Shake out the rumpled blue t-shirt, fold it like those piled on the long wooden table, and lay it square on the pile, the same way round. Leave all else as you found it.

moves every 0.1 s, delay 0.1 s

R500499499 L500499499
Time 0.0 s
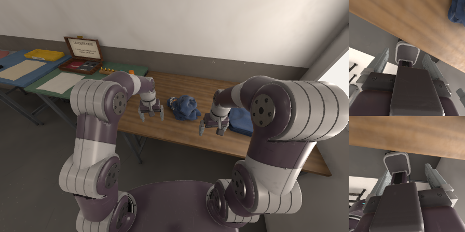C549 R545637338500600500600500507094e544536284 L469640363500600500600500507094e458549303 E496550

B503502496
B512509485
B524517471
B535523459
B543527450
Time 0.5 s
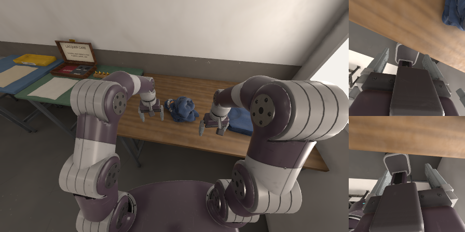C549 R545637339500600500600500507094e544536285 L469639364500600500600500507094e458549305 E496550

L499501502 B547530445
B547531444
B545529447
B540526453
B530520464
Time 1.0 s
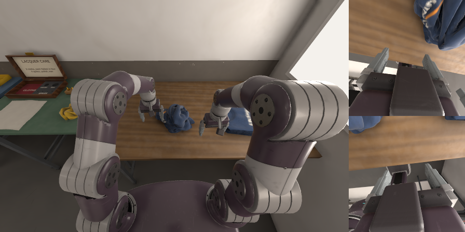C550 R545637338500600500600500507094e545536283 L470640363500600500600500507094e459549303 E496550

B518512478
B507505491
hold
hold
hold
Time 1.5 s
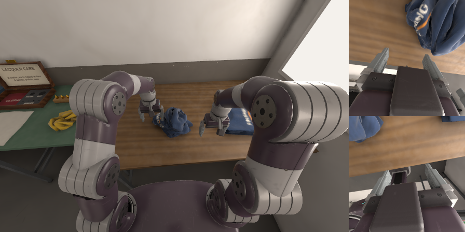C549 R545637338500600500600500507094e544536283 L469639363500600500600500507094e458549303 E496550

hold
hold
hold
hold
hold
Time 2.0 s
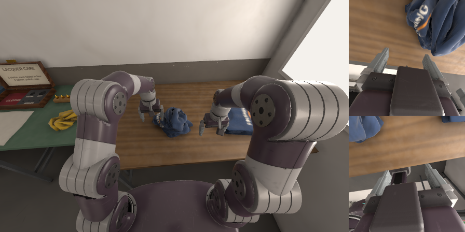C549 R545637338500600500600500507094e544536284 L469640363500600500600500507094e458549303 E496550

hold
L497504509501500500476
L494510520502500500500
L491516527504500500500
L490521530505500500500
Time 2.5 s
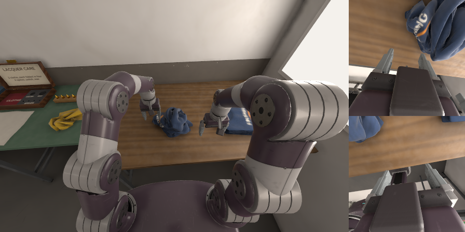C549 R545637338500600500600500507094e544536284 L468643369500600502600500507070e458552307 E496550

L491524526505501501500
L494526521506501501500
L497528516
L498531511503500500500
L499535508
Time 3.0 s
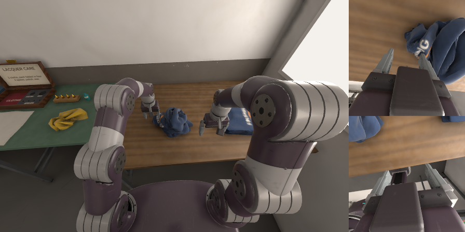C549 R545637338500600500600500507094e544536284 L464660382499600509600500506070e457564319 E496550

L499536505
L499529502
L500520500
L500510499
hold
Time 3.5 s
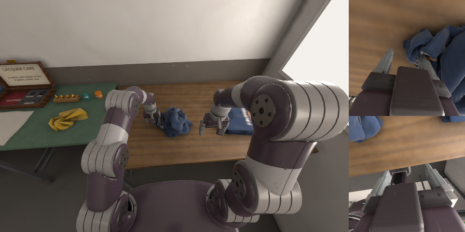C549 R545637338500600500600500507094e544536283 L464674384499600510600500506070e458573324 E496550

L499500499
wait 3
L500499499
hold
hold
L500499499500500500460
L499499499500500500460
L499499499500500500460
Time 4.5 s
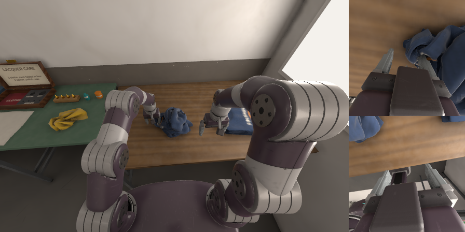C549 R545637338500600500600500507094e544536284 L464674384500599510600500506049e458573324 E496550

L500499499500500500466
hold
hold
L499500499
hold
hold
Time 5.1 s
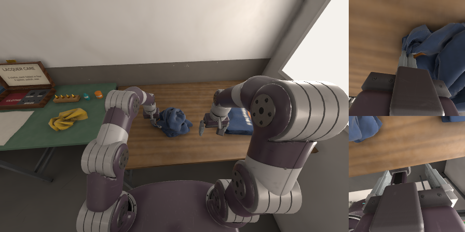C549 R545637338500600500600500507094e544536284 L464674383500600510600500506005e458573324 E496550

hold
L502487500503500500500
L504474501506501500500
L506462501508502500500
L507453502510503500500
L507450503511503500500
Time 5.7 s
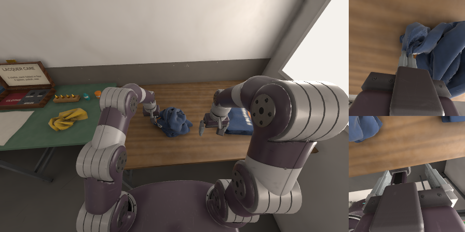C549 R545637338500600500600500507094e544536283 L466661384500598520600499504005e458561316 E496550

L506449504512503500500
L506448504511503500500
L507447503511502500500
L506448502511502500500
L505449501511503500500
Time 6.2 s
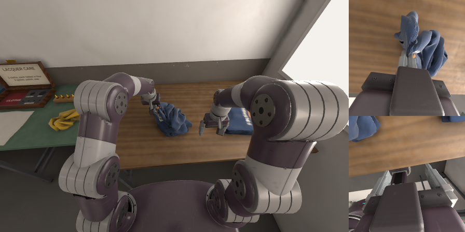C549 R545637338500600500600500507094e544536284 L470635386501592540600499499005e458549303 E496550

L506449502511503500500
L507448503512503500500
L507448503512503500500
L506448502511503500500
L506448501511504499500
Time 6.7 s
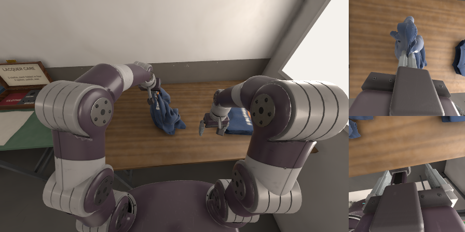C549 R545637338500600500600500507094e544536284 L473607388504581559600500494005e457541289 E496550

L508448500511505498500
L508448501510505497500
L508446502510505497500
L509447502510505497500
L510447502510506497500
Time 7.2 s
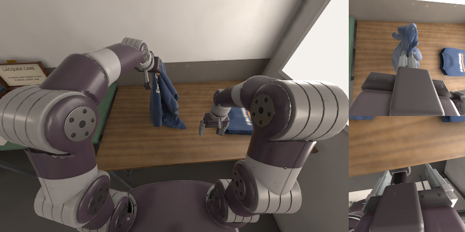C549 R545637338500600500600500507094e544536284 L478575389513566574599498484005e455536279 E496550

L509446501511506497500
L507446500511506497500
L506446499510506497500
L506447500510505497500
L506448501511505497500
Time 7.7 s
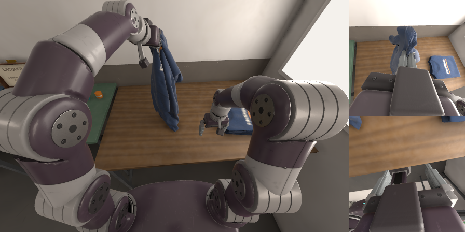C549 R545637338500600500600500507094e544536284 L482548390523552582597497474005e454535277 E496550

L507447501511506497500
L508447501511506497500
L508447501511505497500
L508448500511505497500
L507450499510506497500
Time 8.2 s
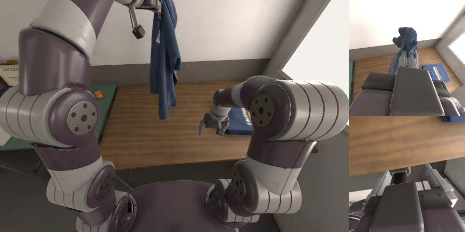C549 R545637338500600500600500507094e544536284 L486517391535533588593499464005e455538287 E496550

L505467499507504498500
L502486499504502499500
hold
hold
hold
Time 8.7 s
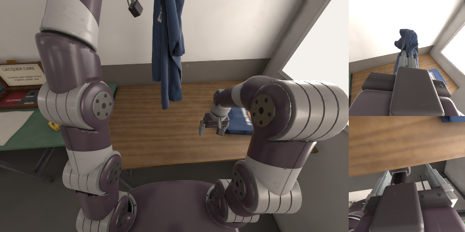C549 R545637338500600500600500507094e544536284 L488505391540525588591500459005e456541293 E496550

hold
E500499
E503486
E507460
E512432
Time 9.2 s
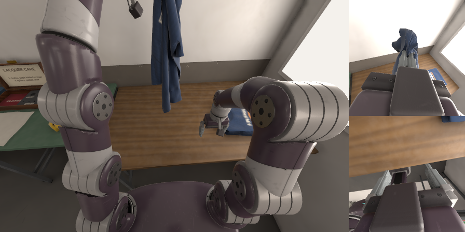C549 R545637338500600500600500507094e544537283 L488506391540525588591500459005e456541293 E496549

E515417
E514424
E509449
hold
hold
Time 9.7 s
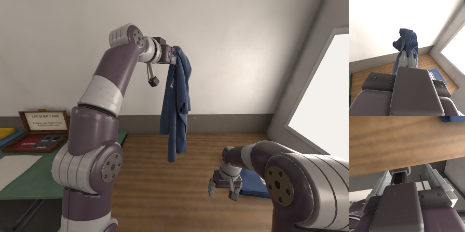C528 R552645331500600500600500500094e548544277 L499513388545525586588500453005e460548292 E500528

hold
hold
hold
hold
hold
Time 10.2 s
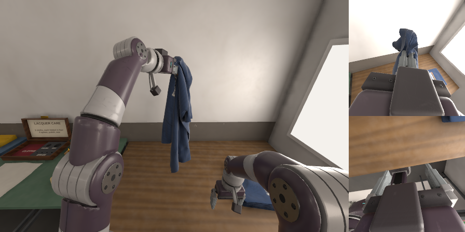C526 R553645331500600500600500500094e548545277 L500514388546525585588500453005e461549292 E500526

hold
hold
hold
hold
hold
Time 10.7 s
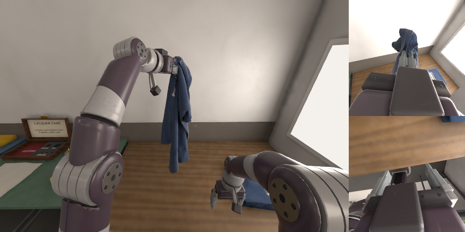C526 R553645331500600500600500500094e548545277 L500514388546525585588500453005e461549292 E500526

hold
hold
hold
hold
hold
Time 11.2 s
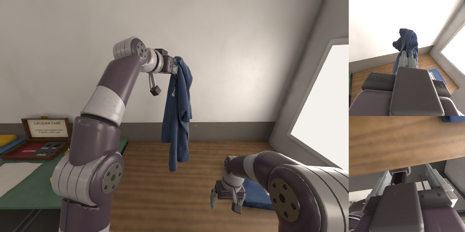C526 R553645331500600500600500500094e548545277 L500514388546525585588500453005e461549292 E500526

hold
hold
hold
hold
hold
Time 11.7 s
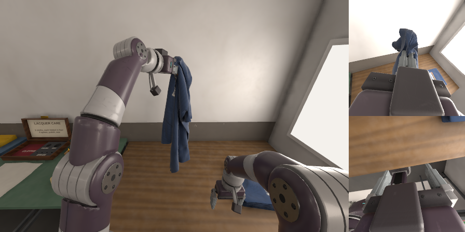C526 R553645331500600500600500500094e548545277 L500514388546525585588500453005e461549292 E500526

hold
hold
hold
hold
hold
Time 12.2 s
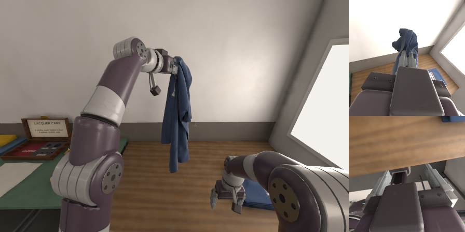C526 R553645331500600500600500500094e548545277 L500514388546525585588500453005e461549292 E500526

hold
hold
hold
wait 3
R500497499 Le499496495
R500495499
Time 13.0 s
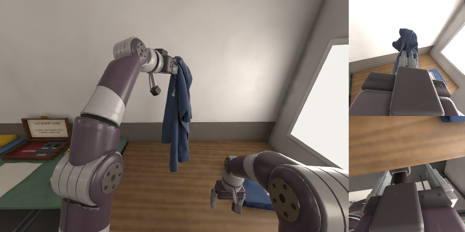C526 R553645331500600500600500500094e548545277 L500515388546525585588500453005e461549291 E500526

R499494499e500495500 Le498490490
R499493499e500493501 Le497486486
R500491499e500490501 Le497484486
R500489499e500489501 Le497485487
R500487499e500488500 L500500499e497484487
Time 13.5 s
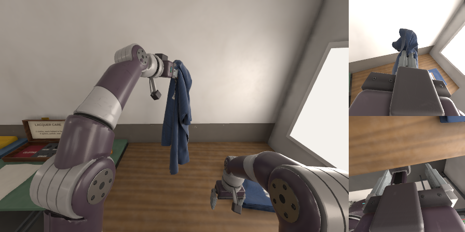C526 R553646331500600500600500500094e548546277 L500518388546525585588500453005e459547287 E500526

R500486499e500487500 Le497482487
R499485499e500485501 Le497481487
R499484499e500484501 Le497480488
R500482499e500483500 Le497479489
R500480499e500481500 Le497479489
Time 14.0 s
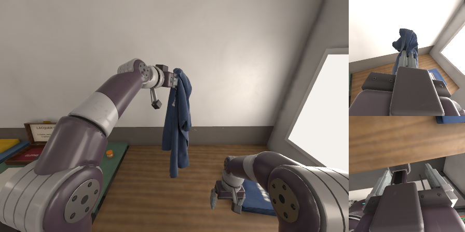C526 R552646331500600500600500500094e548546277 L500527388546525585588500453005e458545280 E500526

R500480499e500480500 Le497479490
R500479499e500480500 Le498478491
R500478499e500479500 Le498477491
R499478498e500478500 Le498477492
R499478498e500478501 Le498477493
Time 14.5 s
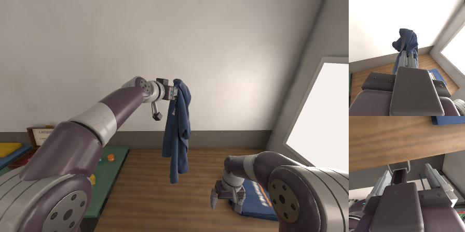C526 R553646331500600500600500500094e548546277 L500538388546525585588500453005e456544275 E500526

R500477499e500478501 Le499477494
R500477499e500477500 Le499477495
R500477499e500478500 Le499478496
R499477499e500478500 Le499478497
R499478499e500478500 Le499479498
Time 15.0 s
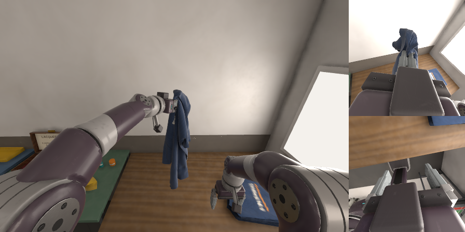C526 R553645331500600500600500500094e548546277 L500551388546525585588500453005e456544272 E500526

R500478499e500479500 Le500480499
R500478499e500479500 Le500481499
R500478499e500479500 Le500482500
R500480498e500481500 Le500484500
R500481498e500483499 Le500487500
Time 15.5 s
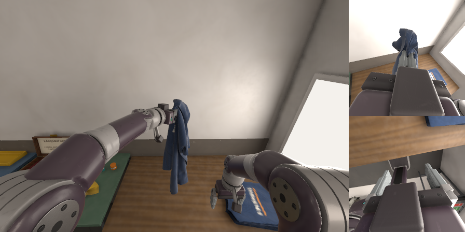C526 R553645331500600500600500500094e548546277 L500562388546525585588500453005e455544272 E500526

R499482499e500484499 L499498498e501489501
R499483499e500486499 Le501491501
R500484499e500487499 Le501492501
R500486498e500488499 Le501493501
R500487498e500489500 L500498498e501494501
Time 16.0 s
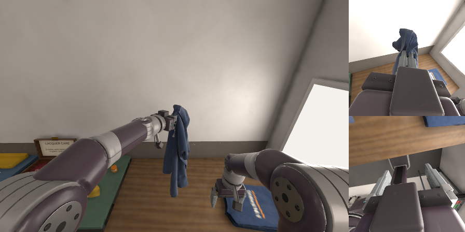C526 R553643331500600500600500500094e548543276 L499569388546525585588500453005e456545272 E500526

R499489499e500489500 Le501495501
R499491499e500490502 L500498498e501495501
R500492499e501490502 Le501495501
R500494499e501491503 Le501496501
R500496498e501494502 Le501497501
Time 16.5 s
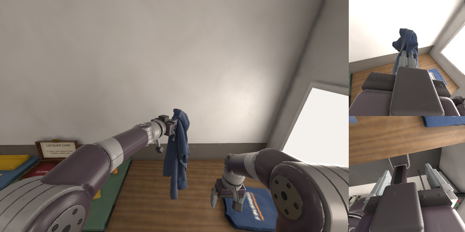C526 R553644331500600500600500500094e548544277 L500574388546525585588500453005e456547272 E500526

Re500499499
Re500500500 Le500500500
hold
hold
hold
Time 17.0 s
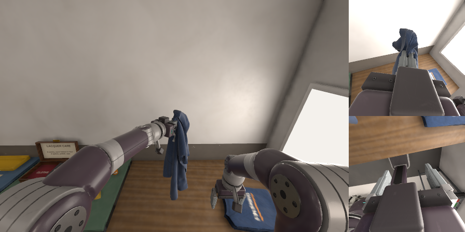C526 R553644331500600500600500500094e548543277 L500576388546525585588500453005e456548273 E500526

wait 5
R497501501504500500486 L499495499
R494504504509499500500 L499492500501500499500
R491506507513499500500 L500489501
R489508509516499500500 L500487501
R488508510517499501500 L500487501501500500500
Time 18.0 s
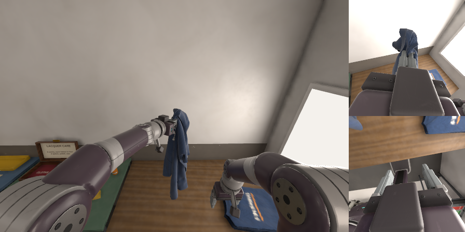C526 R550647334500599515600500501080e547543274 L500572389546524586588500453005e456547273 E500526

R488508510517499501500 L500486501
R488508510517499500500 L500486501502500499500
R487507510518499500500e497506497 L499486502e500499500
R485507510518497502500e497509499 L499485501e500495502
R484507510517496503500 L499486501
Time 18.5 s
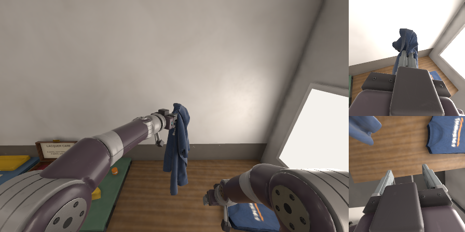C526 R544651339499591542600500503080e546543273 L500566390546523586588500453005e456545274 E500526

R484506511517496503500 L500484501501501499500
R485507511517496502500e496514512 L500485502e500498501
R486507511516496502500 L500486502502500499500e500497502
R485506511517496503500 L500486502
R485505510517496503500 L500486502
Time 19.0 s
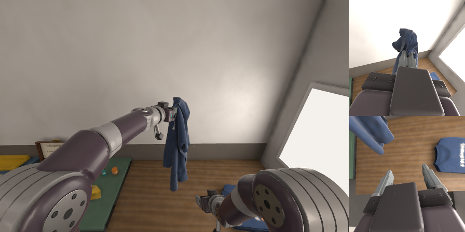C526 R535656347491571570599502511080e543552284 L500559392546521586588500453005e456543275 E500526

R485505509517496503500 L500486502
R485505510517496503500e491528526 L500485502
R485505510517496502500 L500487501501500499500
R485506509517496502500 L500486501502500499500
R484506509517496503500 L500486501
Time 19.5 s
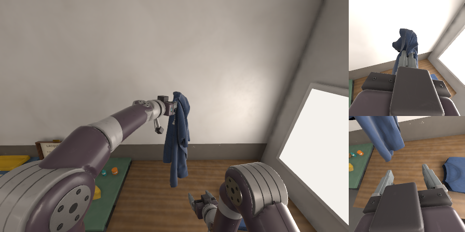C526 R527660353483545588598502518080e538567298 L500552394546520586588499453005e456543277 E500526

R484506508517496503500 L500486501501501500500
R484506507517496503500 L500486501
R483506506516495504500 L500486502501500499500
R483507505516494505500 L500486502
R483507505516494505500 L500486501502500499500
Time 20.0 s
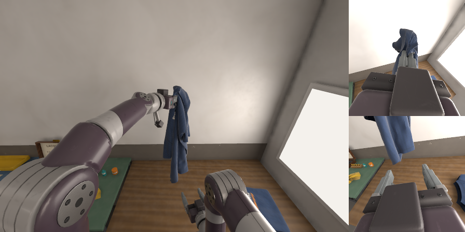C526 R518664358474515595596501527080e532589309 L500545396547519586588500453005e457544279 E500526

R482507506516494505500 L500486500
R481507506515494506500e494541505 L500486500
R482508505515494506500e496540501 L500487501
R482508505515494505500e496541500 L500486501
R483509505514494505500e497539498 L501487500501500499500e501501505
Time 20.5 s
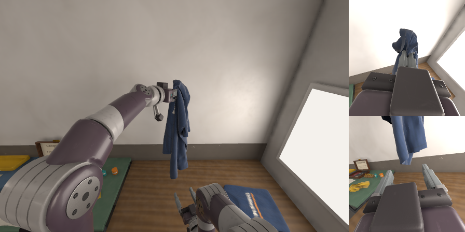C526 R510668362464487593593502536080e529607312 L499539397547518587588500453005e457544281 E500526

R486507503511495504500e498532497 L501489500e501500504
R491505501508497503500e499522497 L501491500
R495502499 L500494499501501500500
hold
hold
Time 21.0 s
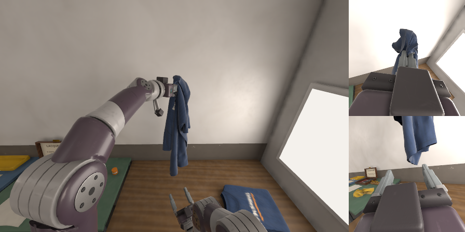C526 R503671364460468586591500542080e528622310 L499535398547517587588500452005e458545283 E500526

hold
L501499498
hold
hold
hold
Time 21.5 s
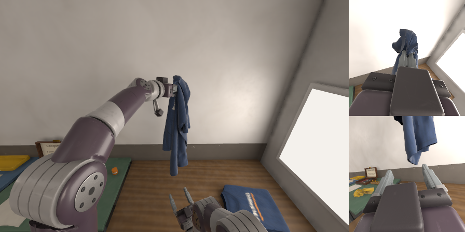C526 R503671364460468586590500543080e528622310 L499535398547517587588500452005e458545283 E500526

hold
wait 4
R498502504502500500490
R496506511503501501500e499514496
R494509517503503502500e499520492 Le500499500
R493511520504503502500e498524493
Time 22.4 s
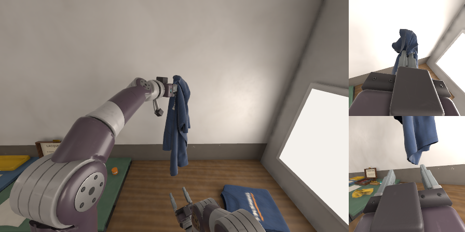C526 R502672367460466585591500542070e528624310 L499535398547517587588500452005e458545283 E500526

R493512521504503501500e497527497 Le500498500
R493512522504504501500e496527501
R492511523504504502500 Le500498500
R493512521503503502500
R495509517503502501500
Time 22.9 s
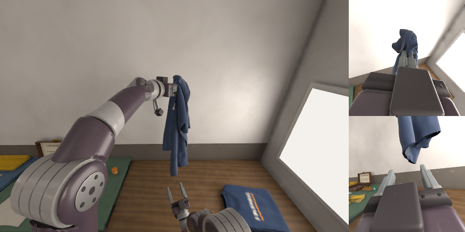C526 R498679379467457584593500536070e525640309 L499535398547517587588500452005e458545283 E500526

R496507511502502500500
R498503505
hold
hold
hold
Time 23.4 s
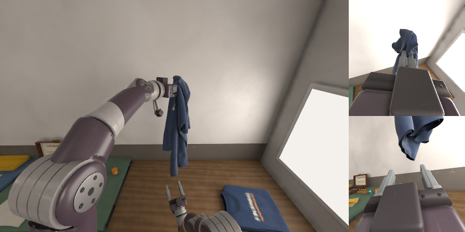C526 R496683385470453583594500534070e524648310 L499535398547517587588500452005e458545282 E500526

hold
hold
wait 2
R498497504502502501488
R496495510504505501500
R495491515506509501500
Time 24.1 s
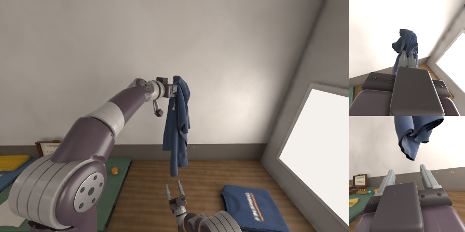C526 R495683386471452583595500533070e524649310 L499535398547517587588500452005e458545282 E500526

R495488517508511502500
R496486517508511502500
R497484517507511502500
R500482516507510502500e491509508
R502481514507508501500e493505512 Le500501501
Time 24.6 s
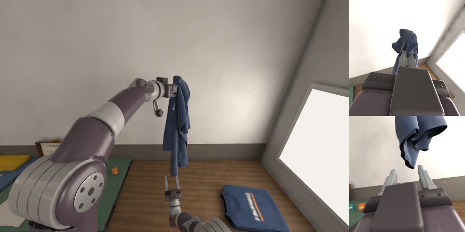C526 R493675397490439579599500512058e518658313 L499535398547517587588500452005e458546283 E500526

R502478514506507501500e495500511
R502474513506507501500e497498509 Le500500502
R502479509504505500500e498499505
R502485505503503500500e500500502
R501492502
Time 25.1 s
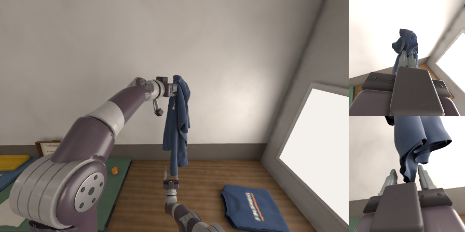C526 R494664404500431572600500500058e517658317 L499535398547517587588500452005e458545282 E500526

hold
hold
R501498498
hold
hold
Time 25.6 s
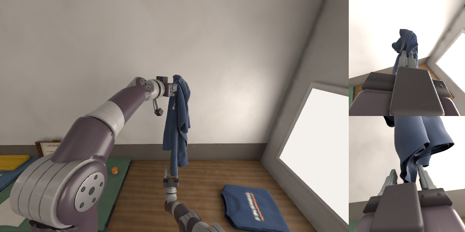C526 R494662405500430572600500500058e517657317 L499534398547517587588500452005e458545282 E500526

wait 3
R501499498
hold
hold
R501498498500500500460
R501499498500500500460
R500499499500500500460
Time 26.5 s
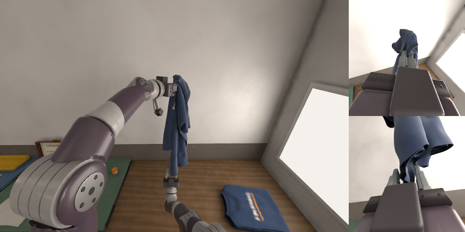C526 R494662405500430572600500500028e517657317 L499534398547517587588500452005e458545283 E500526

R500498499500500500491
R501498498500500500495
R501499498
hold
hold
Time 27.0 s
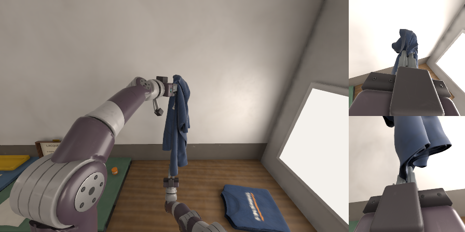C526 R494662405500430572600500500007e517657317 L499534398547517587588500452005e458545283 E500526

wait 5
R508499492497500499500 L493500499500498500500
R517499484493499498500 L484503499500497500500
R525497478489498497500 L475506499499495501500
R530494473486498497500 L469509500498493501500
R531491472485498497500 L469511500498493501500
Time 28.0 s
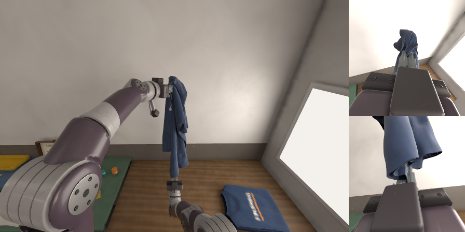C526 R502662397496441581600496502007e521635316 L491537398542518589591500458005e456544280 E500526

R531491475486498496500 L470512499499493501500
R528491478486498496500e518453495 L473514499498493501500
R525490482486498496500 L477515499498493501500e497495494
R522488486487500493500 L481517499497494501500
R521487488489501490500 L483518498496495501500
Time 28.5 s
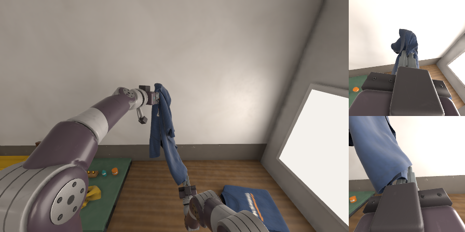C526 R516659386489465593599490509007e528614313 L477545399531521593595500468005e454543277 E500526

R521482489490502489500 L484518497496496501500
R520480489490502488500 L485520497496496501500
R519476489490502487500 L485522496496496501500
R518473491490502488500 L486524496496497501500
R516471492490501488500 L488525496496497501500
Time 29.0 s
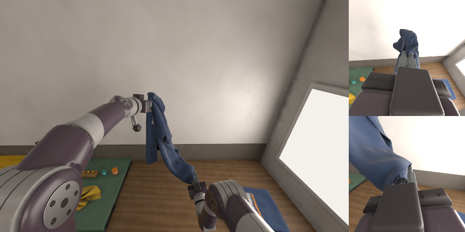C526 R527648380486491599595469510007e539585302 L467557398523530593597500476005e452543275 E500526

R515469493489501487500 L489525496496496501500
R512468494489502487500e508453471 L489524496496496501500
R509467494490502488500e505454473 L490525496495496501500e500498501
R507469495490502488500e503458474 L490525496495496501500e500503501
R505471497489501487500e502464472 L492526496496497501500
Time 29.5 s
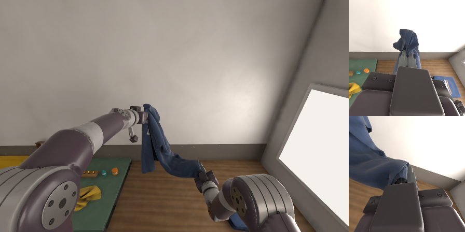C526 R534632377489514598585451516007e543561287 L461572397517538591598500482005e452543275 E500526

R502471497491498487500e503469473 L493524495495498501500e500502500
R501470497493496486500e503474475 L494524494494499501500
R501471497493495486500e503477476 L494524493494500501500e499500502
R500470498493495486500e503480476 L493524494494500501500e499501502
R500470499493495487500e502485477 L493524495494499501500e499502503
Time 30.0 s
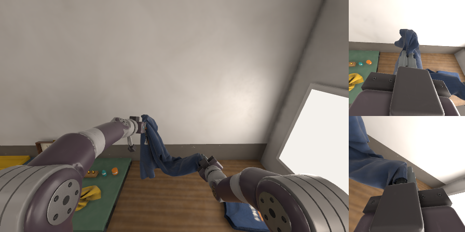C526 R535618376490530595571435528007e545548275 L458585395514546587599500484005e451544276 E500526

R499470499493494487500 L494525494494499501500
R500470498494494486500 L495525493494500501500
R500469498494495487500 L495524493495500501500
R500474498494496489500 L496521493496500501500
R501480498496497491500 L498516494496500501500
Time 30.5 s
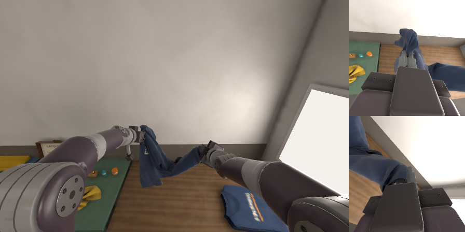C526 R535600376490546588546424545007e546543262 L455601392513557581599500484005e451546279 E500526

R501482498497497492500 L499515495496499501500
R501484498496497493500 L500514496497499500500
R501485498496497494500 L500512496498500500500
R501488498498497496500 L499507497498500501500
L499502497
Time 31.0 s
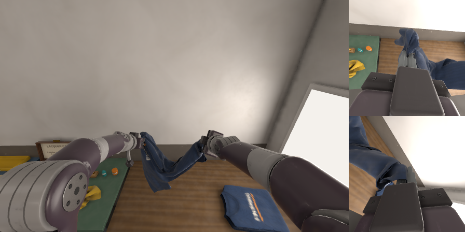C526 R535592375493554584533422553007e546541260 L454609390512562578599500485005e451547281 E500526

hold
hold
hold
hold
hold
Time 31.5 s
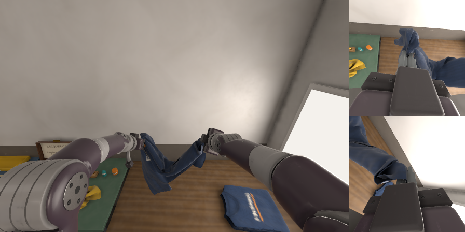C526 R535591375492554584532421553007e546541260 L454609390512562577599500485005e451546281 E500526

R499499498
hold
hold
hold
hold
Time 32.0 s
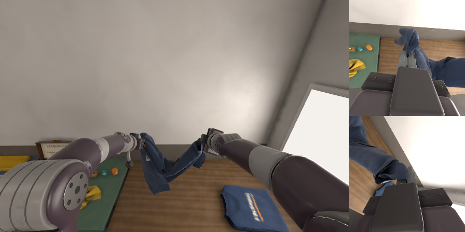C526 R535591375492554584532421553007e546541260 L454609390512562577599500485005e451546281 E500526

R500499499
hold
hold
hold
hold
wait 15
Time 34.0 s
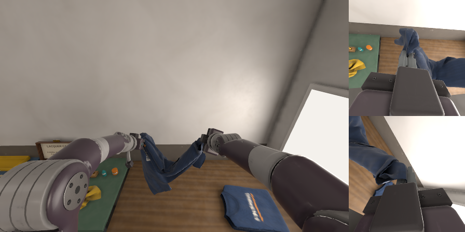C526 R535591375492554584532421553007e546541260 L454609390512562577599500485005e451546281 E500526

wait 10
R497492501500499498500 L495501493500500499540
R494485504500497497500 L490504487501501499540
R491478505500496496500 L490506482502502499540
R489474507501495495500 L493509479503504499540
R488472509501494495500e499499504 L498513478505507498537e498511484
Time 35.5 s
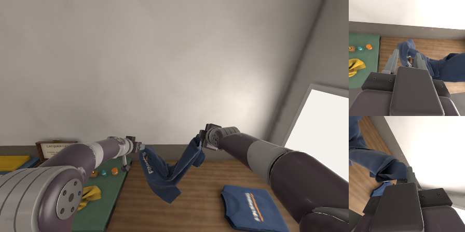C526 R532584378491554583525420555007e546541262 L451612385515560578598499482062e450549275 E500526

R489473509501493495500 L501515478507509498500e498511487
R488473509501493495500 L501517479507509498500e497507492
R486472509502494495500 L501519480507509498500e496504499
R485472508502494495500 L501520480508509498500e495505503
R484474507501494495500 L501521480508509497500e493507506
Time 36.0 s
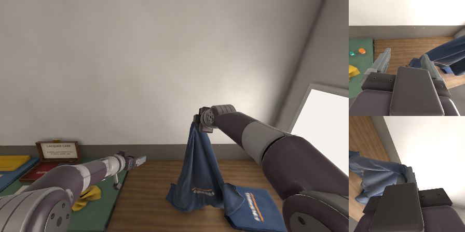C526 R525569384487554583510417556007e544541268 L451621373530549582594498466084e448553272 E500526

R484474506502494495500e498501507 L502524479508509497500e490507513
R485475506502494495500e496503513 L503525481507509498500e487506519
R488480505501495496500 L502520486505507498500e488507518
R491486503501496498500 L501515490504505499500e491508511
R496492501501498499500 L501508494e496506505
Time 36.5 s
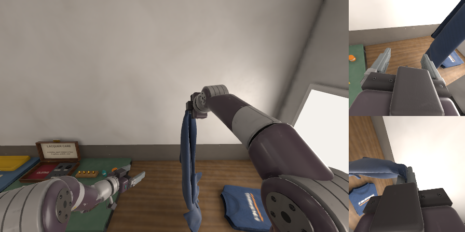C526 R518558387484555582497416555007e543542274 L452633365543537582589499453084e443556278 E500526

Le499502501
R501498497
L501499498
hold
hold
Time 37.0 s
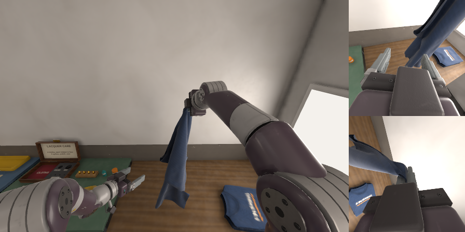C526 R516556388483554582495416554007e542543275 L452635363545536582587500452084e442558280 E500526

R501499499
R502499499
hold
R501499498
hold
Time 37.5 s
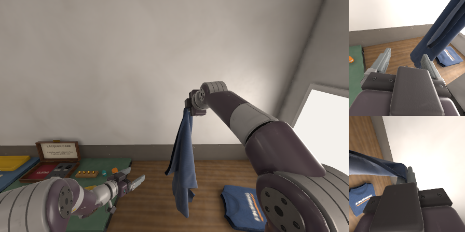C526 R516556388483554582495416554007e542543275 L452635363545536582587500452084e442558279 E500526

hold
hold
hold
hold
hold
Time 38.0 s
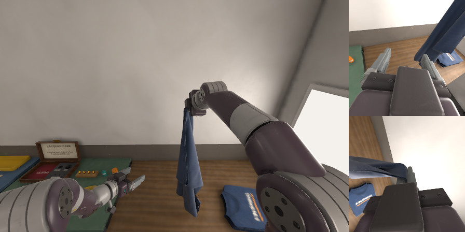C526 R516556388483554582495416554007e542543275 L452635363545536582587500452084e442558279 E500526

hold
hold
hold
hold
hold
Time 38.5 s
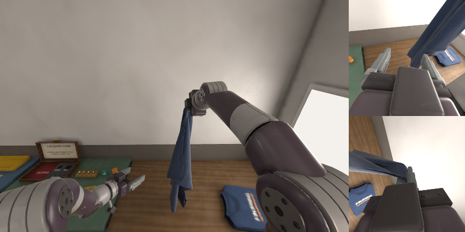C526 R516556388483554582495416554007e542543275 L452635363545536582587500452084e442558280 E500526

hold
hold
hold
hold
hold
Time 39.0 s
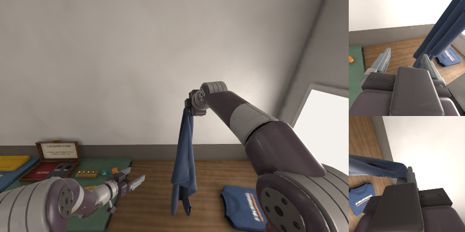C526 R516556388483554582495416554007e542543275 L452635363545536582587500452084e442558280 E500526

hold
hold
hold
hold
hold
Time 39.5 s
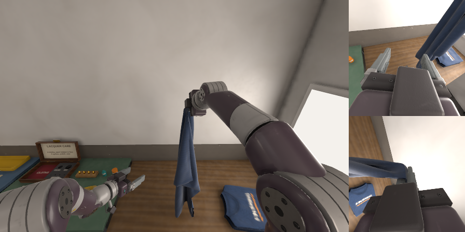C526 R516556388483554582495416554007e542543275 L452635363545536582587500452084e442558280 E500526

hold
hold
hold
hold
hold
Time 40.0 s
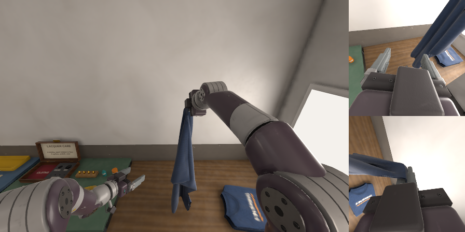C526 R516556388483554582495416554007e542543275 L452635363545536582587500452084e442558280 E500526

hold
hold
hold
hold
hold
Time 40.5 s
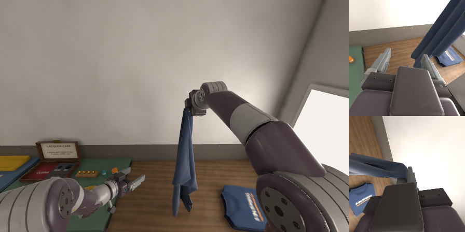C526 R516556388483554582495416554007e542543275 L452635363545536582587500452084e442558280 E500526

hold
hold
hold
hold
hold
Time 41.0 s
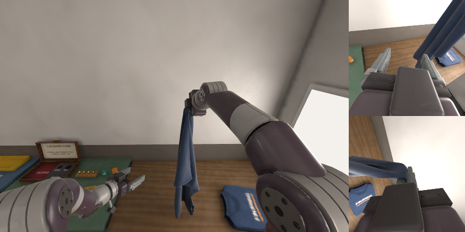C526 R516556388483554582495416554007e542543275 L452635363545536582587500452084e442558280 E500526

hold
hold
hold
hold
hold
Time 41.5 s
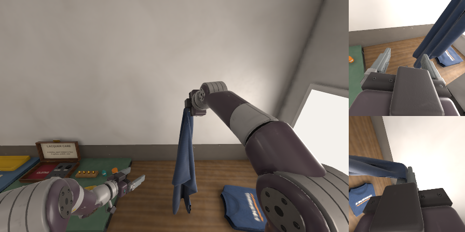C526 R516556388483554582495416554007e542543275 L452635363545536582587500452084e442558280 E500526

hold
hold
hold
hold
hold
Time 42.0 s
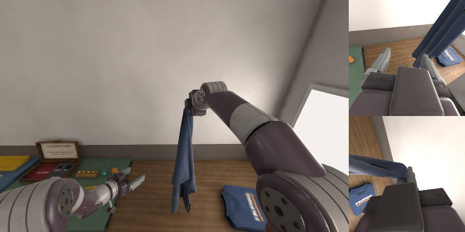C526 R516556388483554582495416554007e542543275 L452635363545536582587500452084e442558280 E500526

hold
hold
hold
hold
hold
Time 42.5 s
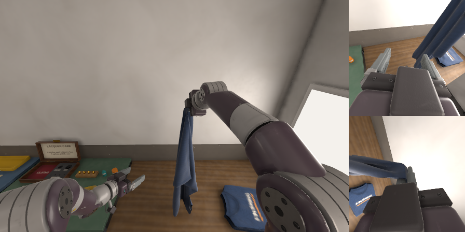C526 R516556388483554582495416554007e542543275 L452635363545536582587500452084e442558280 E500526

hold
hold
hold
hold
hold
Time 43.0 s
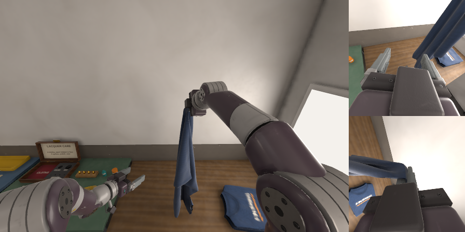C526 R516556388483554582495416554007e542543275 L452635363545536582587500452084e442558280 E500526

hold
hold
hold
hold
hold
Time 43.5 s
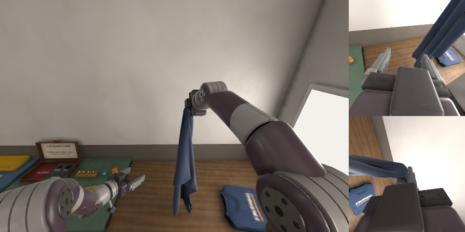C526 R516556388483554582495416554007e542543275 L452635363545536582587500452084e442558280 E500526

hold
hold
hold
hold
R500498498499502503500
R500497498499504507500
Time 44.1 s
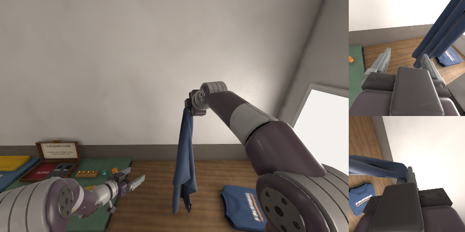C526 R516556388483554582496416554007e542543275 L452635363545536582587500452084e442558280 E500526

R500497498499506510500
R500497498499508512500
R499496498498509514500
R499496498498509514500
R499496499498509513500
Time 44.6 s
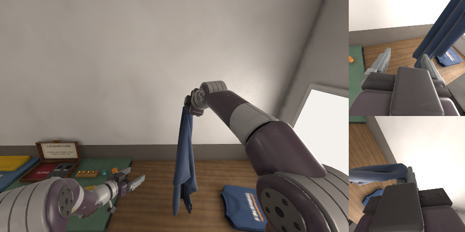C526 R516555388483553583522420556007e542543275 L452635363545536582587500452084e442558280 E500526

R498496499498509513500
R498496498499508514500
R499496498499508514500
R500496498498509514500
R499496498498509513500
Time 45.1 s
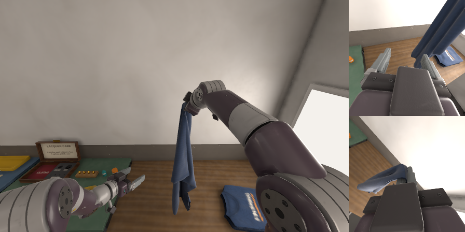C526 R515554388483551584551432552007e542543275 L452635363545536582587500452084e442558280 E500526

R499496498499509513500
R499497498499509514500
R499497498498508514500
R499496498498508514500
R499496498498509513500
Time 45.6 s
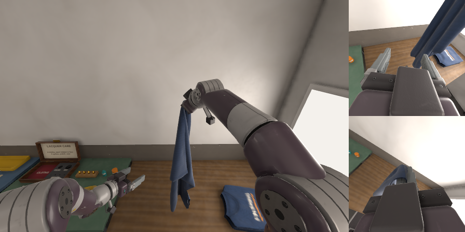C526 R514553388484550585575450543007e542543275 L452635363545536582587500452084e442558280 E500526

R499497498498509513500
R500496499499508514500
R500496499499508514500
R499496498498509514500
R499497498498509513500
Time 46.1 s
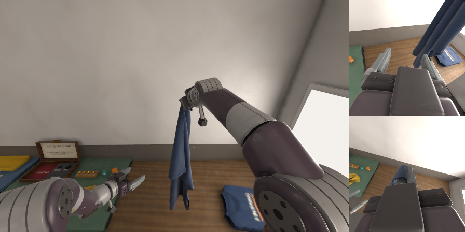C526 R513551388486549586591474531007e541543275 L452635363545536582587500452084e442558280 E500526

R499497498499509513500
R499496498499509513500
R499496498498508514500
R499496498498508514500
R500496498498509513500
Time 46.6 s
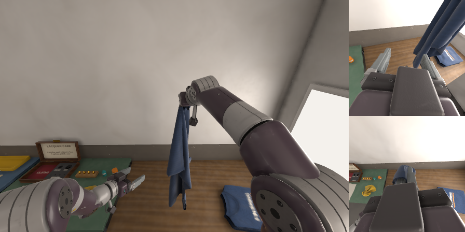C526 R512550388488549586599502513007e540543276 L452635363545536582587500452084e442558280 E500526

R500497498499509513500
R499497498499508514500
R499496498498508514500
R499496498498509513500
R499497498499509513500
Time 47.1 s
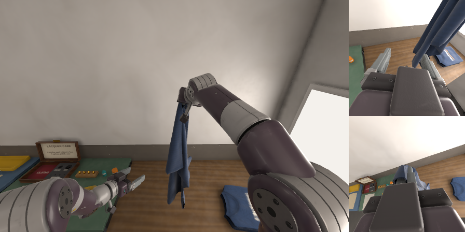C526 R512549388490549586597525497007e540543276 L452635363545536582587500452084e442558280 E500526

R499497498499509514500
R500497498498508514500
R499497498498508514500
R499496499499508513500
R500496498499507510500
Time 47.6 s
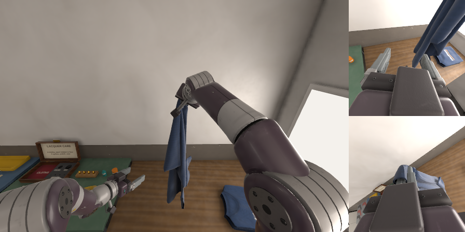C526 R511548388491550586585549481007e539544277 L452635363545536582587500452084e442558280 E500526

R500498498499505507500
hold
hold
hold
hold
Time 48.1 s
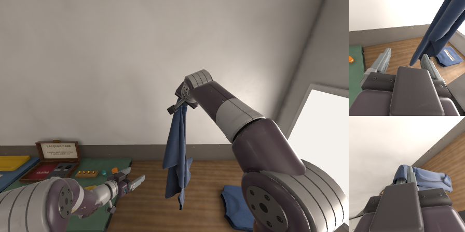C526 R511547388492550586579556475007e538544278 L452635363545536582587500452084e442558279 E500526

R501498497
hold
R501498497
hold
hold
hold
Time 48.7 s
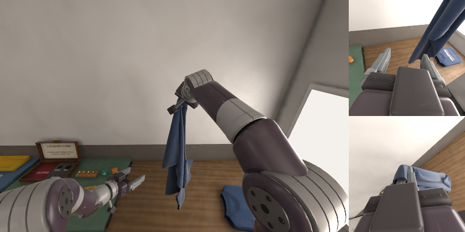C526 R511547388492550586579556475007e538544278 L452635363545536582587500452084e442558280 E500526

hold
hold
hold
hold
hold
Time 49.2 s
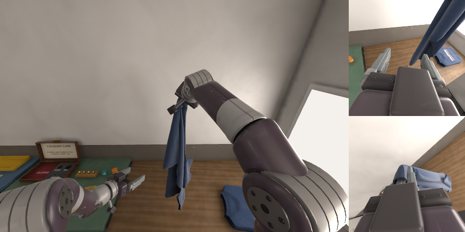C526 R511547388492550586579556475007e538544278 L452635363545536582587500452084e442558279 E500526

hold
hold
hold
hold
hold
hold
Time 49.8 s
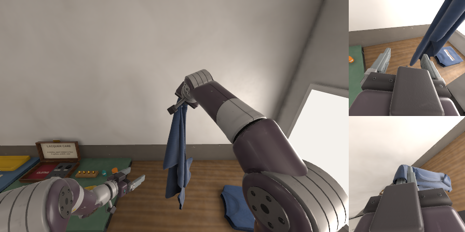C526 R511547388492550586579556475007e538544278 L452635363545536582587500452084e442558279 E500526

hold
hold
hold
hold
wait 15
L501502496498502503465
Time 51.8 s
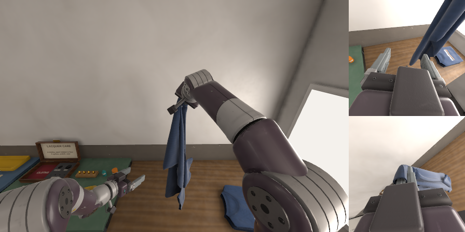C526 R511547388492550586579556475007e538544278 L452635363545536582587500452084e442558280 E500526

L501505494497504507500e500495499
Re500498499 L500508492495505511500e501493499
L500511491494506514500e503493497
L500511491494506515500e504495496
R501498498500500501500e500500499 L500511492493506515500e504494497
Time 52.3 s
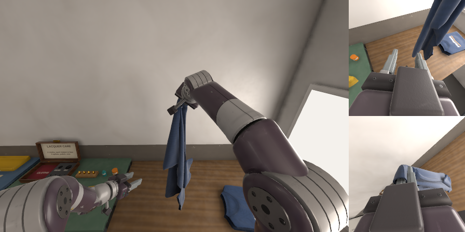C526 R511548388492550586579556475007e539544278 L452640360544551574582512444049e442556279 E500526

Re500503501 L500511492493507515500e504494499
L500511493493507515500
L500510494493506515500
L500509495493506515500
R501499498 L500509495493507515500
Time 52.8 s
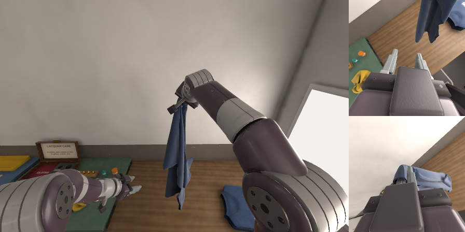C526 R511547388492550586579556475007e538544278 L451646357535571561568525432049e445553278 E500526

L499509495493507515500
L499509495493506515500
L500509496494506515500
L500508496494506515500
L499507496494506515500
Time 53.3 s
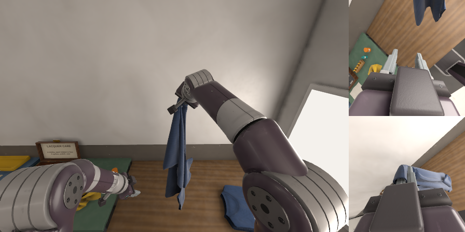C526 R511547388492550586579556475007e538544278 L451651355519586547550533420049e447550282 E500526

L499507497495507515500
L499507499498507514500
L500505501504508512500
L501504503508508510500
L500504504510508509500
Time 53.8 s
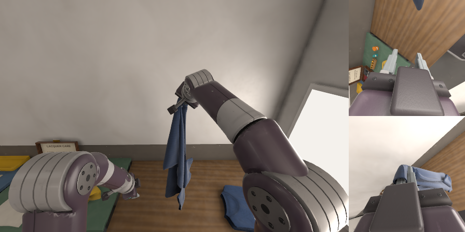C526 R511547387492550586579556475007e538544277 L450656356501589546527545415049e451549287 E500526

L499504505511509509500
Re499500501 L499505506512510510500e502528477
L500505508512509510500e502522488
Re500502501 L501504510512509510500e502514500
L503503512511510510500e502508508
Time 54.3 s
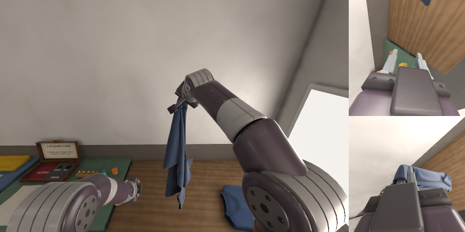C526 R511546388492550586579556475007e538544279 L450658361495577563505563423049e452558281 E500526

L503503512511509510500e502506513
L503503511512509509500e501508515
L503502510512510509500e501510516
L503502509512509510500e501511517
L504501509512509510500e501512518
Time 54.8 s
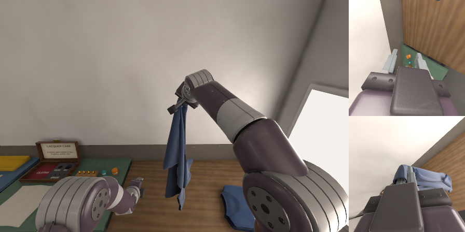C526 R511547388492550586579556475007e538544278 L451660367496561579479577440049e453564287 E500526

L504500509512509510500
L504500508512510510500
L504498506512510509500
L505496503513508508500
L505496503515507506500
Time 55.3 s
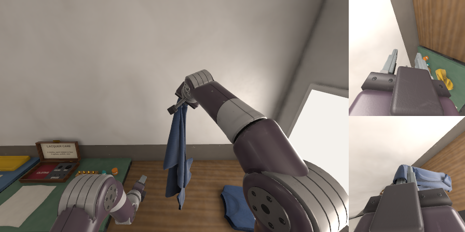C526 R511547387492550586579556475007e539544277 L454660372503539592453582467049e453573295 E500526

L506496502516508505500
L507495502516508505500
L508495502516507504500
L508495501516507504500
L509495501515508505500
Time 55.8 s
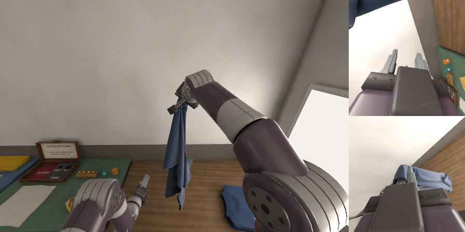C526 R511547388492550586579556475007e538544278 L458658374513514598444583496049e451582300 E500526

L511495501515508505500
L512495500516507504500
L511494500516507504500
L512494500516508505500
L512495499516508505500
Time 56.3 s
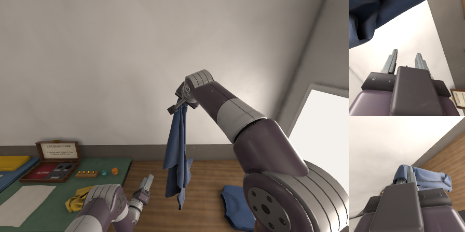C526 R511547387492550586579556475007e538544277 L465655375529484594438572531049e449598306 E500526

L513494499516508504500
L514494498515508504500
L514494498515507505500
L515493498516507505500
L516493497515508505500
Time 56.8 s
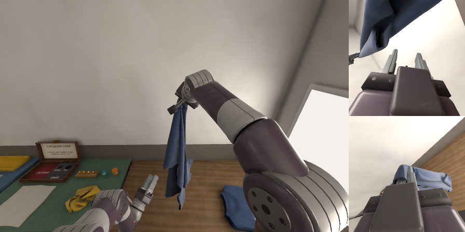C526 R511547387492550586579556475007e539544277 L471653375542463583439555556049e448607309 E500526

L516493497515508505500
Re500501501 L515493497515507504500e501519501
Re499501501 L516493497515507504500e502520498
Re500501500 L517492496516508505500e502518501
Re499500501 L517493495515508505500e501516502
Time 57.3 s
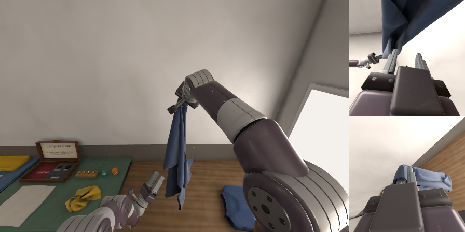C526 R511547387492550586579556475007e539544277 L481649374558444558446527580049e449619311 E500526

Re499500501 L517493495515507505500e502515501
Re499500501 L517491496515507505500e503515500
L514492496512506504500e503511501
Re499502502 L510494497509504503500e502509500
L505497498505502502500
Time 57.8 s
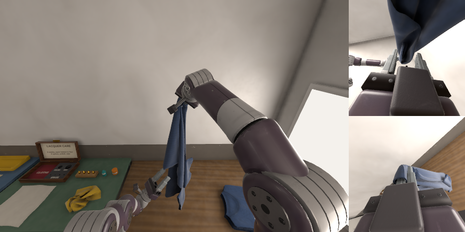C526 R511547387492550586579556475007e538543277 L489645372568437538454503589049e450625311 E500526

L502498498
hold
hold
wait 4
L501498499
hold
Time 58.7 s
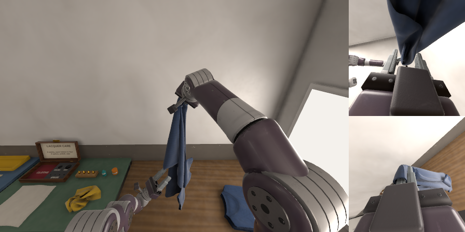C526 R511547387492550586579556475007e538544277 L490644372569437535455500589049e450626311 E500526

hold
R501498499501498497500
R500496499502496492500
R500495500502494489500
R500494500502492487500
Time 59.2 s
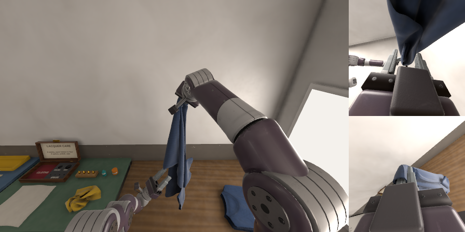C526 R511546388492549587584550479007e538544278 L490644372569437535455500589049e450626311 E500526

R501493500503492485500
R501493500503492485500
R500493500503492485500
R501494500503491485500
R501494500503491485500
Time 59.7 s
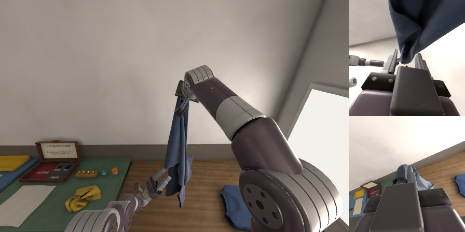C526 R511543389492548587597524496007e538544279 L490644372569437535455500589049e450626311 E500526

R500494500503492486500
R500494500503492486500
R500495500503491485500
R500495500503492485500
R500494500503492485500
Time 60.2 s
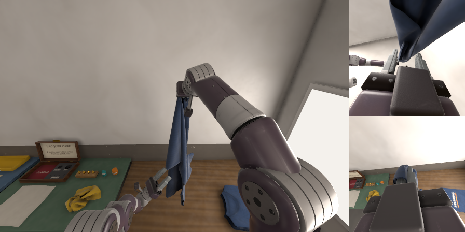C526 R511541390491546588599495513007e538545280 L490644372569437535455500589049e450626311 E500526

R500494500503492485500
R501495500503492486500
R500495500502492486500
R500495500502491485500
R500496500503491485500
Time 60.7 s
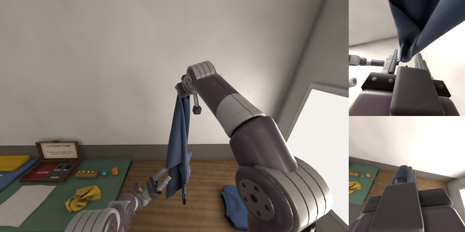C526 R511538391490545589591469526007e537545282 L490644372569437535455500589049e450626311 E500526

R500495500503492485500
R500495500503492485500
R500496500503492486500
R500496500503492486500
R501495500504492485500
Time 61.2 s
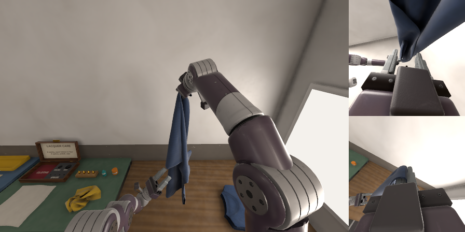C526 R510537392488543589573443538007e537546283 L490644372569437535455500589049e450626311 E500526

R501495500504493485500
R501496500503493485500
R501496500503493485500
R501496500504493485500
R500495500504493485500
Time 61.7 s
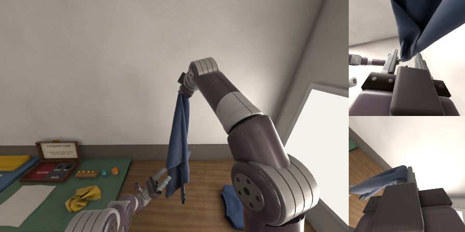C526 R511535393487542590547423543007e537546284 L490644372569437535455500589049e450626311 E500526

R500495499504493484500
R500496499504492485500
R500496500504492485500
R501495500504493485500
R501496500503493485500
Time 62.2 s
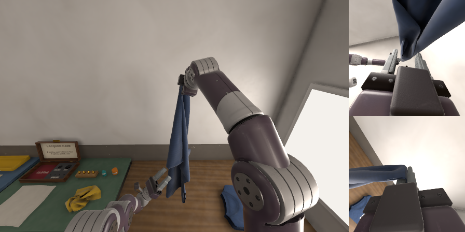C526 R510533394486539591512409540007e537546285 L490644372569437535455500589049e450626311 E500526

R501496500503493485500
R500496500504493485500
R500496500504493485500
R501496499504493485500
R501496499504493485500
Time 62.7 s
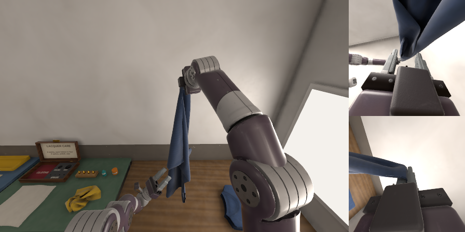C526 R511531395485538591482408535007e537547286 L490644372569437535455500589049e450626311 E500526

R500496500504493485500
R500497500503492485500
R500497500503493486500
R500497499503495489500
R500497498503496492500
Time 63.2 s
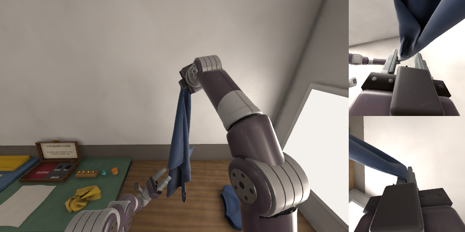C526 R511530395483537591452416525007e537547287 L490644372569437535455500589049e450626311 E500526

R500497498502498496500 L500499498
hold
R501499498500500500500
hold
hold
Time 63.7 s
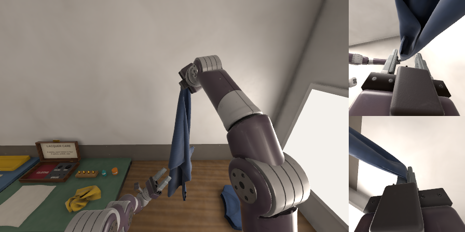C526 R511530396483536592444419521007e537547287 L490644372569437535455500589049e450626311 E500526

R500499498
hold
hold
hold
hold
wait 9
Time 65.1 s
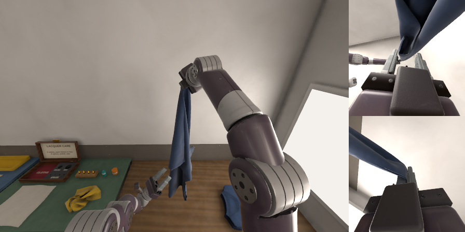C526 R511530396483536592445419521007e537547287 L490644372569437535455500589049e450626311 E500526

hold
hold
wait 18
L508498500501500497492
L516497501503498494500
L521497502505497492500e519515501
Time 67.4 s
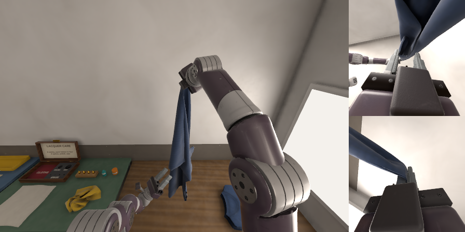C526 R511530396483536592445419521007e537547287 L493644373566433534454500589041e454628312 E500526

Re500499501 L524495502505496491500e522517501
L523494503505496490500e522517501
Re500497500 L520492502506496490500e521519500
L515492502505496491500e517517499
Re500498501 L511489502504497492500e514512500
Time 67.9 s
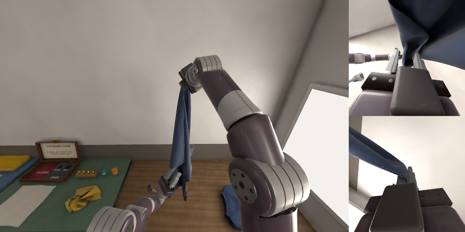C526 R511530396483536592445419521007e537547287 L504641375552420531449500586041e462636312 E500526

L508484502503498493500
L507478502503499495500
L504480501502500496500
L501485501502500497500
L500491500
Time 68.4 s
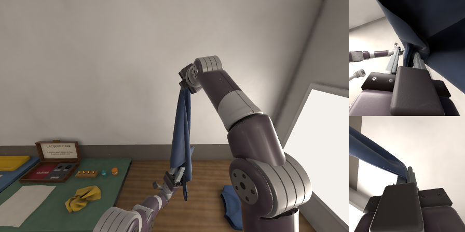C526 R511530395483536592445419521007e537547287 L507632377542413527447501585041e468637312 E500526

L500497499500500500500
hold
hold
hold
hold
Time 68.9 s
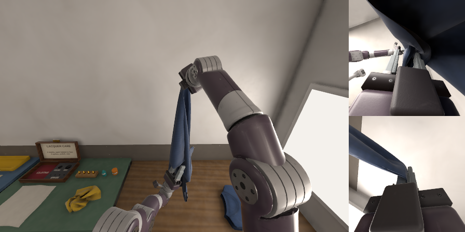C526 R511530396483536592445419521007e537547287 L507631377542413527447500585041e468636312 E500526

L499499498
hold
hold
hold
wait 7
L501494500
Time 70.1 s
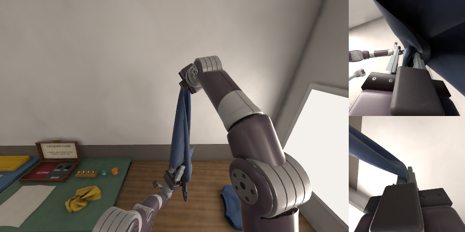C526 R511530396483536592445419521007e537547287 L507631377542413527447500585041e468636312 E500526

L502489502e502490505
L504484503e503484507
Re499502503 L506482503
L506484502
L504489501
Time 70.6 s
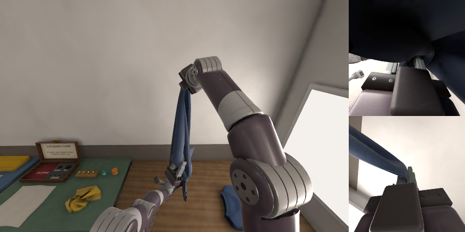C526 R511530396483536592445419521007e537546287 L509624379542413527447500585041e469630314 E500526

hold
L500498499
hold
hold
hold
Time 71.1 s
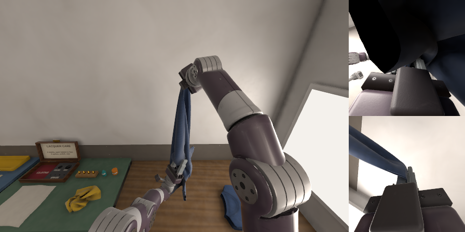C526 R511530396483536592445419521007e537547287 L510622379542413527447500585041e470629314 E500526

hold
hold
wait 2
L500499499500500500460
L500499499500500500460
L500499498500500500490
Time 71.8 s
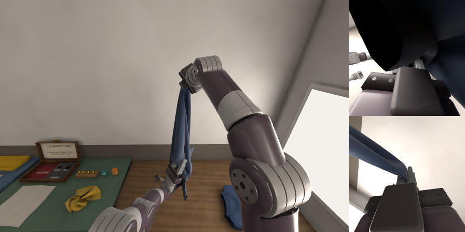C526 R511530396482536592445419521007e537547287 L510622379542413527447500585021e470629314 E500526

L499499498500500500495
L499499498500500500495
hold
hold
hold
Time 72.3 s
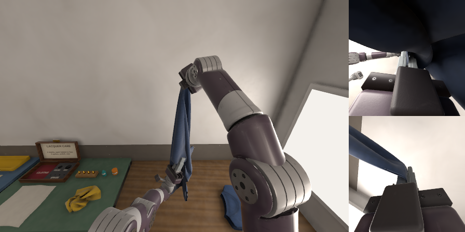C526 R511530396482536592445419521007e537547287 L510623379542413527447501585008e470628314 E500526

hold
hold
hold
L500498499
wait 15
R501501498 L493496497496501500500
R503503497499500501500 L486491495491501501500
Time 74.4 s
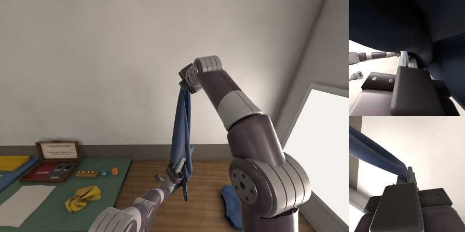C526 R511530395482536592445419521007e537547287 L510622379542414528447502585008e470628314 E500526

R505503496499501502500 L479487493488501502500
R507504495500501503500 L474484492485502502500
R507505495500501503500e503497495 L474485493483502501500e484456482
R507506496499501503500e504497494 L475486494483502501500e485455487
R508506497499501503500e502497497 L476487497483502502500e485456486
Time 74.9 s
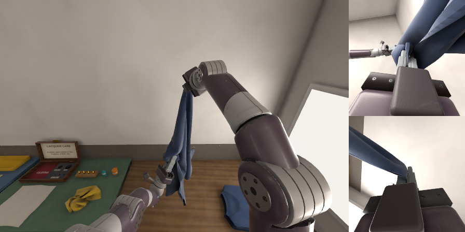C526 R515533395482536591449417523007e540545283 L496615376546428551450526582008e461604304 E500526

R508507497499502503500e504496493 L478488498483502501500e486460486
R507507497499502503500e502497494 L479488499484501497500e490466488
R508506496498502503500e501498498 L480487500486499494500e494470490
R508506495498502503500e503498495 L481488501487497491500e498475491
R507507496499503503500 L481487502488496488500e500479489
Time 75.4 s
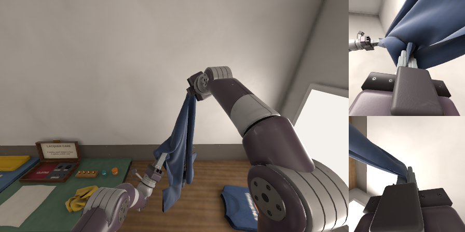C526 R518537394483538591454415527007e541544280 L486610376544442569452550572008e456589298 E500526

R508507496498503503500e501498497 L482488502488496487500e501479491
R508508496498503502500 L482489502488496486500e501478491
R508507495498503502500e501499497 L482489502488496487500e501477492
R508507494498502503500 L482489502488495487500e501477491
R508508494498502503500e502499496 L483490503488495487500e501477490
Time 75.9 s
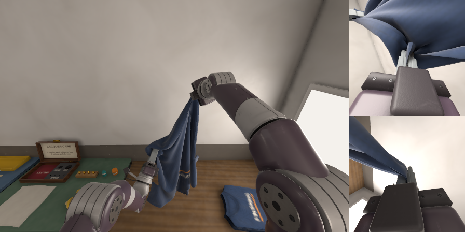C526 R523542392486540591460414532007e543543276 L475605378525452584463576554008e456576292 E500526

R508507494498503503500e501500498 L484490503488496487500e501476491
R508507495498503503500e502500495 L485492502488496487500e500477489
R508507496498503503500e501499497 L485491502488495487500e500477487
R507508495498502503500e502499495 L487492502488495488500e500478486
R507507495498502503500e501499498 L488493501488496488500e500479485
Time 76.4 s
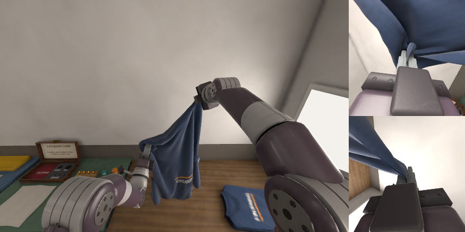C526 R527548390487543590468413537007e544542272 L466600380506471596483594529008e456561285 E500526

R508506495498503503500e502499495 L488492500488496487500e499479485
R508508495498503503500 L488492501488495487500e498481482
R507507495499503502500e501499497 L489492501488495488500e498482483
R507507495498503502500e501501496 L490492500488496488500e498482484
R506507495498502503500e501500496 L492493500488497487500e497484483
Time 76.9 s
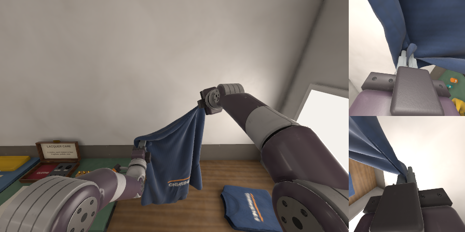C526 R531552388490545589474413542007e545542270 L460597382494494600505600506008e455551276 E500526

R506506495498502503500e501500498 L493492499488497487500e497485483
R507506495498503502500e501500496 L495493498488498487500e497487484
R507506494498503502500e501499496 L496494499488499487500e497490485
R506505495498503502500e501499497 L496494499488500487500e497491487
R506505495498503502500e500501499 L496494499488500486500e497492489
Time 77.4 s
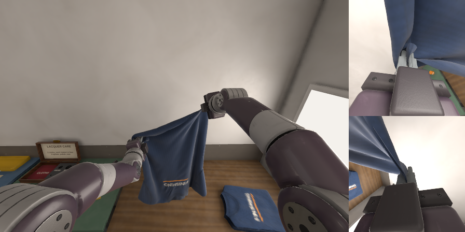C526 R535557387492548587481413546007e545542268 L457594382493519598530594484008e453545268 E500526

R506505495498502502500 L496494499488499486500
R506505495498502502500 L497494499488499487500
R507505495498503502500 L498494499488500487500
R507505494498503502500 L499494499489500486500
R506506494498502502500 L499492498489500486500
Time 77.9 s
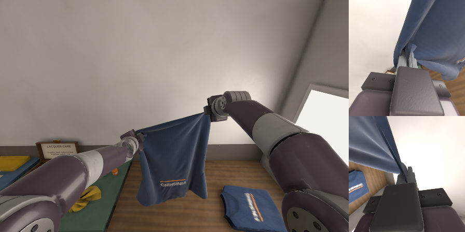C526 R538560385494550586486414549007e546542267 L456591382500540592551579466008e452543265 E500526

R505505495498502503500 L498492498488500487500
R505505496498503502500 L497493498488499487500
R505506496498503502500 L497492498488499486500
R505506495498503502500 L498489497489500486500
R505505495498503502500 L499488497490500486500
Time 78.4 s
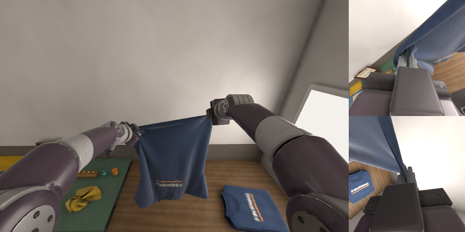C526 R541563383496553584492416553007e546542266 L455587381512558581569553451008e451542266 E500526

R505504496498502502500 L499486497493499484500
R505505497498501502500 L498484498496498483500
R504505497498502501500 L498481499497497483500
R504505496498502501500 L498479499498497482500
R504505496498502502500 L498478499498498482500
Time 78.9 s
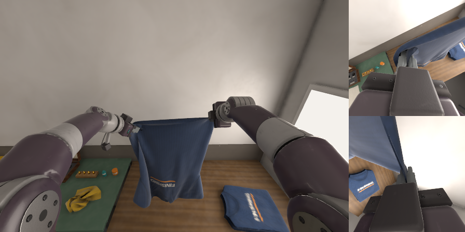C526 R544567382498557582498418557007e546542265 L454577381531559575584520449008e449542269 E500526

R503505496 L498479499498498483500
R502504497499501501500 L498482499498498487500
R502502498 L498487500499498491500
R502500498499501500500 L499493500500499495500
hold
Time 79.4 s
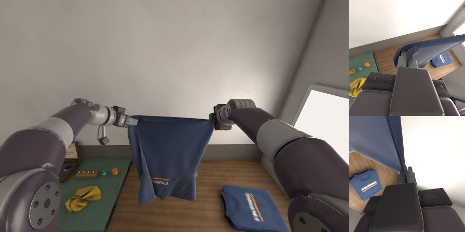C526 R544570381498558581500419558007e546543265 L454570381541554573587501451008e448542272 E500526

hold
hold
hold
hold
hold
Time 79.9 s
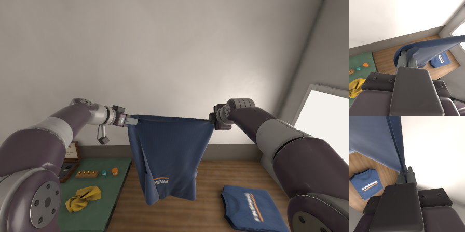C526 R544570381499559581500419559007e546543265 L454570381542554573587500451008e448542272 E500526

hold
hold
hold
hold
hold
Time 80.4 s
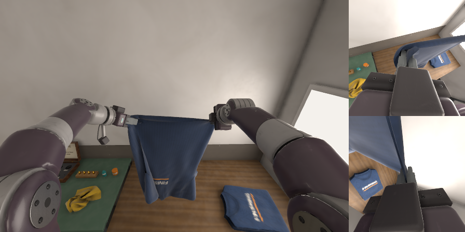C526 R544570381499559581500419559007e546543265 L454570381542554573587500451008e448542272 E500526

hold
hold
hold
hold
hold
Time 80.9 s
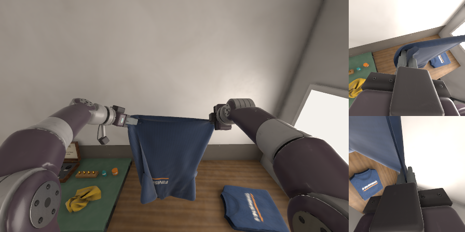C526 R544570381499559581500419559007e546543265 L454570381542554573587500450008e448542272 E500526

hold
hold
hold
hold
hold
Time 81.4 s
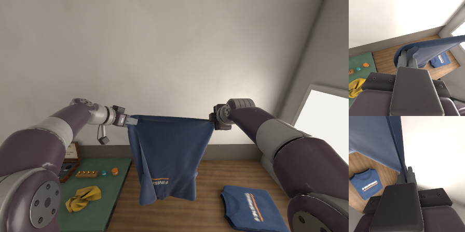C526 R544570381499559581500419559007e546543265 L454570381542554573587500450008e448542272 E500526

hold
hold
hold
hold
hold
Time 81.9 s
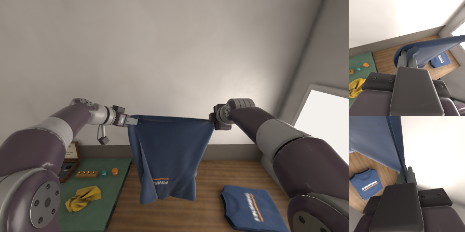C526 R544570381499559581500419559007e546543265 L454570381542554573587500450008e448542272 E500526

hold
hold
hold
hold
hold
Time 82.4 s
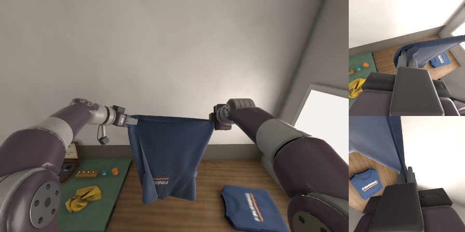C526 R544570381499559581500419559007e546543265 L454570381542554573587500450008e448542272 E500526

hold
hold
hold
hold
hold
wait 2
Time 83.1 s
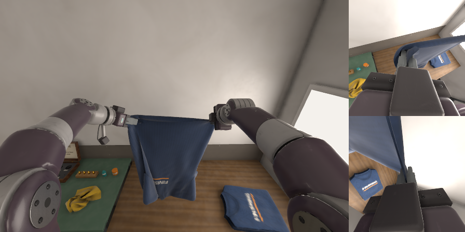C526 R544570381499559581500419559007e546543265 L454570381542554573587500450008e448542272 E500526

hold
hold
hold
hold
hold
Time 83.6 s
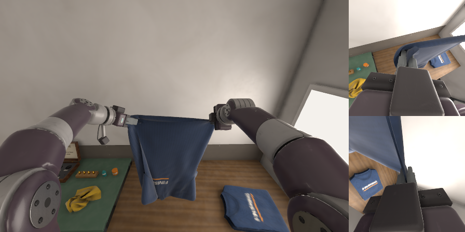C526 R544570381499559581500419559007e546543265 L454570381542554573587500450008e448542272 E500526

hold
hold
hold
hold
hold
L498499500500497497500
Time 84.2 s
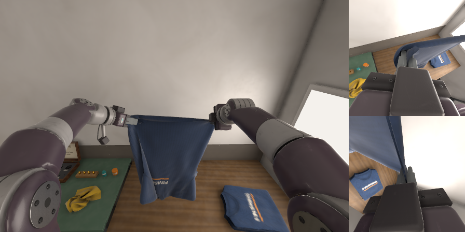C526 R544570381499559581500419559007e546543265 L454570381542554573587500450008e448542272 E500526

L498499500500494494500
L498498500499492491500
L499498501499491488500
L498498501499490487500
L498498501499489488500
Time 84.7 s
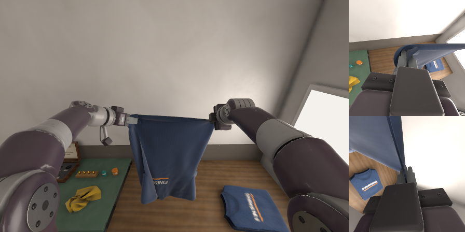C526 R544570381499559581500419559007e546543265 L454569381542549576590487459008e448542271 E500526

L497497501499489488500
R502498498 L497498501499490487500
R502498498501499501500 L497498501498490488500
L497498501498489488500
L497498501499489487500
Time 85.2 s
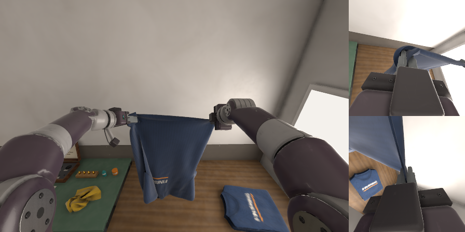C526 R545570381498558581501419558007e546543265 L453568383538542582590462478008e449542268 E500526

L497498501499489487500
L496499501499489488500
L496498501499489488500
L496498500498489488500
R501497498 L495499500498489488500
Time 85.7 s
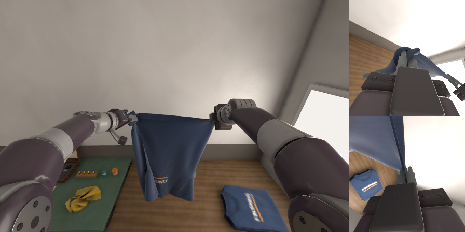C526 R545570381498558581501419558007e546543265 L453567384532536588580440495008e450541266 E500526

R501497498 L497499500499489488500
L499499500499489487500
L499498500499490487500
R500498499 L498498500499491488500
L498499501498491488500
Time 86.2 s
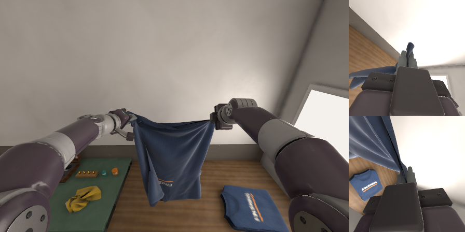C526 R545569381498558581501419558007e546542265 L451567385523532592563423511008e451541264 E500526

R500498499 L498498501498490488500
L498498500499490488500
L499498499499491488500
R501499499 L499498499499491487500
R501499499501500500500 L498498500499491487500
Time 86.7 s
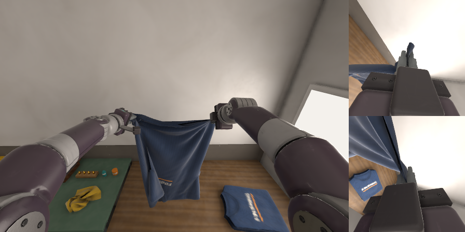C526 R545569381498558581501419558007e546543265 L450567386514531594542412522008e451541263 E500526

R500498499 L498498500499491487500
L498498500499491488500
L499499499499493491500
L500499499499495494500
L500499499499497496500
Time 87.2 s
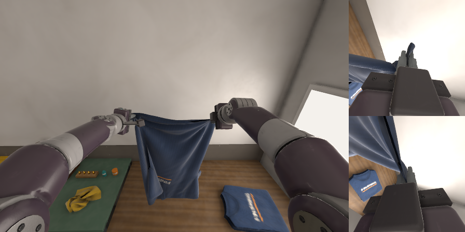C526 R545569381498558582500418558007e546543265 L449566386506530595517406529008e451541263 E500526

hold
hold
hold
hold
hold
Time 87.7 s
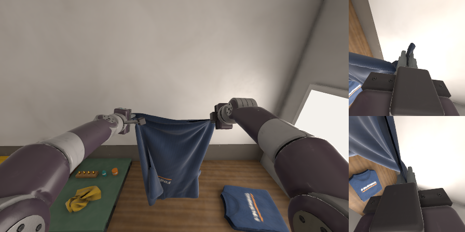C526 R545569381498558582500418558007e546543265 L449567387504531595513406530008e452541263 E500526

hold
hold
hold
hold
hold
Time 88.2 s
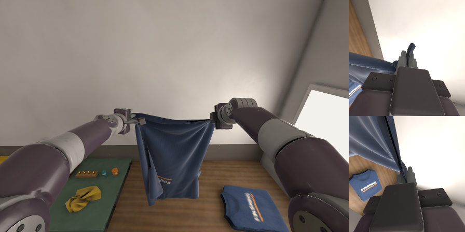C526 R545569381498558582500418558007e546543265 L449566387504531595513406530008e451541263 E500526

hold
hold
hold
R499498498 L500498499
R499493498e500494500 L500493499e500494500
R500485499e500485500 L500485498e500485500
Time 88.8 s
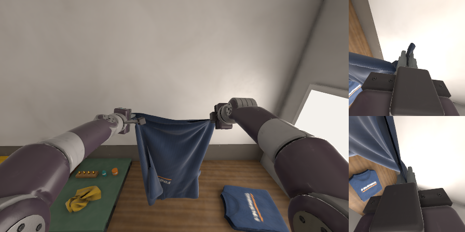C526 R545568381498558582500418558007e546543265 L449566387505531595513406530008e451541263 E500526

R500478499e500480500 L500477498e500480500
R500474498e500479501 L500473498e500479500
R500475498e500479500 L500474498e500479500
R501478498e500479500 L500477498e500479500
R500478498e500479500 L500478498e500479500
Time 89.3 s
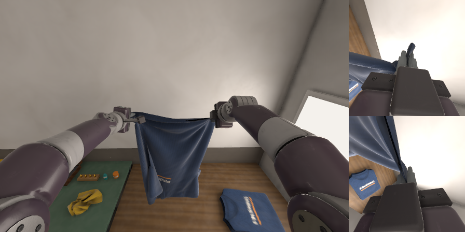C526 R545567381498558582500418558007e546544266 L449565387504531595513406530008e451542263 E500526

R500478498e500479500 L500478499e500479500
R500479498e500479500 L500479499e500479500
R500482499e500479500 L500482498e500479500
R500488499e500483499 L500488498e500483500
hold
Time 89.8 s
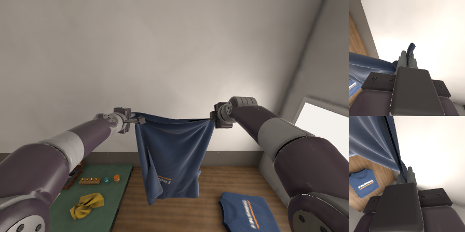C526 R545568381498558582500418558007e546544265 L449566387504531595513406530008e451542263 E500526

hold
hold
hold
hold
hold
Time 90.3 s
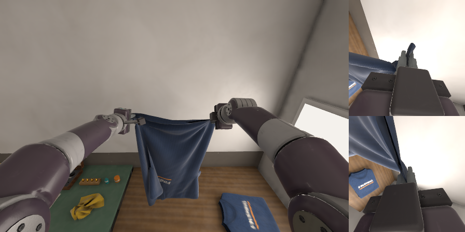C526 R545569381498558582500418558007e546542265 L449567387504531595513406530008e451541263 E500526

hold
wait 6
R500503496499500500500 L501503496499503503500
R500508494498500500500 L502508494498506506500
R500513493497500500500 L502513492497509509500
R499516493496501500500 L501517490497511511500
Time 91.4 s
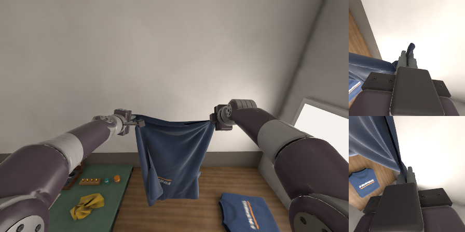C526 R545571380498559581500419559007e546542265 L450568386507533594519407531008e451541262 E500526

R499517493496501500500 L502518489496512512500
R499517493495501500500 L502518489496512512500
R500517493495500500500 L502519489496512512500
R500518493495500500500 L502518490496512513500
R500516493496501500500 L502517490495512513500
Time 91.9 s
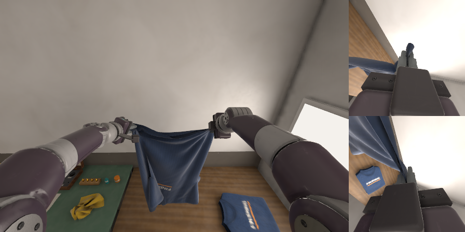C526 R544581378499566576501424566007e546543265 L451579381519542589547417529008e451541262 E500526

R500515492496501500500 L502517490495512512500
R500514492496500500500 L502517490496512512500
R500514493495500500500 L501516490496512512500
R501514493495501500500 L500515491496512512500
R500514492496501500500 L500515491496512513500
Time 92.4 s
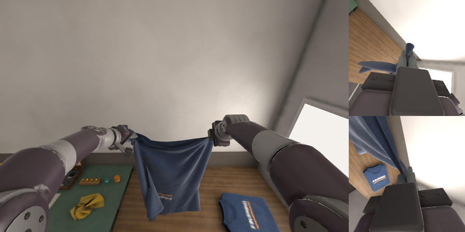C526 R544590374500572570502430572007e546543265 L452588376527554579571433521008e450541264 E500526

R500513492496501500500 L501514491496512513500
R500514492495500500500 L501513490495512512500
R500513492495500500500 L500513491496513512500
R500512492494500500500 L500513492496513512500
R500511493494500500500 L500513491496513511500
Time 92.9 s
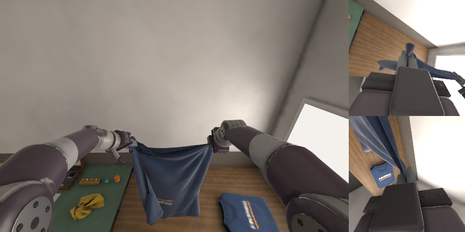C526 R544598371500577564502436577007e546543265 L452597372530567568588454506008e450542267 E500526

R500511493495500501500 L500512491496513511500
R500512492494500501500 L500512491496513511500
R500511491494500500500 L500511491496513511500
R500510492495500500500 L500512491496513511500
R500511492494500500500 L499512491496513512500
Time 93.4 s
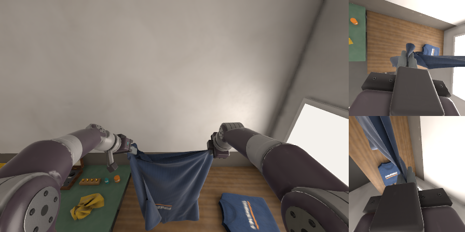C526 R544605367500584554503446584007e546544268 L452605367530579553595476483008e449542271 E500526

R501510492494500500500 L499511492496513512500
R501509492495500500500 L500510492496513511500
R501509492495500500500 L500509492496514511500
R500508492494500500500 L499508493496513511500
R500506493495500500500 L499505494497510509500
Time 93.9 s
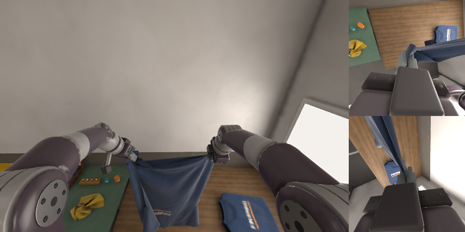C526 R544611363500590544503456590007e546544270 L451611363523589540591494459008e449543275 E500526

R500503495497500500500 L499503496498507506500
R500501497 L500501497
hold
hold
R500499498
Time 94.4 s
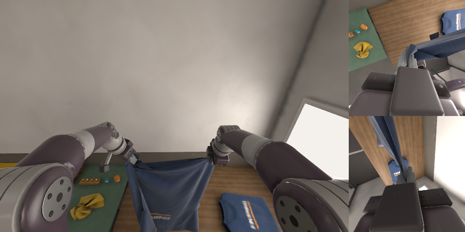C526 R544613362500591541503459591007e546544271 L451613362520591536588500452008e449543275 E500526

hold
hold
hold
hold
L500499498500501501500
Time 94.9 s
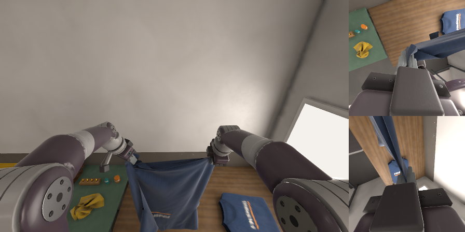C526 R544613362500591541503459591007e546544271 L451613362520591536588500452008e449543275 E500526

hold
hold
hold
hold
hold
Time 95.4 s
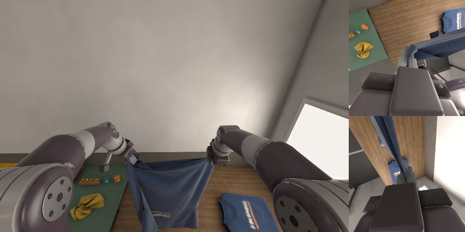C526 R544613362500591541503459591007e546544271 L451613362520591535587500451008e449543275 E500526

hold
hold
hold
hold
hold
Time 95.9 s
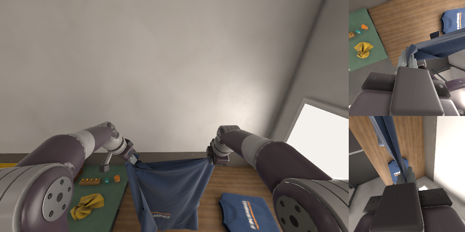C526 R544613362500591541503459591007e546544271 L451613362520591535587500451008e449543275 E500526

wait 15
E500504
E500524
E500552
E500576
E500581
E500563
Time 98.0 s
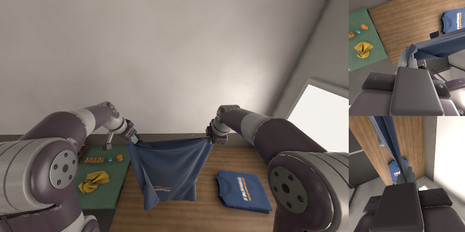C539 R544608363500591541503459591007e546539272 L451608364520591535587500451008e449538277 E500539

hold
hold
hold
hold
hold
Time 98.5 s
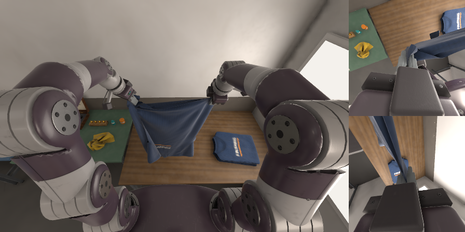C549 R544605365500591541503459591007e546536274 L451605366520591535587500451008e449535279 E500549

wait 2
R503499498 L498499498
R505500498 L495499498
R507500498 L494499498
R508500498 L493500498501499500500
R507500498 L493500498
R505499498 L495499498500500500500
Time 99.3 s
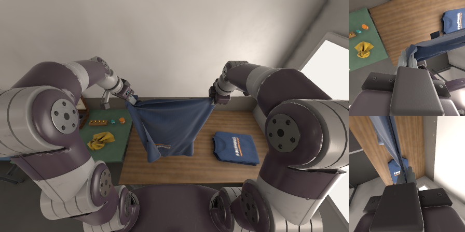C549 R547605365500591541503459591007e547536274 L449605366520591536587500451008e449535279 E500549

hold
hold
hold
R501499498
hold
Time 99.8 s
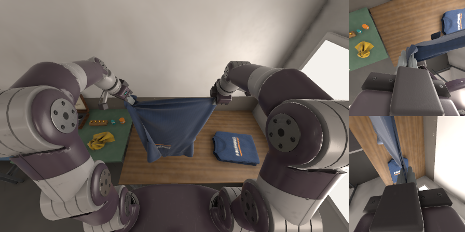C549 R548605365500591541503459591007e547536274 L448605366520591536588500452008e448535279 E500549

hold
hold
hold
hold
hold
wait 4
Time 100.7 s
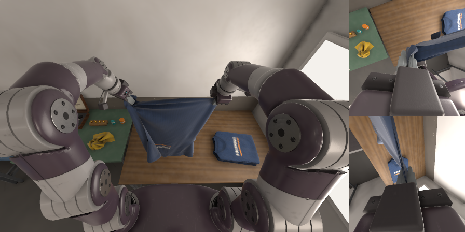C549 R548605365500591541503459591007e547536274 L448605366520591536588500452008e448535279 E500549

hold
hold
hold
hold
hold
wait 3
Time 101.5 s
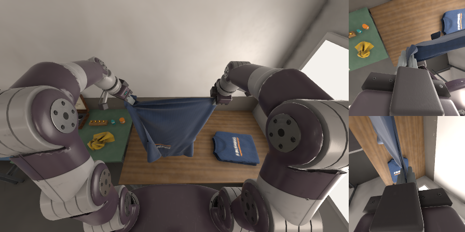C549 R548605365500591541503459591007e547536274 L448605366520591536588500452008e448535279 E500549

hold
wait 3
L499499498501504502500
L499499498502508503500
L499499498502511504500
L499499499503514506500
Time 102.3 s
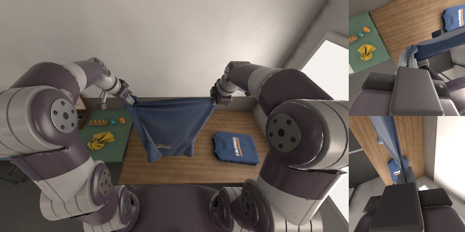C549 R548605365500591541503459591007e547536274 L447605366521591536583503445008e448535279 E500549

L499499499503515507500
L500499499503515506500
L499498498504515506500
L499498498504515507500
L499498498503515507500
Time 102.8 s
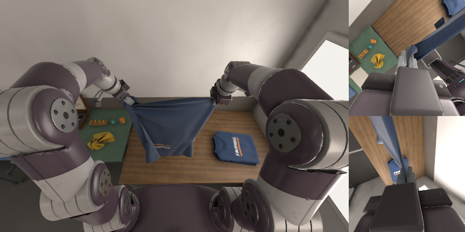C549 R548605365500591541503459591007e547536274 L447605366520591536564515425008e448535279 E500549

L499498498503516506500
L499499499504516506500
L499499499504515507500
L499499498503515507500
L499499498503515507500
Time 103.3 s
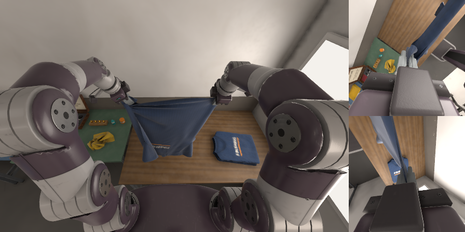C549 R548605365500591541503459591007e547536274 L447605366520591536534527410008e448535279 E500549

L499499498504515507500
L499498499504516506500
L498498499503516506500
L498499498503515507500
L498499498503515507500
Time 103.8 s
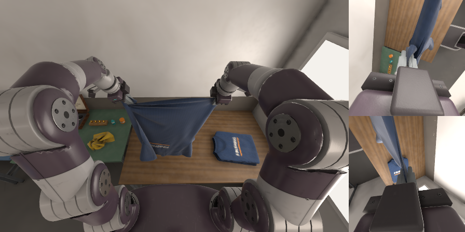C549 R548605365500591541503459591007e547536274 L447605366521591536504535407008e448535280 E500549

L499499498504516507500
L498499498504515507500
L498499498503514507500
L498499498502512506500
L498499498502509504500
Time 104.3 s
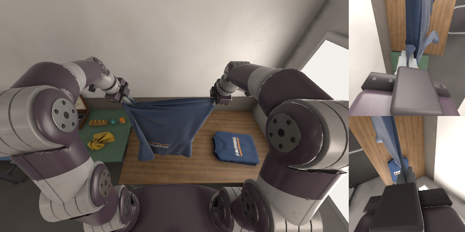C548 R548605365500591541503459591007e547536274 L446605366520591535477540411008e448535280 E500549

hold
hold
hold
hold
hold
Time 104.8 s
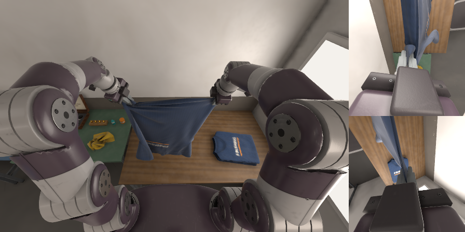C549 R548605365500591541503459591007e547536274 L446605366521591536472540413008e448535280 E500549

hold
hold
hold
hold
hold
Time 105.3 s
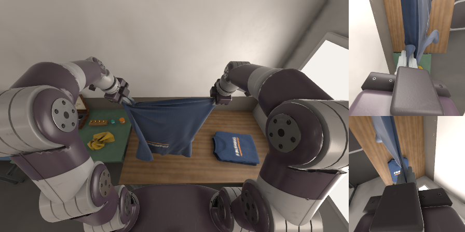C549 R548605365500591541503459591007e547536274 L446605366521591536472540413008e448535280 E500549

hold
hold
hold
hold
hold
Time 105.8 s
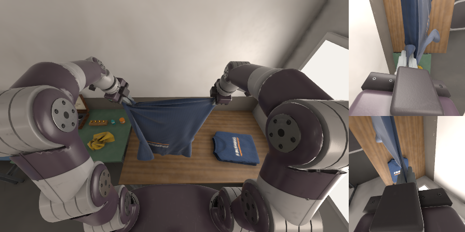C549 R548605365500591541503459591007e547536274 L446605366521591536472540413008e448535280 E500549

hold
hold
hold
R501497498 L499497498502504503500
R502496499501500500500 L499496498503508505500
R502495499502500500500 L499495498504511506500
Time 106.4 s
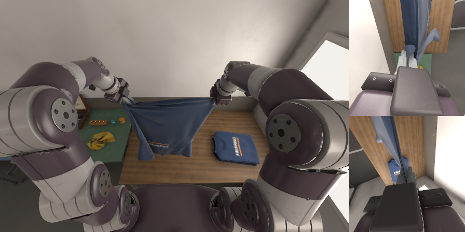C549 R548605365500591541503459591007e547536274 L447605366521591536470541414008e448535279 E500549

R502494499502500500500 L499495499505513506500
R501493499502500500500 L499494499505514507500
R501493499502500500500 L499494498506514508500
R501493498503500500500 L499494498506514507500
R502493498 L499494499505514507500
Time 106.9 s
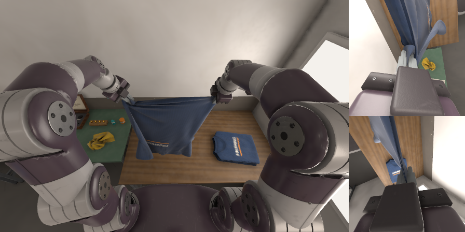C549 R548603365501590544503456590007e547536272 L447602366520589540444544430007e449535277 E500549

R502494498502500500500 L498494499505515507500
R502494499502500500500 L498494499506514507500
R502495499502500500500 L499495499505511506500
R502495499 L499496498503508505500
hold
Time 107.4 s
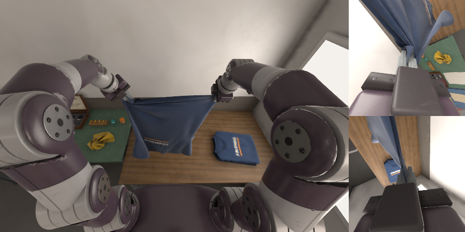C548 R548600365501588547503453588007e547535270 L447600366521588543426543448007e449534275 E500549

hold
hold
R501491506505500500500 L498492507504500501500
R501484513508500500500 L498485514508500501500
R500481515509500500500 L498483516509500501500
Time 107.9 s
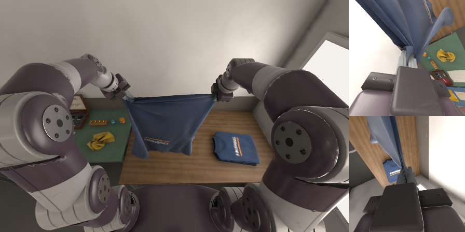C548 R548599367501587550503450587007e547535270 L447598368521587545424544452007e449534275 E500549

R500481516510500501500 L498482517509500502500
R501481516510500501500 L499482517510500502500
R501481516510500500500 L499481517510500501500
R501481516510500500500 L498481517510500501500
R500481515509500500500 L498482517510500501500
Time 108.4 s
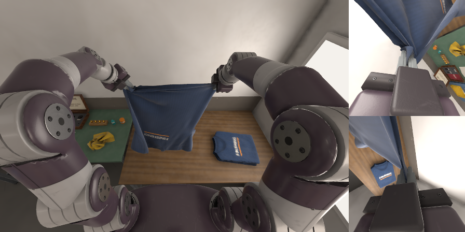C549 R548589376501577564503436577007e546535271 L447589377521578559424551460007e449534276 E500549

R500481516510500500500 L499482517510500501500
R501482515510499501500 L499482516509500501500
R501487509507499501500 L499487509507500501500
R501496499502500500500 L498497499503500500500
R501532464485500500500 L498531465486500500500
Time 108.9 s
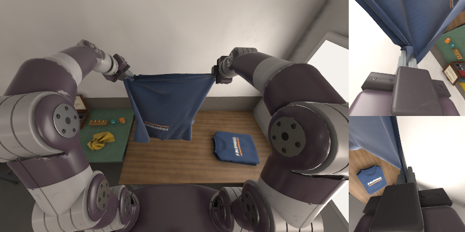C549 R548581385500566575503425566007e547535272 L448581386521569570424556468007e449538277 E500549

R501570426468500500500e500500491 L497567428468500501500e502493486
R501557437473500500500 L497555438473500502500
R501520473 L498520473
R501489510503500500500 L498489510503500501500
R501468536514500500500 L498466537514500501500
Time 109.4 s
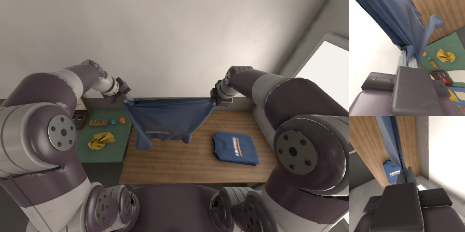C548 R548602365501586551503449586007e546536269 L447601366521586546424544452007e449537275 E500549

R502458546519500500500 L498456547519500501500
R502454546520500500500 L498453547520500501500e498506511
R502461536517500500500e500497511 L498461535517500501500e498513510
R501478516510500500500 L498478516510500501500
R502509485496500501500 L497509486496499501500
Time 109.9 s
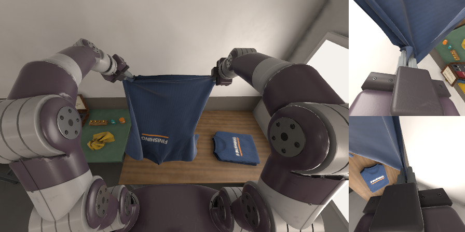C549 R548582384501568573502427568007e547535273 L447581386522570568424556467007e448539279 E500549

R502549445475500501500e500501495 L496551446475499501500e501489491
R502558435469500500500 L495560436469499501500
R502531462482500500500 L496533463482500502500
R502509489 L497509489494500502500
hold
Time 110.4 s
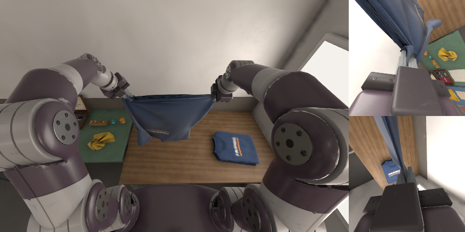C548 R548600367500587550503450587007e547535271 L446599369521587545424543452007e448538277 E500549

hold
hold
hold
hold
hold
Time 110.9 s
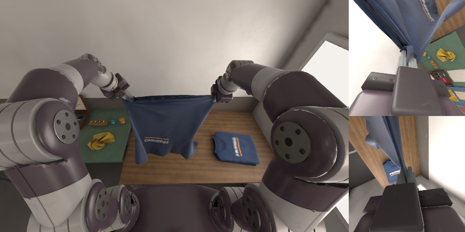C549 R548601366500587549503451587007e547535270 L446600368521588543424542451007e448538276 E500549

hold
hold
hold
hold
hold
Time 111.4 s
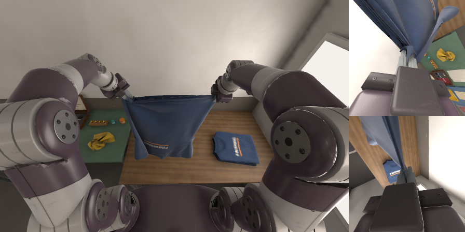C549 R548601366501587549503451587007e547536270 L446600368521588543424542451007e449538276 E500549

hold
hold
hold
hold
hold
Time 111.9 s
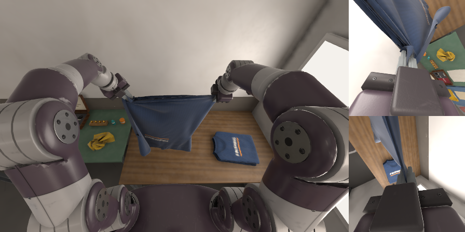C548 R548601366500587549503452587007e547536270 L446600368521588543424542451007e449538276 E500549

hold
hold
L498499499500500501500
hold
hold
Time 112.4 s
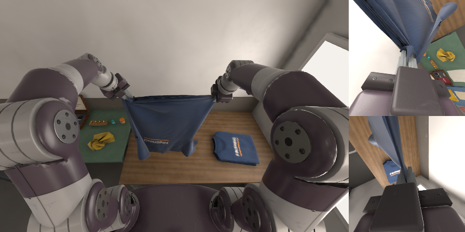C548 R548601366500587548503452587007e547536270 L446600368521588543424543451007e448538277 E500549

hold
hold
hold
hold
hold
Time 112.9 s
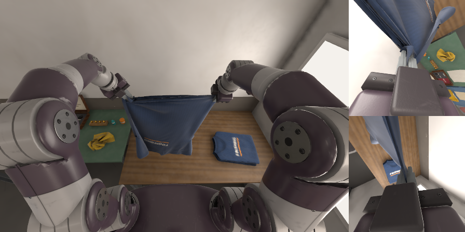C548 R548601366500587548503452587007e547536270 L446600368521588543424543451007e448538277 E500549

hold
hold
hold
hold
hold
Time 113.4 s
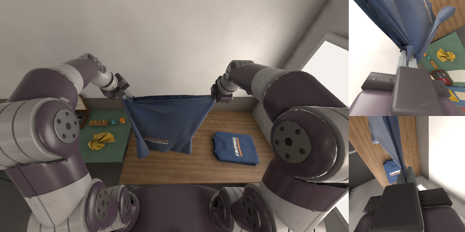C548 R548601366500587548503452587007e547536270 L446600368521588543424543451007e448538277 E500549

hold
hold
hold
hold
hold
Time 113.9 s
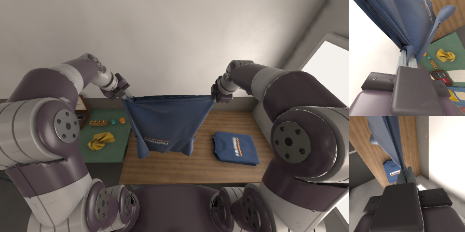C548 R548601366500587548503452587007e547536270 L446600368521588543424543451007e448538277 E500549

hold
hold
hold
hold
hold
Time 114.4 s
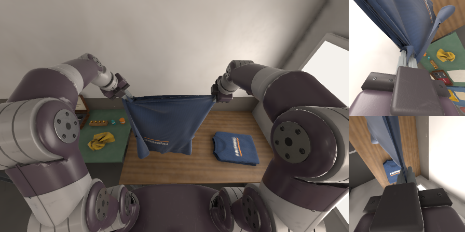C548 R548601366500587548503452587007e547536270 L446600368521588543424543451007e448538277 E500549

hold
hold
hold
hold
hold
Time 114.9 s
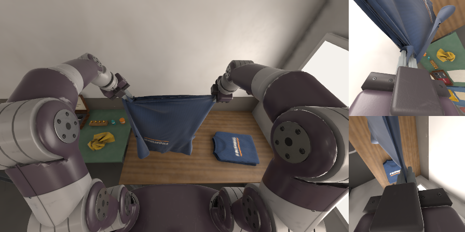C548 R548601366500587548503452587007e547536270 L446600368521588543424543451007e448538277 E500549

hold
hold
hold
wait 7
L499499499
R502498495500502502500 L501499505502501502500
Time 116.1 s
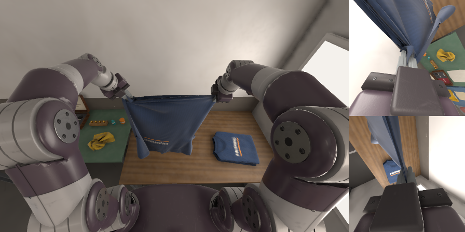C548 R548601366500587548503452587007e547536270 L446600368521588543424543451007e448538277 E500549

R502497491499505503500 L504500512505502502500
R502497488499508504500 L507500519507503502500
R502498486499510506500e500496491 L508500524508504502500
R502498485498511507500e500494491 L510499526509504501500
R501497485498511506500e500496491 L511499528509504501500e501516513
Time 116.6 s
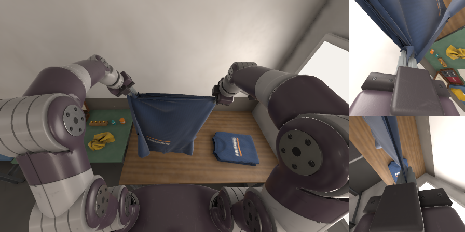C548 R548601361500588547518454587007e547535267 L450601378523583550421546460007e448540281 E500549

R501498486498511506500e500497490 L512498529510504502500e501528512
R501498486498511507500e500498491 L513497527510504502500e502530511
R501497486498511507500e500497491 L514497526510504501500e502529511
R500498486498511506500e500499496 L514498525510503502500e503528512
R498499486498511506500 L515498526509503503500e504523514
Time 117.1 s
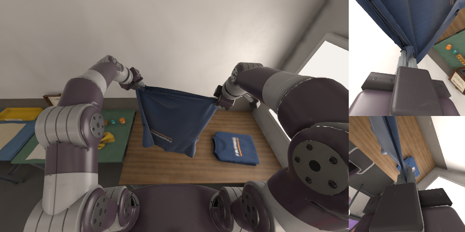C548 R548599355500590544541460582007e546533262 L458600394526575561418550474007e449552289 E500549

R496499486499511506500e500500490 L515499526509503503500e504518516
R495498487499511506500 L517499527509503503500e505515516
R494497487498511507500 L518498526509503503500e506512516
R493498487498511507500e500501495 L518498525509503504500e507514516
R492498488498511506500e501498492 L518497525509503504500e507515516
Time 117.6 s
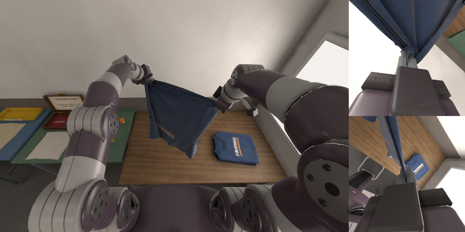C549 R545599348499591542564469570007e546533256 L469599410527566570413549488007e452563300 E500549

R492497489499511506500 L520497524509502503500e508514517
R492497490499511506500 L521497523509502503500e509513516
R491498491498511506500 L521497522509502504500
R490498492498511506500 L521497521509502505500
R490498493499511506500 L521499521508502505500
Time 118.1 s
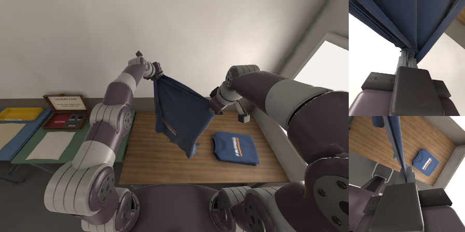C549 R540599345498592540580478556007e547533254 L481599422527558577410544499007e457569309 E500549

R489498493499512506500 L522499521509502505500
R488498493498512506500 L524498519509502504500
R487498493498511506500 L525497518509501504500
R486498494499511506500 L525498518509501505500
R486497495499511506500 L525499517508501505500
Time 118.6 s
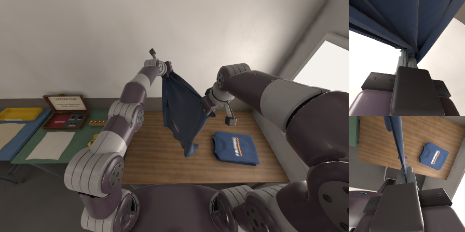C549 R534598343498593538591487539007e547533254 L493599432526550583407537507008e463574315 E500549

R488497495499508505500 L520498514507501503500
R491498496499506503500 L514499510506501502500
R495498496 L507498505
hold
hold
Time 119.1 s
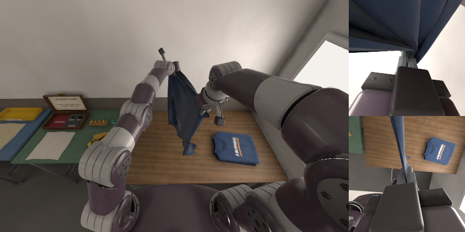C549 R529598342497593536596492528007e547533255 L502599436526545585406533511007e468578320 E500549

hold
hold
B503498493
B509494478
L500501503501499501500 B516489461
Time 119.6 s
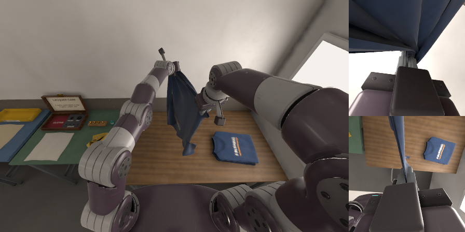C548 R530598343497593536596492528007e549533257 L502598437526544586406533512007e470579322 E500549

L503502505 B521485447
L505502506 B524483440
B525482438
B523483442
R499497493 B519486452
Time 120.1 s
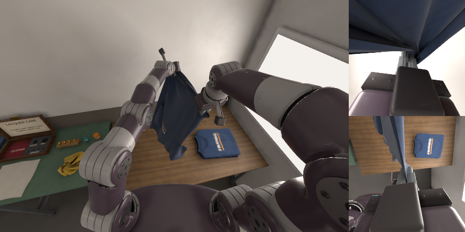C549 R529598342497593536596492528007e547533254 L501599436526545585406532511007e467578318 E500549

B514491466
B506496484
hold
hold
hold
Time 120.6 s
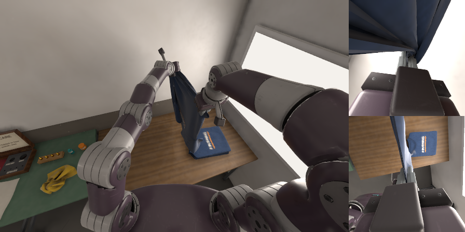C549 R529598342497593536596492528007e547533254 L501598436526545586406532511007e467578319 E500549

hold
hold
hold
hold
hold
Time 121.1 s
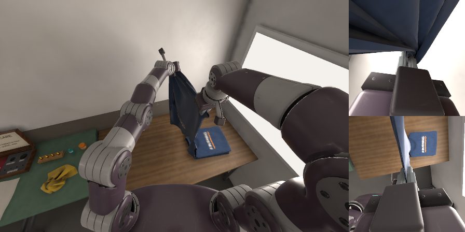C549 R529598342497593536596492528007e547533255 L501599436526545586406532511007e468578319 E500549

hold
R499499498500500500500 L499499498500500500500
hold
hold
hold
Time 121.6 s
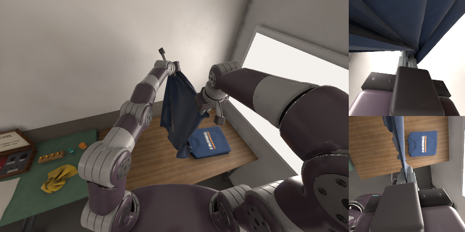C549 R529598343497593536596492528007e547533256 L502599436526546585406533511007e468578320 E500549

hold
hold
hold
hold
hold
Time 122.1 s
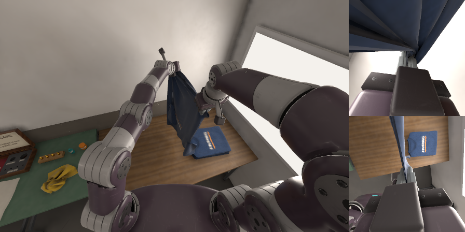C549 R529598343497593536596492528007e547533256 L502598436526545585406533511007e468578320 E500549

hold
hold
hold
hold
hold
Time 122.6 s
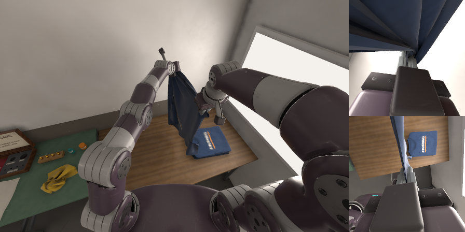C549 R529598343497593536596492528007e547533256 L502599436526545585406533511007e468578320 E500549

hold
hold
hold
hold
hold
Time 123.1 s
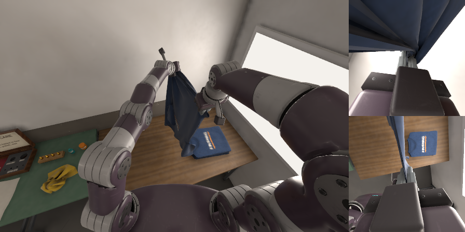C549 R529598343497593536596492528007e547533256 L502599436526545585406533511007e468578320 E500549

hold
hold
hold
hold
hold
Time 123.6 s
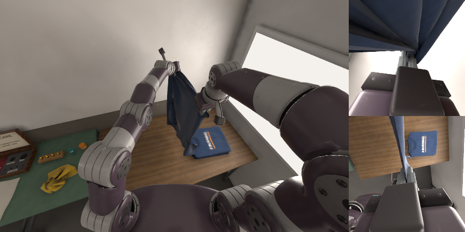C549 R529598343497593536596492528007e547533256 L502599436526545585406533511007e468578320 E500549

hold
hold
hold
hold
hold
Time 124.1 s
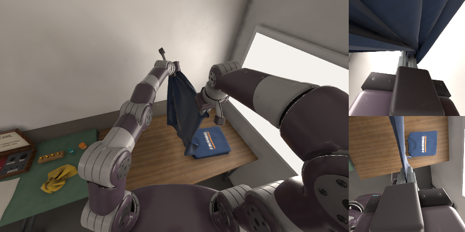C549 R529598343497593536596492528007e547533256 L502599436526545585406533511007e468578320 E500549

hold
hold
hold
hold
hold
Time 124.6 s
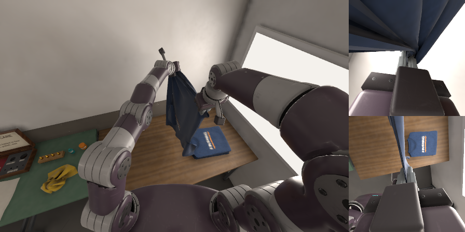C549 R529598343497593536596492528007e547533256 L502599436526545585406533511007e468578320 E500549

hold
hold
hold
hold
hold
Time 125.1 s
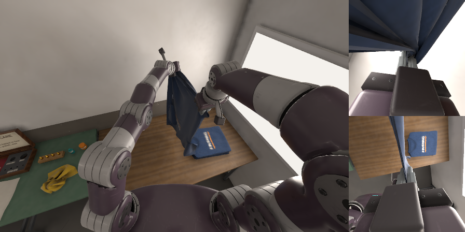C549 R529598343497593536596492528007e547533256 L502599436526545585406533511007e468578320 E500549

hold
hold
hold
R499499496 L498500500499497497500
R499501496e501500497 L498501500497494493500e501494502
R499502496e500500499 L498502500496492490500
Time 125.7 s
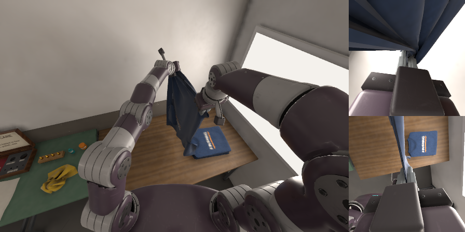C549 R529599343497593536596492528007e547533256 L502599436525547585408538507007e468577320 E500549

R500503495500500500500e500500499 L498503500495490488500
R500504495e500500499 L498504500494489487500
R499504495e500500499 L498504500494489487500
R499503495e500500499 L498503501494489486500
R500503495500500500500e500500499 L498503500493489486500
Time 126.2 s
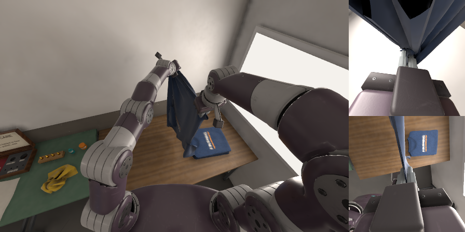C549 R529601342497593535596492528007e547533256 L501601436522551583419557486007e469576321 E500549

R500503495e500500499 L498503500493489486500
R500503495 L499503500494489486500
R500503495 L499502499494489487500
R499502496 L499502498493489487500
R499502496499500500500 L499502499493489486500
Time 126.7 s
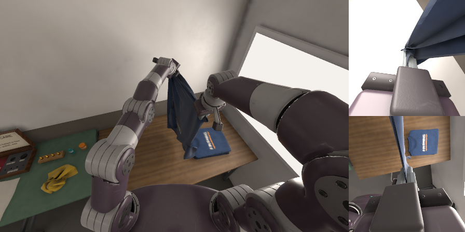C549 R529604341497594535596492528007e547533256 L501603435520557580441572463007e470578323 E500549

R500502496 L498502499494488486500
R500501497 L498502499494489486500
R499501497 L499501499493489486500
R499501496e500501500 L499501499493489487500e501499505
Re500500499 L499500499494489486500
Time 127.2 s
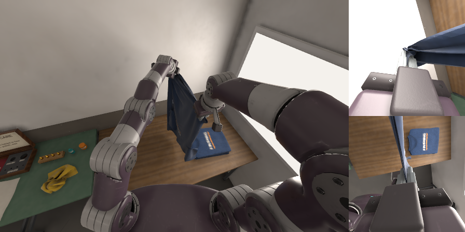C549 R529605341497594534596493528007e547533256 L500605435520563575471577443008e470579325 E500549

R500500496500500501500 L499500499495488486500
R499500496 L499500499496487486500
R499500496 L499501499497487486500
R500499496 L499500499497488487500
R500499496 L499500498496488487500
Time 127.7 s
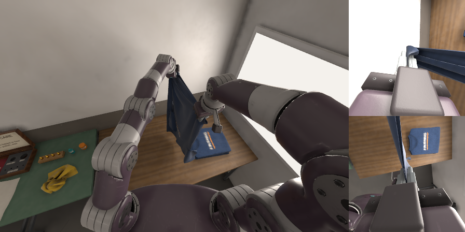C549 R529606340497594534596493528007e547533256 L500606435520564574509574433007e470578326 E500549

R500500496499500500500 L499500499496487486500
L499500499497487486500
L499500499497488486500
R499499497 L500499498496488486500
R499499496 L500500498496488487500
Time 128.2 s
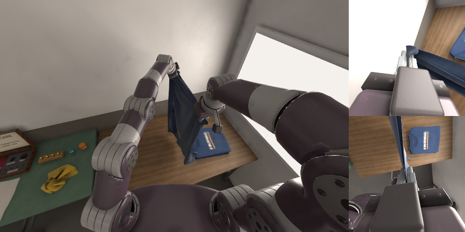C549 R529606340497594533596494529007e547533256 L500606435520565574540563434007e470578326 E500549

R500500496 L500500499496488487500
L500499499497487486500
L499499499497487486500
L499500499496488486500
L500499499496488486500
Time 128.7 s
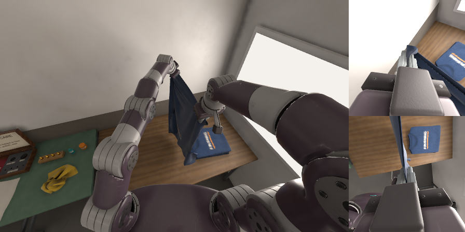C549 R529607339497594533596494528007e547533256 L500607435519566573571542444008e470578327 E500549

R499499498 L500499499496488486500
R499499497499500500500 L499499498496488487500
L499499498497488487500
L500499498497488487500
L500499498496488486500
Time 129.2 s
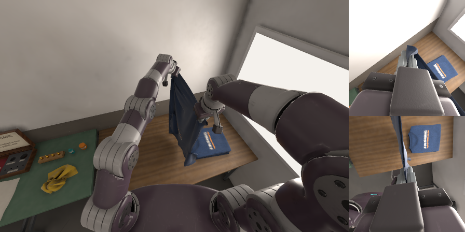C549 R529607339497595532596494529007e547533256 L500607435519566573591516461007e470578327 E500549

L499498498496488486500
L498499498497488487500
L499499498497488487500
L500499499497488487500e501504501
L499499499497487487500
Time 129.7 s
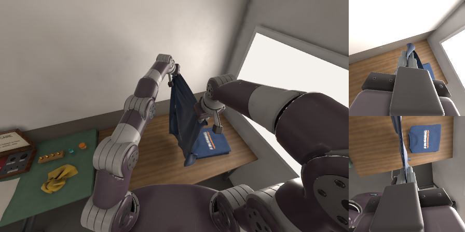C549 R529607339497595532596494529007e547533256 L500607435520566573598492481008e470578327 E500549

L499499499497487487500
L500499498496488486500
L500499498496488486500
L499499499497488487500
L499499499497488487500
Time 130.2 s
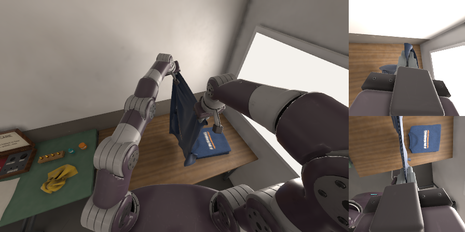C549 R529606339497595532596494529007e547533256 L500606435520566572594466506007e470578327 E500549

L499499499497488487500
L499499499497488487500
L499499499496488486500
L499498499496488486500
L499498499497487487500
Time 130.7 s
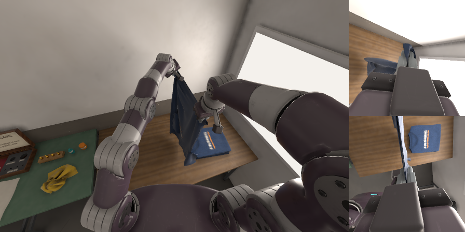C549 R529606339497595532596494529007e547533256 L500606435520566572578445529007e470578327 E500549

L499498498497488487500
L500499498498491490500
R499499498 L499499498499493493500
hold
L499499499500499499500
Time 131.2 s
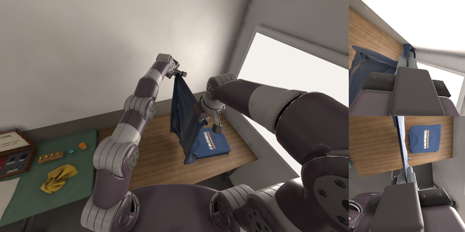C549 R529606339497595532596494529007e547533256 L500606435520566573559433545007e470577327 E500549

hold
hold
hold
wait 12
R500501498 L499500498501503503500
R500503497 L499502498502506507500
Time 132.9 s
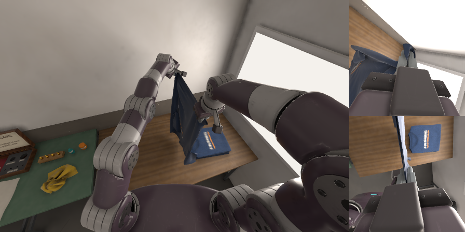C549 R529607339497595532596494529007e547533256 L500607435520566573561434543007e470578327 E500549

R499505496 L499504497502508510500
R499506496500501500500 L499506496503511512500
R499506496 L498506496504512513500
R498506495499500500500 L498506496504512513500
R497507495 L498507496503511513500
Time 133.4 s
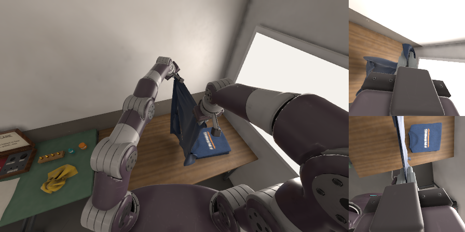C549 R528610338497595531596494528007e547533256 L500610434520566573580446527007e470577325 E500549

R497507495 L497508496503511513500
R497506495 L497507496503512513500
R497506495 L497507496503512513500
R497507495499500500500 L497507496503512513500
R497508496 L496507495503511513500
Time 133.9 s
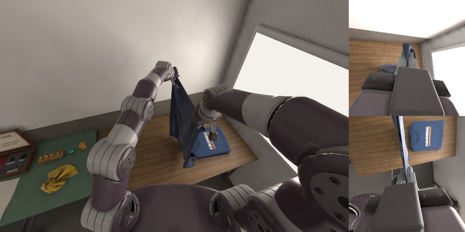C549 R527615336497595530596494528007e547533258 L498615432520566572595470501007e469576324 E500549

R496508496499500500500 L495508495502511513500
R495508495498500500500 L495509495501512513500
R494508494498500500500 L495508495501512514500
R494507494498500500500 L493508494502512514500
R494508493 L493509493502512513500
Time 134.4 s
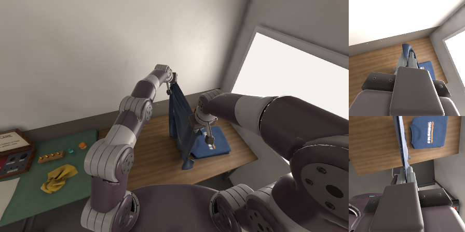C549 R524620334497596526596495528007e546533260 L496620430519569570597496478007e468575322 E500549

R493509492499500500500 L493509493501512513500
R492508493498500500500e497498507 L492509494501511513500
R492508494498500500500e496498508 L491509494501512513500
R492509494498500500500e496499507 L491508495501512513500
R491509494e496501507 L491509494502512514500e497504498
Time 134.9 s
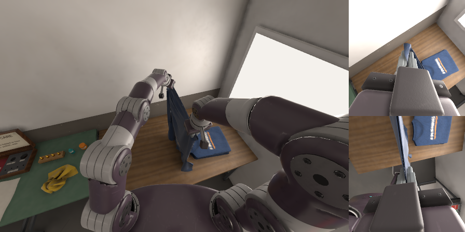C549 R521626332498597523596496528007e545534263 L492626428517572568589518458007e466575322 E500549

R491509494499499500500e496501506 L492508494502512513500
R491509493498499500500e495502507 L492508494501511513500
R492509493498500500500e495502507 L491509494501512513500
R492509494e495501507 L491510493501513513500
R491509494499500500500e494501507 L491509493501512513500
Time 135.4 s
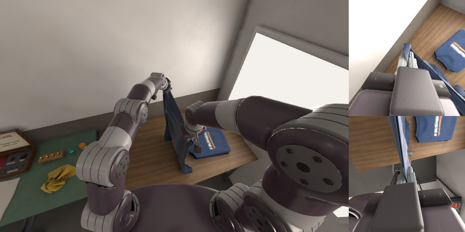C549 R516631329498598520596496528007e543534267 L487631425515574566569540440007e465576320 E500549

R491509494498500500500e494502508 L491509494501512513500
R491510494e493502508 L490510494501513512500
R490510494499500501500e493502508 L490510494501513512500
R490510493498500501500e492502508 L490510493501512513500
R490510492498500500500e492503508 L490510493501512513500
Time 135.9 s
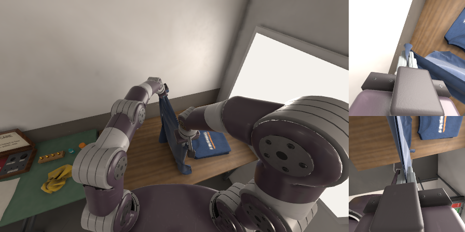C549 R511637326498599517596497528007e540535271 L482637422513576564541555427007e463576319 E500549

R490511493e491503508 L489510493501513512500
R489511493499500500500e490503509 L488510493501513513500
R489511493e490503509 L488510494501513513500
R489512493499500501500e489504509 L488512494501513512500
R489513493498500500500 L487512494501512512500
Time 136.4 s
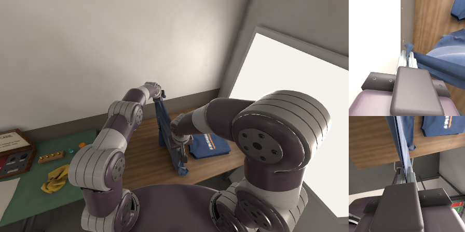C549 R504645323499599514596497528007e533537277 L475645419510577562504562422007e460577318 E500549

R487513494 L487512495501512513500
R486513494499500501500 L487512495500513513500
R486513494499500501500 L487513494499513513500
R485514494499500500500 L486514494500513512500
R485516494499500500500 L485515494500513512500
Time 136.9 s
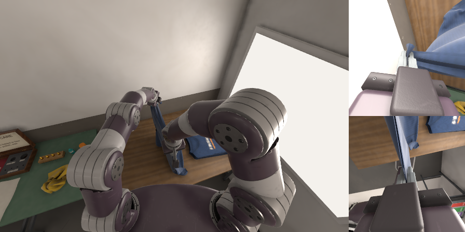C549 R496653321500599511596497528007e525541283 L467653417506579561469559425007e458578318 E500549

R484517494499500501500 L484515494499513513500
R483518493499500501500 L482517493499513513500
R483518493499499500500 L481518493499513512500
R484518493499499500500 L482518493500513512500
R487514494499500501500 L486513495500510510500
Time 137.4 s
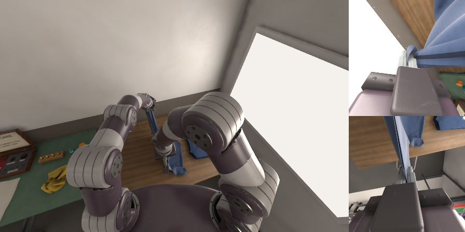C549 R487664318500600509596497529007e515547288 L458663413502581558439547436007e454582319 E500549

R491509495 L491508496500507507500
R497504497 L497503498
R500500498
hold
hold
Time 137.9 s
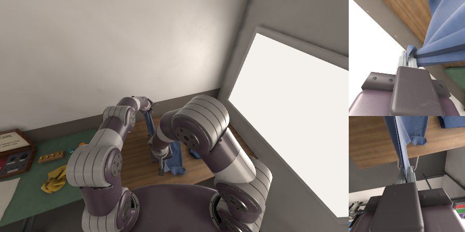C549 R484666317500600508596498529007e512549289 L455666413501582558433543440007e453583319 E500549

L500499499
L500499499
hold
hold
hold
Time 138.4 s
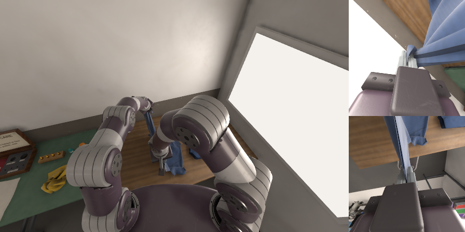C549 R484666317499600508596498529007e512549289 L455666413501582558433543440007e453583319 E500549

hold
hold
hold
hold
hold
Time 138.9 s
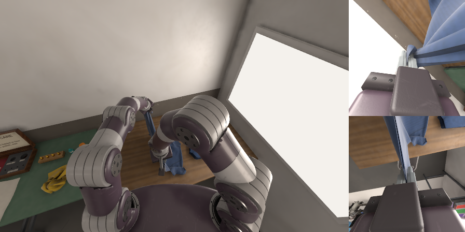C549 R484666317499600508596498529007e512549289 L455665413501582558433543440007e453583319 E500549

hold
hold
hold
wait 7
R502499499 L502499499
R503499499 L503499500 B500502500
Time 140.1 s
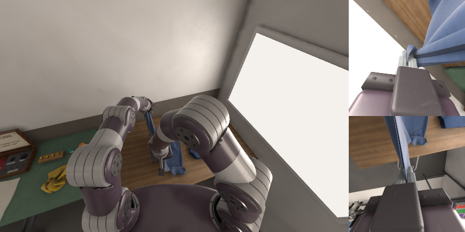C549 R484666317499600508596498529007e512549289 L455665413501582558433543440007e453583319 E500549

R505499500 L504499500 B499503500
R505499500 L504499501 B498504500
R506499500 L506499501 B498506500
R507499500 L508498501 B498507500
R508500501 L508499501 B497508500
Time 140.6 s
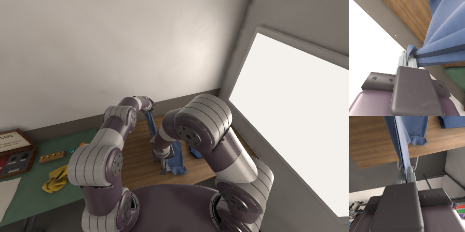C549 R486666318499600509596498529007e513549289 L457665414501582558433543440007e454583320 E500549

R510500502 L509499502 B497510500
R512499501 L511498502 B497511500
R512499502 L512499503 B497511500
R513499502 L512499503 B496512500
R514499503 L513499503 B496513500
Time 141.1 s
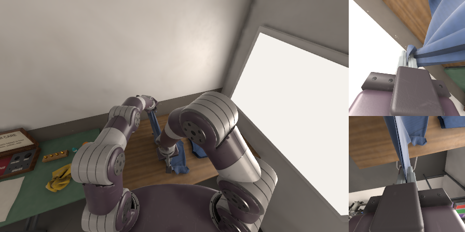C549 R492666320499600508596498529007e516548290 L463666415501582558433543440007e457585321 E500549

R514499503 L514499503 B496513500
R515499503 L515498504 B495514500
R515499503 L515498504 B495515501
R515499503 L516499504 B495516501
R515499504 L515499504 B495515500
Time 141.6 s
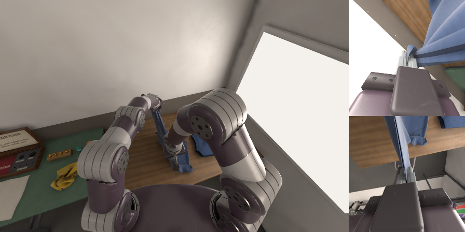C549 R499666322499600508596499529007e520547292 L470665417501582558433543440007e461587323 E500549

R516499504 L515499504 B495515500
R517499503 L516498504 B495516500
R517499503 L517499504 B495516500
R516499504 L515499504 B495515500
R515499504 L514499504 B495514500
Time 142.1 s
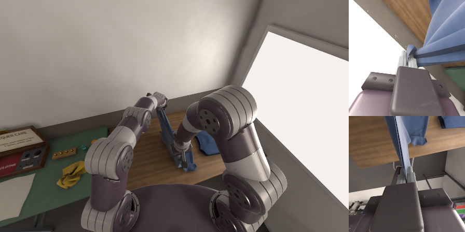C549 R509666325499600508596499529007e525546294 L480665421501582558433543440007e466590325 E500549

R515499503 L515499503 B496514500
R515499503 L515498504 B496515500
R514499503 L513499504 B496514500
R513499503 L512499503 B496513500
R512499502 L511498502 B496512500
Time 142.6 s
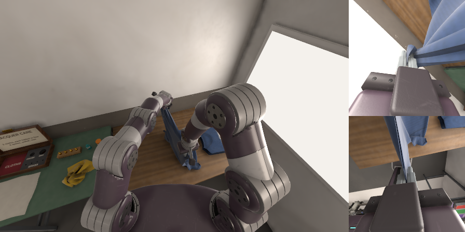C549 R516666327499600508596499529007e529546295 L487666423501582558433543440007e470593327 E500549

R511499502 L511499502 B496511500
R511499502 L511499502 B496510500
R510499502 L510498502 B497509500
R508499501 L508499502 B498507500
R506499501 L506500502 B498506500
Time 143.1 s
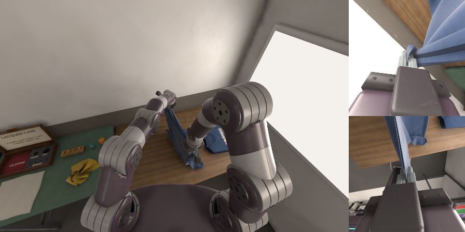C549 R522666329499600508596499529007e533546297 L493665425501582558433543440007e473596328 E500549

R506499501 L505499501 B498506500
R505499500 L504499499 B499504500
L502498499 B499503500
R502499499
L501499499
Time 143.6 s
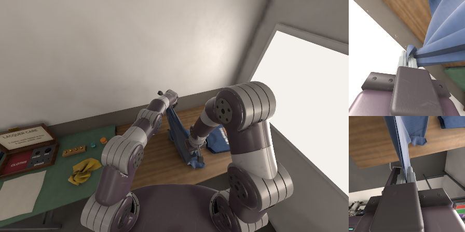C549 R524666330499600508596498529007e534546297 L495665425501582558433543440007e474598329 E500549

hold
L500499500
hold
hold
hold
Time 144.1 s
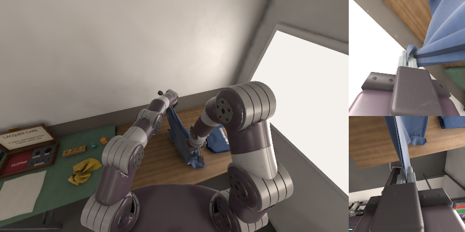C549 R525666330499600508596498529007e534546297 L495666426501582558433543440007e474598329 E500549

R499500498 L499499498
R495504497 L495504497500501500500
R489509495 L489510495500502501500
R483515493499500500500 L482516494500503501500
R480519492 L478519493500504501500
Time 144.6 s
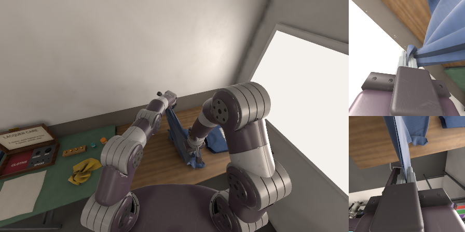C549 R522669329499600508596498529007e532547298 L493668425501582558432543441007e473598329 E500549

R477521492 L477521492501504502500
R477521491499500500500 L478522491501504502500
R478521490 L479521491500504502500
R478522490 L479521491500504502500
R478522491499500501500 L478522492500505501500
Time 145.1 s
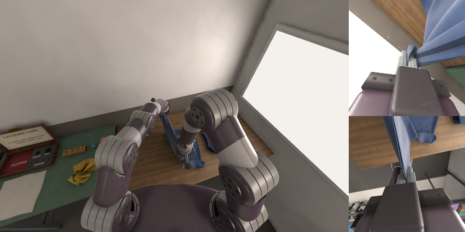C549 R509681326500600506596498529007e519559304 L480681421504582558426541447007e466599328 E500549

R478521491 L477522493500505501500
R479521492 L478521493501504502500
R479521492500499501500 L478521492501503502500
R479521491 L478521492500500501500
R478522491 L478521493500497500500
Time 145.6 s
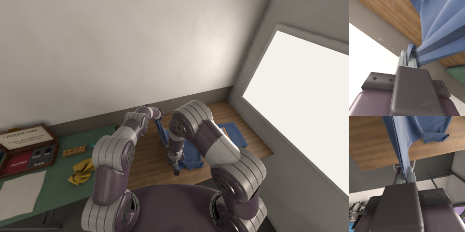C549 R499692322500600505596499529007e510568305 L469693417506581558421539453007e460602329 E500549

R478522491 L478520493500496500500
R478522491 L478520492500496501500
R478522490 L478520492500496501500
R479521491 L478520492500496500500
R479522491 L478521492500496500500
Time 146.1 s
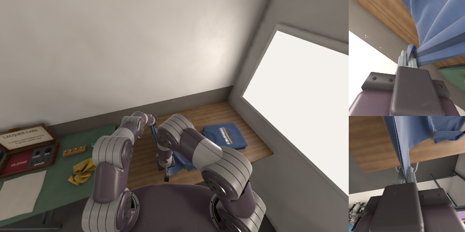C549 R486705319500600505596499529007e500580303 L457705414502582557425539447007e455609330 E500549

R479523491 L477522493500496500500
R478523490 L477522493500496501500
R479522491 L478520493500496501500
R484517492500500501500 L482516493500496500500
R489511494 L488510495
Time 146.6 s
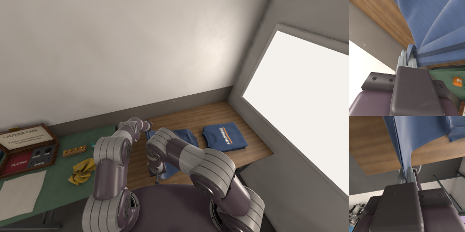C549 R474718315500600505596499529007e490593300 L445718410497582557429538441007e449619330 E500549

R495505496e496505499 L494504497500499501500e497518488
R500501498 Le499514488
hold
hold
hold
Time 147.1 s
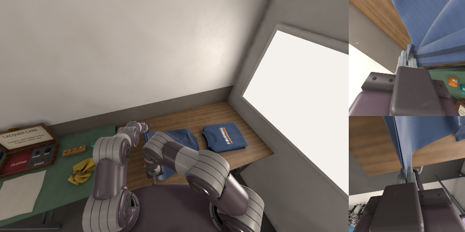C549 R471720314499600505596499529007e488596299 L441720409496583556431538439007e448623327 E500549

hold
hold
hold
hold
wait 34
Re502501499 Le500503499
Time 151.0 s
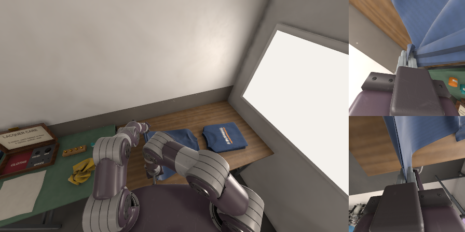C549 R471720314499600505596499529007e488596299 L441720409496583556431538439007e448623327 E500549

Re503501498 Le500503499
hold
hold
Re500500500 Le500502500
hold
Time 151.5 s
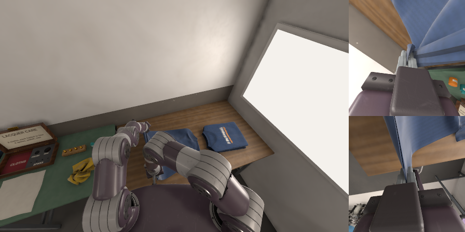C549 R471719314499600505596499529007e489595299 L441719409496583556431538439007e448622327 E500549

L501498500
hold
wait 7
R501498498
hold
R501499499e500501500 Le500501500
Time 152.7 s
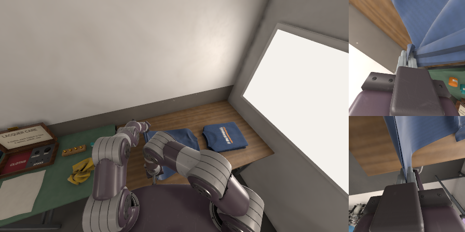C549 R471719314499600505596499529007e489595299 L441719409496583556431538439007e448622326 E500549

hold
hold
R502499499 L503499499 B500501500
R505499501 L506499501 B498503501
R508499502 L509498503 B497506501
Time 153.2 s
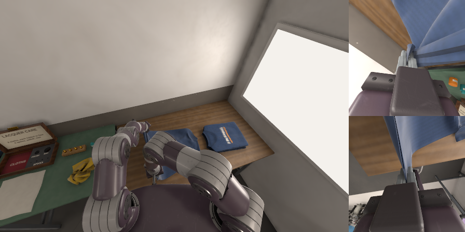C549 R471718314499600505596499529007e489595299 L442719409496583556431538439007e448623326 E500549

R510499502 L510498503 B496508501
R509499503 L509498504 B496509502
R507499502500501500500 L508499503 B496508502
R505499501 L506499501
R504499500 L504498501 B499501500
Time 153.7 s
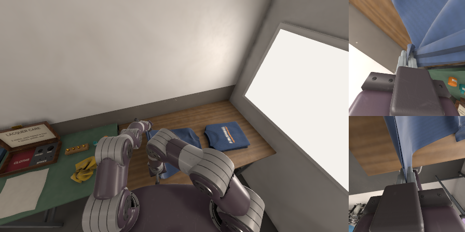C549 R476718316499600504596499528007e492594301 L447719411496583556431538439007e452626326 E500549

R505499500 L505499501 B500501500
R504499500 L504499500 B499502500
R503499500 L503498500 B499502501
R503499500 L503498500501501500500 B499503501
R504499500 L505499501 B498504501
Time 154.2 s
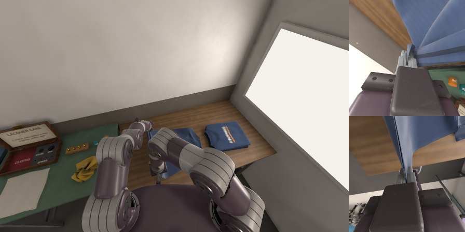C549 R476718316499600504596500528007e492594301 L447719412495583556430538439007e451626325 E500549

R506499501 L506499502 B497505501
R507499502 L508498502 B497506501
R508500502 L509499502 B497506501
R509500502 L509499503 B497506501
R509499503 L510499504 B497507501
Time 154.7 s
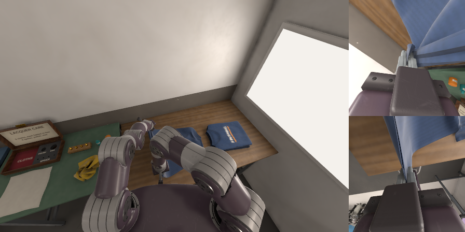C549 R479718318499600504596499528007e494594303 L451719413496582557430538440007e453628326 E500549

R509499503 L511499504500501500500 B496508501
R509499503500501500500 L511498504 B496508502
R510499503 L511498503 B496509502
R511499503 L511498504 B495509502
R511499503 L512499504 B495509502
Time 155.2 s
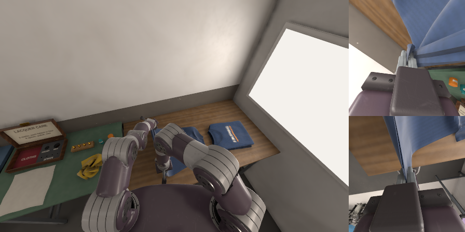C549 R484718320499600504596500527007e497593306 L457718416496582556430538440007e456630327 E500549

R511499503 L512499503500501501500 B496509502
R511499504501501500500 L512498504 B496509501
R512499504 L513499505 B495509501
R511499503 L513499504 B495510502
R511499503 L512498504 B495510502
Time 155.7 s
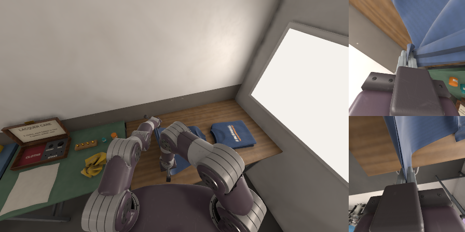C549 R491718323499600505596500527007e502593308 L464719419496583556429537440007e459634328 E500549

R510499503 L511498504 B496509502
R511500503 L511499503501501500500 B496509502
R511500503500501500500 L511499504 B496509502
R510499503 L510499503 B496508501
R509498503 L510498503 B496507501
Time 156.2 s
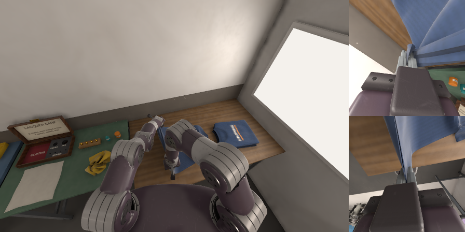C549 R496719325499600505597500526007e506593310 L469719421497582557429538441007e463636329 E500549

R508499502 L510498503 B496507501
R508499502 L509499502500501500500 B497507501
R507499502 L507498502 B497506501
R506499501 L506498502 B497505501
R505499501 L506499501 B498504501
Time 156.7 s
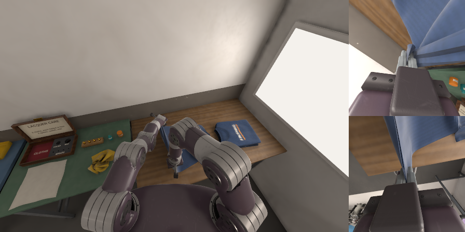C549 R500718327499600505597500526007e509593312 L474719424497583556428538441007e465639330 E500549

R505499500 L506498501 B498504501
R505500500 L505499500 B498503501
B499502501
R502499499 L501499499
hold
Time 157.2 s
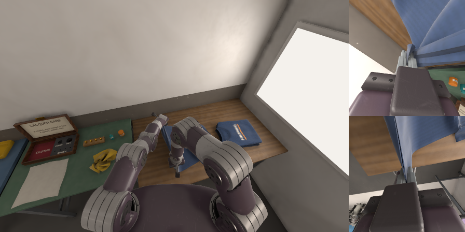C549 R502718328499600505597500526007e511593313 L476718424497583556428538442007e466640331 E500549

R501499499500501500500 L501499499
hold
hold
hold
hold
hold
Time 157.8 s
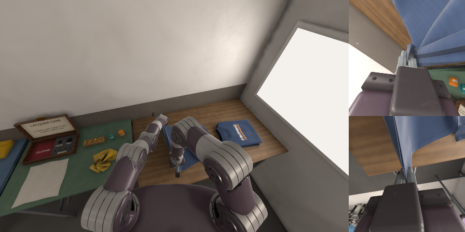C549 R502718328499600505597500525007e511593313 L477719425497583556428538442007e466640331 E500549

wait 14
L500498498
hold
R500498499
Re500500501 Le501501501
R501499498e501501500 L500498499e500501501
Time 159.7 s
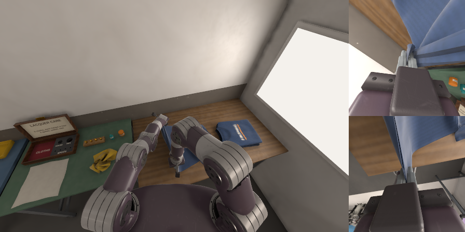C549 R502718328499600505597500525007e511592313 L477718424497582556428538442007e466640330 E500549

hold
hold
hold
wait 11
R495499498499500503500 L496498497
R490498496499499506500 L491497496501500500500
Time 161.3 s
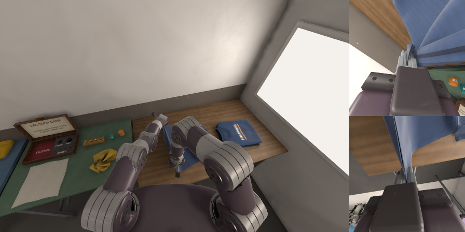C549 R502718328499600505597500525007e511592313 L477718425497583556428538442007e466639331 E500549

R487498494499499509500e494498510 L485497496e492485503
R483498493499499512500 L482497495502500499500
R481497492498499514500 L481496495
R481497492498499514500 L480497494501501500500
R481497492498499514500 L480496495501501499500
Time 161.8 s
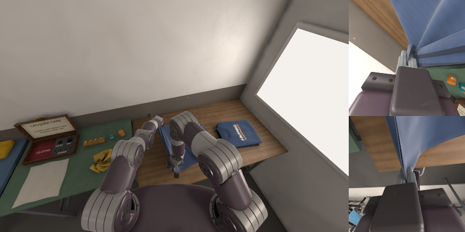C549 R494718326481598502595517526007e508592319 L469718423498581558429540442007e462634331 E500549

R481498491497499514500 L480496494501500499500
R481498491497499514500 L480495494502500500500
R482497492498499513500e503505503 L482496495e489493500
R486497494499499511500e503504500 L486497496501500500500e491496501
R491498495499500508500 L490498496e493498500
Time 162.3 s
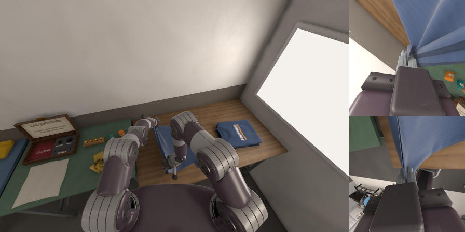C549 R482716322457590497586543527007e509595321 L457716420500580560429542444007e455626331 E500549

Re498505512 Le496500500
R500499498500500502500 Le498502501
Re496501510 Le498502500
Le499502501
Le499502501
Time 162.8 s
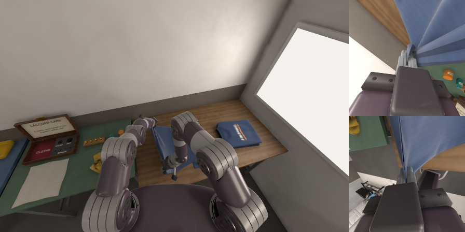C549 R480716322452587496584547527007e508596324 L455716420500580561429543444007e454625331 E500549

Le499502501
Le499502501
Le499502501
Le499502501
R501502499e501503501 L501502500e499505501
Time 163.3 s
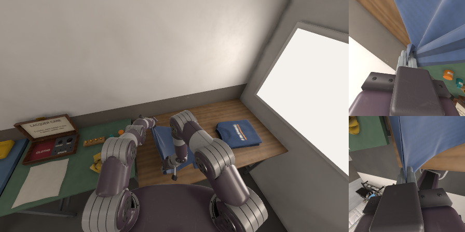C549 R480716322452587497584548527007e508596324 L455716420500580561429543444007e454625331 E500549

R501508499e501509501 L501507500e499511501
R501514498e501515501 L501513499e499517500
R501519498e500521501 L501519499e499522500
R501522498e500523501 L501521499e499524501
R501522498e501523500 L501520500e499523501
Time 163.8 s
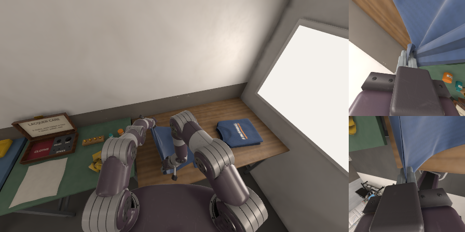C549 R480717322452587496584548527007e508599325 L455717419500580560429542444007e454628331 E500549

R501520498e501521500 L501519500e499523501
R501520498e501521501 L501519500e499523501
R501519499e501520501 L501518500e499521501
R501518499e501519500 L501518499e499521501
R501520498e501521500 L501519499e499523500
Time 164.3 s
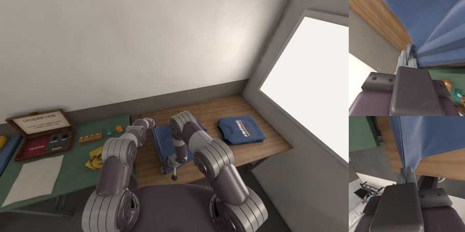C549 R480717322451587496584548527007e508598325 L455717420500580561429542444007e454627331 E500549

R501520498e501522501 L501519500e499523500
R501518498e501519501 L501518500e499521501
R501517499e501518500 L501516500e499519501
R501518498e501520500 L501518499e499520500
R501517498e501518500 L501517499e499519500
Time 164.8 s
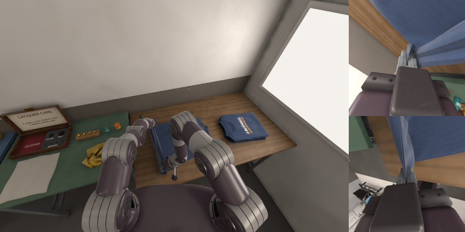C549 R480717322451587496584548527007e508599324 L455717420500580561429542444007e454628331 E500549

R501512498e502514499 L501511499e500515501
R501505499 L502504499e499508500
Le499503501
L501499499e499502501
R501500498 Le499503501
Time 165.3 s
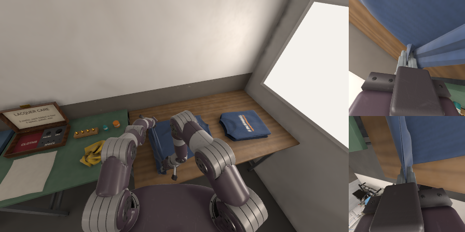C549 R480716322451587497584548527007e508597324 L455716420500579561429543444007e454626331 E500549

Le499502501
hold
hold
R496501497 L497501498
R491502496 L492503496501499500500
R486504495 L486503495500498499500
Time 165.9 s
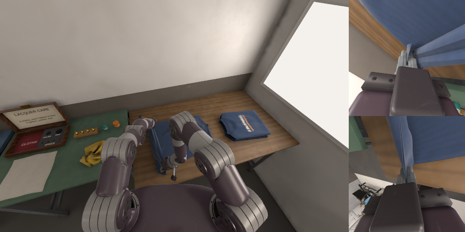C549 R478717321451587496584548527007e506597323 L453717419499579561429543444007e453626331 E500549

R482506494 L482503495500498499500e490502500
R481507494 L481505494500497500500e490508495
R481507493 L481505493500497500500e490509494
R481506493 L481505494500498500500
R481506493 L480505495501497500500
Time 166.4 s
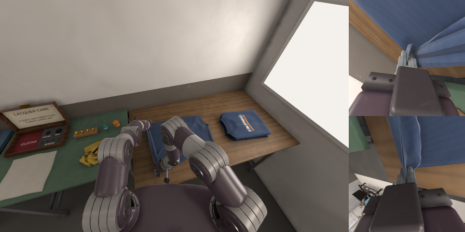C549 R469720319452587496584547527007e500599319 L444719416497580560432543440007e449626330 E500549

R481506493 L480506495501497500500
R481506493 L480506495500497500500
R481506493 L480506494500497500500
R482506494 L482505494501497500500
R486504495 L486505494500497500500
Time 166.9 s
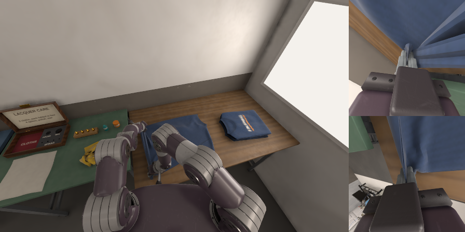C549 R458723316452588496584547527007e492603313 L433723414494580560436543436007e444632326 E500549

R491502496 L490503497
R496501497 L495501499501499501500e497499504
hold
R501499499
L501498499500500500500
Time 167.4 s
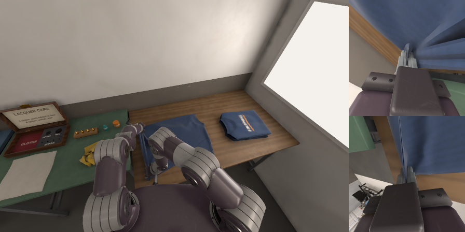C549 R454725315452587496584548527007e489605311 L429725413492579560438544435007e442633326 E500549

hold
L500499499
hold
hold
R501499499500500500538 L501499500500500500537
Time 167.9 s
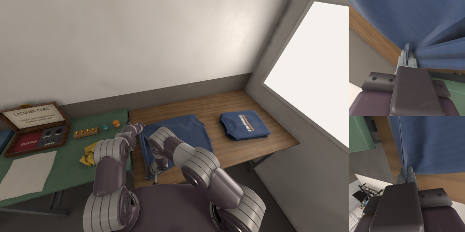C549 R454725315452587496584548527007e489605311 L429725413493580560438544435007e442633326 E500549

hold
hold
L501502496
R500500500
hold
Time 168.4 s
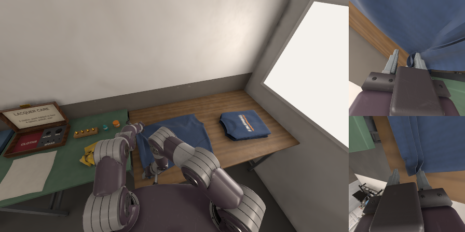C549 R454725315452587496584548527045e489606311 L429724414492579561438544435044e442633327 E500549

hold
hold
hold
hold
R501499500
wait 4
Re498500503
Re496499507
Re496501506
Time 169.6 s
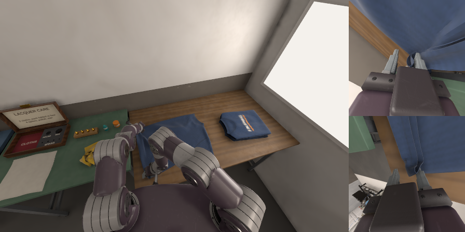C549 R454726315452587496584547527045e488606312 L429725414492579560438544435044e442634327 E500549

Re497501505
Re497499506
R501499499500500500515 L501502497499500500516
R502495499503500500500 L501499496
R503489499507501498500 L502495493
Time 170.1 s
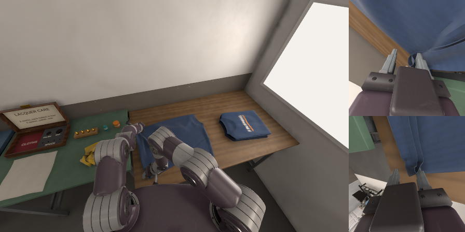C549 R454725315452588498584547527045e488606312 L429724413492579560438543435059e442632327 E500549

R505483500511501496500 L503490491499499499500
R508477500514502494500 L503482490499498499500
R512475501515501493500 L503477487499497499500
R514477502514500493500 L503477486498496498500
R516478503510498494500 L502477486497496497500
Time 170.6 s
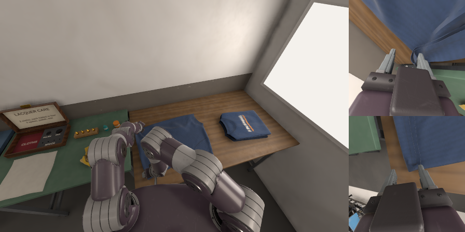C549 R459715316460590518588532535060e486595304 L430716409492580559441544432060e443622326 E500549

R517478504507495495500 L500476485497496497500
R521478506505494495500 L498475483496495497500
R525478506503493494500 L496473480495494496500
R528477507502492492500 L493470478495492495500
R531477508502492490500 L490470476494490495500
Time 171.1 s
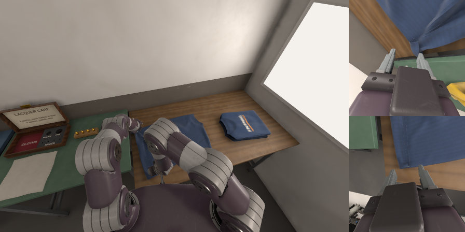C549 R470703319467591524586519547060e491582302 L428703400491584553451543424060e442603324 E500549

R535478510501491489500 L488470475493490495500
R539478512500491489500 L488471473492489494500
R540479512499491489500 L489474472491488494500
R540480513499490489500 L490474470491488495500
R540482512498489490500 L491477470492489495500
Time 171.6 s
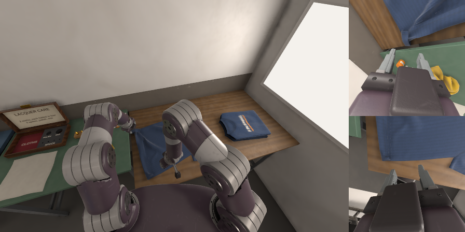C549 R489691325482596519578503562060e505567306 L422687386491591540473536411060e438582321 E500549

R540483512497489491500 L492480471493489495500
R539485512498489492500 L496484473493490496500
R538486512498489492500 L500488474494491496500
R533488511498491494500 L502492477495492497500
R524492508499493496500 L502495483496495498500
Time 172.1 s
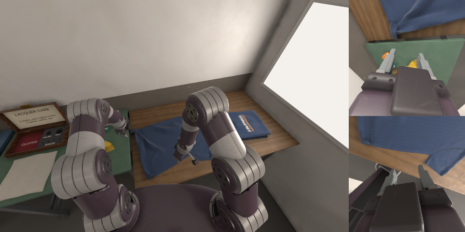C549 R510683331493599512563495577060e520558310 L419678372492596528493527404060e436570314 E500549

R517493508499495497500 L502497487497496498500
R516493507499496497500 L502497489498497499500
R516494507499495498500 L502496488498497499500
R521493508498492498500 L503496483497495498500
R530491510497490498500 L504495477496493498500
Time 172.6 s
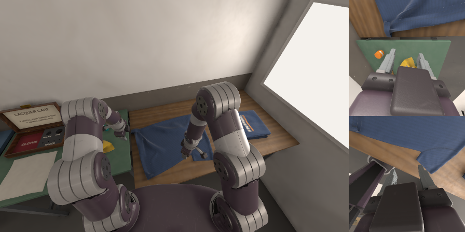C549 R520680335497599510554493584060e527556312 L420677365493597523501523403060e437566310 E500549

R536490512497488498500 L505495473496493497500
R538491512497487498500 L506495471496493497500
R538493511497487497500e514499501 L506497471496493498500e494476513
R537493512498486497500 L507498471496493498500
R538494514498486498500 L508500469495493498500
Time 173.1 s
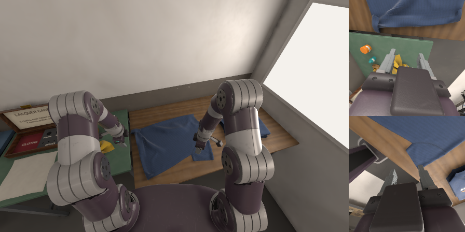C548 R538676342499600503532497595060e540554314 L422675351495599515515516403060e436559308 E500549

R538495512498487499500 L508499470496494498500
R533496509498488499500 L507498474497495498500
R524497506499491499500 L505498480497497499500
R513499504500495499500 L503499489
L501500496499499500500
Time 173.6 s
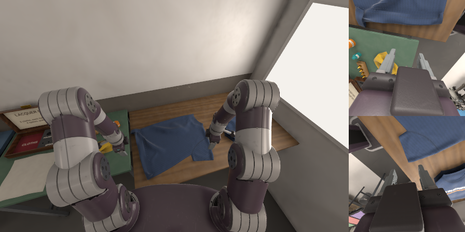C548 R555674348499600500511500599060e552555315 L426675337497600509525510404060e437554305 E500549

hold
hold
hold
hold
hold
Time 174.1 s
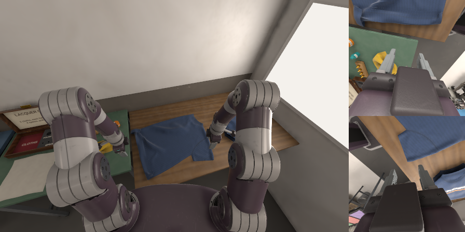C549 R555674348499600500511500599060e552555315 L426675337497600509525509404060e437554305 E500549

R500499499 L500499499
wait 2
L500499499 B501498502
B505490509
B511478522
B517466534
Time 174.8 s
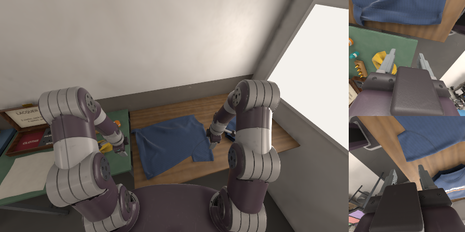C548 R556673348500600500511500599060e555555316 L427675338497600509526509404060e439554306 E500549

B523457543
B526452548
L501500501500500500500 B525451548
L498500500 B523456544
B519464536
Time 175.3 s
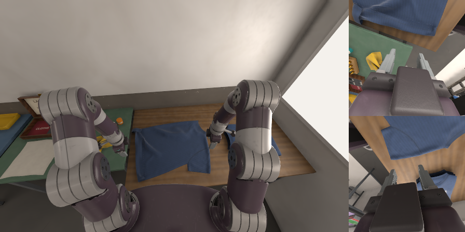C549 R554674348499600500511500599060e550555315 L425675337497600509525509404060e435554305 E500549

B512476524
B505490511
hold
hold
hold
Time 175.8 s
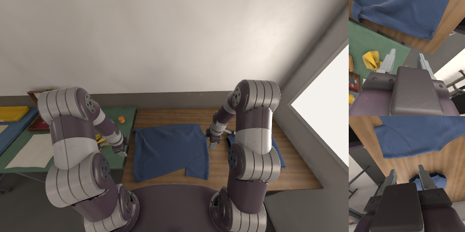C549 R555674347500600500511500599060e551555314 L425675337497600509525509404060e436554304 E500549

hold
hold
hold
hold
hold
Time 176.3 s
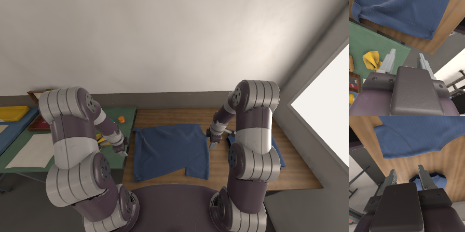C549 R555674348499600500511500599060e552555315 L426675337497600509525509404060e437554305 E500549

hold
R499506492500498500500e499505497 L504505494500500500490e502506498
R498514484500495500500 L508513489499500500500
R496520477500493500500 L511519484498500499500
R495524473500492500500 L513523480498500499500
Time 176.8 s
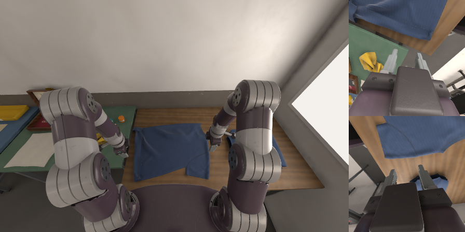C549 R554676343500600500506500600060e552555314 L428677334497600508525508404050e437554305 E500549

R494527470500491500500 L515526477498500499500
R494527470500491500500 L516525478498499499500
R495527470500492500500 L516525477498499499500
R495528469501492500500 L515526477498500499500
R495526470501491500500 L515527478498500499500
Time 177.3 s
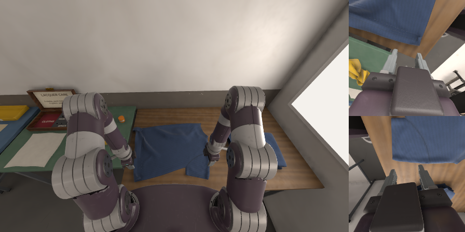C549 R551692327500600500489500599060e551564321 L436692322499600503526503404050e438564313 E500549

R495525472500491500500 L515526480498500500500
R496520478500493500500 L512520484498500500500
R498514485500496500500 L508513488
R499507491500498500500 L505506493
hold
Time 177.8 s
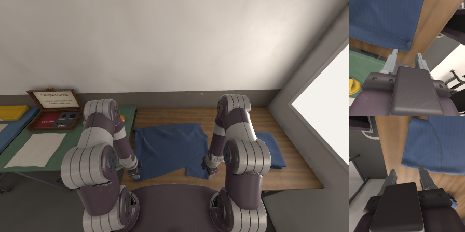C549 R549704315500600500476500597060e549578327 L443703313499600500527500404050e442577320 E500549

L500499499
hold
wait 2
R500499500
L500499500
hold
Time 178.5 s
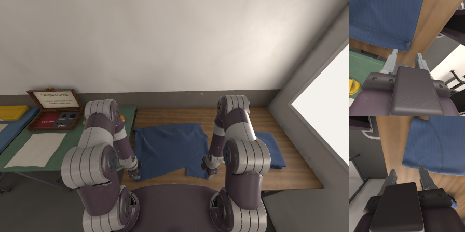C549 R549704316500600500476500597060e549578327 L443703314500600500527500404050e442576320 E500549

hold
hold
R500504499500505500505 L500504499500500500494
R501509499500510500500 L499509499
R502514499500514500497 L497513500500499500500
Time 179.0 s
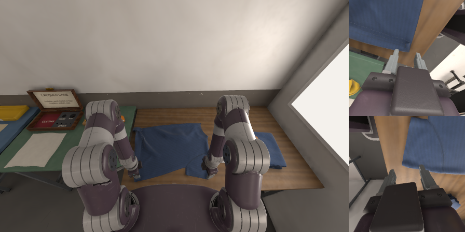C548 R549706316500600500484500599065e549580329 L442705314500600500527500404044e441579321 E500549

R501517499500517500500 L497515500
R501518499501517500500 L498517499
R501518498501514500500 L498517499
R500518498500511500500 L498516500500499499500
R500518498500509500500 L499515500
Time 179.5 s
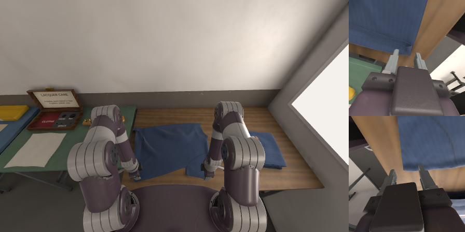C549 R549715315500600500510500599062e550589332 L441714314500600500528500404044e440587324 E500549

R500517499500506500500 L500515499
R500517499 L500516498
R500519498501501500500 L500516498
R501518498 L499514498
R501514499 L500511498
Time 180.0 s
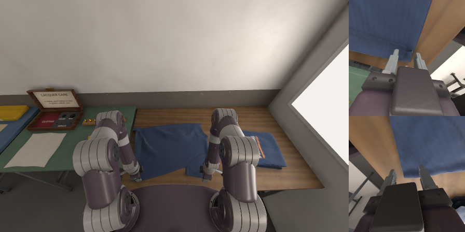C549 R549726315500600500518500598062e550601334 L441723314501600499528499404044e438597326 E500549

R500509500 L500508499
R500503499 L500503500
R500501499
hold
hold
R500501499499500500460 L501500499500500500460
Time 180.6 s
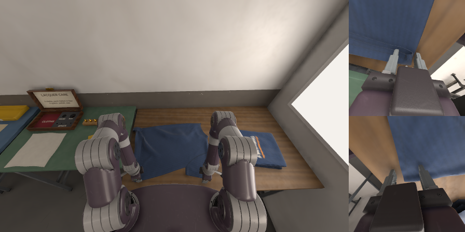C548 R549729315500600501518499598062e551605335 L441726314501600500528499404044e438601327 E500549

R500501499499500500460 L501500499500500500460
R500501498499500500460 L500499499500500500461
hold
hold
hold
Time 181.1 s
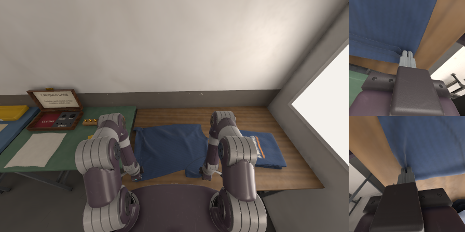C549 R549729315500600501519499598004e550605334 L441727314501600500528499404002e438601327 E500549

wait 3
R500496498499499500500 L499494499
R500489498 L497488499500500501500
R501481500 L495483500
R501476500 L493481500500501501500
R501474500 L492481500501501500500
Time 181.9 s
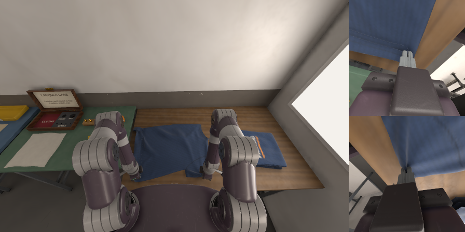C549 R550723315500600500518500598004e550597333 L439721314500600500528500404002e436594325 E500549

R501475500 L492482501501501500500
R500475502 L492481503501502501500
R500476504500501501500 L492482503
R500476505501502501500 L491483504501502500500
R501476506501503500500 L490483505501504501500
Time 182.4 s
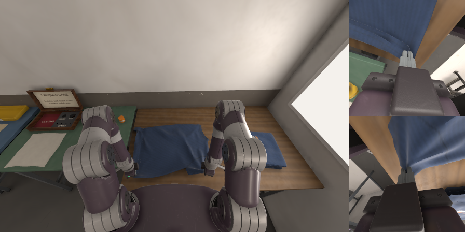C549 R550711317500600500518500598004e551585330 L435712315499600501526502403002e433585322 E500549

R501476506502503500500 L489483504501504501500
R501477507502503500500 L489485505502504501500
R501482505502503500500 L492488505502504501500
R501488504 L495492504
R501494502500501500500 L498496501500501501500
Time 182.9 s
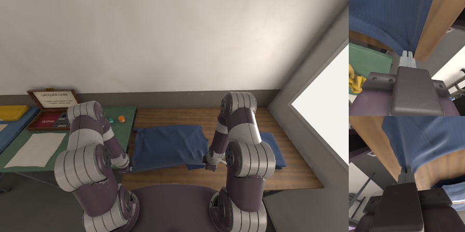C549 R550698321500600504524496597004e551572324 L429703319498600505518505402002e430576317 E500549

R501498500500501500500
hold
L500499499
hold
hold
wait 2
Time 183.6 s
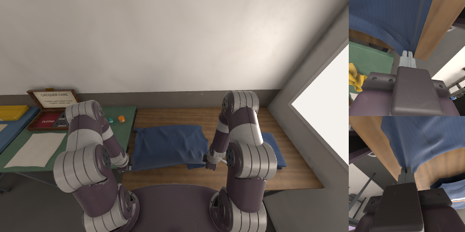C549 R550697321500600504525496597004e551570323 L429702319497600505518505402002e430575317 E500549

R500493500 L500495500500496500500
R501486501 L501490501501491499500
R501479501501499500500 L501486503502487499500
R501473502 L501482504502484500500
R501472503501500500500 L501481504501483499500
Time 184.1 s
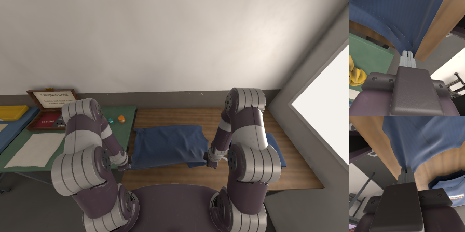C549 R550688322500600506524495597004e551561317 L429697321497600506536507407002e432570314 E500549

R501473504502500500500 L501481505502483499500
R500473504502499500500 L501481505502483499500
R500472505502499499500 L500481506502483499500
R500473505502500499500 L500481506503483499500
R499474505502499500500 L501480506503483499500
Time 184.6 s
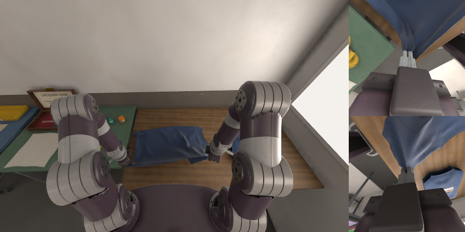C549 R551674325501600509524491597004e550550306 L429687324496600509562509422002e435562309 E500549

R499474506503499500500e498484473 L500480506503483498500e505484492
R500474506503499500500e498487469 L499481507503483499500e505487487
R501474506503499500500e499493482 L500481508504483498500e509489479
R501474506503499500500 L501480508504483498500e508488482
R501474506503499500500 L501480508503484498500
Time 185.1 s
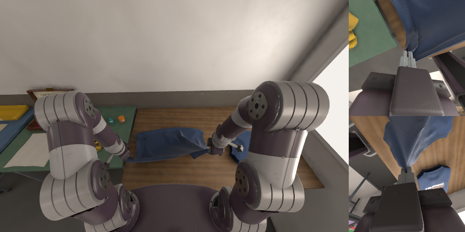C548 R550660329501599515522486597004e548541292 L429676328495599515584512448002e439554300 E500549

R501474508503500500500e498496468 L500480509504484498500e502493497
R500475509504500499500 L500480508504483498500e505486491
R500475509504499499500 L501480508504483498500e507488486
R500475509504499500500 L501479509504484497500
R500477509504499500500 L501480509505484497500
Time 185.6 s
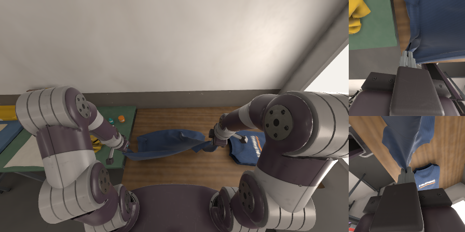C548 R551645334502598521520479596004e547536278 L429665334494598520597511478002e442546295 E500549

R501477510504499500500 L501481510505484497500
R501477510505499500500 L500481510506484497500
R501476510506499499500 L500481511506484497500
R500476510506498499500 L501480511506484496500
R499477512506498500500 L501481511507484496500
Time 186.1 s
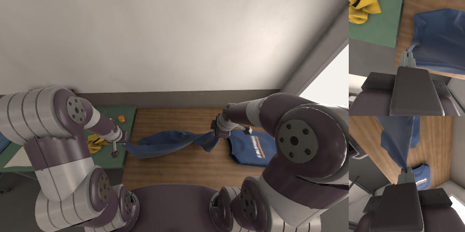C548 R551631341502595531518469593004e547534268 L429653340492595529599504513002e445541286 E500549

R500477513506499500500 L500481512507484496500
R500478513507499499500 L501481512507485496500
R500478513507499499500 L501480513508485495500
R500477513507499500500 L501480513508485495500
R500477513508499499500 L501480513508485494500
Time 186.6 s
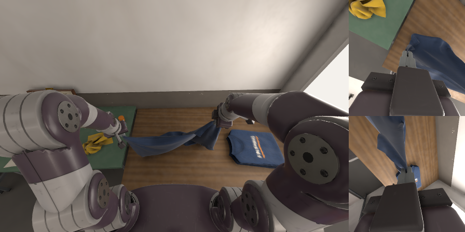C548 R550619348502591542515458589004e547533263 L430643347490591539590492542002e447538280 E500549

R501476513508498499500 L501479514508486494500
R501476513508498499500 L501478513508486494500
R501475515508499499500 L500477514508486493500
R500475515508499499500 L500476516508486493500
R499474516508498499500 L500476516509486493500
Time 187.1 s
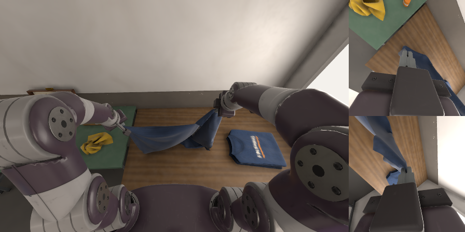C548 R551606357502583555512445583004e546533260 L430631356489586550573473562002e448536276 E500549

R499472516508498499500 L500476516509487493500
R499471516508498499500 L500474516509487492500
R499471516509498499500 L500472517509487492500
R500470517509499498500 L500472517509488492500
R500468518509498498500 L500470518509488491500
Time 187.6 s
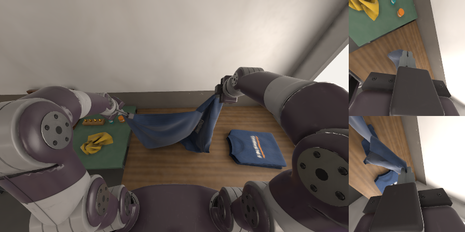C548 R550590366503574567508433574004e546533260 L430616366487579561551453572002e449535273 E500549

R500467519510498498500 L500468520509488490500
R500466519511498498500 L500468520509489491500
R499466520511498498500 L500466520510489491500
R500466521510498498500 L500466519510489490500
R500465521511498497500 L501464520510490490500
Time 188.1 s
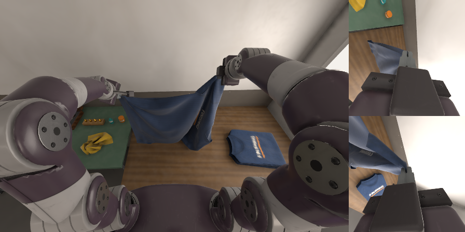C548 R550572378502561579502421561004e546532263 L430598377487570570523433571002e450534272 E500549

R500466520511498497500 L501464520510491490500
R500473516509499498500 L500471515508493492500
R500481510507499499500 L500481510506495494500
R500489504 L500489505
hold
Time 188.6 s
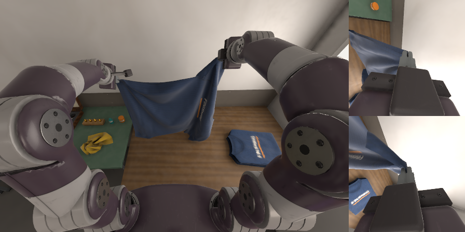C549 R550560386502550587498413550004e547533266 L430586385487563577506423564002e450534274 E500549

hold
hold
hold
hold
R500498498 L501499498
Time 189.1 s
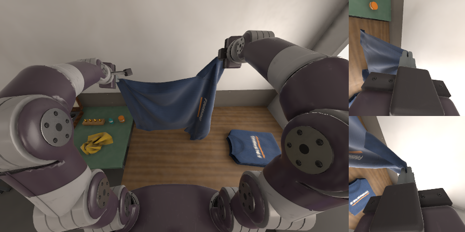C549 R550560386502550587498413550004e547533266 L430585385487562577506423563002e450534274 E500549

hold
L500498498
R500499498
L500499498
L500499498
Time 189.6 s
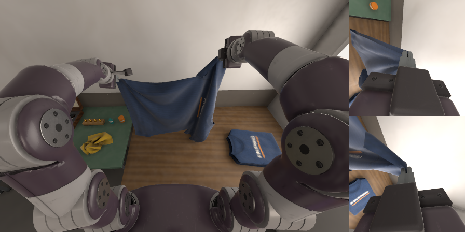C548 R550559386502550587498413550004e547533266 L430585385487562577506423563002e450534274 E500549

R500495498e500495500 L500495498e500495500
R500489498e500488500 L500489499e500489500
R500482498e500482500 L500483499e500483501
R500477498e500480501 L500477498e500479499
R500473498e500480501 L500473498500499500500e500479498
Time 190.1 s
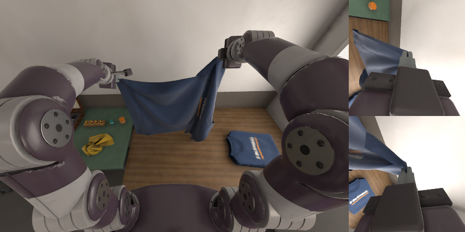C549 R550559386502550587498413550004e547534266 L430585385487562577506423563002e450536273 E500549

R500475499e500480500 L500474498e500480499
R500479499e500480500 L501479498e500480500
R500480498e500480500 L500480499e500480500
R500479498e500480500 L500479499e500481500
R500479498e500480500 L500480498e500480500
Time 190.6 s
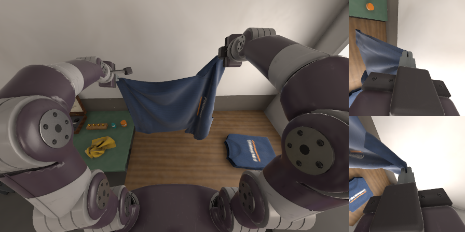C549 R550558386502550587498413550004e546534266 L430584385486562577506423564002e450535273 E500549

R501479498e500480500 L500479498e500480500
R501479498e500480500 L500479499e500480500
R500480499e500480500 L500480498e500480500
R500484499e500480500 L500485498e500480501
R500491498e500486500 L500491498e500487501
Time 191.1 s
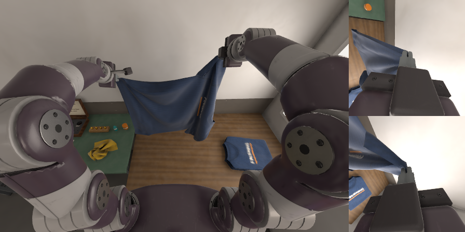C548 R550559386502550587498413550004e547534266 L430584385486562577506423563002e450535273 E500549

L500497499
hold
hold
hold
hold
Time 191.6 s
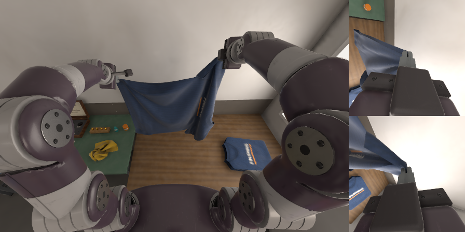C549 R550560386502550587498413550004e547533266 L430586385486562577506423564002e450534274 E500549

hold
hold
hold
hold
hold
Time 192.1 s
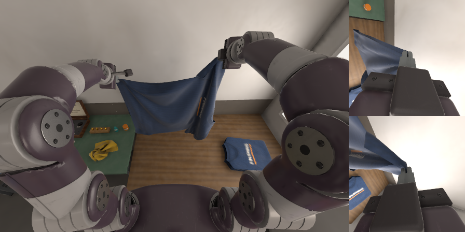C548 R550560386502550587498413550004e547533266 L430586385486562577506423564002e450534274 E500549

hold
hold
hold
hold
hold
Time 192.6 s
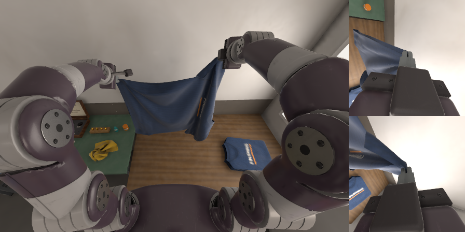C549 R550560386502550587498413550004e547533266 L430586385486562577506423564002e450534274 E500549

hold
hold
hold
hold
hold
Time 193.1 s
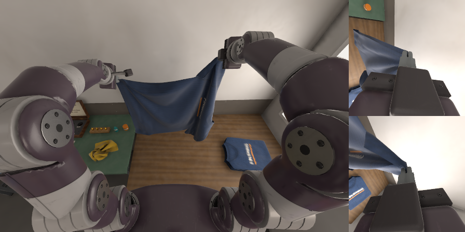C549 R550560386502550587498413550004e547533266 L430586385486562577506423564002e450534274 E500549

hold
hold
hold
hold
hold
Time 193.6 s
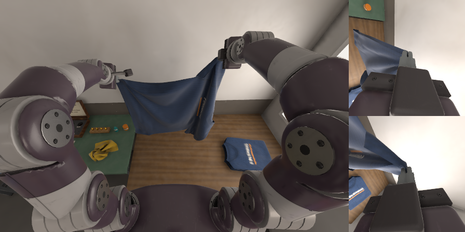C549 R550560386502550587498413550004e547533266 L430586385486562577506423564002e450534274 E500549

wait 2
R500499500 L500499500501500500500
R501499507502500499500 L499500507503500500500
R501499516504500499500 L498501516505500500500
R502501526506501500500 L497503526507500501500
R503503533507501500500 L498505533509501501500
R503505536507500500500 L498506535509501501500
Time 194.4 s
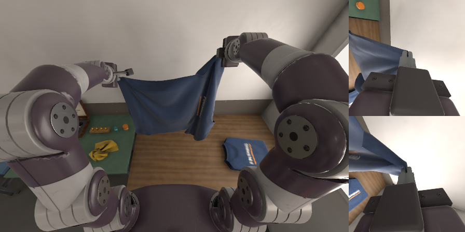C548 R550560393503546589497411546004e547533273 L429587392486557581506419559002e449536280 E500549

R502507535506500499500 L498507533508500501500
R502508533506500500500 L499508532507500500500
R501508531505500500500 L500509531506500500500
R500509531505500500500 L501510532505501500500
R499510532504500500500e500509518 L501512535505501500500e497525532
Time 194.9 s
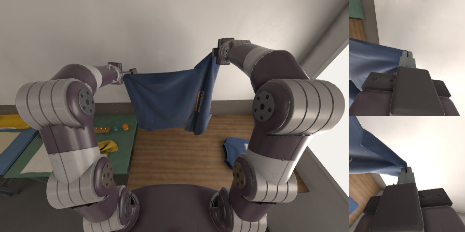C549 R552565412503538593497407538004e547538289 L428592411486547587507412548002e446542295 E500549

R500513534504500500500e500518535 L501515536504501500500e497529532
R500517536 L501517535503501500500e497529533
R500520531503500501500 L501518531503501500500e498529529
R500522523e500515515 L502520524503500500500e498528523
R500525512e500512518 L501523512502500499500e499528515
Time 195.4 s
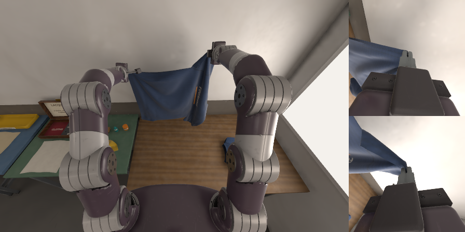C549 R551575433503533594497406533004e548549309 L428602432487542590507410543002e444558314 E500549

R500526503e500507509 L500525501500500500500e499527507
R500530496498500500500e500510509 L500530495497500500500e499525505
R500532492495500500500e500506505 L499532492495500499500e499518505
R500530486493500500500 L499531486494500499500
R500526479492501500500 L499527479492500499500
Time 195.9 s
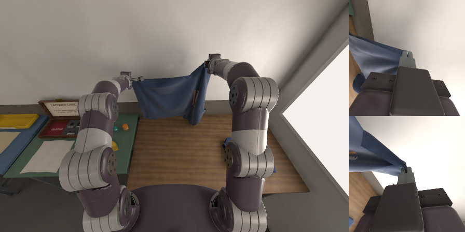C549 R551590434503536593497407536004e548552313 L428617433488545588506412546002e444568317 E500549

R500522471491501500500 L499523470491500499500
R501520465490501500500e500494493 L500520463491500499500e500486489
R501520463490501500500 L500522462490500499500
R500523464490500499500 L499524464490500499500
R500524469490500499500 L499524468491500499500e499493494
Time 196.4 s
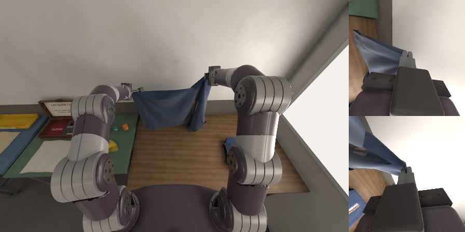C549 R551605417503552585498415552004e548545304 L428632416488560579505421561002e444563309 E500549

R501525471491501500500 L499525470491500499500e499492497
R500524471491501500500 L499524471491500499500e498494498
R500523470491500500500 L500524470491500499500
R500523469491500500500 L500523469491500499500
R500523470492500500500 L500523469491500499500
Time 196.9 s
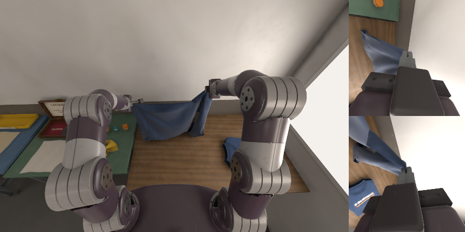C549 R552617402503564576498424564004e548543299 L428645401488572569504431572002e444561306 E500549

R500524470492500500500 L500524470492499499500
R500525470491501500500 L499525471492499499500
R500526471491501500500 L499525471492500499500
R500526472492500500500 L500525471492500499500
R500525472492500500500 L500525471492500499500
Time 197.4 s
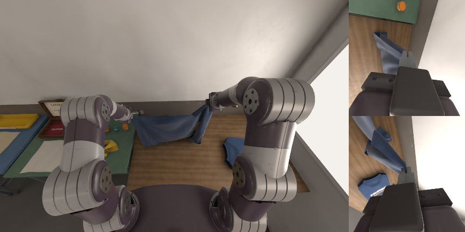C549 R552632387503576565498435576004e548542296 L428658385489581557502443582002e443561305 E500549

R500524472492500500500 L499524472492500499500
R500525472492500500500 L499525471492500499500
R500525472493500500500 L499525472493500499500
R500525471493501500500 L499525472493500499500
R501525471492501500500 L499524472493500499500
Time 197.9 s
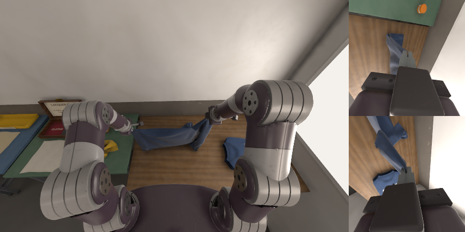C549 R552646372503584554498446584004e548544296 L428673370491589545502455589002e442565305 E500549

R500525471492500499500 L500525471493500499500
R500525472493500499500 L501525471493500499500
R500525473493501500500 L501526472493499499500
R500524473493500500500 L500526472493499499500
R501524472493500499500 L500525472493500499500
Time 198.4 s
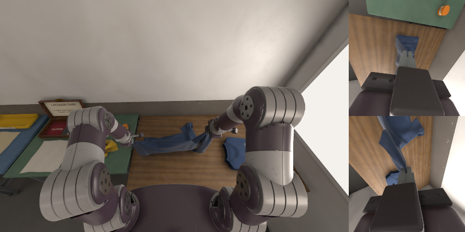C548 R552662355502591541499459591004e549549298 L428689354492595531500469595002e440573307 E500549

R502523472494500500500 L500524473494500499500
R502524471494500500500 L500525472494500498500
R502524472494500500500 L500525472494500498500
R502525473494500500500 L500524473495500499500
R501526473494500500500 L499525473495500499500
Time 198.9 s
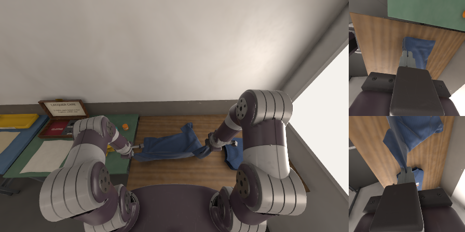C549 R553674342502595531499469595004e550554302 L428702341495598520500480598002e439581304 E500549

R500525474494500500500 L499525473494500499500
R500524475495500500500 L499523474495500499500
R500518480496501500500 L500518479496500499500
R500512485497501500500 L500512486
R500506491 L500506492499500500500
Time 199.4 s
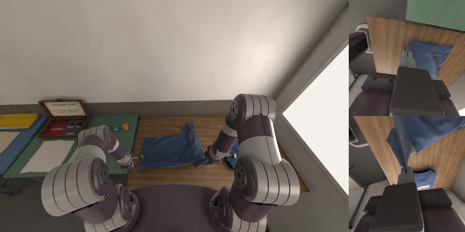C549 R553688329502598522499478598004e551563309 L428715328497599511499489599002e437591303 E500549

R500501497e494516429
Re494515428
Re494515427
Re494515427
Re494515427
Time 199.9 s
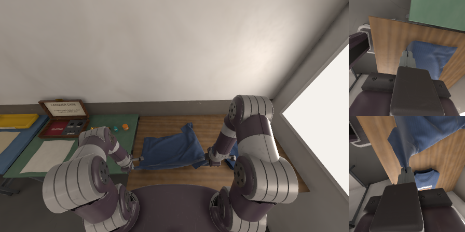C549 R553690327502598520500480598004e551564311 L428717326497599510499490599002e436593303 E500549

Re494515428
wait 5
R500499500 L500499500 B499500500
R500499502 L500499502 B497500500
R500499504 L500499503 B495500500
R500499505 L500499505 B493500500
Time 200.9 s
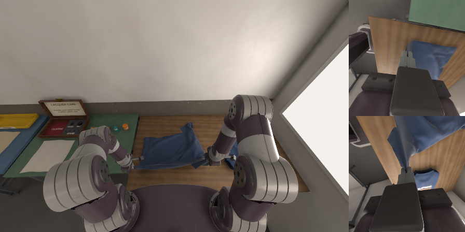C549 R553690328502598520500480598004e551564311 L428717327497599510499490600002e436593304 E500549

R500499507 L500499508 B491500500
R501499510 L501499510 B490500500
R501499511 L501499511 B488500501
R500499513 L500499513 B486500501
R500499513 L500499514 B486500500
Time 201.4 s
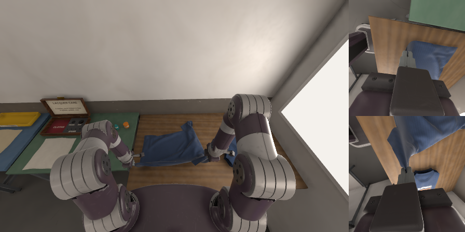C549 R553690334502598520500480598004e551564312 L428717333497599510499490600002e435592311 E500549

R501499513 L500499514 B485500500
R501499514e500501501 L500499515e498499522 B485500500
R500499514e499502499 L501499515e498498522 B485499500
R500499513e499502499 L501499514e499500518 B485499501
R501499513e500503500 L501499514e499500515 B486500501
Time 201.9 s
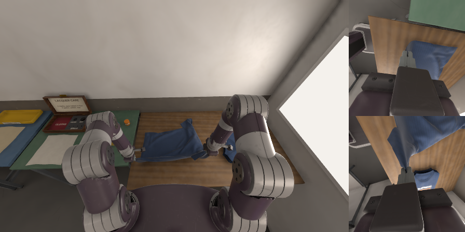C549 R553690342502598520499480598004e550566314 L428717341497599510499490600002e435592321 E500549

R501499512e500502500 L500499513e499500514 B487500500
R500500511e500502500 L500499511e500500512 B488500500
R500499509e500502500 L500499509e500500510 B489500500
R500499507 L500499508 B491500500
R500499505 L500499506 B494500500
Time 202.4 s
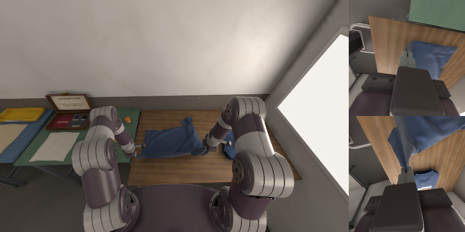C548 R553690349502598521500479598004e550568316 L428718349497599510499490599002e434593329 E500549

R500500504 L501500504 B495500500
hold
R501499499
L500498499
hold
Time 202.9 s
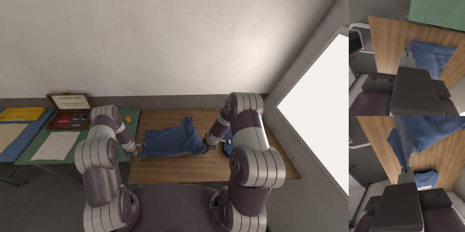C549 R553690350502598520499480598004e550567318 L428718350497599510499490599002e434592329 E500549

hold
hold
L500499499
hold
hold
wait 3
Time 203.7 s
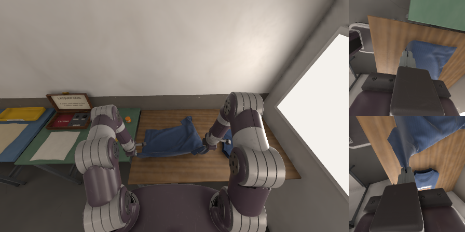C549 R553690350502598520500480598004e550567318 L428718350497599510499490599002e434592330 E500549

hold
R500505493499500500500 L500502495
R500511487498500500500 L500506491499500500500
R500517483498501501500 L500509489
R500521479497501501500 L501512486498500499500
R501522476496501501500 L501512485498500499500
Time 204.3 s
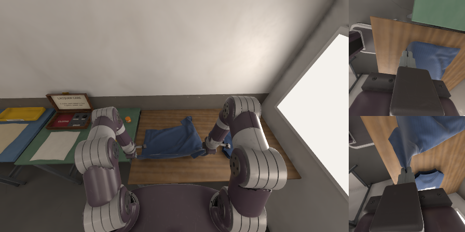C549 R553698344502599517501483599004e551573318 L429722346497600508500492600002e433596329 E500549

R501522475496502501500 L501512485499500499500
R501522476497502501500 L501512486499500499500
R502522476496502501500 L501511487498500499500
R502522476496503500500 L501512487498500499500
R502522475496503500500 L501513486498500499500
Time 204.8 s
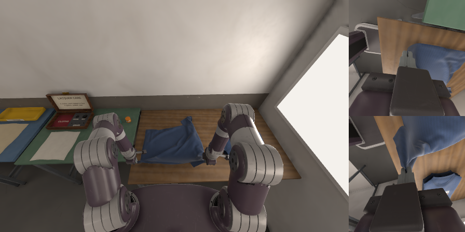C549 R553710332501600510504490599004e552582321 L429729339499600505499495600002e433601327 E500549

R501521474496502501500 L500512485498500500500
R500521474496503501500 L500512484498500500500
R501522475496503500500 L500512485498500499500
R501522476496503500500 L500512486498500499500
R501521477496503501500 L500512486498500500500
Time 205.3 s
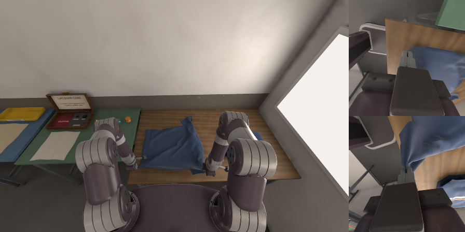C549 R554723318500600502510498599004e554594324 L429736332500600501499499600002e430608327 E500549

R502520476495503501500 L500512485498500500500
R502520476495504500500 L501512485498500499500
R501521476496504500500 L501511485498500499500
R501521476496504501500 L500511486498500499500
R501521475495505501500 L499512487498500499500
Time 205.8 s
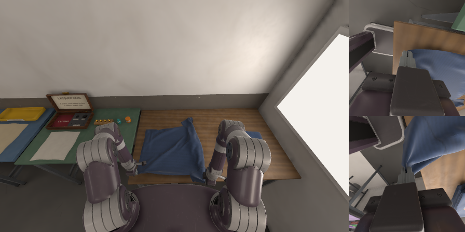C549 R554735306499600493517507598004e557608324 L429743324501600497499503600002e428616326 E500549

R502520475495505501500 L500512486497500499500
R502520475495505501500 L500512485497500499500
R502521476495506501500 L500512485498500499500
R502520477495506501500e509522484 L501511485498500499500
R502516481497504501500 L501509488
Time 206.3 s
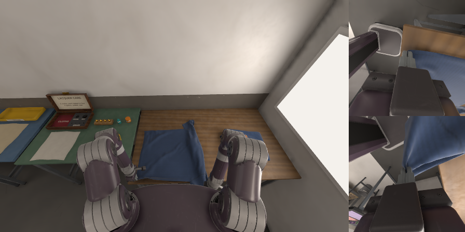C549 R555748291494598483527518594004e564625319 L429751315504600492500508600002e425624323 E500549

R502510486498503500500 L500506492499500500500
R501505493498502500500 L500503496
L501501498
hold
hold
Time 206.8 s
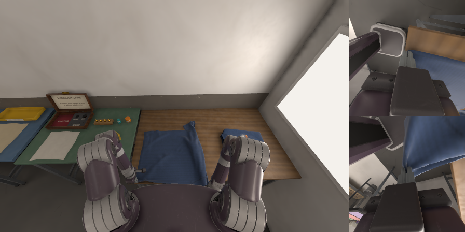C549 R556751288493598481530520593004e566628317 L429753314504600491500509600002e425626323 E500549

B499500500
L500499499 B490500500
B476500500
B466500500
B467500499
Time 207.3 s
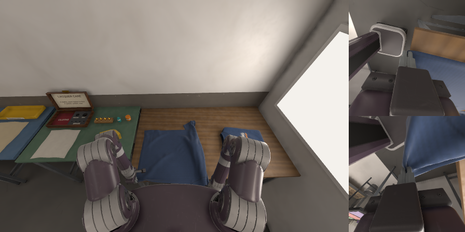C549 R556751286493598481530521593004e566628315 L429753312504599491500509600002e424626320 E500549

B476500499
hold
hold
hold
hold
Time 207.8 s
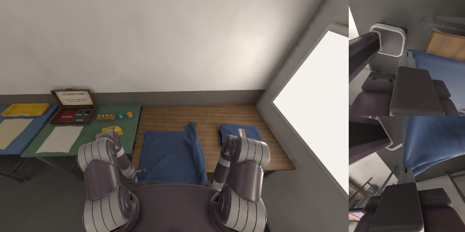C549 R556751288493598480530521593004e566628317 L429753313504599491500509600002e425626322 E500549

hold
hold
hold
hold
hold
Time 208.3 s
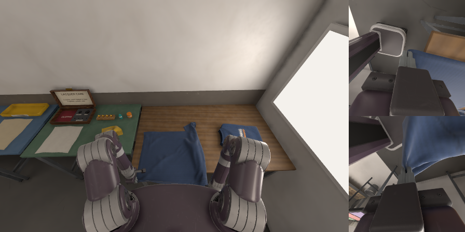C548 R556751288493598481530520593004e566628319 L429752314504600491500509600002e425626324 E500549

hold
hold
hold
R500492499 L500495499
R499485502501499500500 L500491502
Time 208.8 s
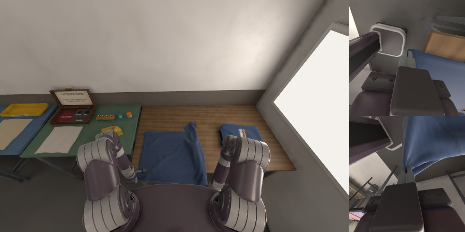C549 R556749288493598481530520593004e566626318 L429752314504600491500509600002e425625323 E500549

R499479504501499499500 L500487504
R499476506501499499500 L500485506
R499475507501498500500 L500485507499500500500
R500475508502498500500 L500486508
R500475510502498499500 L501487510
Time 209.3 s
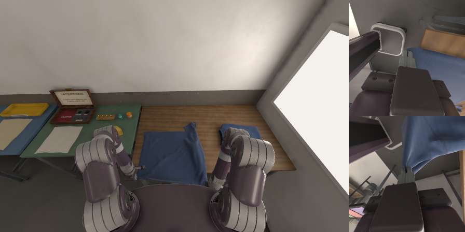C549 R555738291495599483528517595004e564616319 L429745317503600491500509600002e426619324 E500549

R499476512501498499500 L501488512
R499477513501497500500 L500489514
R500477514501497500500 L500490515
R500477516501497500500 L501491517e509493496
R499478518502497500500 L501491519500500501500
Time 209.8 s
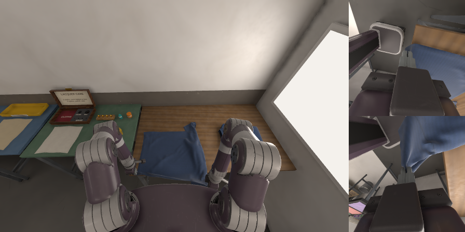C549 R555724300497599486523514596004e559598320 L429739326504599490500510600002e429613325 E500549

R499480519502496500500 L501492521
R499482519501496500500 L501495522
R498484520502496500500 L501497523
R498486520503496500500 L500499523
R499487520504496500500e496487503 L500504522499500500500
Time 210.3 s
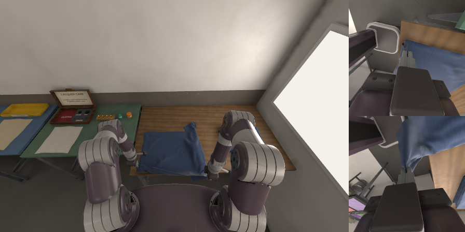C549 R554714311499600490515510598004e555588319 L430737339503599490499510600002e433613328 E500549

R499488520505496500500e496488503 L501508523
R498490521505496500500e494490502 L501512524498500500500
R498491523505495499500 L501514522498500499500
R499492524504495500500 L501515519498500499500
R499494523502495500500e498496509 L500516516498500500500
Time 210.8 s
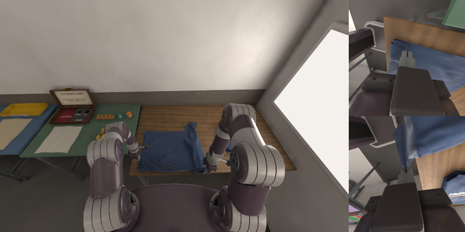C549 R553708324500600499507501600004e552581320 L430743351504599485500515599002e435623331 E500549

R500496522501495500500 L500519513498500500500
R500497522500496500500 L500522510497500499500
R500497518501496500500 L499519506
R500498511501497500500 L499512503499500500500
R500499505 L500506501
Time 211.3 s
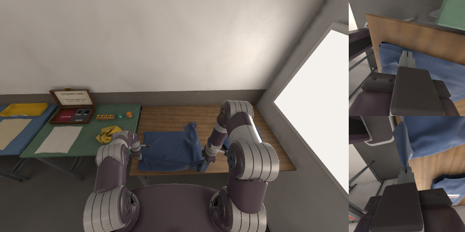C549 R552707334500600500500500600004e552580323 L430753356504598481500519598002e436638330 E500549

hold
hold
hold
hold
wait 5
L500499499500500500519
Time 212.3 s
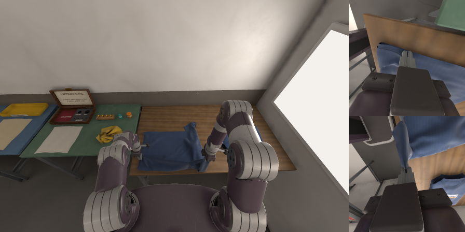C549 R552707335500600500499500600004e552581323 L430754357504598480500520598002e436641330 E500549

hold
hold
hold
hold
hold
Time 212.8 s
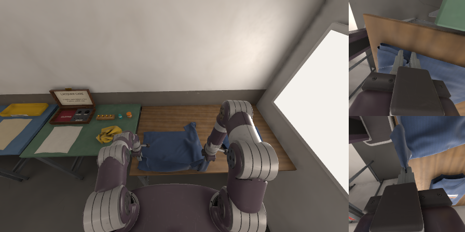C549 R552707335500600500499500600004e552581323 L430754357504598480500520598021e436641330 E500549

R501498499503499500500 L500490499502501500528
R501498498506499500500 L500480500504502501500
R501498497509500500500e500499490 L499471501506503501500
R501498498511500499500 L499466502507505501500
R500498498510500499500 L500466503507506501500
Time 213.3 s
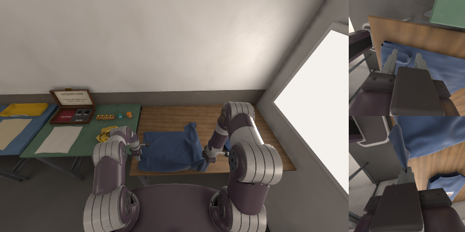C549 R553707335501599510499490599004e552581321 L429746358503599488503512599049e435630331 E500549

R500498498509500500500 L501468504507507501500
R501499500508500500500 L503470504506507501500
R501499499508500499500 L505470504506508501500
R501498499508500499500 L507471505506509501500
R500498498508500499500 L508470505506510501500
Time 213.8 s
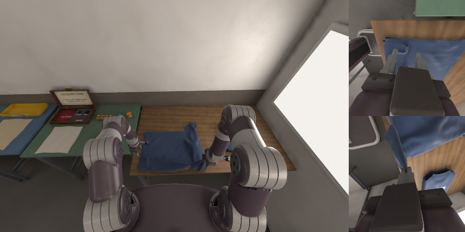C549 R553706335502596528498473596004e552582318 L431727361499600502520498598049e438606330 E500549

R500499498507500500500 L509471505506510502500
R500499499507500500500 L511472506506511502500
R501499500507500499500 L512473507505512502500
R500498500506500499500 L513474508505512502500
R500499499505500500500 L514476508506513502500
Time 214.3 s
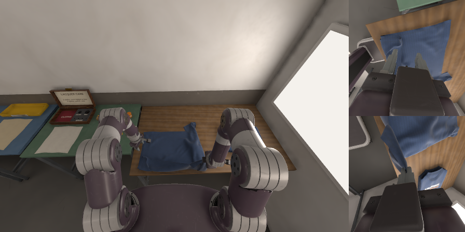C549 R553706335503592538498462592004e552584317 L437713364497599513539489592049e442594328 E500549

R500499499505500500500 L515477508506514502500
R500500499505500500500 L517478508505514502500
R500500499505500499500 L519479508505515502500
L520480509505516503500
R500499499502500500500 L520483509505515503500
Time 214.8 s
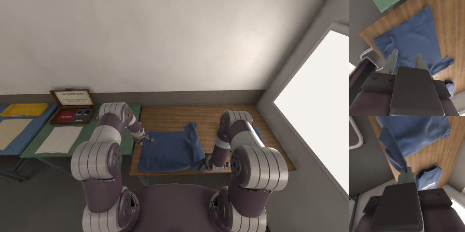C549 R553706335504589546498454589004e551586317 L446701369498597525563482575049e448583324 E500549

R500499500502500500500 L516487507504512502500
L512492504502509501500
R499500499 L507495502501505501500
hold
hold
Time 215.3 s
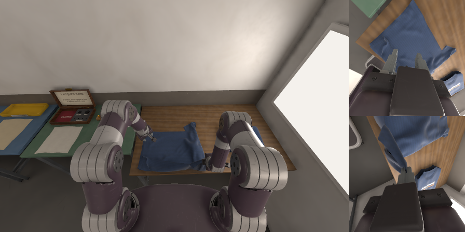C549 R552707335504588547498453588004e551587317 L452696373500595530576481562049e452579322 E500549

hold
hold
R499499498 B500499500
R497499498 B501497500
R495499497 B502495500
R494499497 B502493500
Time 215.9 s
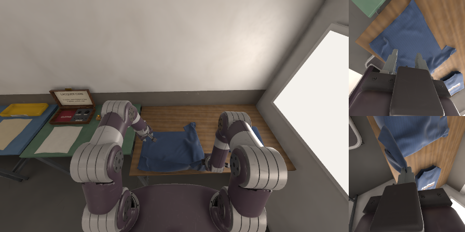C548 R552706335504588547498453588004e550587317 L453696373500595530576481562049e452579322 E500549

R493500497 B503492500
R491500495 B504491500
R489499495 B504490500
R488499495 B504488501
R488499494 B504487501
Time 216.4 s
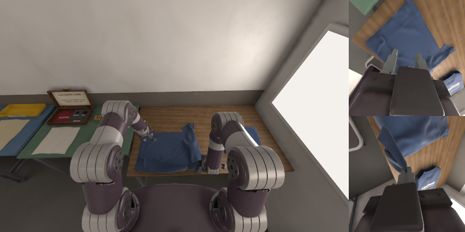C549 R546707333504588547498453588004e544588316 L452696373500595530576481562049e452579322 E500549

R488499494 B504487500
R487499494 B505486500
R485499494 B506485500
R485500494 B505485500
R485500494 B505485500
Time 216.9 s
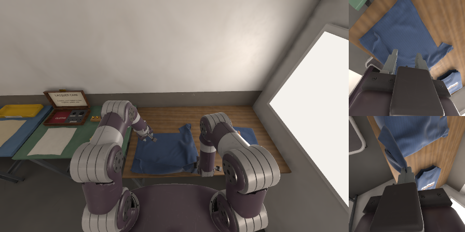C549 R538707330504588547498453588004e532588314 L452696373500595530576481562049e452579322 E500549

R485499493 B505485501
R486499493 B505486501
R486499494 B505486500
R487499494 B505486500
R487499495 B505487500
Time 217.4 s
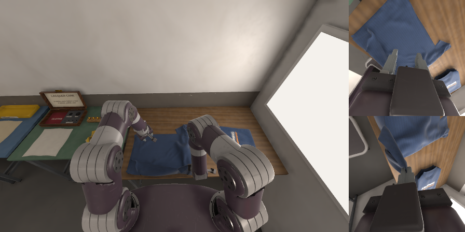C549 R531706327504588548498452588004e523588311 L452696373500595530576481562049e452579322 E500549

R489500495 B504489500
R489500495 B504489500
R490499495 B504490501
R492499496 B503492501
R494499497 B502494500
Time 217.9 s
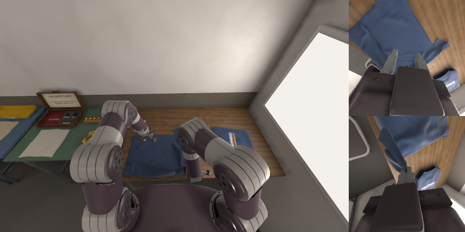C549 R524707325504588548498453588004e515588307 L452696373500595530576481562049e452579322 E500549

R495499497 B502495500
R497499497 B501497500
hold
hold
hold
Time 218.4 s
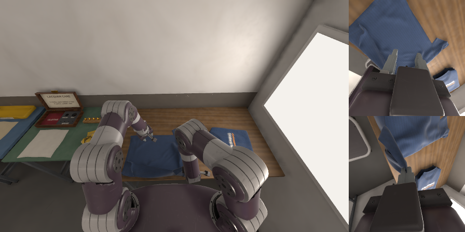C549 R523706324504588547498453588004e513588306 L452696373500595530576481562049e452579322 E500549

R500499499 L500500499
Re501499499 L501502499e500504500
Re502499498 L501505499e500506500
R501498499e503498497 L501507499e501509500
Re503498497 L500510499e500512500
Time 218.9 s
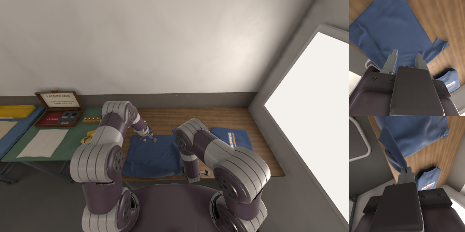C549 R523705324504588547498453588004e514586306 L452696373500595530576481562049e453579322 E500549

Re503499497 L500513498e500514501
Re503499497 L500515499e500515502
Re502499497 L501512499e501513502
Re502499498 L501506499e501508500
Re501499499 L500503499e500505500
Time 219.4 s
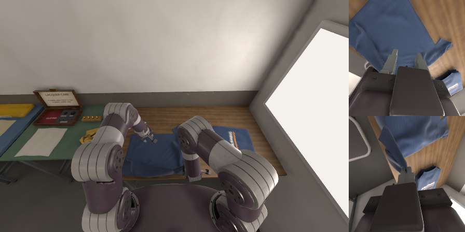C549 R523700324504588547498453588004e515581304 L453699373500596530576481562049e453582323 E500549

Re501500499 L500502499e500504501
L501502499e500504499
L501503499e500505498
L500504499e500506499
L500504499
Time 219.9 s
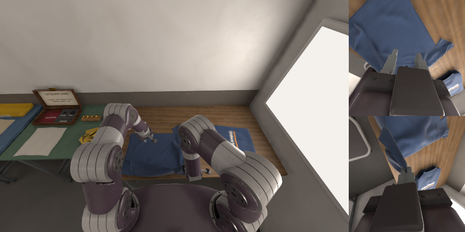C549 R523698324504588547498453588004e516578302 L452699373500595530576481562049e452583322 E500549

hold
hold
hold
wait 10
R500501505497499501500
R500502513493498502500
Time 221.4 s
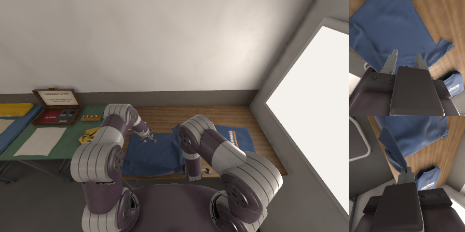C549 R523698324504588547498453588004e516578302 L452700373500595530576481562049e452583322 E500549

R501504520491496504500
R501506524489496505500
R500507526489496504500
R500507526491496503500
R501508525493497502500
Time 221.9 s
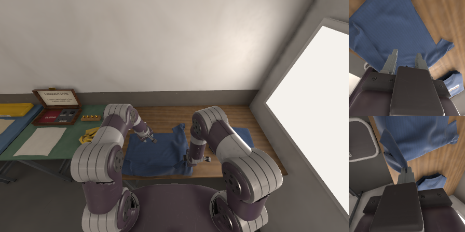C549 R522701336496595531494469595004e527577312 L452700373500595530576481562049e452583322 E500549

R501509523495498500500
R499511522496498498500
R498513522497497498500
R498515522498496498500
R497518521498495498500
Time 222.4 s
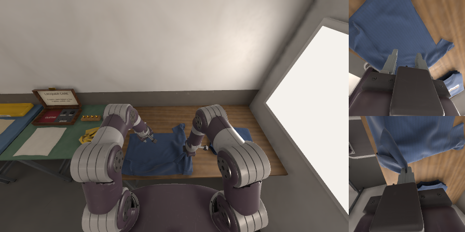C549 R522708349495598520489480597004e530584320 L452700373500595530576481562049e452583322 E500549

R498520520498494498500
R499520520498494498500
R499520518499495498500
R499521516499495499500
R499522514499495499500
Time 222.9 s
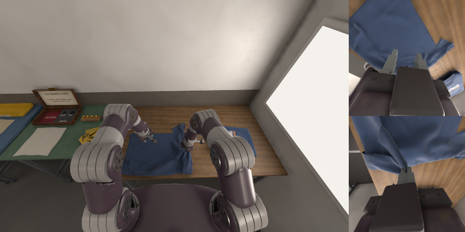C549 R521719361497599515478485596004e530598327 L452700372500595530576481562049e452583322 E500549

R499524513499495499500
R499526512499495499500
R499527512499495499500
R498527511500495499500
R498526510500495499500
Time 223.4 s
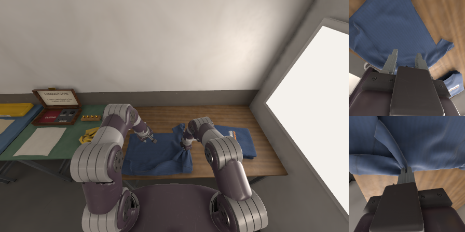C549 R521735370498599510468489594004e529619332 L452700372500595530576481562049e452583322 E500549

R498520507500495500500
R499513504
R499506501501499500500
hold
hold
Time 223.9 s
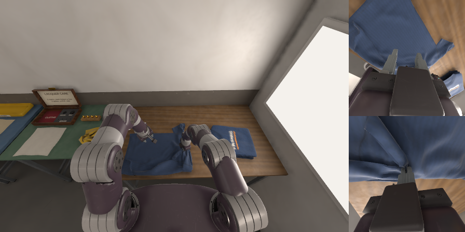C549 R520744373498599510463490592004e529627332 L452700372500595530576481562049e452583322 E500549

hold
R501500499500500500521
hold
R500499499
hold
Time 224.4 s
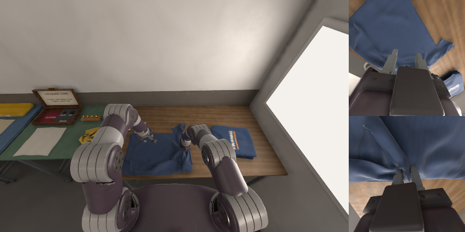C549 R520744373498599510463490592025e529627332 L452700372500595530576481562049e452583322 E500549

hold
hold
R502490500499500500535
R503480502499501500500
R503473504500503500500
R504469505500504500500
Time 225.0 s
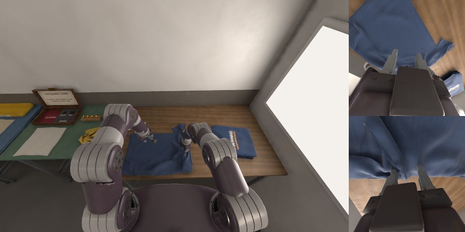C549 R520738374498600510464490593060e530620332 L452700372500595530576481562049e452583322 E500549

R505469505500506501500
R506473504500507501500
R507476504499509501500
R508477504500511501500
R509479504500512501500
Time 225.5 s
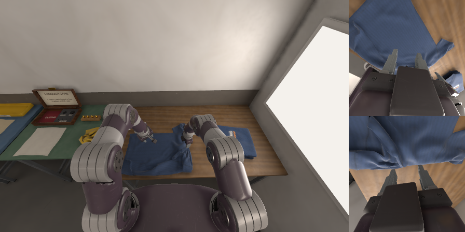C549 R523724377498599510475490596060e532609333 L452700372500595530576481562049e452583322 E500549

R509479504500513501500
R509479504500515501500
R509480503500516501500
R509482503501516502500
R510483504501517502500
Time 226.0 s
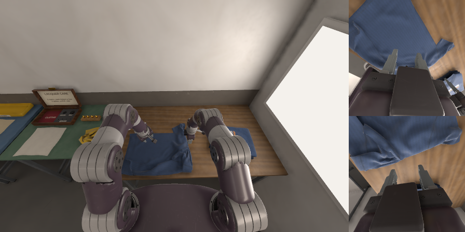C549 R528712379498599512506488599060e536598332 L452700372500595530576481562049e452583322 E500549

R510484504501518502500
R510485503500518502500
R511486502500517502500
R511488502501517502500
R510490501500517502500
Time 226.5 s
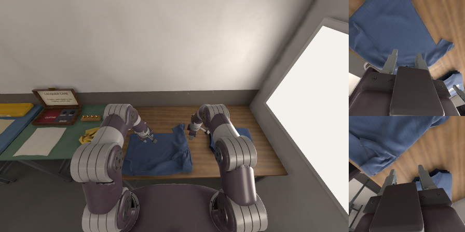C549 R534704382498599514539488591060e540592331 L452700372500595530576481562049e452583322 E500549

R510490500500517502500
R510491500500516502500
R510493499500515501500
R510494499500515501500
R510494499500514502500
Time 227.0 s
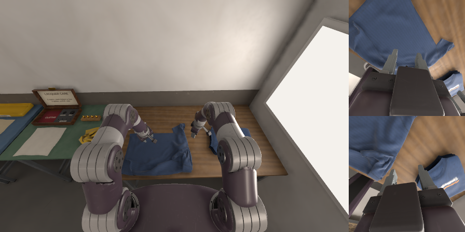C549 R539700382499599514564489576060e542589330 L452700372500595530576481562049e452583322 E500549

R510495499500514502500
R511495498500515502500
R511494498500515502500
R511494498500515501500
R511495498500514501500
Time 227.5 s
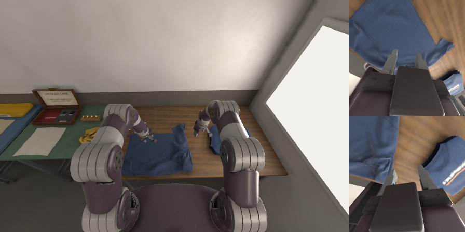C549 R545697382499599515584492554060e546586329 L452700372500595530576481562049e452583322 E500549

R512496497500514502500
R512497496500515502500
R512497497500515502500
R512497497500514501500
R512497497500514501500
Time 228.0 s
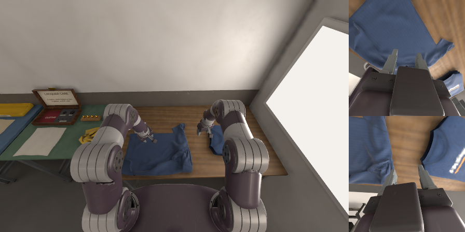C549 R552696381500599515596496526060e550584328 L452700372500595530576481562049e452583322 E500549

R510498497500511501500
R507499497500507501500
R503499498500504500500
hold
hold
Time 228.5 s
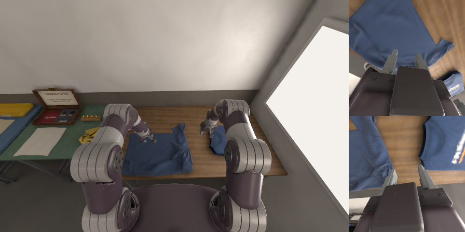C549 R556695380501599514599497511060e552584328 L452700372500595530576481562049e452583322 E500549

R500500498
R500503498e501507499 L500503499e500504501
R500510499e501513499 L500510499e500511501
R500517499e500520499 L500517499e500519500
R500522500e500524500 L500522500e500524500
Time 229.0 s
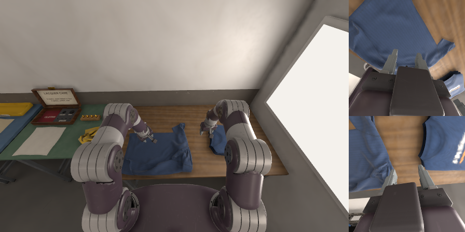C549 R556695380501599514599497511060e552584328 L452699372500596530576481562049e452583322 E500549

R500526500e501527501 L500527499e500527502
R500525499e501527501 L500526499e500526502
R500523498e500524501 L500523499e500524501
R500520499e500522501 L500520498e500522500
R500520499e500522501 L500519498e500521500
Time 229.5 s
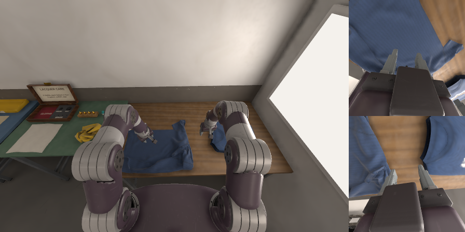C549 R556697380501599514599497511060e552587328 L452701372500595530576481562049e452586322 E500549

R500519498e500522500 L500519499e500521501
R500518499e500520500 L500518500e500520500
R500514499e500517499 L500514499e500517499
R499507499e500510499 L500507499e500510499
hold
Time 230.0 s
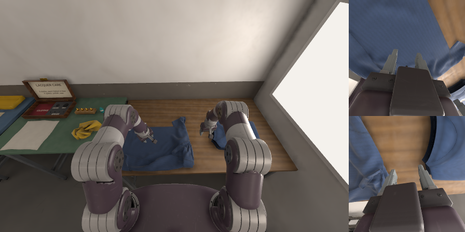C549 R556696380501599514599497511060e552585327 L452700372500595530576481562049e452584322 E500549

R500499499
hold
hold
R498499500500500501490
R490499503
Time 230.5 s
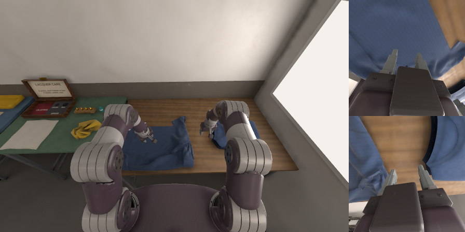C549 R556696380501599514599497511060e552585327 L452700373500595530576481562049e452584322 E500549

R480500506
R471502509501499501500
R465503511501498501500
R466505511501498501500
R469508510
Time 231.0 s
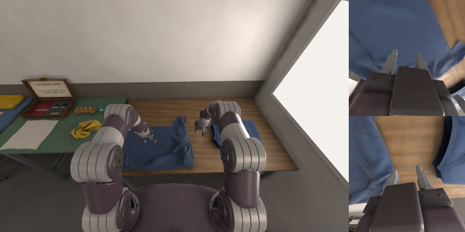C549 R544697385500599515599498513050e545588329 L452700373500595530576481562049e452584322 E500549

R472510508500499501500
R476511505500499502500
R480512503
R483514501
R486520500
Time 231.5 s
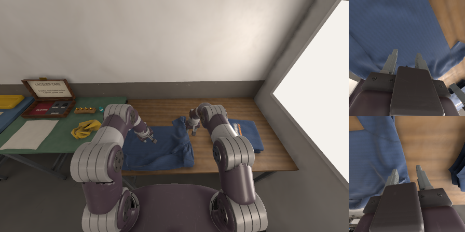C549 R529703389498599514599500514050e537596332 L452700372500595530576481562049e452584322 E500549

R488527499
R493530499
R498529499
R500523498
R500516498
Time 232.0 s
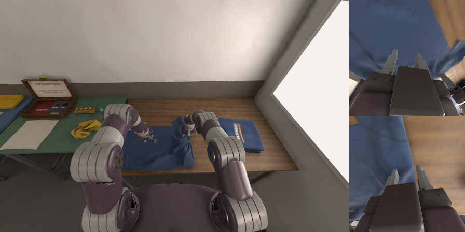C549 R524719389498599514599500514050e534611334 L452700372500595530576481562049e452583322 E500549

R500507499
hold
R501501499
R501501499
R501501499500500500460
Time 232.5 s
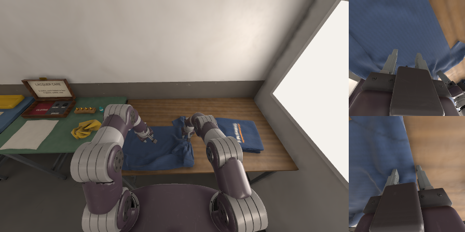C549 R524722389497599515599501514050e534613335 L452700373500595530576481562049e452584322 E500549

R501501499500500500460
R501500499500500500460
R501501498500500500492
R501501498500500499495
R501500498
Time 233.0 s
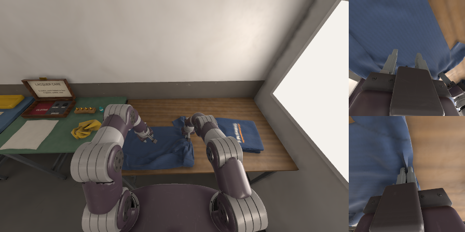C549 R524722389497599515599501514008e534613334 L452700373500595530576481562049e452584322 E500549

hold
hold
hold
hold
R500493497
R500484495
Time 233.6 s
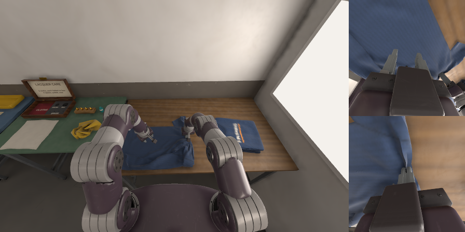C549 R524721389497599515599500514002e533613334 L452700373500595530576481562049e452584322 E500549

R499476493
R498472492500499500500
R497470492
R496469492
R496469494
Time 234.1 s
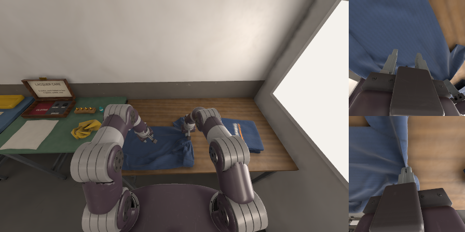C549 R522706385497599516599500515002e533596331 L452700372500595530576481562049e452584322 E500549

R496470495499500501500
R495471494
R494470494
R494469494
R494471494
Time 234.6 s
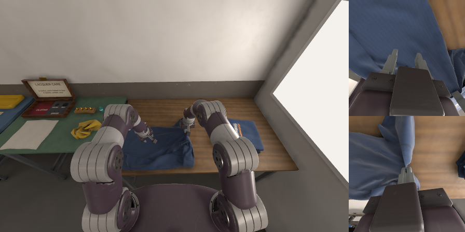C549 R520691383496599515599501515002e532585327 L452700373500595530576481562049e452584322 E500549

R495477496
R497484497
R498491499
hold
hold
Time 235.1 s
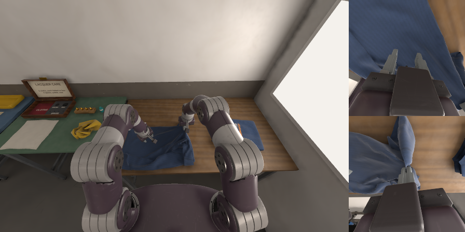C549 R517683382496599515599501515002e531578324 L452700373500595530576481562049e452584322 E500549

hold
hold
R501499499
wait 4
R499497498 L494497500500498500500
R496496497 L486494503500496500500
R493495496 L479492506500495500500
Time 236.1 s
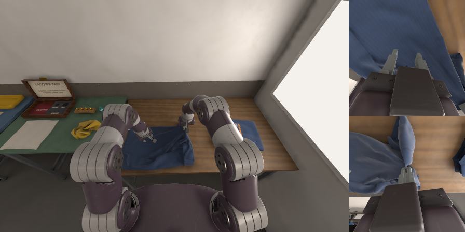C549 R517682381496599515599502515002e531578324 L450699373499596530574481564049e452583322 E500549

R490495495 L473491507500494500500
R488495495 L472491508500494500500
R487496496499501501500 L472491507500494500500
R486498497 L472491507500494500500
R484499497 L473492507500494501500
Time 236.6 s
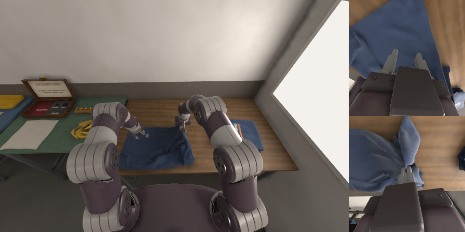C549 R511680380496599514599502514002e528576322 L436695378496596529567480572049e444582322 E500549

R483500498 L473494507500494501500
R482502499500500501500 L473494507500494501500
R480505500 L473494506500495501500
R477509500500500501500 L474494506501496500500
R475514499 L475496505500496500500
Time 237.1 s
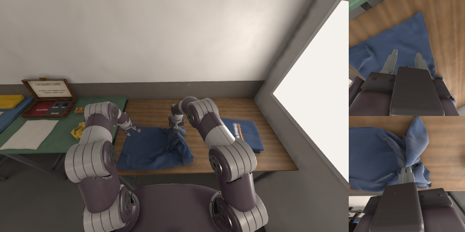C549 R500683380495599514599503514002e523579322 L421692382493596528559481579049e437582323 E500549

R475517498500500502500 L476496505500496501500
R479515498 L482497503500497501500
R486511498 L488498502500498501500
R494505498 L495498500
R499501499 L500498499
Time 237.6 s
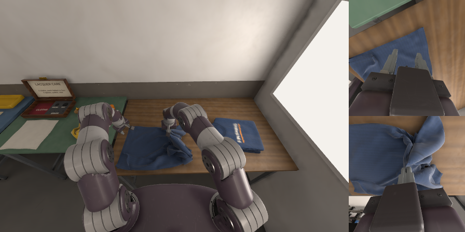C549 R489691379494599513599504514002e516588324 L410691384491596528554482582049e431584323 E500549

R501499499
hold
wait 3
R502499499
hold
hold
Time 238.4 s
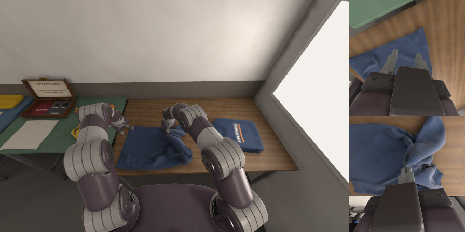C549 R489691379493599513599505514002e516588324 L410691384491596528555482582049e431584323 E500549

L501499500
hold
hold
hold
R496502499
R490507499500499500500
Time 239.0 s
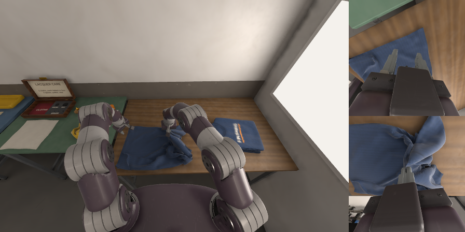C549 R489691379493599513599505514002e516588324 L410691385491596528555482582049e431585324 E500549

R486511499
R484514500
R484516500
R486517500
R488519499
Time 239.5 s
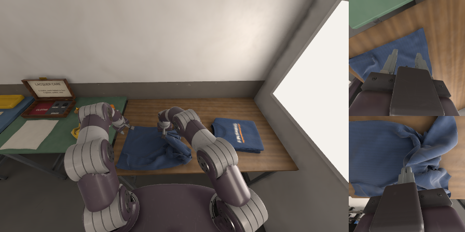C549 R481698380494599513599504515002e511596325 L410691385491596528554482582049e431585323 E500549

R489520500501500502500
R490521500
R491521499500500501500
R493517499
R496511499
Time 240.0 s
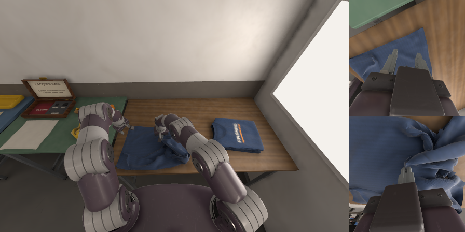C549 R474709380493599512599505515002e507609326 L410691385491596528555482582049e431585324 E500549

R499505499
R500501498
hold
hold
R501498499500499500528
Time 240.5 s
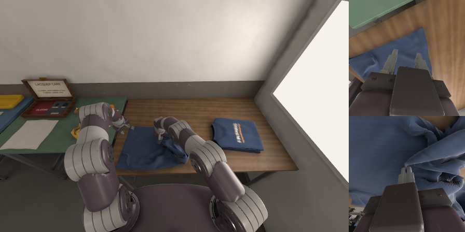C549 R473713380492599513599506515002e506613326 L410691385491596528555482582049e431585324 E500549

hold
hold
hold
R501499499
hold
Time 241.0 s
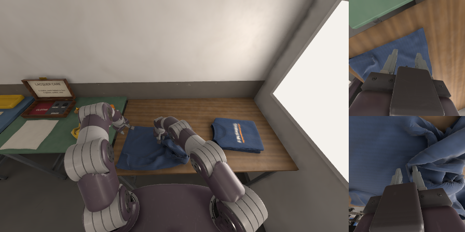C549 R473713380492599513599506516030e506613326 L410691385491596528555482582049e431585324 E500549

hold
R502487500500501500520
R503473500
R506465499
R510463498
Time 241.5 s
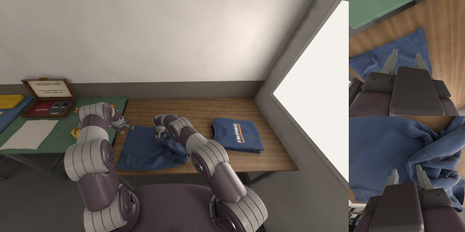C549 R474705380492599513599506515050e507608325 L410691385491596528555482582049e431585323 E500549

R516469498500501500500
R522476497500501499500
R530482494499501499500
R537484492499501499500 L501498499
R544486491499501498500
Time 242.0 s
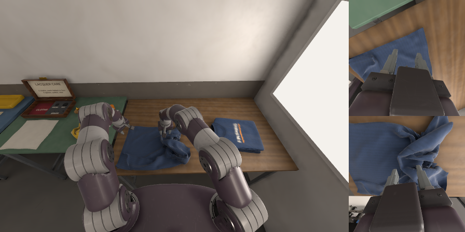C549 R485691379493599513599505513050e513591324 L410691385491596528555482582049e431585324 E500549

R549488489
R552489487499501498500
R553490486498501497500
R554492486498501497500
R552495487498501498500
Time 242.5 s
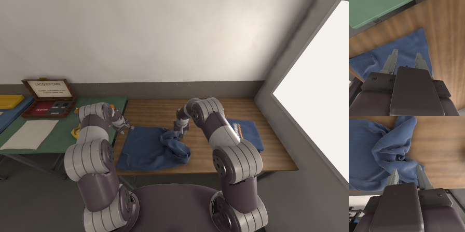C549 R515685372496599512599502512050e530576321 L410691385491596528555482582049e431585324 E500549

R549497489498502498500
R546498489498502498500
R545499489498503498500
R543501488498504498500
R544503486497504498500
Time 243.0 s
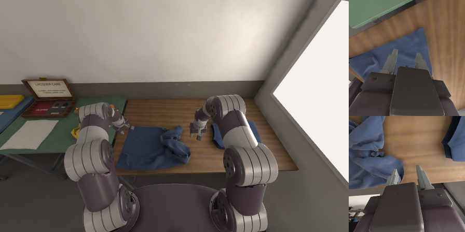C549 R540685366499600509600501507050e543571319 L410691385491596528555482582049e431585324 E500549

R543504486497505499500
R535504489498504499500
R524503492498503499500
R513502495499502499500
hold
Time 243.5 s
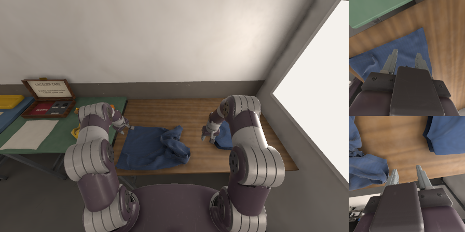C549 R555687361500600505600500500050e552572319 L410691385491596528555482582049e430585324 E500549

hold
hold
R495500500500496500500
R489502501500493500500
R484503502500490499500
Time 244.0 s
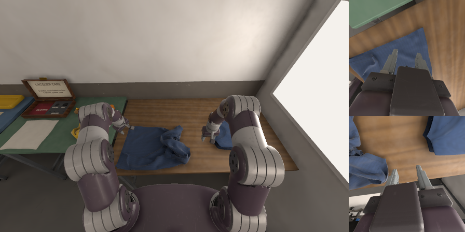C549 R554687362500600505600499504050e551572319 L410691385490596528555482582049e431585324 E500549

R480505502500486499500
R479507501500485500500
R479508501500486500500
R480509502500486500500
R481510502501485500500
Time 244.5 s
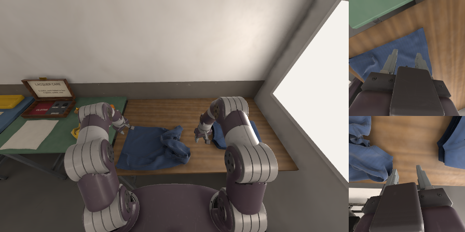C549 R543691363501600504596498529050e545575322 L410691385490596528555482582049e431585324 E500549

R482511502501486500500
R482512501500486500500
R483512501500486500500
R484512501500485500500
R484512501501485500500
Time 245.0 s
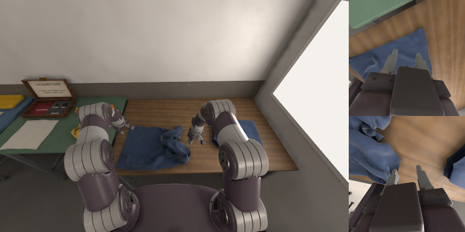C549 R532698364500600504583498555050e538581324 L410691385491596528555482582049e431585324 E500549

R483513501501485500500
R483516501500484500500
R484518501500483500500
R487520501501486500500
R491522500501490500500
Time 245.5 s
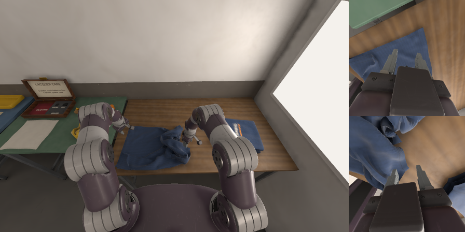C549 R523708366499600504563497578050e532590327 L410691385491596528555482582049e431584324 E500549

R496524500
R500525500
R501522500
R501515499
R501507499
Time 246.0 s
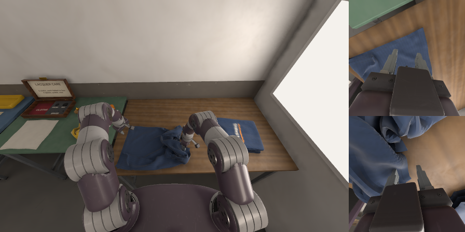C549 R521721366499600505558497582050e530603330 L410691385491596528555482582049e431584323 E500549

hold
hold
R501499499500500500460
R501500499500499500460 L501499499
R500500499500500500460
R500499499500500500494
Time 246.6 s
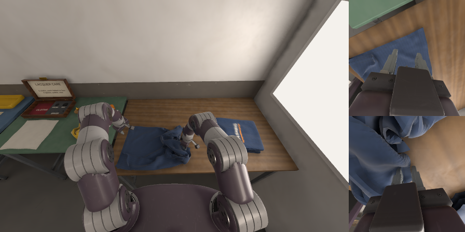C549 R521722366499600505557497582012e530604330 L410691385491596528555482582049e431585324 E500549

hold
R501499499500500500495
hold
hold
hold
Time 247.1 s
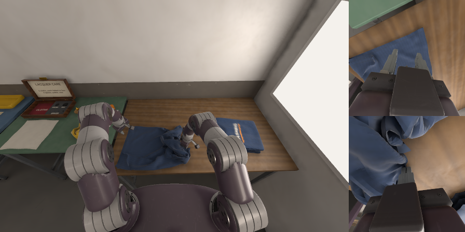C549 R521722366499600504558497582002e530604330 L410691385491596528555482582049e431585324 E500549

hold
R503493497501503501500
R507486495501507501500
R511481493500511501500
R513478492499513501500
R515481490499514500500
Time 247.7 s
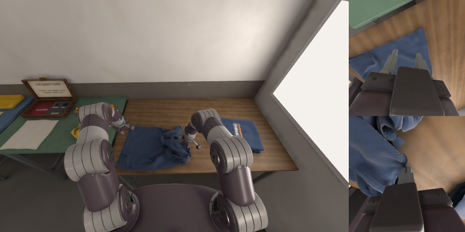C549 R525714364498600506569497572002e533595328 L410691385491596528555482582049e431585324 E500549

R517487490499515500500
R520490491500516501500
R522491490500515501500
R525492488499516500500
R526493488499516500500
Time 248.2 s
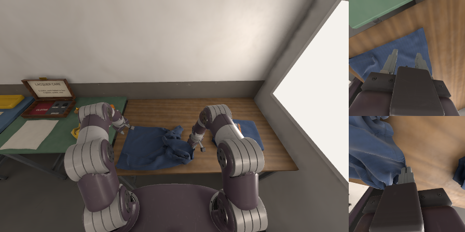C549 R535709359499600506586498551002e538589326 L410691385491596528555482582049e431585324 E500549

R526495489500516500500
R526498490500515500500
R524501490500513502500
R522502491500513504500
R520504492499512507500
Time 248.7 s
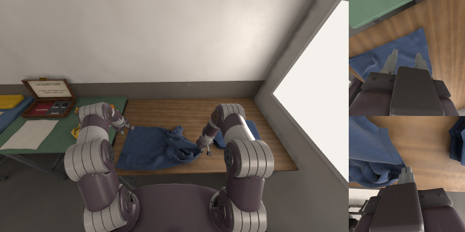C549 R550708353497600506597502522002e550586324 L410691385491596528555482582049e431585324 E500549

R519507492499511510500
R518509493501511513500
R516510495502509514500
R512509496502507512500
R508505497501505509500
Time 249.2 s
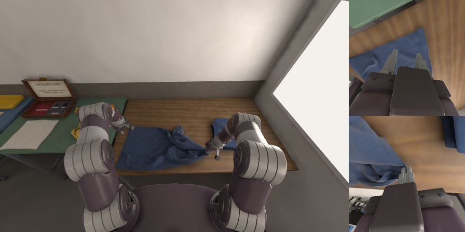C549 R558713351477597508597522506002e562592319 L410691385491596528555482582049e431585324 E500549

R504502498501502505500
hold
hold
hold
hold
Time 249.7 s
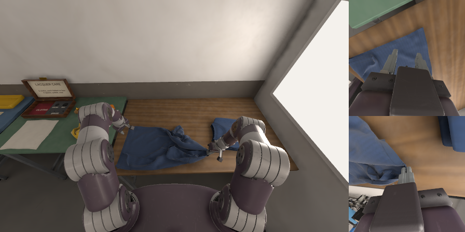C549 R559714350471595510596528503002e567596317 L410691385491596528555482582049e431585324 E500549

hold
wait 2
R500502500
R500506500499501499500
R500509499499501497500
R500510499500500497500
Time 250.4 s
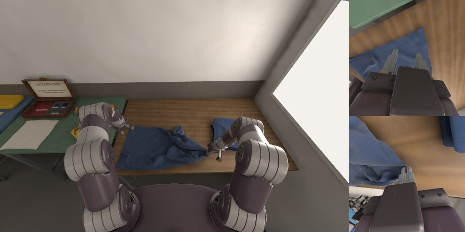C549 R559716350473596509596527502002e567597318 L410691385490596528555482582049e431585324 E500549

R499509500500500497500
R499506500
R500503500500500499500
hold
hold
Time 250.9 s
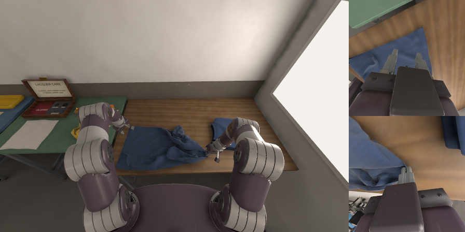C549 R559720351476597509597523502002e565600320 L410691385490596528555482582049e431585324 E500549

hold
R500499498500500500523
hold
R500499499
hold
hold
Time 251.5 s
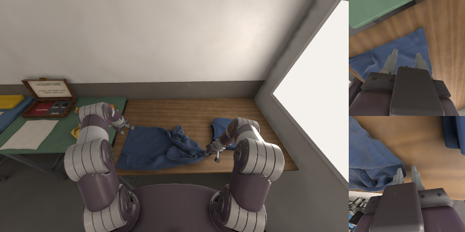C549 R559720350476597509597523502025e565600319 L410691385491596528555482582049e431585324 E500549

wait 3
R501488498500497498515 L498498487499496499530
R503475498501493495500 L496498475497491497500
R503467497502489493500 L493497465496488496500
R502465496502486493500 L492497460495487495500
R502474496501484493500 L494498464495488496500
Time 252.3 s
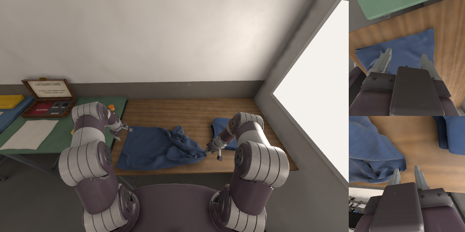C549 R560709350483598508598515515040e563591318 L408690373491597522541483589079e429581320 E500549

R501486497500484494500 L496499471495490497500
R500492497501484496500 L498500474495492497500
R499493496501484496500 L499501475496492497500
R498492496500484496500 L498500475496492498500
R497492495500483496500 L498501475496493498500
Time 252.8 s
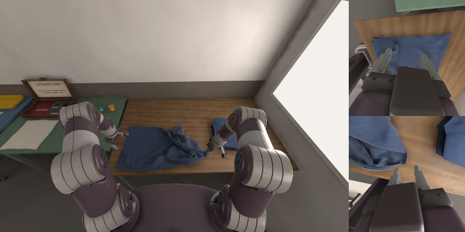C549 R560702348491599506589506544040e560582316 L406690358494599513523489597079e426576315 E500549

R496493496500483496500 L498501476497493498500
R495495496500484497500 L499501478497493498500
R494495496500484497500 L499501480497494498500
R494495495500483497500 L499503480497495498500
R493496496500483498500 L499504481497495499500
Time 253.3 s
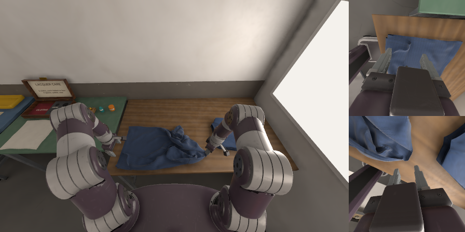C549 R557699346496600504571500571040e556578316 L405691346497600507511494599079e424574311 E500549

R491496496499483498500 L499504483497495499500
R490496496499483498500 L499504486498496499500
R489497496499483498500 L499505487498496499500
R489498496499483499500 L499505489498497499500
R488498496499482499500 L500506490498498499500
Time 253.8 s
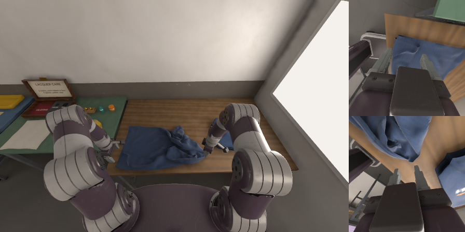C549 R551697345499600502540499592040e550576315 L404695337499600502502498600079e421575310 E500549

R487498495499482499500 L501506492499498499500
R487498496499483500500 L501507494
R489499497499486500500 L501506497500499500500
R492499498500491500500 L501504499
R496499498500496500500
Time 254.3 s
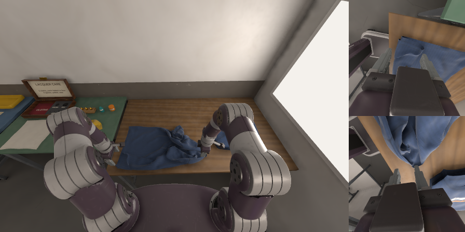C549 R545697343500600500514500599040e546576315 L404698335500600501499499600079e420577310 E500549

L500500499
R500499499500500501500
L501499499
hold
R501500499500499500490 L501499499500500500486
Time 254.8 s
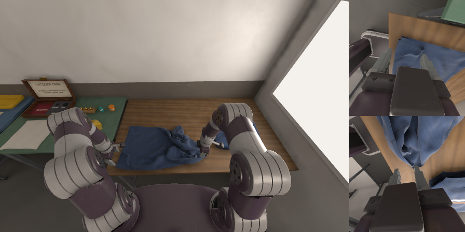C549 R544697343499600500511500599040e545576315 L404699335500600501499499600079e420578310 E500549

R500502498500495500500 L501501498
R498503497501491500500 L502502497
R497505496501488500500 L503505497
R496507494500485500500 L503507496
R496509494500484500500 L503508495
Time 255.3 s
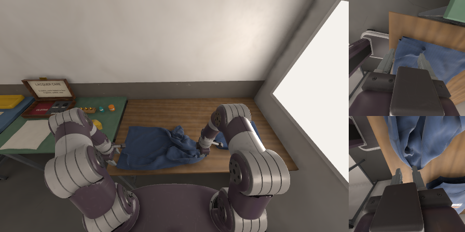C549 R543699342500600500496500600030e545577315 L405701334500600501499499600065e420579311 E500549

R497509495500485500500 L503509495
R497508496500488500500 L503510496499501500500
R497509496501490500500 L503510497
R498509497501492500500 L502511497
R499509496500494500500 L502513497
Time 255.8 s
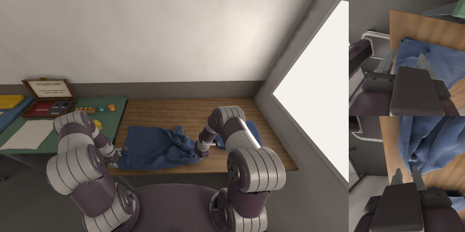C549 R541704340500600500471500596030e543581317 L406707332500600499500501600065e419583312 E500549

R500510497500497500500 L501513498
R501510499500499500500 L501513499
R501510499 L501514500
R501511499 L501516500
R501512499 L501517499
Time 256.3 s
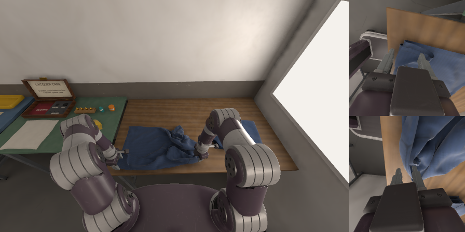C549 R541710339500600500467500594030e542586319 L407715332501600499500501600065e418590315 E500549

R501511500501500500500 L501517498
R501508499 L500513499
R501506498 L500509499
L501504499
hold
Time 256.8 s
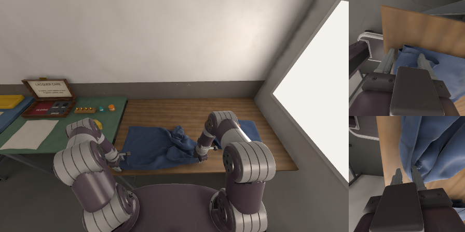C548 R541716339500600500467500594030e542591321 L406722333500600500500500600065e416598317 E500549

hold
hold
hold
R500500500
hold
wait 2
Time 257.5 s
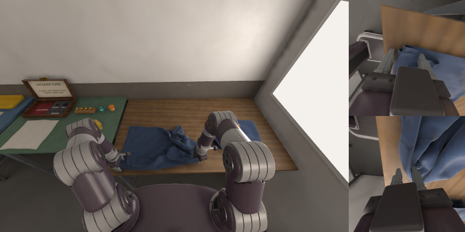C548 R541716340500600500467500594030e542591321 L406722333500600501500499600065e416598317 E500549

R500499500500500500470 L501502498499500500460
L501502498499500500460
R500499499 L501502498499500500460
L501502497499500500490
L501503496499500500490
L501503496499500499490
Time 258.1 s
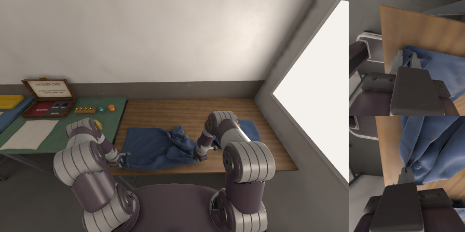C549 R541716339500600500467500594002e542591321 L406722333500600501500499600023e416598316 E500549

L501502496499500499492
L501503497499500500492
hold
hold
hold
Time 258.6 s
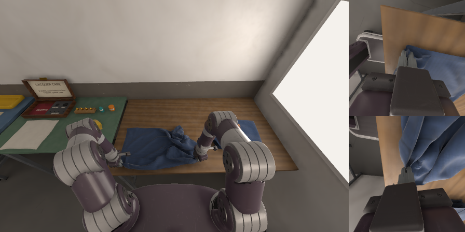C548 R541716339500600500467500594002e542591321 L406722333500600501500499600007e416598317 E500549

hold
hold
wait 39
R500494500500501500500 L501495499
R501487500500502500500 L500486501
R501481501500504500500 L500476504499500500500
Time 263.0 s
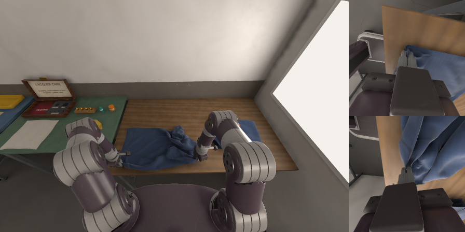C549 R541713339500600501468500595002e543588320 L406720333500600500500500600006e417595316 E500549

R502477501500505500500 L501469504
R503475502499505500500 L500467505
R502475502499505500500 L499467505
R502475501500505500500 L499468505
R502476502500504500500 L499469505
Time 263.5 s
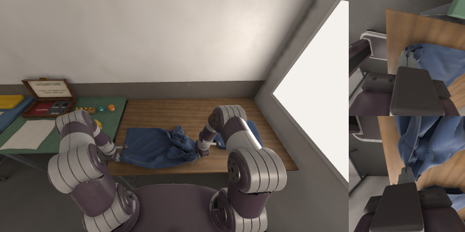C549 R542701341500600500477500597002e543579316 L406704336500600500500500600006e420583314 E500549

R502480501499503500500 L500474504
R502487500499502500500 L501481502
R501494500e501497495 L500490500
R500498500500501500500 L500497500
R500499499
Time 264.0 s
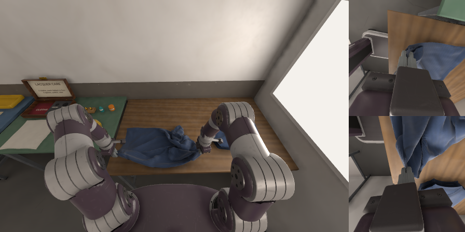C549 R542692341500600500481500598002e544572312 L406693337500600499500501600006e422574310 E500549

hold
hold
hold
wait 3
R501489500501501501500 L499488502
R501478503503502501500 L498477506502500501500
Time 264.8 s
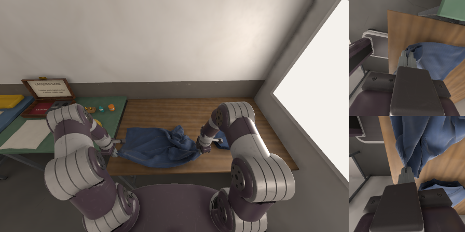C549 R542692341500600500482500598002e544572312 L406693338500600499500501600006e422574310 E500549

R501469506504502500500 L499467510504500502500
R502463509504503500500 L499461514504500502500
R502461510505503501500 L499458515505500502500
R502461512506503501500 L498458516505500503500
R503460513506503500500 L499457515505500503500
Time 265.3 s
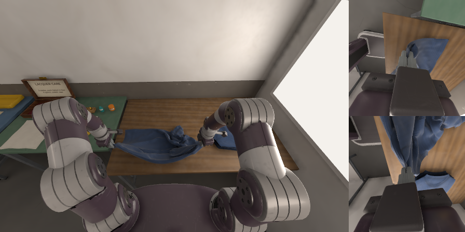C549 R543671347499599511487489599002e545558300 L404671346495600508500492600006e429560303 E500549

R503458515506503500500 L499456515506500503500
R501458516507503501500 L499458516506500503500
R501458516507503501500 L498459518506500503500
R501459517507503501500 L497460518507500503500
R501459517508503501500e501486485 L497461518508500503500
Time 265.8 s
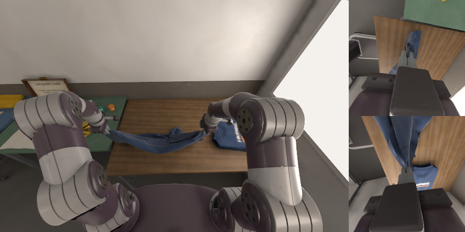C549 R543648357499597523493477597002e546548289 L403648356489597520501480598006e435550295 E500549

R502459518509503501500e501486487 L497460520508500503500e503492495
R502459520509503501500e501487489 L497459521508500503500e507493489
R502460521509503501500 L497460520509500503500e506494491
R502460521510502500500 L496459521510500504500
R502460522511502500500 L496459522510500504500
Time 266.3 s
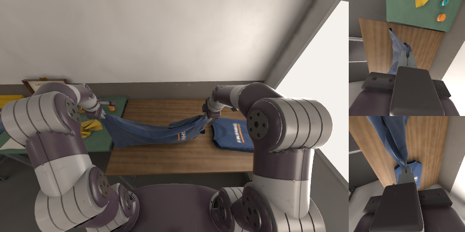C549 R544627368499592540498460592002e546543283 L401627368483592536502464593006e438546290 E500549

R501460521511502501500 L498460521510501503500
R501460522511501501500 L498460521510501503500
R501460523511500500500 L498459522510500504500
R501460523511500500500 L498459523511500504500
R501461523512500500500 L499460524511500503500
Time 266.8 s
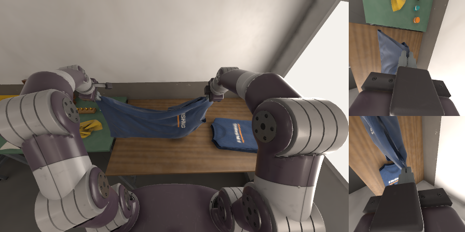C548 R545607380499583556500444583002e546541281 L400607380478583551506449586005e440544288 E500549

R501461524512500500500 L500460525511500503500
R501462523512500500500 L500461524511501503500
R501470518510500500500 L500470519509501503500
R501479513507500500500 L500481513507500502500
R501489506 L500489506
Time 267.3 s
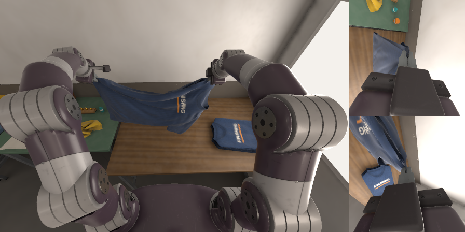C549 R545588392499571570500430571002e546540282 L400588392475572565509435576005e440543290 E500549

hold
R500499498501500500500
L501499498501500501500
hold
R501499499
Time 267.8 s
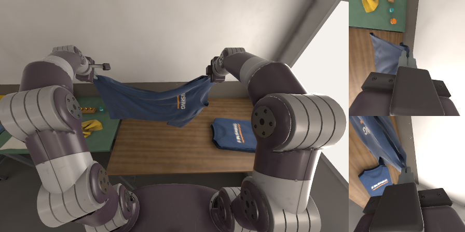C549 R545587393499570572500428570002e546540283 L400587393474570567510433574005e440543290 E500549

L500499499
B507500500
B520500500
B533500500
B541500500
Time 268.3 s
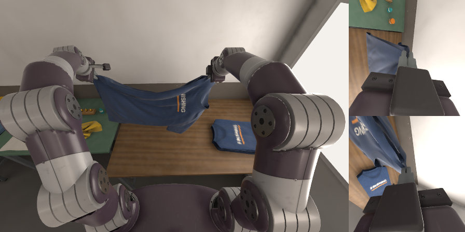C548 R545586394499569572500428569002e546540286 L400586394474569567510433573005e440544294 E500549

B543500499
B539500499
B528500500
B512500500
hold
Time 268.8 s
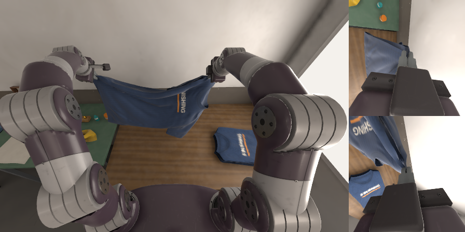C549 R545588392499570571500429570002e546540278 L400588392474570566510434574005e441543286 E500549

hold
hold
hold
hold
hold
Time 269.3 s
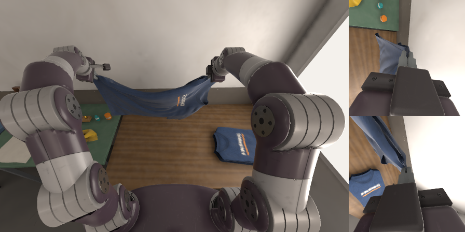C548 R545587394499570572500428570002e546540283 L400587394474570567510433574005e440544291 E500549

hold
hold
R501499497 L501498497
hold
hold
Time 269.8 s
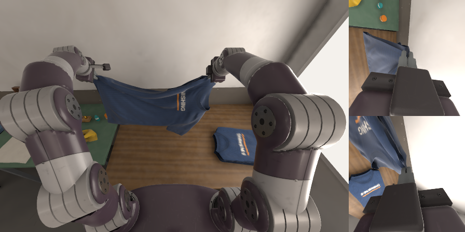C548 R545587394499570572500428570002e546540283 L400587394474570567510433574005e440544291 E500549

hold
hold
L500498497
hold
hold
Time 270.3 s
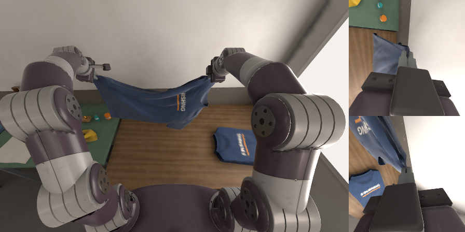C549 R545587393499570572500428570002e546540283 L400587394474570567510433574005e440544291 E500549

hold
hold
hold
hold
hold
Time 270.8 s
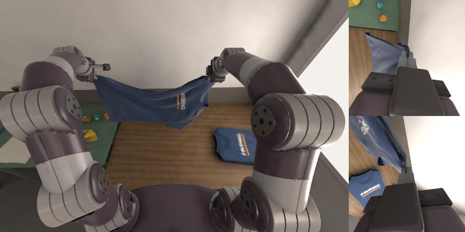C549 R545587393499570572500428570002e546540283 L400587394474570567510433574005e440544290 E500549

hold
hold
hold
hold
hold
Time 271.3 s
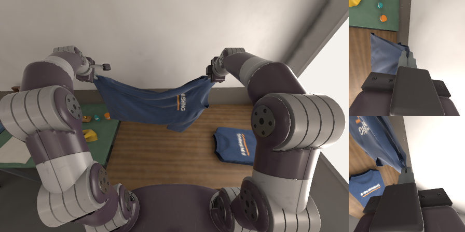C549 R545587394499570572500428570002e546540283 L400587394474570567510433574005e440544291 E500549

hold
hold
hold
hold
hold
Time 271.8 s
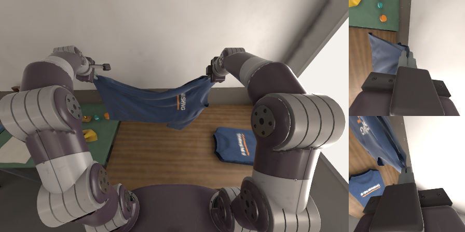C549 R545587394499570572500428570002e546540283 L400587394474570567510433574005e440544291 E500549

hold
hold
hold
hold
hold
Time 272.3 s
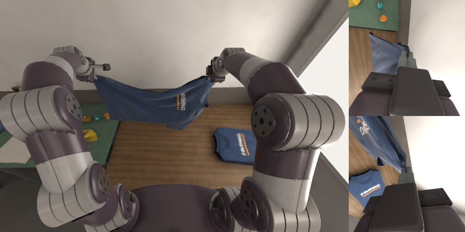C549 R545587394499570572500428570002e546540283 L400587394474570567510433574005e440544291 E500549

hold
hold
hold
R501499499 L499499498
R502498500 L496499498500500501500
R503498500 L494498498
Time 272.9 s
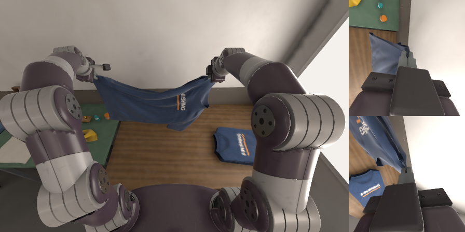C549 R545587394499570572500428570002e546540283 L399587394474570567510433574005e440544291 E500549

R504498500 L493498498500499501500
R504497500501501499500 L492498497500499502500
R504497500 L493498498
R504498499 L494498498500499501500
R503499499 L496499498
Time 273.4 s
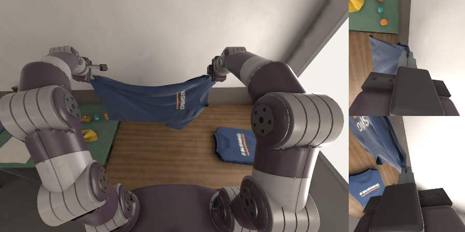C549 R546586394500569572500428569002e546540283 L395587393472569566511434574005e439544291 E500549

hold
hold
hold
hold
hold
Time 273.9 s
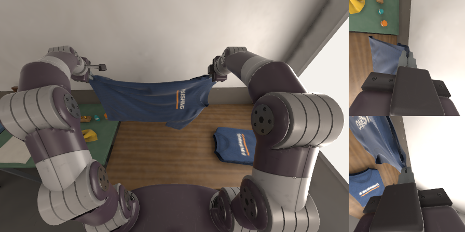C549 R547586395500569572500428569002e547540284 L394587393471570566510434574005e439544291 E500549

R501498498
hold
hold
hold
hold
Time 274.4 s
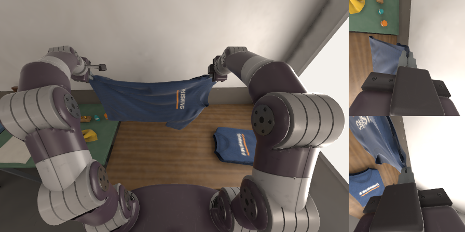C549 R547586394500569572500428569002e547540283 L394587393471570566510434574005e439544291 E500549

hold
hold
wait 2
R501499508503500499500 L499498508503500501500
R502499518506500499500 L498498518506501502500
R501502526508500500500 L498500526507501502500
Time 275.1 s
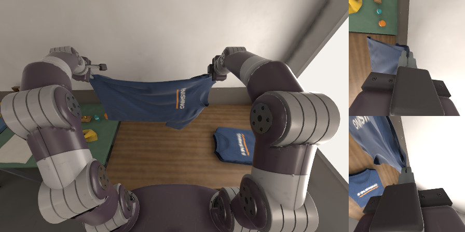C548 R547586398501567574499426567002e547541285 L394587396471567568511432572005e438545293 E500549

R501503531509500500500 L497502531509501502500
R501504532509500500500 L497503531510501502500
R500505529509500500500 L498505529509501502500
R500507527508500500500 L499506527507501502500
R501510528506500500500 L500508527506501501500
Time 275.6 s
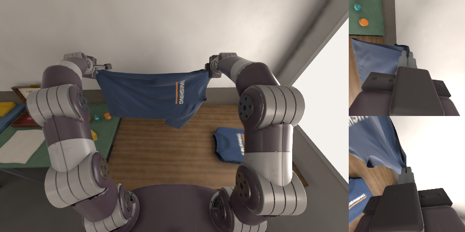C549 R547589414501556583499417556002e547546296 L392589413470556577515423562005e436551302 E500549

R502515529505500500500 L500514528505500500500
R503519529504500500500 L500520528504500500500
R502523524503500500500 L500522524504501500500
R500524516503500500500 L501523516
R500525503501500500500 L500525503501500500500
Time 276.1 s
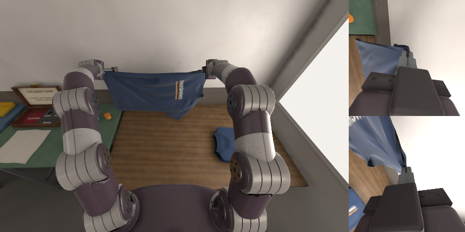C549 R547602430500551586499414551002e547557311 L392601428471551581515419556005e432563315 E500549

R501527492 L500527493499500500500
R501528484498500500500 L501528486498500500500
R501529482496500500500 L501529483496500499500
R501529481494500500500 L500527481495499499500
R501527480494500500500 L500526480495499499500
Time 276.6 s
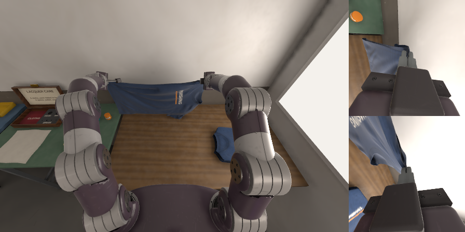C549 R547618423500556583499417556002e547559311 L392617422471555578514422561005e432564314 E500549

R502525477494500500500 L500524477494499499500
R502523473493500500500 L500523474493499499500
R502521472493500500500 L500522472493499499500
R502521471493500500500 L500521471492500498500
R501521471492500500500 L500521471492500498500
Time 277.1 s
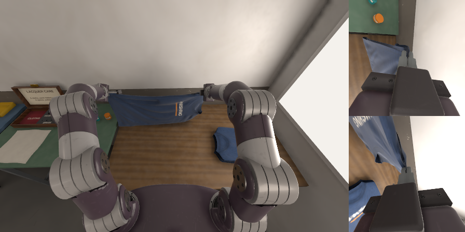C549 R547630411500564577499424564002e547557307 L392630410471564571512429569005e432563311 E500549

R501522471492500500500 L501522471492499498500
R501522472492500500500 L500522472493499498500
R501521474493500500500 L499522472493499499500
R501522475493500500500e500497501 L500522474493499499500e499501498
R501522475493500500500 L500521476493500498500e498503497
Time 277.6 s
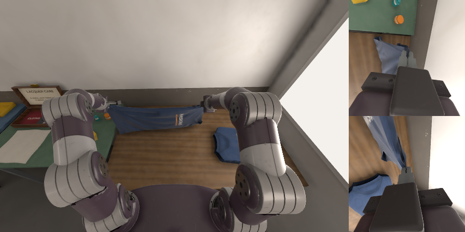C549 R547642396500574567499433574002e547556303 L393643395473574561509439578005e432561307 E500549

R501523475493500500500 L500522475493500498500
R501522475494500500500 L500523474494499499500
R502522475494500500500 L500522474494499499500
R502522475494500500500 L501523473494499498500
R503522475493500500500 L500522474494500498500
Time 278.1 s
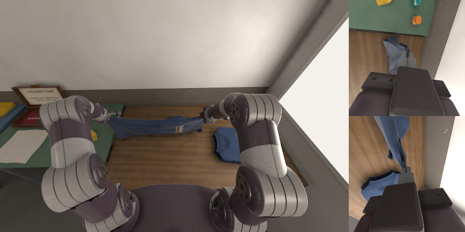C549 R547656383501582557499443582002e547557303 L393656382475582552507448585005e430562305 E500549

R503522475493500500500 L500523475494500499500
R502523475494500500500 L501523475494500499500
R502523476494500500500 L501523474494499498500
R502523475494500500500 L500522474494499498500
R501523474495500500500 L499521475494500499500
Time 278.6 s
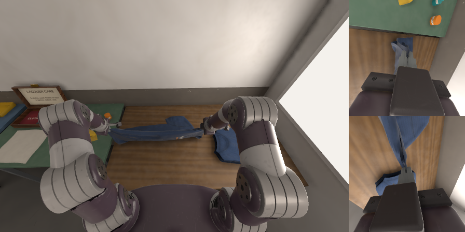C549 R548670368501589546499454589002e547560304 L393671367477588541504459591005e428566305 E500549

R501523474495500500500 L499521475495500499500
R500523474494500500500 L499522474495499498500
R501522475495500500500 L499521475495499498500
R502522475495500500500e501506502 L499522474495500499500e489507505
R501522476495500500500 L499523473495500499500
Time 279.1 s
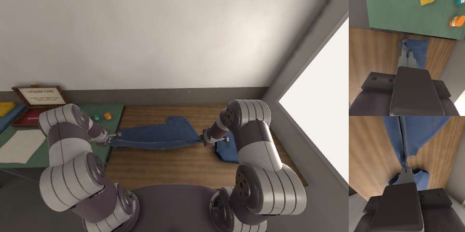C549 R548682356501592538499462592002e547564306 L393682355479592533503467594005e425569305 E500549

R500522475495500500500 L500522475496500498500
R500522474495500500500 L500523474496500498500
R501522475495501500500 L499522474496500498500
R501521476495501500500e500508503 L499521475495499498500e487512504
R501521475495500500500 L500521475495499498500
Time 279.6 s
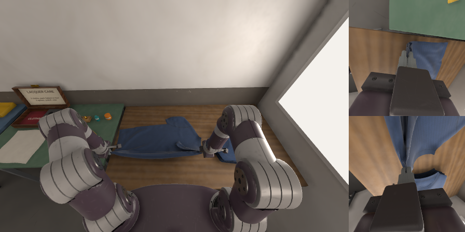C549 R548697341501596528500472596002e547574309 L393698340483596523501477597005e417577308 E500549

R501522474496500500500 L500521474495500499500
R501521473496500500500 L499521474496500499500
R502520473495500500500 L500520474496500498500
R503521473494500500500 L501519474495500497500
R502521473495500500500 L501519473495500497500
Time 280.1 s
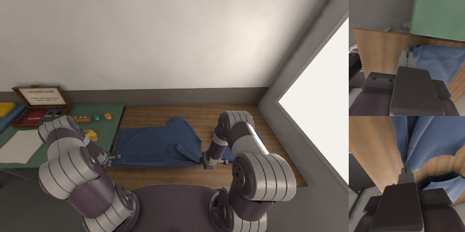C548 R548709327501598519499481598002e548583313 L393710326487598515501485599005e410585307 E500549

R501519471495500500500 L501517472496500498500
R501515470495500500500 L501514470496499498500
R501512469496500500500 L501511470496499498500
R501508475497500500500 L501508476497500498500
R501505483497500500500 L500505483498500499500
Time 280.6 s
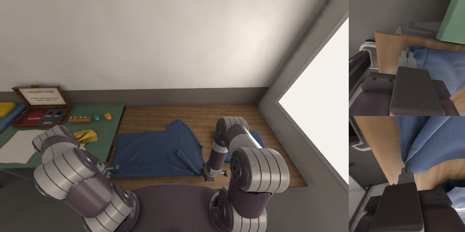C549 R549717313501599512499488599002e549591314 L393717312491599508500492600005e405591303 E500549

R501502491 L500502491
L501500497499500500500
hold
hold
hold
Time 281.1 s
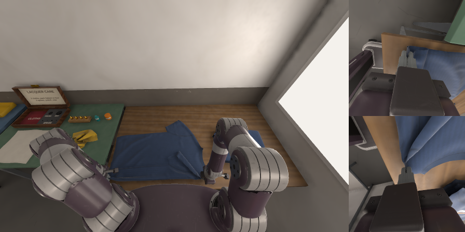C549 R549718310501600510499490600002e549592314 L393719309492599506500493600005e403592301 E500549

hold
R501500499
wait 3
R500503500 L501501498
R500505500 L502503496
R500505499 L503503496
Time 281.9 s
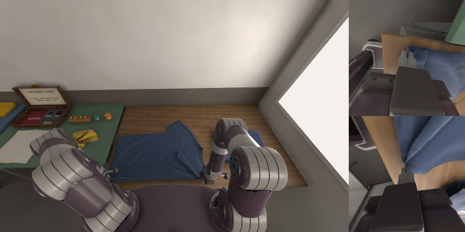C548 R549720310501600510499490600002e549594315 L393720309492599506500494600005e403593301 E500549

R500505498 L503503496
hold
hold
hold
R501500500500500500518 L500499499500500500518
hold
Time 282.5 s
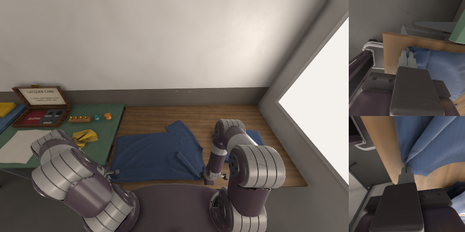C548 R548721310501600510499490600002e549595315 L394721308492599507500493600005e403594301 E500549

L501500499
hold
hold
hold
R500488499501501500510 L500488499499500499516
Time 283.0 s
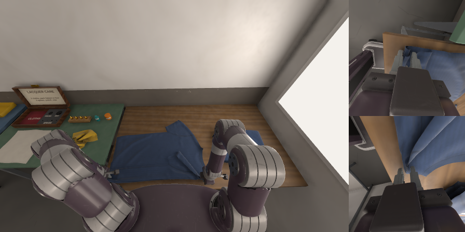C548 R548721310501600510499490600020e549595315 L394721308492599506500494600023e403594301 E500549

R500475499501502500500 L499476499498500498500
R500466499500504501500 L499468499498500498500
R500462499500506501500 L501465501498500498500
R499468504501507501500 L504468506499500498500e516473494
R498475510501509501500 L506473512
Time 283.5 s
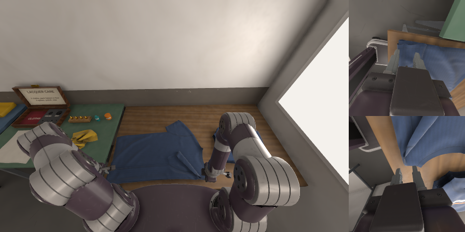C548 R548705310501599511507489599030e548581310 L394706309495600504500496600039e405582299 E500549

R498479520502511502500 L510478519
R496479530503512503500 L514479527500500499500
R494481539504514503500e495486493 L517481533e524488510
R492483546505516503500 L519483537e524491512
R491485548505516504500e497496500 L521484540501500499500e519492518
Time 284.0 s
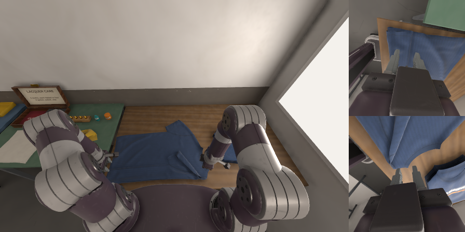C548 R545693326500599517530484594030e546568305 L401693322496600503500497600039e417571301 E500549

R491486551506515505500 L522486542
R491489552506515505500 L521490541
R492491551506515505500 L519492539501500499500
R493494546507514505500 L516494535
R493496542507513505500 L513495531
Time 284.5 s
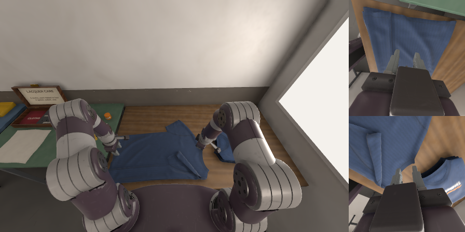C549 R541687355498596528558479578030e544568308 L411688344497600504499496600039e427569311 E500549

R494498541506512504500 L510497528501500498500
R494499543506511505500e496508524 L509499528e502505506
R493498542507511505500e496512519 L509500528500501499500e506512513
R494498541507511505500e497514513 L509500526e506512514
R495498542507511505500e497516513 L509499524499500499500e505511514
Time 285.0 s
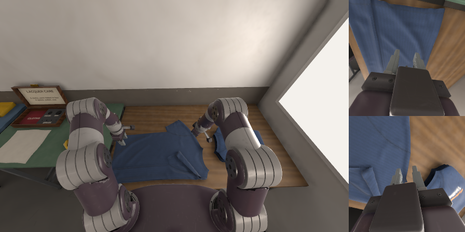C549 R537686378497592538576477561030e542573318 L417687360499600503500497600039e431574318 E500549

R495497542507510505500e497517515 L508498524
R495498542507510505500e498519514 L507499525499500499500e502507508
R496498540507510505500 L506500523
R496498533507507504500 L504499517499500500500
R497499522505504503500 L502498511499500500500
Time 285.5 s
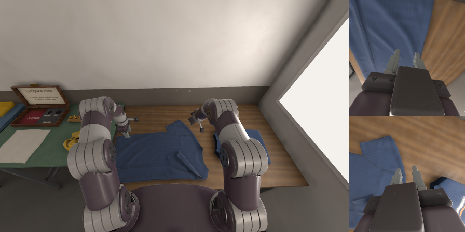C549 R535685403496586550589480541030e541584327 L420687374500600500500500600039e434580326 E500549

R499499510503502502500 L501498504
R500499501
hold
L500499499
hold
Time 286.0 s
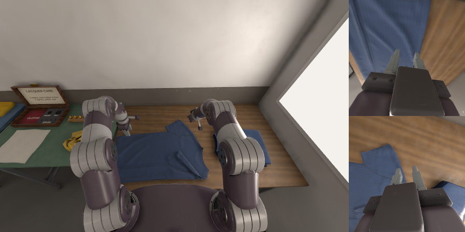C549 R534685406496585552590480539030e541585328 L420686376500600500500500600039e434581327 E500549

hold
L500499500
hold
hold
B501501500
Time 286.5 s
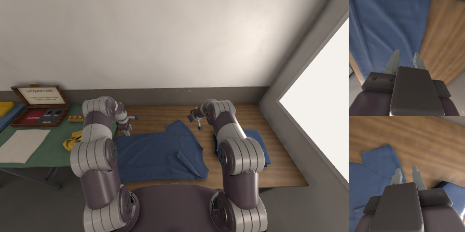C549 R534685406496585553590480539030e541585328 L420686376500600500500500600039e434581327 E500549

B505508501
B511521502
B518534502
B522542503
B523544504
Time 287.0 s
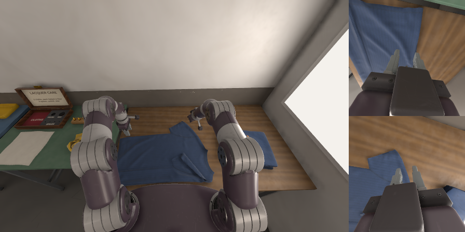C548 R533685407496585553590481539030e539586329 L419686377500600500500500600039e432582327 E500549

B520538503
B514527502
B507513501
hold
hold
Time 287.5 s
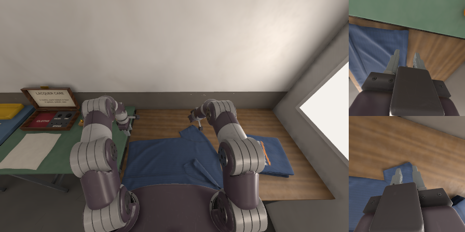C549 R536685405496585553590480539030e543585327 L422687375500600500500500600039e436581325 E500549

hold
hold
hold
hold
hold
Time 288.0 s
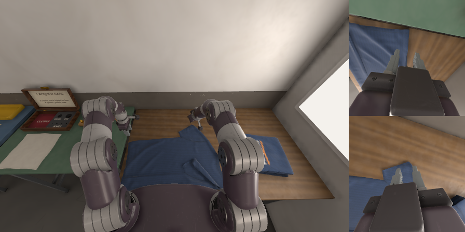C549 R534685406496585552590480539030e541585327 L420687376500600500500500600039e434581326 E500549

hold
hold
R503505501499500501534 L500506499500499500522
R505513504498500503500 L500513499
R507520505498500504500 L500519499500498500500
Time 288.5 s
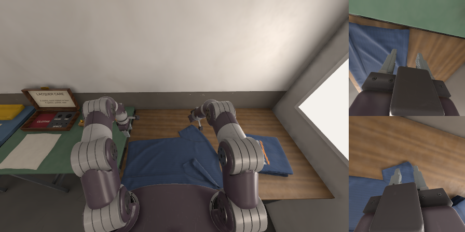C549 R535688407494586551590483539064e542589329 L420689376500600500499500600061e434584328 E500549

R508523505498500505500 L500522499500497500500
R508525504497500506500 L500524498501497500500
R507526504497500506500 L499525498501497500500
R505526503497500506500 L499526498500497500500
R504526503498500505500 L500525499501497501500
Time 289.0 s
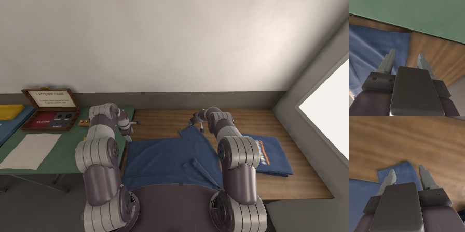C549 R538701410486587546591493540064e546603330 L420702376500600500493500600061e432592330 E500549

R502527502498500504500 L501526499501498501500
R501527500499500503500 L501526499
R501527499500500502500 L500526499
R501526499 L500525499
R501520499 L500519500
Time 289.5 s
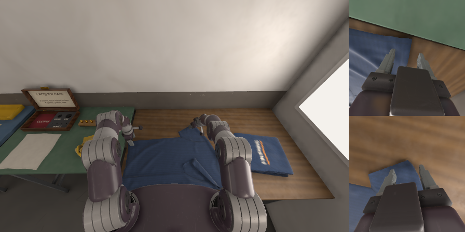C549 R539716411481588544592500540064e549620332 L420717376500600500491500600061e432605333 E500549

R500513498 L501513499
R500506498 L501506499
hold
hold
hold
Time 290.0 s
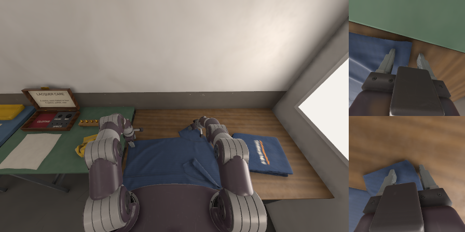C548 R539721412480587544592501540064e549626333 L420722377500600500491500600061e432611334 E500549

R501504497499500499460 L500502499500500500460
R501504497500500499460 L500502499500499500460
R500504498500500499490 L500502500501499500460
R501504498500500499490
R500504498499500499490
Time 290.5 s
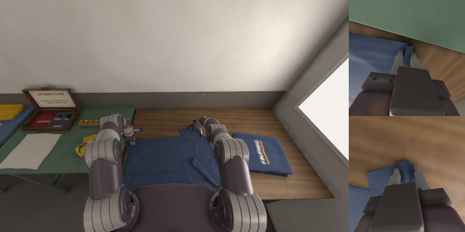C548 R539721412480587544592501540040e549626333 L419722377500600500490500600022e432611334 E500549

R500504498499500499490
R500504498500500499490
R500504498500500499490
R500504498500500499491
R500504498499500499491
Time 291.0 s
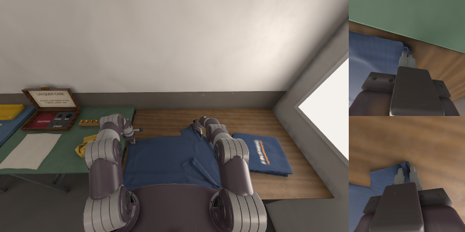C548 R539720412480587544592500540009e549626333 L420722377500600500490500600003e432611334 E500549

R501504498499500499495
R501504498500500500495
R501504498500500500495
hold
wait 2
R501498498 L501499500
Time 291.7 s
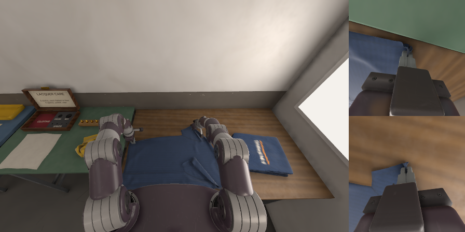C548 R539720412480587544592501540005e549626333 L420722377500600500490500600003e432611334 E500549

R501490498500501499500 L501495501
R500480499501502500500 L500490502
R500473497502503500500 L500486502
R501471495502503500500 L501485502
R501472496501503500500 L501485502
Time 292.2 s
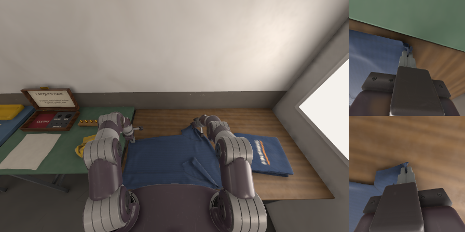C549 R539713410482587546593500537005e548618330 L420719377500600500490500600003e432608333 E500549

R500479497501503500500 L500489501
R500486498 L500493501500501499500
R500492498 L501496500
L501498500500500500500
hold
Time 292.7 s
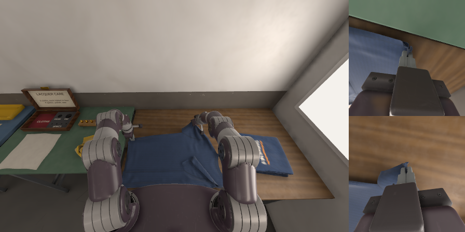C549 R539704410483586548594499534005e548608329 L420714378501600500491500600003e432604333 E500549

R501499499
hold
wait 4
R500493495501501501500 L500498497
R500487490501502501500 L500496496
R500482484502503501500 L500494494500501500500
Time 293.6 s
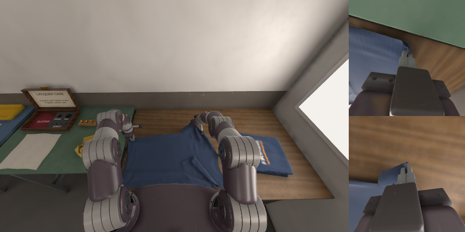C549 R539702408483585549594500533005e548605326 L420714378500600500491500600003e432603332 E500549

R500479480502504501500 L500493494500502500500
R500479478502505501500 L500494493499502500500
R501480477502504501500 L500495493499502501500
R501481476501504501500 L500495492500502501500
R500484476500504501500 L500495491
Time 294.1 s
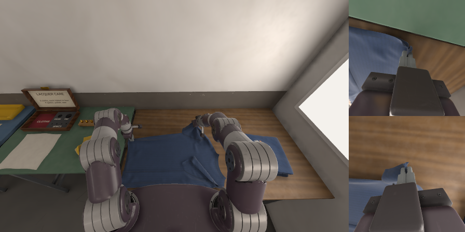C549 R539691398486583554597500526005e547594314 L420711375500600500495500600003e432599332 E500549

R500485475498504500500 L499494491500501500500
R500484474497504499500 L500495490499502500500
R500484472497505499500 L500495489
R501485470497505500500 L500494489500501500500
R501487469496504500500 L501495488500502500500
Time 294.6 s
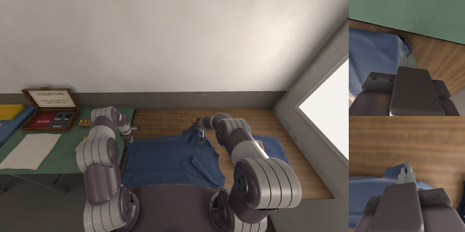C549 R539683386490584553598500518005e546584306 L420709370500600500497500600003e432596330 E500549

R501489469496504500500 L501495489
R501492470496504499500 L501496490500501500500
R501495470496504499500 L501498489500502500500
R500499470496504500500 L500498489
R500501469496504500500 L500499488
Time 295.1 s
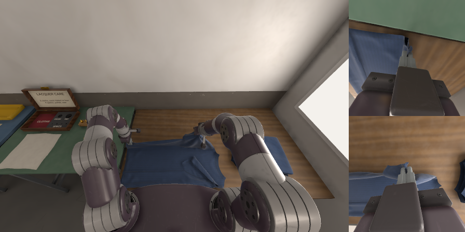C549 R539677368495587548600500510005e544571297 L420707364500600500500500600003e431591328 E500549

R500503467495503500500 L501500488
R501505467495503500500 L501501488
R500508467495503500500 L500502488
R499510466495503499500 L500503488
R500511468495503499500 L501503489
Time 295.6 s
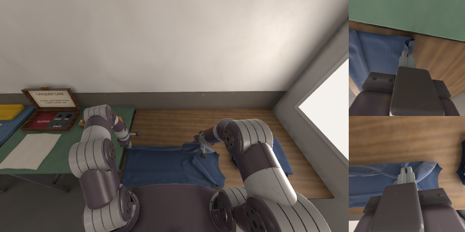C549 R538680351498591541600501504005e543568291 L420708358500600500500500600003e430589326 E500549

R500512469495503500500 L501504489
R500513473496503500500 L500504491
R500514475496503500500 L500504491
R500515477496503501500 L500504491
R500517477495502501500 L500504491
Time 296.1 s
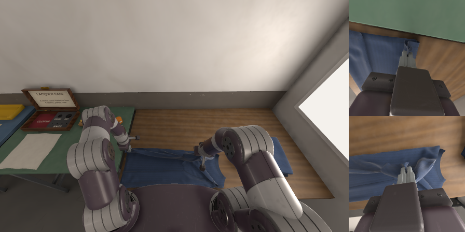C549 R538688336501594534600500498005e542571288 L420711353500600500500500600003e429590325 E500549

R500518478496502500500 L500504491
R500520478496503500500e497511507 L500505492
R501523480496503501500e496512515 L501506493
R500525482496503501500e496514518 L501506494
R500526482496503500500e495518517 L500507493e500503501
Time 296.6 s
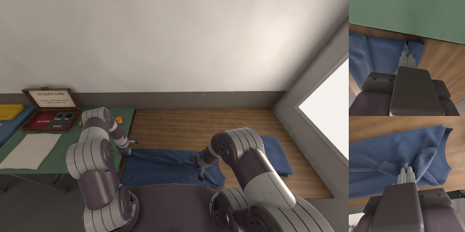C548 R538698326501596526600500494005e541576291 L420714350500600500500500600003e429591325 E500549

R500525482496503500500 L500507493
R501520486e496516514 L501505495
R501514491498501501500e497511516 L501503496
R500507496499501501500
hold
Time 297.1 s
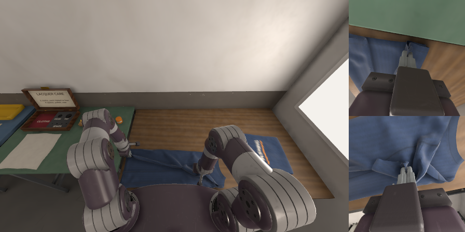C548 R538711318502598520599500490005e539585300 L420717347500600500500500600003e428594326 E500549

hold
R501499498
L500499499
hold
R500498500
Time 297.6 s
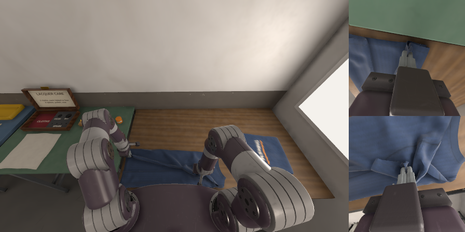C549 R538711318501598520599501489005e538585300 L420717347500600500500500600003e428594325 E500549

R501493503501500500500
R501486508502499500500
R502478514502497499500
R502473518503497499500
R502474521503497499500
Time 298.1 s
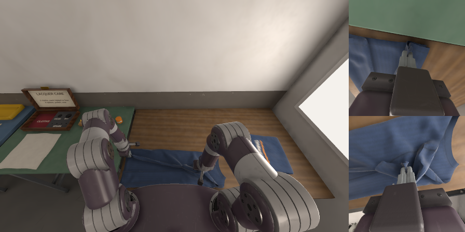C549 R538703323501597523600500492005e539580299 L420717347500600500500500600003e428594325 E500549

R502476523503496499500
R501479523503496500500
R500482525504497500500
R500484526505498499500
R500485528506498500500e500492511
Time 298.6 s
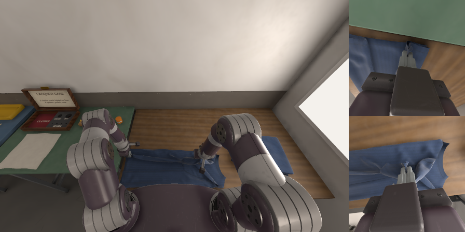C549 R538691338501595530600500499005e541569300 L420717347500600500500500600003e428594325 E500549

R500486530506498500500
R500486531506498500500
R501488531507498500500
R501491531507498500500
R501497532506498500500
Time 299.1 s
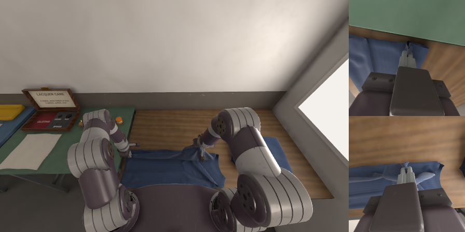C549 R539686353499592540600500503005e542569303 L420718347500600500500500600003e428595325 E500549

R501502535505499500500
R501506534504500501500
R502508529504500501500
R502504510503500500500
R501498490
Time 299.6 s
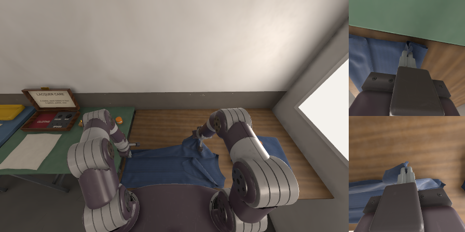C549 R539689371498588547600500504005e543576309 L420718346500600500500500600003e428595325 E500549

R500496473
R500496463501500500500
R501499464500501500500
R501503467
R501509469500502500500
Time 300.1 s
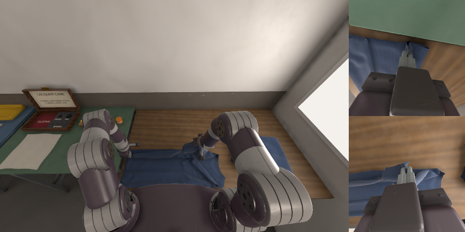C548 R539688354499588548600500503005e542572302 L420718347500600500500500600003e428595326 E500549

R501515470500503500500
R501519471
R501521473500502500500
R501522475
R502522478
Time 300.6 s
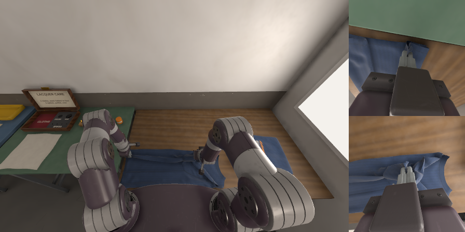C549 R539699339501588548600499499005e540579302 L420718347500600500500500600003e428595326 E500549

R502524480e497522512
R501525483e496525518
R501522487e497523516
R501516491e499518508 Le500500501
R501508495
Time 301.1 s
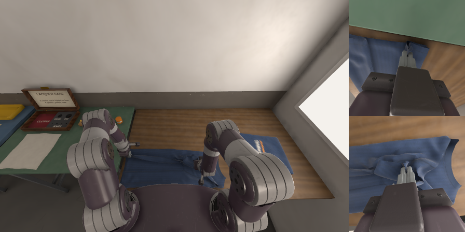C549 R540710331501588548600500499005e539590308 L420717347500600500500500600003e428593325 E500549

hold
hold
hold
R501492504
R500483509500499500500
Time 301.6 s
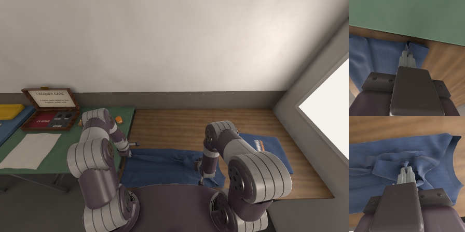C549 R540709332501588548600500499005e539590309 L420717347500600500500500600003e428593326 E500549

R500477514
R500474518500499500500
R500474520500498501500
R500475522500498501500
R501478524500498500500
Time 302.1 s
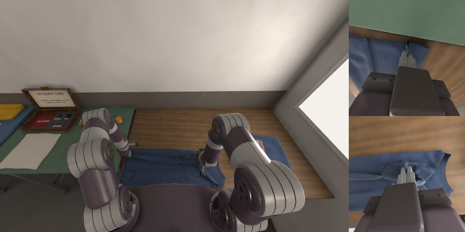C549 R540696342498588548600501503005e542576306 L420717347500600500500500600003e428593326 E500549

R501482525
R500486526500498500500
R500488528501497500500
R501489530502497500500
R500490531502497500500
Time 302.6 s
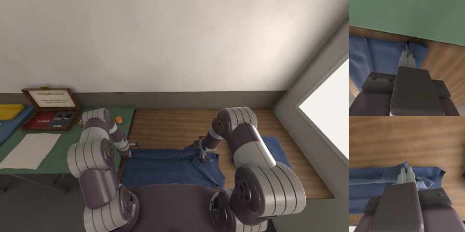C549 R540688358496587548600500507005e544572307 L420717347500600500500500600003e428593326 E500549

R500492532502497500500
R500494533502496501500
R500495533502496501500
R501496532503496500500
R501500531502496500500
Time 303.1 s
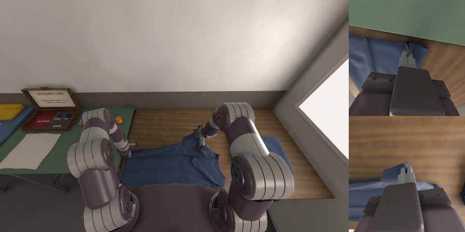C549 R539685375493586550599501514005e545573313 L420717347500600500500500600003e428593325 E500549

R501504529501495500500
R502508529501495500500
R502512530501495500500
R502515529501494500500
R502516527501494500500
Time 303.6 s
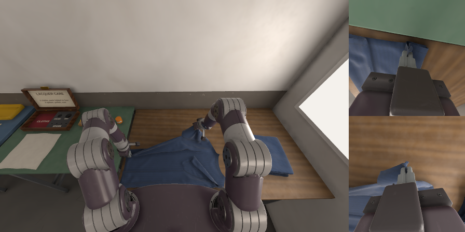C549 R540691393487586550597500525005e547582329 L420717346500600500500500600003e428593325 E500549

R502514521501496500500
R502509514501498500500
R501503506
R501500501
hold
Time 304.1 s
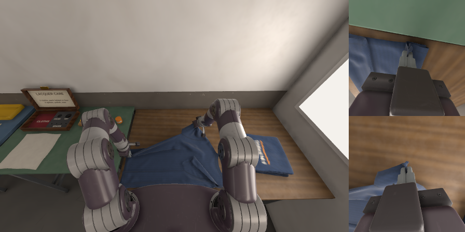C549 R540696400485585550596500528005e548588334 L420717346500600500500500600003e428593325 E500549

hold
hold
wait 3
R501495494 L500494507
R501492490500501500500 L500489517
R501490485500503500500 L500484523
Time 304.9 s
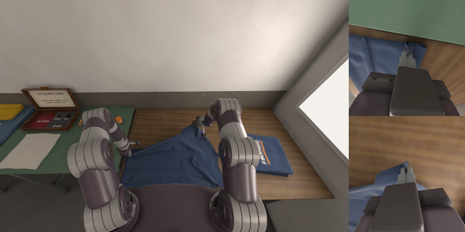C549 R541695399485585550596500528005e549588334 L420715349500600500500500600003e428593325 E500549

R501489480500504500500 L500482527
R501488477500504500500 L501483526
R501489475499503500500 L502485523
R501490474499503500500 L501490517
R501490474500504500500 L500494512
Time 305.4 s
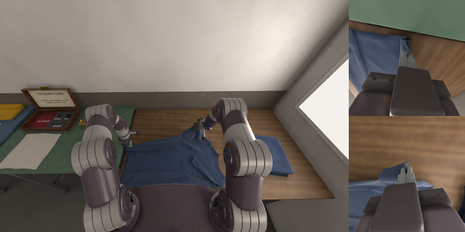C549 R541689389489585551598500522005e548580326 L420707363500600500500500600003e431590328 E500549

R500490473500504500500 L500496507
R500490473499503500500 L499496505
R501490471499503500500 L500497504
R502492469499504500500 L500498503
R502494469500504500500 L500498502
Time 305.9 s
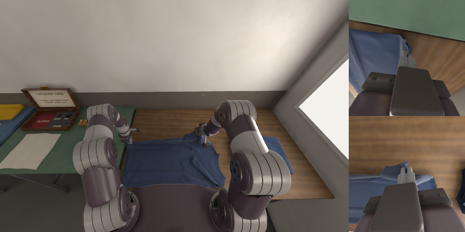C549 R542684375492585552599500514005e547573315 L420706367500600500500500600003e431591329 E500549

R502495469500504500500
R502497469499504500500 L501499499
R502500470499503500500 L501500496
R501505470500503500500 L500500491
R500508470500504500500 L500500487
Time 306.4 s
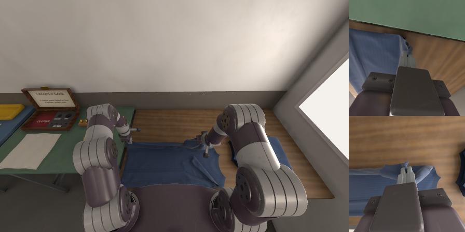C549 R543683359496585552600500508005e546568306 L420706366500600500500500600003e431591329 E500549

R501510470500504500500e497506492 L501501484e499498499
R502512471500504500500 L500502483
R502513473499503500500 L500502484
R501514475499503500500 L501502484
R500515478 L501504485
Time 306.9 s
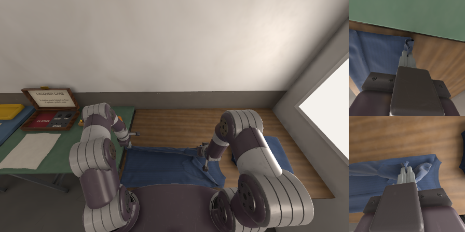C549 R543689344500586552600500501005e544571303 L420707358500600500500500600003e430588327 E500549

R500517480 L500506487
R500520482 L500509487
R501523483 L500510488
R501525483 L500511488
R501525485 L500512489
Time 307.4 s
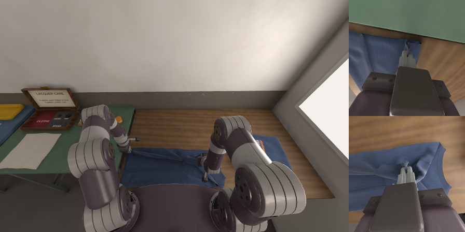C549 R543701334500586552600500500005e543581306 L420712352500600500500500600003e429589326 E500549

R501520488 L500510492
R500514491 L500506494
R500507495e499510508 L500503496
Re501503507 Le501503496
hold
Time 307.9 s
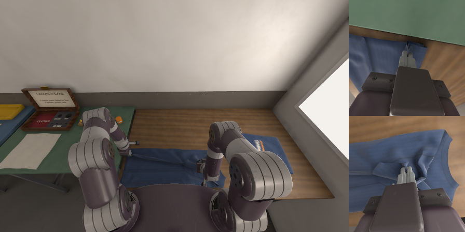C549 R543710329500586552600500500005e542592310 L420717348500600500500500600003e428594326 E500549

hold
hold
hold
R501500499500500500521 L500499500500500500521
hold
R500499499
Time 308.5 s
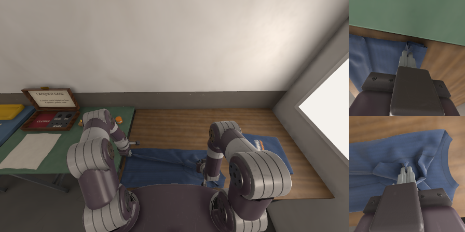C549 R543710329500586552600500500016e542592310 L420717348500600500500500600008e428594325 E500549

hold
hold
hold
R501491498499500501500 L501492495
R501481497496500502500 L501483492
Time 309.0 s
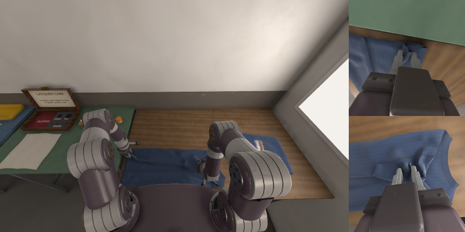C549 R543709329500586551600500500026e542592310 L420716348500600500500500600024e428594325 E500549

R499472496493500502500 L502474493500501500500
R498467496491499501500 L503468495500502500500
R498467497489498500500 L505465497500505500500
R497468498487497499500 L509465499500508500500
R496468499485496498500 L512464502499512500500
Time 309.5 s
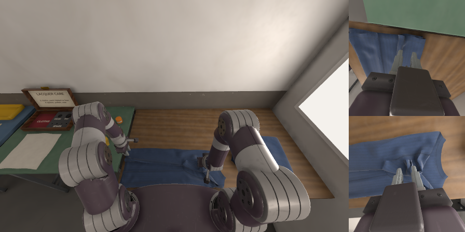C548 R542693328498593537600502502026e544573305 L421700346499600501506499600024e430580320 E500549

R495469499485495498500 L514464503499514499500
R495475499488495498500 L513470503499512499500
R497483500491496499500e498485500 L511479502499509500500e505491495
R498492501495498500500e499493504 L506489501500505500500e505494496
R499498500498500500500e499498502 Le501499499
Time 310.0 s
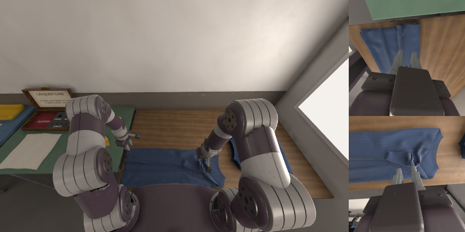C548 R540681328498599516600500509026e543558299 L427686348500600500526500596024e437568315 E500549

Re500501500
hold
L501499499
hold
R501502502499502500504
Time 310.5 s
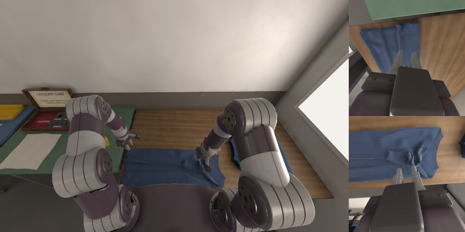C548 R540681328498599515600500509026e543557299 L428686348500600500527500596024e437568314 E500549

R502506507497506500500
R503512511495510501500
R503516515494513501500
R503520517494514500500
R503522516495513500500
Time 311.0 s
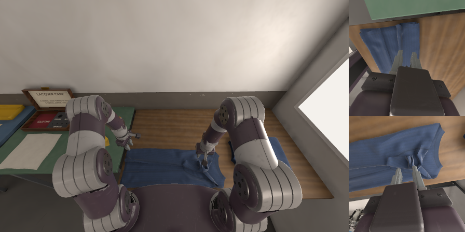C549 R541688335500600506599501490030e543565310 L428686348500600500527500596024e437568314 E500549

R503523515496511500500
R503523512497509500500
R502523510499506500500
R502525509500503500500
R502527507
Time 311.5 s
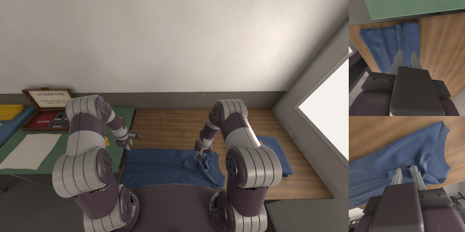C549 R542701341500600500597500475030e543576319 L428686348500600500527500596024e437568314 E500549

R502529505
R502526503
R501519502
R501512501
hold
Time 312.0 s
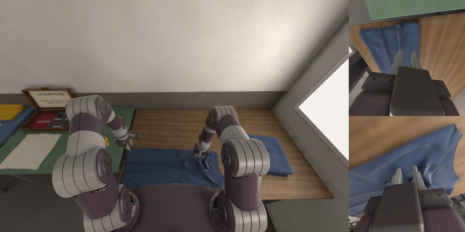C549 R543715344500600500597500475030e544590326 L428686348500600500527500596024e437568314 E500549

hold
R500499499500500500500
hold
hold
R499500492
R497500483 L500499499
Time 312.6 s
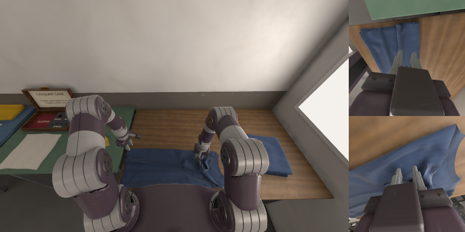C549 R543715344500600500597500475030e544591326 L428686348500600500527500596024e437568314 E500549

R495500476
R493499472e494497490
R492499470e492499484 Le500501500
R491500469
R492500469
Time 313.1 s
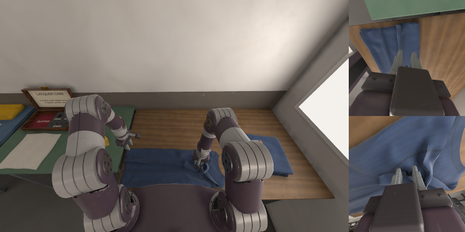C549 R539715330500600500597500475030e539588320 L428685348500600500527500596024e437567314 E500549

R493501469
R492501467499500500500
R491500463498500500500
R492501465497500500500
R493500471496500499500
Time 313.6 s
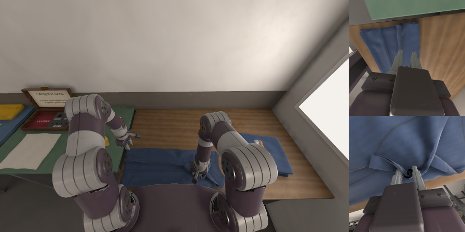C549 R535715313501600499597499475030e534588316 L428685348500600500527500596024e437567314 E500549

R496494482494500498500
R500486493492499498500e497487504 Le500500499
R503476499490497498500e503478507 Le500501498
R505468503489495499500
R505467506493495500500
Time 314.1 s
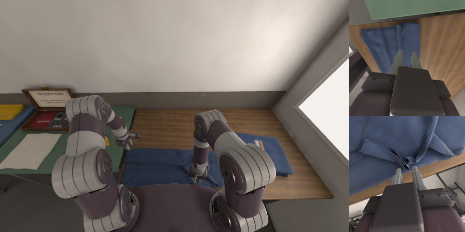C549 R533708305505599485597492479030e531580315 L428686348500600500527500596024e437568313 E500549

R503469509498496501500
R502472513501495501500
R503475516502495502500
R503480514502496502500
R503486510502497501500 L501499500500501500500
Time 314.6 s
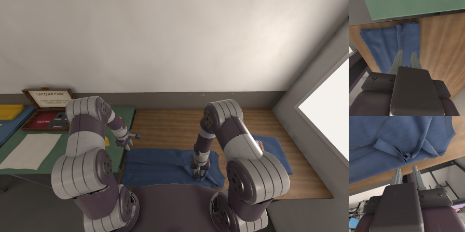C548 R534694311504599483599494487030e535569311 L428686348500600500527500596024e437568314 E500549

R502493506
L500499499500500500500
hold
hold
R501499499
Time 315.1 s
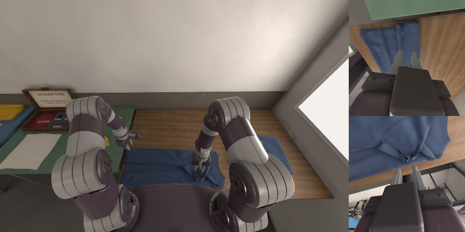C549 R535691314503599485599495489030e536565309 L428686348500600500527500596024e437568314 E500549

B500494495
B499483485
B498471474
B497461465
B496452458
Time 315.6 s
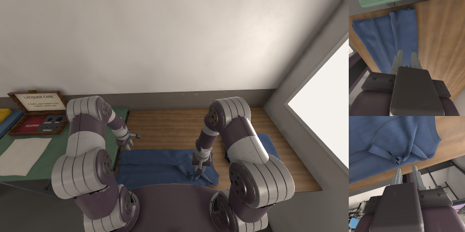C549 R537690314504599485599495490030e536565310 L429686348501600500527500596024e437568313 E500549

B495445451
B495440446
B494438445
B494437444
B494440446
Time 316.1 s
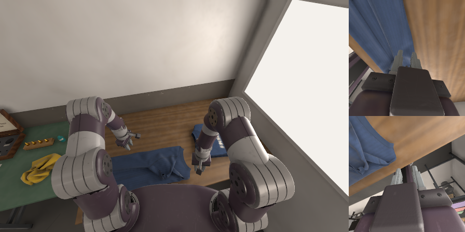C549 R535690314503599485599495489030e532565309 L428686347500600500527500596024e433568312 E500549

L500499498 B495444449
B496449455
B497458463
B497468471
B498479481
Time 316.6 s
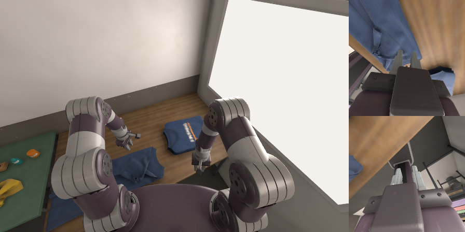C549 R534691314503599485599496489030e534565309 L427685347499600500527500596024e435568313 E500549

hold
hold
hold
hold
hold
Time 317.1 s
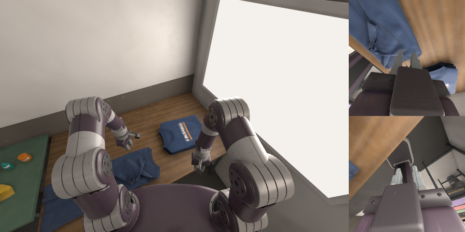C549 R536690314504599485599495490030e537565309 L428686348500600500527500596024e438568314 E500549

hold
hold
hold
hold
R488499499501497500532 L504500502500504500538
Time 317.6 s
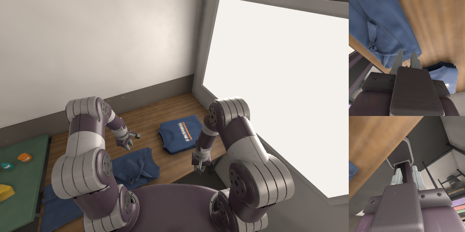C549 R535690314503599485599495489030e536565309 L428686348500600500527500596024e437568314 E500549

R475499499503493500500 L509500505500509500500
R463500500504490500500 L512502507500514500500
R455501500504489501500 L514504507500516500500
R452503499504489502500 L514506508500516500500
R454505499504489503500 L514508508501516500500
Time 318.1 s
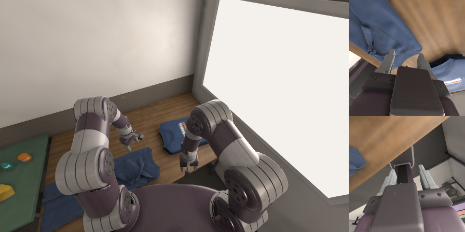C549 R517691315506600492600495505062e524566305 L433687351500600500548501588062e440570316 E500549

R457507500503489503500 L513511507501516500500
R459508500502490503500 L512512507500515500500
R461509500502491503500 L512514506500514499500
R463510500502491503500 L512516506500513499500
R465512498502492503500 L511517506500512500500
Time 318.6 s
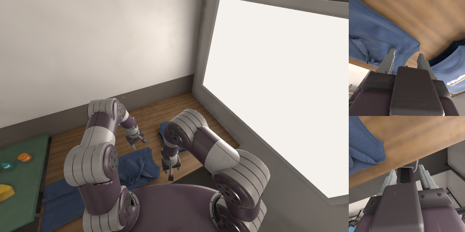C549 R494696315503600498597497524062e508571301 L440695356500600499572500570062e444576321 E500549

R468513497501492502500 L510517506501512500500
R470514498501493502500 L510518506501512500500
R471516499501494502500 L510519505501511500500
R474520498500494501500 L510521505500511500500
R477525497500494501500 L509523504500511500500
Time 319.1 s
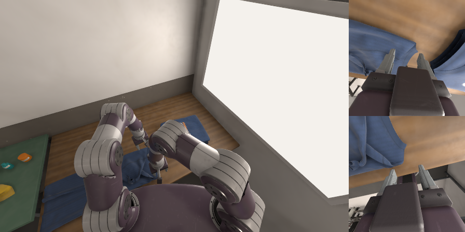C549 R477704315501600500593499537062e497581299 L445706359500600500586500552062e447586326 E500549

R483532498500495501500 L507528503501508500500
R490535498 L504531502501504500500
R496530498 L502527501501502500500
R499521499 L501519500
R501511499 L501510499
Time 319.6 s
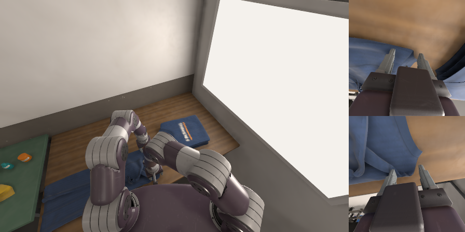C549 R470722314501600500591499542062e489599300 L448722361500600500591500542062e449602331 E500549

hold
hold
hold
R502504499500499499460 L501502499500500499490
R502504499500499499460 L501502499500500499490
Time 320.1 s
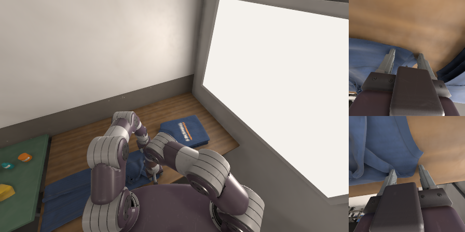C548 R469722315499600500590501543054e489599301 L447722362499600500591501542053e449602332 E500549

R502504499500500499460 L501502499500500499490
R504504499500501499490 L501502499501500499490
R504504500501500499492 L502502499501500499490
R504504500500500499492 L502502499500500499490
L502502499500500499490
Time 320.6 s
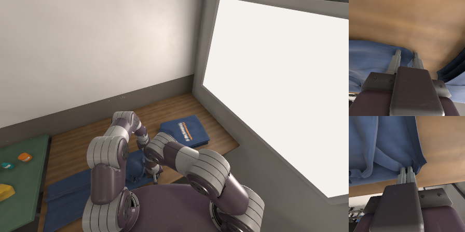C548 R469722315499600500591501542007e489599301 L447722362499600500591501542033e449602332 E500549

R503504499500500499500 L501503499500499499490
L501503499500499499490
L502502499500500500490
L502503499500500500492
L501503499500500499492
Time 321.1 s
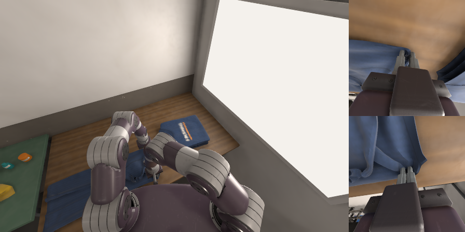C548 R469722315499600500591500542006e489599301 L448722362499600499591501542009e449602332 E500549

L501502499501500499495
hold
hold
hold
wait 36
R505498500 L502496500
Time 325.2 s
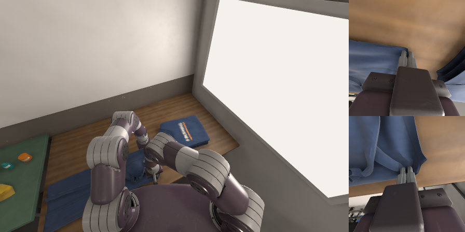C548 R469722315500600500591500542006e489599301 L448722362500600500591500542005e449602332 E500549

R507491501 L504489501499499500500
R509484502500500499500 L507481503
R512479503500501499495 L510476504
R514477503 L512475504
R516478503 L513476505
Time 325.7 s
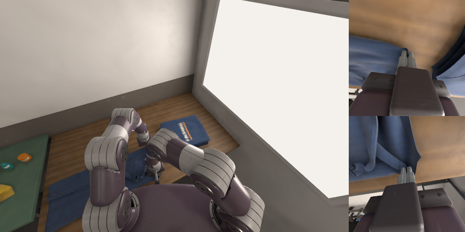C549 R474714316500600500591500542002e494590301 L451714363500600500591500542005e452594330 E500549

R517479506 L516478507
R518481507 L518480509
R516485506 L516485507
R512489504 L512489505
R506494501
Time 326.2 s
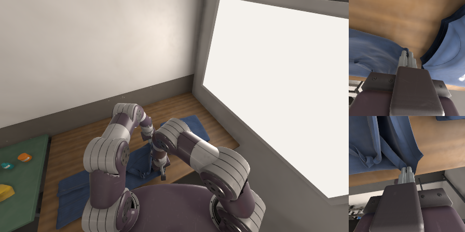C549 R482704319500600500591500542002e500581303 L459703367500600499591500543005e457588328 E500549

L502498500
hold
hold
hold
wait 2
R507494503 L507494503
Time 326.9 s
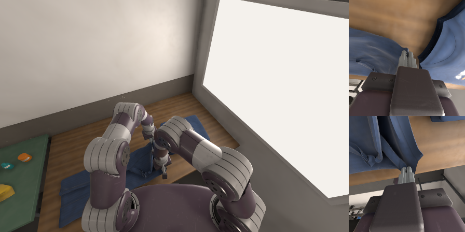C549 R482703319501600500591499542002e500580303 L460703367500600499591500543005e457588329 E500549

R514488506 L514488507
R522484510500499500500 L521484510
R526481513501499500500 L527482512501500501500
R529483514 L529482513
R530486513 L529485514
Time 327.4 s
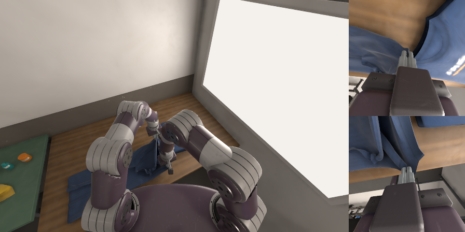C549 R491696324500600500590500543002e508574304 L468697372499600500590501543005e462585328 E500549

R530490513 L529490513501500499500
R531492514 L531492515502500499500
R532493513 L533494515503500499500
R531493512 L532495515503500499500
R526495510 L526496511503500498500
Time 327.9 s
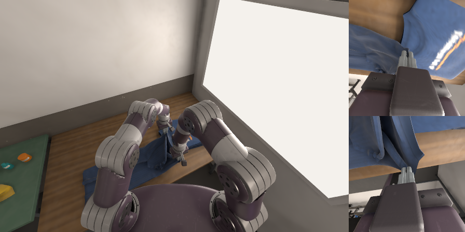C549 R509690332500600500590500543002e522568309 L487691381500600503590499543005e473589329 E500549

R518498507 L517497507502500498490
R508499503 L508498503
hold
L499499499501500500500
R500499499
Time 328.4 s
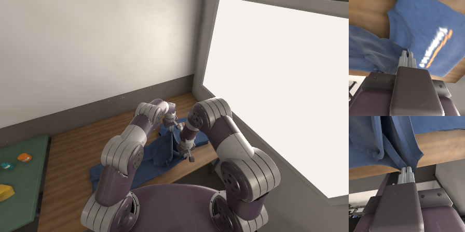C549 R515690335500600500590499543002e525568310 L493690384501600505590497543004e475590329 E500549

hold
L500499499
hold
hold
B499502500
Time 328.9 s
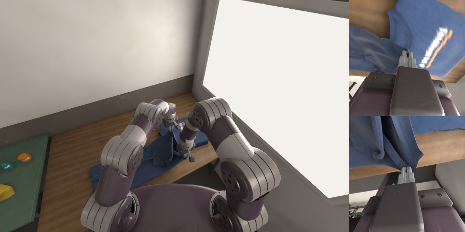C549 R516690335500600501590499543002e525568310 L493690384501600505590497543004e475590329 E500549

B496508500
B492517500
B488526500
B484535500
B481541500
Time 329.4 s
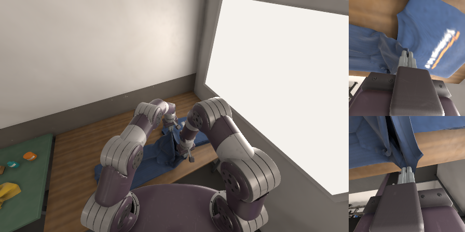C549 R515690335500600500590500543002e526567310 L492690383501600505590497543004e475589329 E500549

B477548500
B475553501
B474557501
B472559500
B471561500
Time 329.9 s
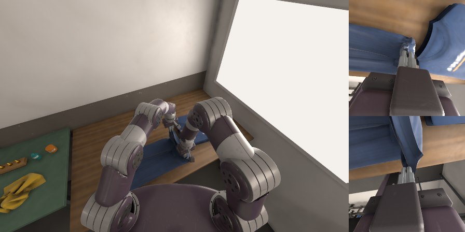C549 R515690335500600501590499543002e528568312 L493690384501600505590497543004e478589330 E500549

B472560500
B473558500
B474555501
B476551501
B479546500
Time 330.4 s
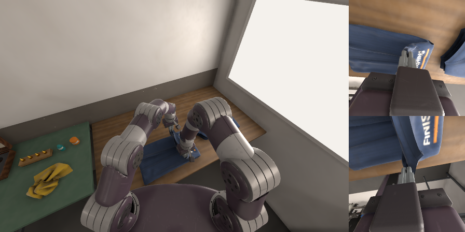C549 R516690335501600501590499543002e526568311 L493690384501600505590497543004e475590329 E500549

B482539500
B485532500
B489523500
B494514500
hold
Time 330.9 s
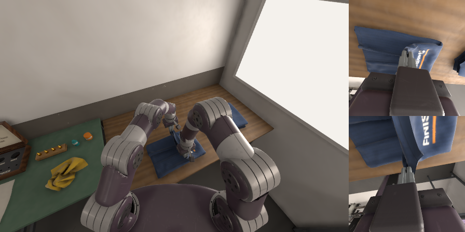C548 R516690336501600501590499543002e528568312 L494690384502600505590496542004e477590330 E500549

hold
hold
hold
hold
hold
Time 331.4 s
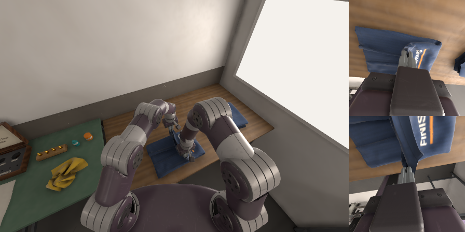C549 R515690335500600501590499543002e525568310 L493690384501600505590497543004e475590329 E500549

hold
hold
R496500497501500497500 L495500497501500498500
R490501494503500495500 L489501494502500494500
R484503491505500492500 L484504490503500491500
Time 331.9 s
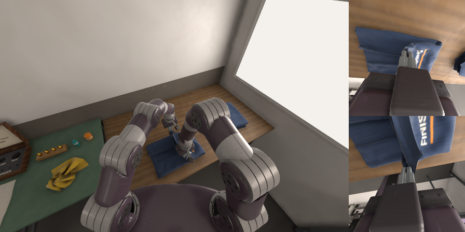C549 R513690334505600503590495543002e522568309 L490691383505600507590492542004e472588328 E500549

R481506490506500490500 L481506489503500490500
R480508491506500489500 L481506489503500489500
R481508492506500490500 L482507490504500489500
R483508492506500490500 L482508491504500489500
R483509491507500490500 L482509490504500489500
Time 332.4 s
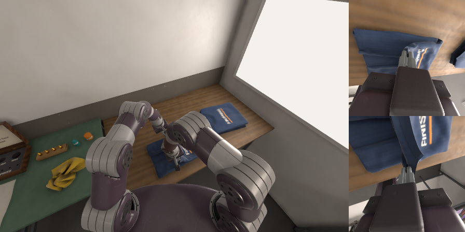C549 R504694331523597513587474541002e511574302 L482694378524596513587473541004e463585327 E500549

R483510491507500490500 L482510490504499489500
R483510492507500491500 L482511490505499489500
R484513492507500492500 L483513491506500489500
R485515492507500492500 L483514492506500489500
R486517492506499492500 L484515492506499489500
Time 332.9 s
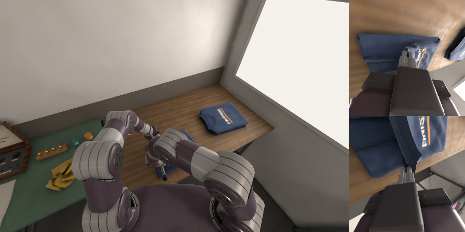C549 R495701327540588525581453536002e498586295 L472701374543588521579452539004e450592323 E500549

R486518492506499492500 L485516492506499489500
R486519492507500492500 L485517492506500489500
R487519492507500493500 L485518492506500489500
R490515494505500494500 L488515493505499491500
R493510496503500496500e486517496 L493510495503499494500
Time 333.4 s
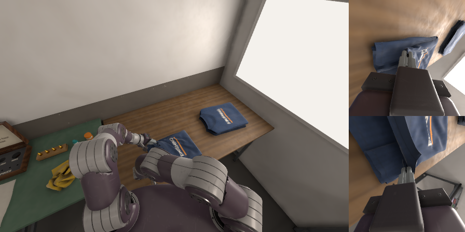C549 R487712323554576535571436529002e485607288 L463712369561573531565432533004e437609318 E500549

R498505497e491508498 L498505497
R501501498501499500500 L500501499
hold
hold
hold
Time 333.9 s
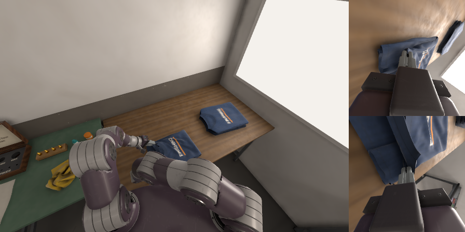C549 R485712322555575537570434529002e482608288 L462712369563571532563430533004e435611318 E500549

hold
hold
Re495498503
Re490496505 Le499500500
hold
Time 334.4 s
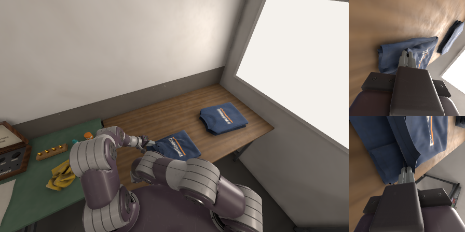C549 R485713322555575537570434528002e482608288 L462714369563571532563430533004e435612318 E500549

hold
L501499499501500500500
hold
L501498499
R500500499 L500498499
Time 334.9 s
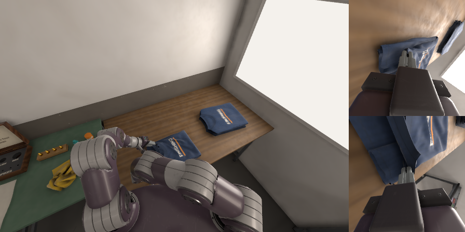C549 R486714322555575537570434528002e480608289 L462714369563571532563430532004e435613318 E500549

R497500498499500501500 L498499498500500499500
R493501496499500502500 L495500496501500498500
R490501494499500503500 L492501495502500498500
R488502492498500503500 L491502493502500498500
R487502492498500504500 L490502492501500497500
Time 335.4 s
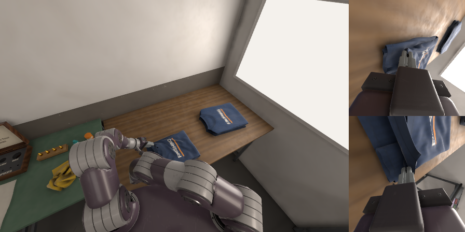C549 R482715320553577536572437530002e480608288 L459715367564569533562428531004e433614317 E500549

R489502492498500504500 L490502493501500497500
R492501494498500503500 L492501495
R495500496 L495500497501499499500
R499500498499500501500
hold
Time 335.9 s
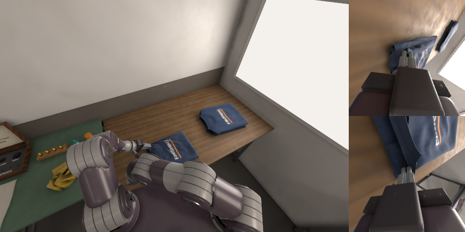C549 R477716318549581533575442531002e479608286 L454716365567566535559425530004e428617315 E500549

R501499499 L501499499
hold
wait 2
L501499498
hold
hold
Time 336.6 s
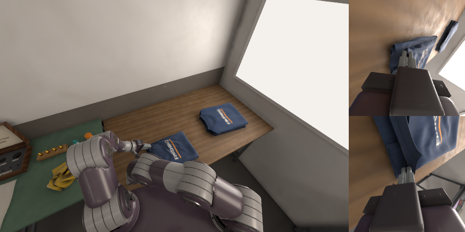C549 R477716318548581533575442532002e479608286 L454716365567566535559425530004e428617315 E500549

R501499499501500500522 L501498499500501500520
hold
R501499499500500500500
hold
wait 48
R497493499497500502500 L494494496500500502500
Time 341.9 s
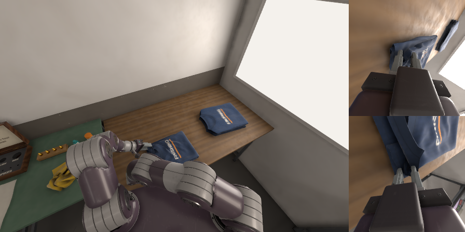C549 R477716318549581533575442531024e479608286 L454716365567566534559425530024e428617315 E500549

R493487500493499504500 L487488494499500504500
R493482501492499507500 L489482495497500507500
R495479502492500508500 L494480497494500509500
R499480502492500509500 L499480499493501512500
R503482502493500509500 L503481501493501514500
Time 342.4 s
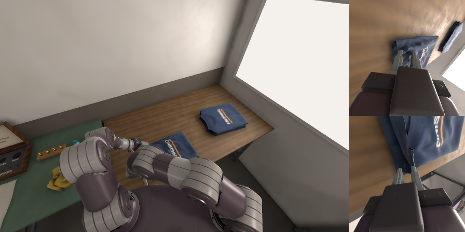C548 R474709318540588524580453538024e482598290 L450709363560574531566432533024e429606314 E500549

R505482503494500509500 L505481502493501514500
R505482503494500509500 L505481503492500515500
R506483503494500508500 L506480503492500515500
R507484505494500509500 L508480503492501515500
R510484506493500509500 L511481505492500514500
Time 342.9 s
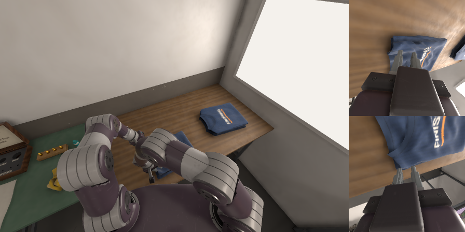C549 R476699321522597512586475544024e493581296 L452698364535592518582460541024e441586318 E500549

R512482507493500509500 L513481507493500514500
R515482508494500509500 L515482508493501515500
R517483508494501509500 L516484508493500514500
R514485506495501507500 L514487507494500511500
R510489504497500504500 L510491505496500508500
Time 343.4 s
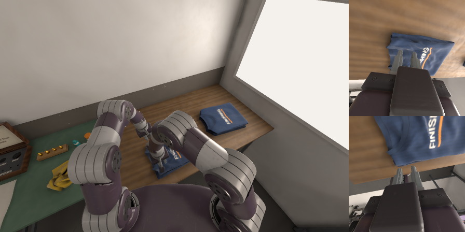C549 R483689325504600500589496545024e505570302 L458689368510599505589489545024e453577323 E500549

R505495501498499502500 L504495502
L501498500500500501500
L500499499
R501499499
hold
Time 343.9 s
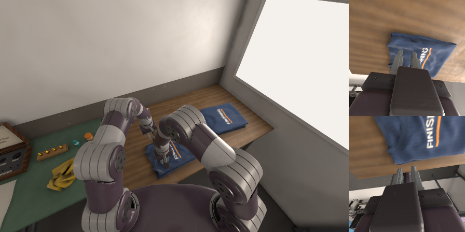C549 R484688326501600497589500546024e507569303 L460688370505600503589495545024e455577323 E500549

B503494500
B509485500
B516474500
B521465500
R504500502 B525457500
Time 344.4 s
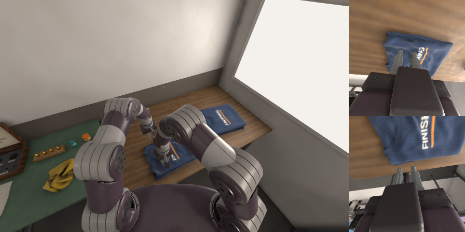C548 R486687327502600498589499546024e509569304 L462688370505600503589494545024e458577325 E500549

B529451500
B531448501
B532447501
B531447500
B529449500
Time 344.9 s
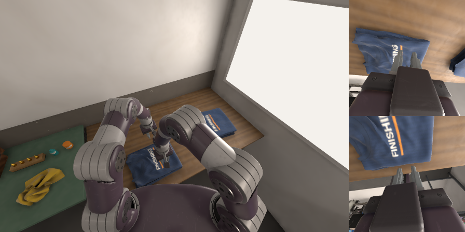C549 R484687326501600497589500546024e509569304 L460688370505600503589495545024e458577325 E500549

B527454500
B523462500
B517471500
B511481500
B506491500
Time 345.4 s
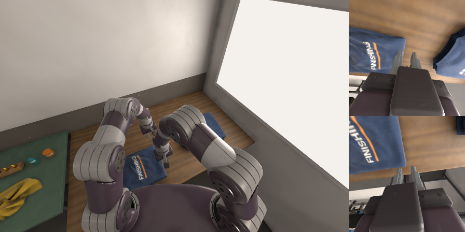C549 R484688325501600497589501546024e505569302 L459688369504600502589495545024e453577322 E500549

hold
hold
hold
hold
hold
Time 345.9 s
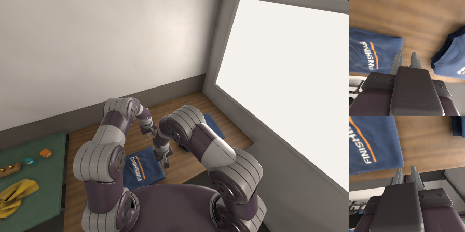C548 R485687326501600498589500546024e507569303 L460688370505600503589495545024e456577323 E500549

hold
hold
hold
R497506493501500500530 L498505494500500501530
R494513488 L496512490499500502500
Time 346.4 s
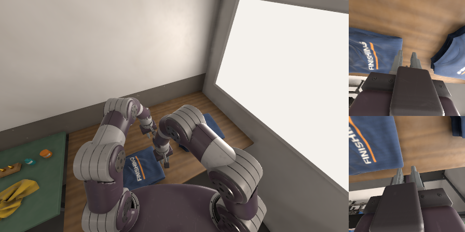C549 R484688326501600498589500546024e506570302 L460688369504600503589495545024e455578323 E500549

R492520485501500501500 L494519487499500502500
R491526483501501501500 L493524486499500502500
R492528484501501501500 L493526488499500502500
R494530486 L495528490
R497531488501500501500 L497530492500500501500
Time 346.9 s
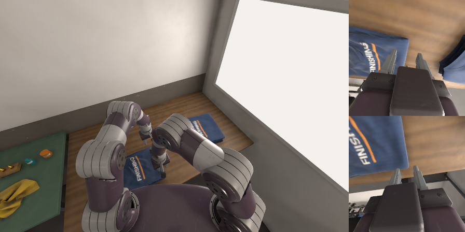C549 R480701318501600499589499545054e498580302 L456701363501600500589499545054e455586326 E500549

R499530491 L498531494
R500531494 L500532495
R500530496 L501531496
R500525498 L501524497
R501517499 L501516499
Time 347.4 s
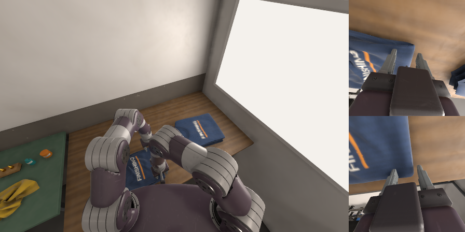C549 R479717314501600500589500545054e493593303 L455717361500600500589500545054e454598329 E500549

R501508499 L501507499
hold
hold
hold
R501501499500500499460 L500500500500500500460
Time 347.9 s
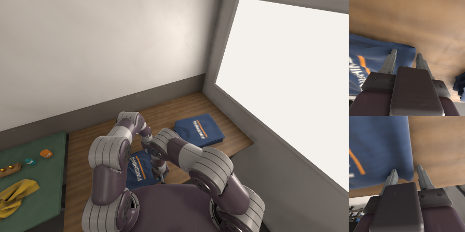C548 R478722315500600500589500545054e492597304 L455722361500600500589500545054e454602331 E500549

R501501499500500499460 L500500499500500500460
R501501499500500500460 L501500499500500500460
L501500499500500500492
R501501499500500499460 L501500499500500500495
R502501499500500499491 L501500499500500500495
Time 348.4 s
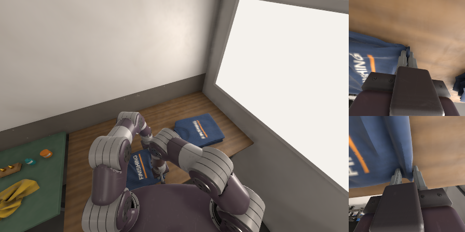C548 R478722315499600500589501545019e492597304 L455722361500600500589500545009e454602331 E500549

R502501499501500500495
R502501499500500500495
hold
hold
hold
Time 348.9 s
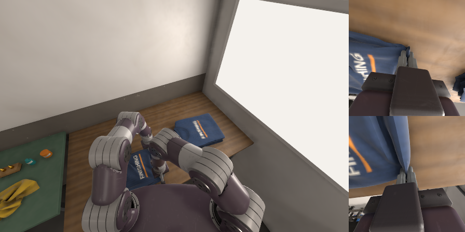C549 R478722315500600500589500545008e492597304 L455722361500600500589500545008e455602330 E500549

hold
R502494499 L501494500
R502486500 L501487500
R502478501 L500478501
R501473502501500499500 L499472502
R499472502 L499471502500500500500
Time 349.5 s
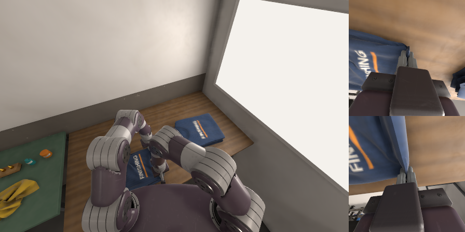C549 R479715315500600500589500545008e494589302 L455715361500600500589500545008e454594328 E500549

R497472503 L498471503
R495472505 L496471505
R493473506 L493472506
R491474505 L492472505
R491475504 L493473504
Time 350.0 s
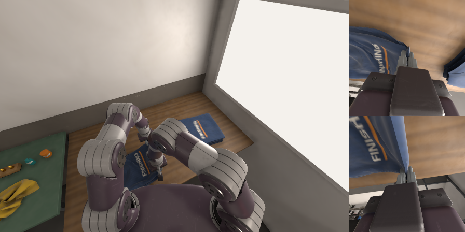C549 R476701318501600501589499545008e497579300 L453701364500600501590500545008e453585326 E500549

R492474503 L493473503
R492474503 L492474503
R490475502 L490475501
R489477500 L488476500
R486477499 L486477500
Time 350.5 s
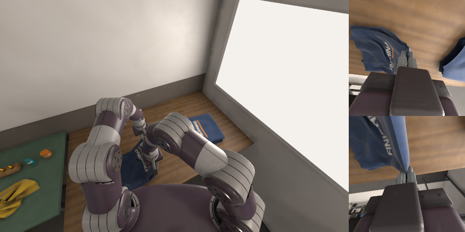C549 R470685320501600501589499545008e499569296 L447685366500600500589499545008e449573321 E500549

R484477498 L485477499
R486481497 L487482498
R491488497 L491488498
R496494499 L496493499
hold
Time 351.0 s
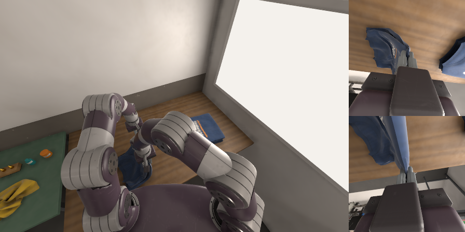C549 R463676320501600501589499545008e499565294 L441676366500600500589500545008e446568318 E500549

hold
hold
R501499498
hold
hold
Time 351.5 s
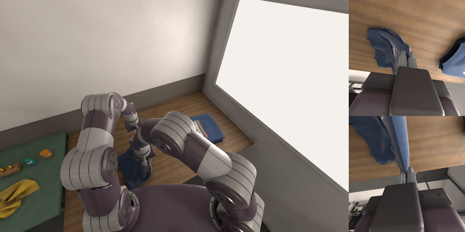C549 R463676319501600500589499545008e499565293 L440676366500600500589500545008e446568318 E500549

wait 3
B502497499
B507491497
B513484496
B519476494
B525468491
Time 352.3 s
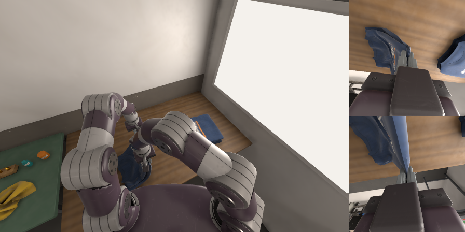C548 R464676320501600501589499545008e501565295 L441676366500600500589499545008e448568319 E500549

B530462489
B534458488
B537453487
B539450486
B541448486
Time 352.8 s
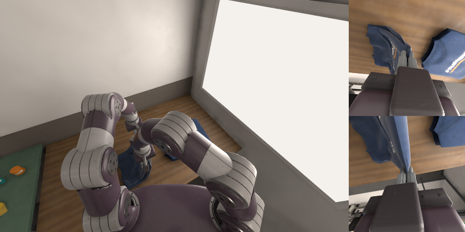C548 R463676320501600501589499545008e503565296 L441676366500600500589500545008e450568321 E500549

B541448486
B541448486
B539451486
B536453487
B532458488
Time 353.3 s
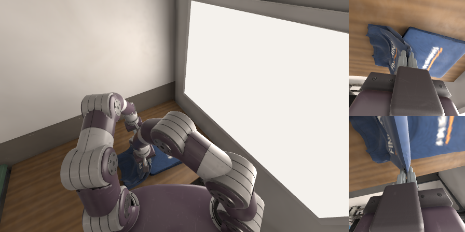C549 R463676319501600500589499545008e499565293 L440676365500600500589500545008e445568317 E500549

B529464490
B524470492
B518477493
B513484495
B507492498
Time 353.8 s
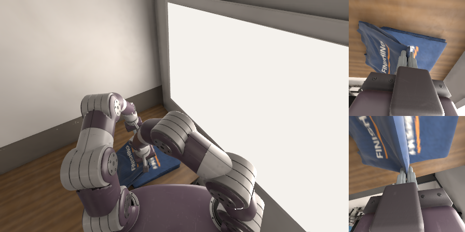C549 R462676319501600500589499545008e499565293 L439676365500600500589500545008e445568317 E500549

hold
hold
hold
hold
hold
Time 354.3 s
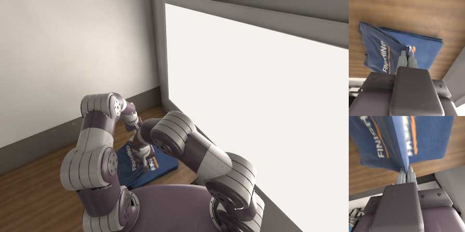C548 R463676320501600501589499545008e500565294 L440676366500600500589500545008e446568318 E500549

hold
hold
hold
hold
hold
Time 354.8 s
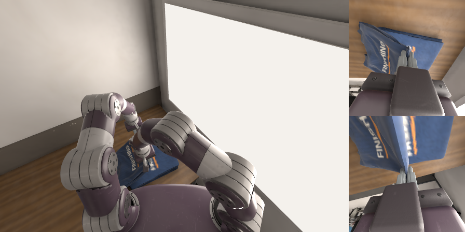C549 R463676319501600501589499545008e499565293 L440676366500600500589500545008e446568318 E500549

hold
R506501501500500501500 L506501501500500501500
R510504502499500503500 L511504502499500503500
R515506503498501504500 L516506503499501504500
R518508504498501505500 L519508504499501505500
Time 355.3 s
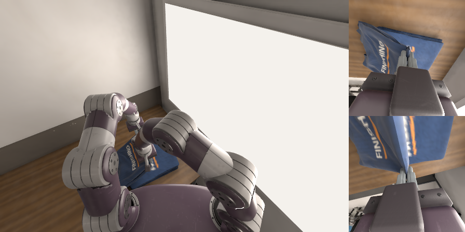C549 R466678320498600499589502545008e502565295 L443678367497600499589503545008e449570320 E500549

R518510504498500505500 L519510504499500505500
R517510504498500505500 L517510505500500505500
R516510504498500505500 L516510504499500505500
R517510504497500505500 L515511504499500505500
R517511503497500505500 L515512504499500506500
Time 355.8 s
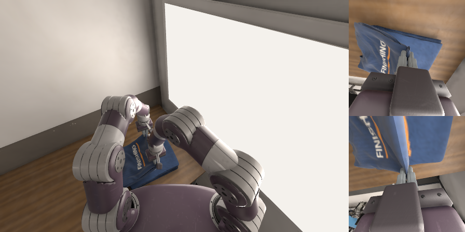C549 R474683323489599495589512544008e506567300 L451683369488599497589512544008e456575323 E500549

R517512503498501505500 L516512503499500506500
R516513504498500505500 L517513502500500506500
R515513504497500506500 L516514502500501506500
R514514502497500506500 L515515503499500506500
R513515502498500505500 L514516503499500506500
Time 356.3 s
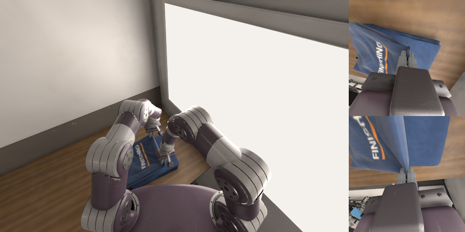C549 R482690325479597490587523543008e513573306 L460691371477597495587523544007e465585327 E500549

R512516503498500505500 L513516503499500506500
R512516503498500506500 L512516503499500506500
R511517502498501506500 L512517503500500506500
R510517502498501505500 L510517502500500506500
R507514501498500503500 L507513501500500504500
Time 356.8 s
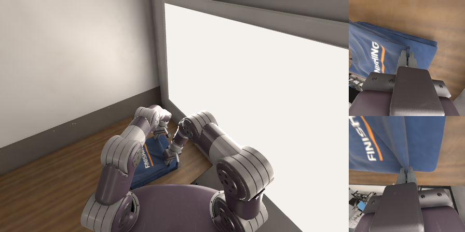C549 R489701327468593485584536541008e521585311 L467702373464593492583535544007e474601331 E500549

R504509500499500502500 L504509500500500503500e507513505
R502505499 L502504500e504506504
R501501499500500501500 L501501499
hold
hold
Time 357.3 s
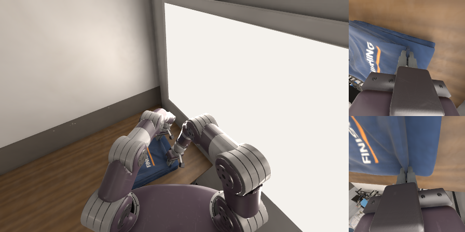C549 R491705328465592483583539541008e523588313 L469705374461592492581539544007e476604332 E500549

R503501500501500499500 L502500500
R505502501501500498500 L503500500501500499500
R506502501501500498500 L504500500502500499500
R506501500500500498500 L505500500502500499500
R504501499500500498500
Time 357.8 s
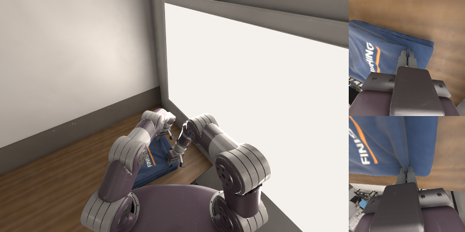C549 R492706328467593484583537541008e523588313 L470706374462592493581537544007e476604332 E500549

L501500500
hold
hold
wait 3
R500499499500500500520 L500499499500500500520
hold
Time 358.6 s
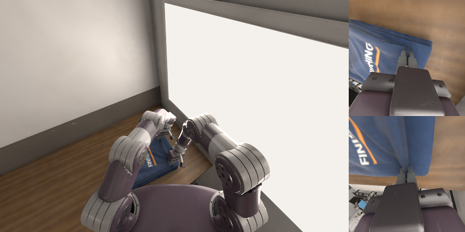C549 R493706328468593484584536541008e523588314 L470706375462592494582536545007e477604332 E500549

hold
hold
L500499499
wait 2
R504494502503500501512 L504493500503501498512
R508486504506500502500 L509486501507501496500
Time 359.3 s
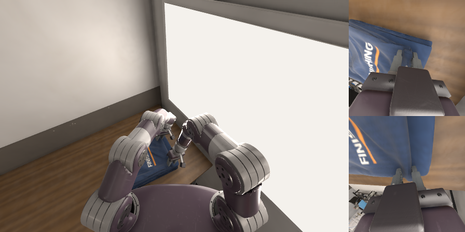C549 R493706328468593484584536541028e523588313 L471706375463593494582536545028e477604332 E500549

R510475503507500500500 L510475499509501494500
R510466501507500495500 L507466496509502491500
R510461499506501490500 L500460493507502488500
R509461498503501487500 L493458491505502487500
R508468498501502489500 L485465489502501490500
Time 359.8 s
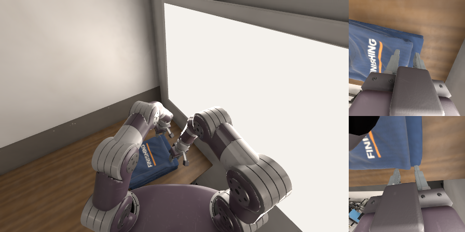C549 R499689330476597496587523544040e525573306 L473689374479597510588514546039e473584325 E500549

R508477499501503492500 L479474487499500494500
R509481500500503493500 L473479484497500496500
R509483499500503494500 L466481481497500497500
R508485499500504495500 L459482479497500497500
R507487499500504495500 L456483477497500496500
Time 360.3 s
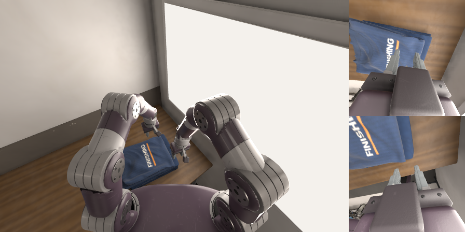C549 R504677330489599499591511539040e524558302 L459676365490599509589505545039e461567316 E500549

R508489500500503494500 L453486474497500496500
R509490501501504494500 L451488472497499497500
R508492500501504495500 L454491473497499497500
R507493499500503496500 L459493473498499497500
R507493499500503497500 L462494473498498499500
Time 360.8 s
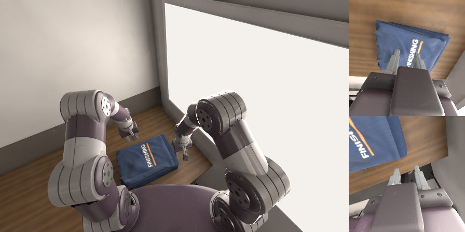C549 R509671330499600500595501532040e526553300 L432669350498600505589499546039e442557306 E500549

R507493499 L463495473498496500500
R507494499500502500500 L463495472498495500500
R507495499500503500500 L464496471498495500500
R506495499 L465497469498495500500
R506495499500502500500 L465498468498495500500
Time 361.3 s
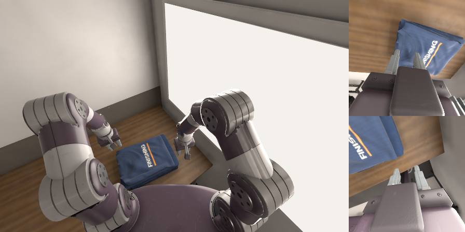C549 R512668330500600500596500528040e528552298 L413667337500600503585499552039e434554299 E500549

R506495499500503500500 L464498467498496500500
R506496499 L463498465498496500500
R506497499500502499500 L464498465498495501500
R505497499500503500500 L467498466498495501500
R504498498 L475498473499496500500
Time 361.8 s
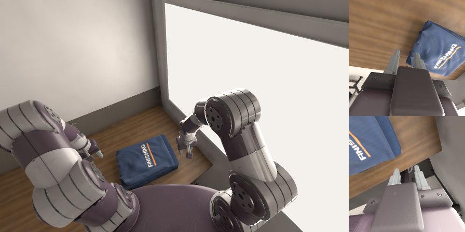C548 R515666331500600500597500523040e530550297 L392666317501600501580499560039e422553289 E500549

R503499498501501500500 L483499481
L491499490499499501500
hold
L501499499
hold
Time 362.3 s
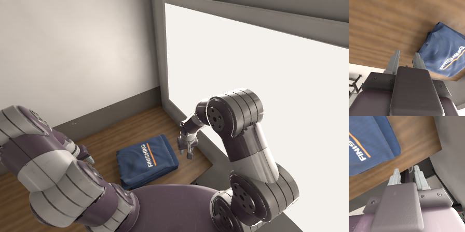C548 R515666330500600500598500522040e531550297 L387666312500600500578500562039e420553287 E500549

hold
hold
R500500499 L509499507
R499501499500499500500 L519499516500501500500
R497503499 L529500525500503500500
R496504500500498500500 L536501531500503500500
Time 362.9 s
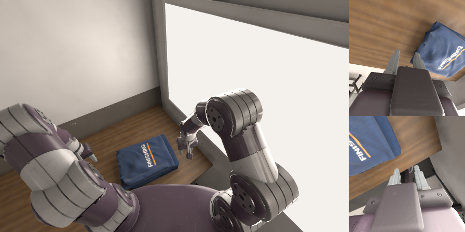C548 R515667330500600500597500523040e530550297 L391666316500600500579500562039e422553289 E500549

R495505500500498500500 L538503532500503500500
R495506499500498500500 L539505532500503499500
R495507499500498500500 L539506530501503499500
R494508499500498500500 L538506529501503499500
R493509498500498501500 L538507528501503499500
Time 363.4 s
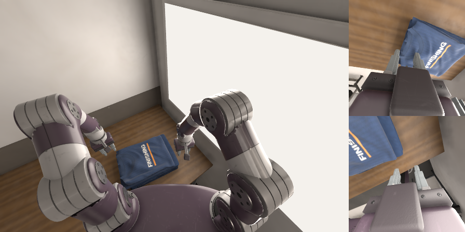C549 R511670330501600500597499526040e527552299 L411669333499600499582501557039e431555299 E500549

R493509498500498501500 L539508528501503499500
R492509499500498500500 L539509527501503499500
R492510499500498500500 L539510527501503499500
R493511498500498500500 L539510525501503500500
R493512498500498501500 L539510524501503500500
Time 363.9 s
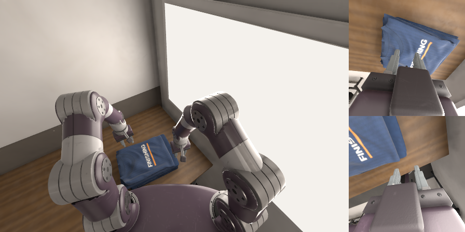C549 R506676330501600500595499530040e522558303 L434675350499600499586501552039e444562312 E500549

R492512499500497501500 L540510524501503499500
R491512499500496500500 L541512524
R489513499500496500500 L541515524501502499500
R488515499500495501500 L541518524501503499500
R488517499501495501500 L539521523501503499500
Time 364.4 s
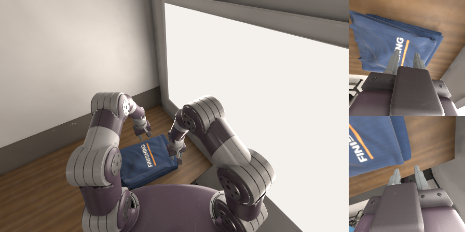C549 R501684330501600499593500537040e516564306 L456682364499600499588501547039e456572322 E500549

R490520498501496500500 L535525521501503499500
R492526497500496500500 L529529517501503499500
R493529497500497501500 L522532512
R496527498 L515529508
R498521498 L508522504
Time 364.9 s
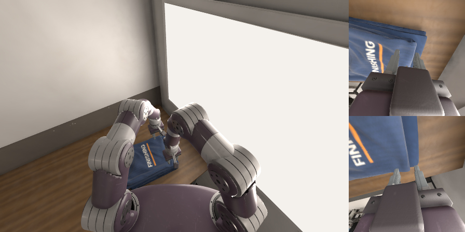C549 R495698329500600499590500543040e509576311 L472698373500600499590501544039e465588330 E500549

R500511498 L504512501
hold
R500499499
hold
hold
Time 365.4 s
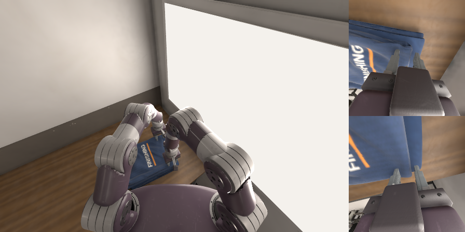C549 R495703329500600500590500543040e508579312 L473702374500600500590500544039e465591331 E500549

hold
R501504500 L501505499
R502509500 L501510499
R501511499 L501511500500501500500
R500510500501499500500 L501510500
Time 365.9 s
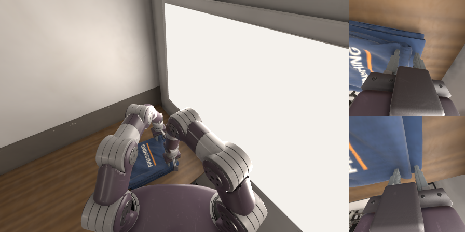C549 R495705329500600499590500543040e508581313 L473706375500600500590500543039e465593332 E500549

R501506499 L501506499
R501502499500500500500 L500502499501500500500
hold
hold
R500502499500500499460 L501503499500500500460
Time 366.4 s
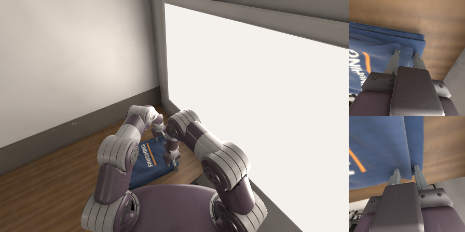C548 R495707330500600500590500544040e507583314 L473707375500600500590500543040e465595333 E500549

hold
hold
L501504500
R502503500500500500500
hold
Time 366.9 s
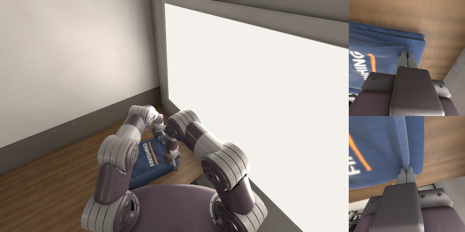C548 R495707330500600500590500544006e507583314 L473707375500600500590501543006e466596333 E500549

hold
R503501500499500501500 L501502500500500502500
R504499501498500503500 L502500501500500504500
R505498501498500505500 L503499501499499506500
R506497501497500507500e515499505 L505498501499499507500
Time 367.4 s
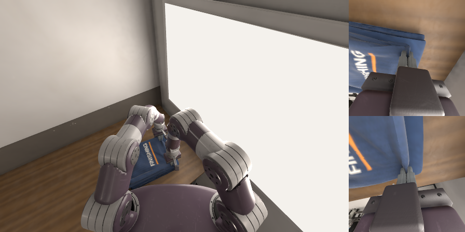C548 R496707330497600498590504544006e509583314 L474707375496600499590504543006e467595333 E500549

R506497501497501507500 L506498501499500508500
R505498501497501507500 L506499501499500508500
R505500502497500508500 L505499501499499508500
R505501502497500508500 L504500501499499508500
R504500501497500506500 L504500501499500507500
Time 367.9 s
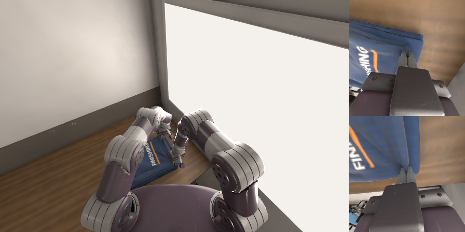C549 R499706331481598491588521542006e520585315 L476706376480598496588520544006e474600332 E500549

R503500501498500504500 L503501500499500505500
L502501500
hold
R500500499
hold
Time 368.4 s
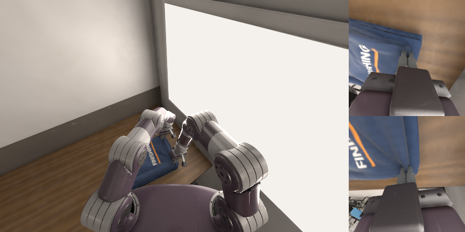C549 R499707332478597490587525542006e522586315 L477707376475597495587525543006e476602332 E500549

R501500499500500500524 L500500499500500500524
hold
hold
L500500499
hold
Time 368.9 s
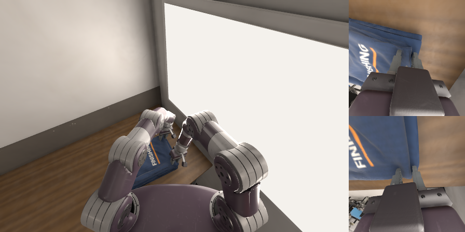C549 R499707331478597490587525542030e522586315 L477707376475597495587525543030e476602332 E500549

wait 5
L499500499
hold
hold
hold
R503489501500500499520 L503489500503500499520
R507477502 L506477501507500497500
R509464501502500496500 L504463499509501494500
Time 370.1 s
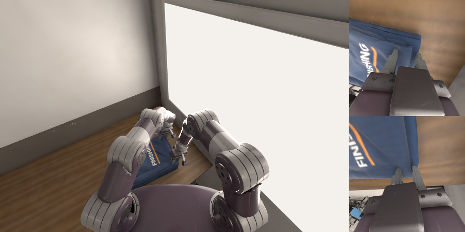C549 R500703332479597489588524542045e523584314 L478704376476597498587522544050e476600331 E500549

R509456499504500493500 L500455496508502492500
R507460497504500492500 L493458493506501492500
R506468497503501492500 L486466490504500493500
R506475498502502494500 L478473488501500495500
R506480499501502496500 L471478485499500497500
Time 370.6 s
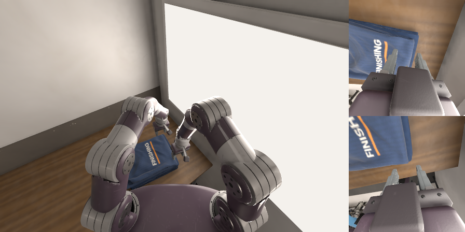C548 R505682332490599496590510541050e524562307 L473682373491599511590504544050e467574322 E500549

R506483498500503497500 L465481481498500498500
R506486498501503497500 L461482478497499498500
R505488498501503497500 L458484476497499498500
R504489498501503497500 L455486474498500498500
R504490498501503497500 L454488472498500499500
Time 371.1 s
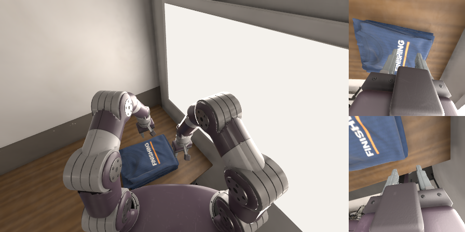C549 R508675331495600498593505536050e526556302 L451673361496600508589500545050e453562313 E500549

R505491497501503497500 L454489472497499499500
R505492498501503497500 L456492473497499499500
R505493498501503497500 L458494474498499499500
R506494498501502498500 L461495474498497499500
R506494498500502499500 L463495473498496500500
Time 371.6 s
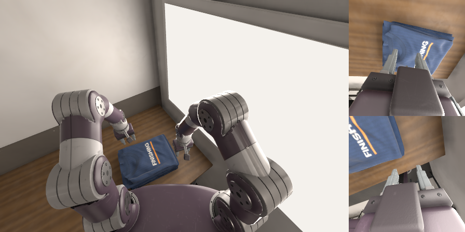C549 R511671331500600500595500531050e527553299 L427669347499600505588499547050e440556305 E500549

R506494498500502500500 L464496471498495500500
R507495497500502500500 L464496470498495500500
R507495496500503500500 L465496469498496500500
R507494497 L465497468498496500500
R507495497500502500500 L465498467498495500500
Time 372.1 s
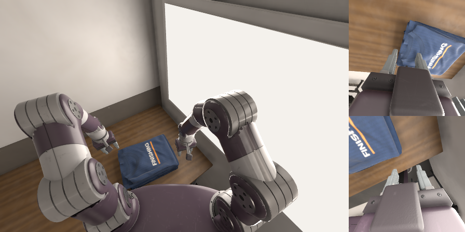C549 R514668330500600500596500527050e529551297 L409668333500600503584498554050e431554298 E500549

R507496496500503500500 L465498467498495501500
R508496496 L466498466498495501500
R508497496500502500500 L469498466499495500500
R507498497500502500500 L475498472499496500500
R505499498 L482498480
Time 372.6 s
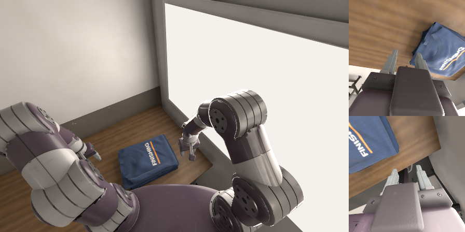C548 R517667328500600500597500523050e532550295 L391667315501600501579498561050e422553289 E500549

L491499490
hold
L500499499
R501500499500501500500
hold
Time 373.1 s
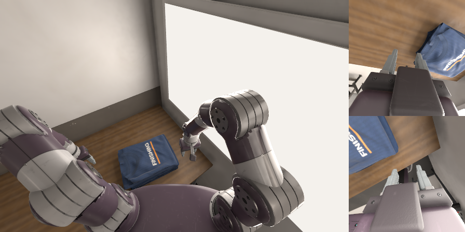C548 R518667328500600500597500523050e532549295 L387667312501600501578499562050e419553287 E500549

R501499499
hold
hold
L502499500
hold
L502498500
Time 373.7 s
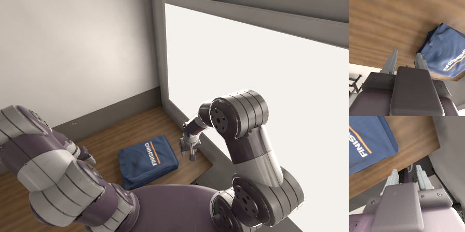C548 R518666328500600500598500522050e532549295 L387667312500600500578499562050e419553287 E500549

hold
L501499499
hold
hold
hold
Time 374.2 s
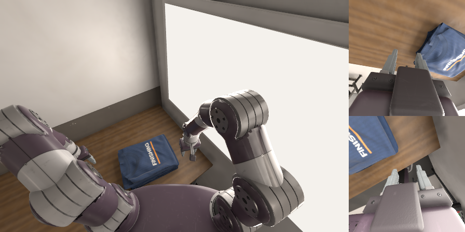C548 R518667328500600500598500522050e532549295 L388667312500600500578499562050e419553287 E500549

hold
hold
hold
hold
hold
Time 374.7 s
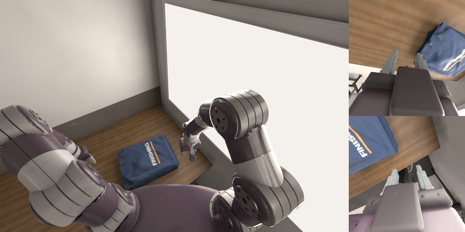C548 R518667328500600500598500522050e532549295 L388667312500600500578499562050e419553287 E500549

done
